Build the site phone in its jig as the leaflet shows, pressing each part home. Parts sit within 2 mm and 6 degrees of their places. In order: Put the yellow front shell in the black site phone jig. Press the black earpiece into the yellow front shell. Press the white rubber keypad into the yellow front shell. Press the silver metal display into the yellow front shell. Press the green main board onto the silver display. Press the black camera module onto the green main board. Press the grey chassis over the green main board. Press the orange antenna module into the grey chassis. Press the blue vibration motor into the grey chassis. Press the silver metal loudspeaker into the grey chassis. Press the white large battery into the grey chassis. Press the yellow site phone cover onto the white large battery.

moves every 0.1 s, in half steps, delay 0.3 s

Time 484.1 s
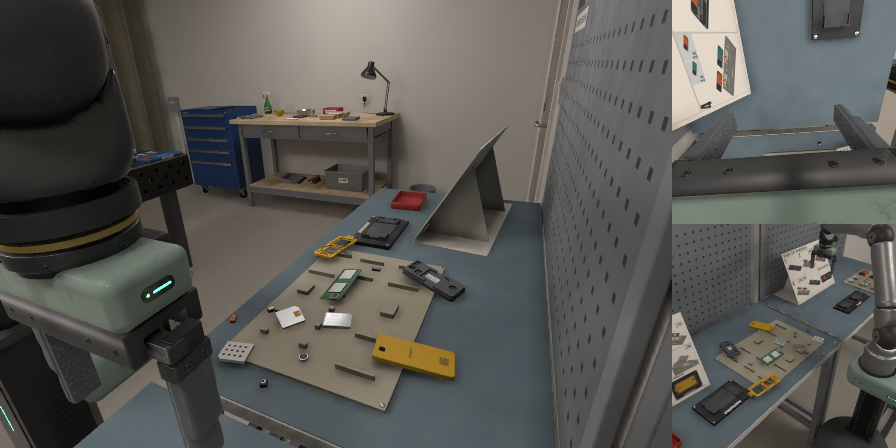C523 R468556291500600500409500541110e412484361

hold
B504500500
B516500500
B531500500
B544499500
B552499500
B556500500
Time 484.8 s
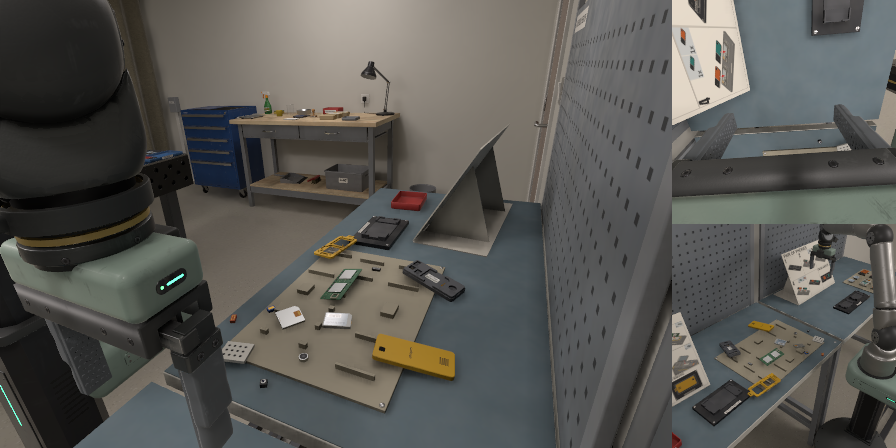C523 R470556295500600500409500541110e414484364

B556499500
B551499500
B542500500
B530499500
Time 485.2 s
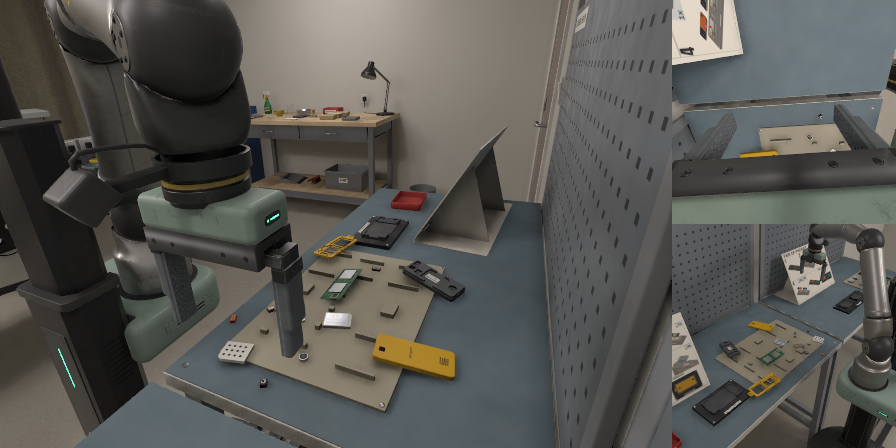C523 R480556317500600500409500541110e423484384

B515499500
hold
hold
hold
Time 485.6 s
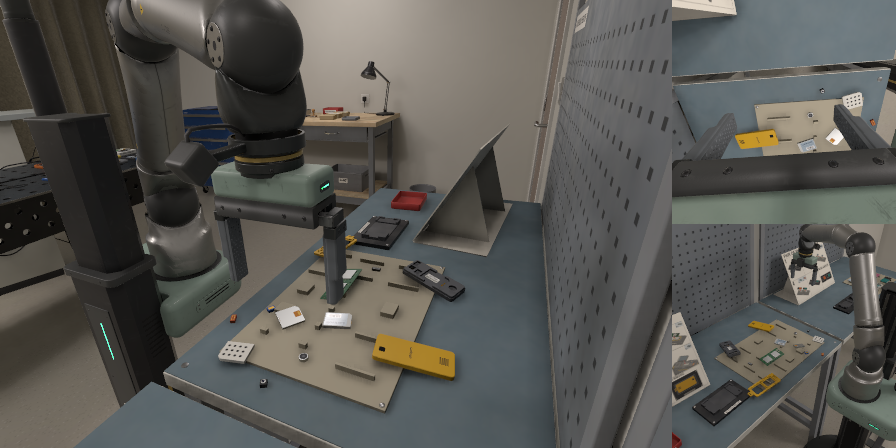C523 R488556332500600500409500541110e431484401

hold
hold
hold
B501500500
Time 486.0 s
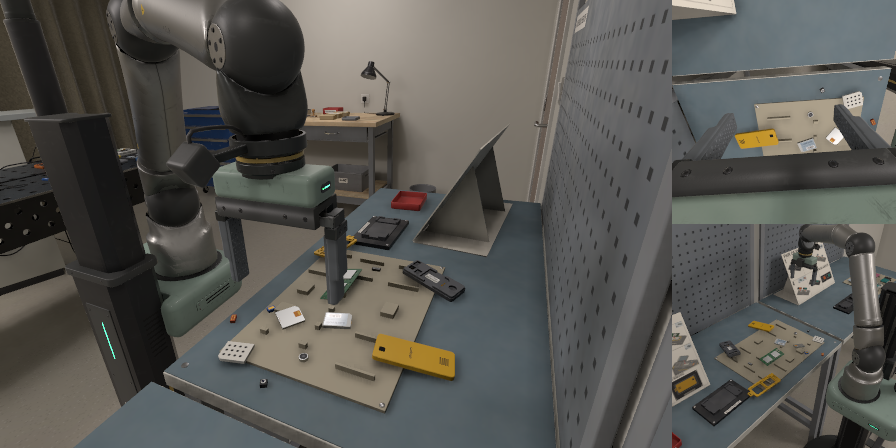C523 R487556332500600500409500541110e431484402

B510500500
B526500500
B541500500
B549499500
B548499500
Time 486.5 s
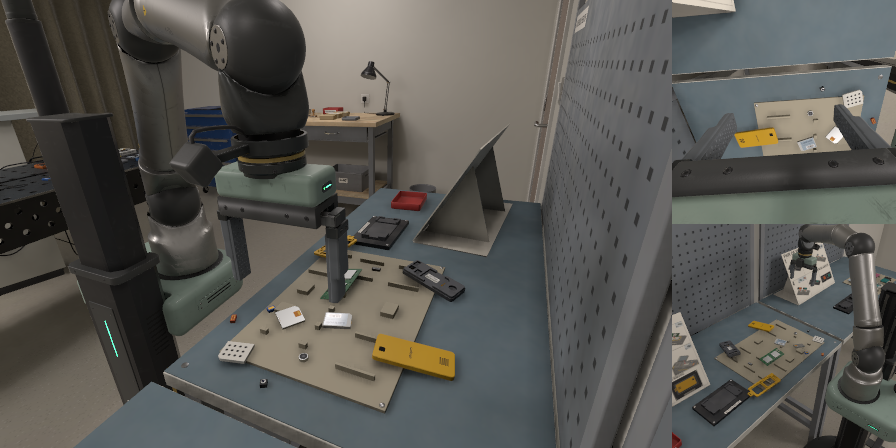C523 R488556334500600500409500541110e432484403

B540500500
B526500500
B510500500
hold
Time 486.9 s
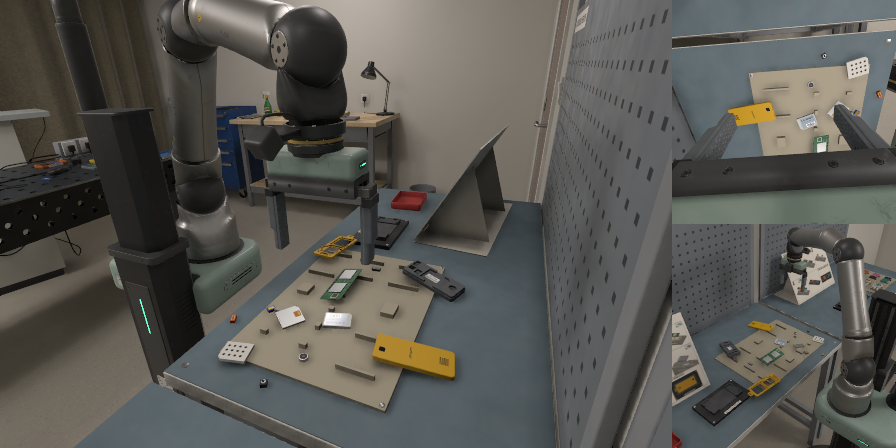C523 R497556353500600500409500541110e440484421

hold
hold
hold
R500500502500500500460
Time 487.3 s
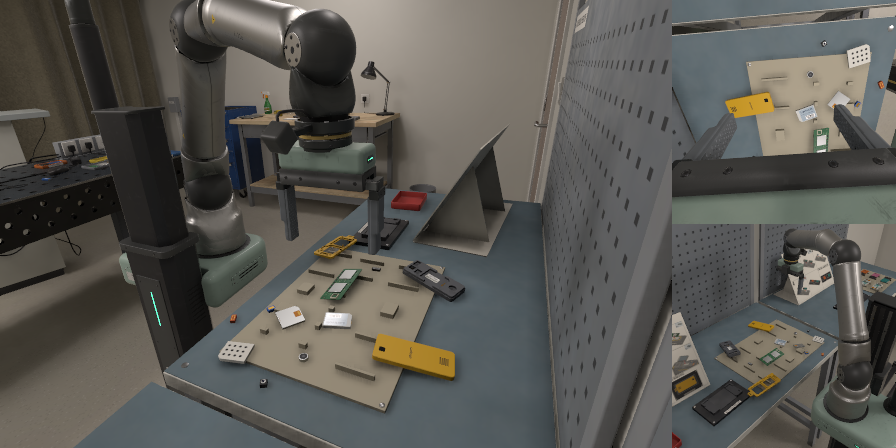C523 R499556357500600500409500541110e443484427

R500504516500500500460
R498506534500500500471
R498510558500502500500
R498514576
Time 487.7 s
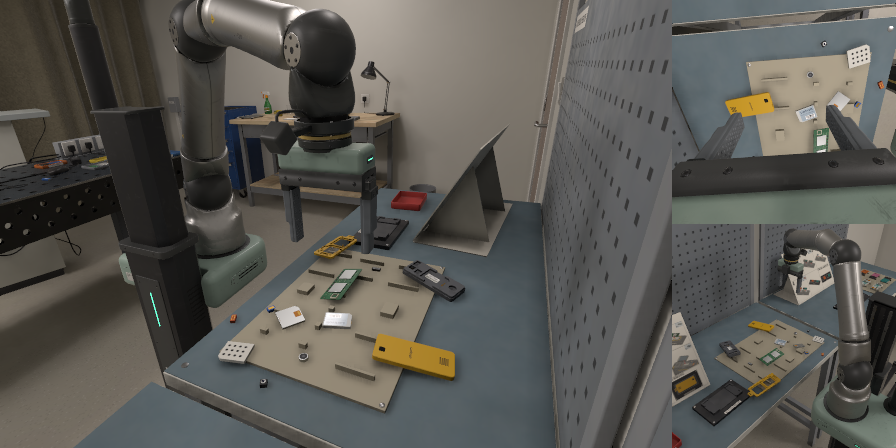C523 R499556358500600500409500541077e443484427

R496518592500502500500
R496520600500504500500
R497522602500504500500
R497524602500504500500
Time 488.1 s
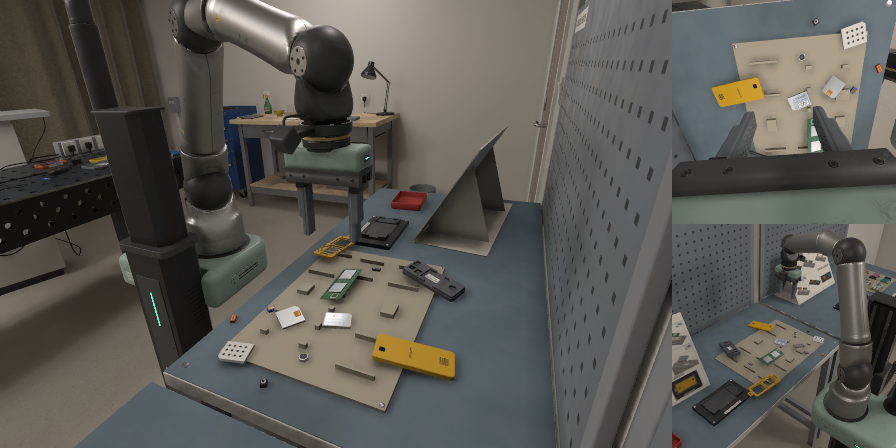C523 R499559372500600500409500542064e440479435

R497526602500504500500
R497526602500504500500
R498528600
R496530600500502498500
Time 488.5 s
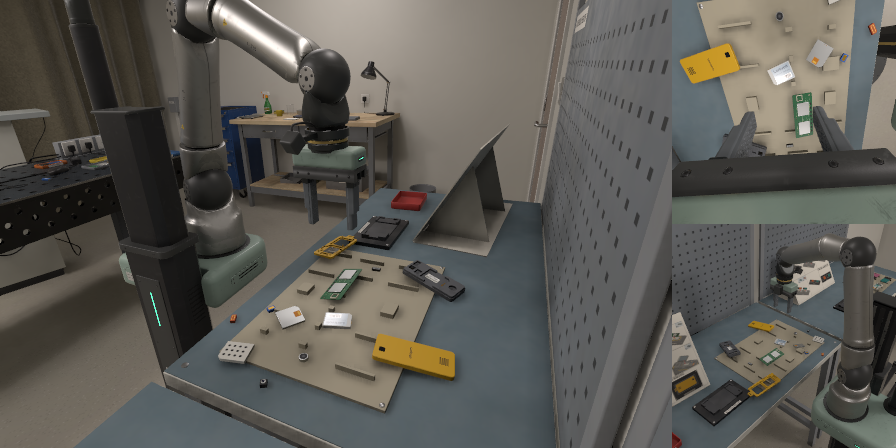C523 R498564395500600499411501545064e434474449

R496532600500504498500
R496534600500504500500
R498538596500504500500
R498542596
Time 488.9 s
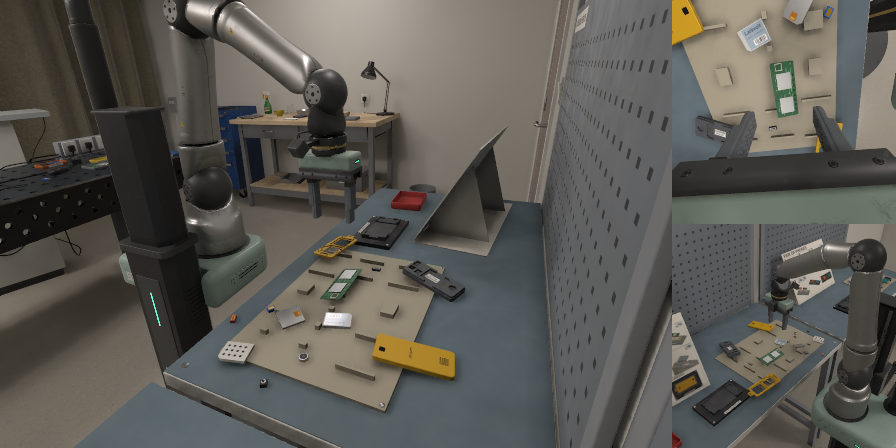C523 R497571417501600499412502547064e428472459

R498546594502504500500
R497550590
R497556584500504500500
R498560574
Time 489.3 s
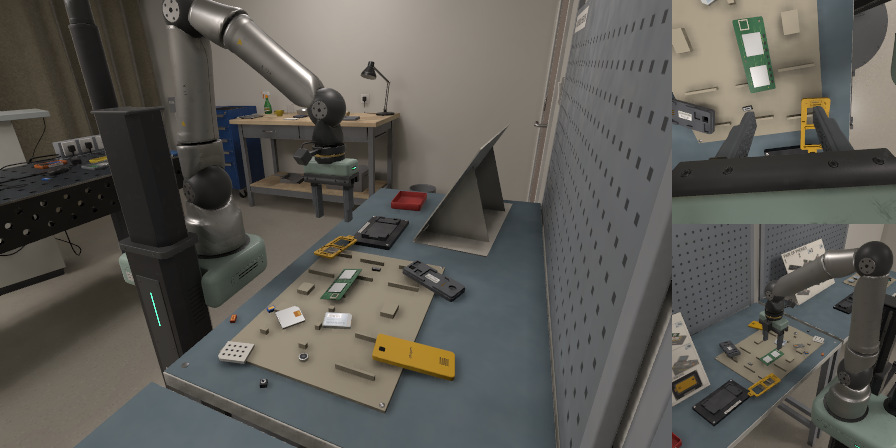C523 R497580439501600498413502549064e425471465

R500562558500502498500
R500560542
R497554526502502500500e545510475
R499544514e539510474
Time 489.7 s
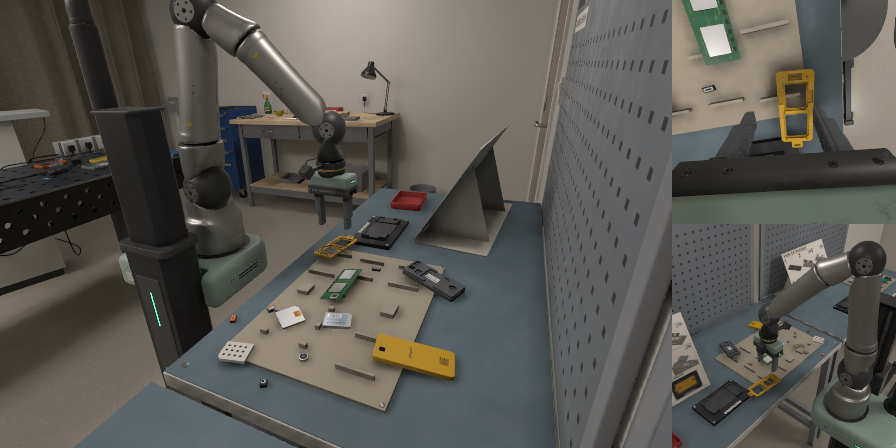C523 R496593457501600498414502552064e429472465

R500530504
R502520502
R502510500
hold
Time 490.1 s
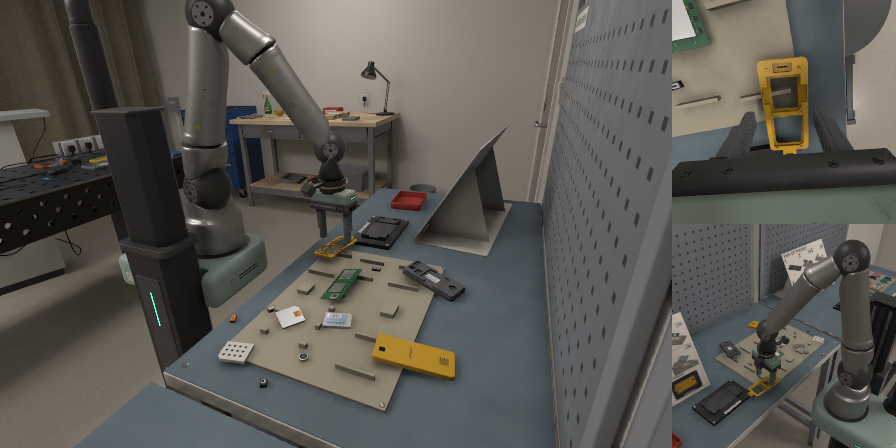C523 R496604462501600499415502553064e438474460

R498500500
hold
hold
hold
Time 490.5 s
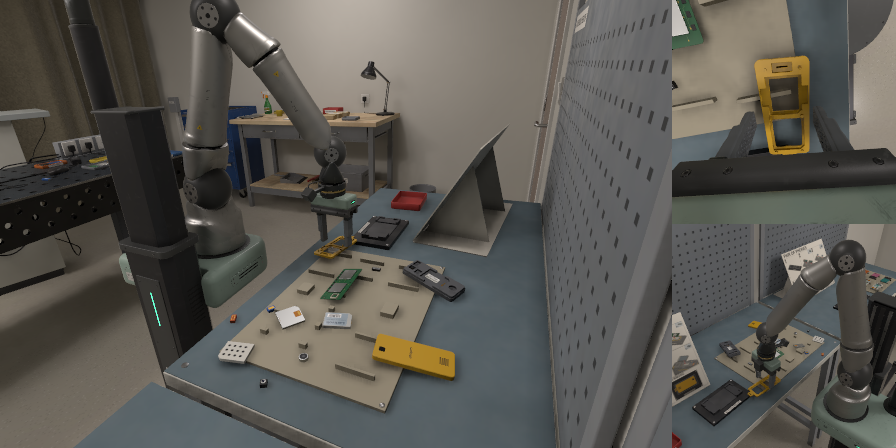C523 R496606462501600499415502553064e441474459

R500502502498500502500
R500504504
R502506504498502504500
R500508502498502504500
R502510502498500502500
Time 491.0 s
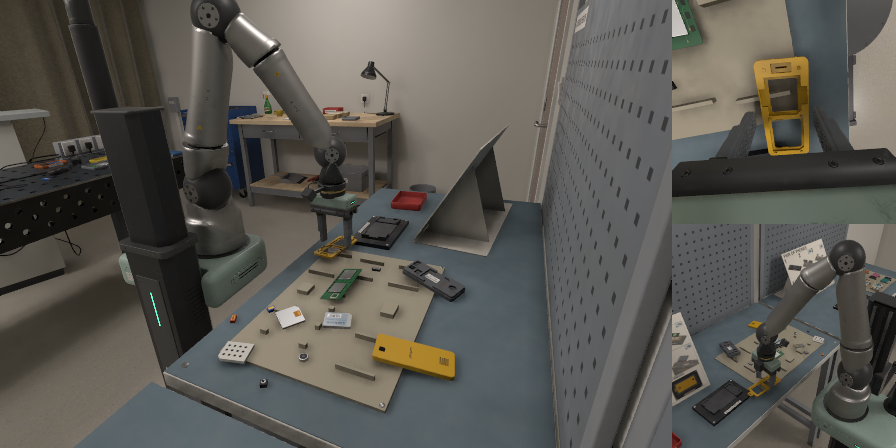C523 R496606462501600498415502553064e442475459

R500512502
R500510500
hold
hold
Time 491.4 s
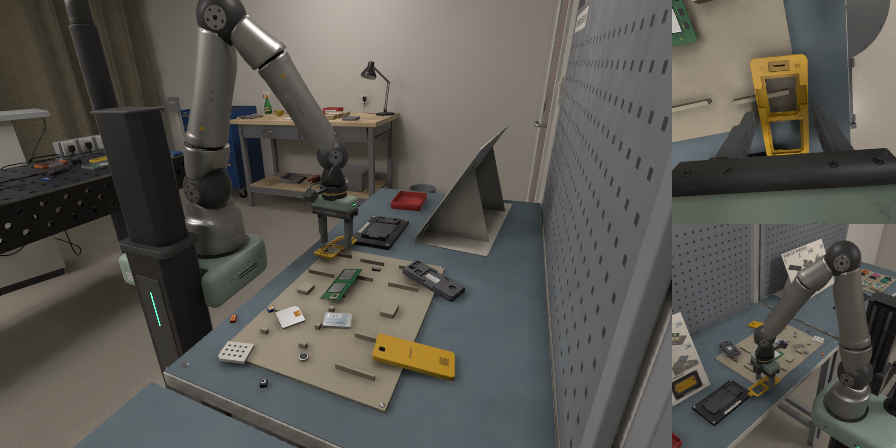C523 R496608463499600496415501553064e444475458

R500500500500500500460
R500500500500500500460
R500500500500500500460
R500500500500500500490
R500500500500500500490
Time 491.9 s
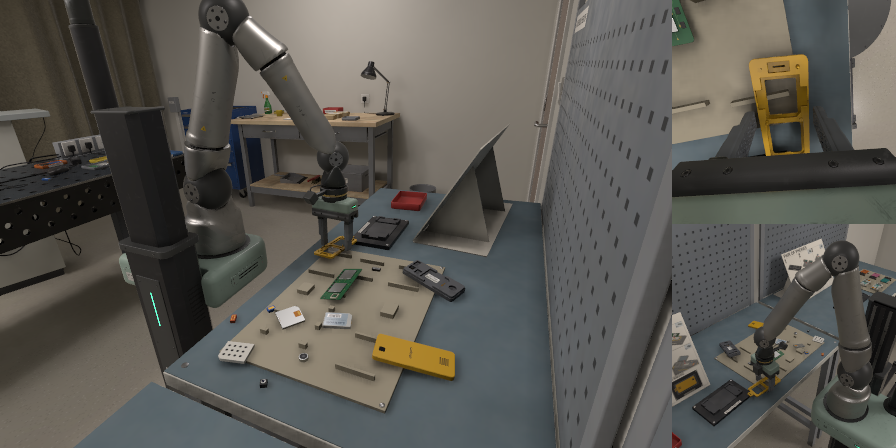C523 R496609463499600496415501553062e446476458

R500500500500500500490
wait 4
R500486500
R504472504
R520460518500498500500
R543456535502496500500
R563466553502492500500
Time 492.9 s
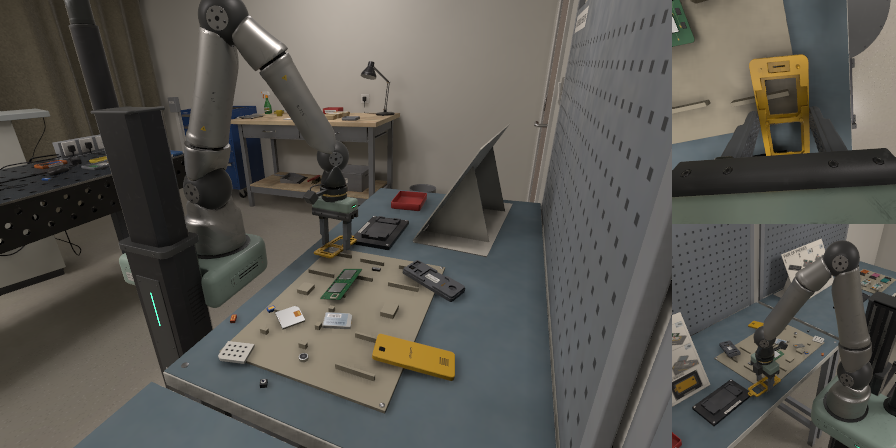C523 R496608463499600496415501553055e444475459

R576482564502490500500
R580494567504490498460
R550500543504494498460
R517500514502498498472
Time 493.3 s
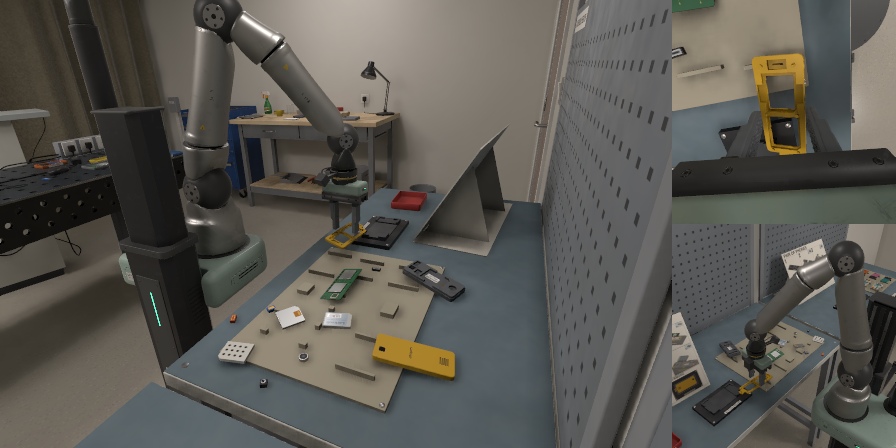C523 R505599470499600497414501550045e444475461

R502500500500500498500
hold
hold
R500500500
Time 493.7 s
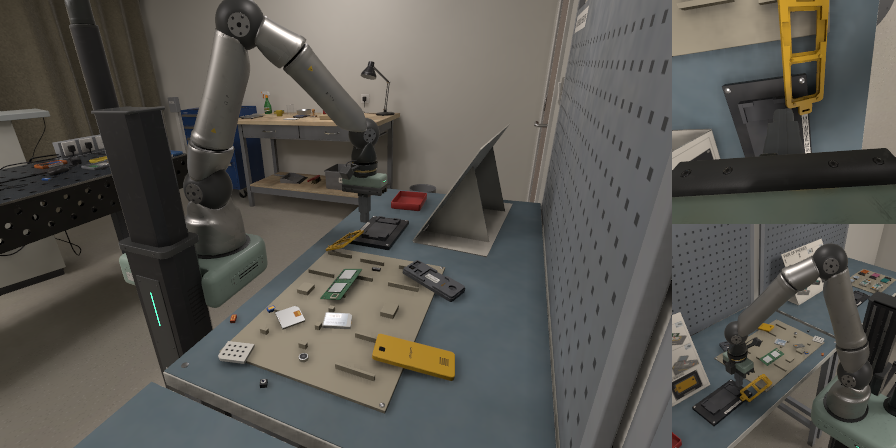C523 R516598479500600499411500546000e453478460

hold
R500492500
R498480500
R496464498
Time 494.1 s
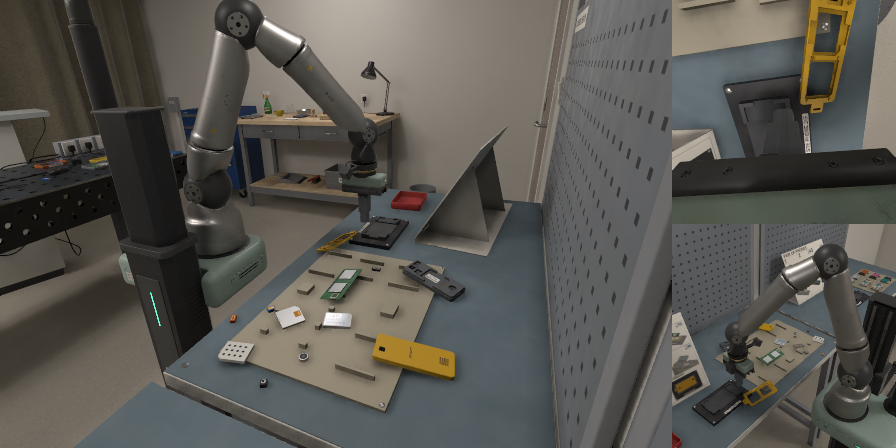C523 R516598479500600499411501546000e453478460

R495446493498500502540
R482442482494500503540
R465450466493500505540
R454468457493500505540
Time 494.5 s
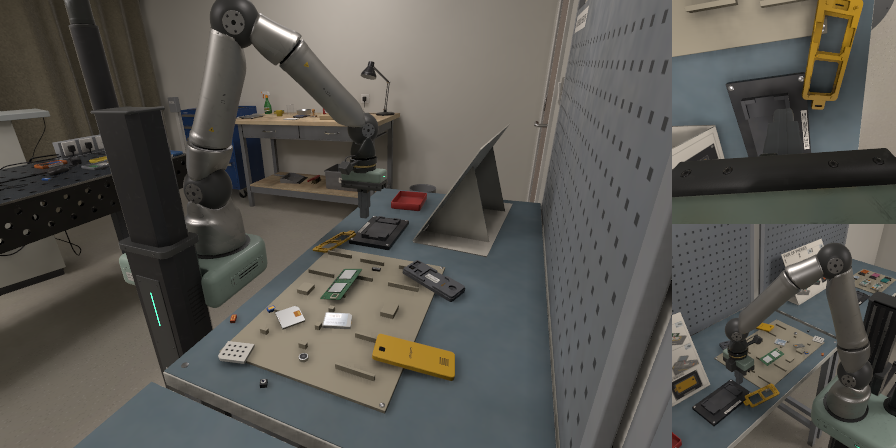C523 R516594479500600499411501546000e449477461

R456486457494500503540
R462498464494500503532
R469500471
R478500480
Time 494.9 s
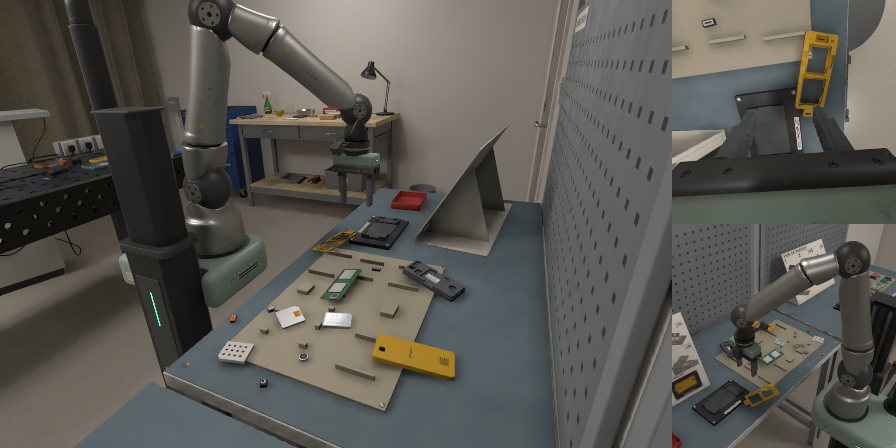C523 R509583473497600494411500546078e437473464

R485500486
R493500493
hold
hold
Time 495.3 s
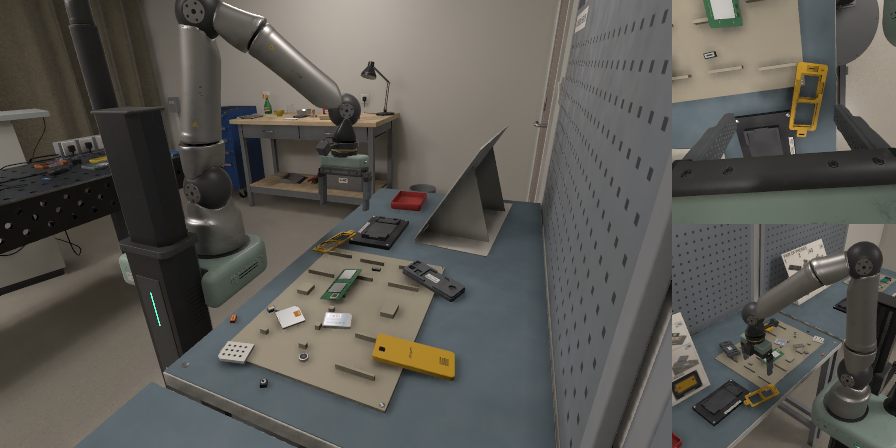C523 R502583466496600491411500546110e431472466

hold
hold
R495508510500502500460
R488520521500504498460
R481534532501510490460
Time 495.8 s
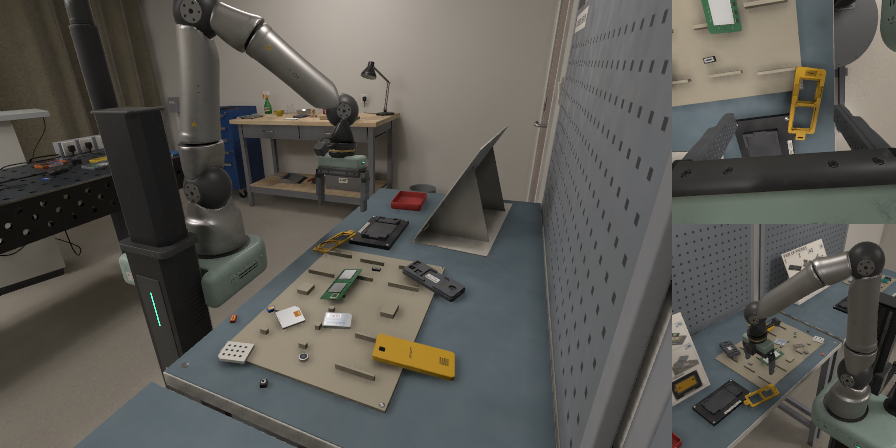C523 R501583465496600491411500546110e430472466

R480546540502516482490
R482552536504520480500
R487556527506520483500
R492552517503514486500
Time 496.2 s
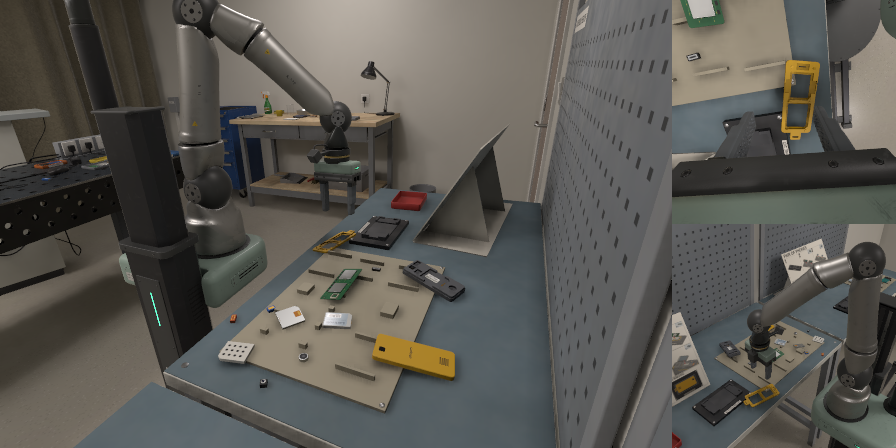C523 R498589471500600492414505552064e429472467

R497544510503508492500
R500534504502504496500
R500522500
hold
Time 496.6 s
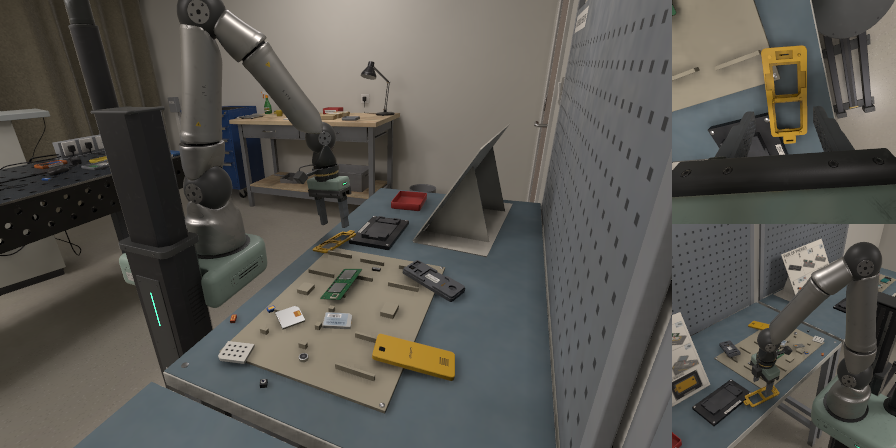C523 R495600476511599494422513562064e432472467

R500502500
hold
hold
hold
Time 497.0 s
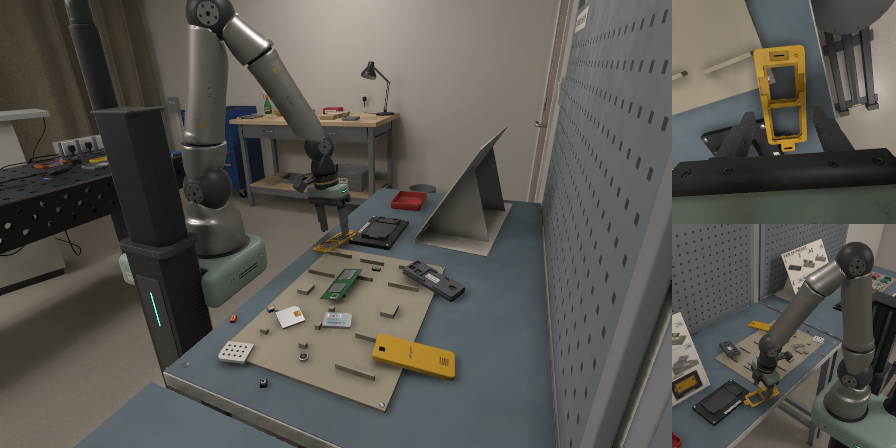C523 R495604476512599494423513563064e436473466

R502506502
R505512507498500498500
R507516507
R508520505498500498500
R506522501498500498500
R504520502e525508493
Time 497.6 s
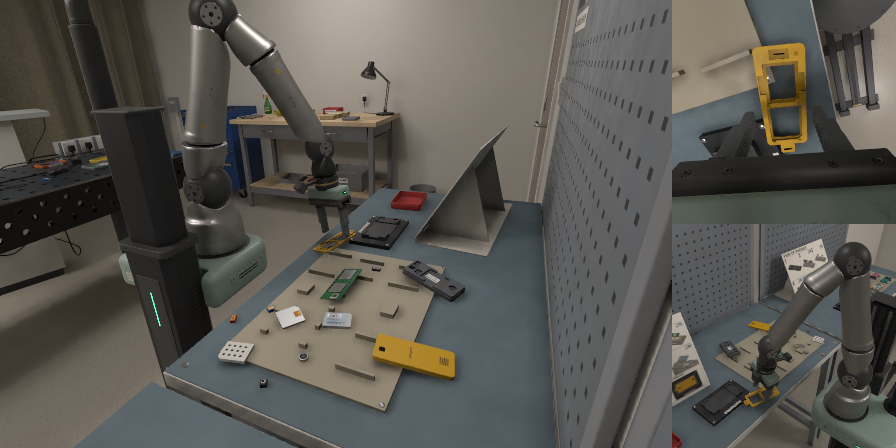C523 R496606477513599494423514563064e439473466

R500512500e517504492
R502506498e506502499
R500502500e502500500
hold
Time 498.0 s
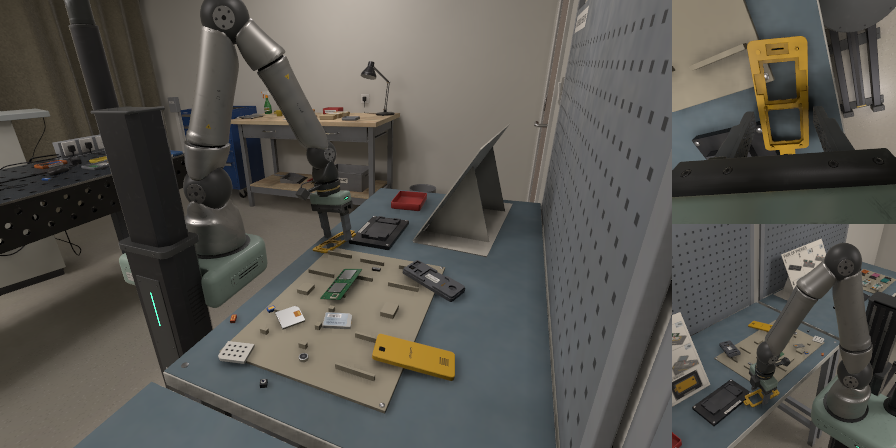C523 R497610478514599493423515562064e445475465

hold
R500500500500500500460
R500500500500500500460
R500500500500500500460
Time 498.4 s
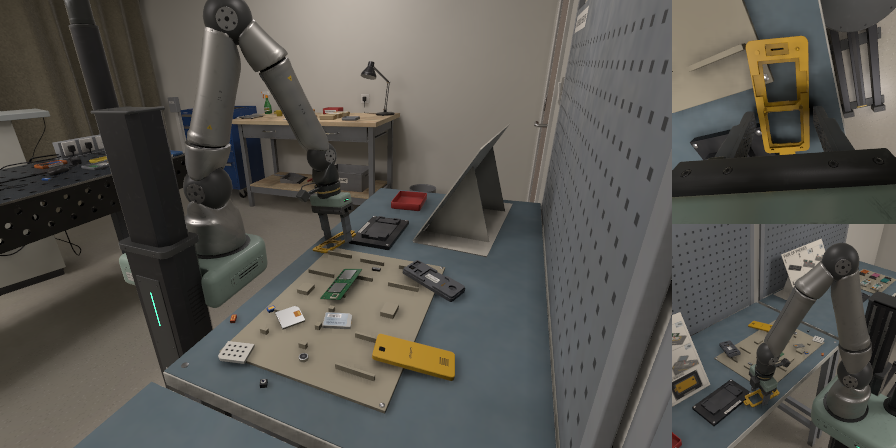C523 R497611477514599493424515563064e446475465

R500500500500500500490
R500500500500500500490
R500500500500500500490
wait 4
R500486502
R500472504
R513454507500496502500
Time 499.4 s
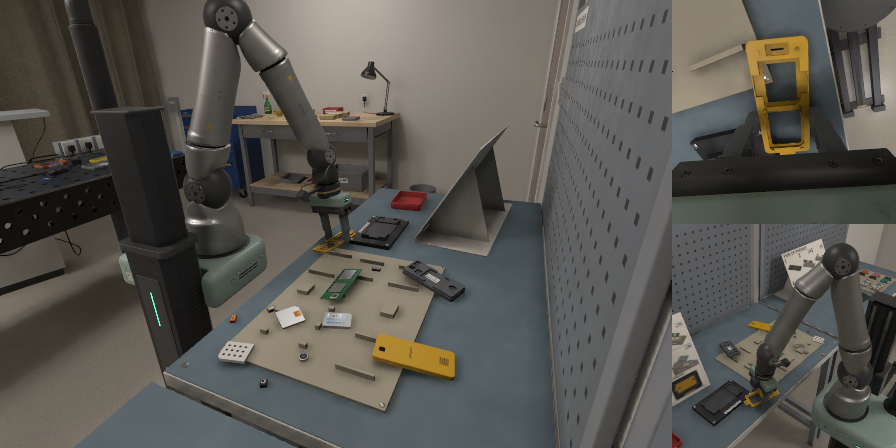C523 R497611477514599493424515563055e446475465

R535446516501492506500
R559456528503486510500
R580474539503482512500
R588490543505480513500
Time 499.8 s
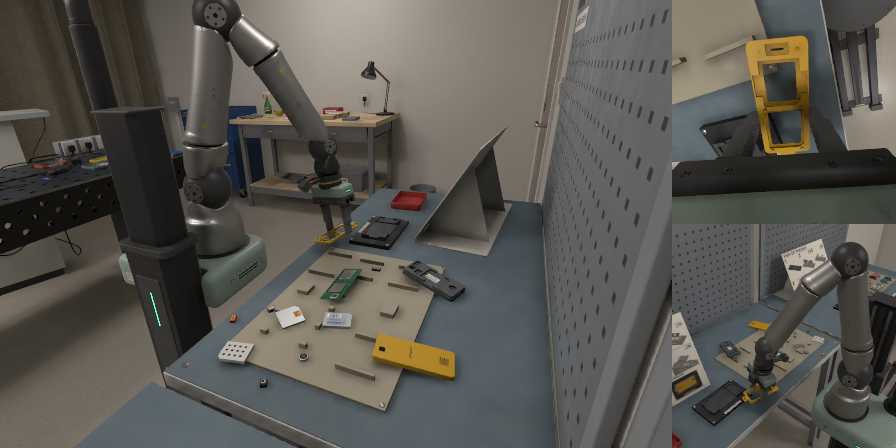C523 R500603479513599493422515561055e440474465

R586500543505482511500
R577508536503484508500
R563514529503486506500
R544522521504492504500
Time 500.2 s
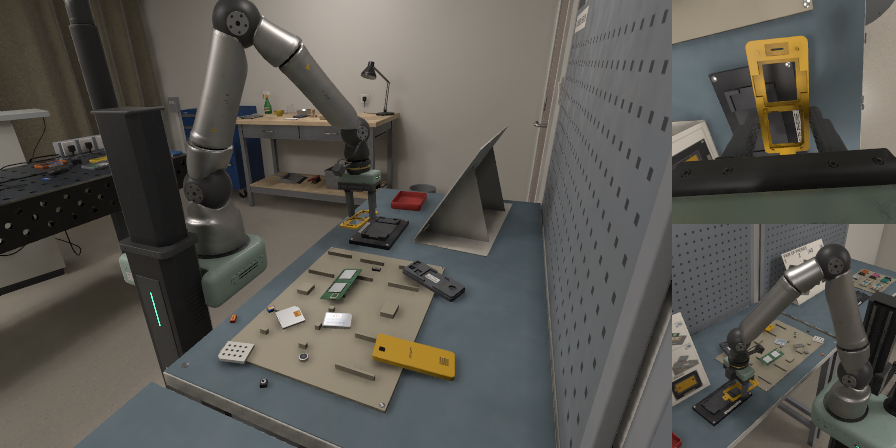C523 R517598487504600497414505550055e451477462

R529528513502496502500
R515524508
R506518503e515510495
hold
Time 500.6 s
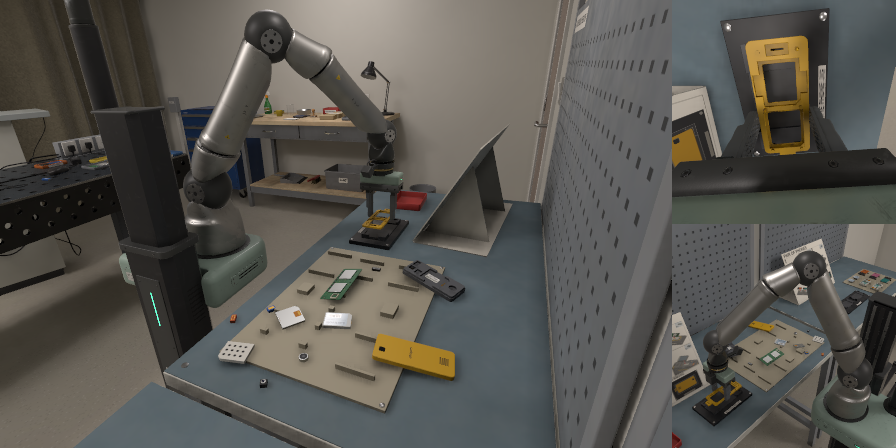C523 R529602493499600500410499543055e467485460

hold
R498500500
hold
R500500500
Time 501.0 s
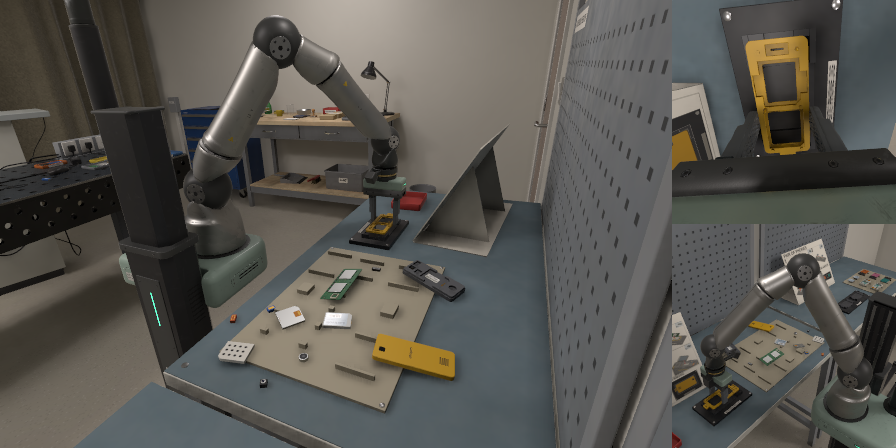C523 R531605493499600500409500542055e471488460

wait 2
R500504502
R498508504
R498508504
R500508500
R500510498
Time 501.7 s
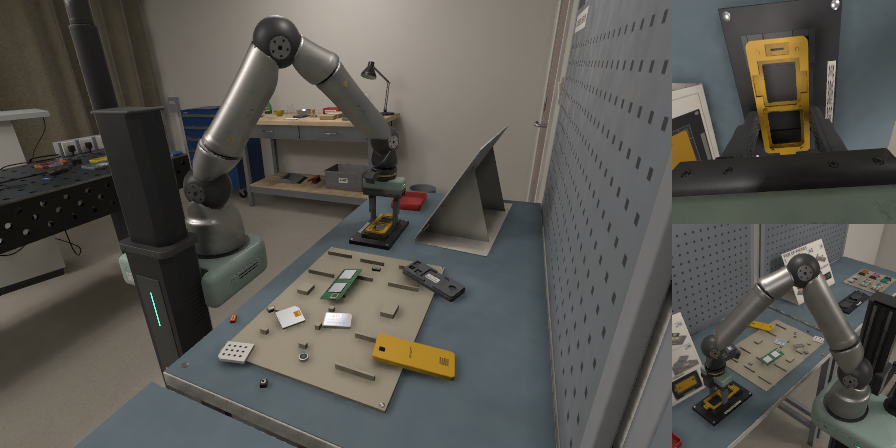C523 R530606494500600500409500542055e471488460

R500512500
R500510500
hold
hold
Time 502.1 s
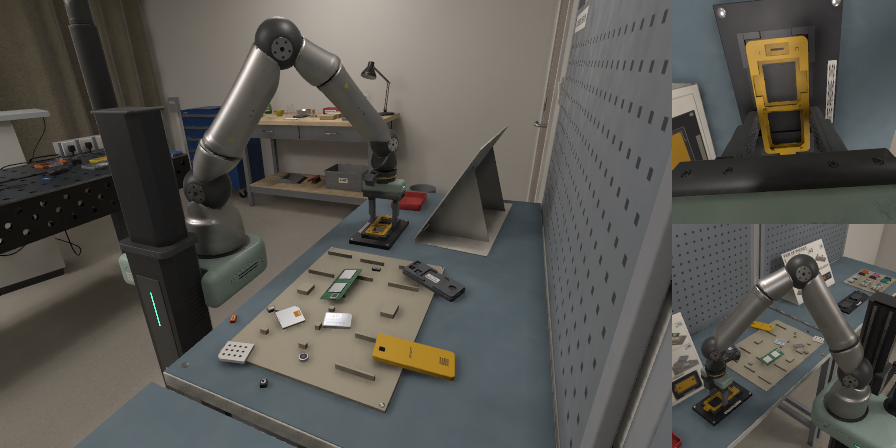C523 R530607494500600500409499542055e472489460

hold
hold
R500504500
R500502500500500500510
R500502500500500500508
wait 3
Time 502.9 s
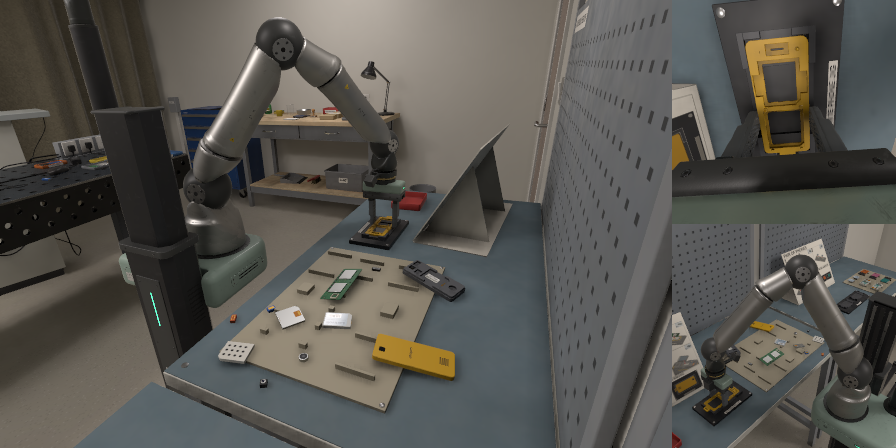C523 R530608494500600499409500542060e472489460

hold
R500484500
R499470494500504500500
R495462471500520500500
R494464445500538500460
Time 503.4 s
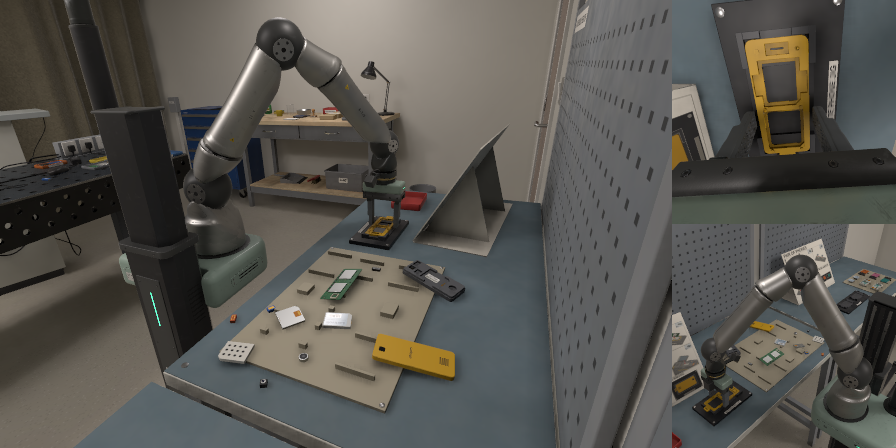C523 R530608494499600499409500542063e472489460

R490474423500554500460
R487486412500564500460
R487494408500570500490
R487498408500570500500
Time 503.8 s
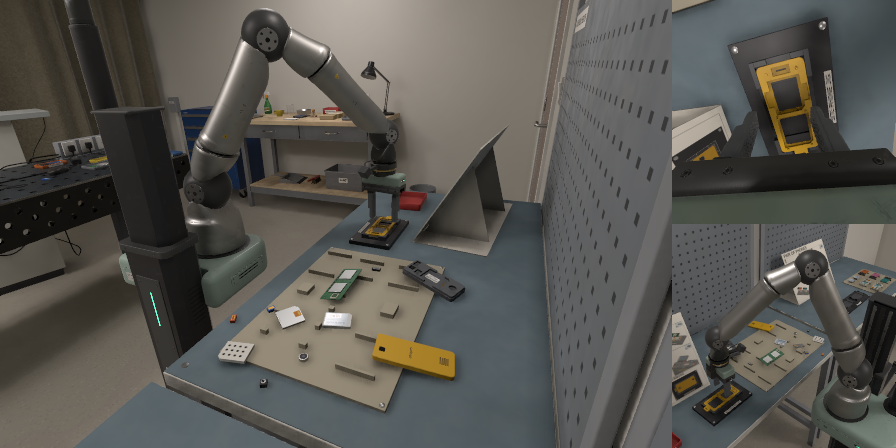C523 R529600485500600500420500560043e466485459

R487500408500570500500e480492480
R485500408500570500500
R487502410498568500500
R489504414498566500500
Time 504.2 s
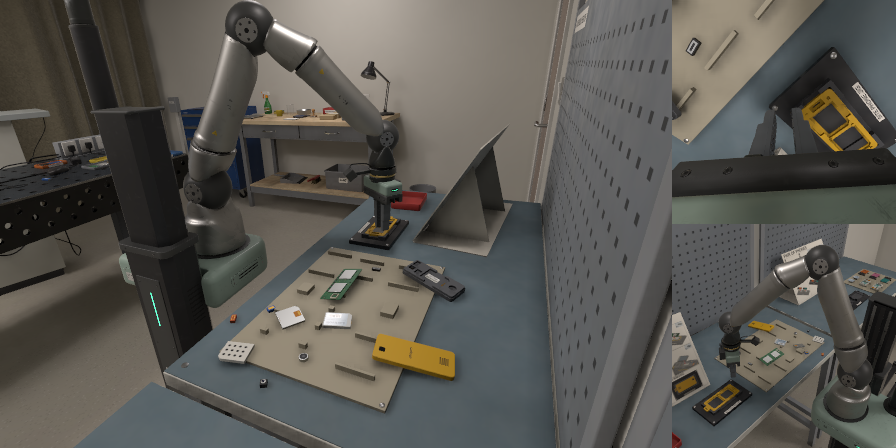C523 R526599465500600500462500592017e459481456

R490508423500560500500
R491514433500550500500
R493522449500534500500
R496526463500520500500
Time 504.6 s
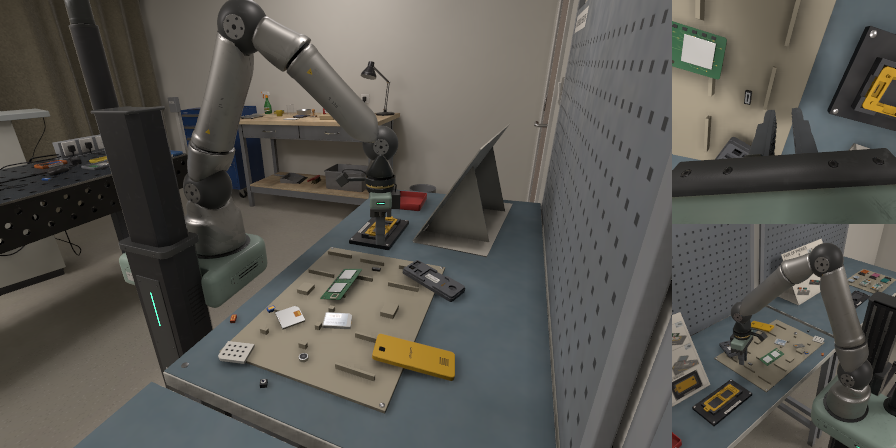C523 R523599445500600500513500599017e456480453

R496524479
R499518494498502500500
R500510500
hold
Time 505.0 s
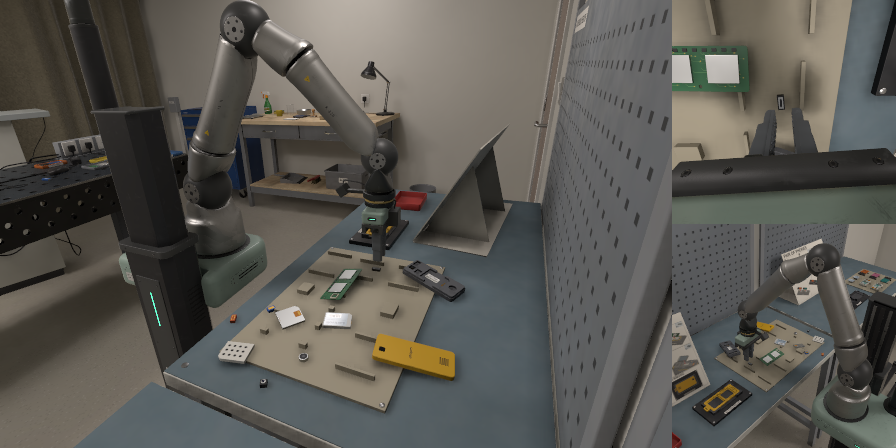C523 R522604435500600500536500593017e458482449

R500500500
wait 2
R496504502
R494508501
R494512501
R494514503
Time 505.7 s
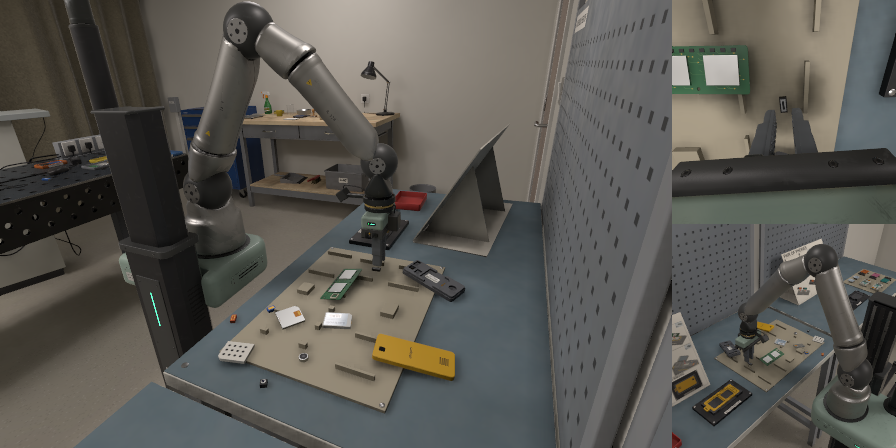C523 R522606435500600499536501593017e460483449

R496516502
R500514500
R500510500
hold
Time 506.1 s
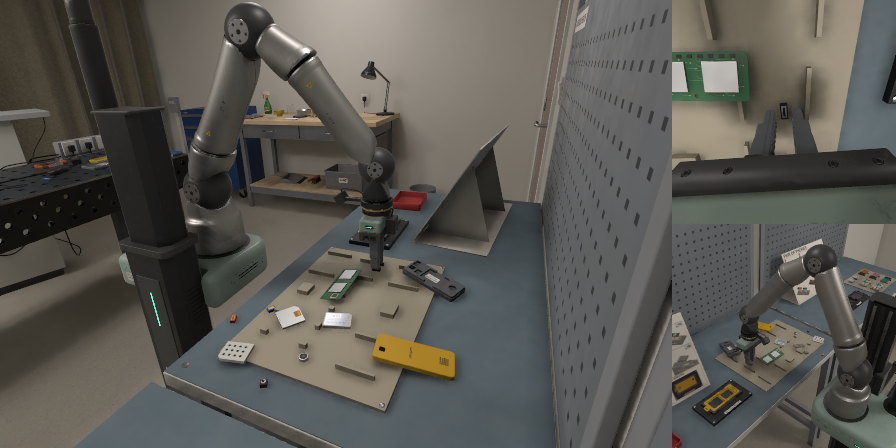C523 R520608435500600499536501593017e460483449

R500502500
R500502500502500500483
hold
hold
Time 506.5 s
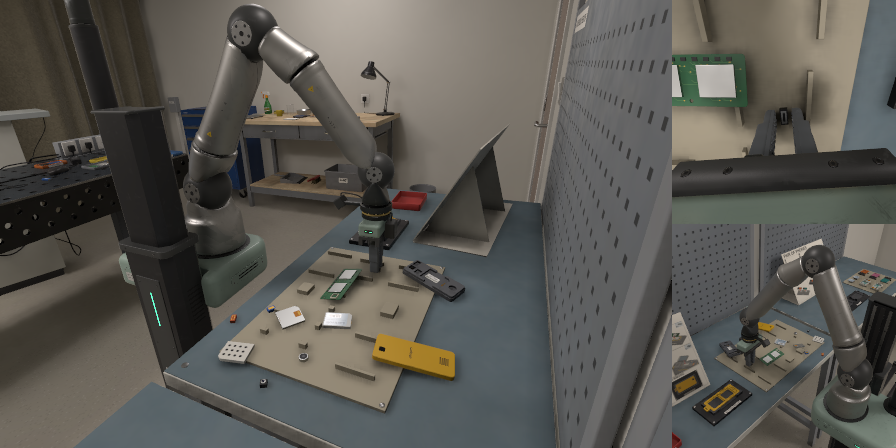C523 R520611435500600499536501593017e462484448

hold
hold
hold
R500486500
R500468504
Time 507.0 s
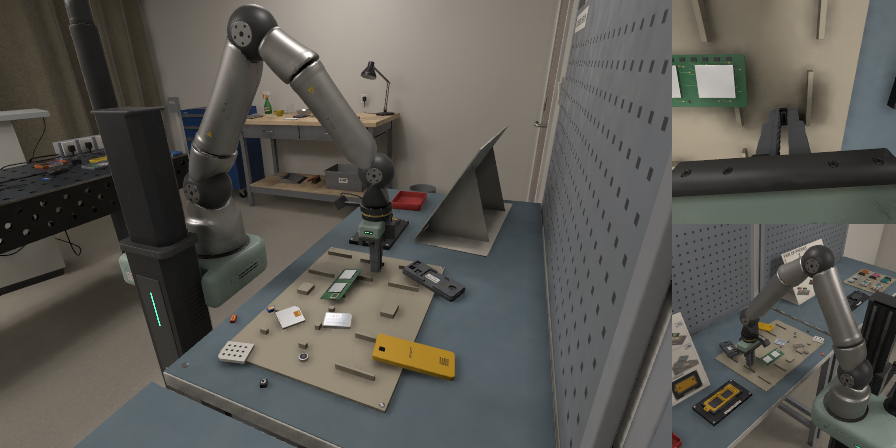C523 R520611435500600500536500593008e462484448

R501452524
R503446549500502500500e465478527
R504456577500504500500e473482531
R506474597500506500500e486490535
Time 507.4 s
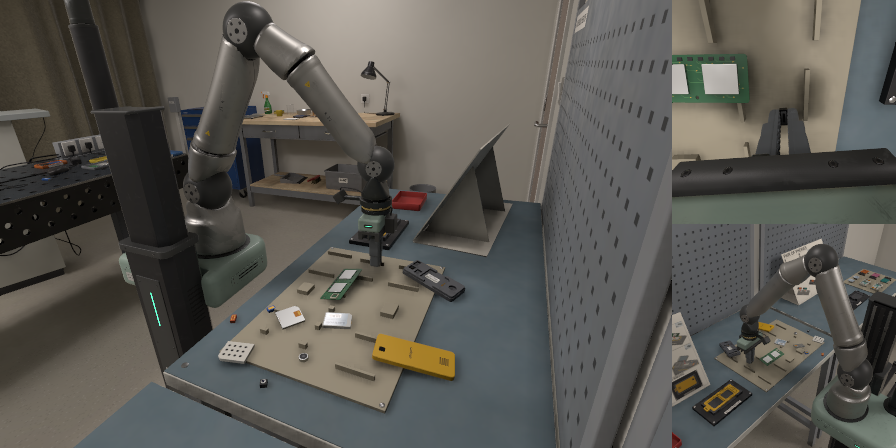C523 R520606436500600500536500593008e459483449

R507490605
R505500603500504500500
R504506593502506500500
R506512579
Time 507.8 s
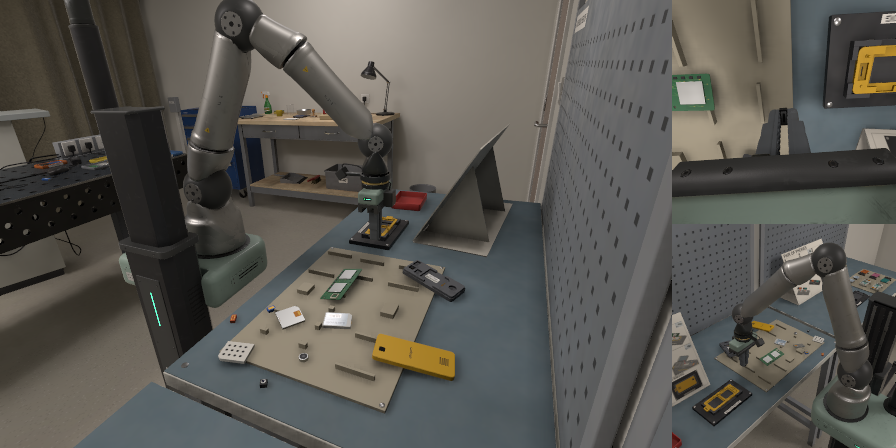C523 R521598455500600500539500592008e454479456

R504518561500502500500
R502524542
R502524522
R501518506
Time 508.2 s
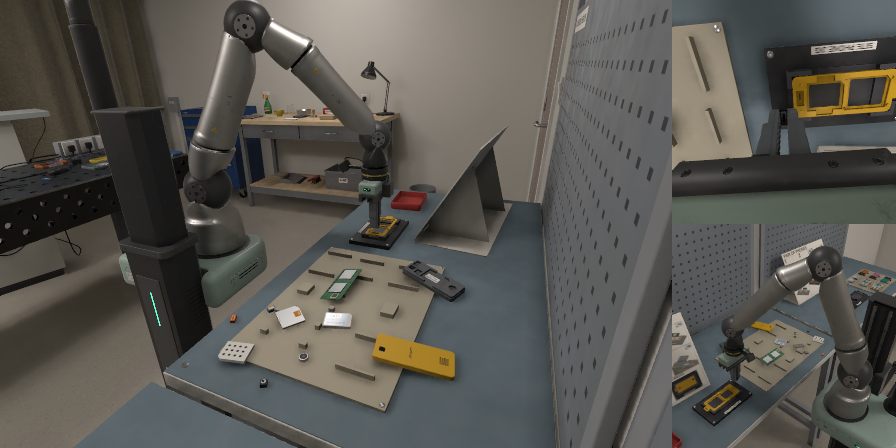C523 R522600474500600500542500591008e456479463

R500510500502500500500
hold
hold
hold
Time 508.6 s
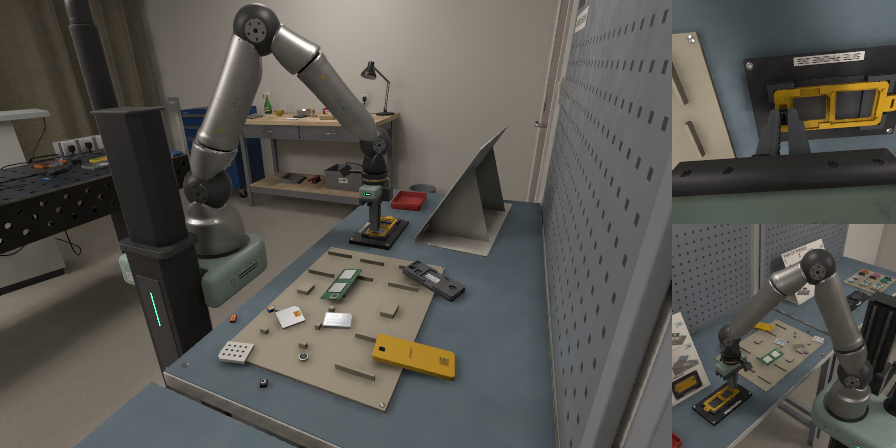C523 R523604478500600500542500591008e460481465

hold
R500504498498500498500
R500508498
R500508500
R500508500
R500508500
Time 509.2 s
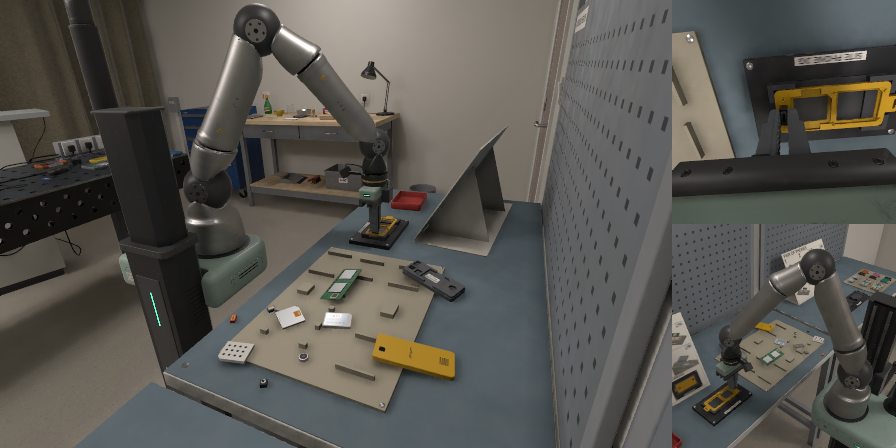C523 R523605478501600500542500591008e461481465

R500508500
R500506500
hold
hold
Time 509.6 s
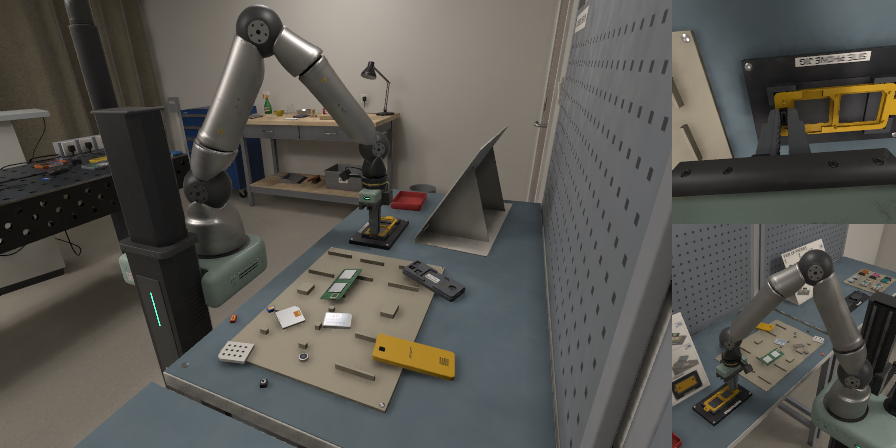C523 R523607478501600500542500591008e462482465

hold
hold
R500502500
R500502500498500500510
R500500500498500500508
R500500500500500500500
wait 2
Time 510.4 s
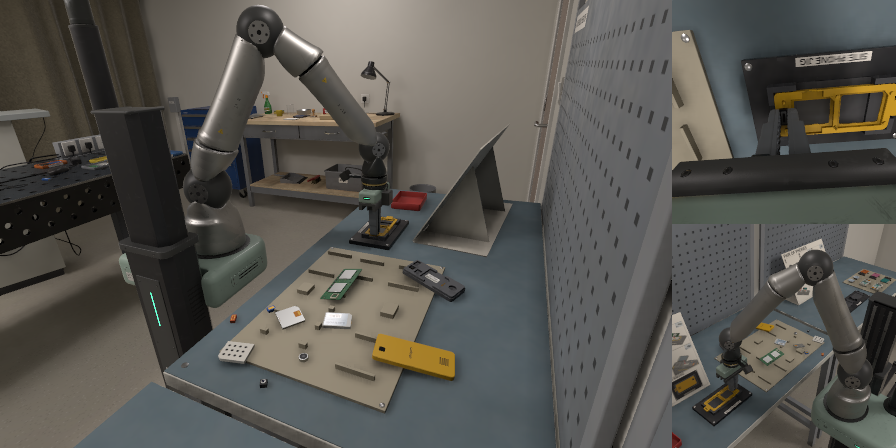C523 R523607478501600499542501591008e462482465

hold
hold
hold
hold
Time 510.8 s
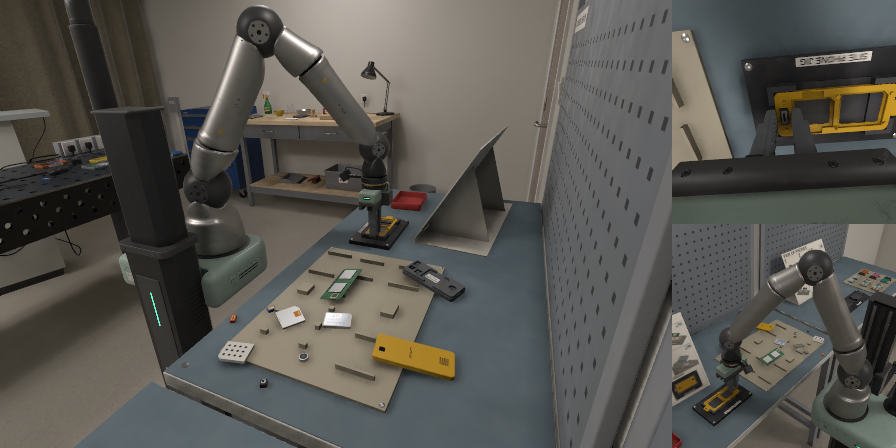C523 R523607478501600499542500591016e462482465

R500494500
R500488500
R500490500
R500496500502500502500
hold
R500500500500500500500
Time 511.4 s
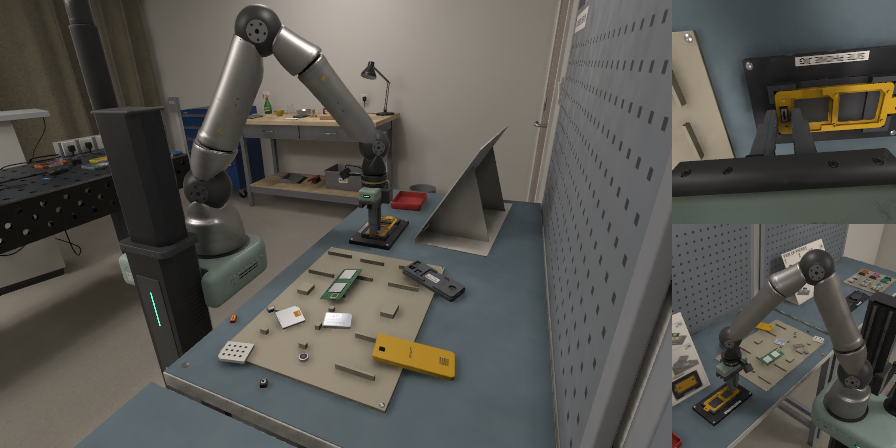C523 R523605478501600499542500591016e461482465

hold
R500500500500500500484
hold
hold
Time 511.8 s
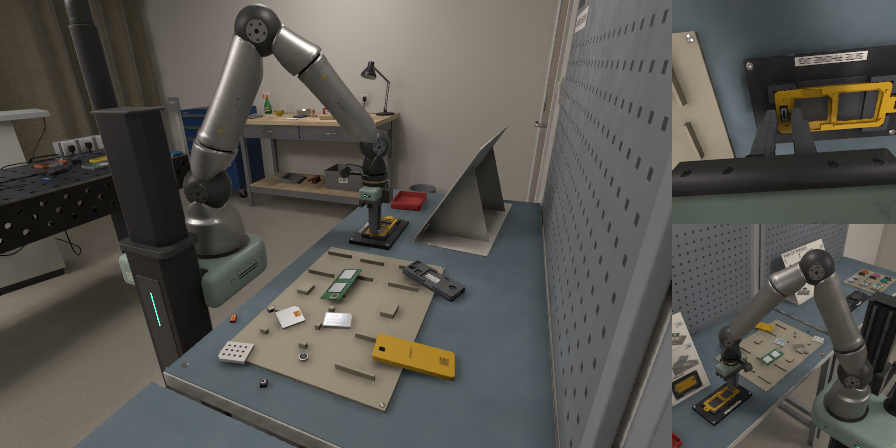C523 R523605478500600500542500591016e461482465

hold
R500502500
R500506500
R500510500
R500512500
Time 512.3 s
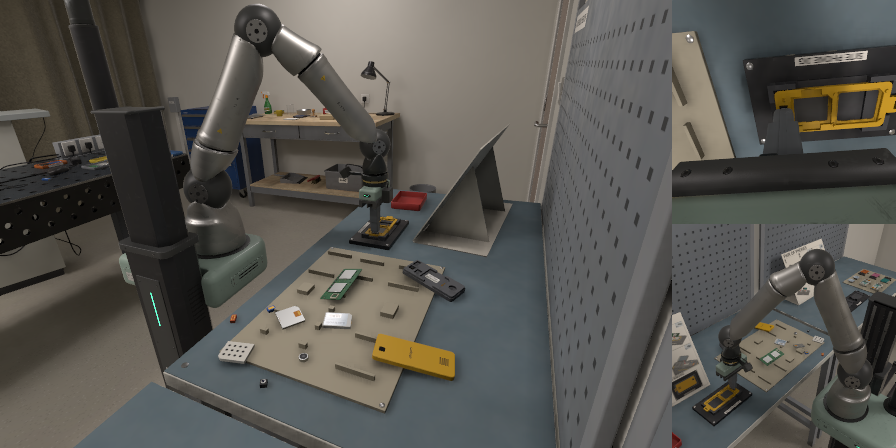C523 R523605478500600500542500591000e461482465

R500508500
R500508500
hold
hold
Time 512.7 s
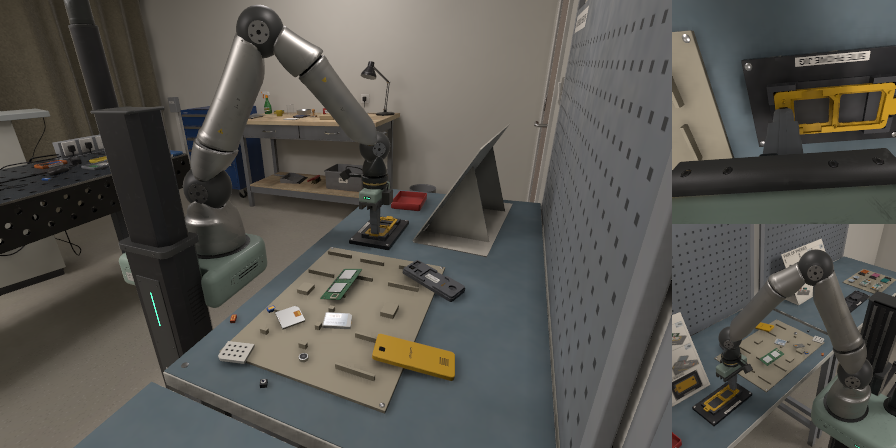C523 R523606478500600500542500591000e462482465

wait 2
R500494500
R496478496
R483466474500498500500
R467464448500496500540
R456474425500496500540
R447488414500496500532
R445496410500494500500
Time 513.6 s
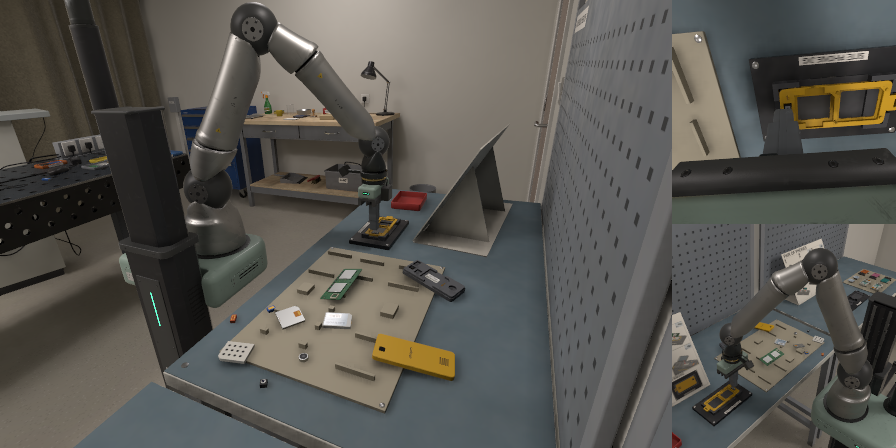C523 R521602475500600500541500591000e458480464

R443498408500494500500
R443500408500494500500
R443502408500494502500
R443500408500494502500e472494479
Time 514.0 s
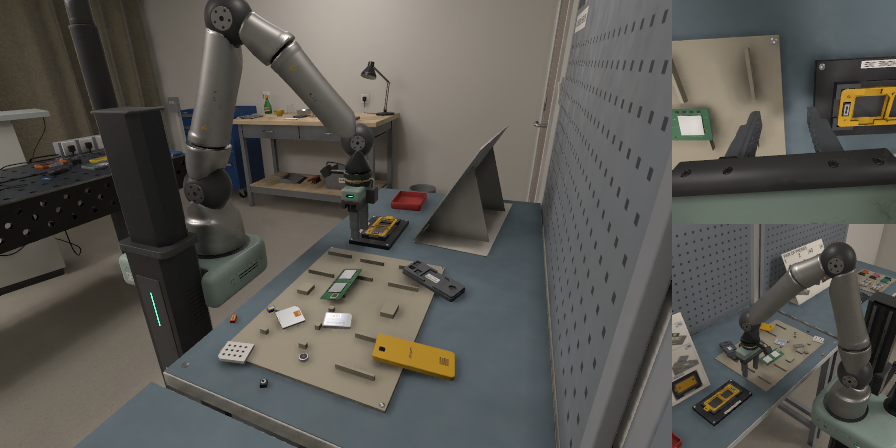C523 R510599457500600500538500593050e446476461

R443500408500494500500e474496479
R443500408498494500500e478498484
R445500408498494500500
R443500408500494500500
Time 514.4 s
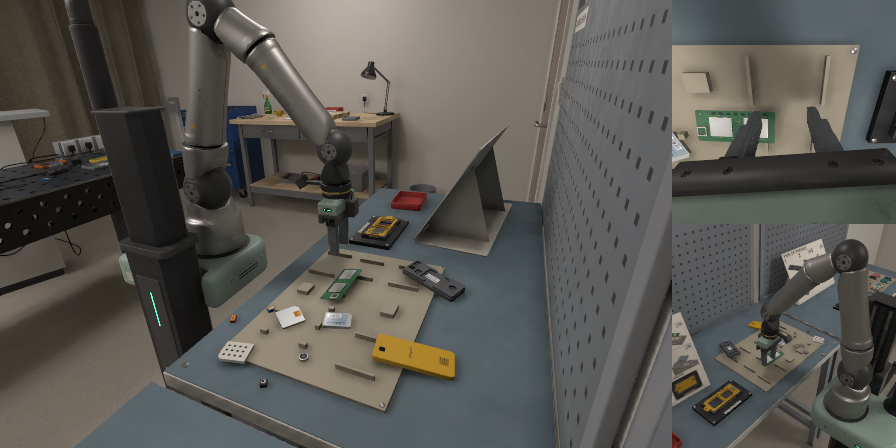C523 R497599437500600501533499594050e439474457

R443500408500494502500
R445500408500494502500
R445500408498494500500
R443500408498496500500
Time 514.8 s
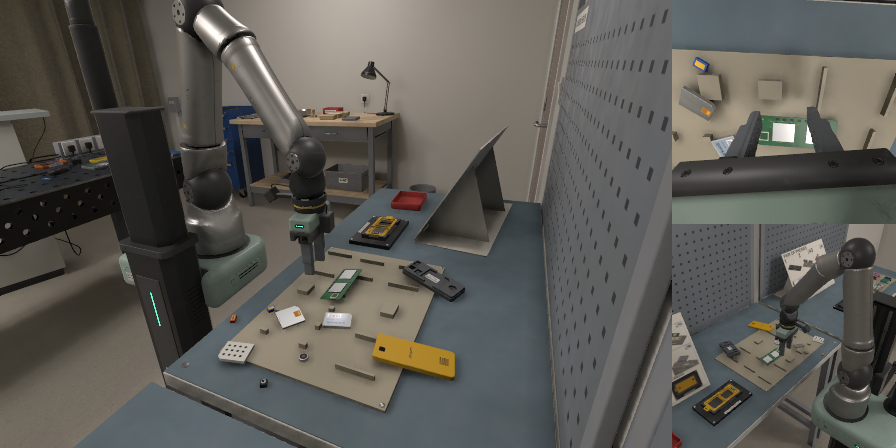C523 R485599416501600501529499596050e435474453

R443500410500494500500
R445502410500494500500
R447504414500496502500e495514451
R454508423498496502500
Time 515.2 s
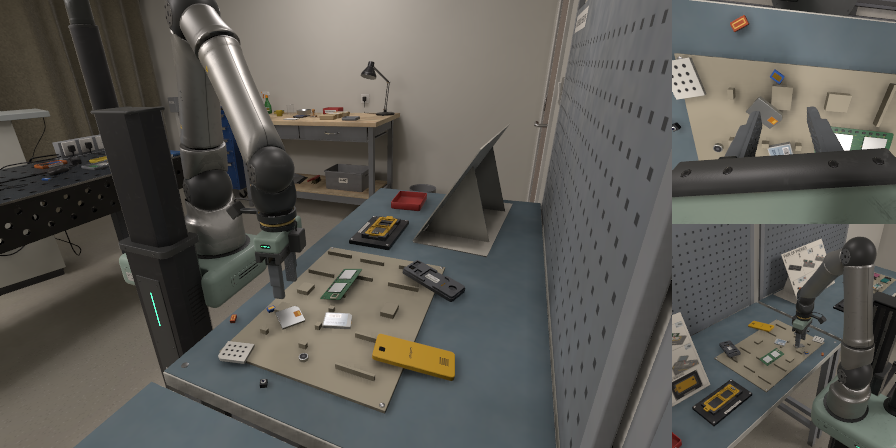C523 R472599396501600501525499597050e434475446

R461514434498496500500
R471520451
R479524468500498500500
R490522483
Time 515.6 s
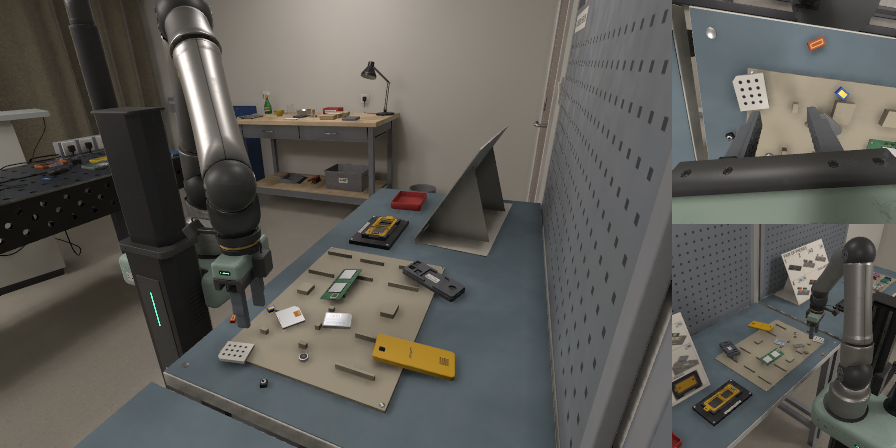C523 R460600377500600501521499598050e433478436

R497518494
R500510500
hold
R500500500
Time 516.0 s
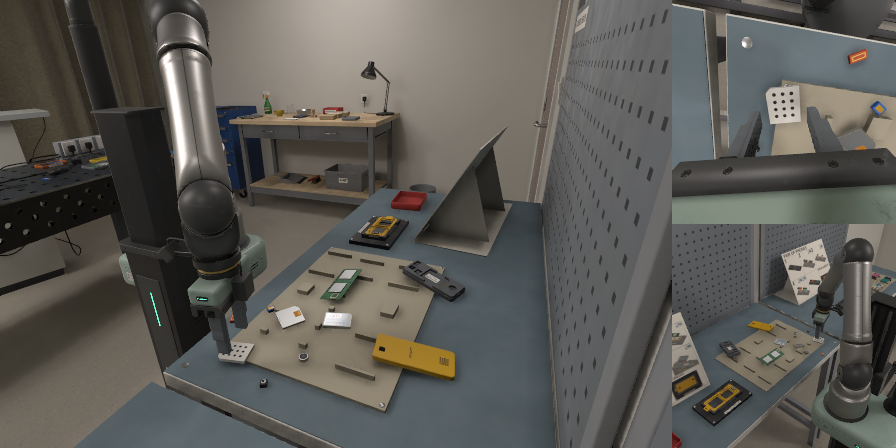C523 R455604369500600501519499598050e434481428

hold
hold
R500512502
R500524504498500500500
R500524502
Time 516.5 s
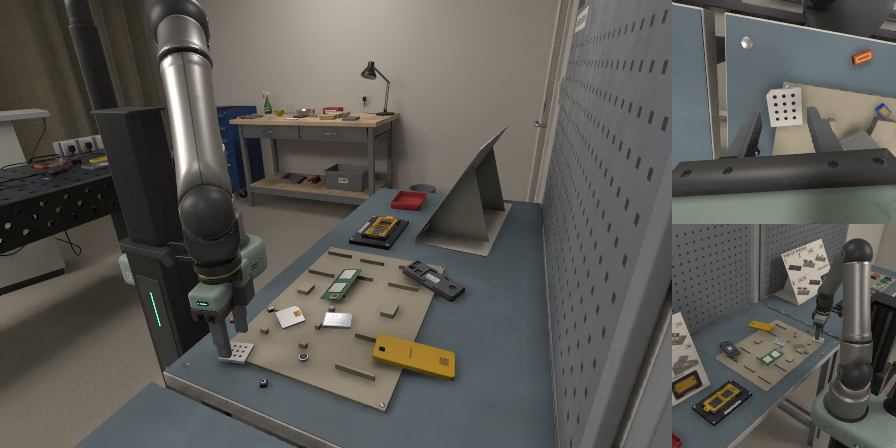C523 R455606369500600501519499598050e434482427

R500516500
R500510500
R500504500
R500502500
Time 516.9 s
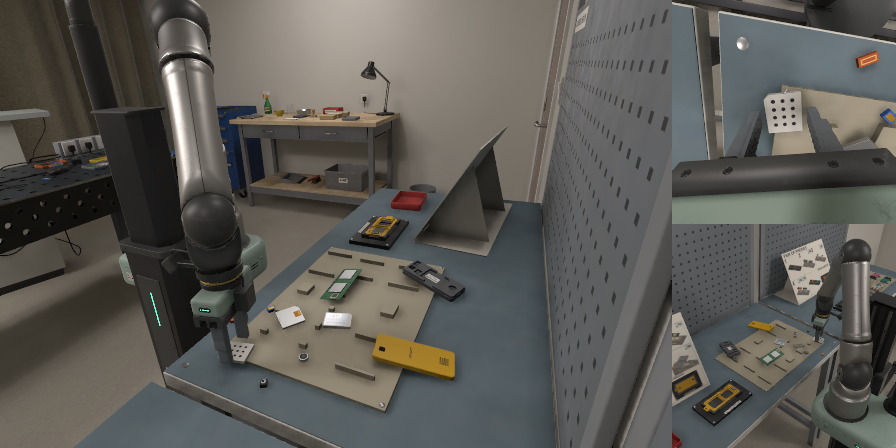C523 R455609369500600500519500598050e435483426

R500500500500500500460
R500500500500500500460
R500500500500500500460
hold
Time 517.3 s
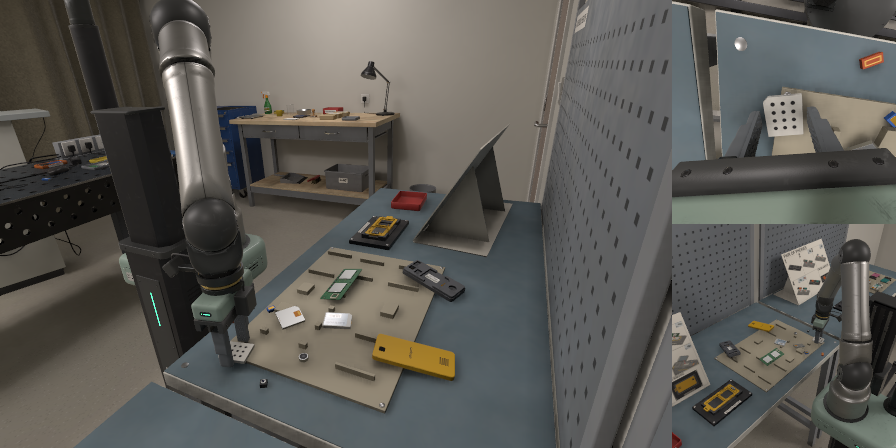C523 R455611369500600500519500598050e436483425

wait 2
R500486500
R502468504500502500500
R512452521500510500500
R526446543500520500500
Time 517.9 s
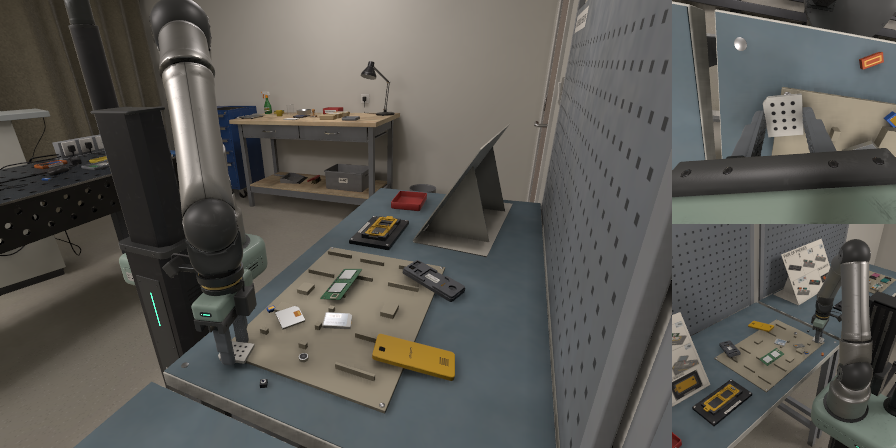C523 R455611369500600500519500598041e436483425

R539458566500530502500
R548476583500536500500
R553490590502536500500
R553496590502536500500
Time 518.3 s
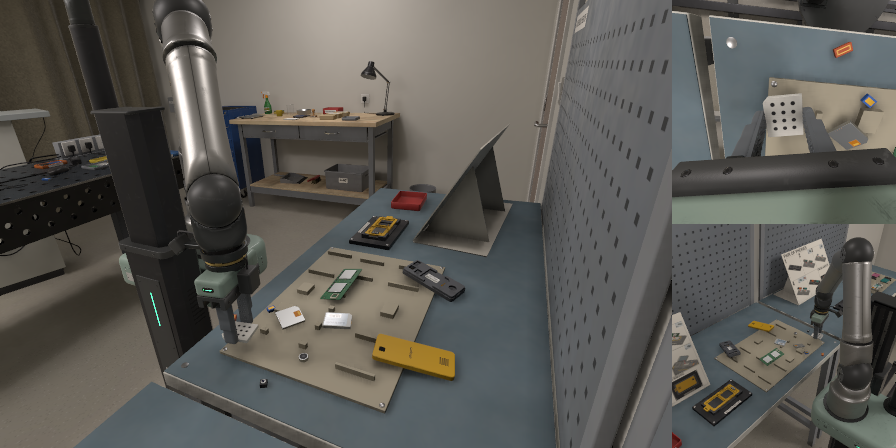C523 R458601374500600500527500596041e434479434

R555500590502538500500
R555500592500538498500
R555500592500538498500
R555500592502538500500
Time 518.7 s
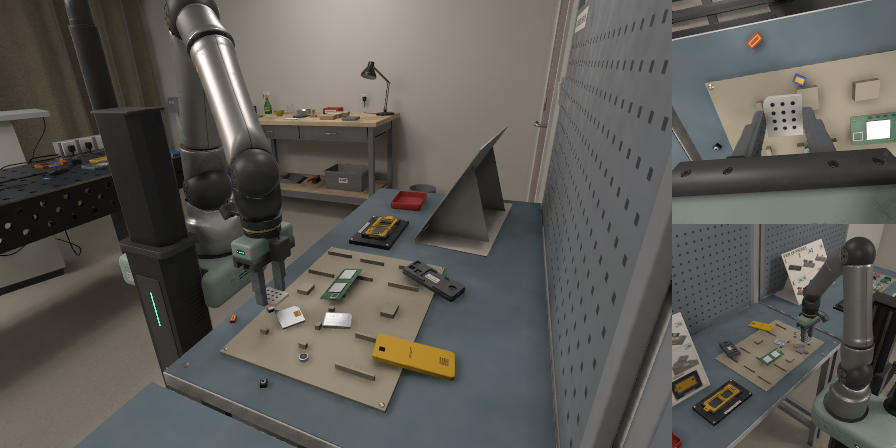C523 R470598393500600500552501585041e434475446

R553500592502538500500
R553500592500538500500
R555500592500538498500
R555500590502538498500
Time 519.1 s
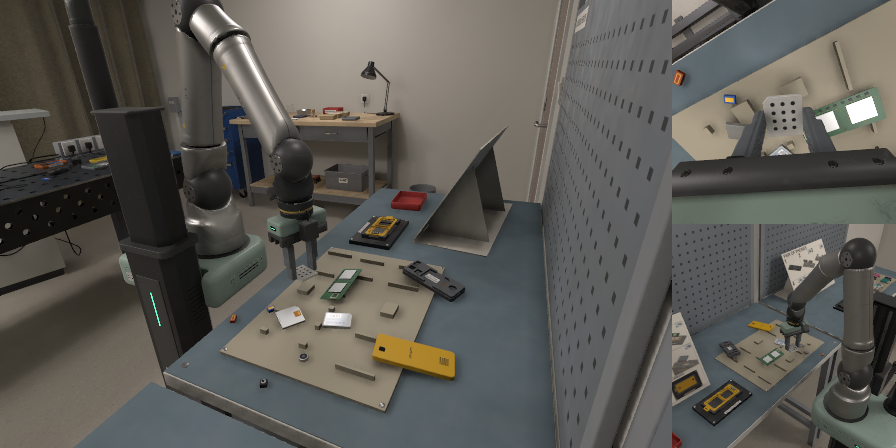C523 R482598414500600500575500567041e435474454

R555500590502538500500e517502510
R555500592500538500500e521504508
R555500590500538498500e527504513
R555500592500538498500
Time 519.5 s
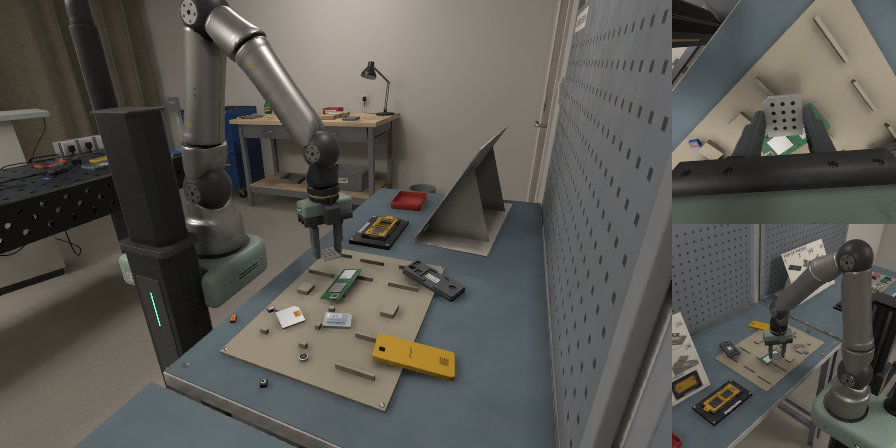C523 R494598434500600500591500542041e437474459

R555500592502538500500
R553500590502536500500
R553500590500538498500
R555500592500538498500
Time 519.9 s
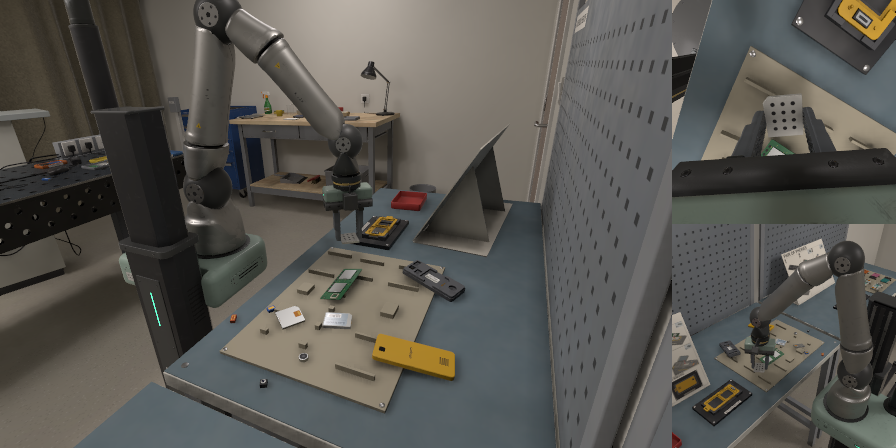C523 R506598454500600499599500514041e443475462

R553502590500536500500
R551504588500536500500e545520527
R546506579500532498500
R539510566502528498500
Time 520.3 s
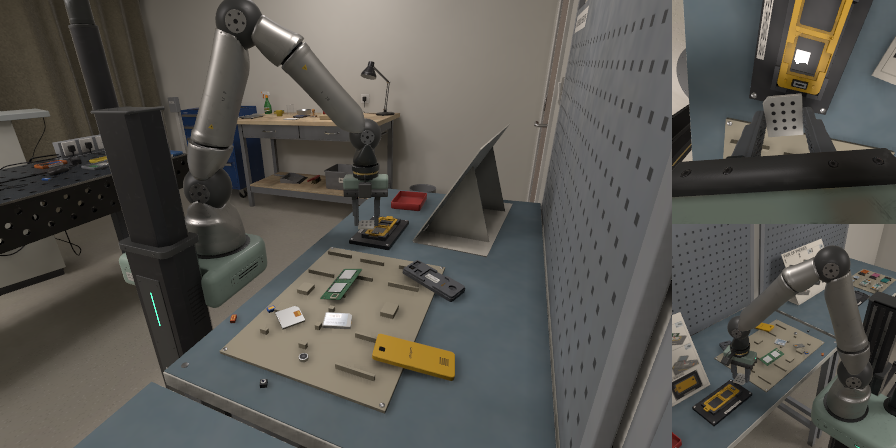C523 R518598475500600499599500486041e452478468

R531518551502518498500
R522522537500508500500
R514522520500504500500
R505518507
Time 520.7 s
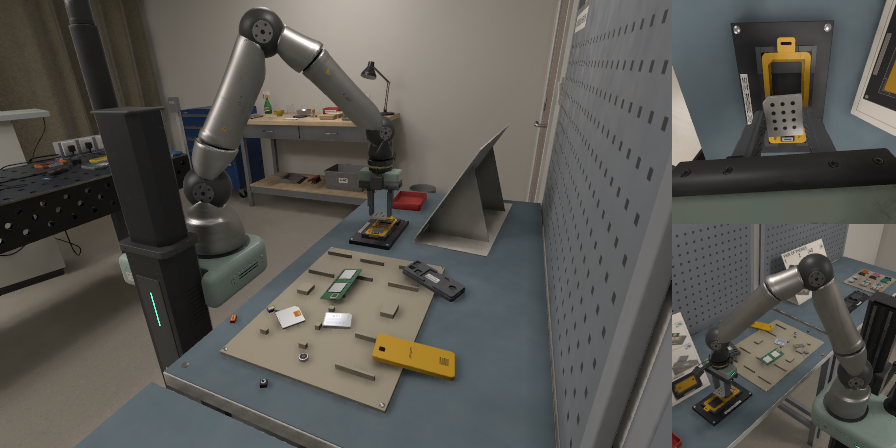C523 R529599492500600499592500462041e462482474

R500510500
hold
hold
hold
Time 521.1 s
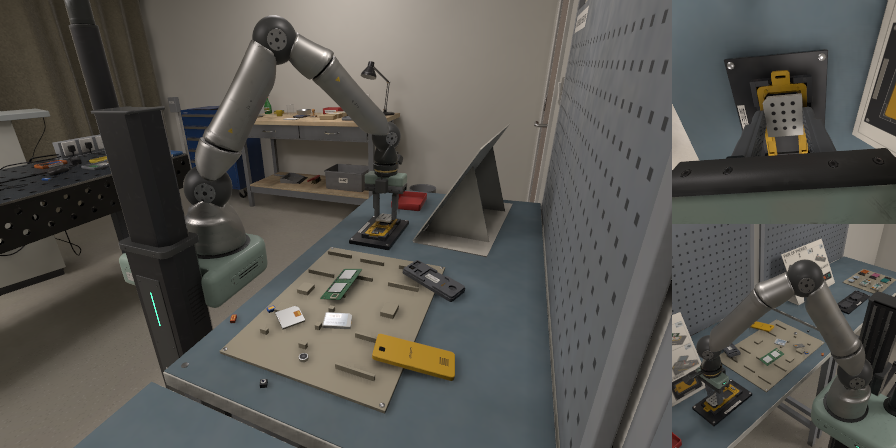C523 R532604497500600500591500458041e467486478

hold
R502504500
R502508500
R500508500
R500506500
R500508500
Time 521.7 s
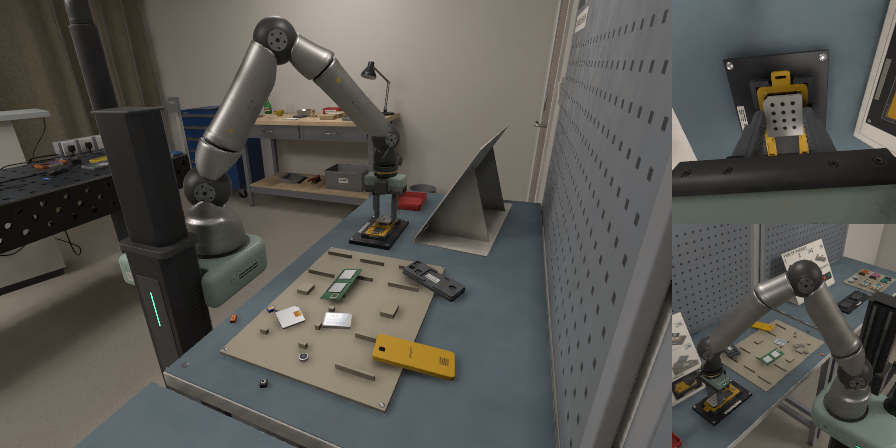C523 R532605497500600500591500458041e467486478

R500508500
hold
hold
hold
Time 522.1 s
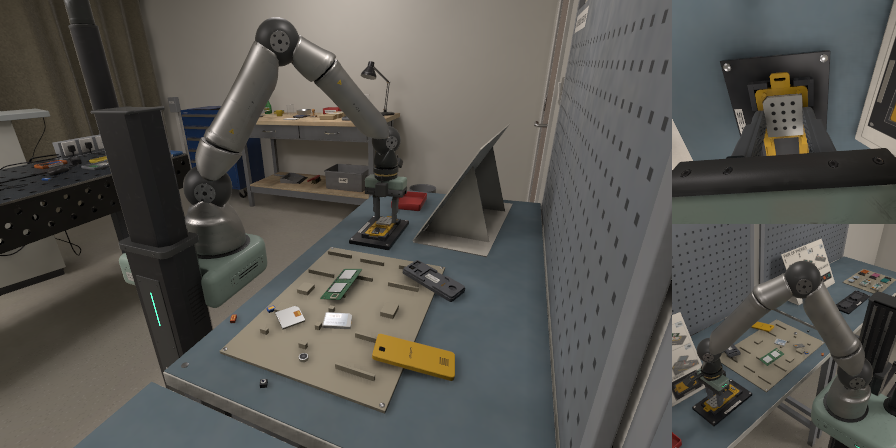C523 R532607497500600500591500458041e468486478

hold
hold
hold
R500500500498500500510
R500500500498500500508
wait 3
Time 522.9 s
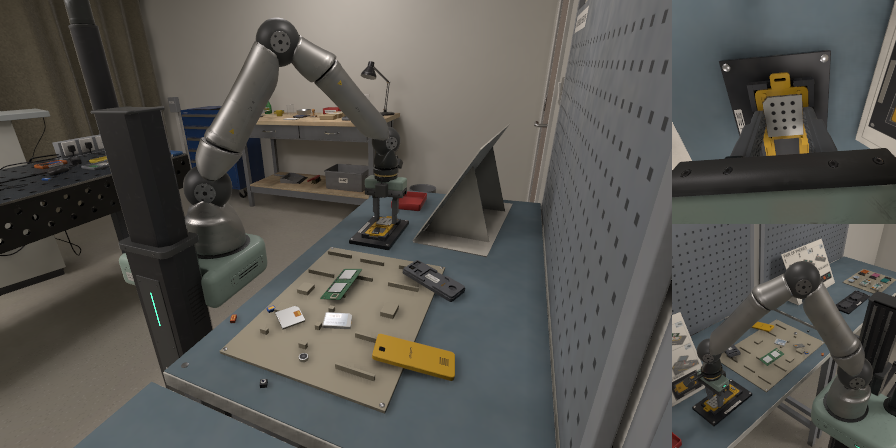C523 R532607497500600499591500458050e469487478

R500494500
R500488500
R500490500502500500500
R500494500
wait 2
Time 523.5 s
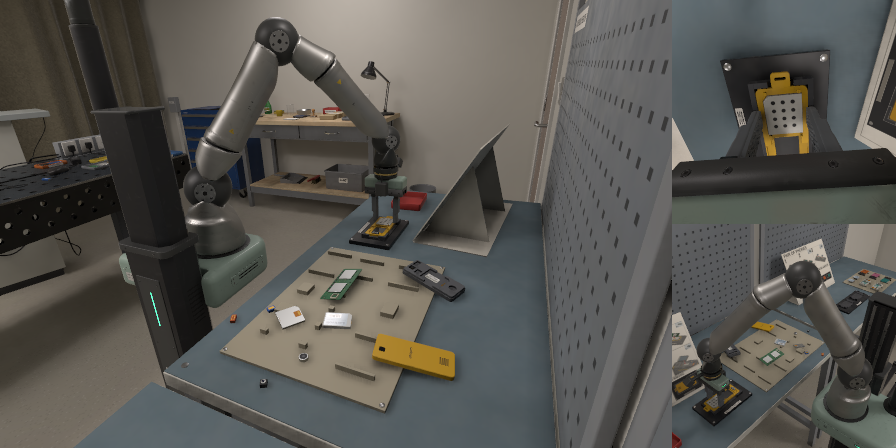C523 R532606497500600499591500458049e468486478

R500500500500500500467
hold
hold
hold
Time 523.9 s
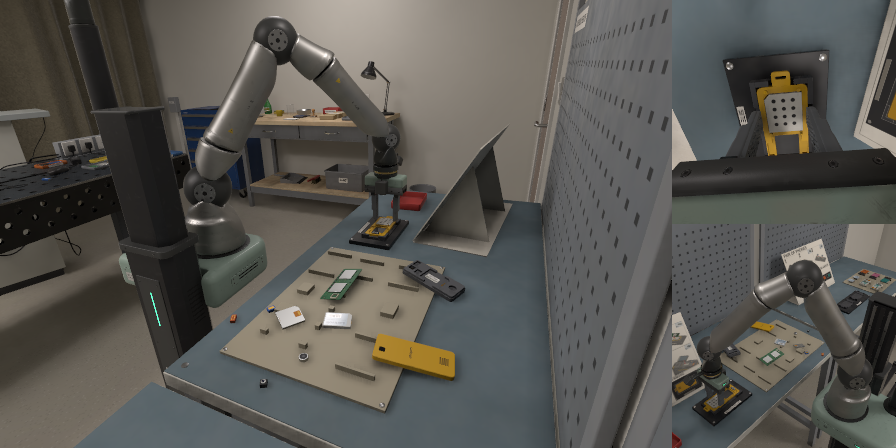C523 R532605497500600500591500458049e467486478

R500502500
R500506500
R500510500
R500510500
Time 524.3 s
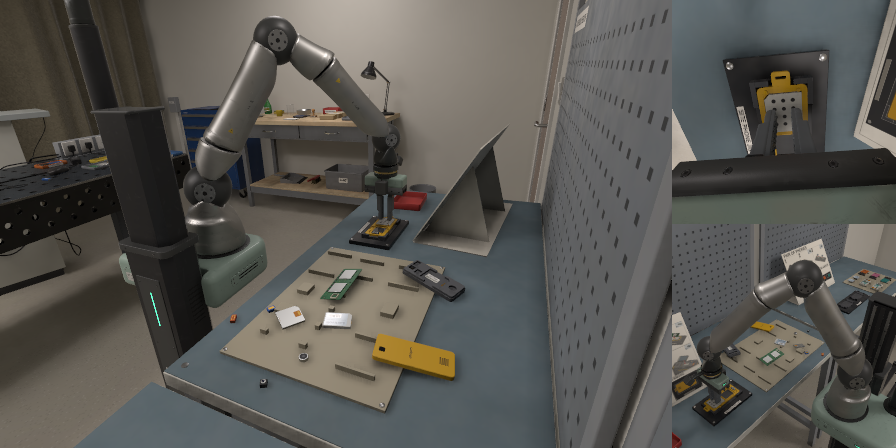C523 R532605497500600500591500458016e467486478

R500510500
hold
hold
hold
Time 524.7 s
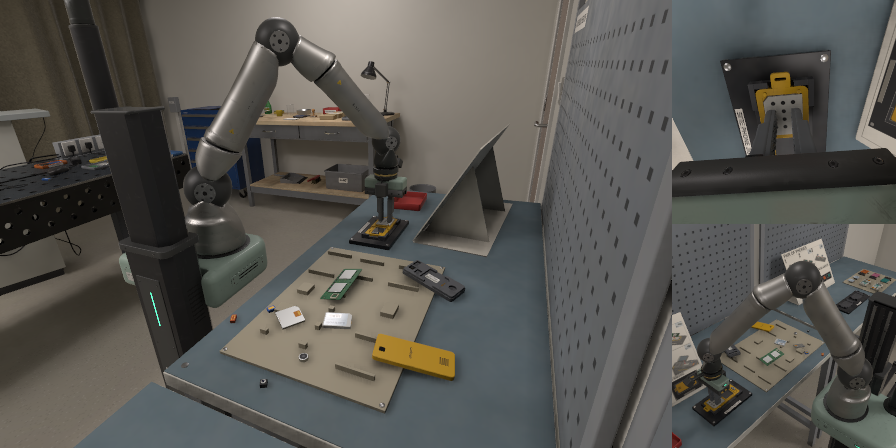C523 R532606497500600500591500458016e468486478

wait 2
R500494500
R498480496500502500500
R488466477502504500500
R475464451504506500527
R465474428506510503500
R459486415506514505500e464480456
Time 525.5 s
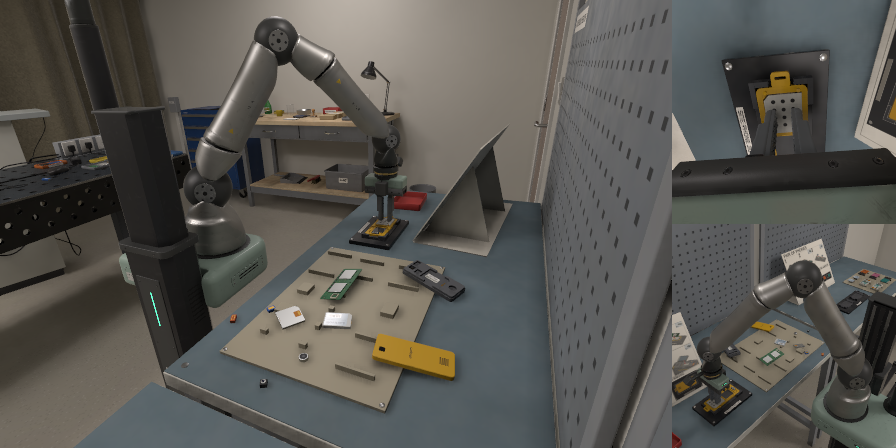C523 R532605497500600500590500457016e467486478

R455496409506516505500
R453498407508516505500
R453500409507516507500
R455500409507516507500
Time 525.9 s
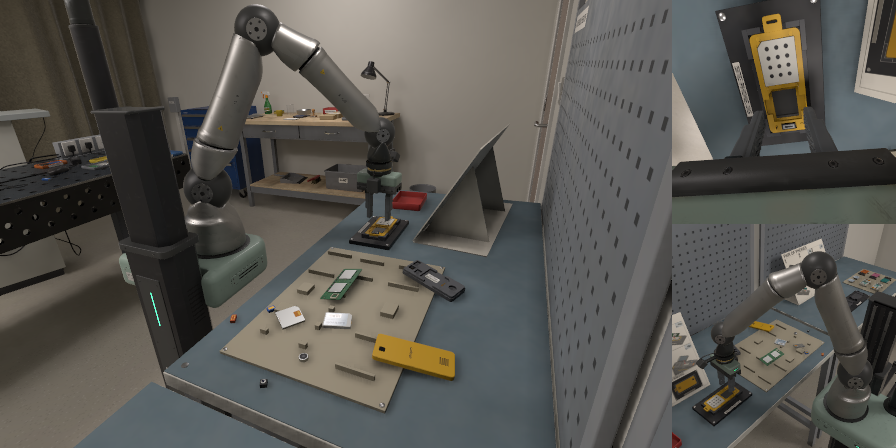C523 R525599483498600504587503451043e458480470

R455500409505516507500
R455500407505516507500
R453500407505514507500
R453500407505514507500
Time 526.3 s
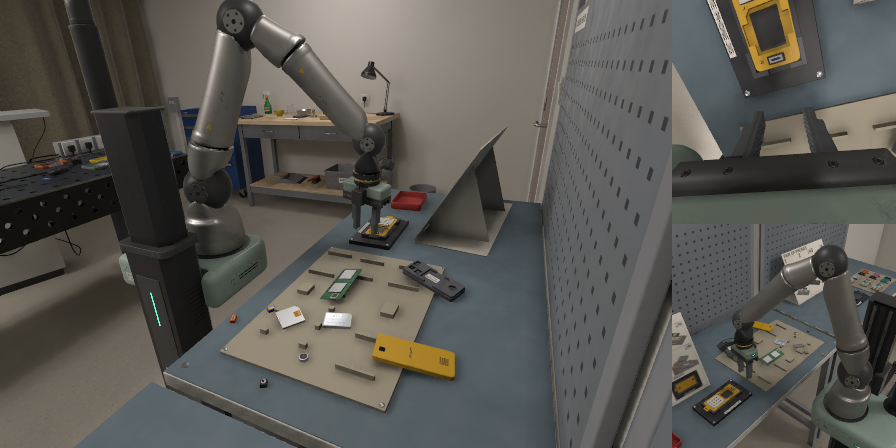C523 R514599462495599510580510441043e452478463

R455500409505516507500e494502465
R455500409505516507500
R455500409505516507500
R455500409505514507500
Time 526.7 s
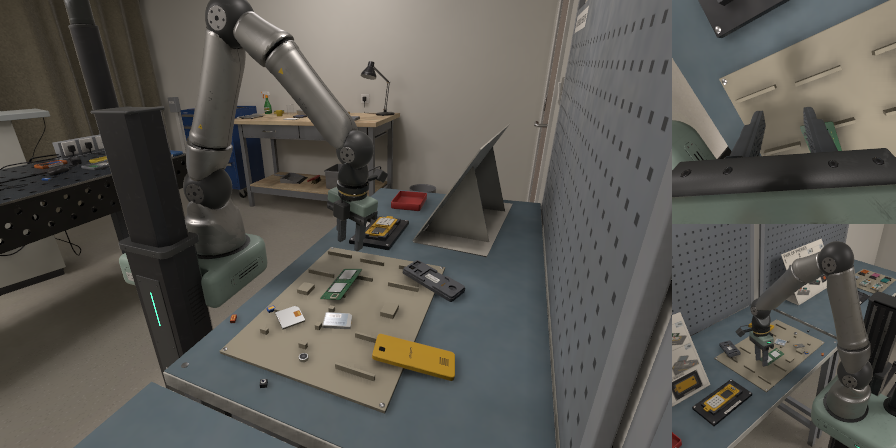C523 R504598441492599515572516432043e449477457

R455500407505514509500
R455500409505516509500
R455502411505516509500e509516455
R457502415505514509500e509518453
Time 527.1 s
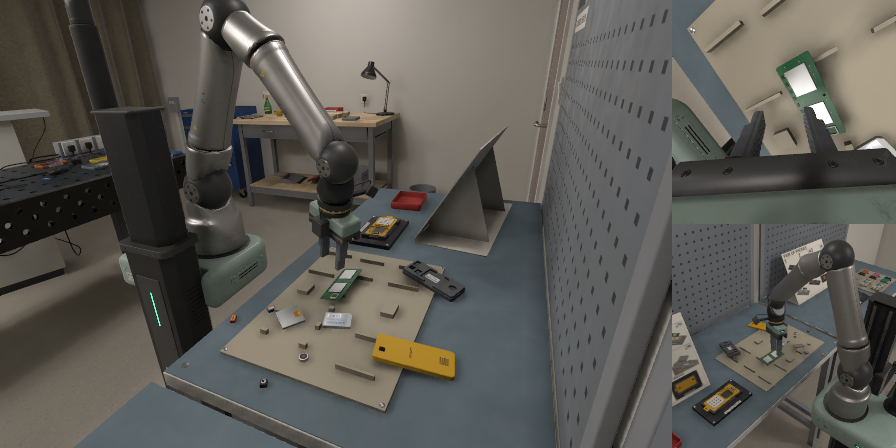C523 R494598421490597521562523425043e449478449

R463504426503512506500e511518457
R470508437501508506500
R475514449502506504500
R482518464
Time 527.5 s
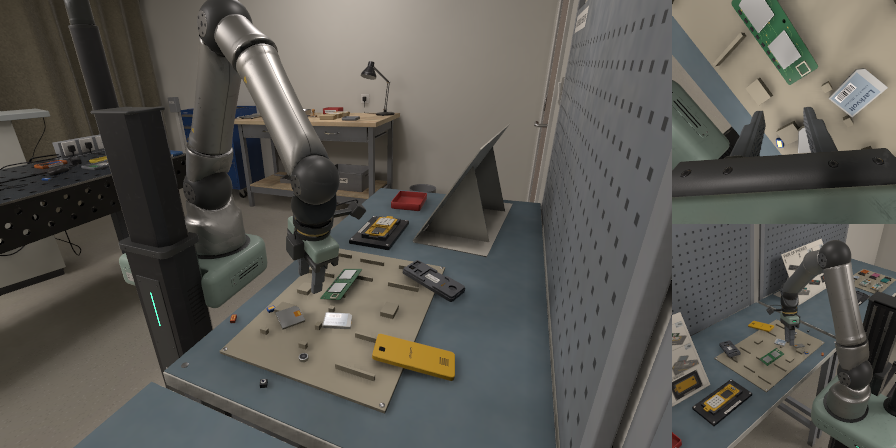C523 R484599401487595527551530420043e451482439

R490516481
R494514495
R498508500
hold
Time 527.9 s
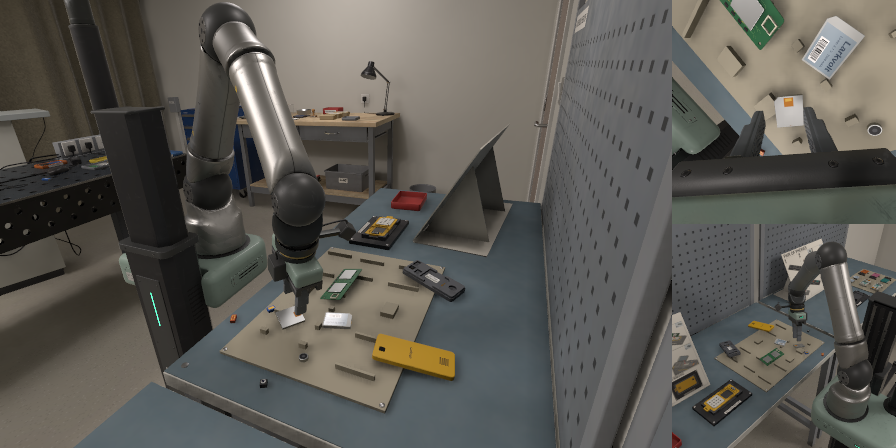C523 R478601390485595529547533418043e454486432

hold
hold
hold
R498506502
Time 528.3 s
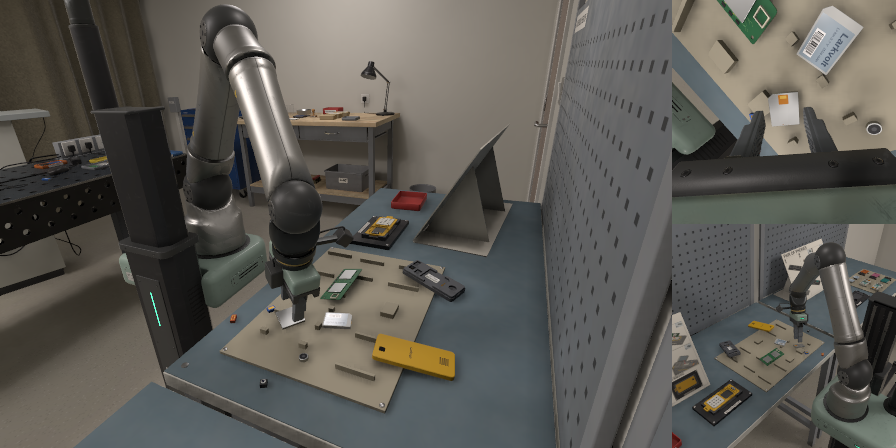C523 R477603389485595529547532418043e454486431

R496510504498500500500
R493516505496500500500
R493518505496500500500
R493520505
R495518506
R500512504
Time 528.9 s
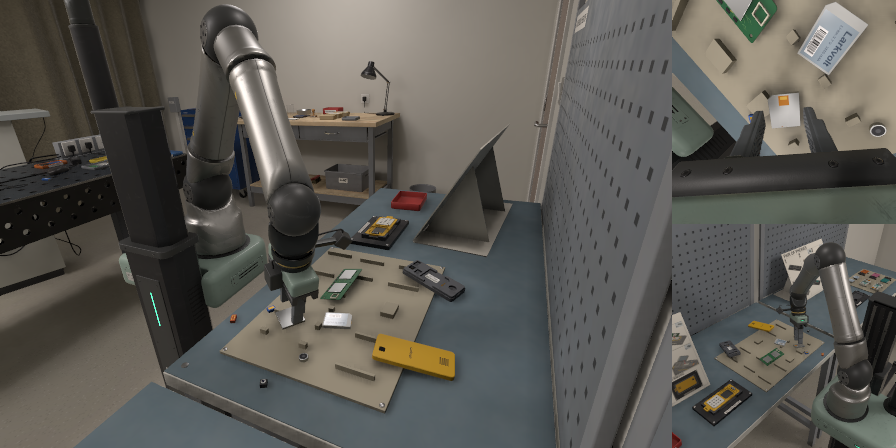C523 R476605390485595527547531417043e454486431

R500506502
hold
hold
R500500500500500500460
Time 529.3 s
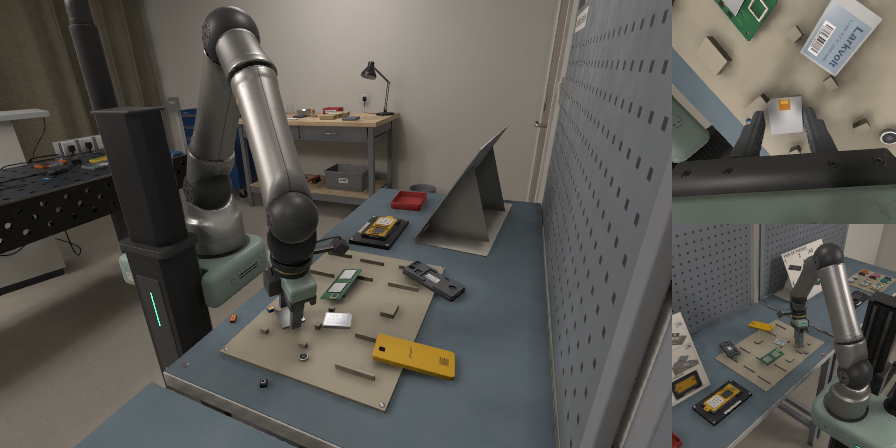C523 R476609391486595527547530417043e455487430

R500500500500500500460
R500500500500500500462
hold
hold
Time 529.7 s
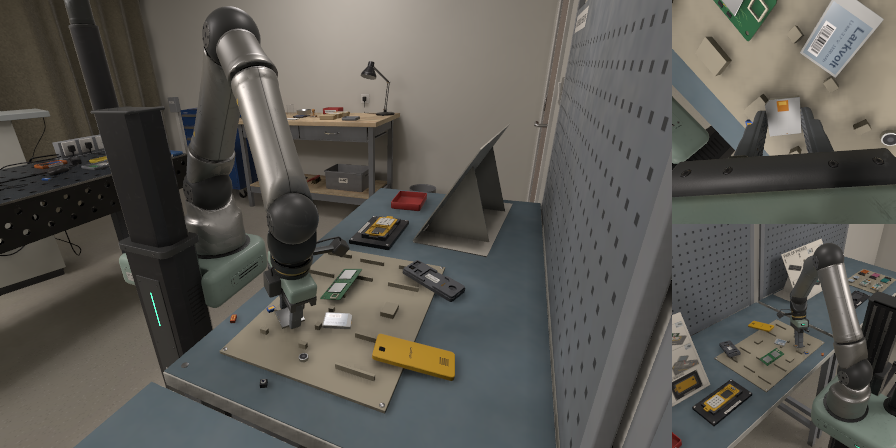C523 R476609391486595527547530417037e455487430

hold
R502488496
R504474496
R512458515498496498500
R522450538496492496500
R533460566497488494500
R542476583497484492500
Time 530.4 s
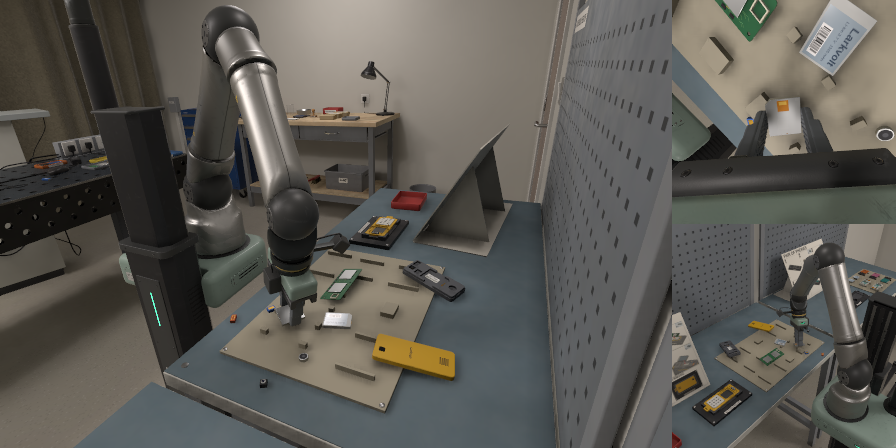C523 R476606390486595527547530417037e455486431

R545488589495484491500e475478546
R547496591495484491500e478482540
R549500592495482491500
R549500592495482491500
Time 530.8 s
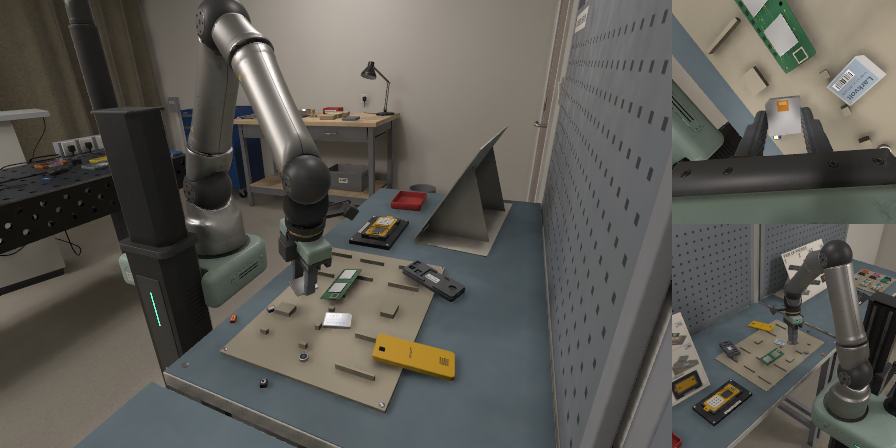C523 R483598403488597522555525421037e449480443

R547500591493484491500
R547500591493484491500
R547500593495482491500
R547500591495482493500
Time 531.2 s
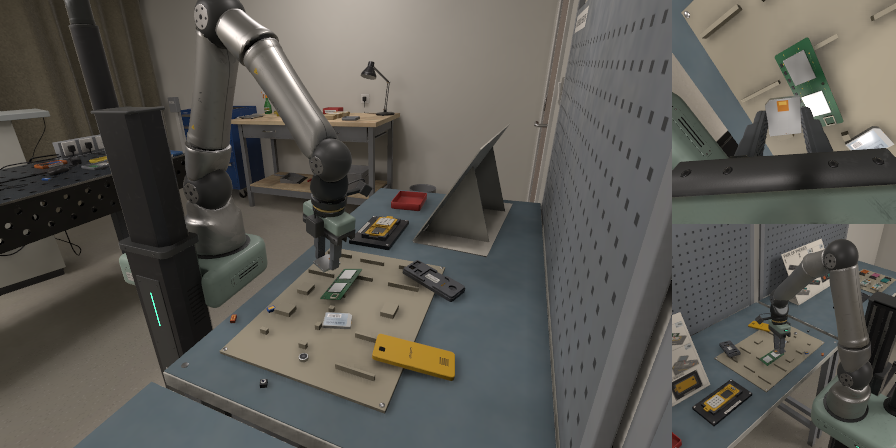C523 R494598424492598516567518428037e446477452

R547500589493484493500
R549500592493484493500
R547500591493482493500
R549500592493482493500e520506520
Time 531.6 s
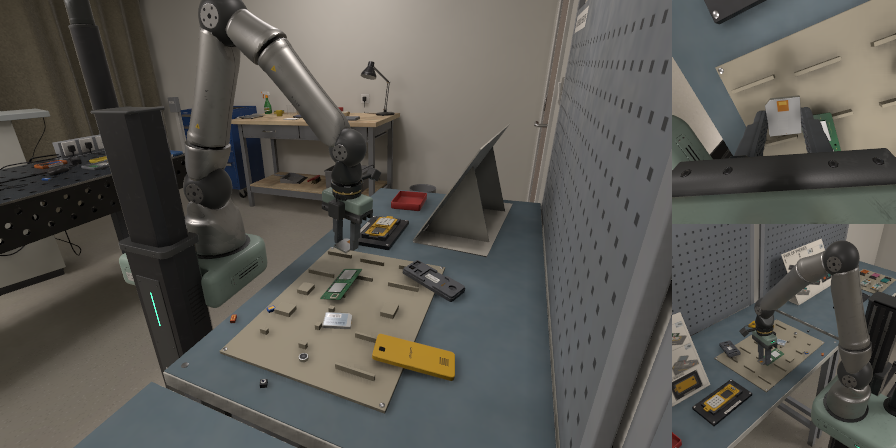C523 R504598444496599510577510437037e446476459

R547502589493484493500
R544504583495484493500
R538508576494486495500
R534512562494488497500
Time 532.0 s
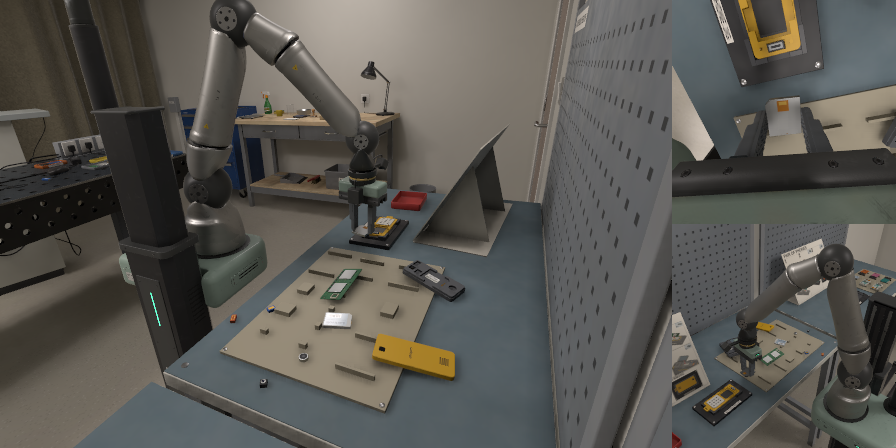C523 R515598465500600503585502447037e450477465

R525518547496492498500
R515522532
R508522517
R504518504
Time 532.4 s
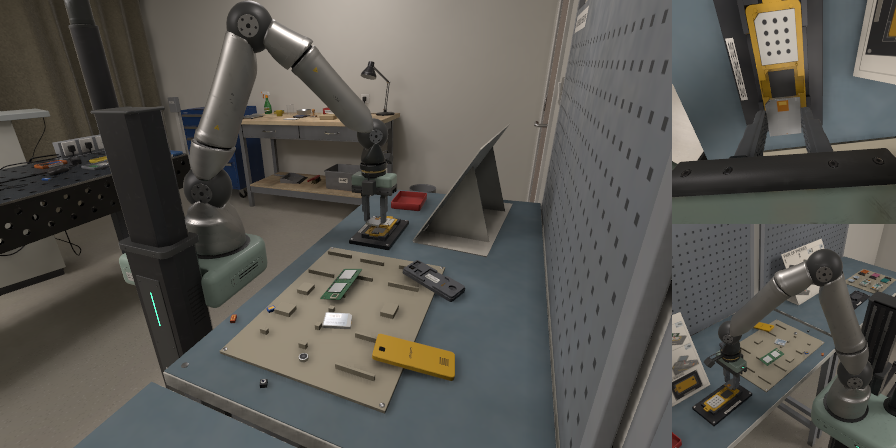C523 R524599481502600499590497457037e457480471

hold
hold
R500500500
hold
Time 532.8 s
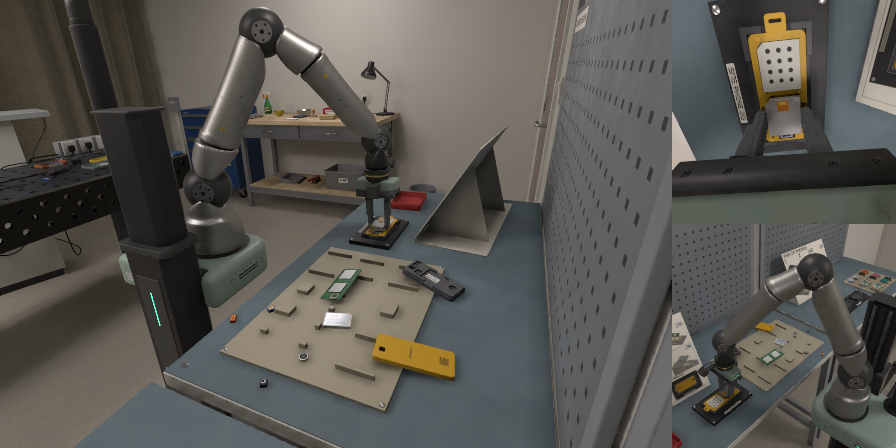C523 R526604486503600498591496458037e461482473

hold
R498486500
R496474496
R495472469
R492478437
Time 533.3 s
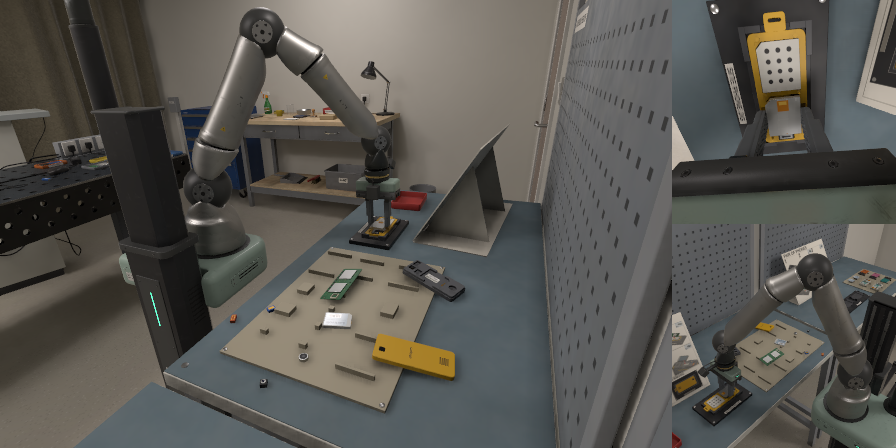C523 R526604486503600498591496458037e461482473

R489486414
R488494402e482492464
R489498396498500498500e486494462
R487500394
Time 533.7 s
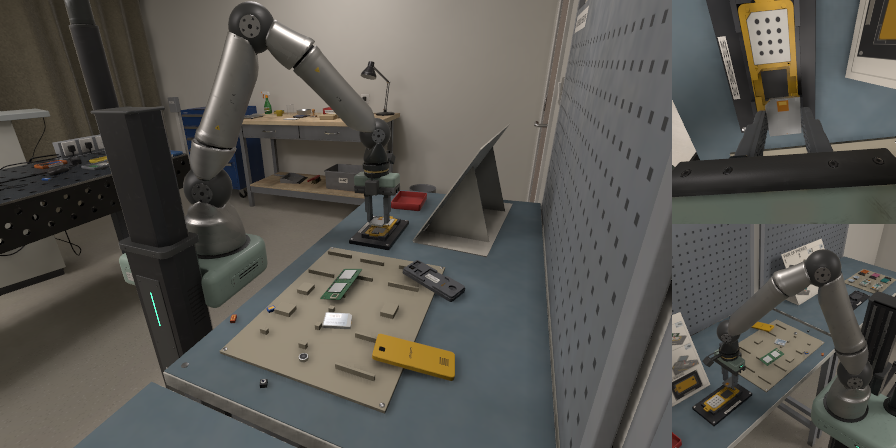C523 R525598476503600498591496458037e456479470

R487500396
R489500396498500500500
R487500396
R487502396
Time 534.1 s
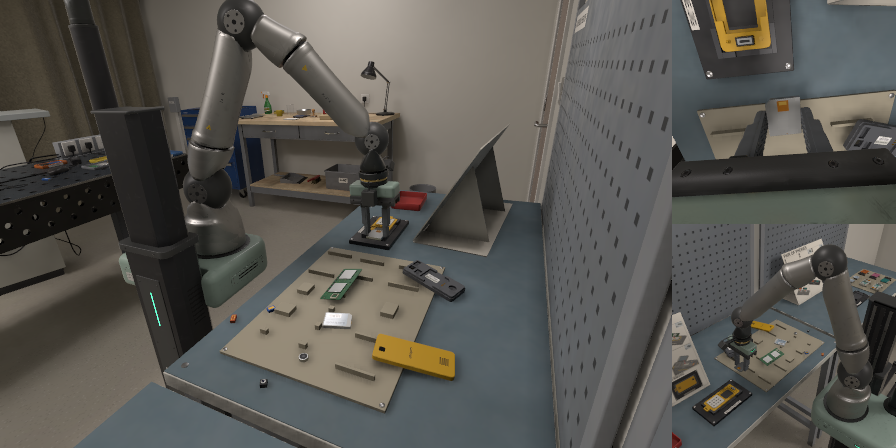C523 R522598453504600498591495458037e453478463

R488506398
R488514404498500500500e510510459
R490526421
R492538439
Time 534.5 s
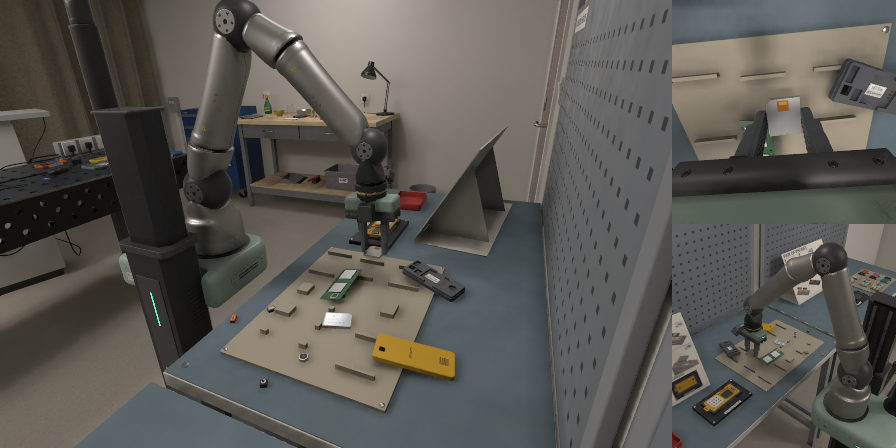C523 R519598430505600497591495458037e453479456

R498542466
R500540484
R500532496
R500522500500500498510
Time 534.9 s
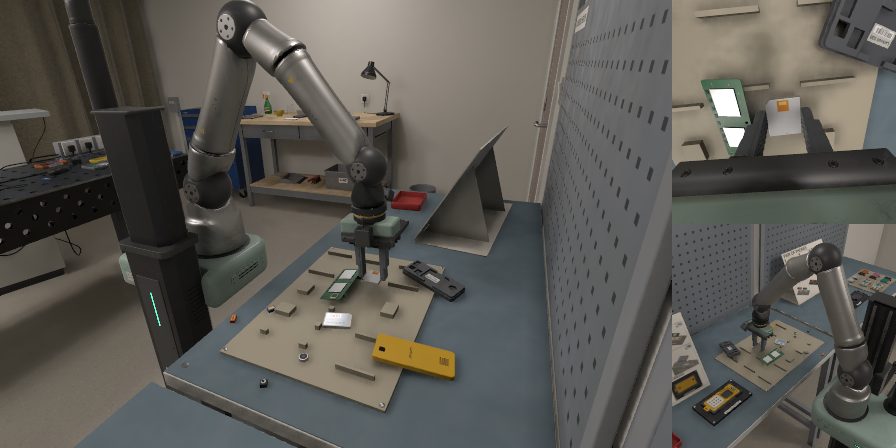C523 R517605414504600497591495458037e457482447

R500510500
hold
hold
hold
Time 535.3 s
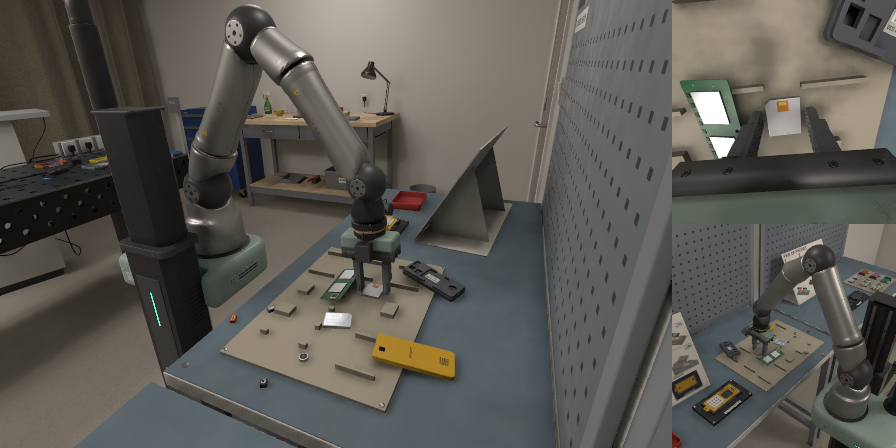C523 R517611413505600497591494458047e461485444

hold
R500488500
R498474500500500502500
R498466502504500504500
R500470502505500509500
R500486500503500508500
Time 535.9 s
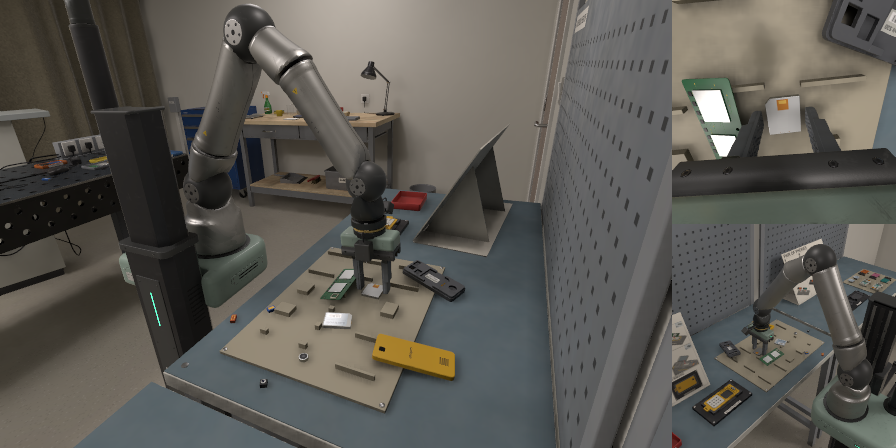C523 R517609413505600497591494458047e461484445

R502502498502500504500
hold
hold
hold
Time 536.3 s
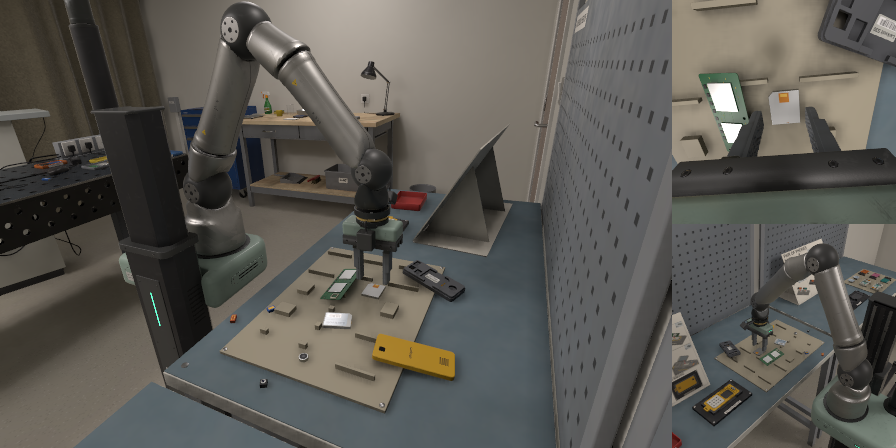C523 R517605413500600499591500458047e459483446

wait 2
R500514500
R500526500
R500526500
R500518500
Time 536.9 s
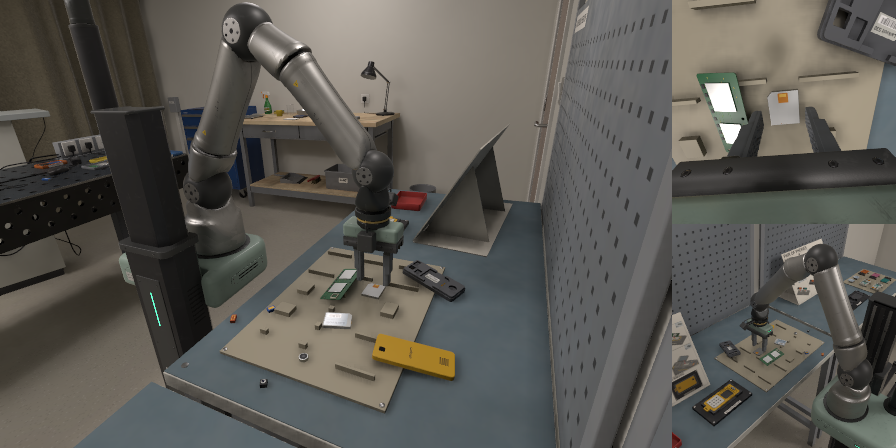C523 R517605413500600500591500458047e460484445

R500512500
R500506500
hold
R500500500500500500460
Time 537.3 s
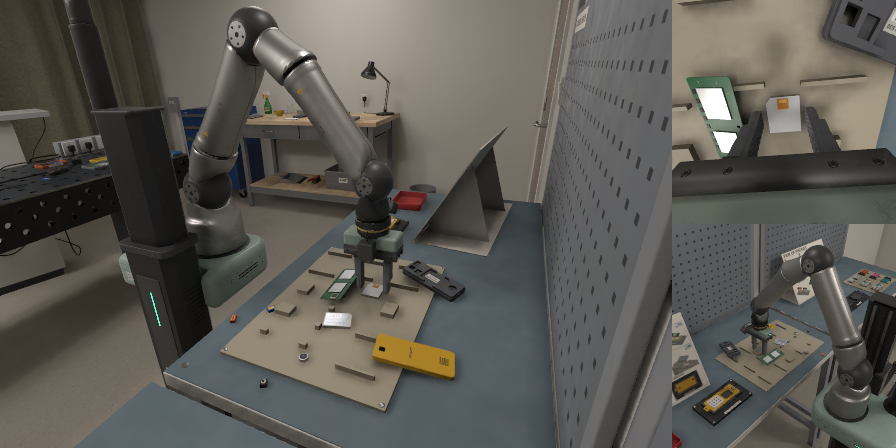C523 R517610413500600500591500458047e463486444

R500500500500500500460
R500500500500500500460
R500500500500500500490
R500500500500500500490
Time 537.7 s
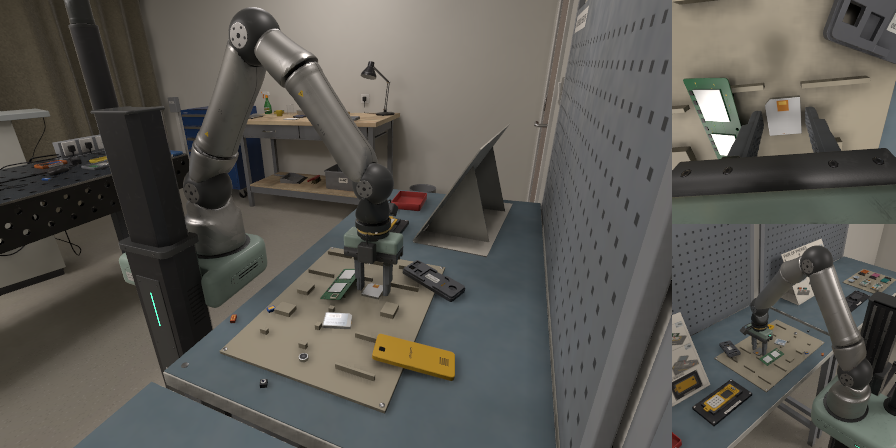C523 R517611413500600500591500458045e463486444

R500500500500500500490
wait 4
R500486500
R502470504
R502456520
R506448541e465478525
R509456569
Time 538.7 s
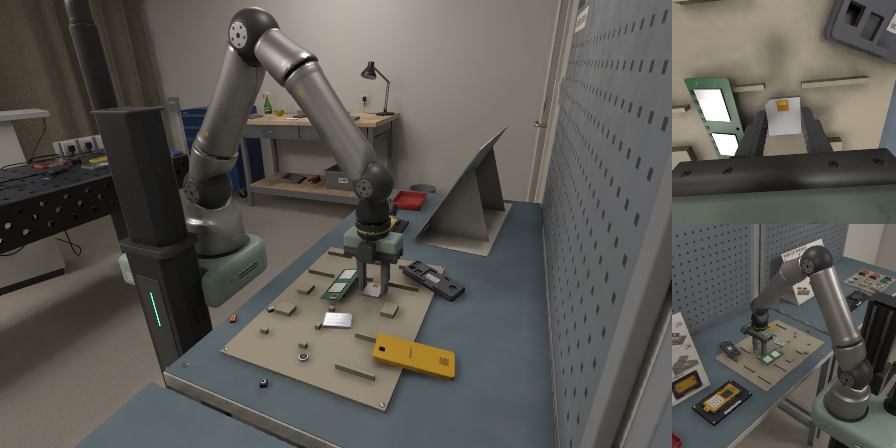C523 R517610413500600500591500458037e463486444

R511472588
R514486600
R511494604
R511498604
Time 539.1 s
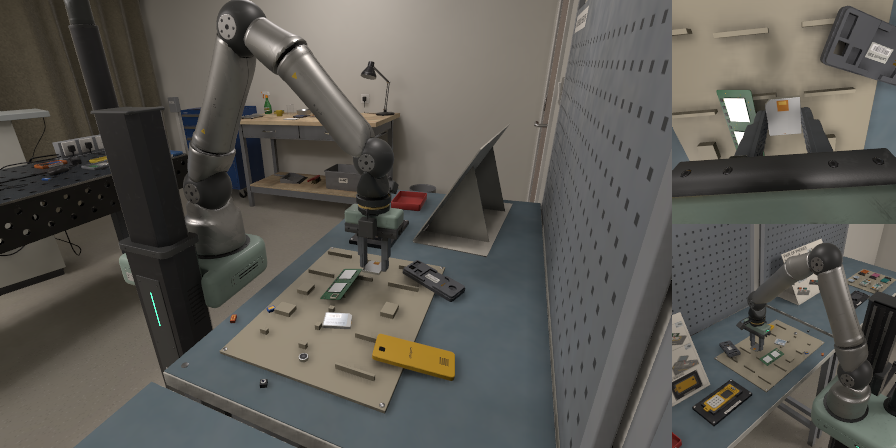C523 R518600422500600500591500458037e456481450

R513500604
R514500602
R514500602
R512502600e510502523
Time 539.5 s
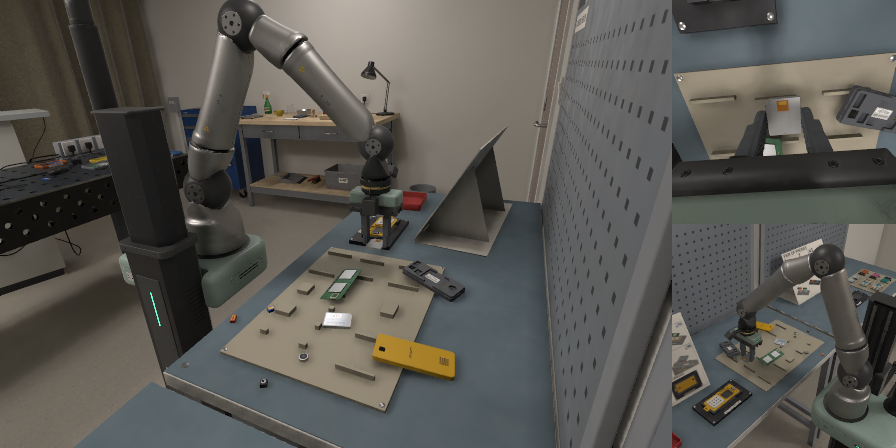C523 R521598445500600499591500458037e455479459

R512504594
R512508582
R509512571
R507518553
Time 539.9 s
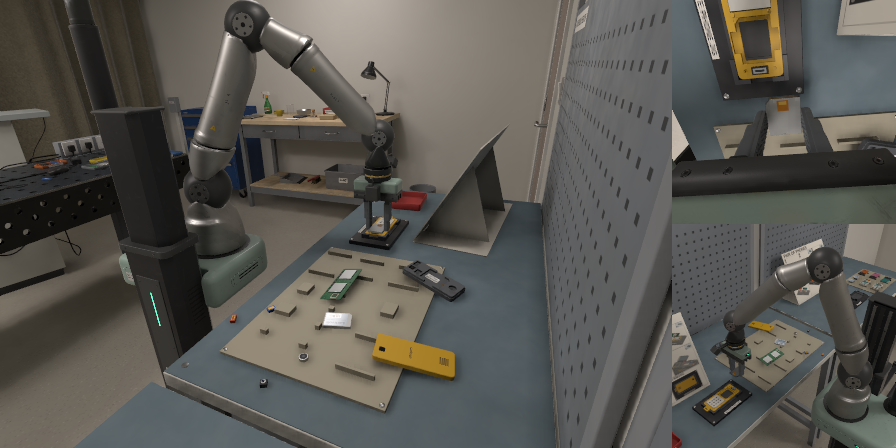C523 R524598467500600499591500458037e456479466

R504524535
R502522516
R501516506
hold
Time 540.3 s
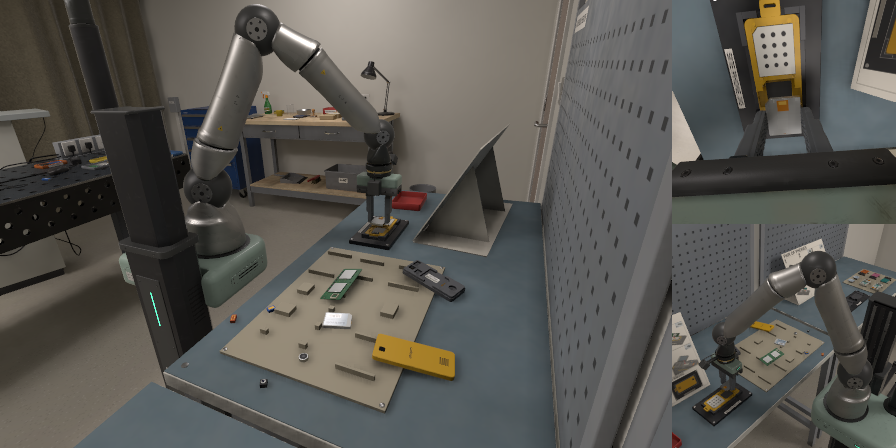C523 R526601483500600499591500458037e460481471

R500504500
hold
hold
hold
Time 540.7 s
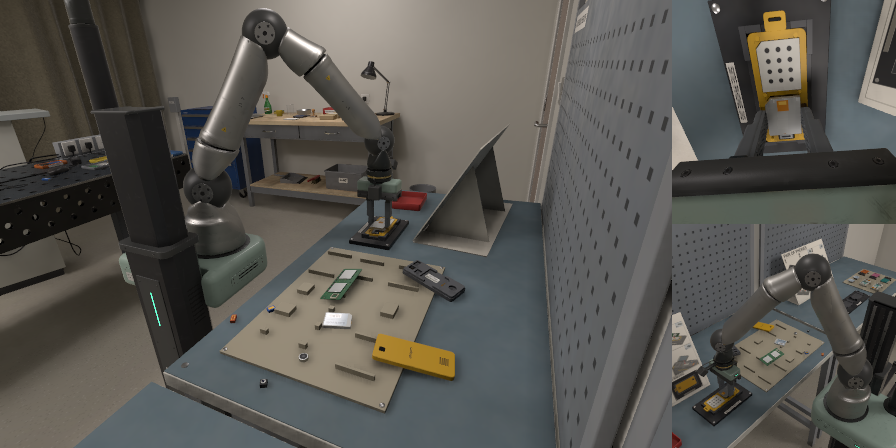C523 R526604485500600500591500458037e463483472

R498504498498498498500
R498508498
R500508498
R502508498
R500506500
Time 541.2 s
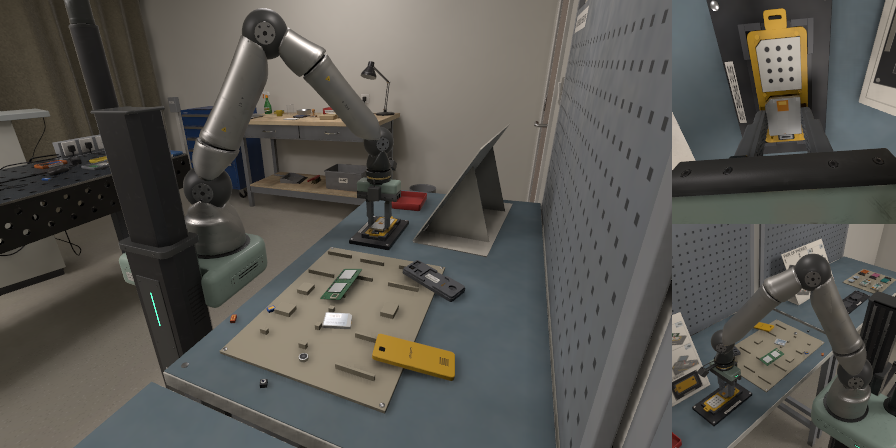C523 R526605485501600499591499459037e463483472

R500506500
hold
hold
hold
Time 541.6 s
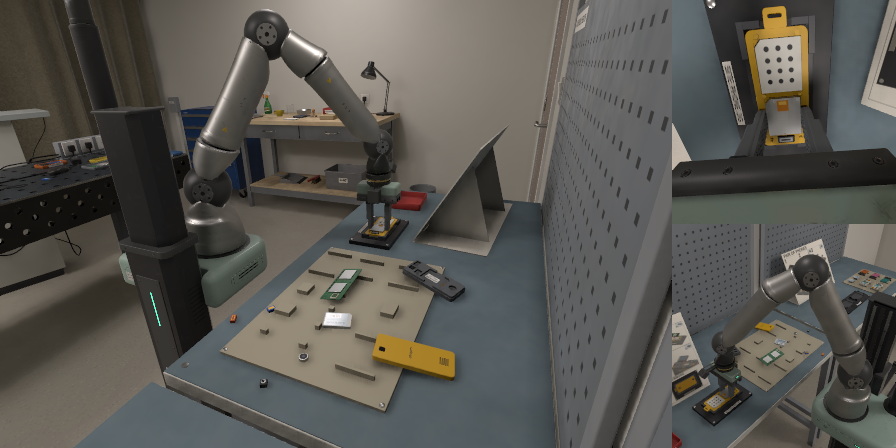C523 R526607485501600499591499459037e464483473

hold
hold
R500500500
R500500500498500498510
R500500500500500498508
R500500500500500500500
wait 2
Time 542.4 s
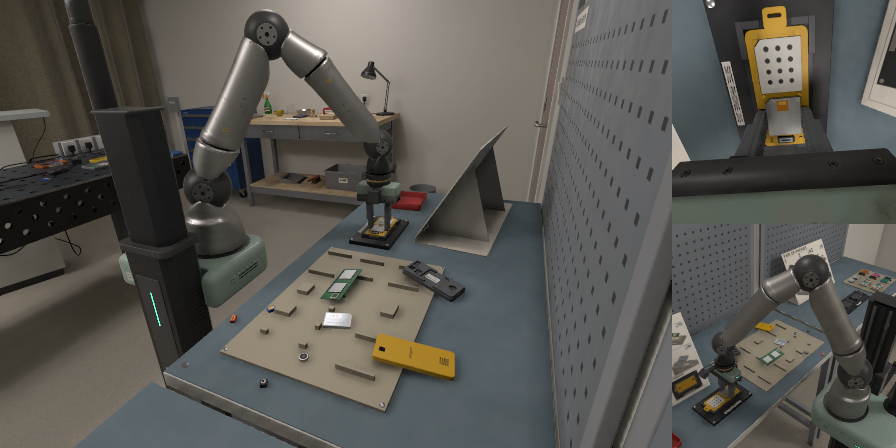C523 R526607485501600499591498459037e464483473

R500494500
R500488500
R500490502502500500500
R502496502504500502500
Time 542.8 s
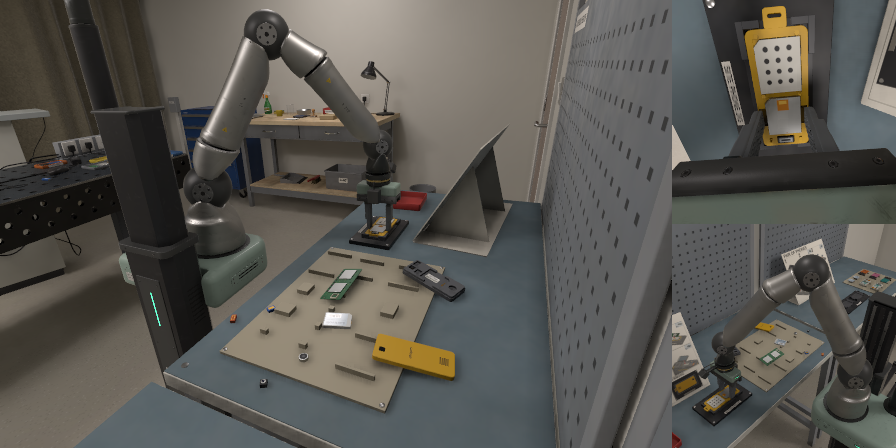C523 R526607485501600499591498459045e464483473

hold
hold
hold
R500500500500500500471
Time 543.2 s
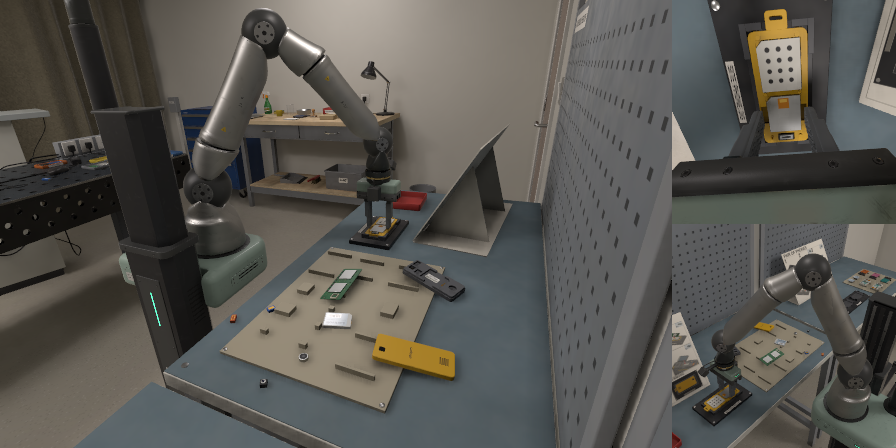C523 R526605485501600500591500459045e463483472

hold
hold
hold
R500502500
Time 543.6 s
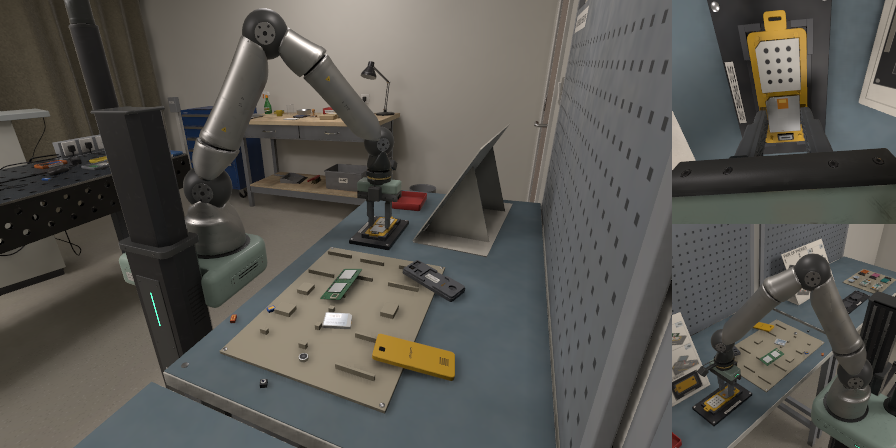C523 R526605485500600500591500459021e463483472

R498508500
R498510500
R500510500
R502508500
hold
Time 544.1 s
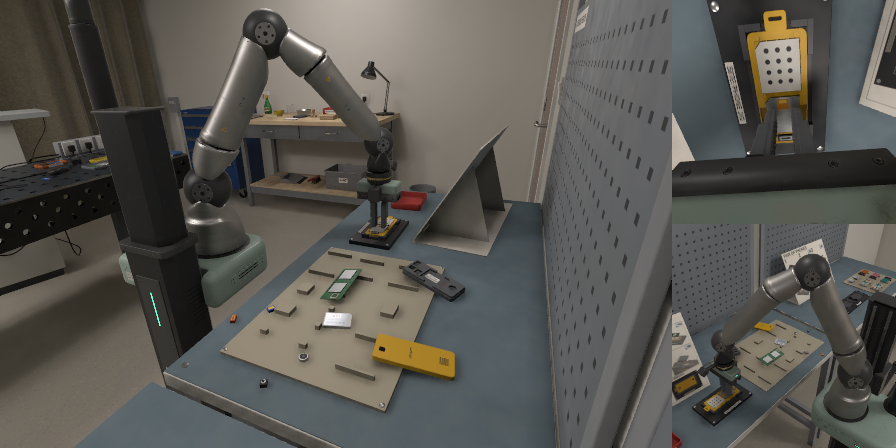C523 R526606485500600500591500459016e463483472

hold
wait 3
R502492500
R499476494
R487464469500500496500
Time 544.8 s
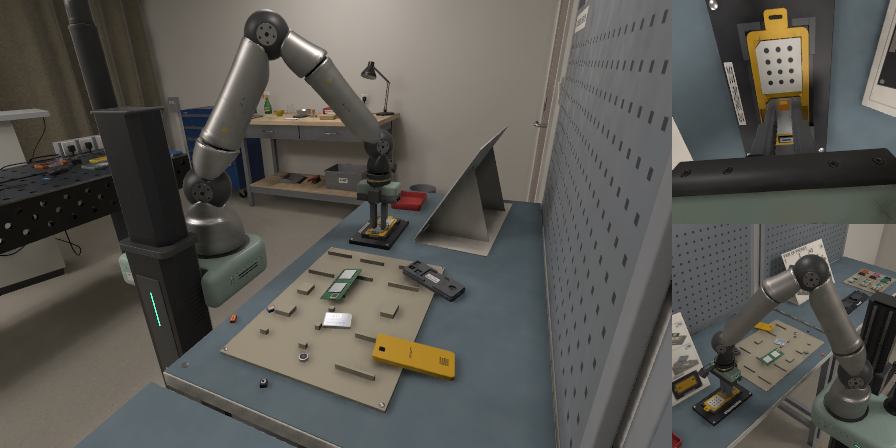C523 R526606485500600500591500459016e464483472

R474466439501500494540
R466476418499500492540e447476466
R460488403497502492521
R458496397497502490500
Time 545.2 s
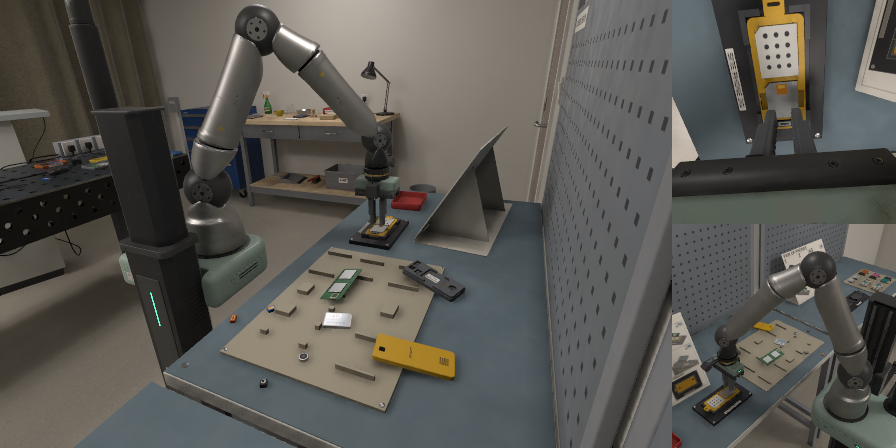C523 R524601480502600500591498459021e459481471

R458500399497500490500
R458500399497500490500
R458500399499502490500
R458500399499502490500
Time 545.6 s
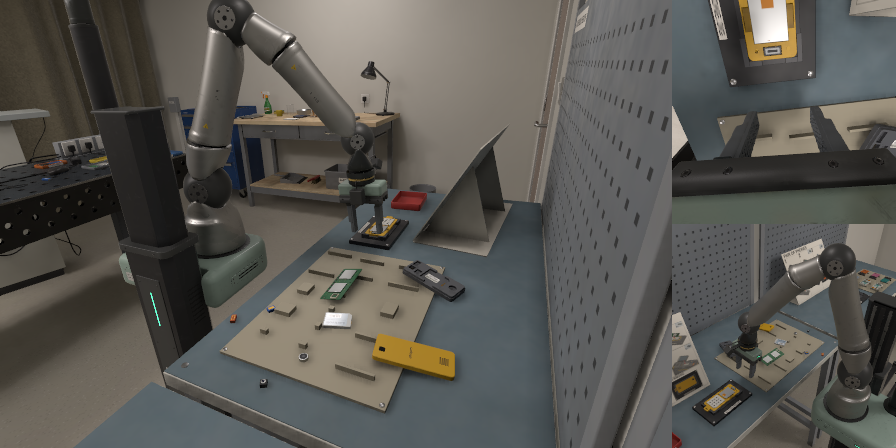C523 R515599459510600499590491458057e448476465

R460502401497500490500
R465504412497500492500
R470506424497502494500
R474510441498502496500
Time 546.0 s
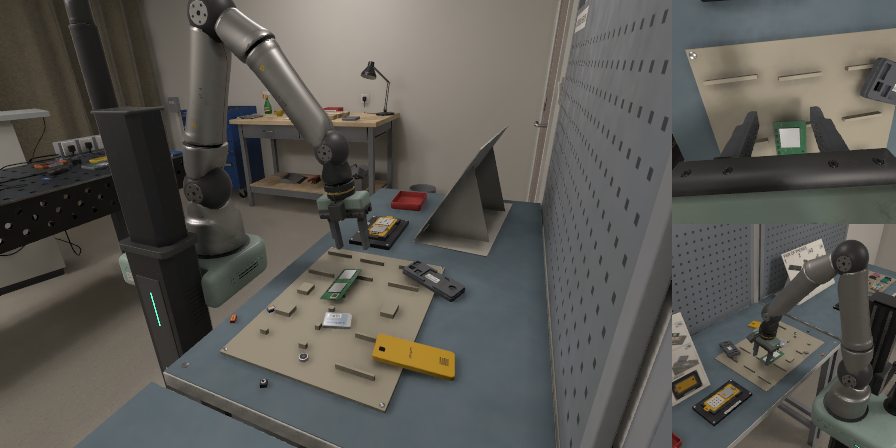C523 R506599437518598498589483457057e439474460

R480514456
R491516475
R497514490498500498500
R500508498
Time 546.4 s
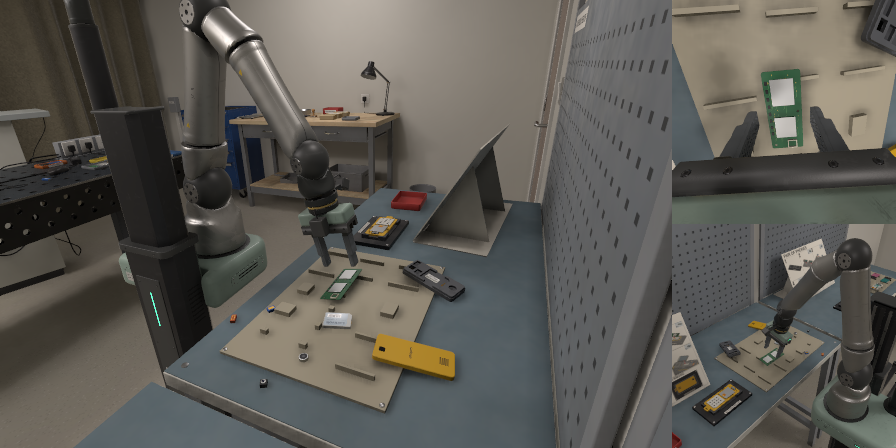C523 R499600421522597496588478457057e437474456

R500504500500500500500
hold
hold
hold
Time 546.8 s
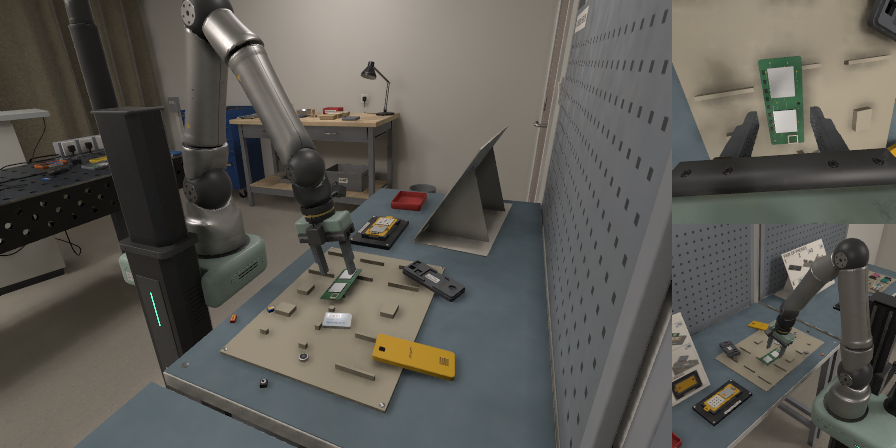C523 R499603419523597496587477457057e439474454

R504514498
R508530499
R508530499
R504522498e514508479
R502514498
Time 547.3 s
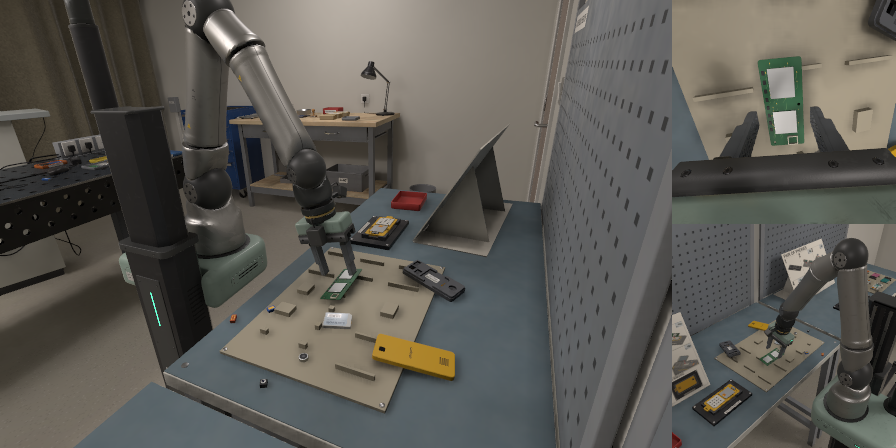C523 R499604419523597496588478457057e441475453

R502506498
hold
hold
R502502500500500500460
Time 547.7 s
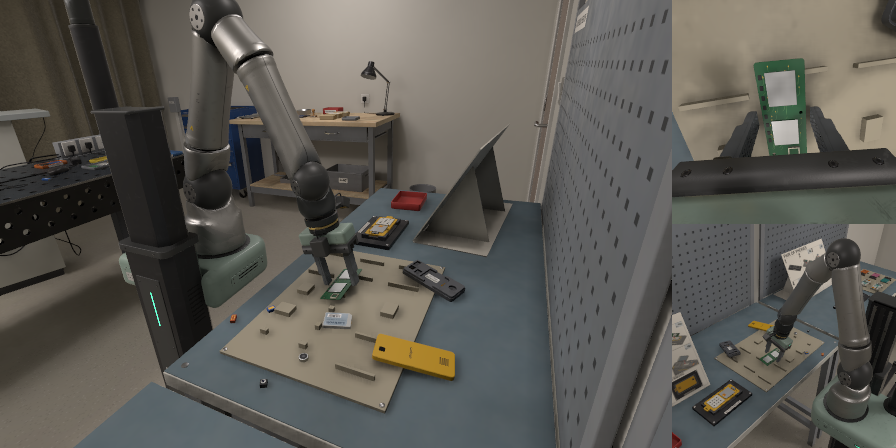C523 R500609418523597496588478457058e445477448

R502502500500500500460
R502502500500500500460
R500502500500500500490
R500502500500500500490
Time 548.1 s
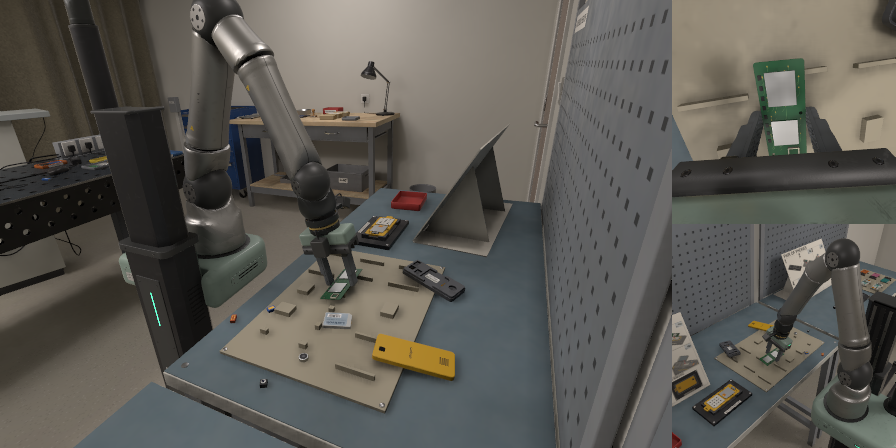C523 R500609418522597496588478457048e445477448

R500502500500500500490
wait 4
R498488502
R495472506
R504456523
R516450544502500504500
R527460571501500508500
R535476588501500510500
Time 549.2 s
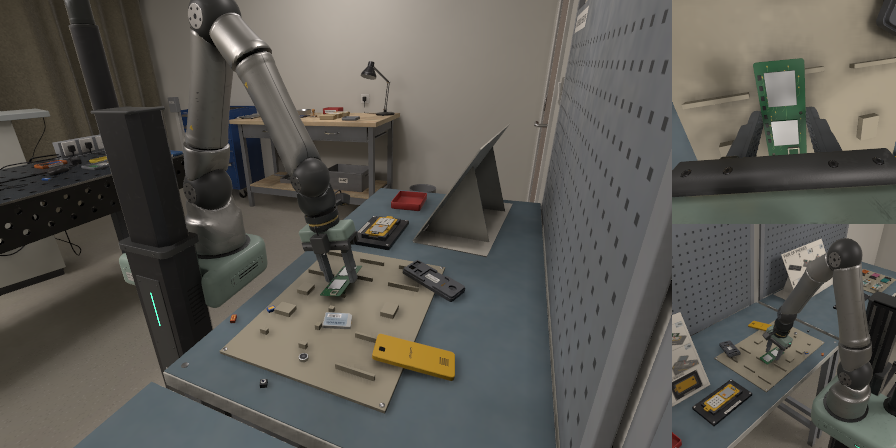C523 R500606419523597496588478457048e442476451

R540490597501498510500
R540498599503498508500
R540500599503500508500
R540500599503500508500
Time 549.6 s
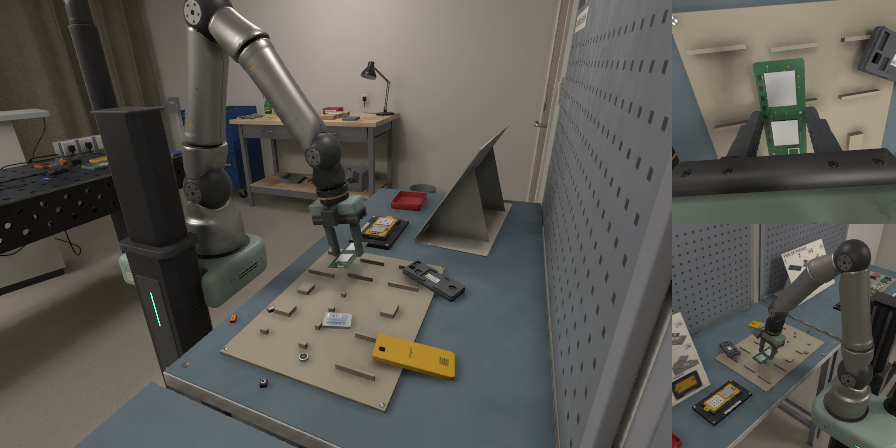C523 R505598433518598496589483457048e438474460

R540500599501500510500e537510516
R540500601501500510500
R538502598503498508500
R536502594503498508500
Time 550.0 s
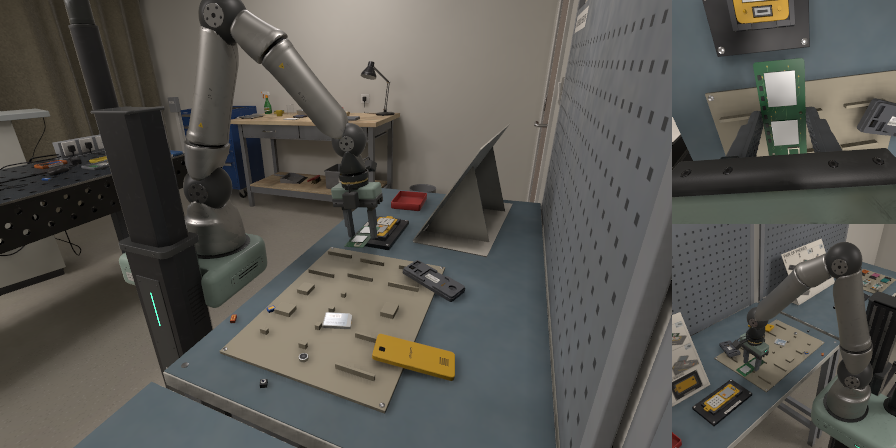C523 R514598455511599498590490458048e445475464

R532506582501500506500
R529510569501500506500
R522514555
R516520538
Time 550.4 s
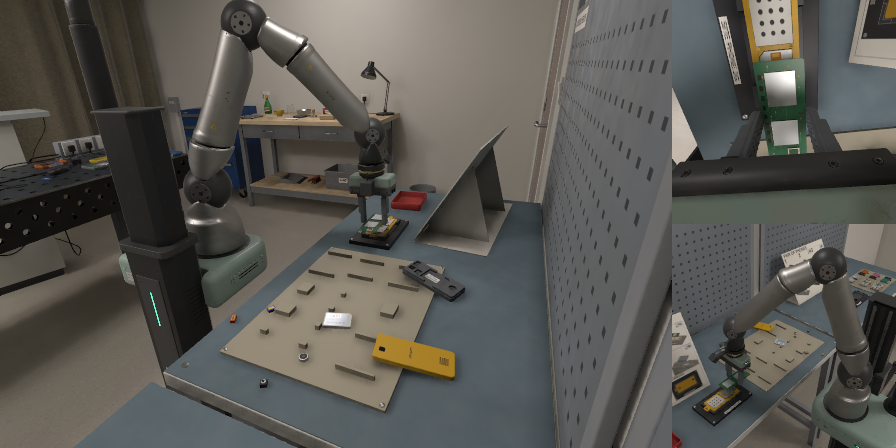C523 R523598477503600499591497458048e454479469

R508520519
R503516506
R500508500
hold
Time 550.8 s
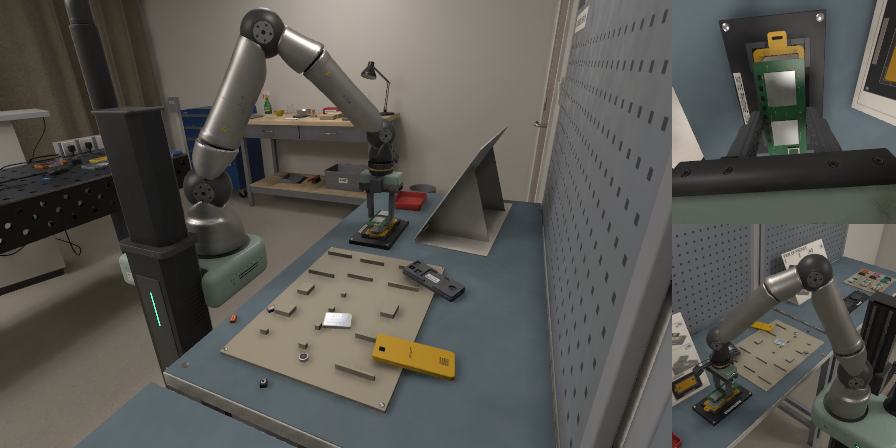C523 R528601489500600499591500458048e462482474

hold
R500500500
hold
hold
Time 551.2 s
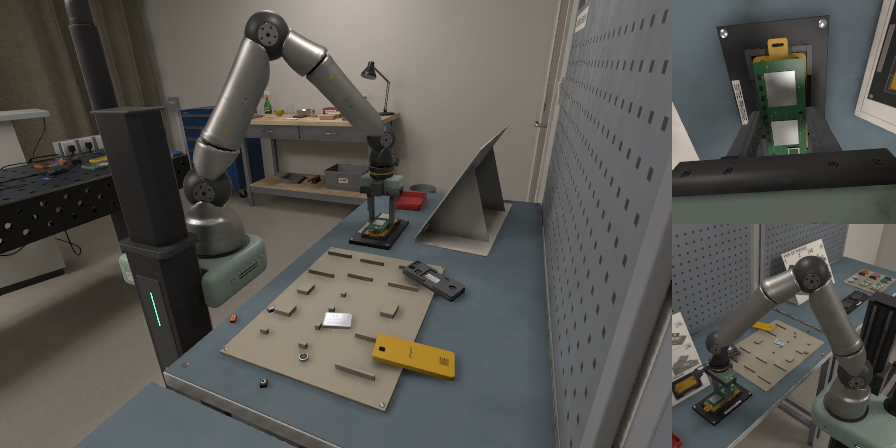C523 R528603490500600499591499458048e463483475

R500506500
R500512500
R500512500
R500508500
R500510500
R500512500
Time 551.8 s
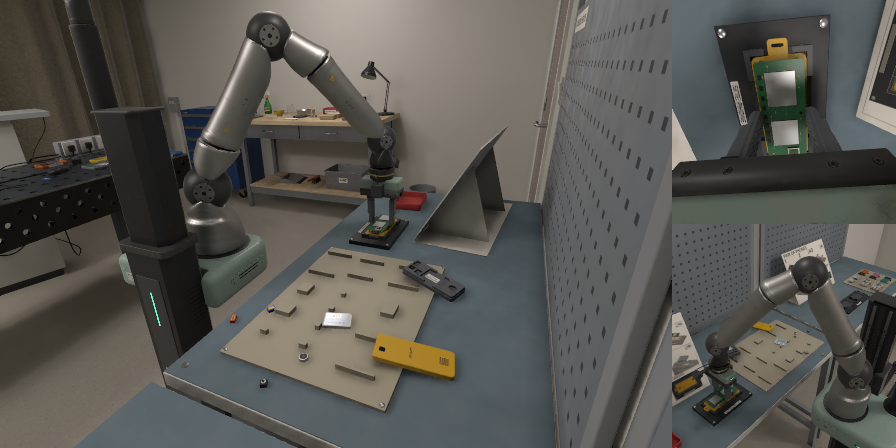C523 R528605490500600499591500458048e464484475

R500508500
hold
hold
hold
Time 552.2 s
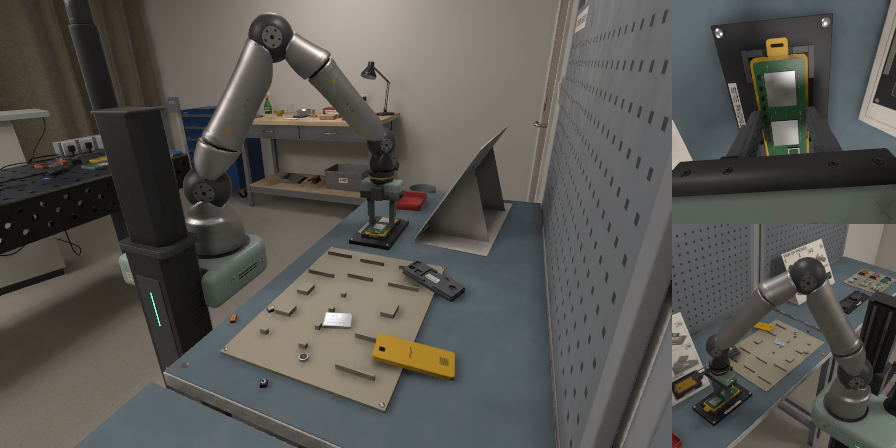C523 R528606490500600500591500458048e465484475

hold
R500502500
R500500500500500500510
R500500500500500500508e503500492
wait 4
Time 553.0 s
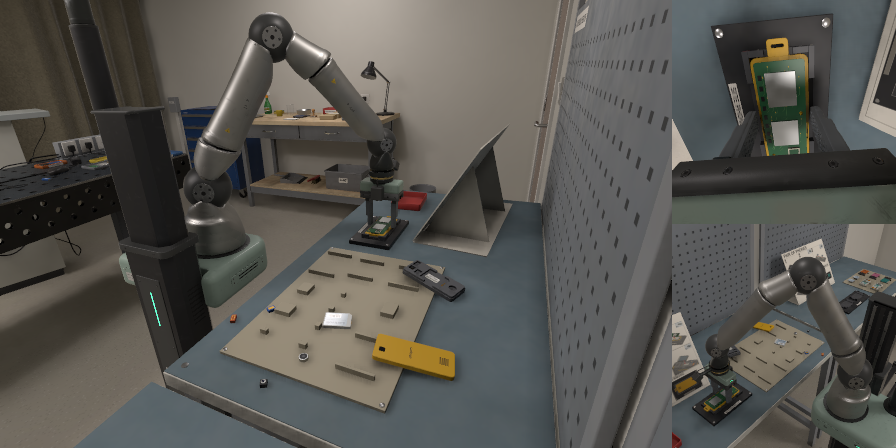C523 R528606490500600500591500458056e466484475

R500486498
R497472494
R487468470500498500500
R476472443500496500463
R468480420500492500500
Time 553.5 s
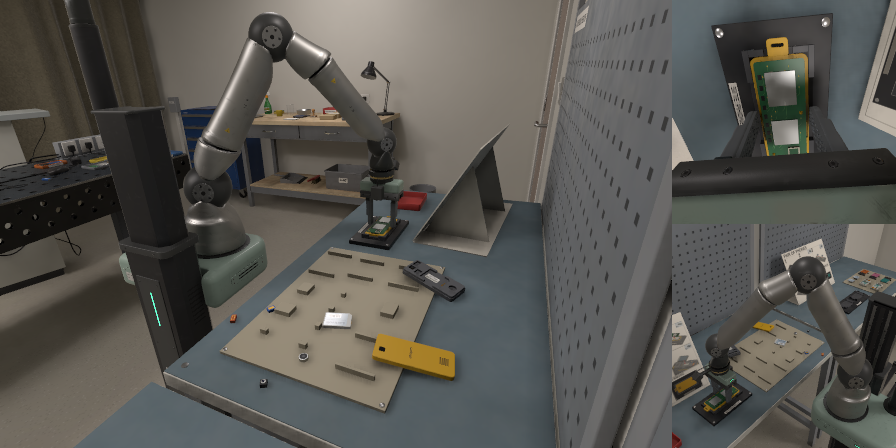C523 R528605490500600499591500458056e465484474

R461488408500490502500
R460496403500492502500
R460498401500492500500
R460500401500490500500
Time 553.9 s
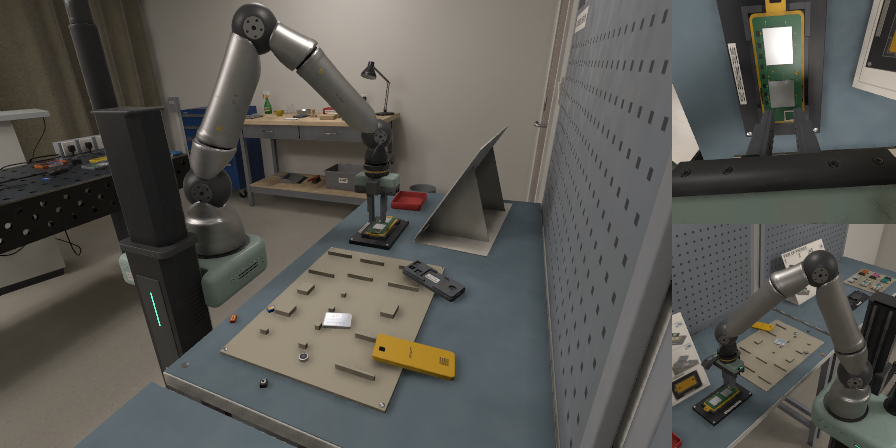C523 R524599479501600500592499461019e457480470

R460500403500490500500
R460500403500492500500e475494469
R458500403500492502500e479496468
R460500401500490502500
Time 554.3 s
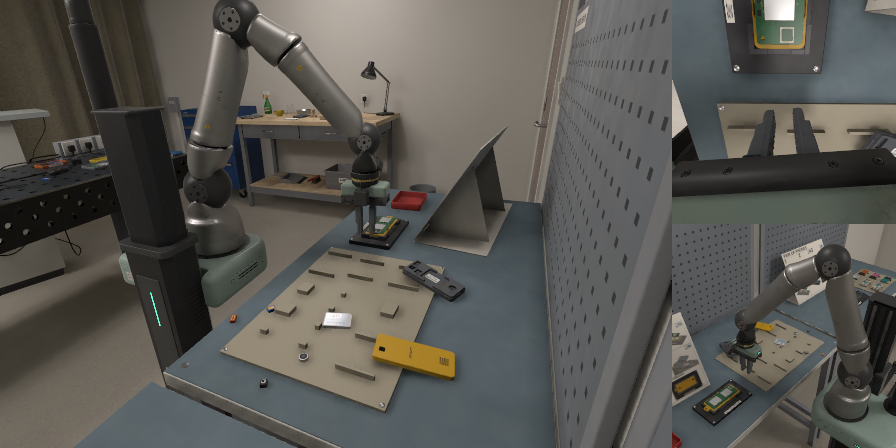C523 R515599457500600500595500468019e450477463

R460500403498490500500
R458500403498490500500
R460500403500490500500
R462500402500492500500
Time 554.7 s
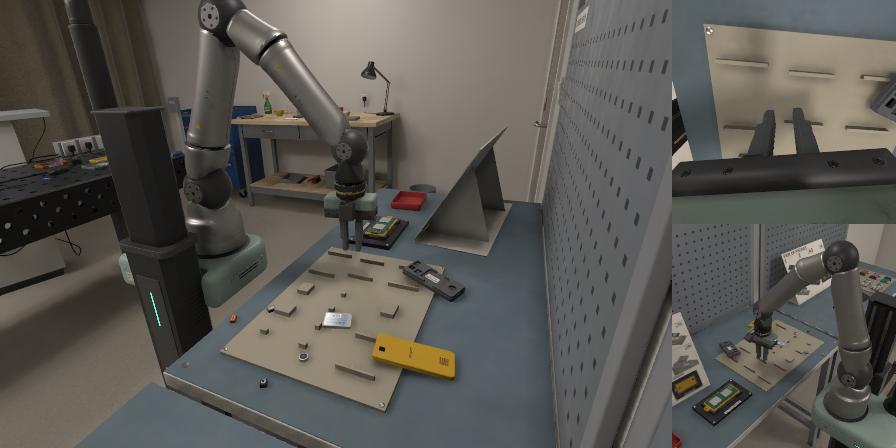C523 R505599435500600500597500475019e445476457

R460500401500492500500
R458500403500490502500
R458502401498490502500e498510458
R460500401498492500500
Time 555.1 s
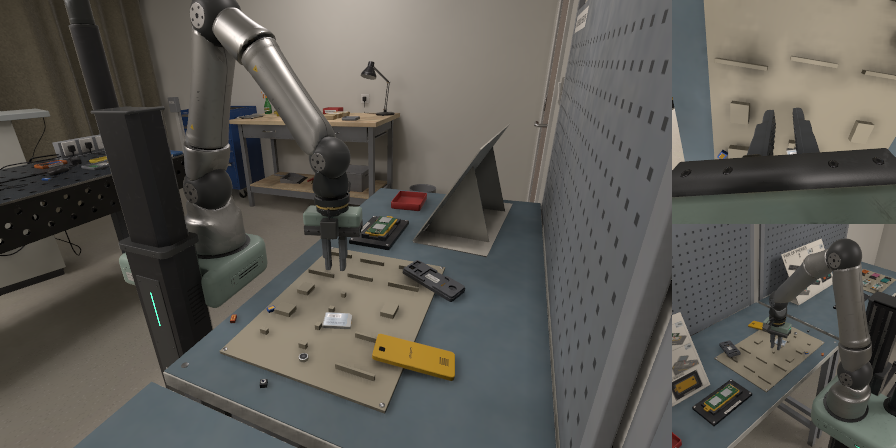C523 R496599413500600500598500482019e444476451

R460500403500492500500
R460500403500490500500
R460500403498490500500
R460502405498492500500
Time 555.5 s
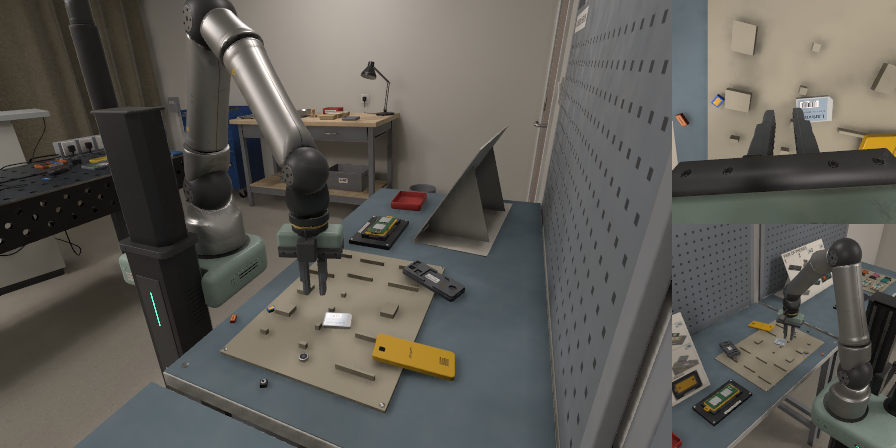C523 R487599392500600500599500489019e443478442

R463506410500492500500
R466510418500492500500e495524447
R473514433500494500500e495522453
R481520452498496500500e500520462
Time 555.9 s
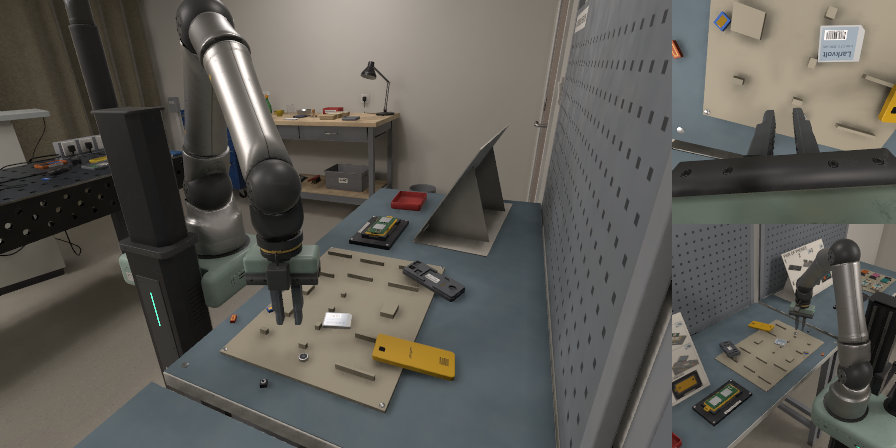C523 R478599370500600500600500496019e444482431

R487526467
R492524483
R497518494500500500500
R500510500
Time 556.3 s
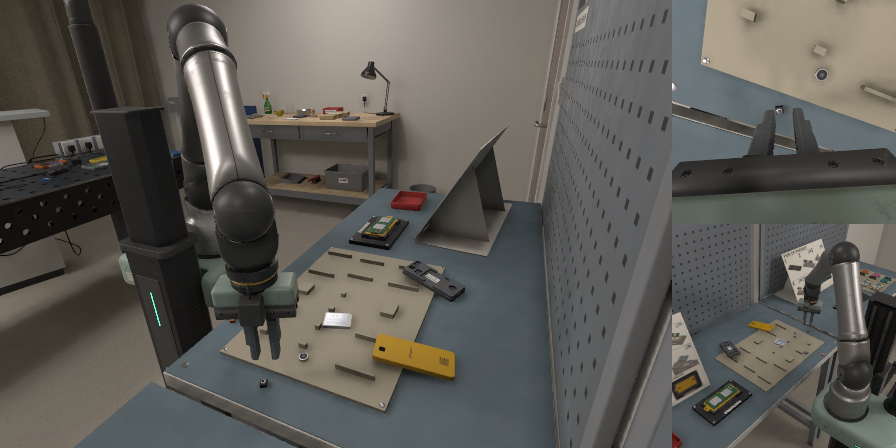C523 R472602355500600500600500501019e443487421

hold
hold
hold
hold
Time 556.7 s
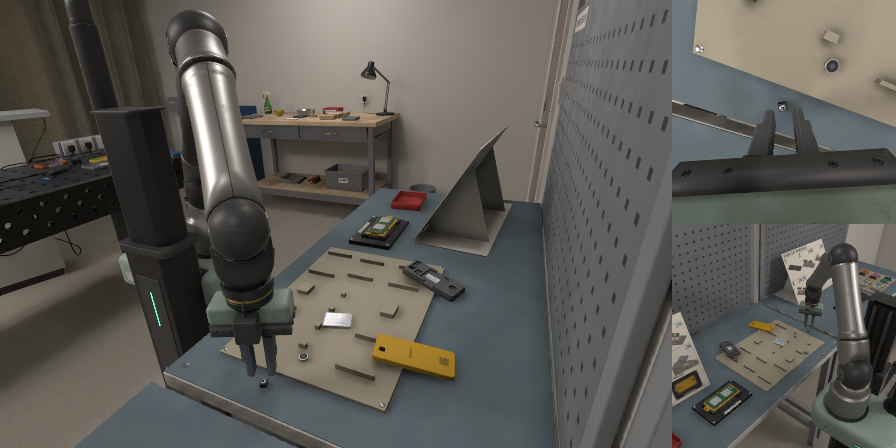C523 R471606353500600500600500501019e444490417

R498514502500492500500
R496528502500486500500
R498528500500490500500
R500520500
R500512500
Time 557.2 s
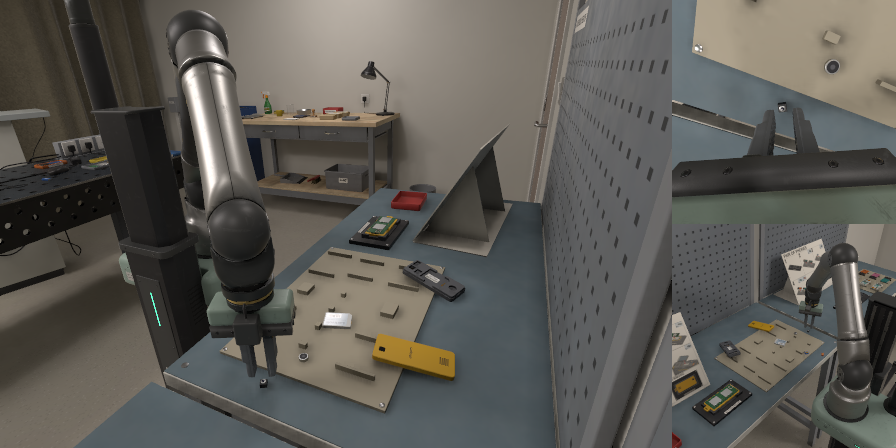C523 R470607353500600500600500504019e444490417

hold
hold
R500500500500500500481
hold
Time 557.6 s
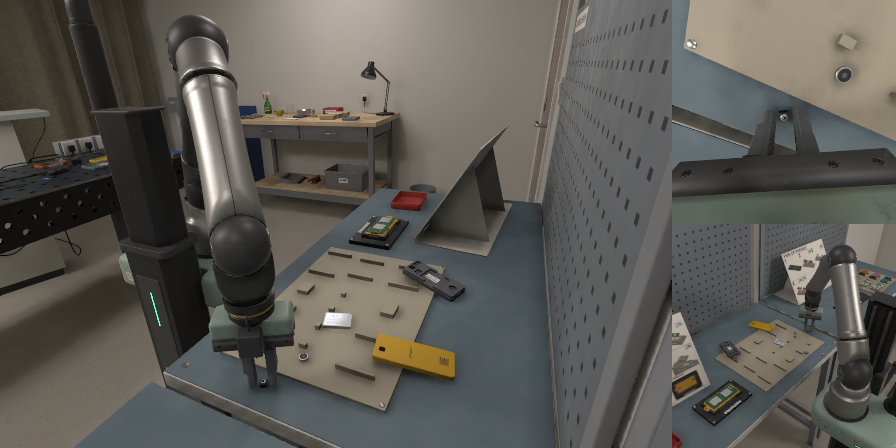C523 R470612353500600500600500508019e445492415

hold
hold
hold
hold
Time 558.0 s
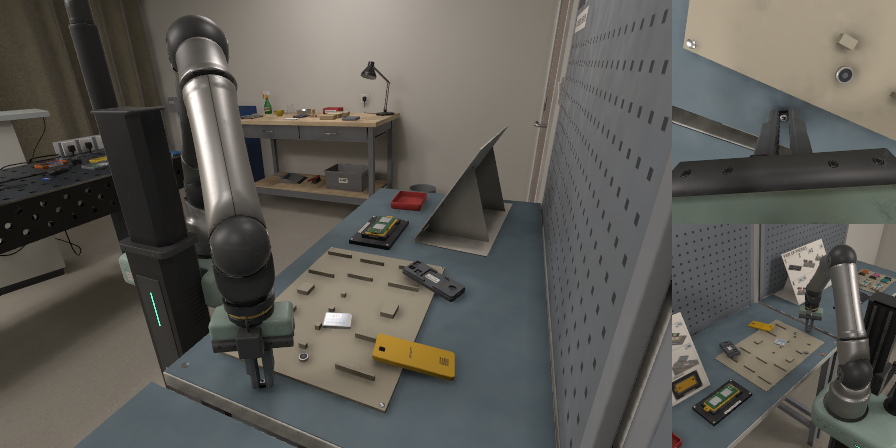C523 R470612353500600500600500508010e445492415

R500486500
R502470504
R508452519500502500500
R516442536500506500500
R528450563500508500500
R535466584500510500500
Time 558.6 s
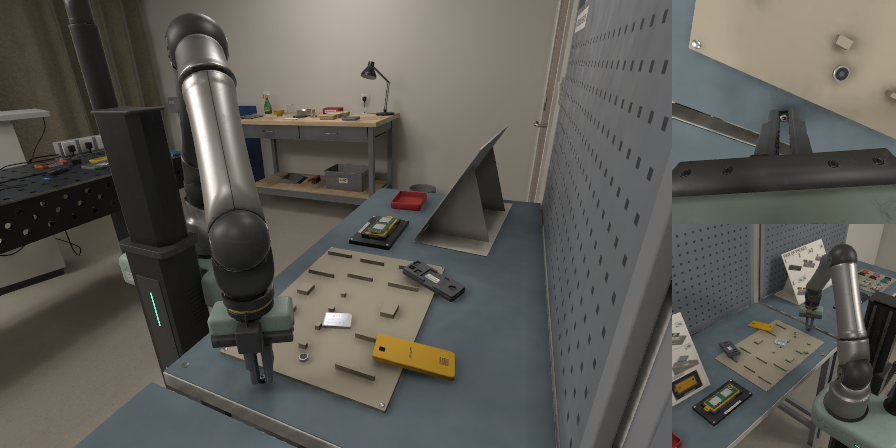C523 R470609353500600500600500508010e444490416

R540482595500512502500
R542494599502512500500e497478552
R544500599502512500500e495482546
R542500597500512500500
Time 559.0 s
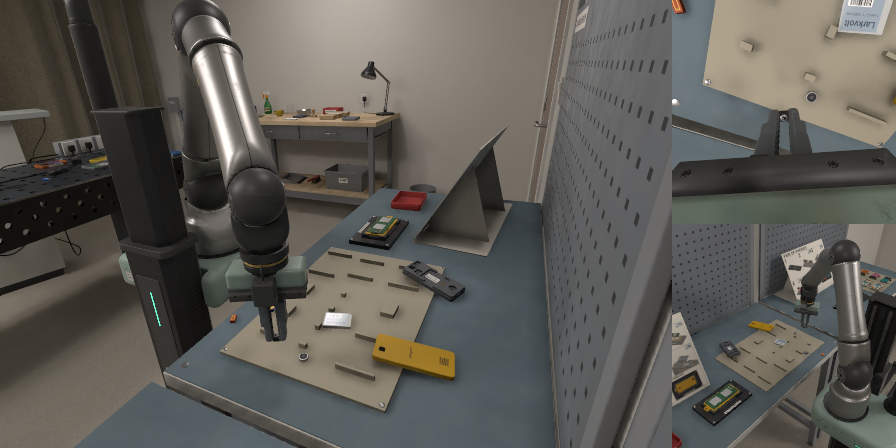C523 R476598366500600499600500503010e443483429

R542500597500512500500
R544500599502512500500
R544500599502512500500
R542500597500512500500
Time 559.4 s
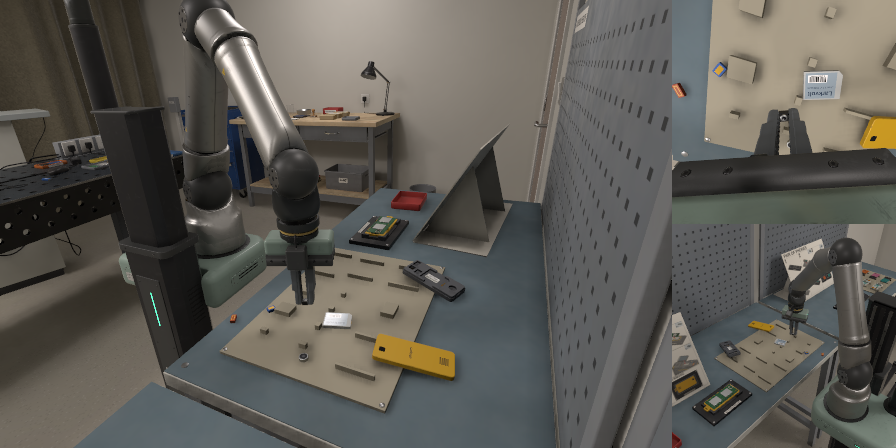C523 R485598388500600499600500493010e443478441

R542500597500512498500
R542500599502510498500
R542500599502510500500
R542500597500512500500e508500521
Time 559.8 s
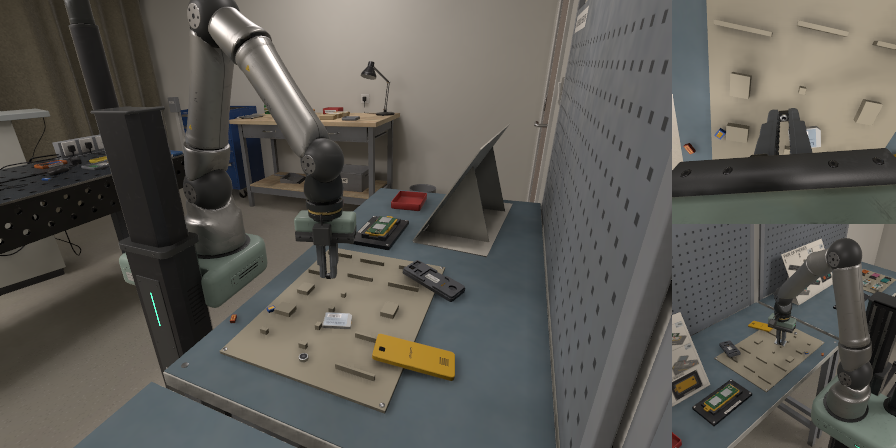C523 R495598410500600500599500484010e444476450

R542500597500512500500
R542500597502512500500
R544500599502512500500
R544500597500512498500
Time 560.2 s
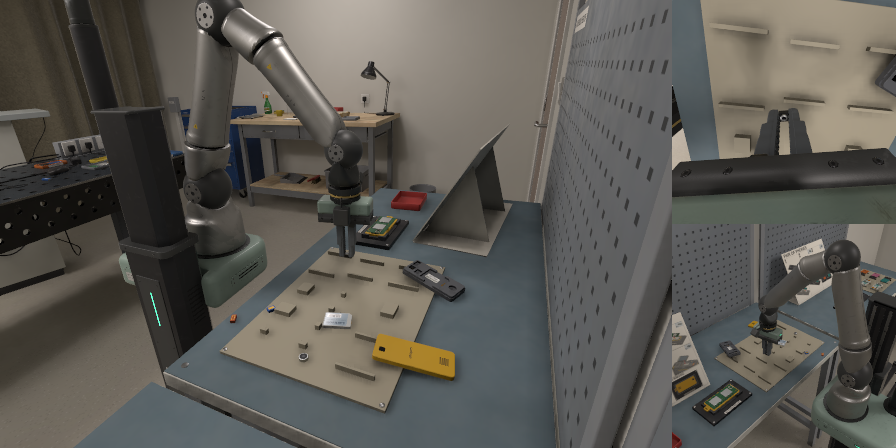C523 R505598432500600500597500475010e445476456

R540500597500512498500
R541502593500510500500
R536504582500508500500
R531506570502508500500e527512515
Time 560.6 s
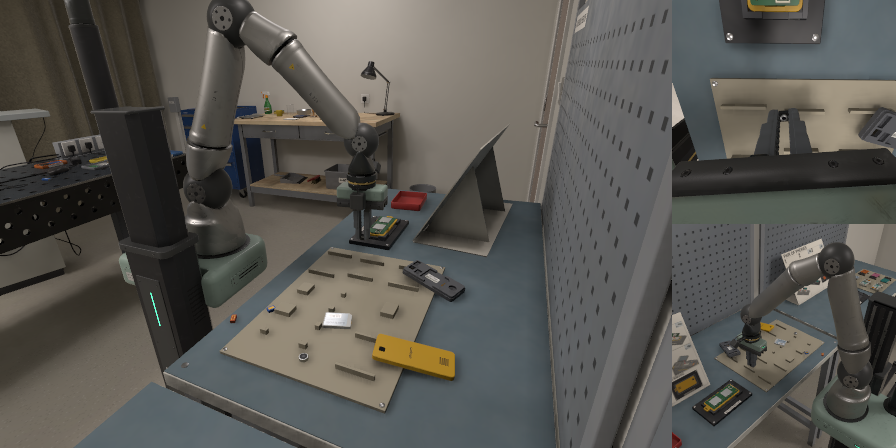C523 R514598454500600500594500466010e449477462

R524510555502506498500e525512509
R518516540
R510516523
R503514506500500500500
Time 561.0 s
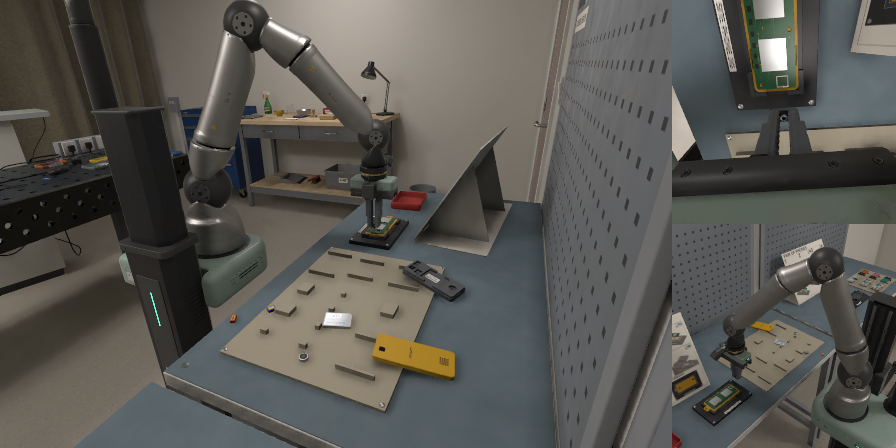C523 R522598472500600500591500459010e456479467

R500508500
hold
hold
hold
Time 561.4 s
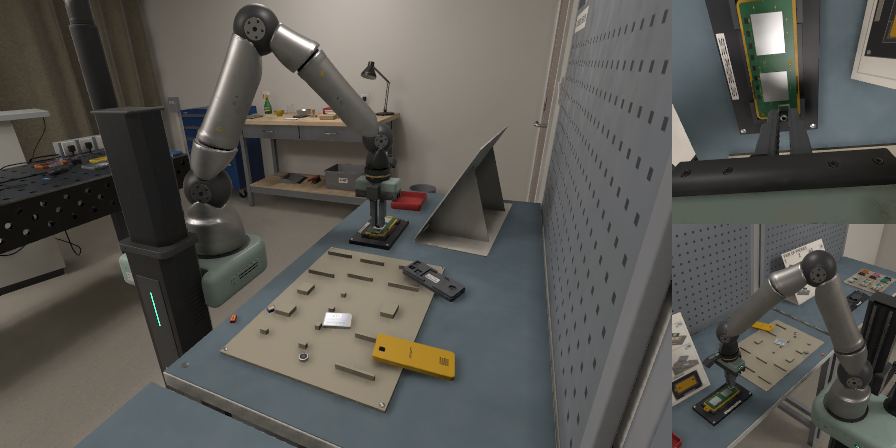C523 R525602478500600500591500458010e460481469

hold
R500506500
R502510500
R502510500500500502500
R500508500
R500508500
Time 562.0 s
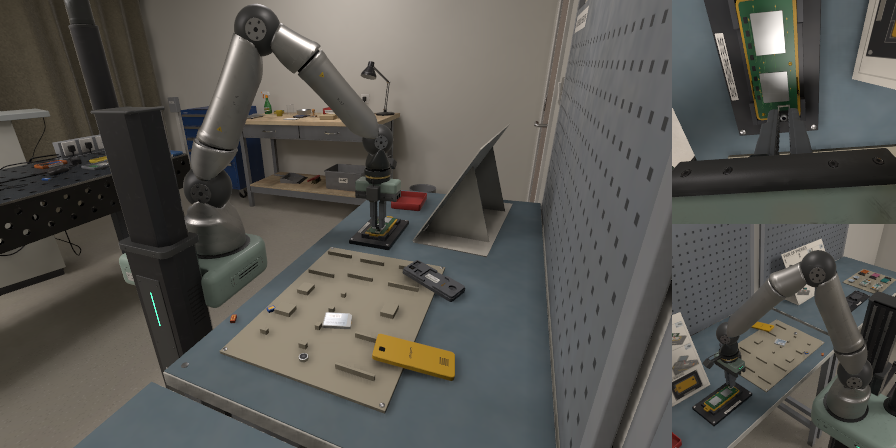C523 R525603478500600500591500458010e460481469

R500508500
hold
hold
hold
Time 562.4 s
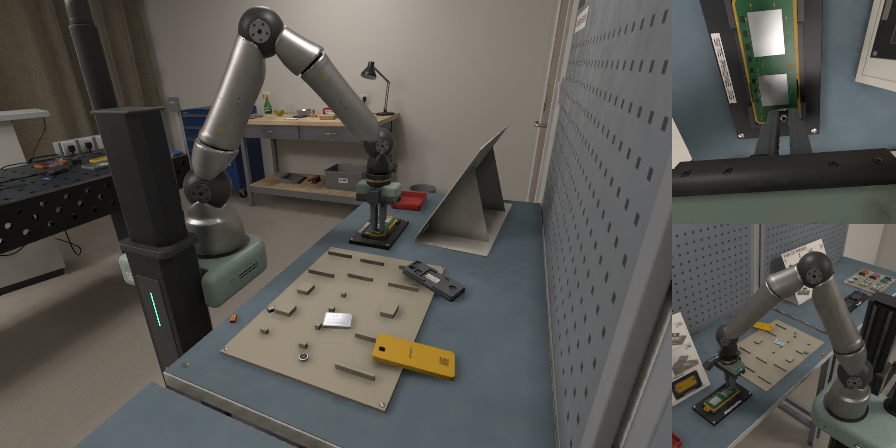C523 R525605478500600500591501458010e462482469

hold
hold
R500510500
R500516500
R500522500
R500526500
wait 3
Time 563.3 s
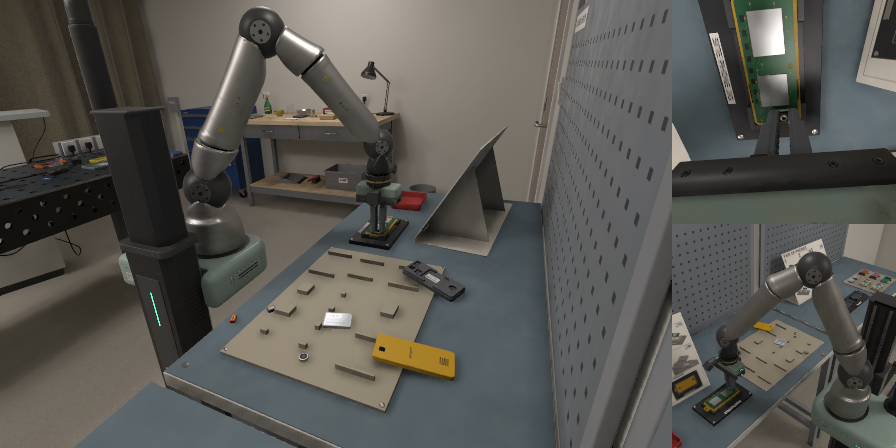C523 R525605478500600500591500458010e462482469

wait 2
R500512500
R500504500500500500510
R500502500500500500508
hold
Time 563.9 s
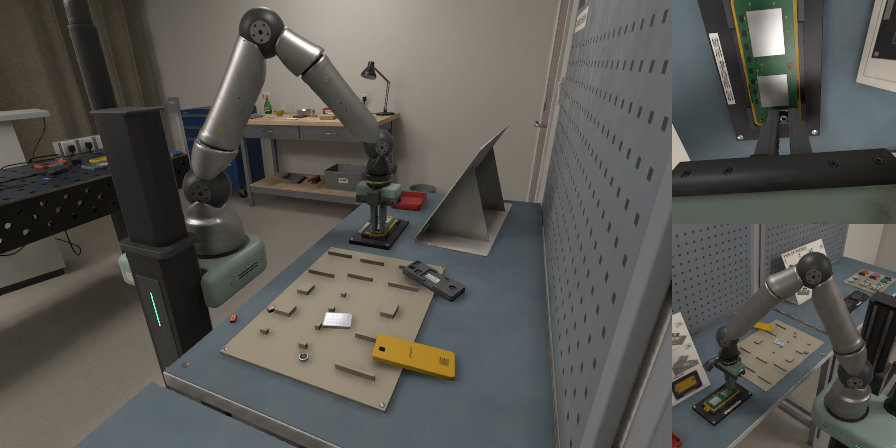C523 R525605478500600500591500458010e462482469

hold
hold
hold
R500486500
R501472494
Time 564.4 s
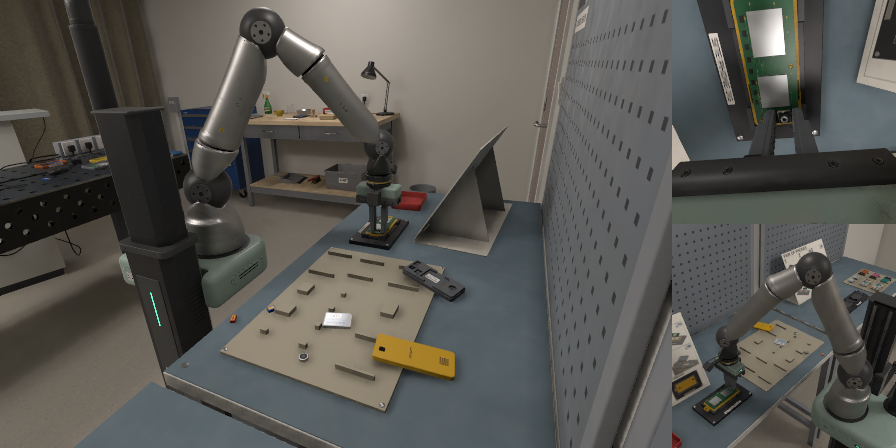C523 R525606478500600500591500458018e462482469

R509472475500490500500
R521478454502480500540
R526486444504472502540
R524492442504466502540
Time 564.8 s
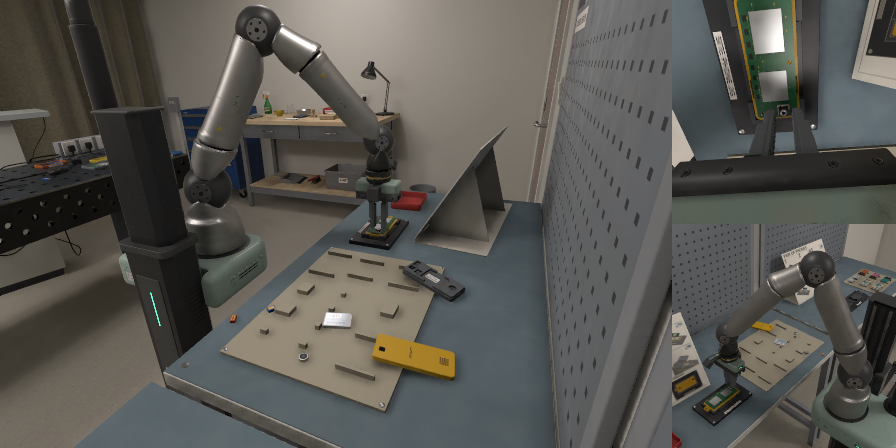C523 R525602477500600500591500459018e460481469

R524496442504464502510
R524498442504464500500e518512460
R524500444506466501500
R524500444506466501500
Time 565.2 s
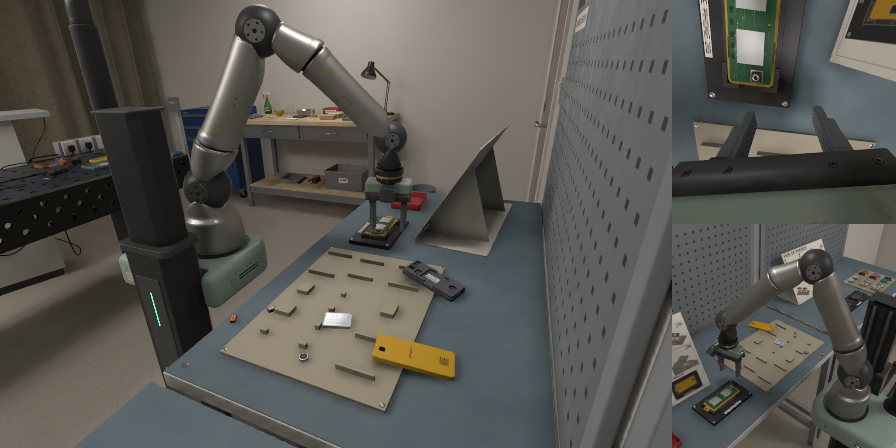C523 R531599464498600502598502481064e462482463

R524502444504464500500
R524500442504464500500
R524500442506464499500
R524500444506464499500
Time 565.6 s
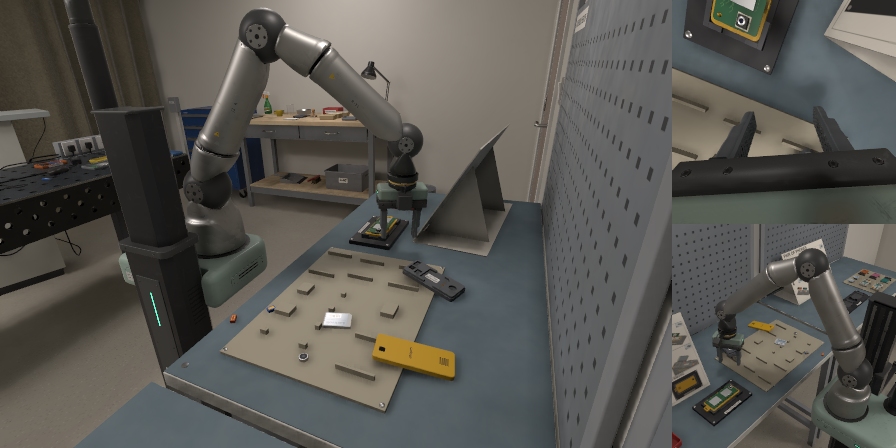C523 R536599452496600506600503509064e465485455

R524500442506466499500
R524502444506466499500
R524504444504466498500
R524504446504468498500e515528457
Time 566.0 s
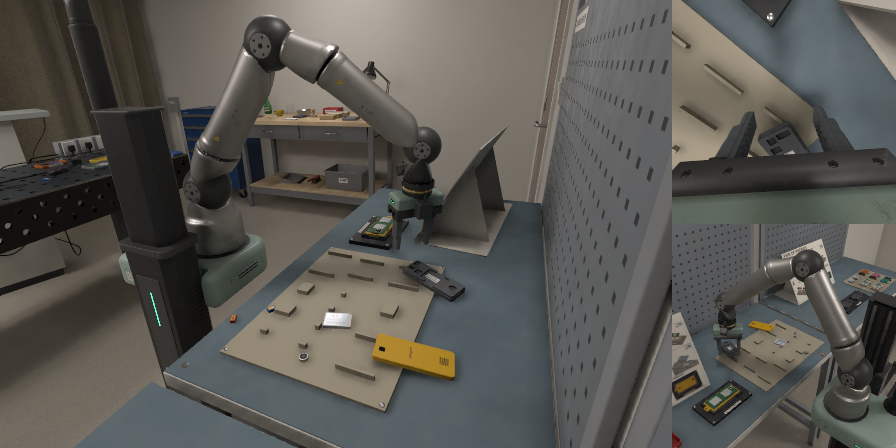C523 R541598439495599509593502536064e469489446

R521504452504470498500
R516506457504476498500
R516510463504482498500
R514514463502488500500
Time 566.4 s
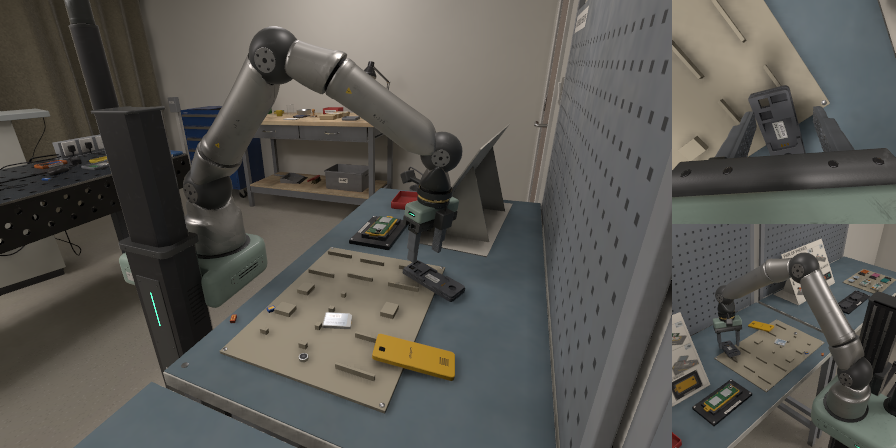C523 R546599427493599511581499559064e473495437

R510516479
R503514494
R500508498500500498500
hold
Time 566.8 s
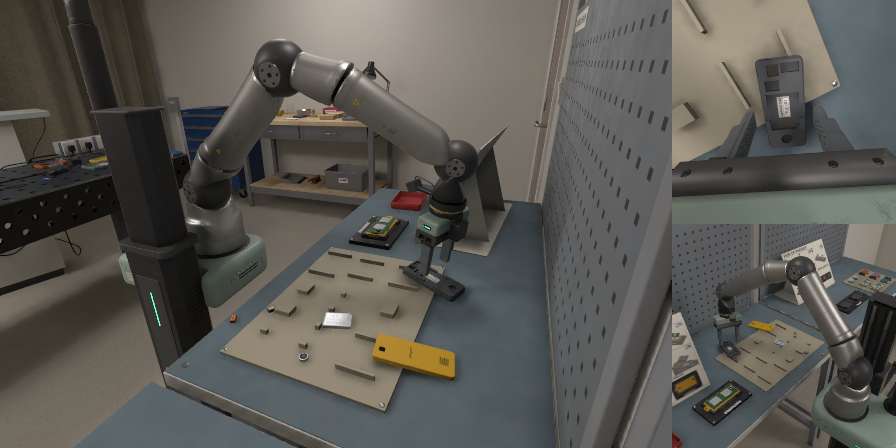C523 R550602419492599513573497568064e476501431

hold
hold
hold
R498516504500500502500
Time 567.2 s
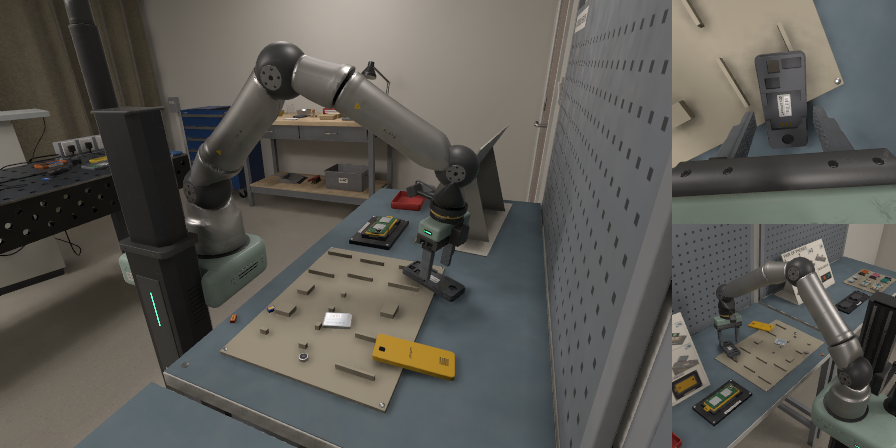C523 R550603418493599513573496568064e477502430

R497530508
R497532506500498502500
R498522504
R500514502
R500506502
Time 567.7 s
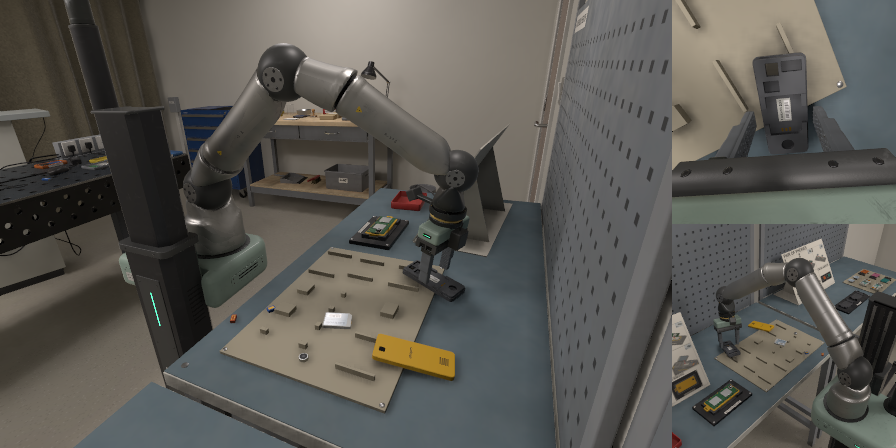C523 R550606419492599513573497568064e478503430

hold
hold
R500500500500500500460
R500500500500500500460
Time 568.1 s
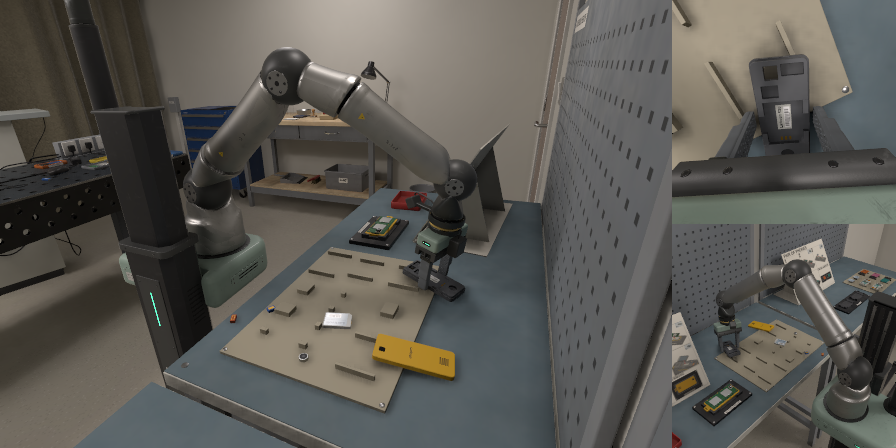C523 R549610420491599513573498569064e479504430

R500500500500500500460
R500500500500500500490
R500500500500500500490
R500500500500500500490
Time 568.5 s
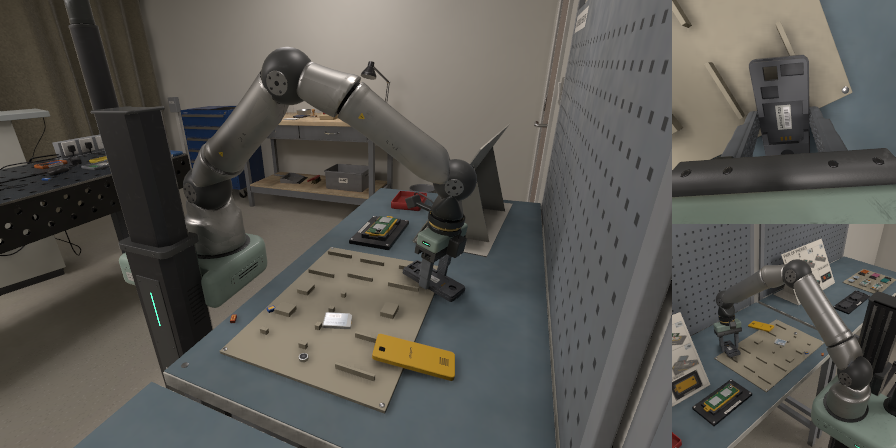C523 R549610420491599513573498569055e479504430

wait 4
R502486498
R502472500500498500500
R496456518500484496500
R488448537501466494500e469464513
R480456558501450492500e466462517
R478474572501438492500e468466521
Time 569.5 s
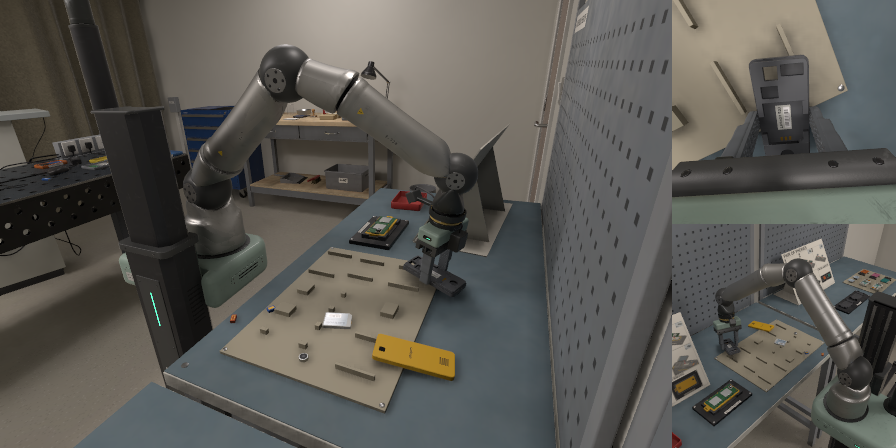C523 R549606420491599513571497571055e479503431

R475486582499432492500e473470523
R475494584499432492500
R475498584501434492500
R475500584501432492500
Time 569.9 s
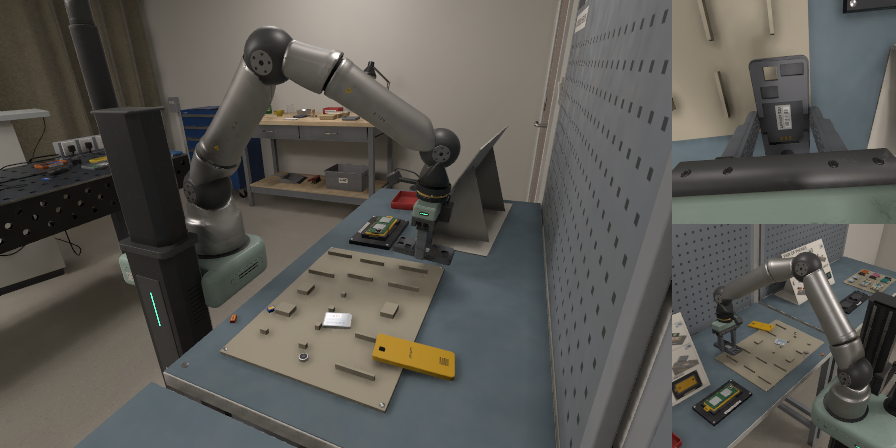C523 R545598434493599510536493593055e472495435

R475500584499432492500
R475500584499432494500
R475500584499434494500e492490517
R475500582498434496500e494492516
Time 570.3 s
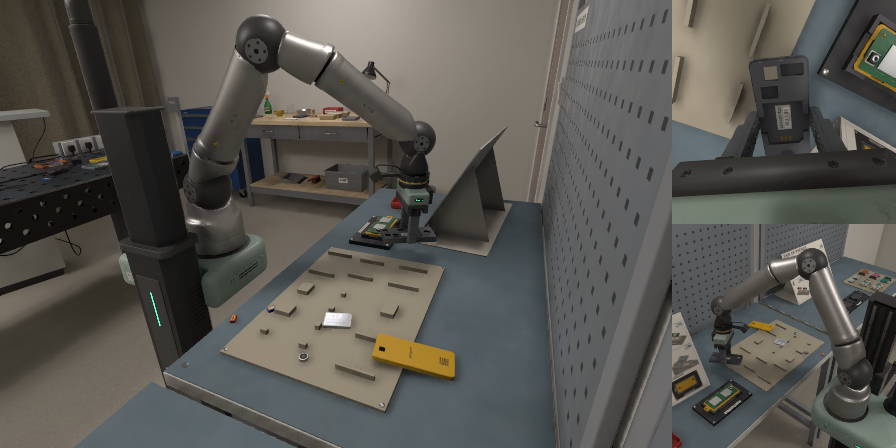C523 R540597453496600506484493598055e467490440

R475500582498434496500e498494518
R476502580496438496500e500496518
R479504570496444496500
R482508560498454498500
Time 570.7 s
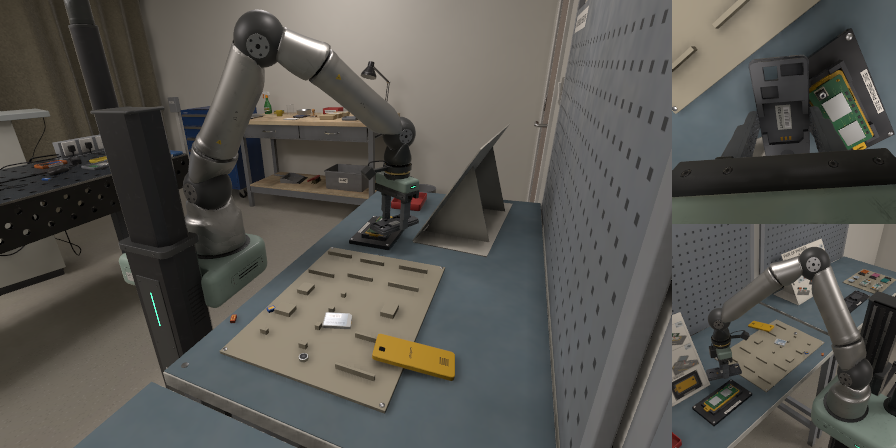C523 R534597471498600503437497577055e465487445

R485514551500468500500
R488518539500484500500
R494518519500494500500
R497516506500498500500
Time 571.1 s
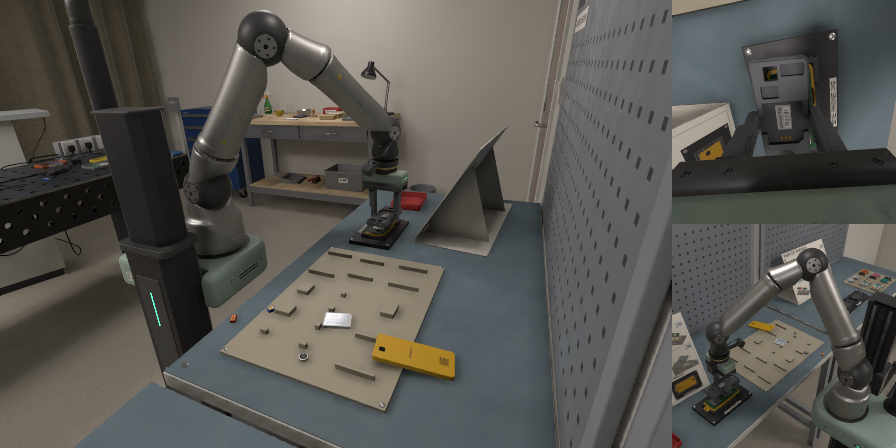C523 R530599486500600500412500547055e466487449

hold
hold
hold
R502500500
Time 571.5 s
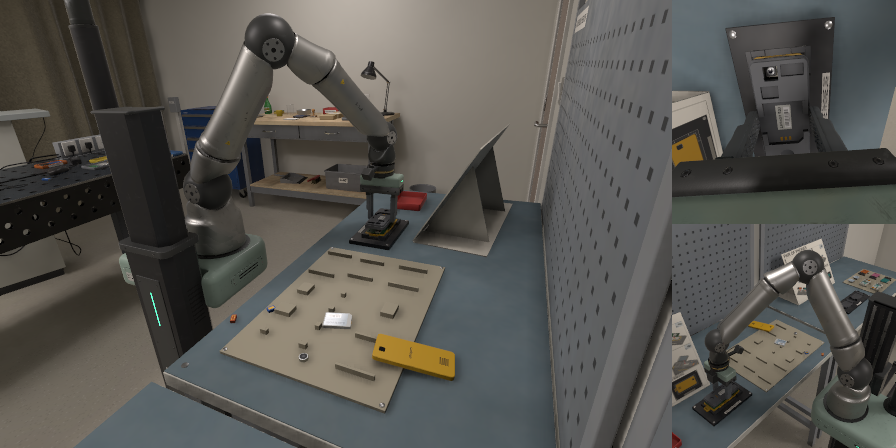C523 R528602490500600500409500542055e469488451

hold
R500500500
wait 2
R500506500
R500512500498500498500
R500512500
R500508500
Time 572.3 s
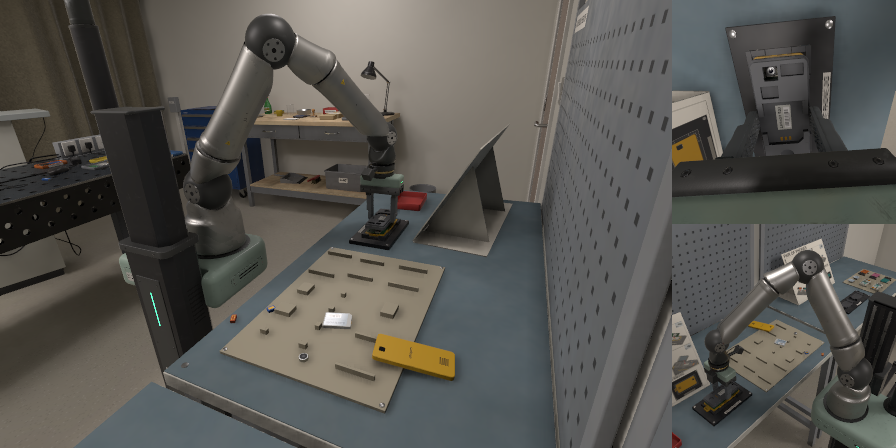C523 R529602490500600500409500542055e469488451

R500508498
R500506500
R500506500
R500508500
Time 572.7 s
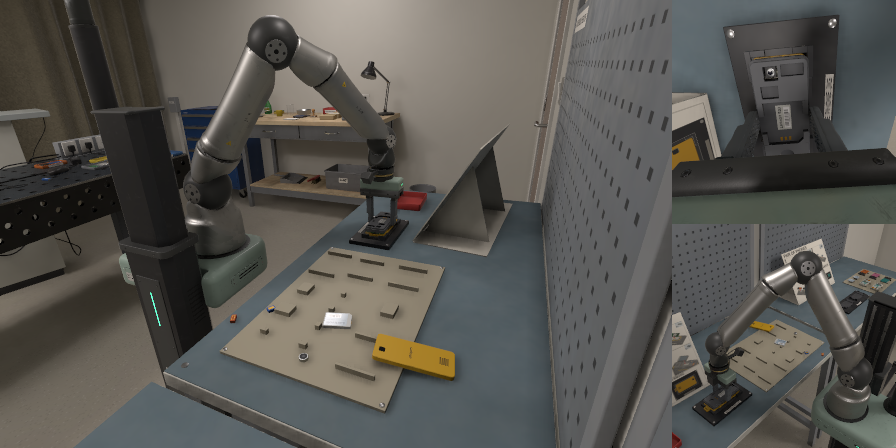C523 R529605490501600499409501542055e470489451

hold
hold
hold
hold
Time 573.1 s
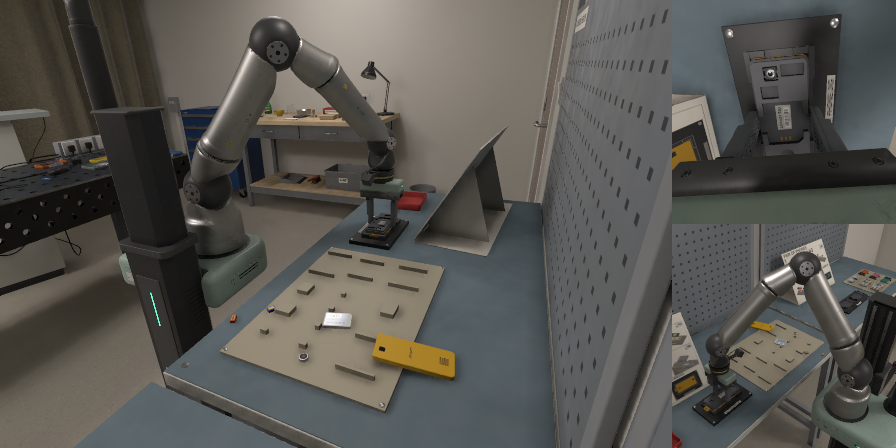C523 R529606490501600499409501542055e471489451

hold
R498512500
R498518500
R498524500
R500528500
R500528500
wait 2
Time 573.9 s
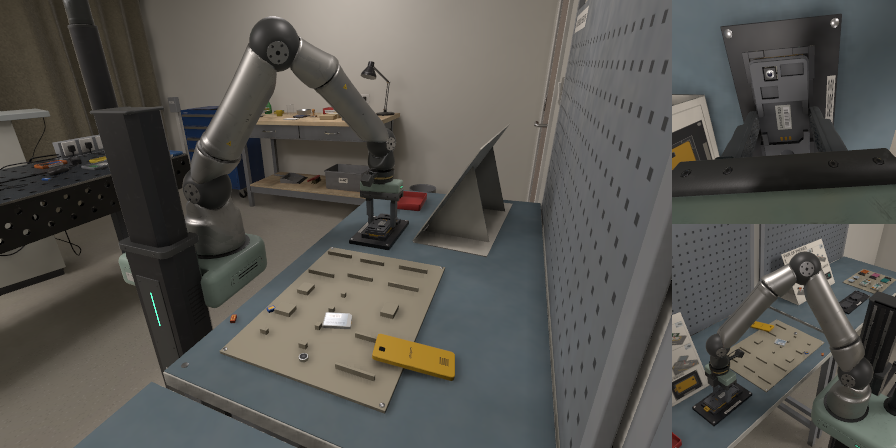C523 R529606490501600499409501542055e471489451

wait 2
R500514500
R500504500500500502510
R500502500500500502508
R500500500
hold
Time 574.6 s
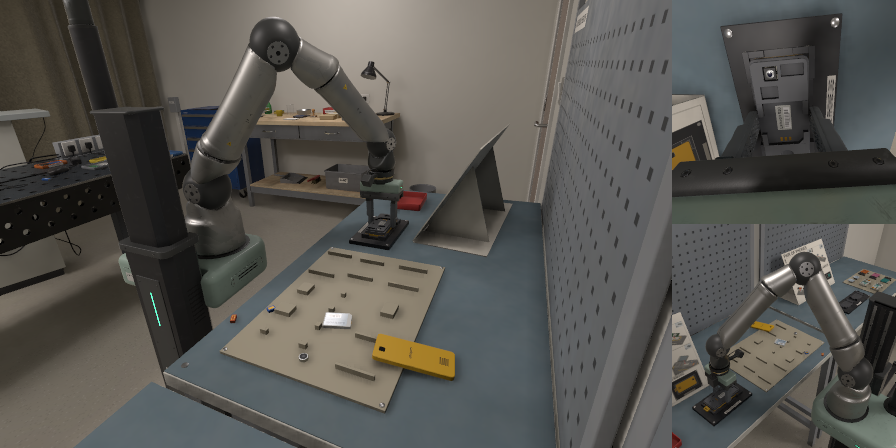C523 R529606490501600499409501542055e471489451

hold
hold
R500486500
R496474496
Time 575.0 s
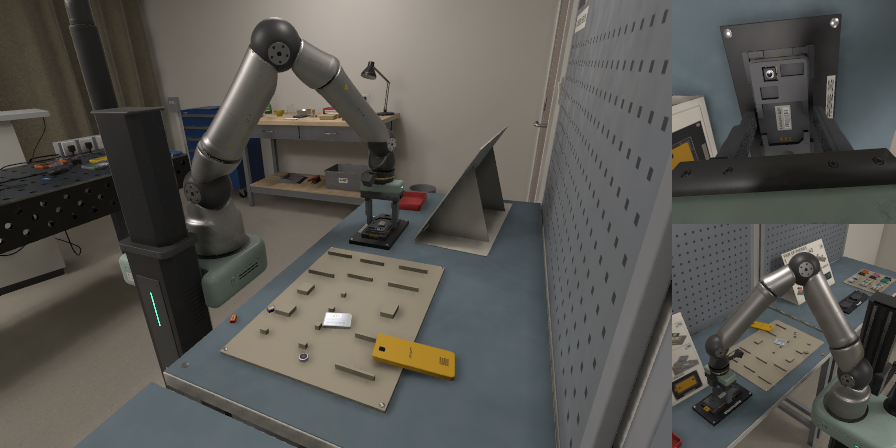C523 R529607490500600499409500542063e471490451

R478468476500506500500
R459470451500514500465e439466484
R443478432500520500500
R436490423500524500500
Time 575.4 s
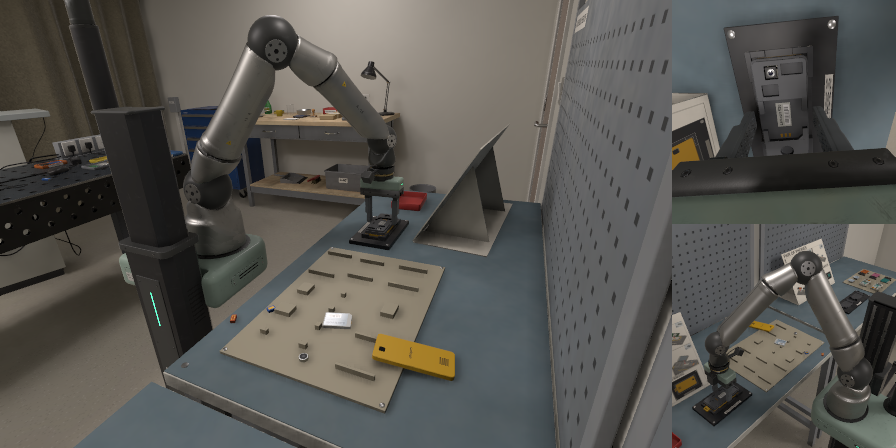C523 R528604490500600499409500542063e469488451

R432498421500526500500
R432500419500526500500
R432500419500526500500
R432500419500526500500
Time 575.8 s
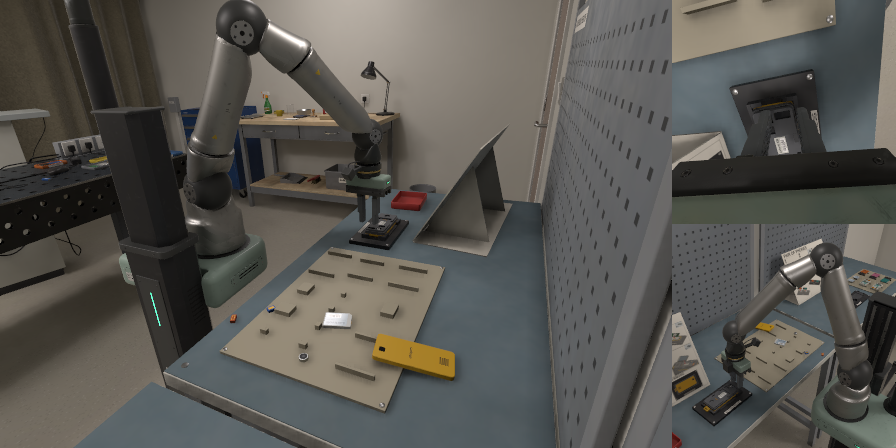C523 R517599476500600499416501554028e454480450

R430500418500526502500
R432500419500526502500
R432500419500526500500
R432500419500526500500
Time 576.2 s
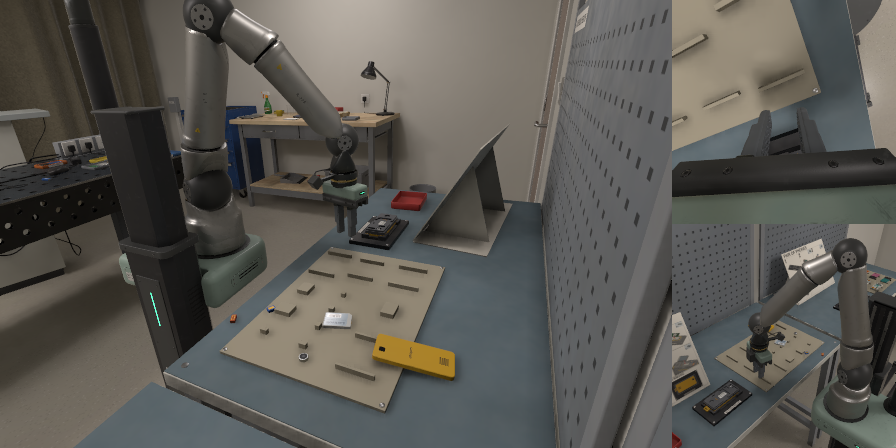C523 R501599458501600499429501570028e438475453

R430500418500526500500
R432500419500526502500
R432500419500526502500
R432500419500526500500
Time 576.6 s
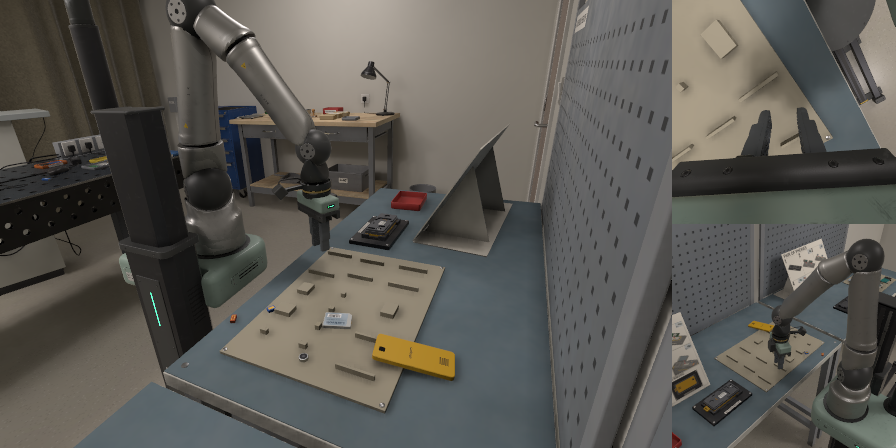C523 R486599440501600500445501583028e429472459

R430500418498526500500
R432500419498526502500
R434502419500526502500
R438504423500526502500
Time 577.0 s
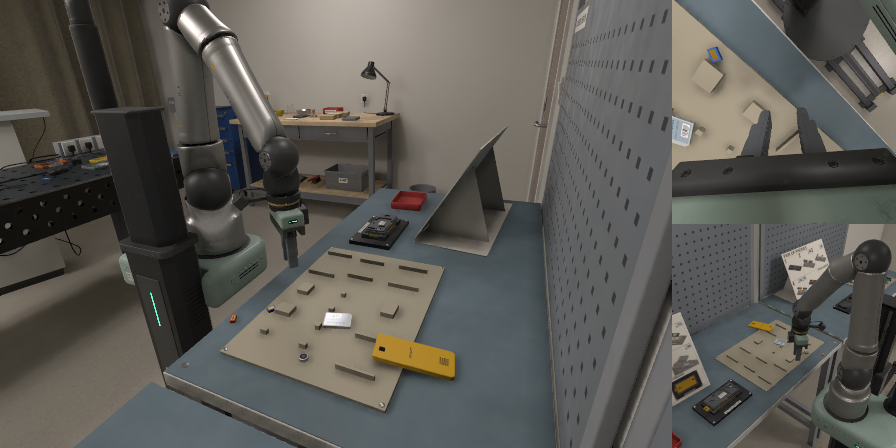C523 R471599422501600501463500593028e425472460

R445508432498522502500
R452516443498516502500
R464522456500512500500
R477526471
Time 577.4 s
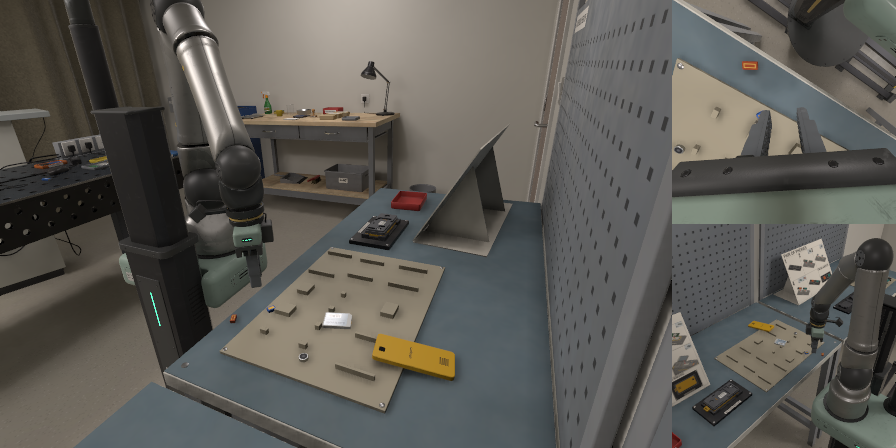C523 R456599404501600500482500598028e423472455

R489524487
R496518496498502502500
hold
R502502500500500500500
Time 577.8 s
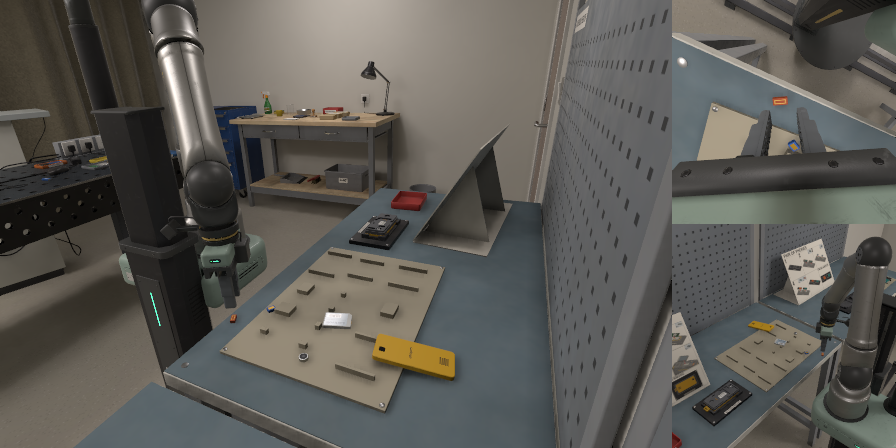C523 R447604395501600500491500600028e423474445

hold
hold
R500500500
hold
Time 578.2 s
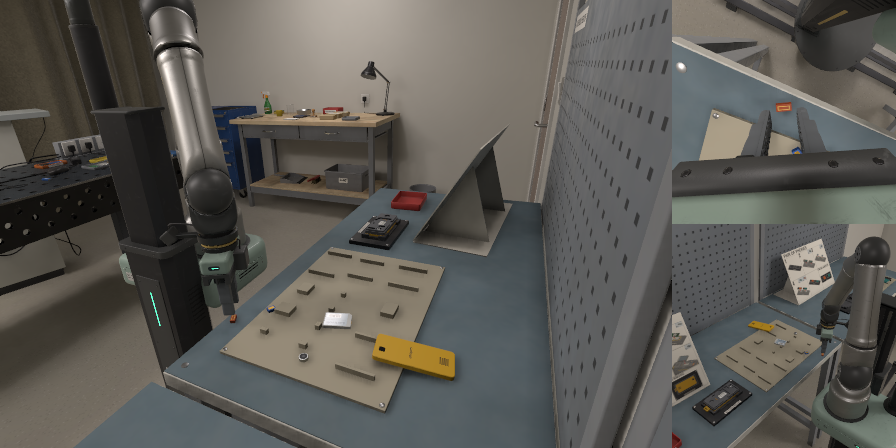C523 R447606394500600500492500600028e424475443

hold
R500516500
R500528500
R500528500
R498520500
R498512500
R500506500
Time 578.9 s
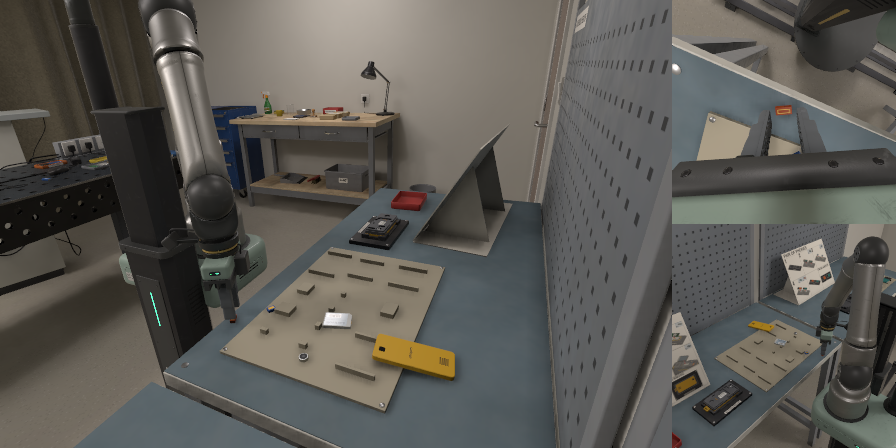C523 R447609394500600500492500600028e425475440

hold
hold
R500500500500500500472
hold
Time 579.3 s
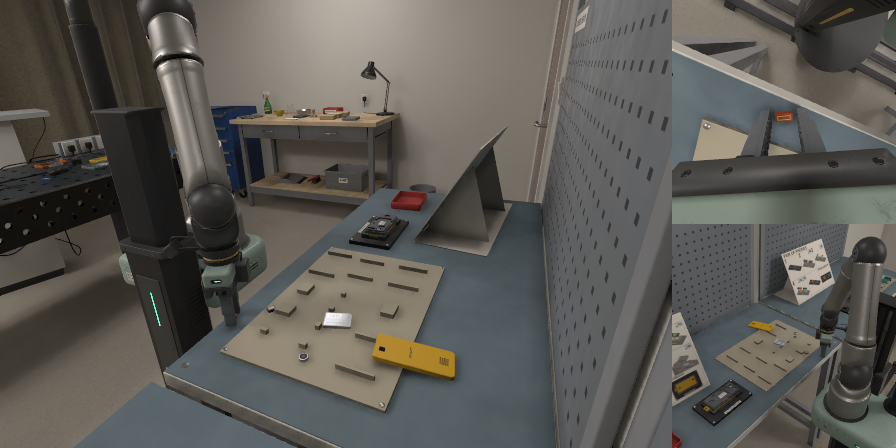C523 R447612394500600500492500600028e426477437

hold
hold
hold
hold
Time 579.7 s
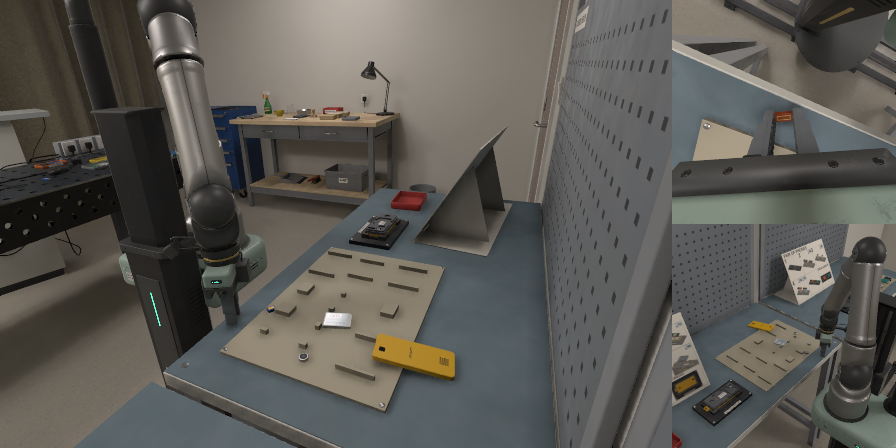C523 R447612394500600500492500600019e426477437

R500486500
R502470502500498500500
R510450515500492500500
R523438529500486500500
R543446551500478500500
R559464568500474500500
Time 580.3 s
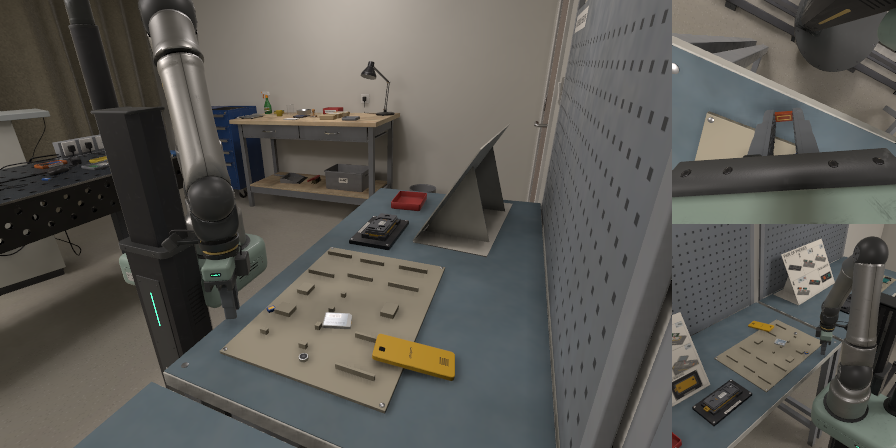C523 R447608395500600500490500600019e425475440

R568482579502472500500
R570492582502470500500
R570498582502470500500
R570500584500472498500
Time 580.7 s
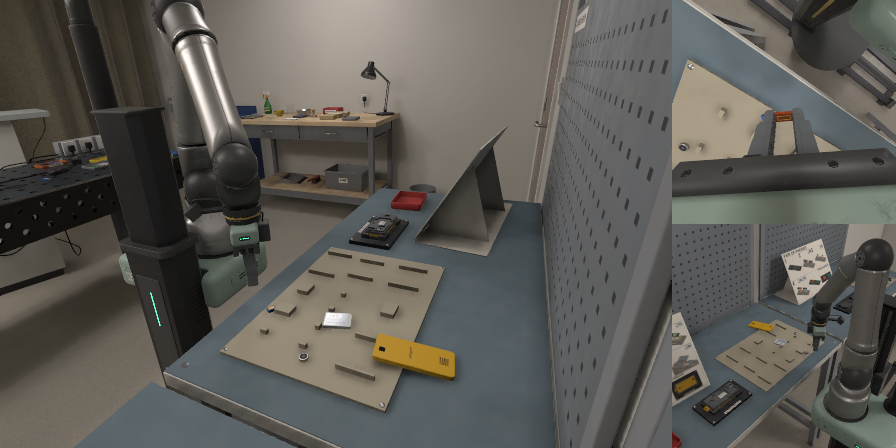C523 R458597407500600499473501596019e423472456

R570502582500472498500
R572502582502470498500
R572500582502470500500
R572500582500472500500
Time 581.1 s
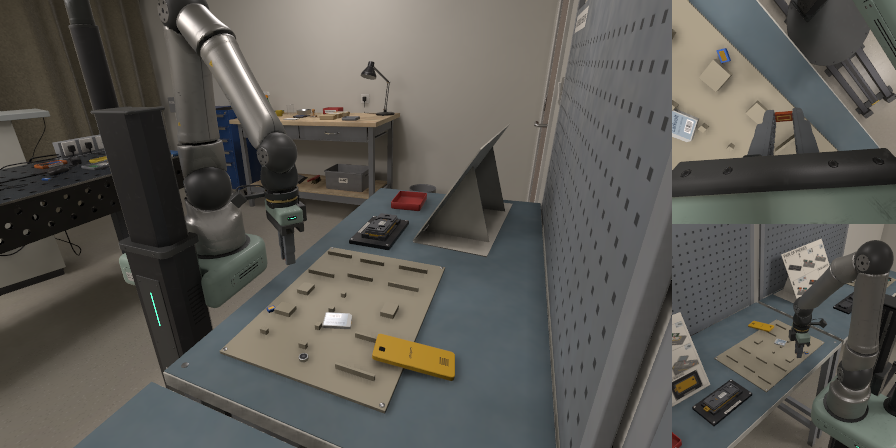C523 R473597425500600499453501588019e424471462

R572502584500472498500
R572502582502470498500
R570500582502470500500e547510471
R570500582502472500500e553514469
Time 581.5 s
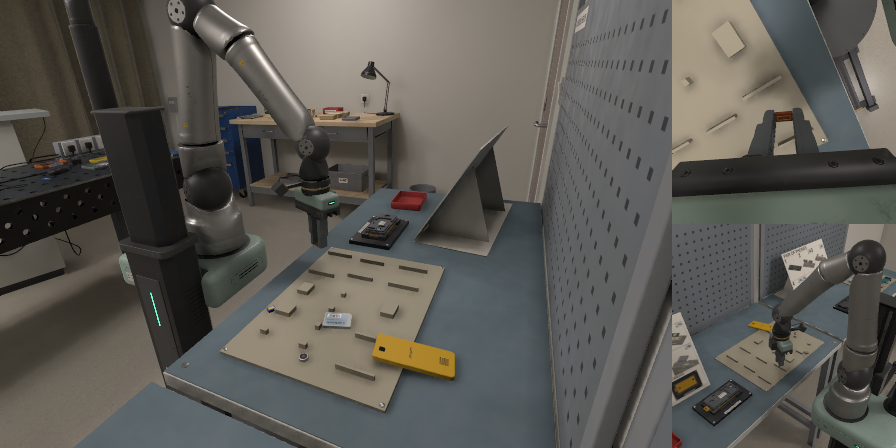C523 R489597443500600499434501575019e429472461

R570500580500472498500e557516476
R566502577500472498500
R559504570502476500500
R550506560500480500500
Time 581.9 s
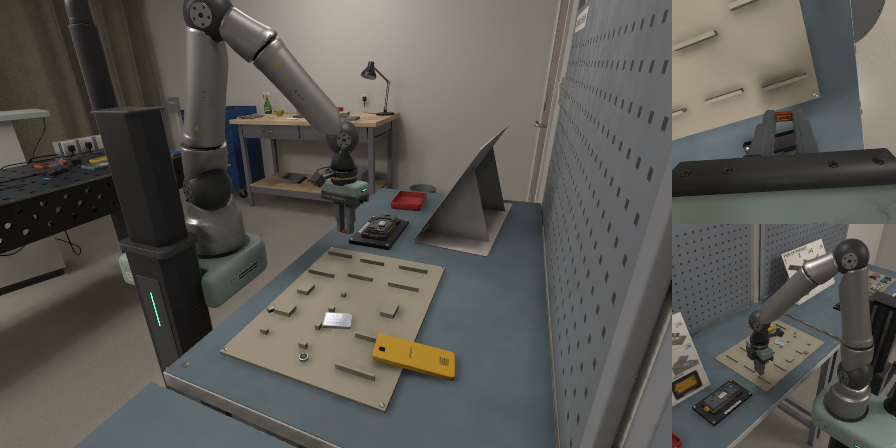C523 R505597462500600500419500559019e439474456

R541510547500488498500
R529514533500494498500
R516516518
R505516507
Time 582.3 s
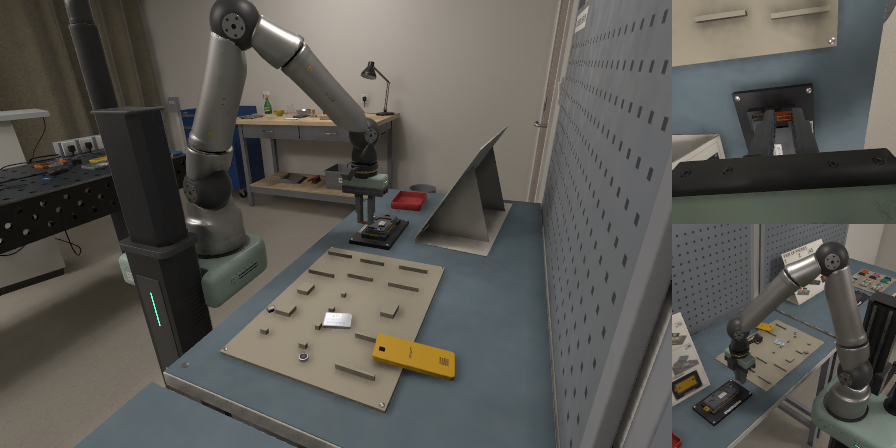C523 R517598476500600499410500544019e452479453

R502510502
R500504500
hold
hold
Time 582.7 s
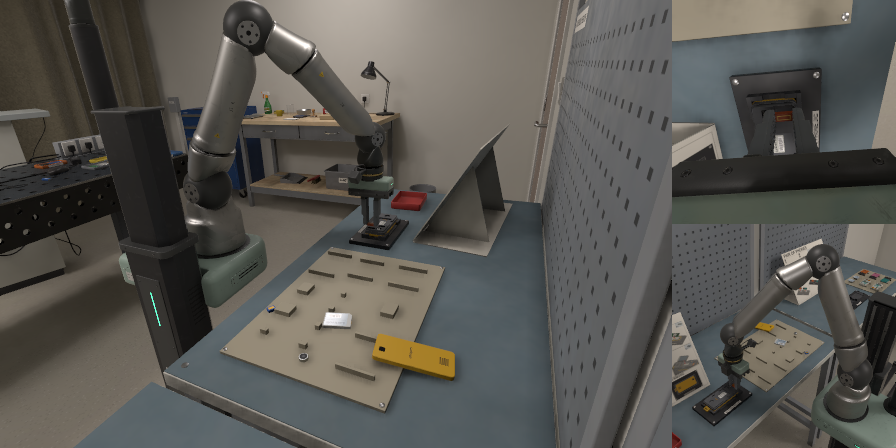C523 R520601480500600499409501542019e458481453

hold
R500504500
R500508500502500500500
R500508500
R500506498
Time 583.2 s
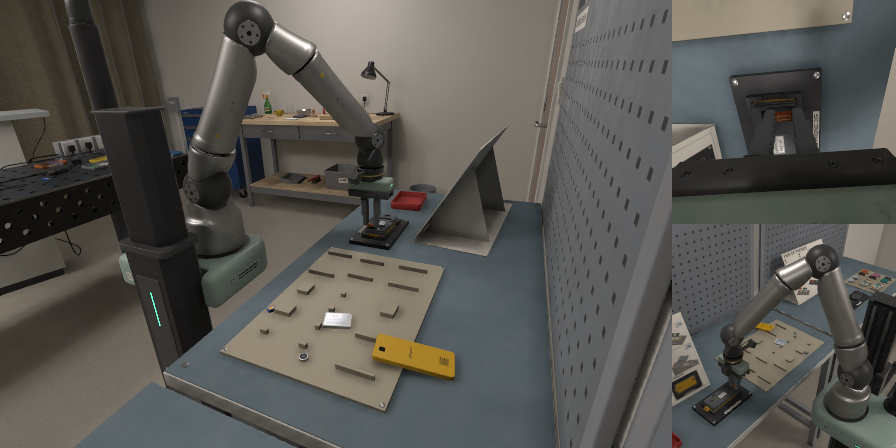C523 R520601480500600500409501542019e459482453

R500508500
R500508500
hold
R500504500
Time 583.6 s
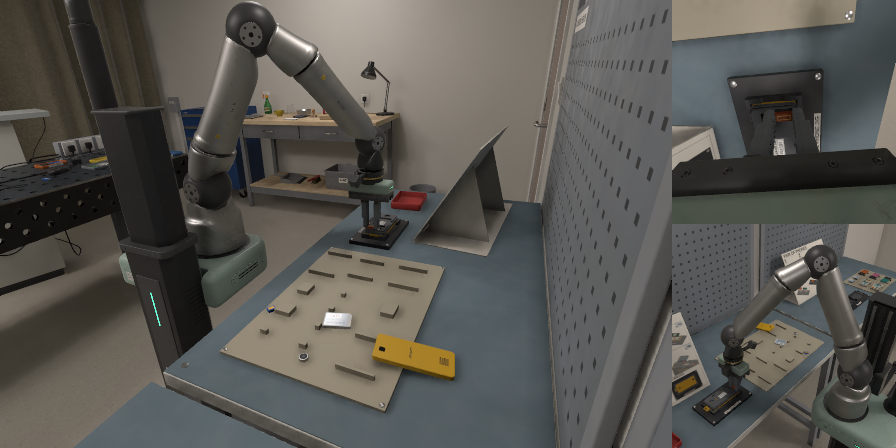C523 R520603480500600500409500542019e460482453

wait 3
R500502500
R500500500500500500510
R500500500500500500508
hold
hold
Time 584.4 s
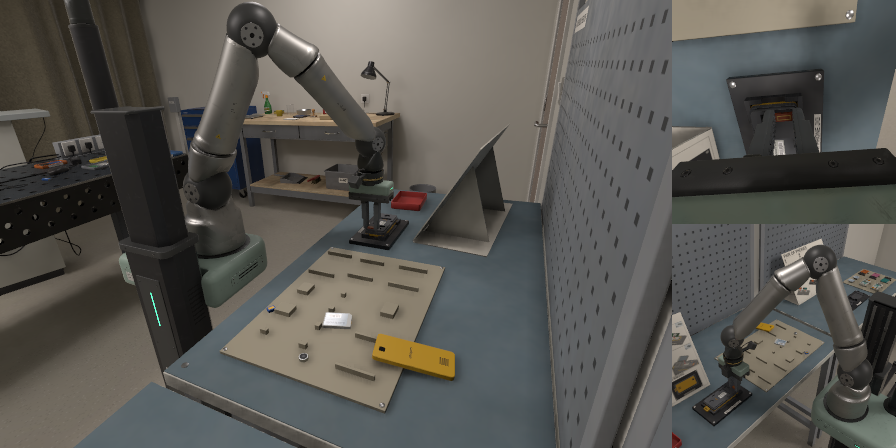C523 R520604480500600500409500542020e460482453

hold
R500494500
R500490500
R500490500
hold
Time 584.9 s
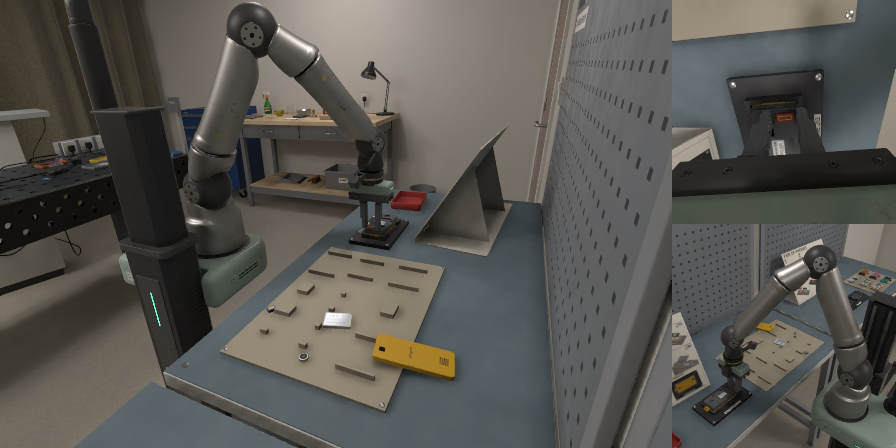C523 R520604480500600500409500542027e460482453

hold
R500500500500500500473
hold
hold
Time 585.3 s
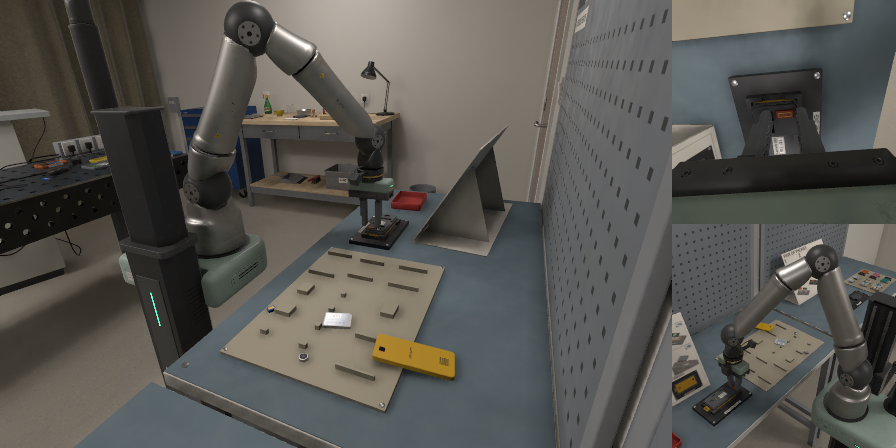C523 R520602480500600500409500542027e459482453

hold
hold
R500506500
R500510500
R500514500
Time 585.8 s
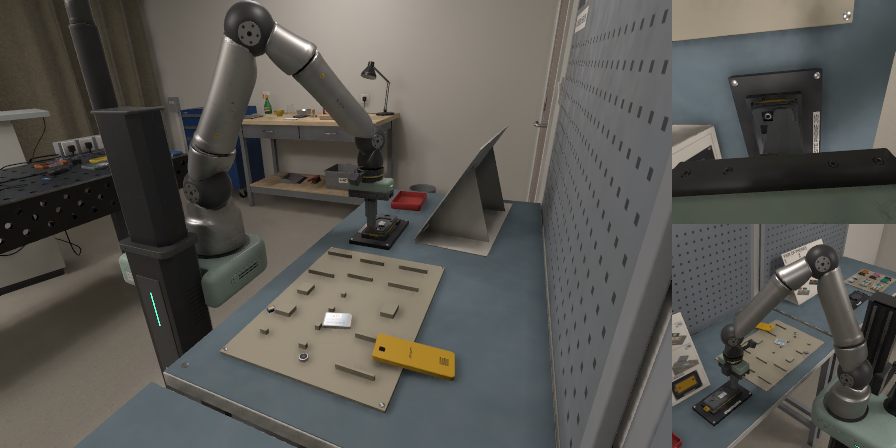C523 R520602480500600500409500542000e459482453

R500516500
R500522500
R500524500
R500524500
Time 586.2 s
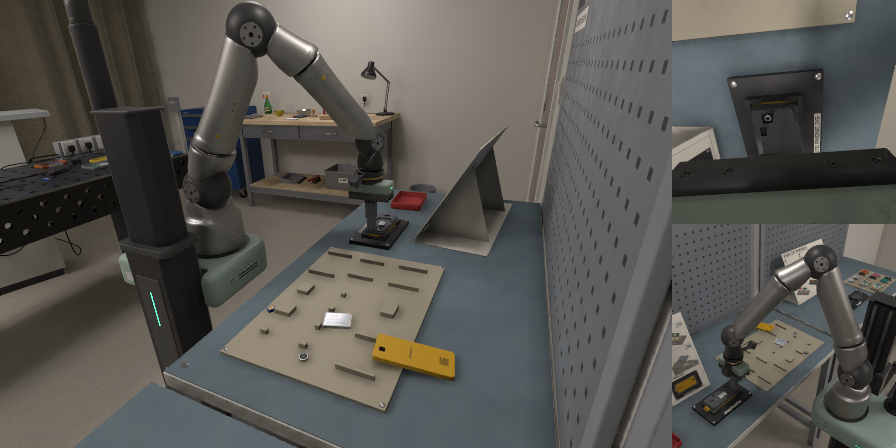C523 R520603480501600500409500542000e460482453

R500524500500500502500
hold
hold
hold
R500510500
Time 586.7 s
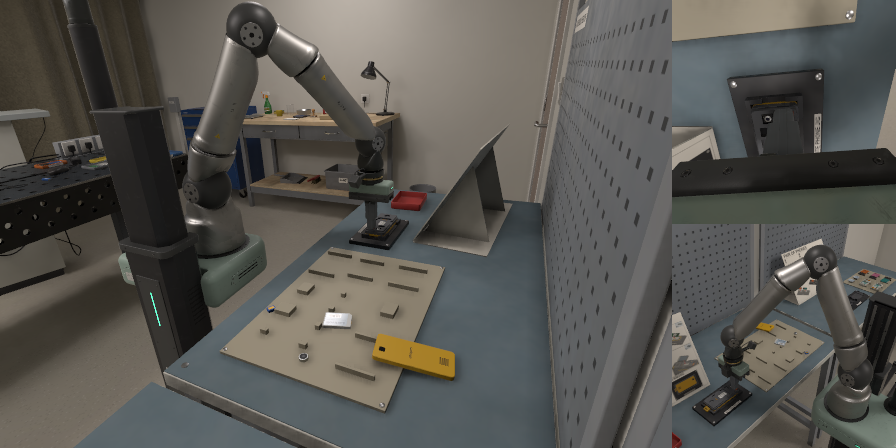C523 R520603480500600500409500542000e461482453

R496496498
R484480478500502500500
R470470457500506500520
R454478435500510500500
R444492420500514500500e436478493
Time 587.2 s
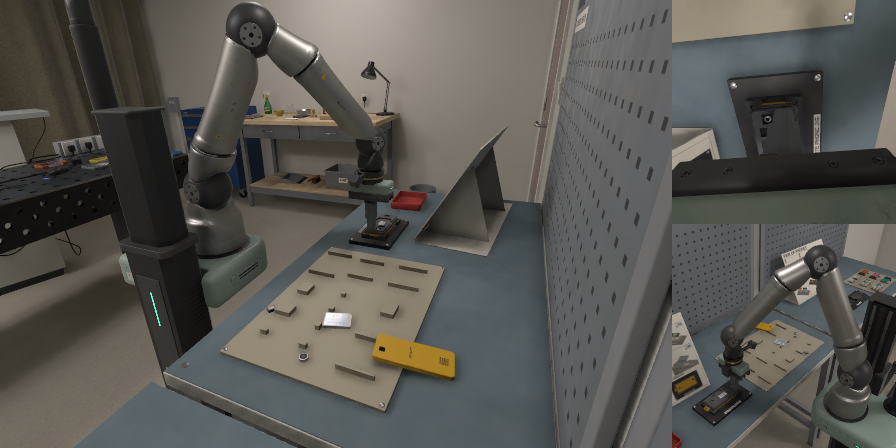C523 R520603479500600500409500542000e460482453

R439498413500518500500e440480496
R441500413500518500500
R441500413498516500500
R441500413500516500500
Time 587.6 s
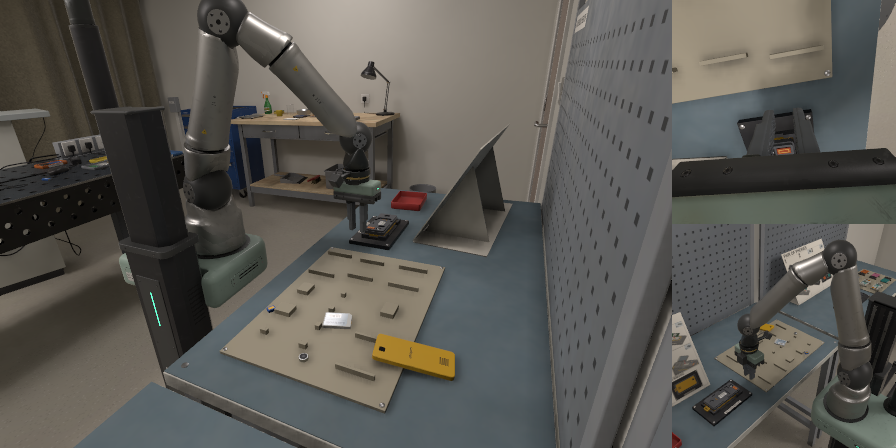C523 R509599463500600500414500551020e447477452

R439500413500518502500
R439500413500518502500
R440500415500518500500
R441500413498518500500
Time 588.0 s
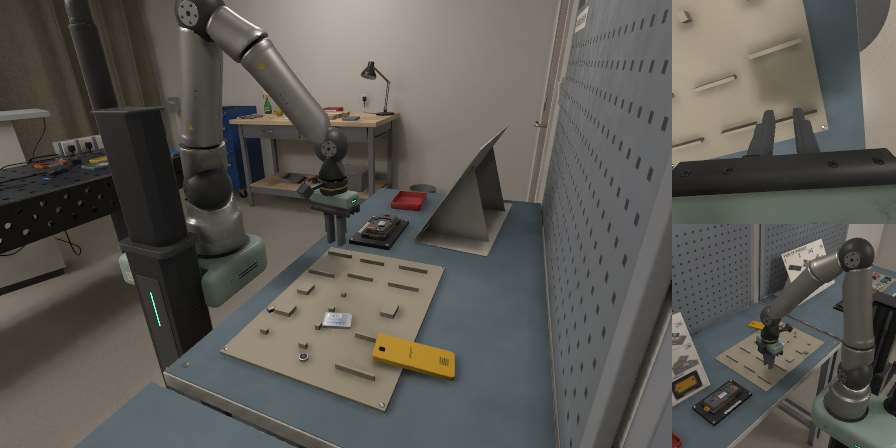C523 R495599444500600501421500562020e436474454

R439500413498516502500
R441500413500516502500
R442502416500518500500
R444506418498516500500
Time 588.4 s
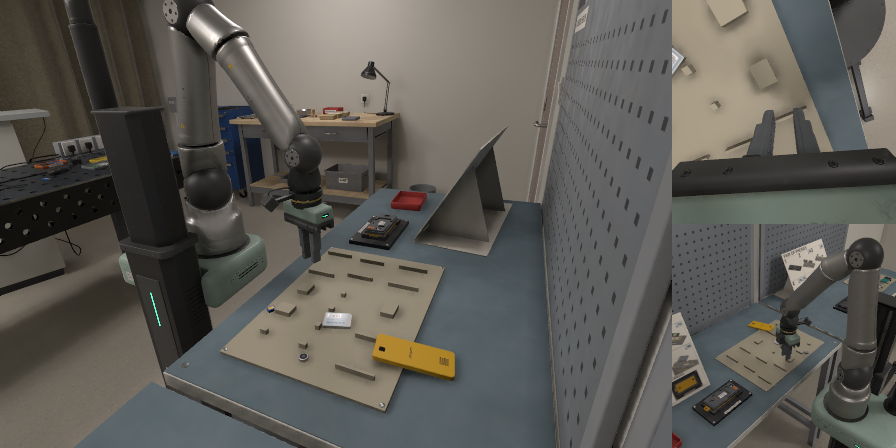C523 R482599425500600500430500572020e430473455

R449510428498514502500e491506467
R458514441500512502500e492508461
R469520454500508500500
R479526470
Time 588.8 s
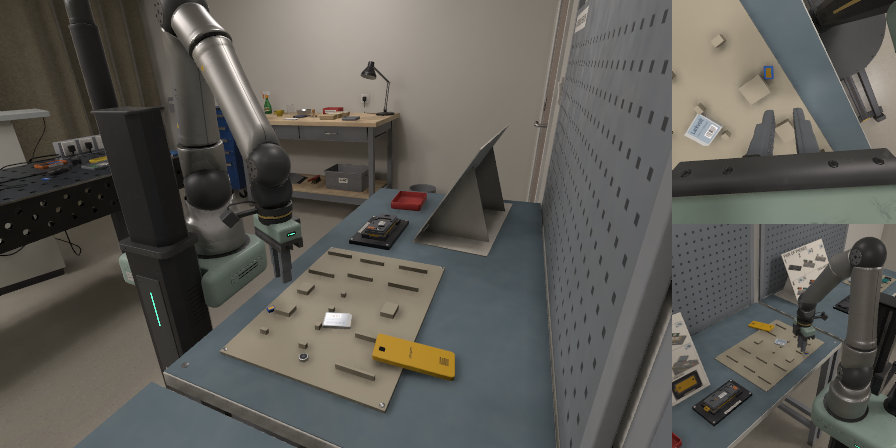C523 R469599407500600500440500580020e428473451

R492524485
R496516496
R500508500
hold
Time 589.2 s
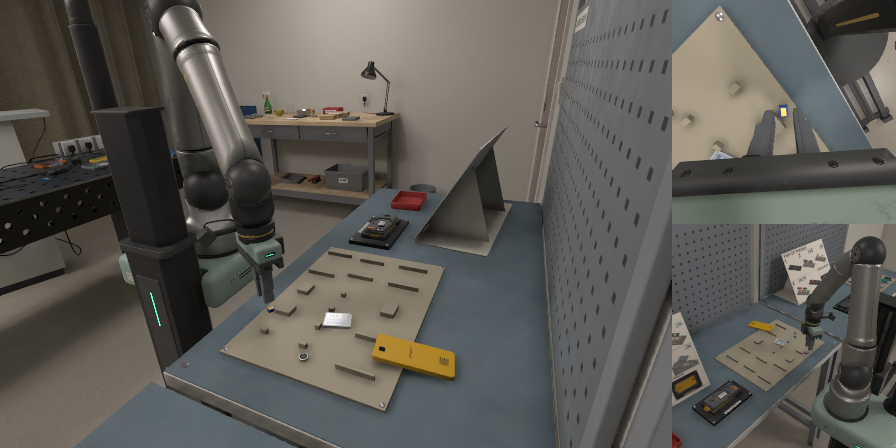C523 R463604398500600501444500583020e427475442

hold
hold
hold
R500512500500502500497
R500524500
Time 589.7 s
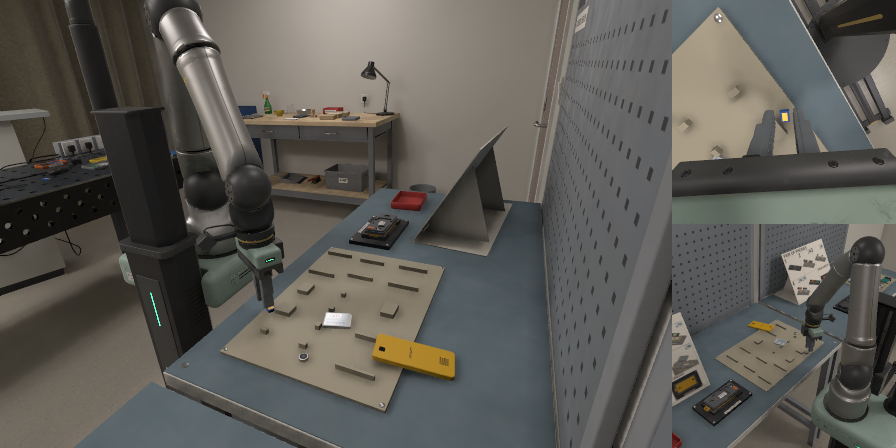C523 R463606398500600500444500583020e427476440

R500524500
R500516502
R500508500
R500504498
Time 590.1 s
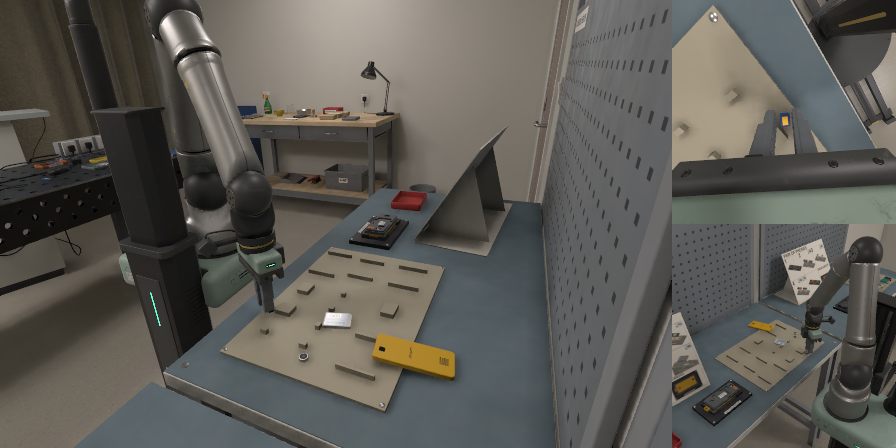C523 R463609398500600500444500583017e428476438

R500502500
hold
hold
R500500500500498500483
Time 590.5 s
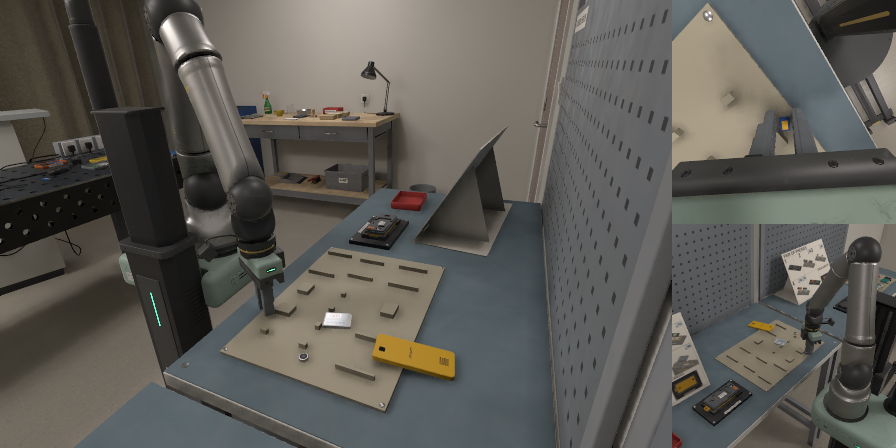C523 R463611398500600500444500583017e429477436

hold
hold
hold
hold
hold
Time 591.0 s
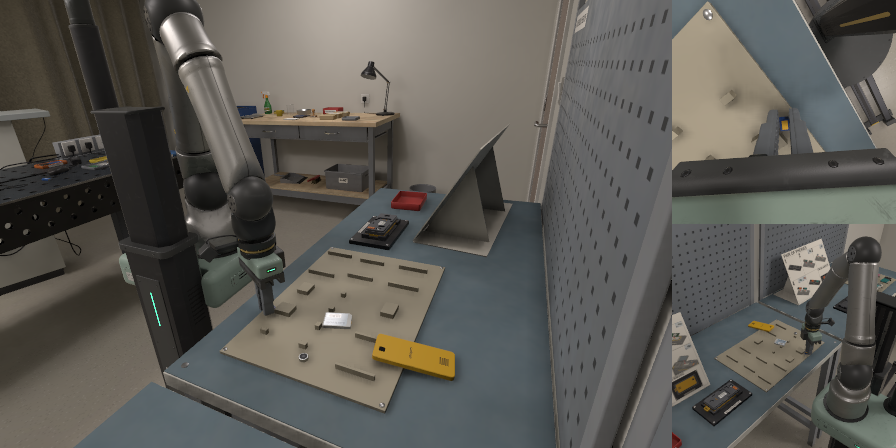C523 R463611398500600500444500583011e429477436

R500486500
R502468502500502500500
R512450517500510500500
R528442537500516500500
R546454563500524500500
R558472580500530500500
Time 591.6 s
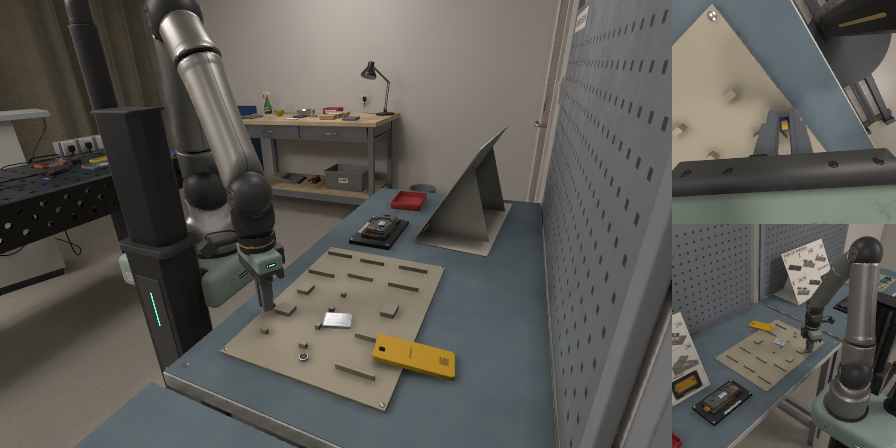C523 R463607398500600500444500583011e428476439

R563486587500530500500
R565494589502530500500
R565500589502532500500
R565502589502532498500
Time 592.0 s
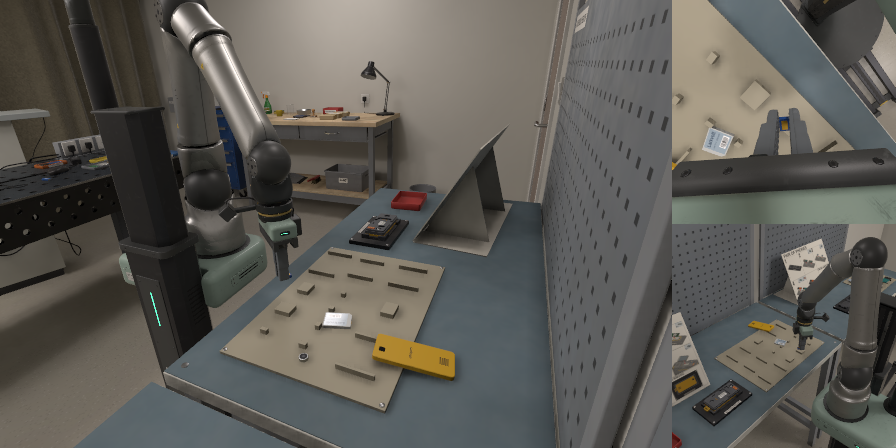C523 R472597411500600499460501592011e427473453

R565502589502532498500
R565500589500532500500
R567500589500532500500e533508487
R567500589502532498500
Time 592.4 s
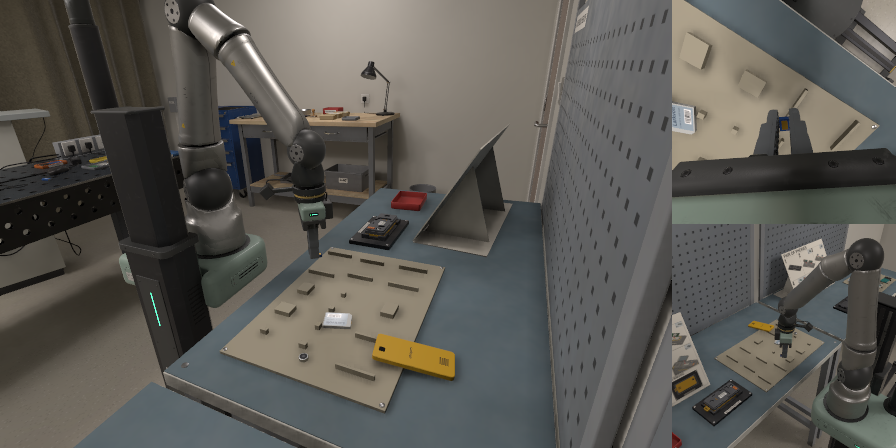C523 R487597430500600500483500598011e430472457

R565500587502532498500
R565500589500530498500
R565502589500530498500
R564502585502530500500
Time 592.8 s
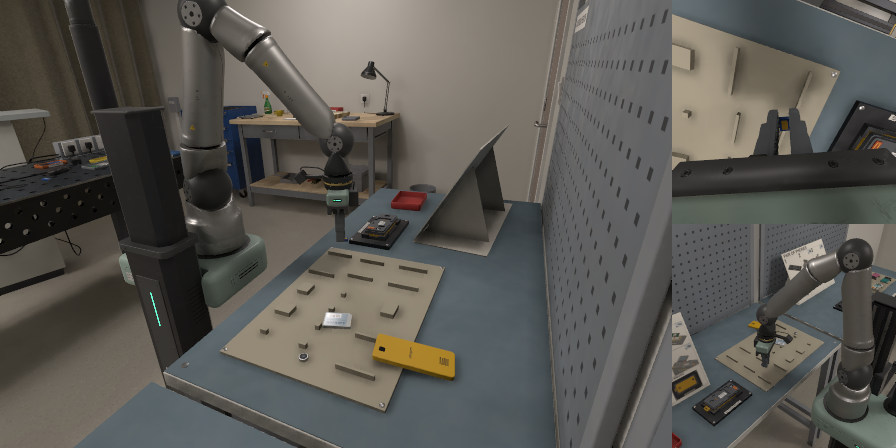C523 R502597450500600500507500600011e438474455

R556504576502528500500
R548506565500524498500e550520507
R537510550500516498500
R528514537
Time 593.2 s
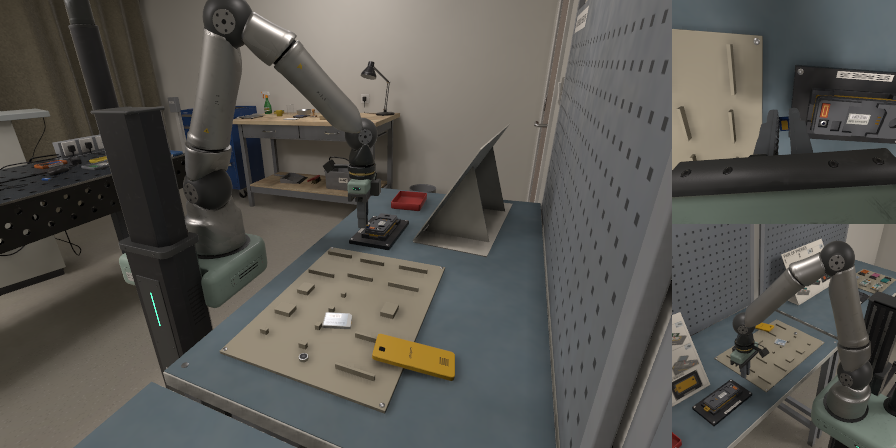C523 R516597470500600500530500595011e450478456

R516516522500502500500
R507516509500502500500
R502510502
hold
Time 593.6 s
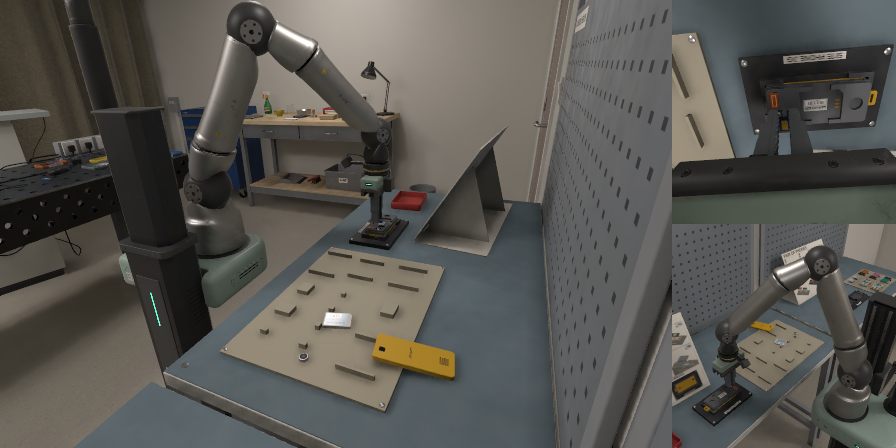C523 R525599482500600500542500591011e460482458

hold
hold
hold
R500504500
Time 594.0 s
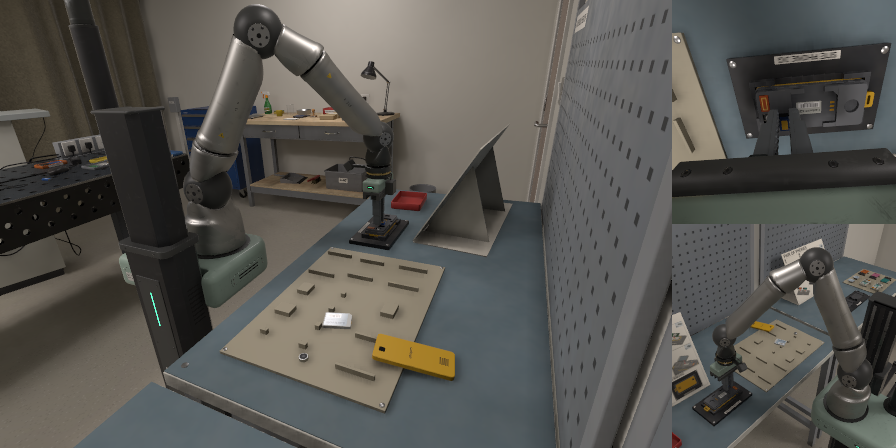C523 R525601483500600500542500591011e462483458

R500510498502500500500
R500510498
R500508500
R500508502
R500510502
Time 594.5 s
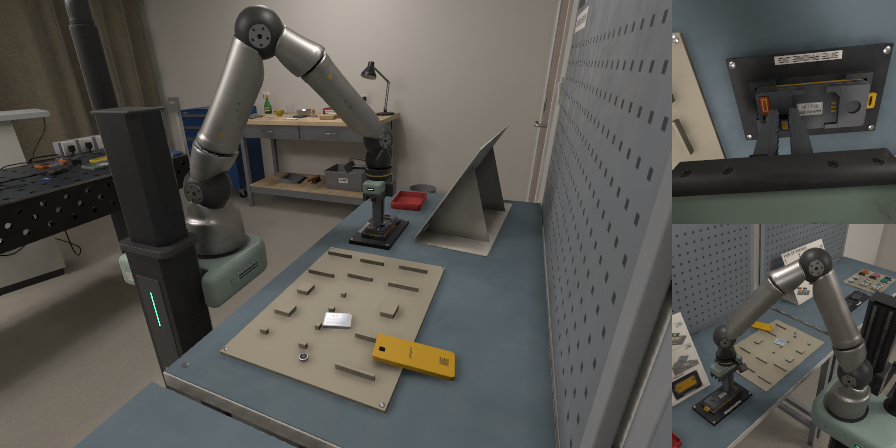C523 R525603483500600501542499591011e463483458

R500510500500500502500
hold
hold
hold
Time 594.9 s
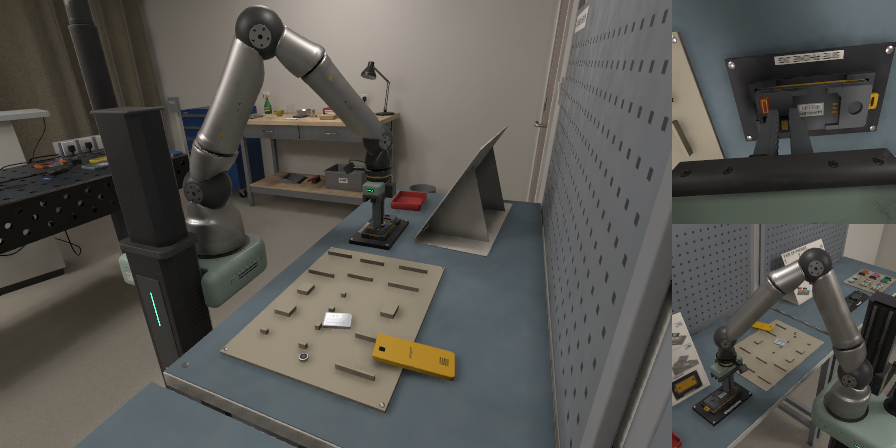C523 R525603483501600500542499591011e463483458

hold
R500506500
R500504500
hold
R500504498
R502504500
hold
R500504502
R498504504
R496504502
R496504498
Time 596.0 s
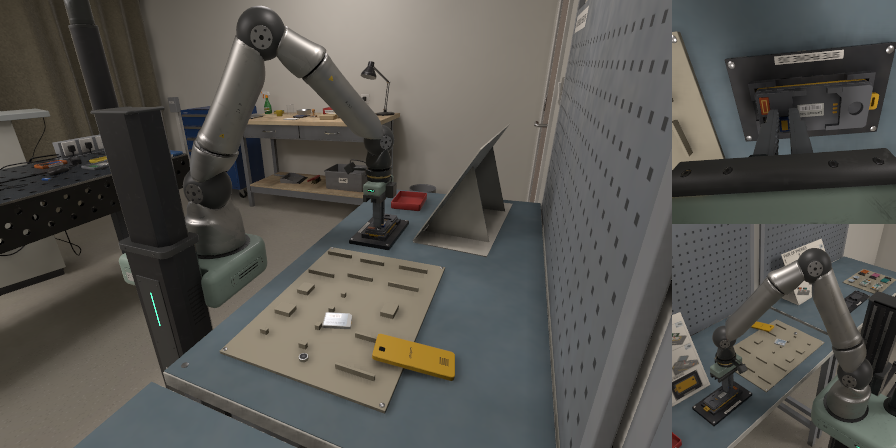C523 R526603483500600500542500591011e464484458

R498502496
R502502496
R502504498
R500504500
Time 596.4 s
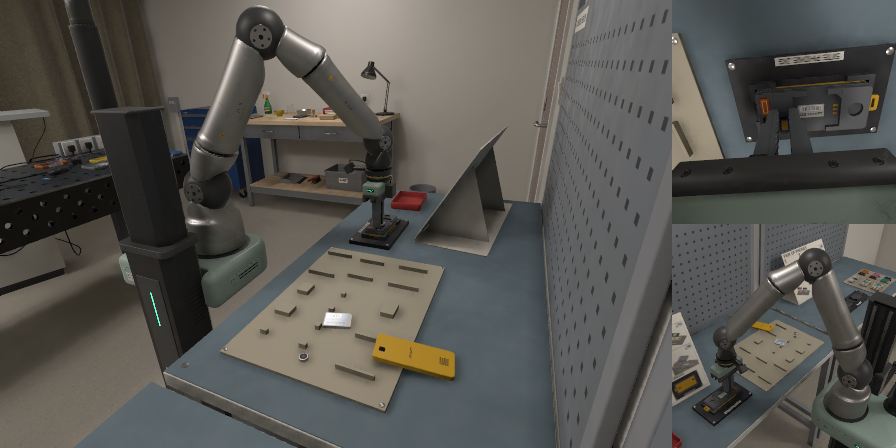C523 R525603483500600500542500591011e463483458

R500504502
R500506502
hold
hold
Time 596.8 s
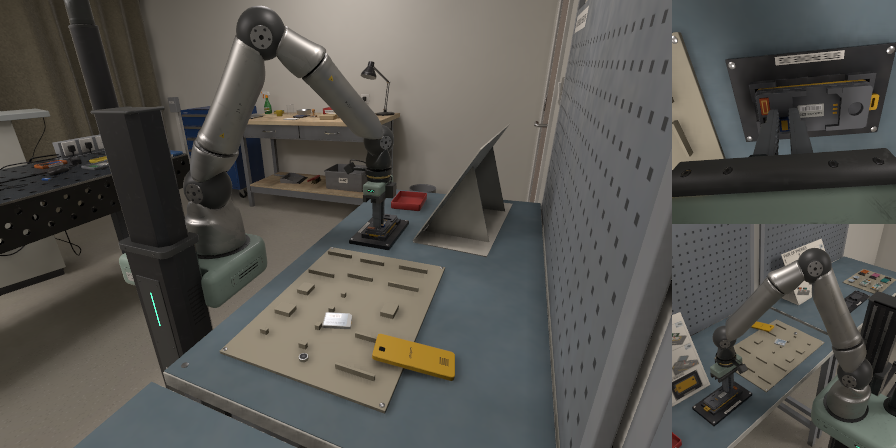C523 R525603482500600500542500591011e464484458

hold
hold
hold
R500504500
R500500500502500500510
R500500500502500500508
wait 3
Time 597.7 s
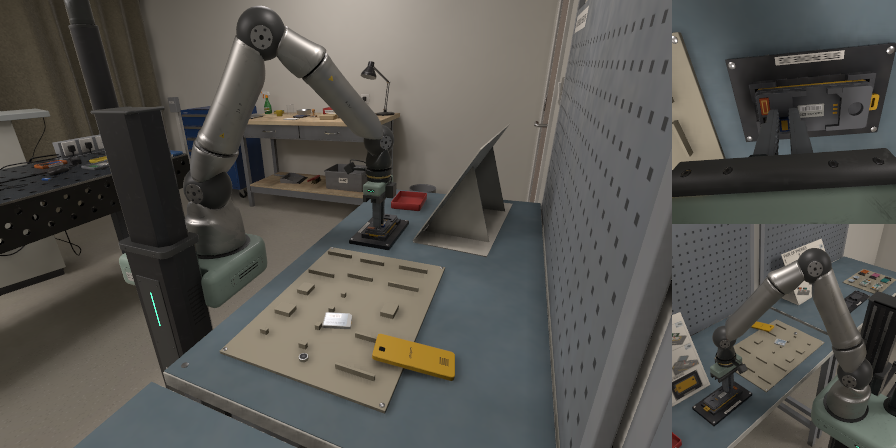C523 R525603483499600501542500591021e463484458

R500496500
R502492500
R508494497
R515498493498500500500
R511500493
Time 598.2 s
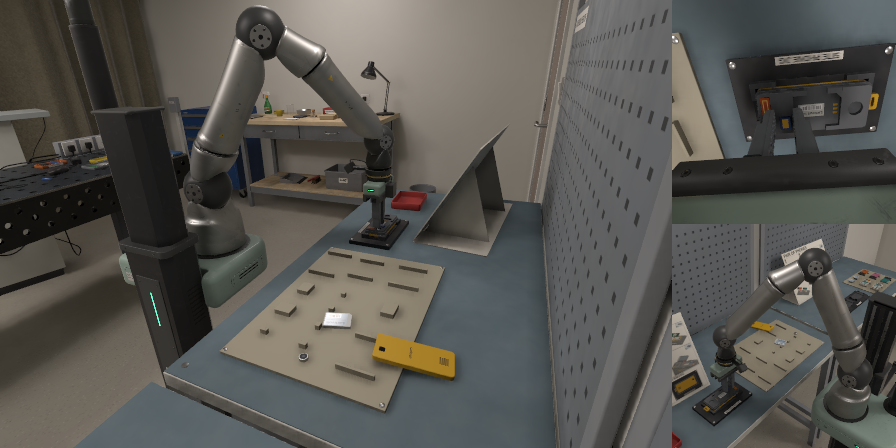C523 R525603483499600501542499591019e463483458

hold
R500498500
R500498502500500498481
hold
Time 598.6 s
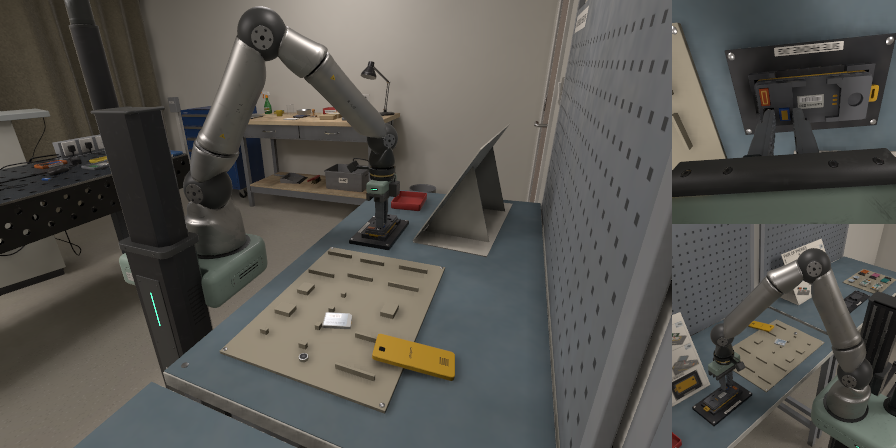C523 R528602481499600500542500591019e464484457

hold
hold
R500502500
R500506500
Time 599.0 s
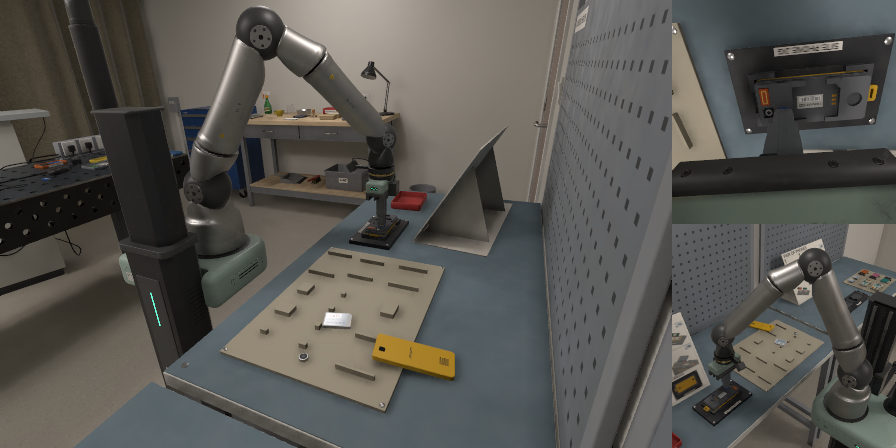C523 R528602482500600500542500591000e463484458

R500512500
R500514500
R500516500
R500522500
R500524500
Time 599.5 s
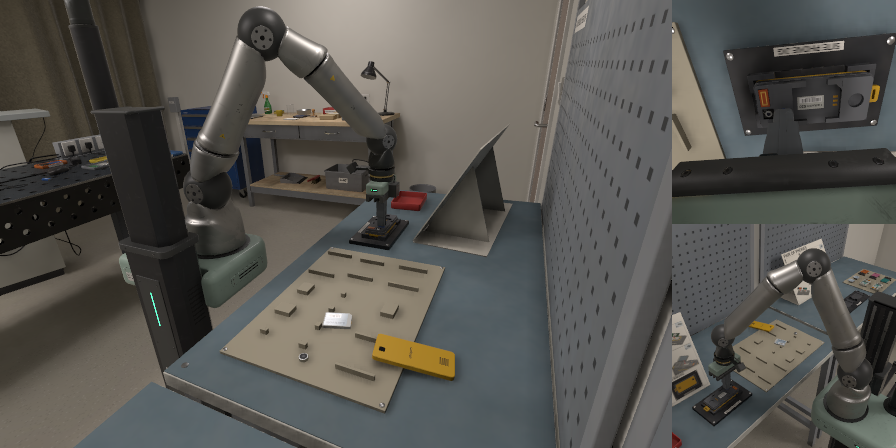C523 R528603482500600500542500591000e464484458

R500526500500500502500
hold
hold
hold
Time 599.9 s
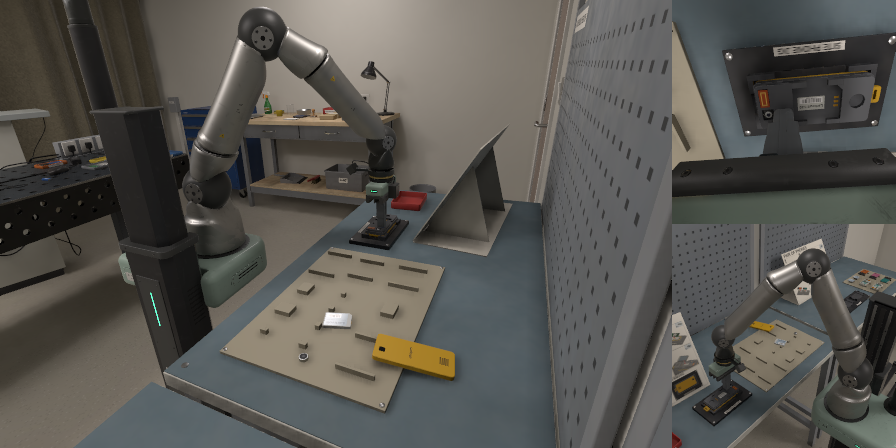C523 R528603482501600500542500591000e465484458

hold
R500510500
R498496496
R491482475e477488486
R481470450500500500524
R472478425
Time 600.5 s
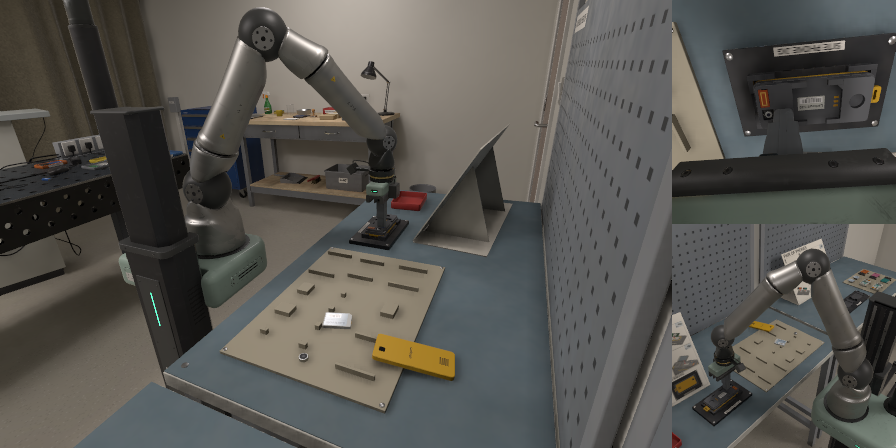C523 R528603482500600500542500591000e465484458

R467490408
R466498400
R464500400
R464500400e467492472
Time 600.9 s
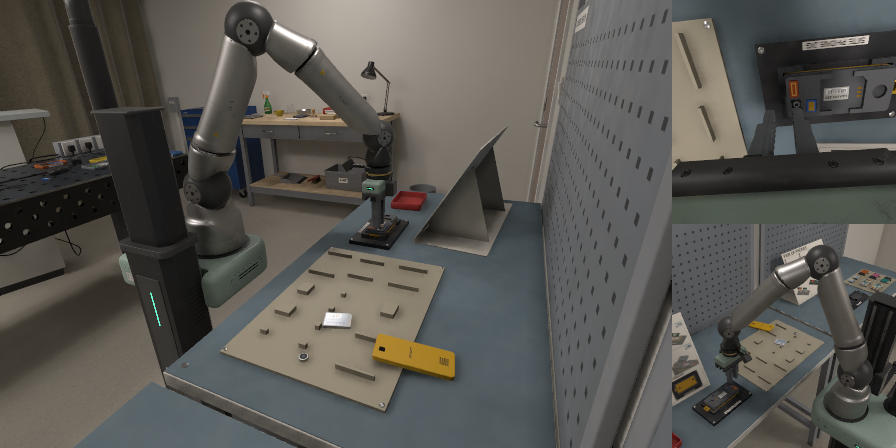C523 R524599471500600500542500591024e457481454

R464500400e469494471
R466500400
R464502402500498500500
R464502400
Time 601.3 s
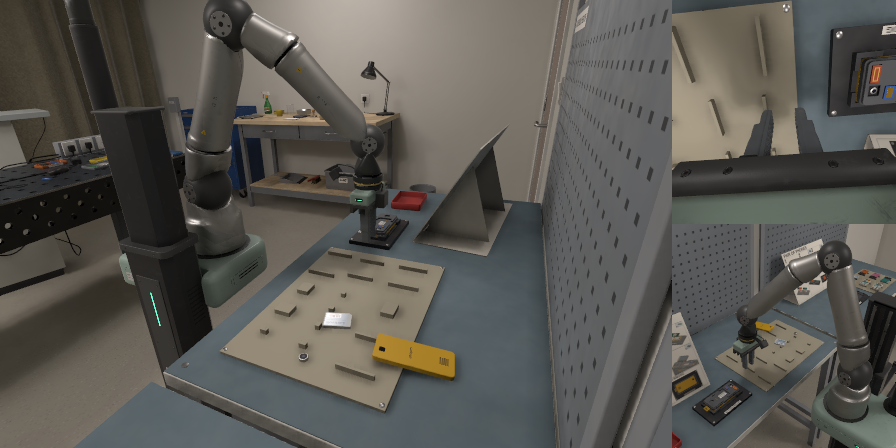C523 R516599449500600500542500591024e449478449

R464500400
R464500402
R464500400e484506464
R464500400e484508460
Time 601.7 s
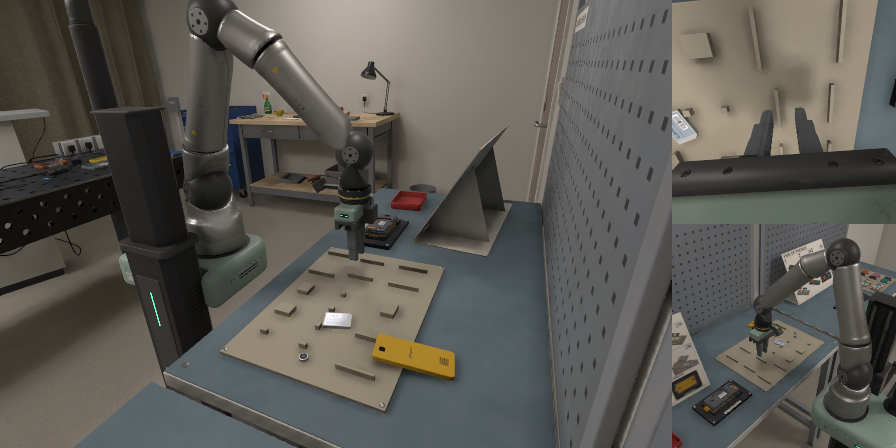C523 R508599427500600501542499591024e444478444

R464500400e486510462
R466500400e488512461
R464502400e488514459
R466504402e490516457
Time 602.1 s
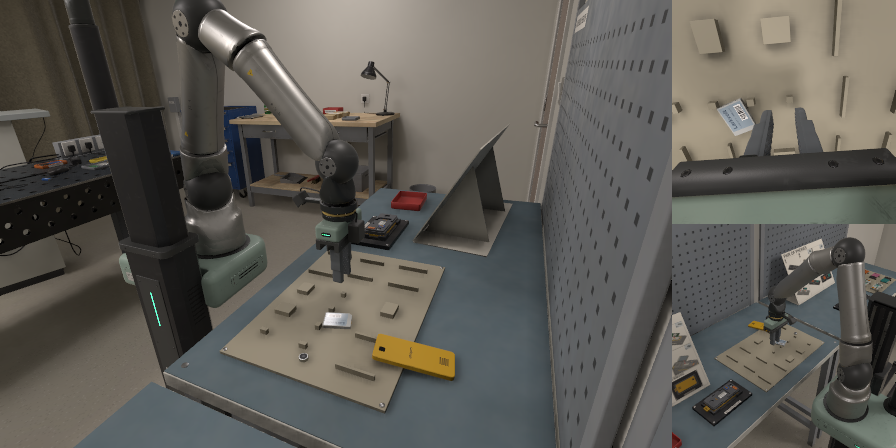C523 R500599405500600501542499591024e440479436

R467504408
R470510418
R475514431498498500500e507518471
R481520448e516516480
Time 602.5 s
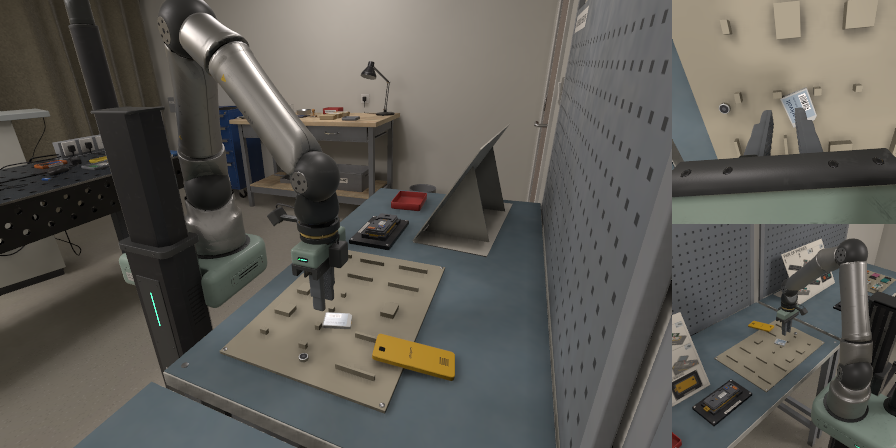C523 R492599382500600501541499591024e438483427

R490524465e518514484
R494524481e513512487
R499518494
hold
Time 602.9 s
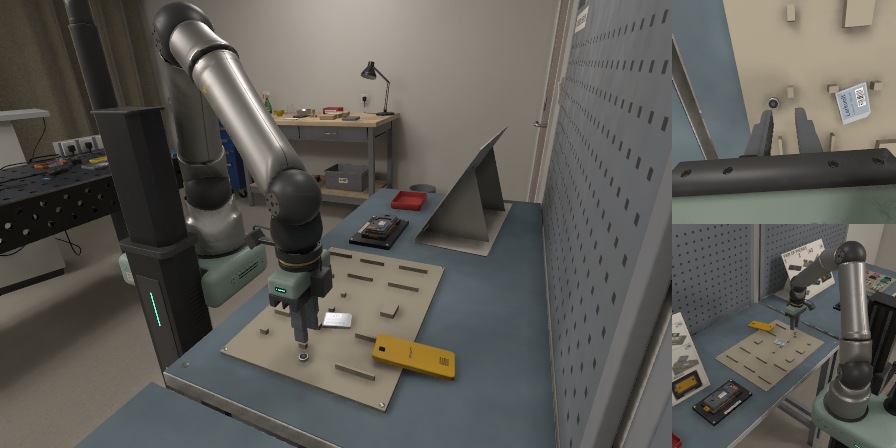C523 R486602367500600500541500591024e439487420

R500502500
hold
hold
hold
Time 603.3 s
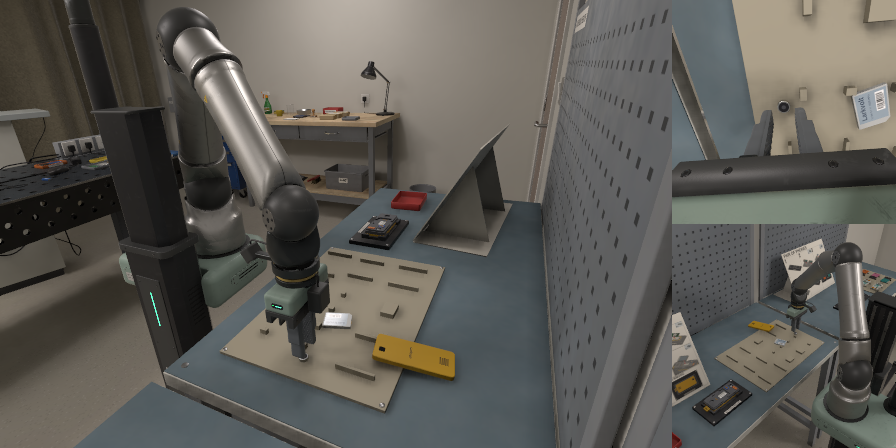C523 R485606365500600500541500591024e441489418

R500502502500510500500
R498504502500520500500
R498506500500522500500
R498506500500522500500
R498510502500522500500
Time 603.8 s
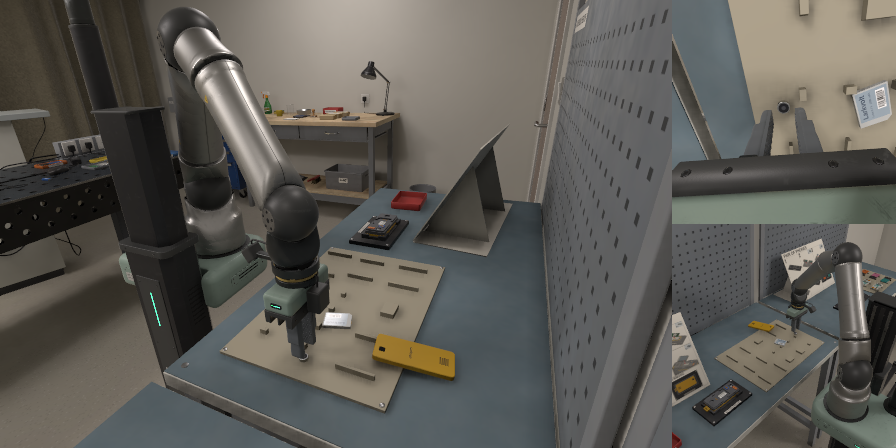C523 R485606365500600500545500589024e441488418

R498516502500520500500
R498518502500512500500
R500516500
R500508500
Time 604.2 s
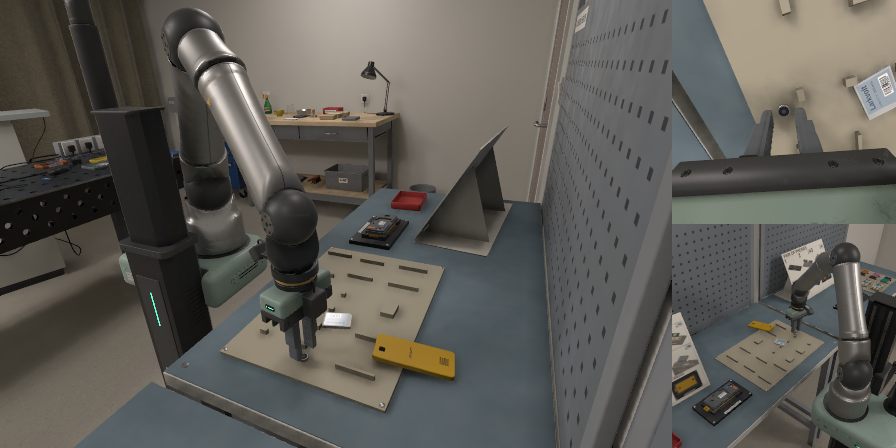C523 R485608365500600500560500580024e443489418

R500504500
R500502500500500500476
hold
hold
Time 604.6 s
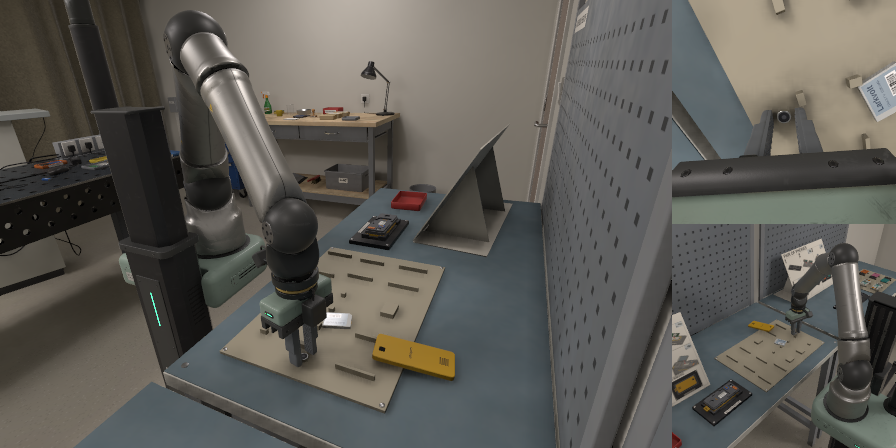C523 R485611365500600500563500578024e444490417

hold
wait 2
R500486500
R502470504
R506454519
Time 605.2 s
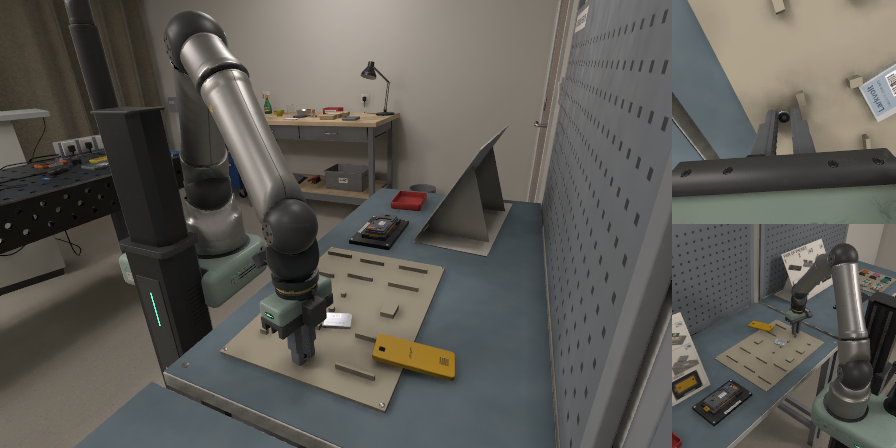C523 R485611365500600500563500578014e444490417

R512446537
R522452563
R532466584
R536484596
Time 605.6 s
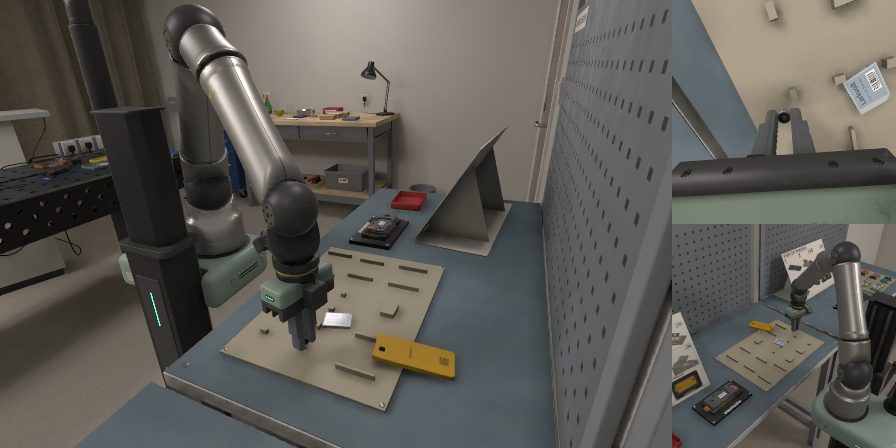C523 R486603368500600500563500578014e443487421

R534494598e498482542
R534498598502502500500
R534500598
R538500600
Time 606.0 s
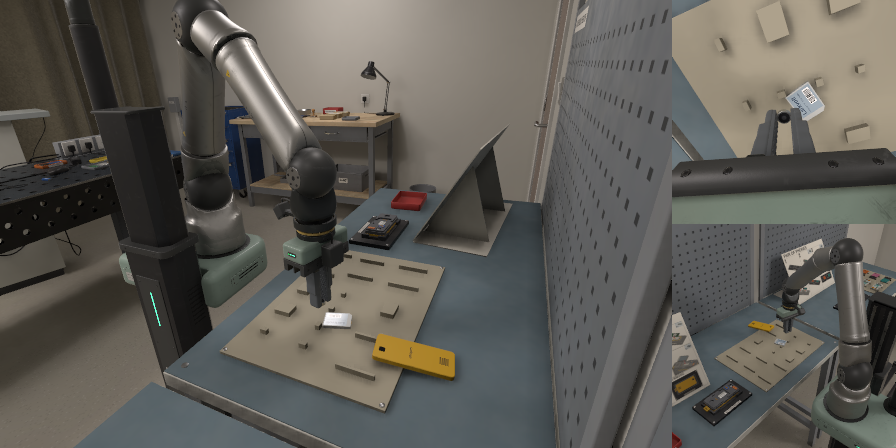C523 R492597387500600499563500578014e442481433

R536500598
R536500598
R536500598
R534500598
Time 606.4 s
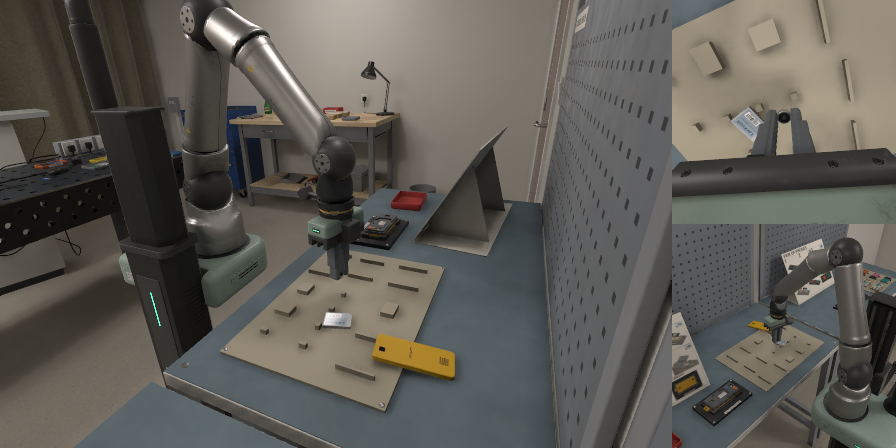C523 R500597409500600500563500577014e443478442

R534500598e510500521
R536500598500502500500e512502519
R536500598e518502520
R536500600
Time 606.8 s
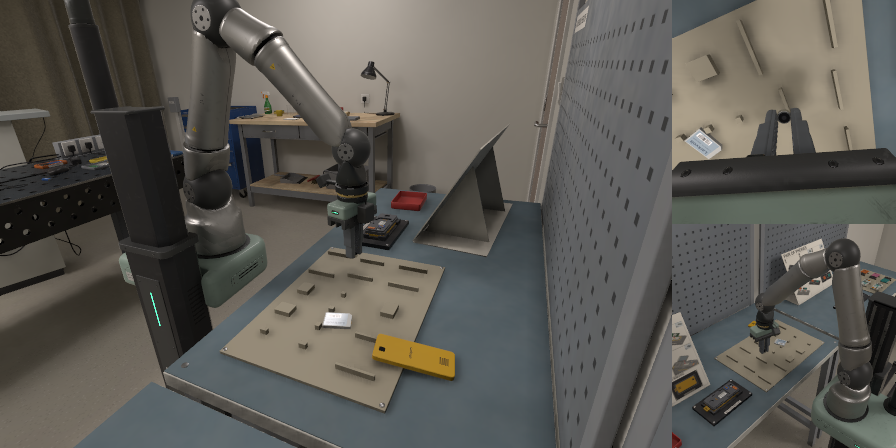C523 R508597431500600500563500577014e445477450

R534500598
R536500598
R536500598
R534500598
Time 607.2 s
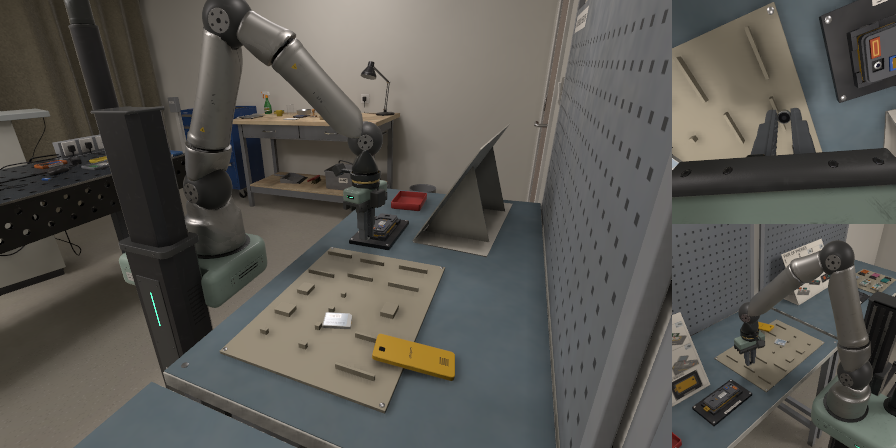C523 R516597453500600500564501577014e449477454

R534500596
R536500594e538516520
R533502592e538518520
R530504582
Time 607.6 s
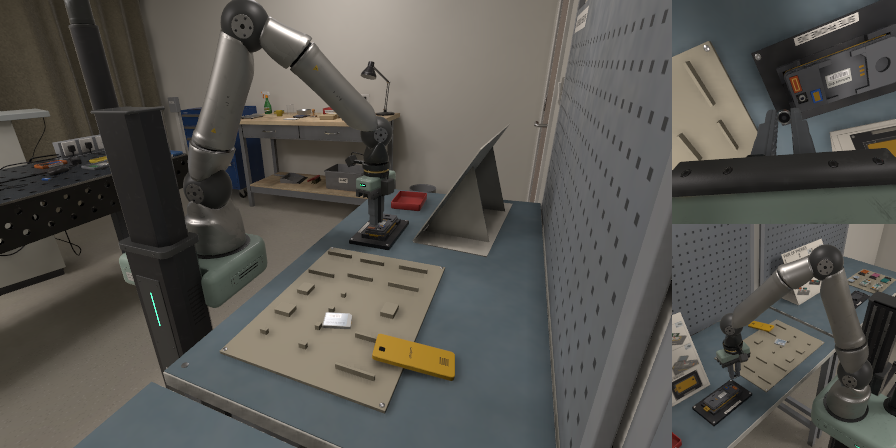C523 R524597475500600500564501577014e456479460

R525506571
R520510554
R514514540500502498500
R508516521
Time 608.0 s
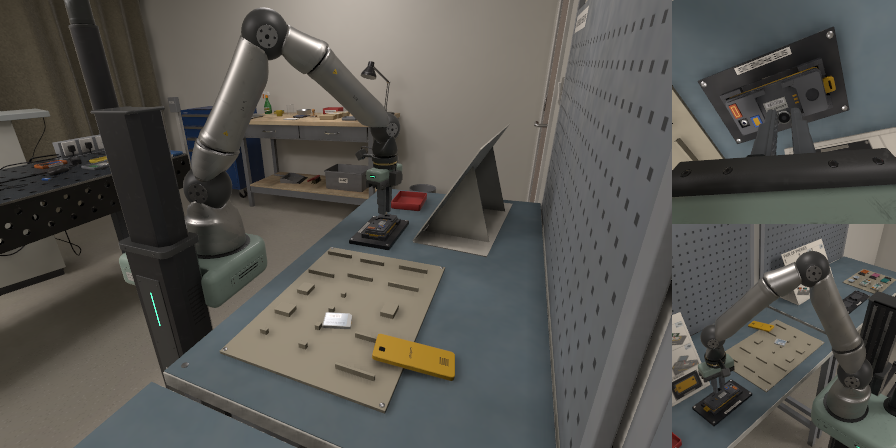C523 R531597494500600500564501577014e464483465

R503514508
R500510500
hold
hold
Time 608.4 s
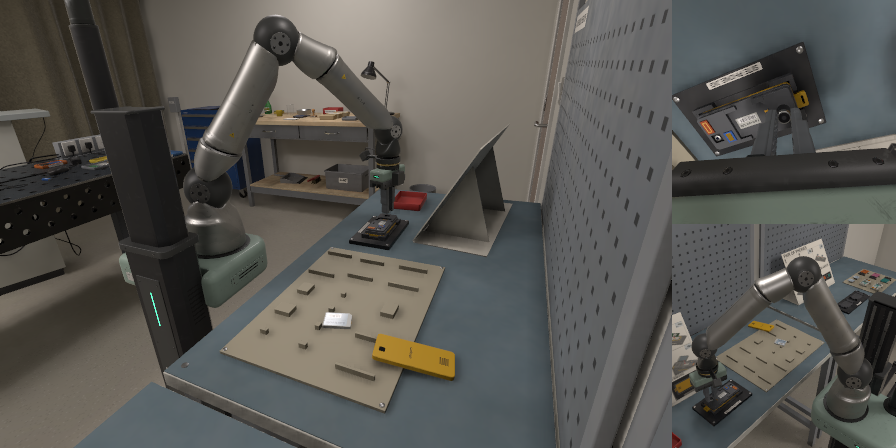C523 R534601501500600500565500576014e469486469

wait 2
R500504500
R500508500
R500508500
R500506500
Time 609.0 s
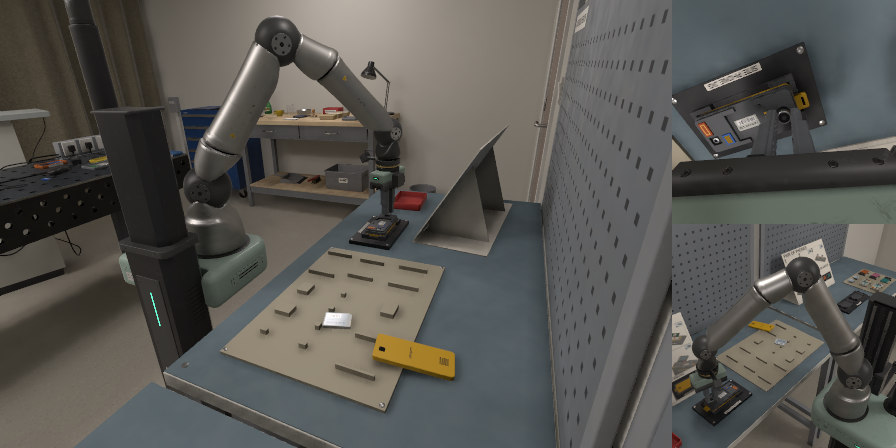C523 R534601501500600500565500576014e470487469

R500508500
R500508500
hold
R500504500
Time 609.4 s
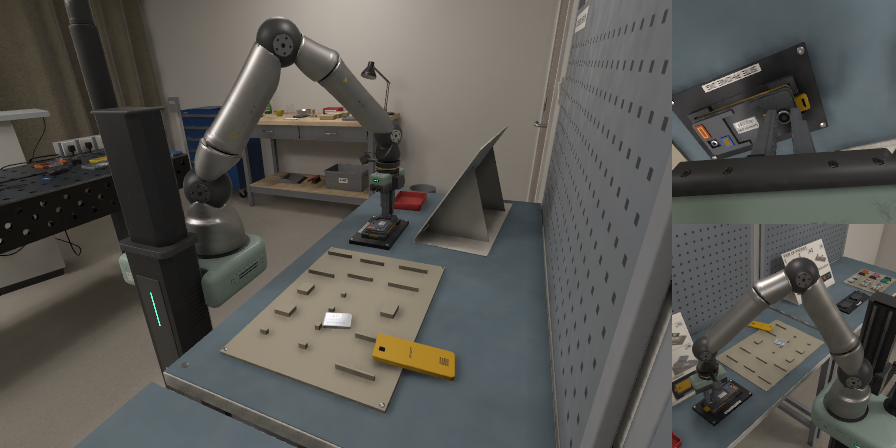C523 R534603501500600500565500576014e471487470

hold
hold
hold
R500502500
R500500500500500500510
R500500500500500500509
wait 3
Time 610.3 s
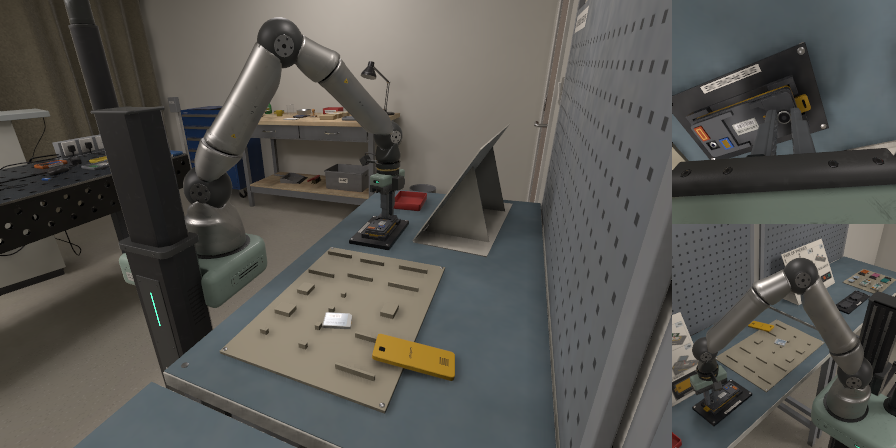C523 R534604501500600500565500576014e471488470

R500494500
R500488500
R500490500
hold
hold
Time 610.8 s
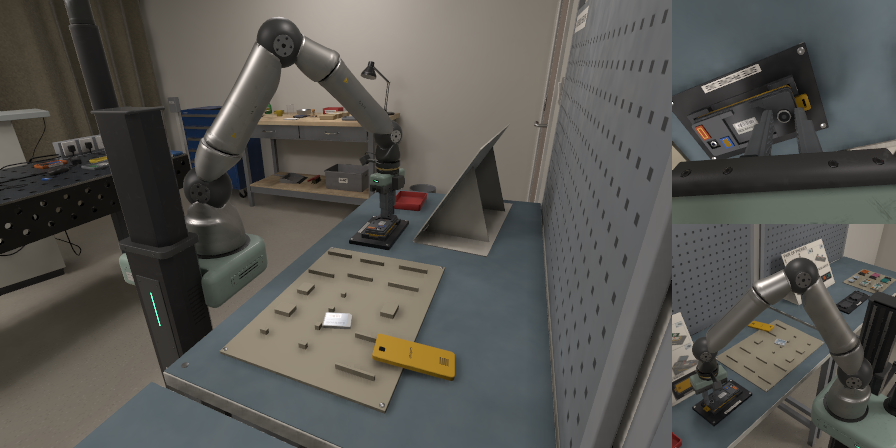C523 R534603501500600500565500576023e471487470

R500500500502500500477
hold
hold
hold
hold
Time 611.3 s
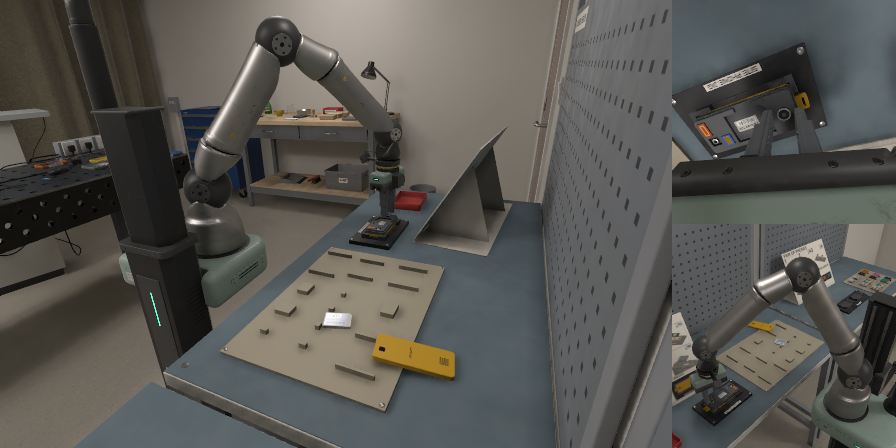C523 R534602501500600500565500576023e470487469

hold
hold
hold
R500502500
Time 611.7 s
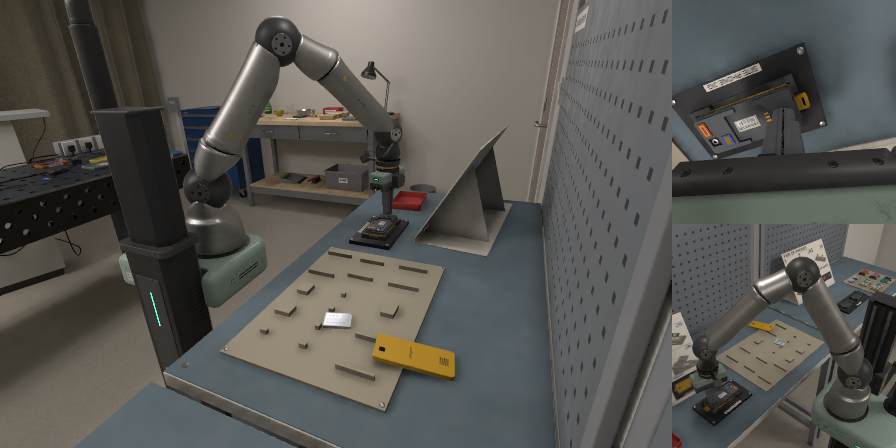C523 R534602501500600501565499576000e470487469

R500508500
R500514500
R500516500
R500518500
R500524500
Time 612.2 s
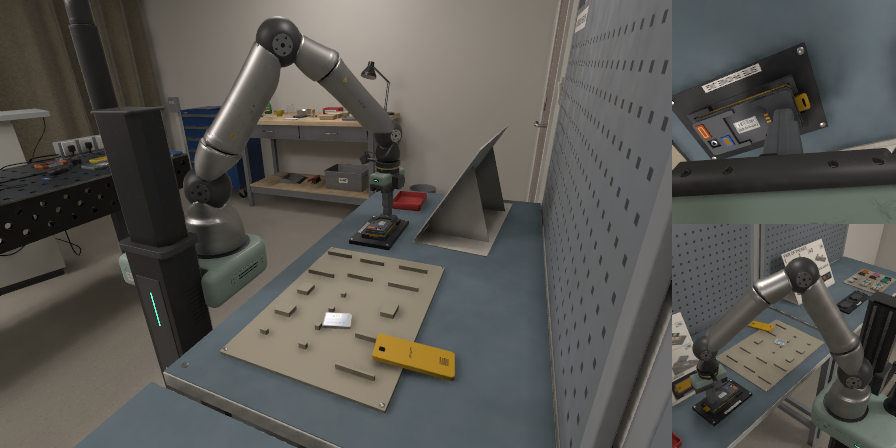C523 R534603501500600501565499576000e470487469

R500524500
hold
hold
hold
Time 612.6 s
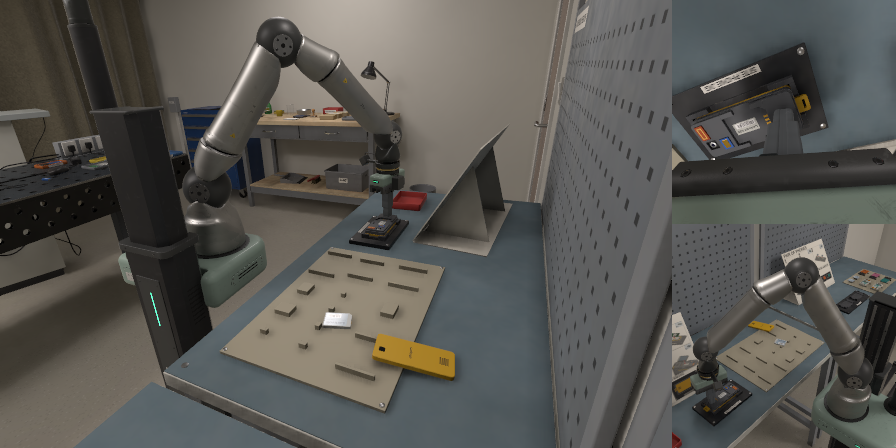C523 R534603501501600501565499576000e471487470

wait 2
R500510500
R498494496e497498492
R491480471500496500500e482488480
R482470442500494500540e465476472
R474478419500490500540e459476466
R472492403500486500529e462480462
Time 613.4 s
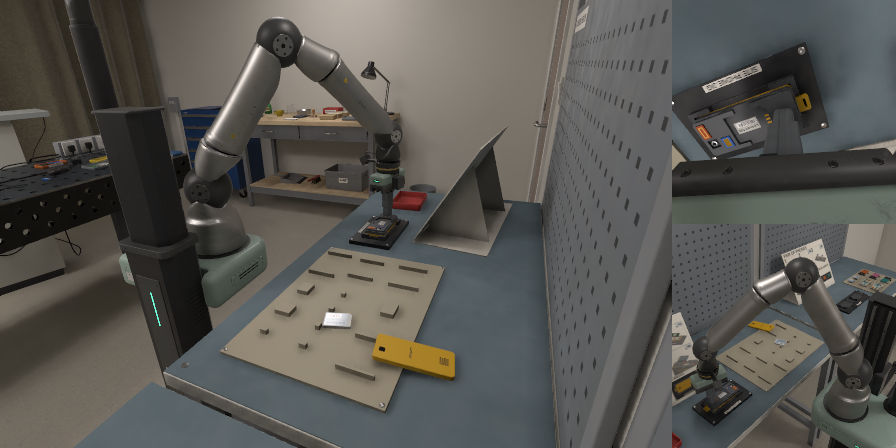C523 R533602500500600500564500577000e471487469

R469498394500484500500e464482462
R469500394500484500500e464484464
R469500396500484500500e465488466
R469500396498484502500
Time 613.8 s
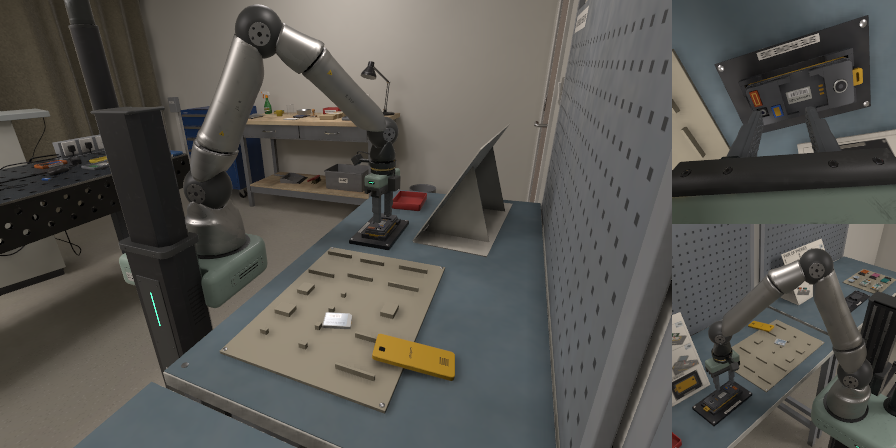C523 R528599481500600501557499582047e462482462

R469500394498484500500
R469502394500484500500
R469500396500484500500
R469500396500482500500
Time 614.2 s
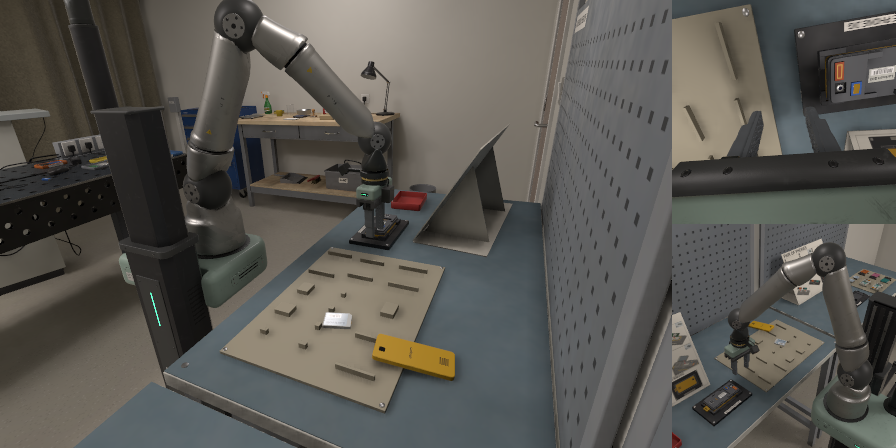C523 R520599458500600500547500589047e454479454

R467500396500482502500e480502464
R469502394500484502500e482504460
R469502394498484500500e486504462
R469500396498484500500e486506464
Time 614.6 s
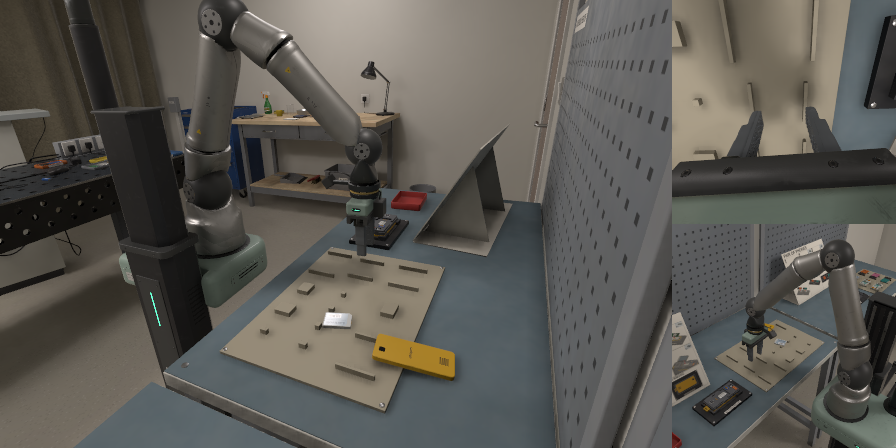C523 R513599434500600501534499594047e448478448

R471500396500484500500e488510461
R470504400500486500500e490512459
R473508413498486500500e494512459
R478514425498488500500
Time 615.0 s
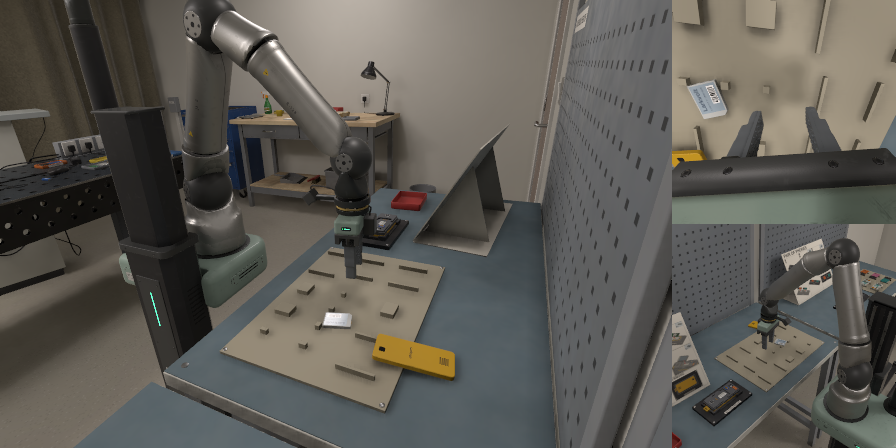C523 R506599411500600501522499597047e445479439

R484522444500492500500
R488526461
R494524479
R499518494
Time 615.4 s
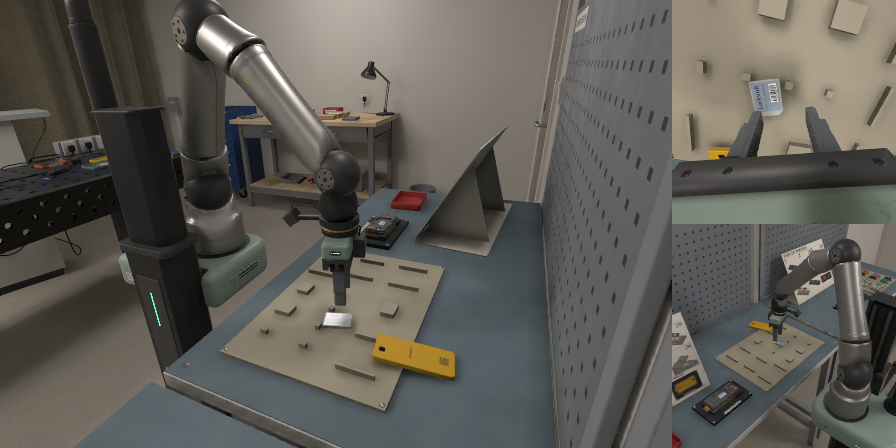C523 R501601392500600501513499599047e443482430

hold
hold
R500500500
hold
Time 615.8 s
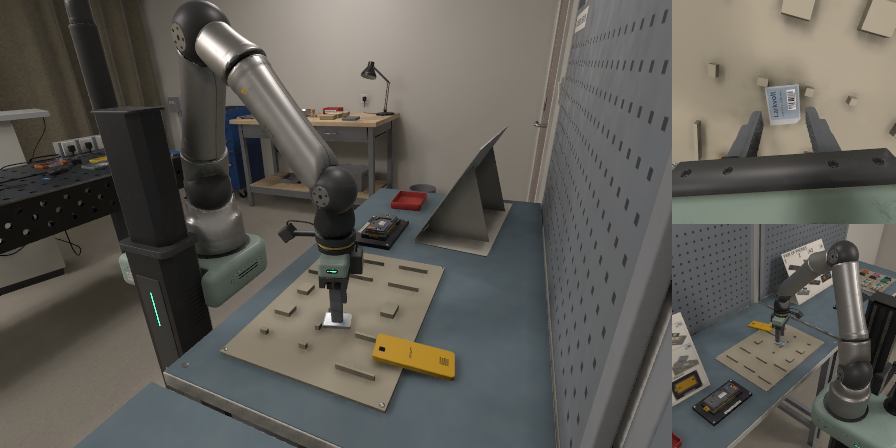C523 R499606389500600501512499599047e444485425

hold
R500512500
R500524500
R500524500498500500500
R500516500
R498510502
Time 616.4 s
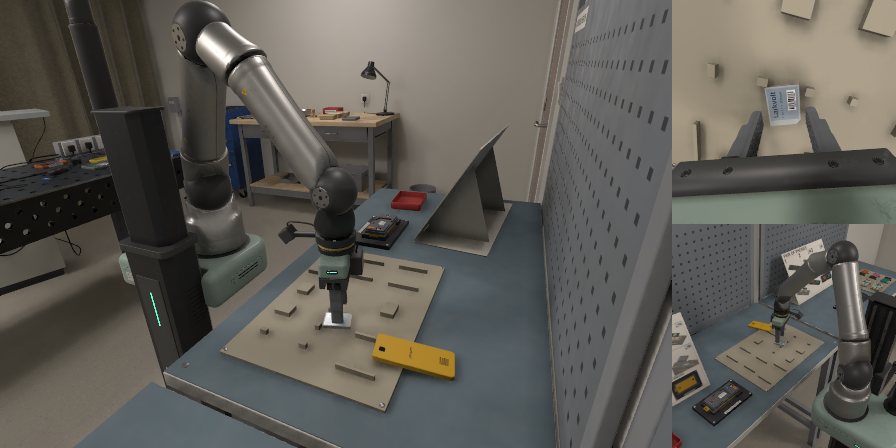C523 R499607389500600501512499599047e445486425

hold
R500502500
R502500500500500500460
R500500500500500500460
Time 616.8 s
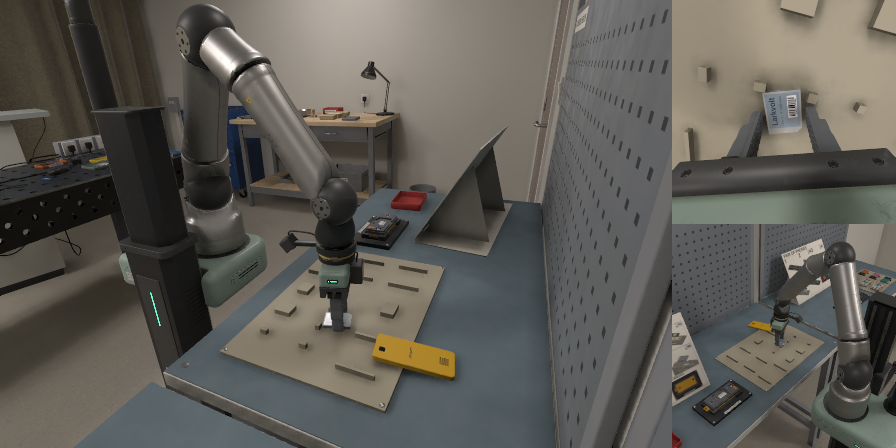C523 R499611389500600500512500599047e447487423

R500500500500500500461
hold
hold
hold
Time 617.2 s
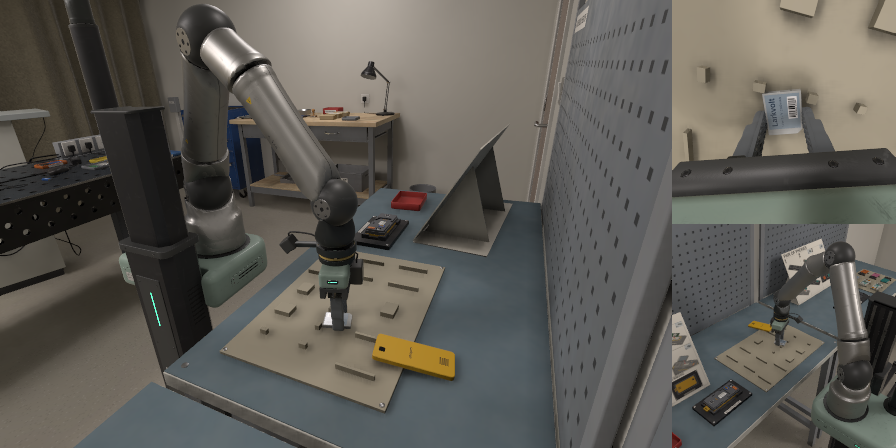C523 R499611389500600500512500599039e447487423

R500486500
R500470502500498500500
R504454517500492500500
R510446537500484500500
R517452564500474500500
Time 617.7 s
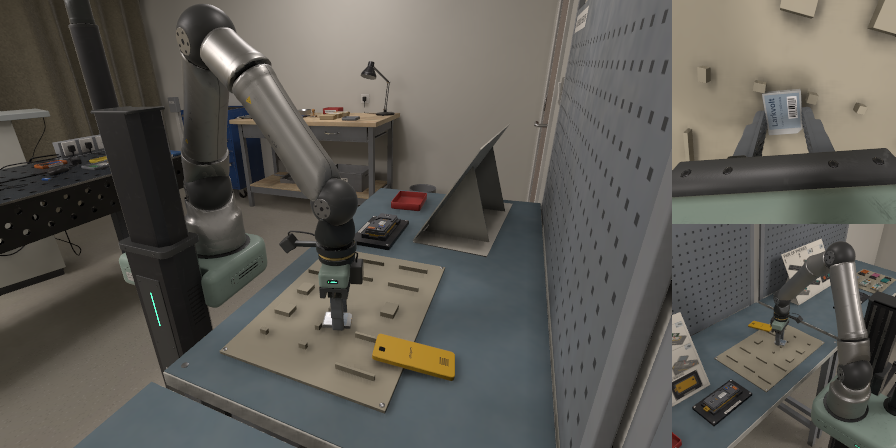C523 R499610389500600500512500599039e446486424

R525468585502468500500
R528484597502466502500e496488534
R528494599500466500500e501492528
R528498599500466500500e505492527
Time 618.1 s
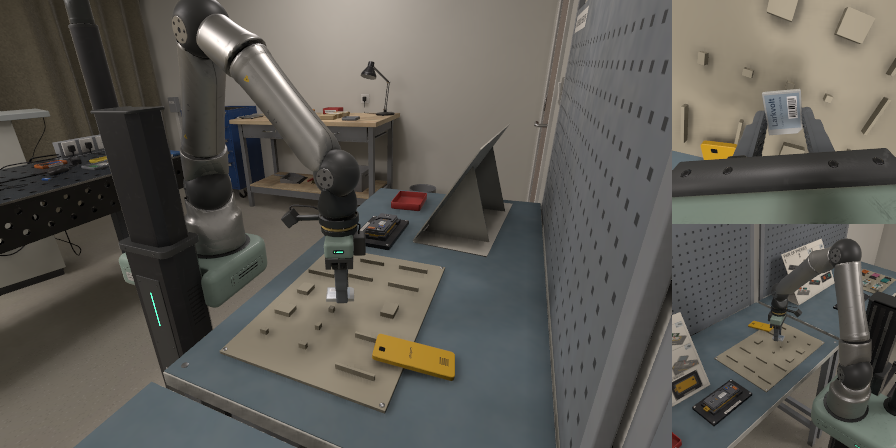C523 R502599397501600500500500600039e443481432

R530500600500464500500
R530500600500464500500
R528500601502466500500
R528500599502466500500
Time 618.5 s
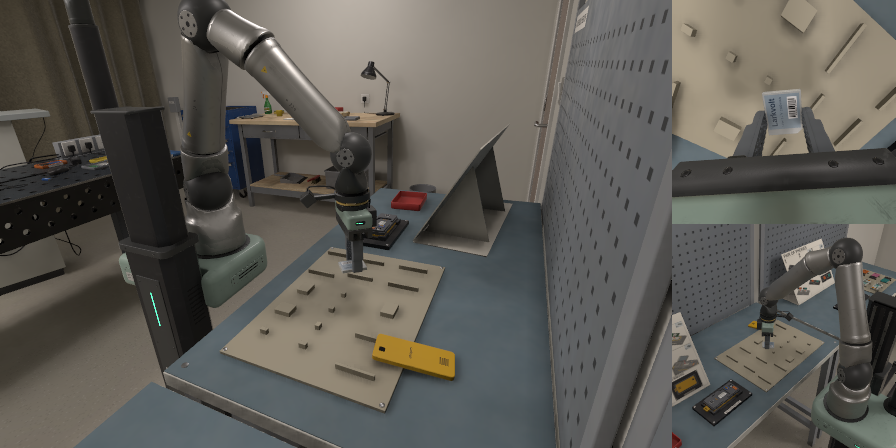C523 R508597419500600500474500596039e443479439

R530500598500466500500
R530500600500464500500
R528500599502464500500e527508509
R528500599502466498500e531512507
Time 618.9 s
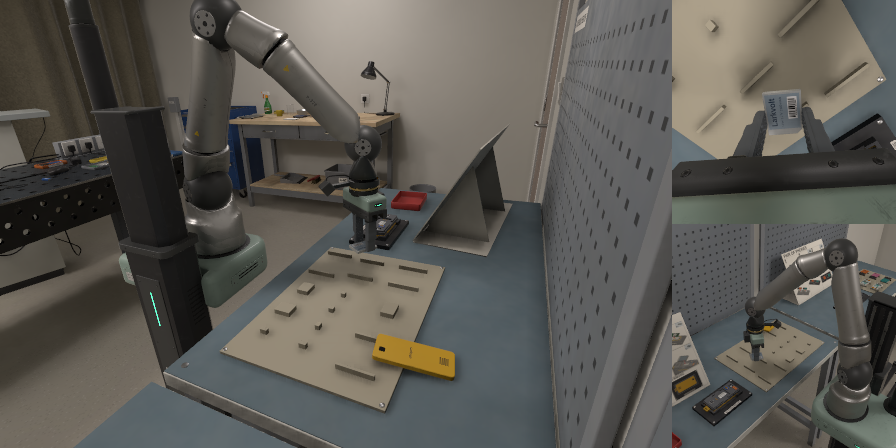C523 R514597441500600500449500586039e447478445

R530500600500466498500e535512512
R528500597500466500500
R527502591500468500500
R524504581500472500500
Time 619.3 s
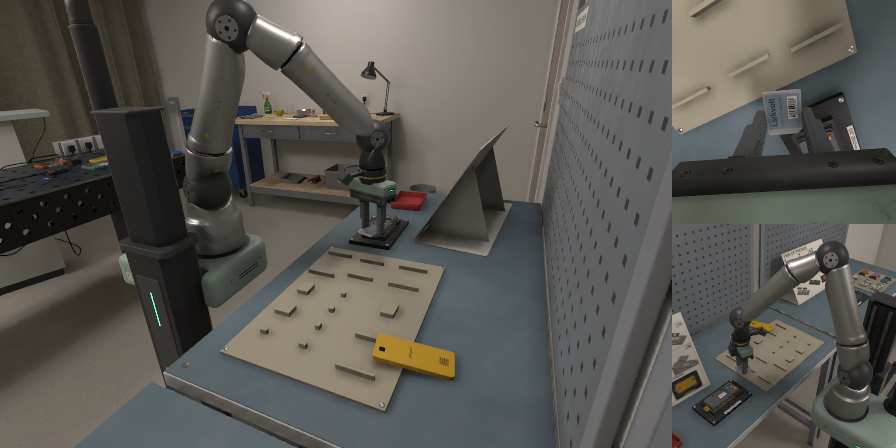C523 R521597463500600500427500569039e453480448

R519506568500478500500
R517510554502486498500
R512514539502492498500
R506516521500498500500
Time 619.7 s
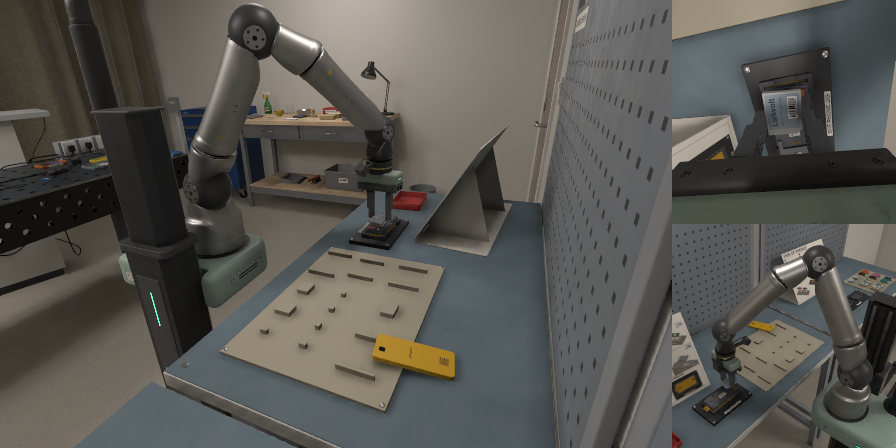C523 R527598483500600499413500549039e463484452

R501516508
hold
R500502500
hold
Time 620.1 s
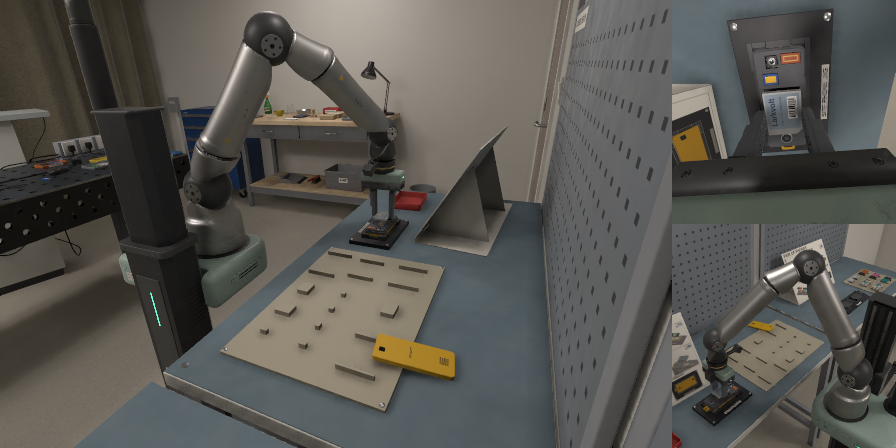C523 R529601492500600500410500543039e468487454

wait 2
R500504500
R500508500
R500510500
R500508500
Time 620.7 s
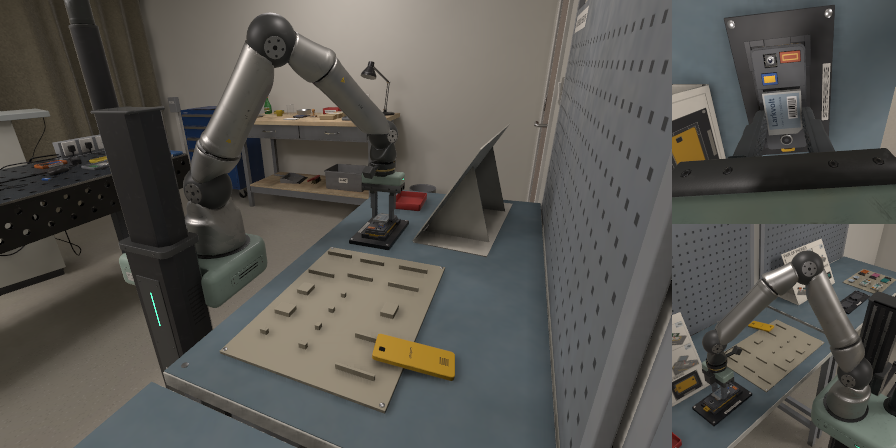C523 R530602492500600500410500543039e469487454

R500506500
R500506500
hold
hold
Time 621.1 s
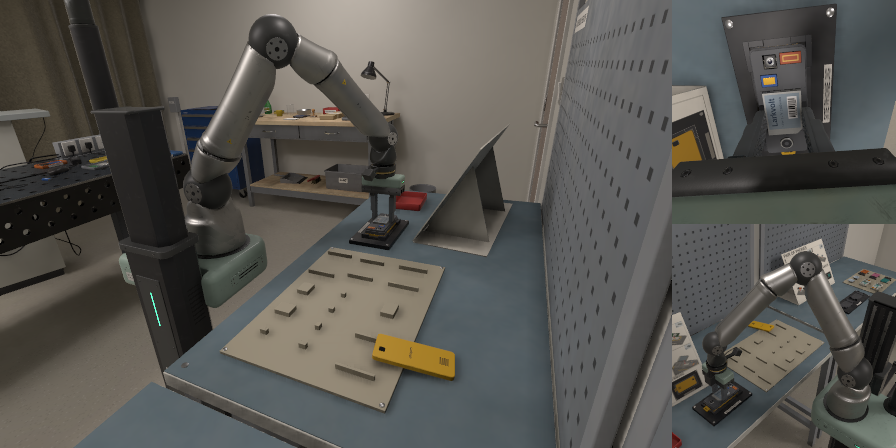C523 R530603492500600500410500543039e470488454

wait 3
R500502500
R500500500500500500510
R500500500500500500508
hold
R500494500
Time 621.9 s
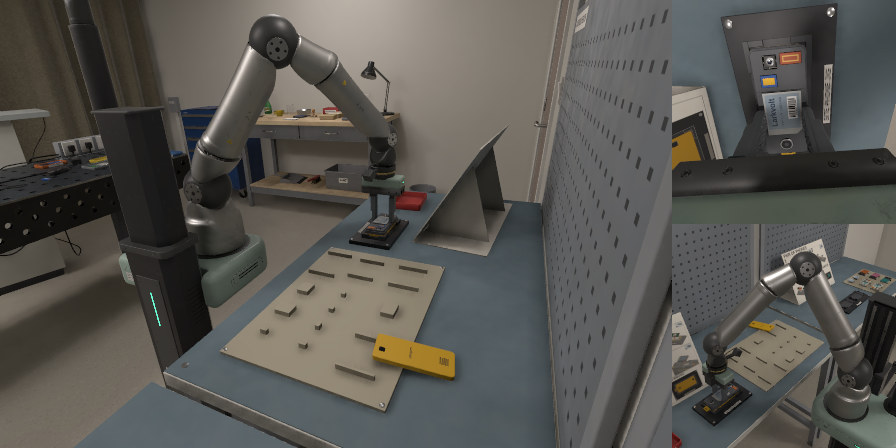C523 R530604492500600500410500543041e470488454

R500490498e495498491
R498490496
R497496494
hold
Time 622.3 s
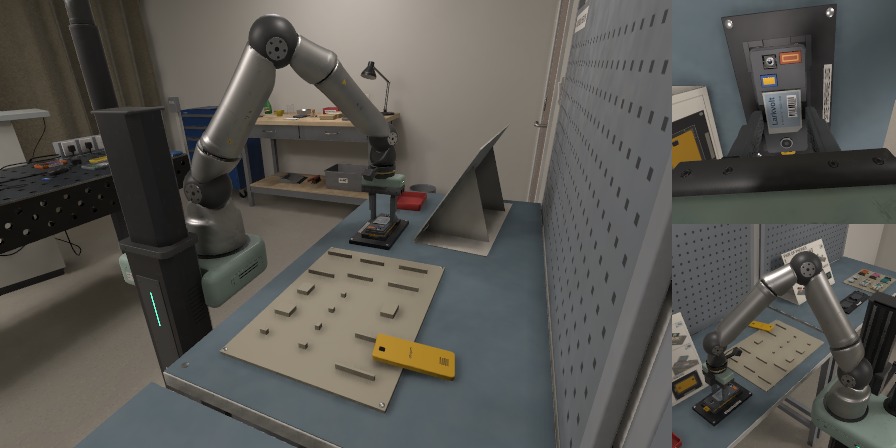C523 R530603492500600500410500543047e470488454

R500500498
R500500498500500500469
hold
hold
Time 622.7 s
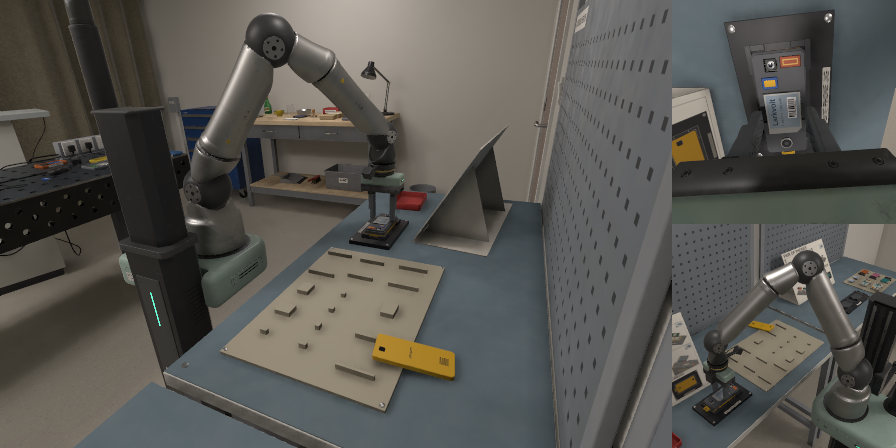C523 R529602492500600500410500543047e469487453

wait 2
R500506500
R500512500
R500514500
R500516500
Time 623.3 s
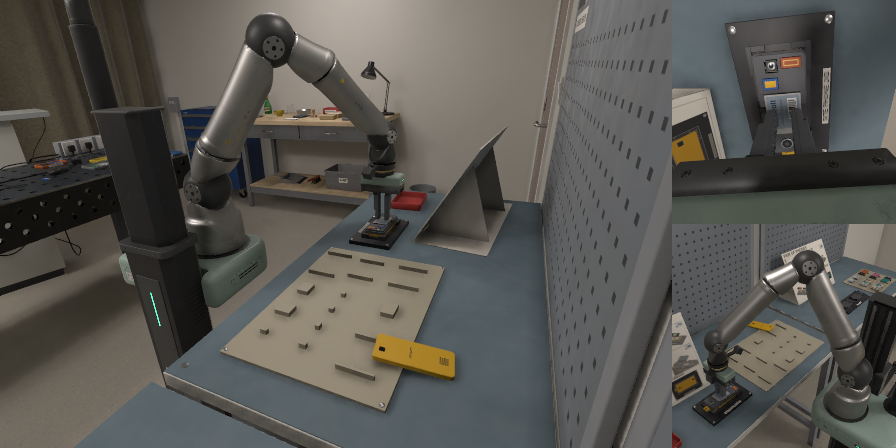C523 R529602491500600500410500543016e469487453

R500522500
R500526500
hold
hold
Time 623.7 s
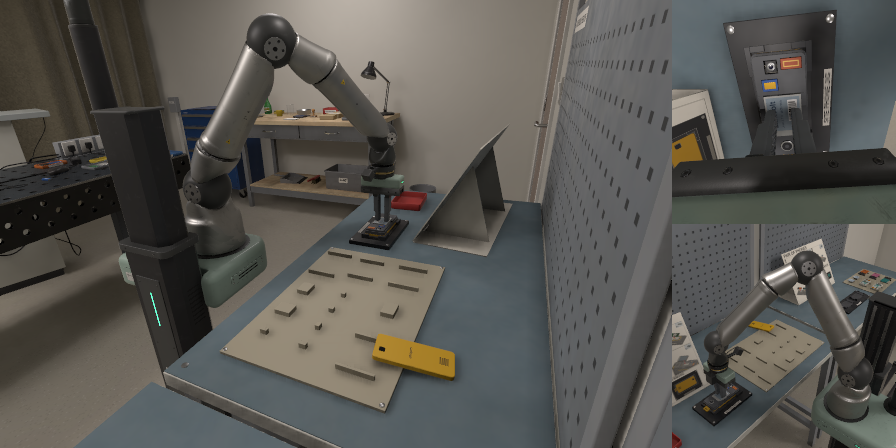C523 R529603491500600500410500543016e470488453

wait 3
R500510502
R500496496
R501482472500506500500
R500470444500512500540
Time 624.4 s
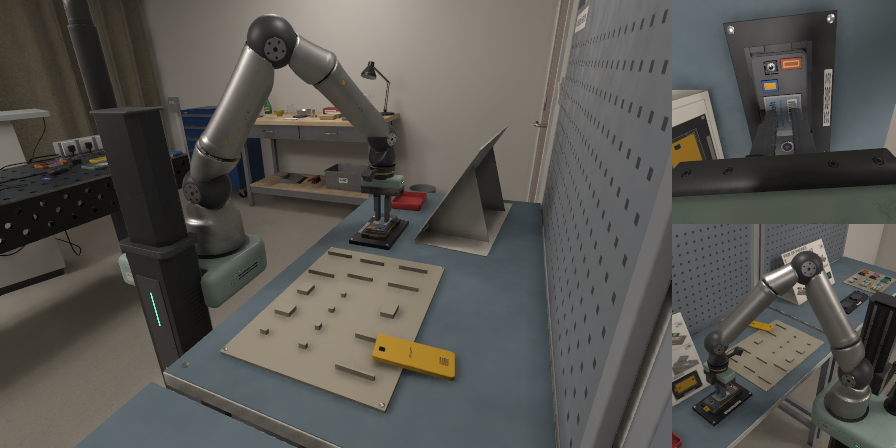C523 R529603491500600500410500543016e470488453

R501478418502522502540
R502492400502532502540
R503498392500536502512e480496464
R501498392500536504500
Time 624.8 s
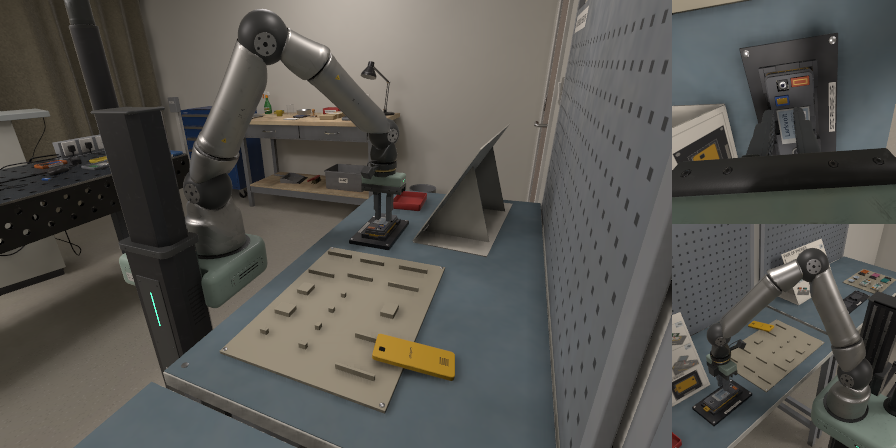C523 R529599483500600500413500549036e466486451

R501500392500536504500
R501502392500536504500
R501500392498534502500
R501500392498534502500
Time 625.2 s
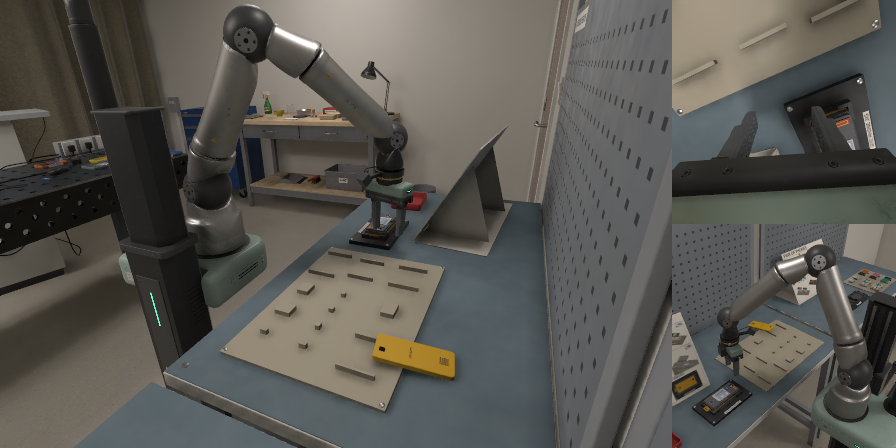C523 R530599459497600501429497571064e461485444

R501500394500536504500e498514462
R501502392500536504500e500518458
R501502390498536504500e504518462
R501500394498534504500
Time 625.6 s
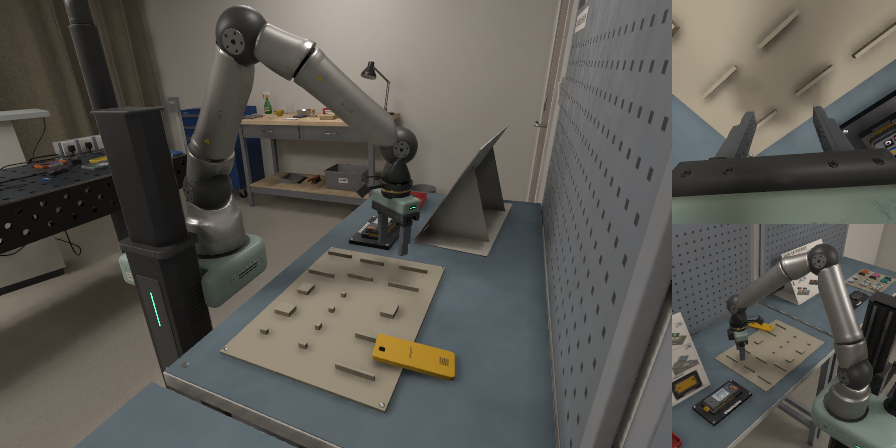C523 R529598435496600502451496587064e459486438

R501500392498534504500
R501502392498536502500
R501500392498536502500
R501500394498534504500
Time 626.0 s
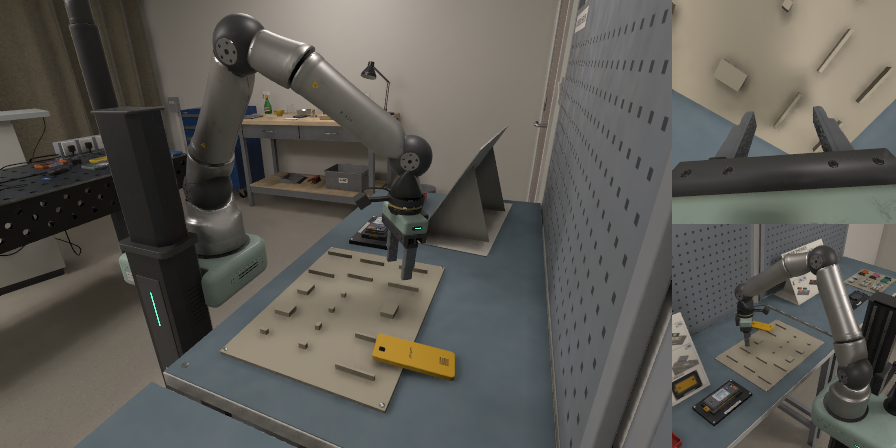C523 R530599410493600502476496597064e460490429

R503502396496534504500e515540457
R503506398496534504500
R501510410498530504500
R502514424498524502500
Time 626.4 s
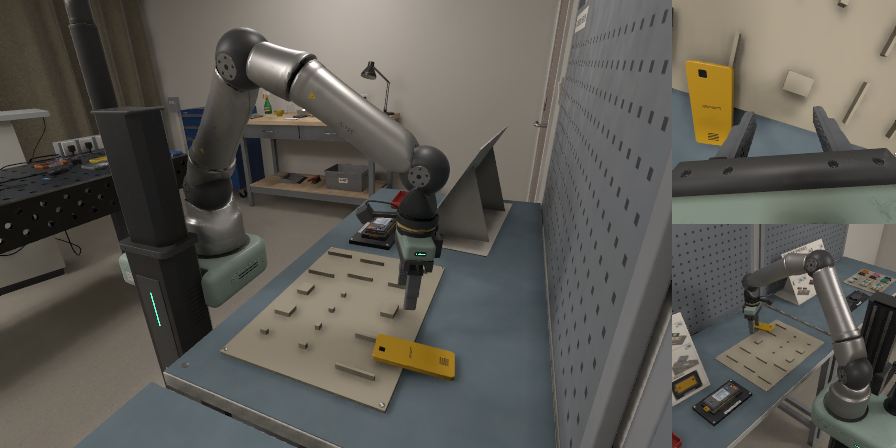C523 R530599386491600503504497600064e463497421

R500522444498516502500
R498526460498508500500
R500524480
R501518494
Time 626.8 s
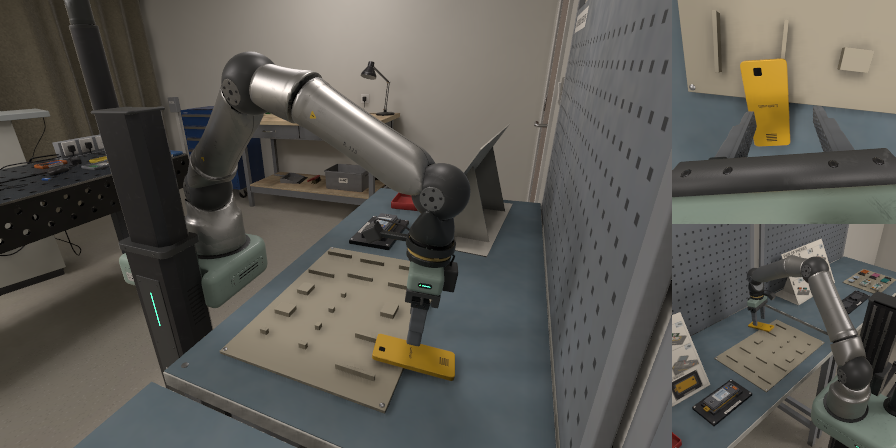C523 R530601367490599504525499597064e466506412

hold
R500502500
hold
hold
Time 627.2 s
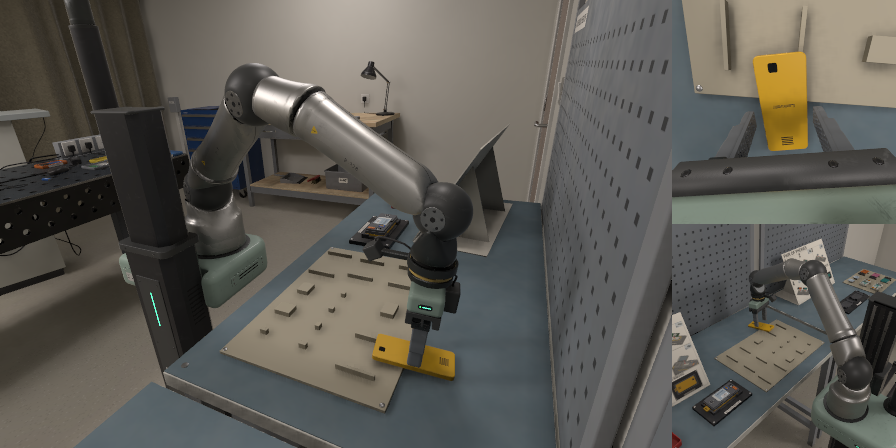C523 R530606364490599503527499596064e468511409

hold
R498512502500500502500
R496522504
R498522502500500502500
R498516500
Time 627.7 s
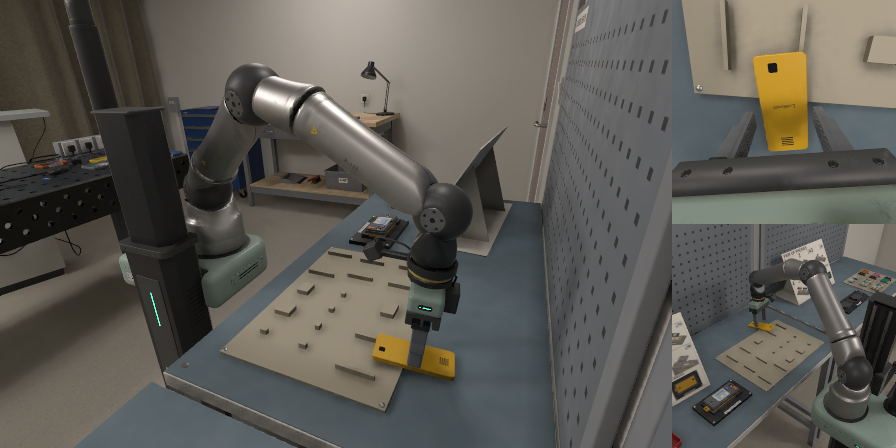C523 R530606364490599503527500596064e468511409

R500512500
hold
R500502500
R500500500500500500460
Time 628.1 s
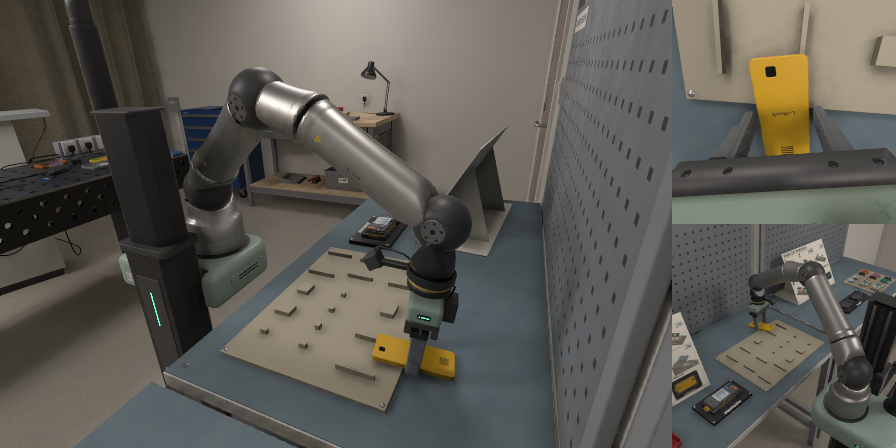C523 R529610364488599503527500596064e469512408

R498500500502500500460
R500500500500500500460
R500500500500500500490
R500500502500500500490
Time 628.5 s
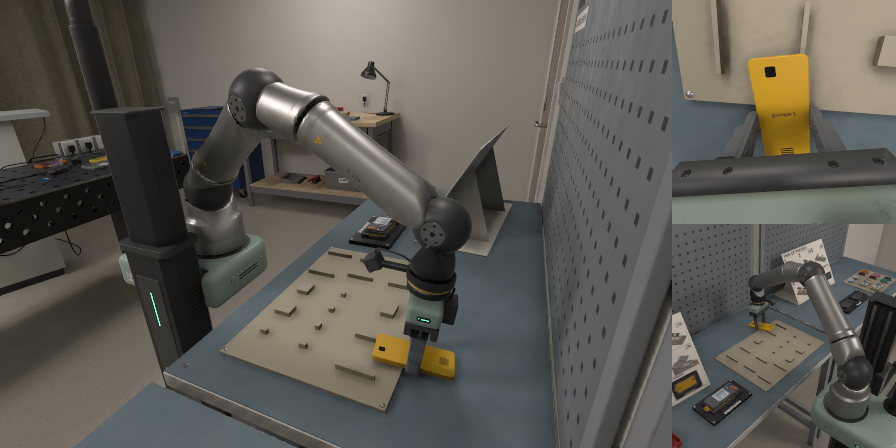C523 R529611364488599503527500596055e469513408

R500500500500500500490
hold
hold
hold
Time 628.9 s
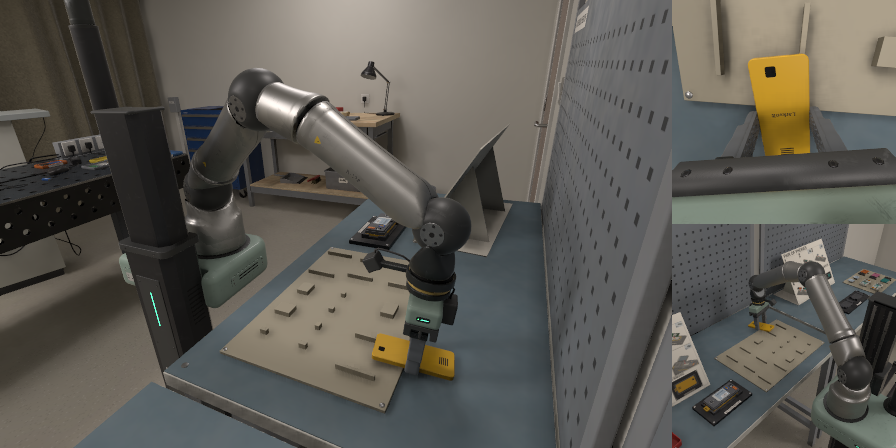C523 R529611364488599503527500596055e469513408

hold
R500486500
R502470502500498500500
R502452520500492498500
R502442542502484498500
R499450572502474498500e473448531
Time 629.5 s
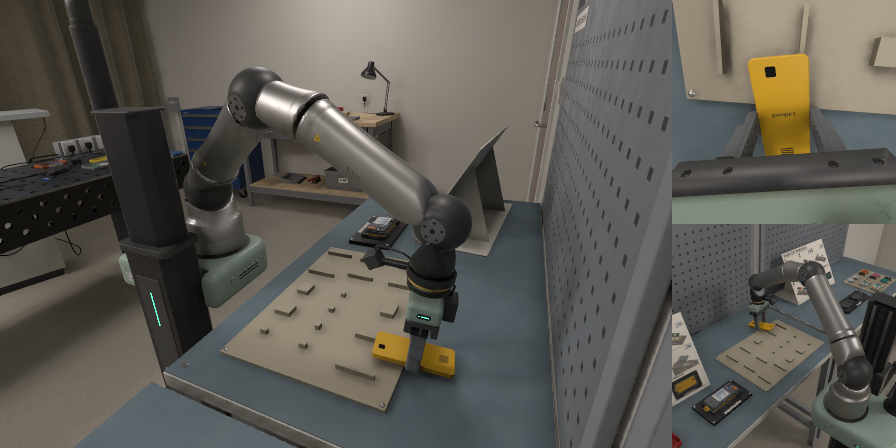C523 R529609364488599503526500596055e469512409

R498470594502468498500
R497484604502466496500
R499492608504464496500
R499498608504464496500
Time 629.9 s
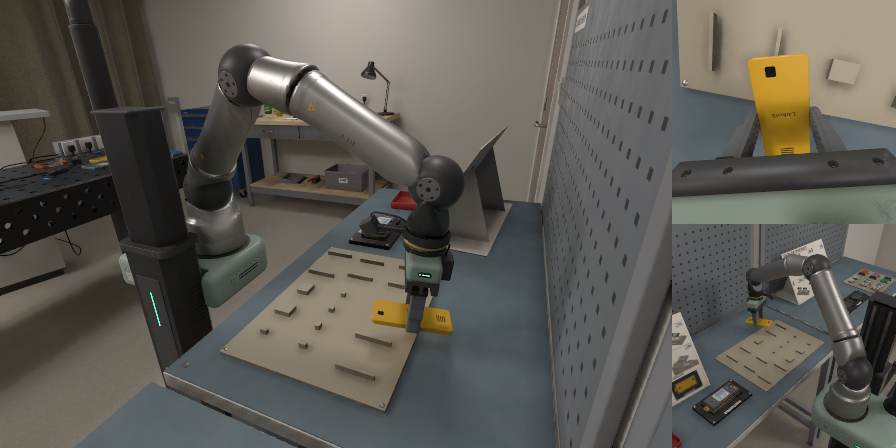C523 R530598376490599503511499599055e465503414

R501500611502466496500
R499500608502466498500e488474535
R499500608502466498500e489478531
R499500606502466496500
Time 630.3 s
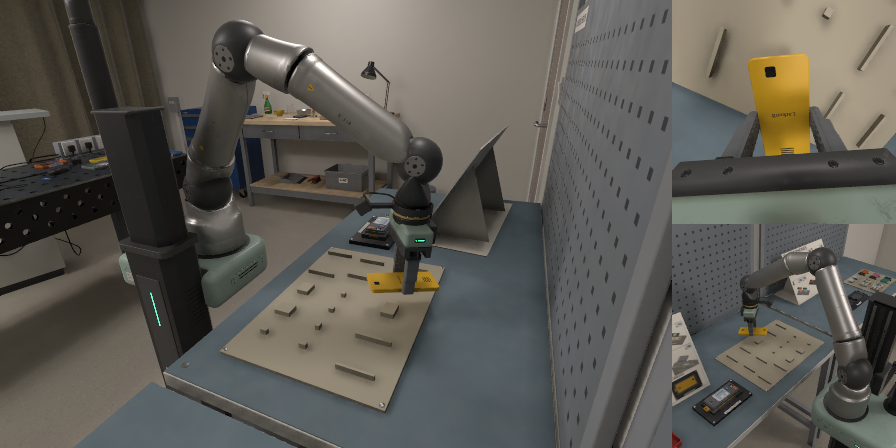C523 R529597400492600502484497599055e461493424

R499500608502466496500
R499500608502466496500
R499500608502466496500
R499500606502466498500
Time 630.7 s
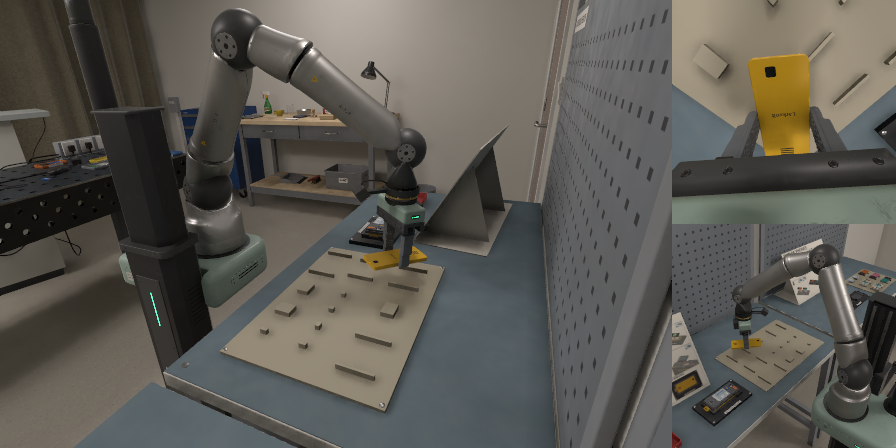C523 R529597421494600501461496592055e458488432

R501500607500464498500e505494527
R499500608500464496500e507496525
R497500608500466496500e509498527
R499500606500466498500
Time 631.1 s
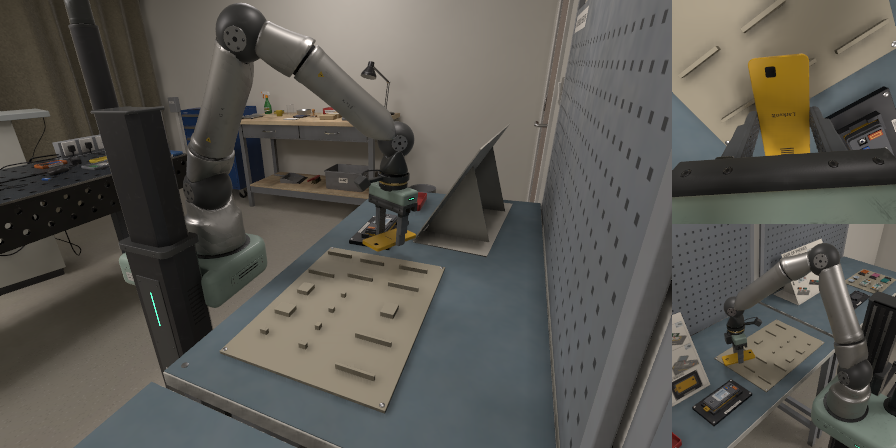C523 R529597445496600501438497579055e458485440

R499500602500468498500
R501502591500472498500
R500506578502476498500
R500512560502484498500
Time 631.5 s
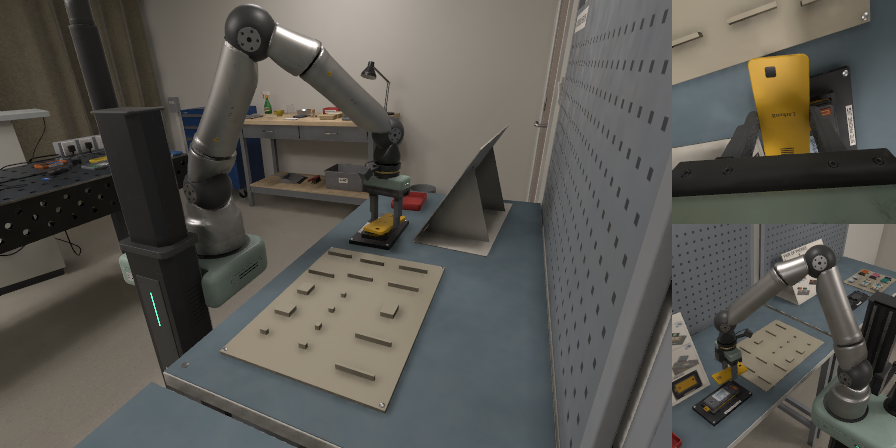C523 R529597472498600500418499557055e461484447

R499514546500492498500
R499516526
R501516508
R500510500
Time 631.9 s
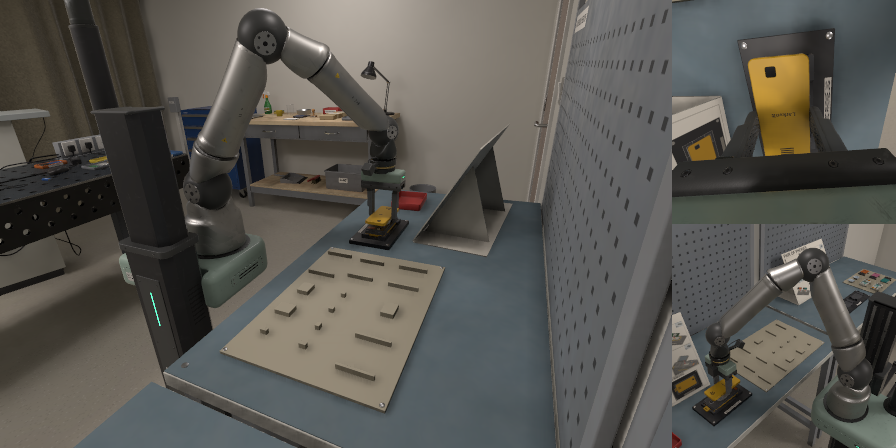C523 R529599488500600500410500543055e465486452

hold
hold
hold
hold
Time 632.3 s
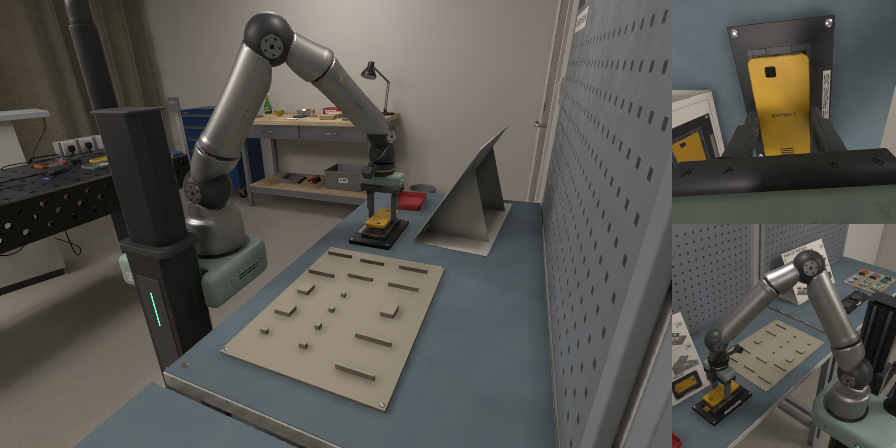C523 R529601491500600500410500543055e468487453

R500506502
R500512502502500498500
R500512500
R500508500
R500508500
R500510500
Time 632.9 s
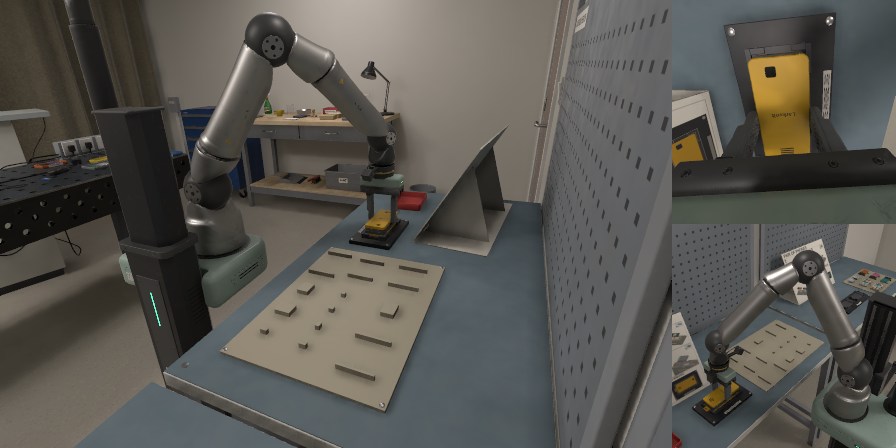C523 R529603491501600501410500543055e468487453

hold
hold
hold
hold
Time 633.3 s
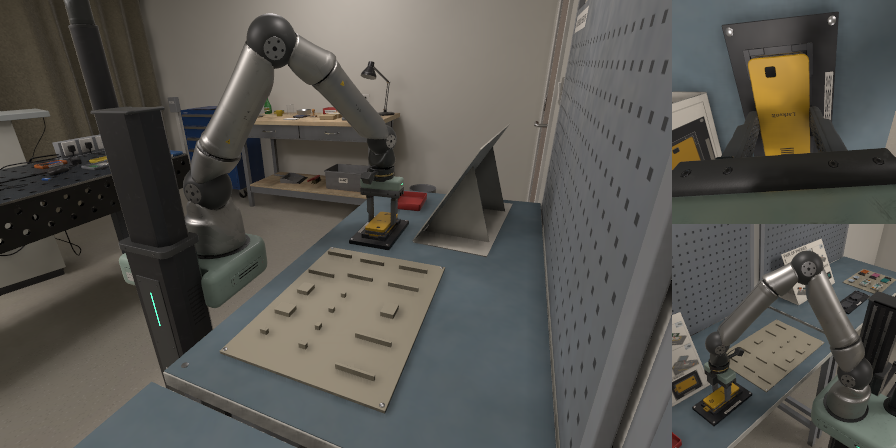C523 R529604491501600501410500543055e469488453

hold
R500510500
R500518500
R500522500
R500528500
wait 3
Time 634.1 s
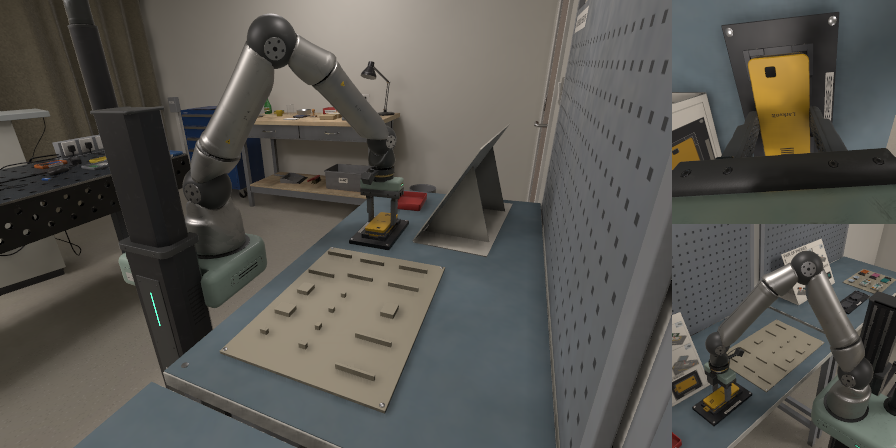C523 R529605491501600501410501543055e470488453

hold
hold
R500514500
R500502500500500502510
R500500500500500500508
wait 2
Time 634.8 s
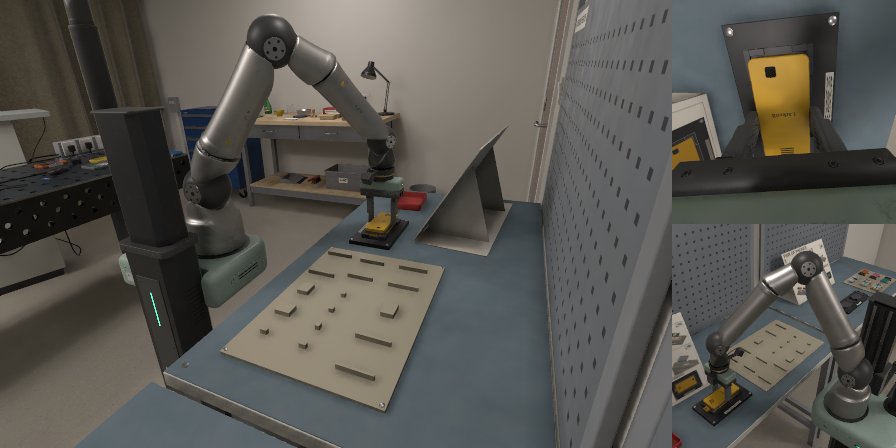C523 R529605491501600501410500543060e470488453

hold
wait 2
R500490500e497498492
R500476500
R500456500
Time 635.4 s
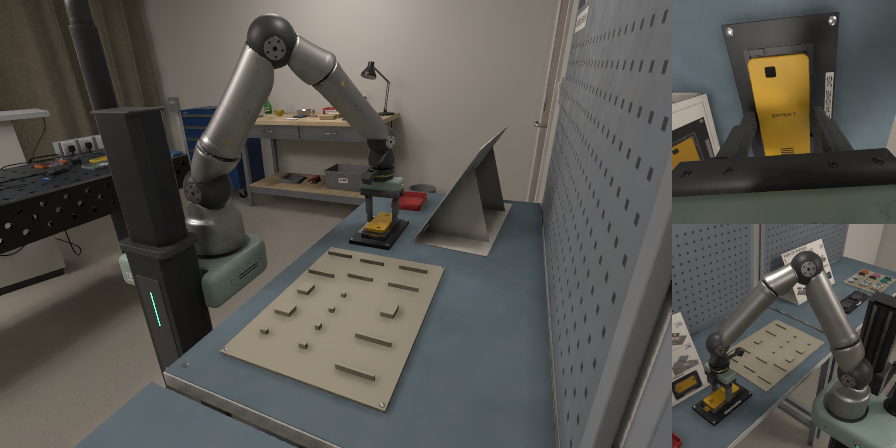C523 R529605491501600501410500543063e469488454

R500442502500500500540
R500436500500500500540
R500440500500500502540
R500452500500500502514
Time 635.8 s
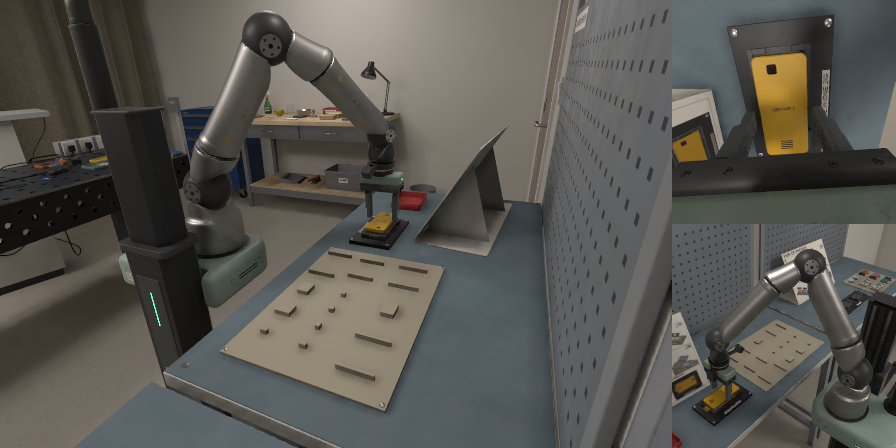C523 R529599491501600501410500543063e466486453

R500462500
R500474500
R500484500
R500492500
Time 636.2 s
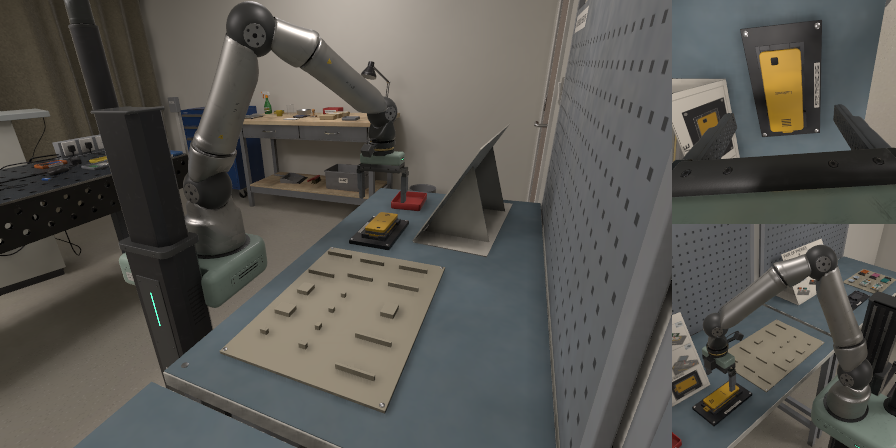C523 R529586491500600501410500543110e459482454

R500498500
hold
hold
hold
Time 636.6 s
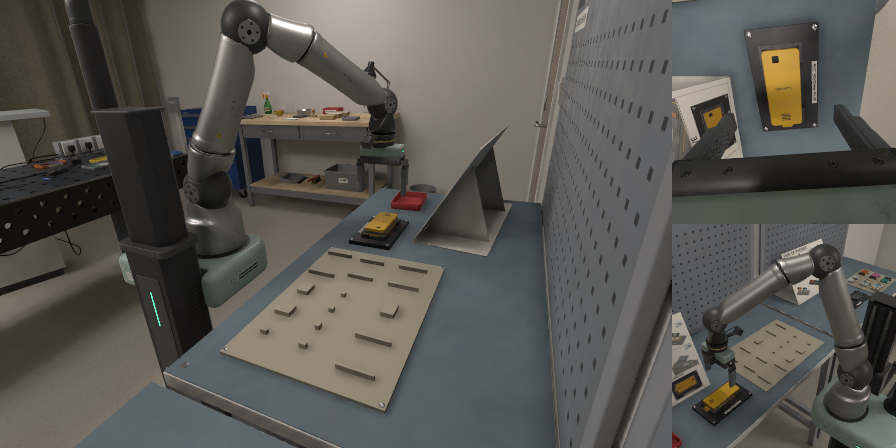C523 R529582491500600501410500543110e457481455

hold
hold
hold
hold
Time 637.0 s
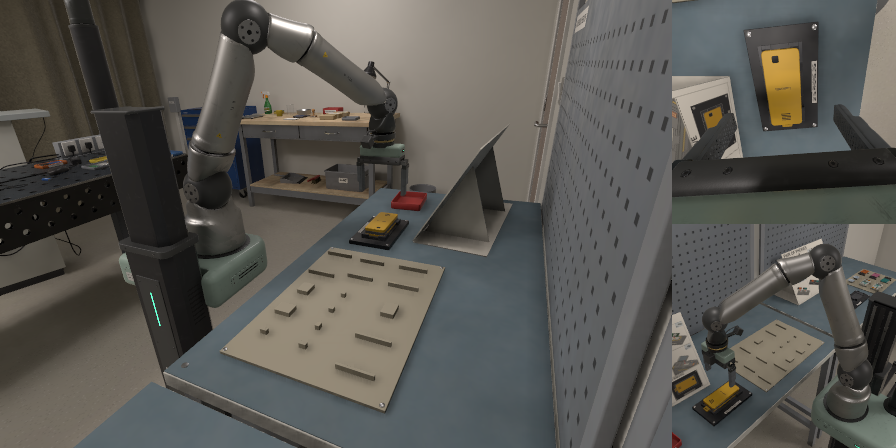C523 R529582491500600501410500543110e457481455

hold
hold
hold
hold
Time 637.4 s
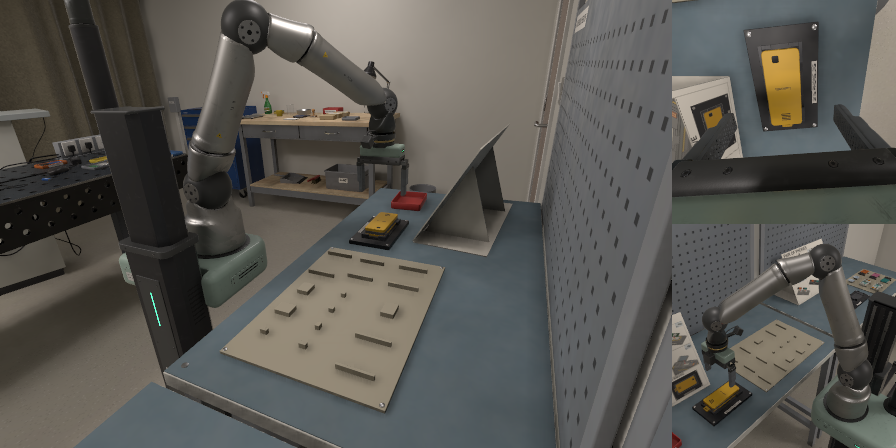C523 R529582491500600501410500543110e457481455

done
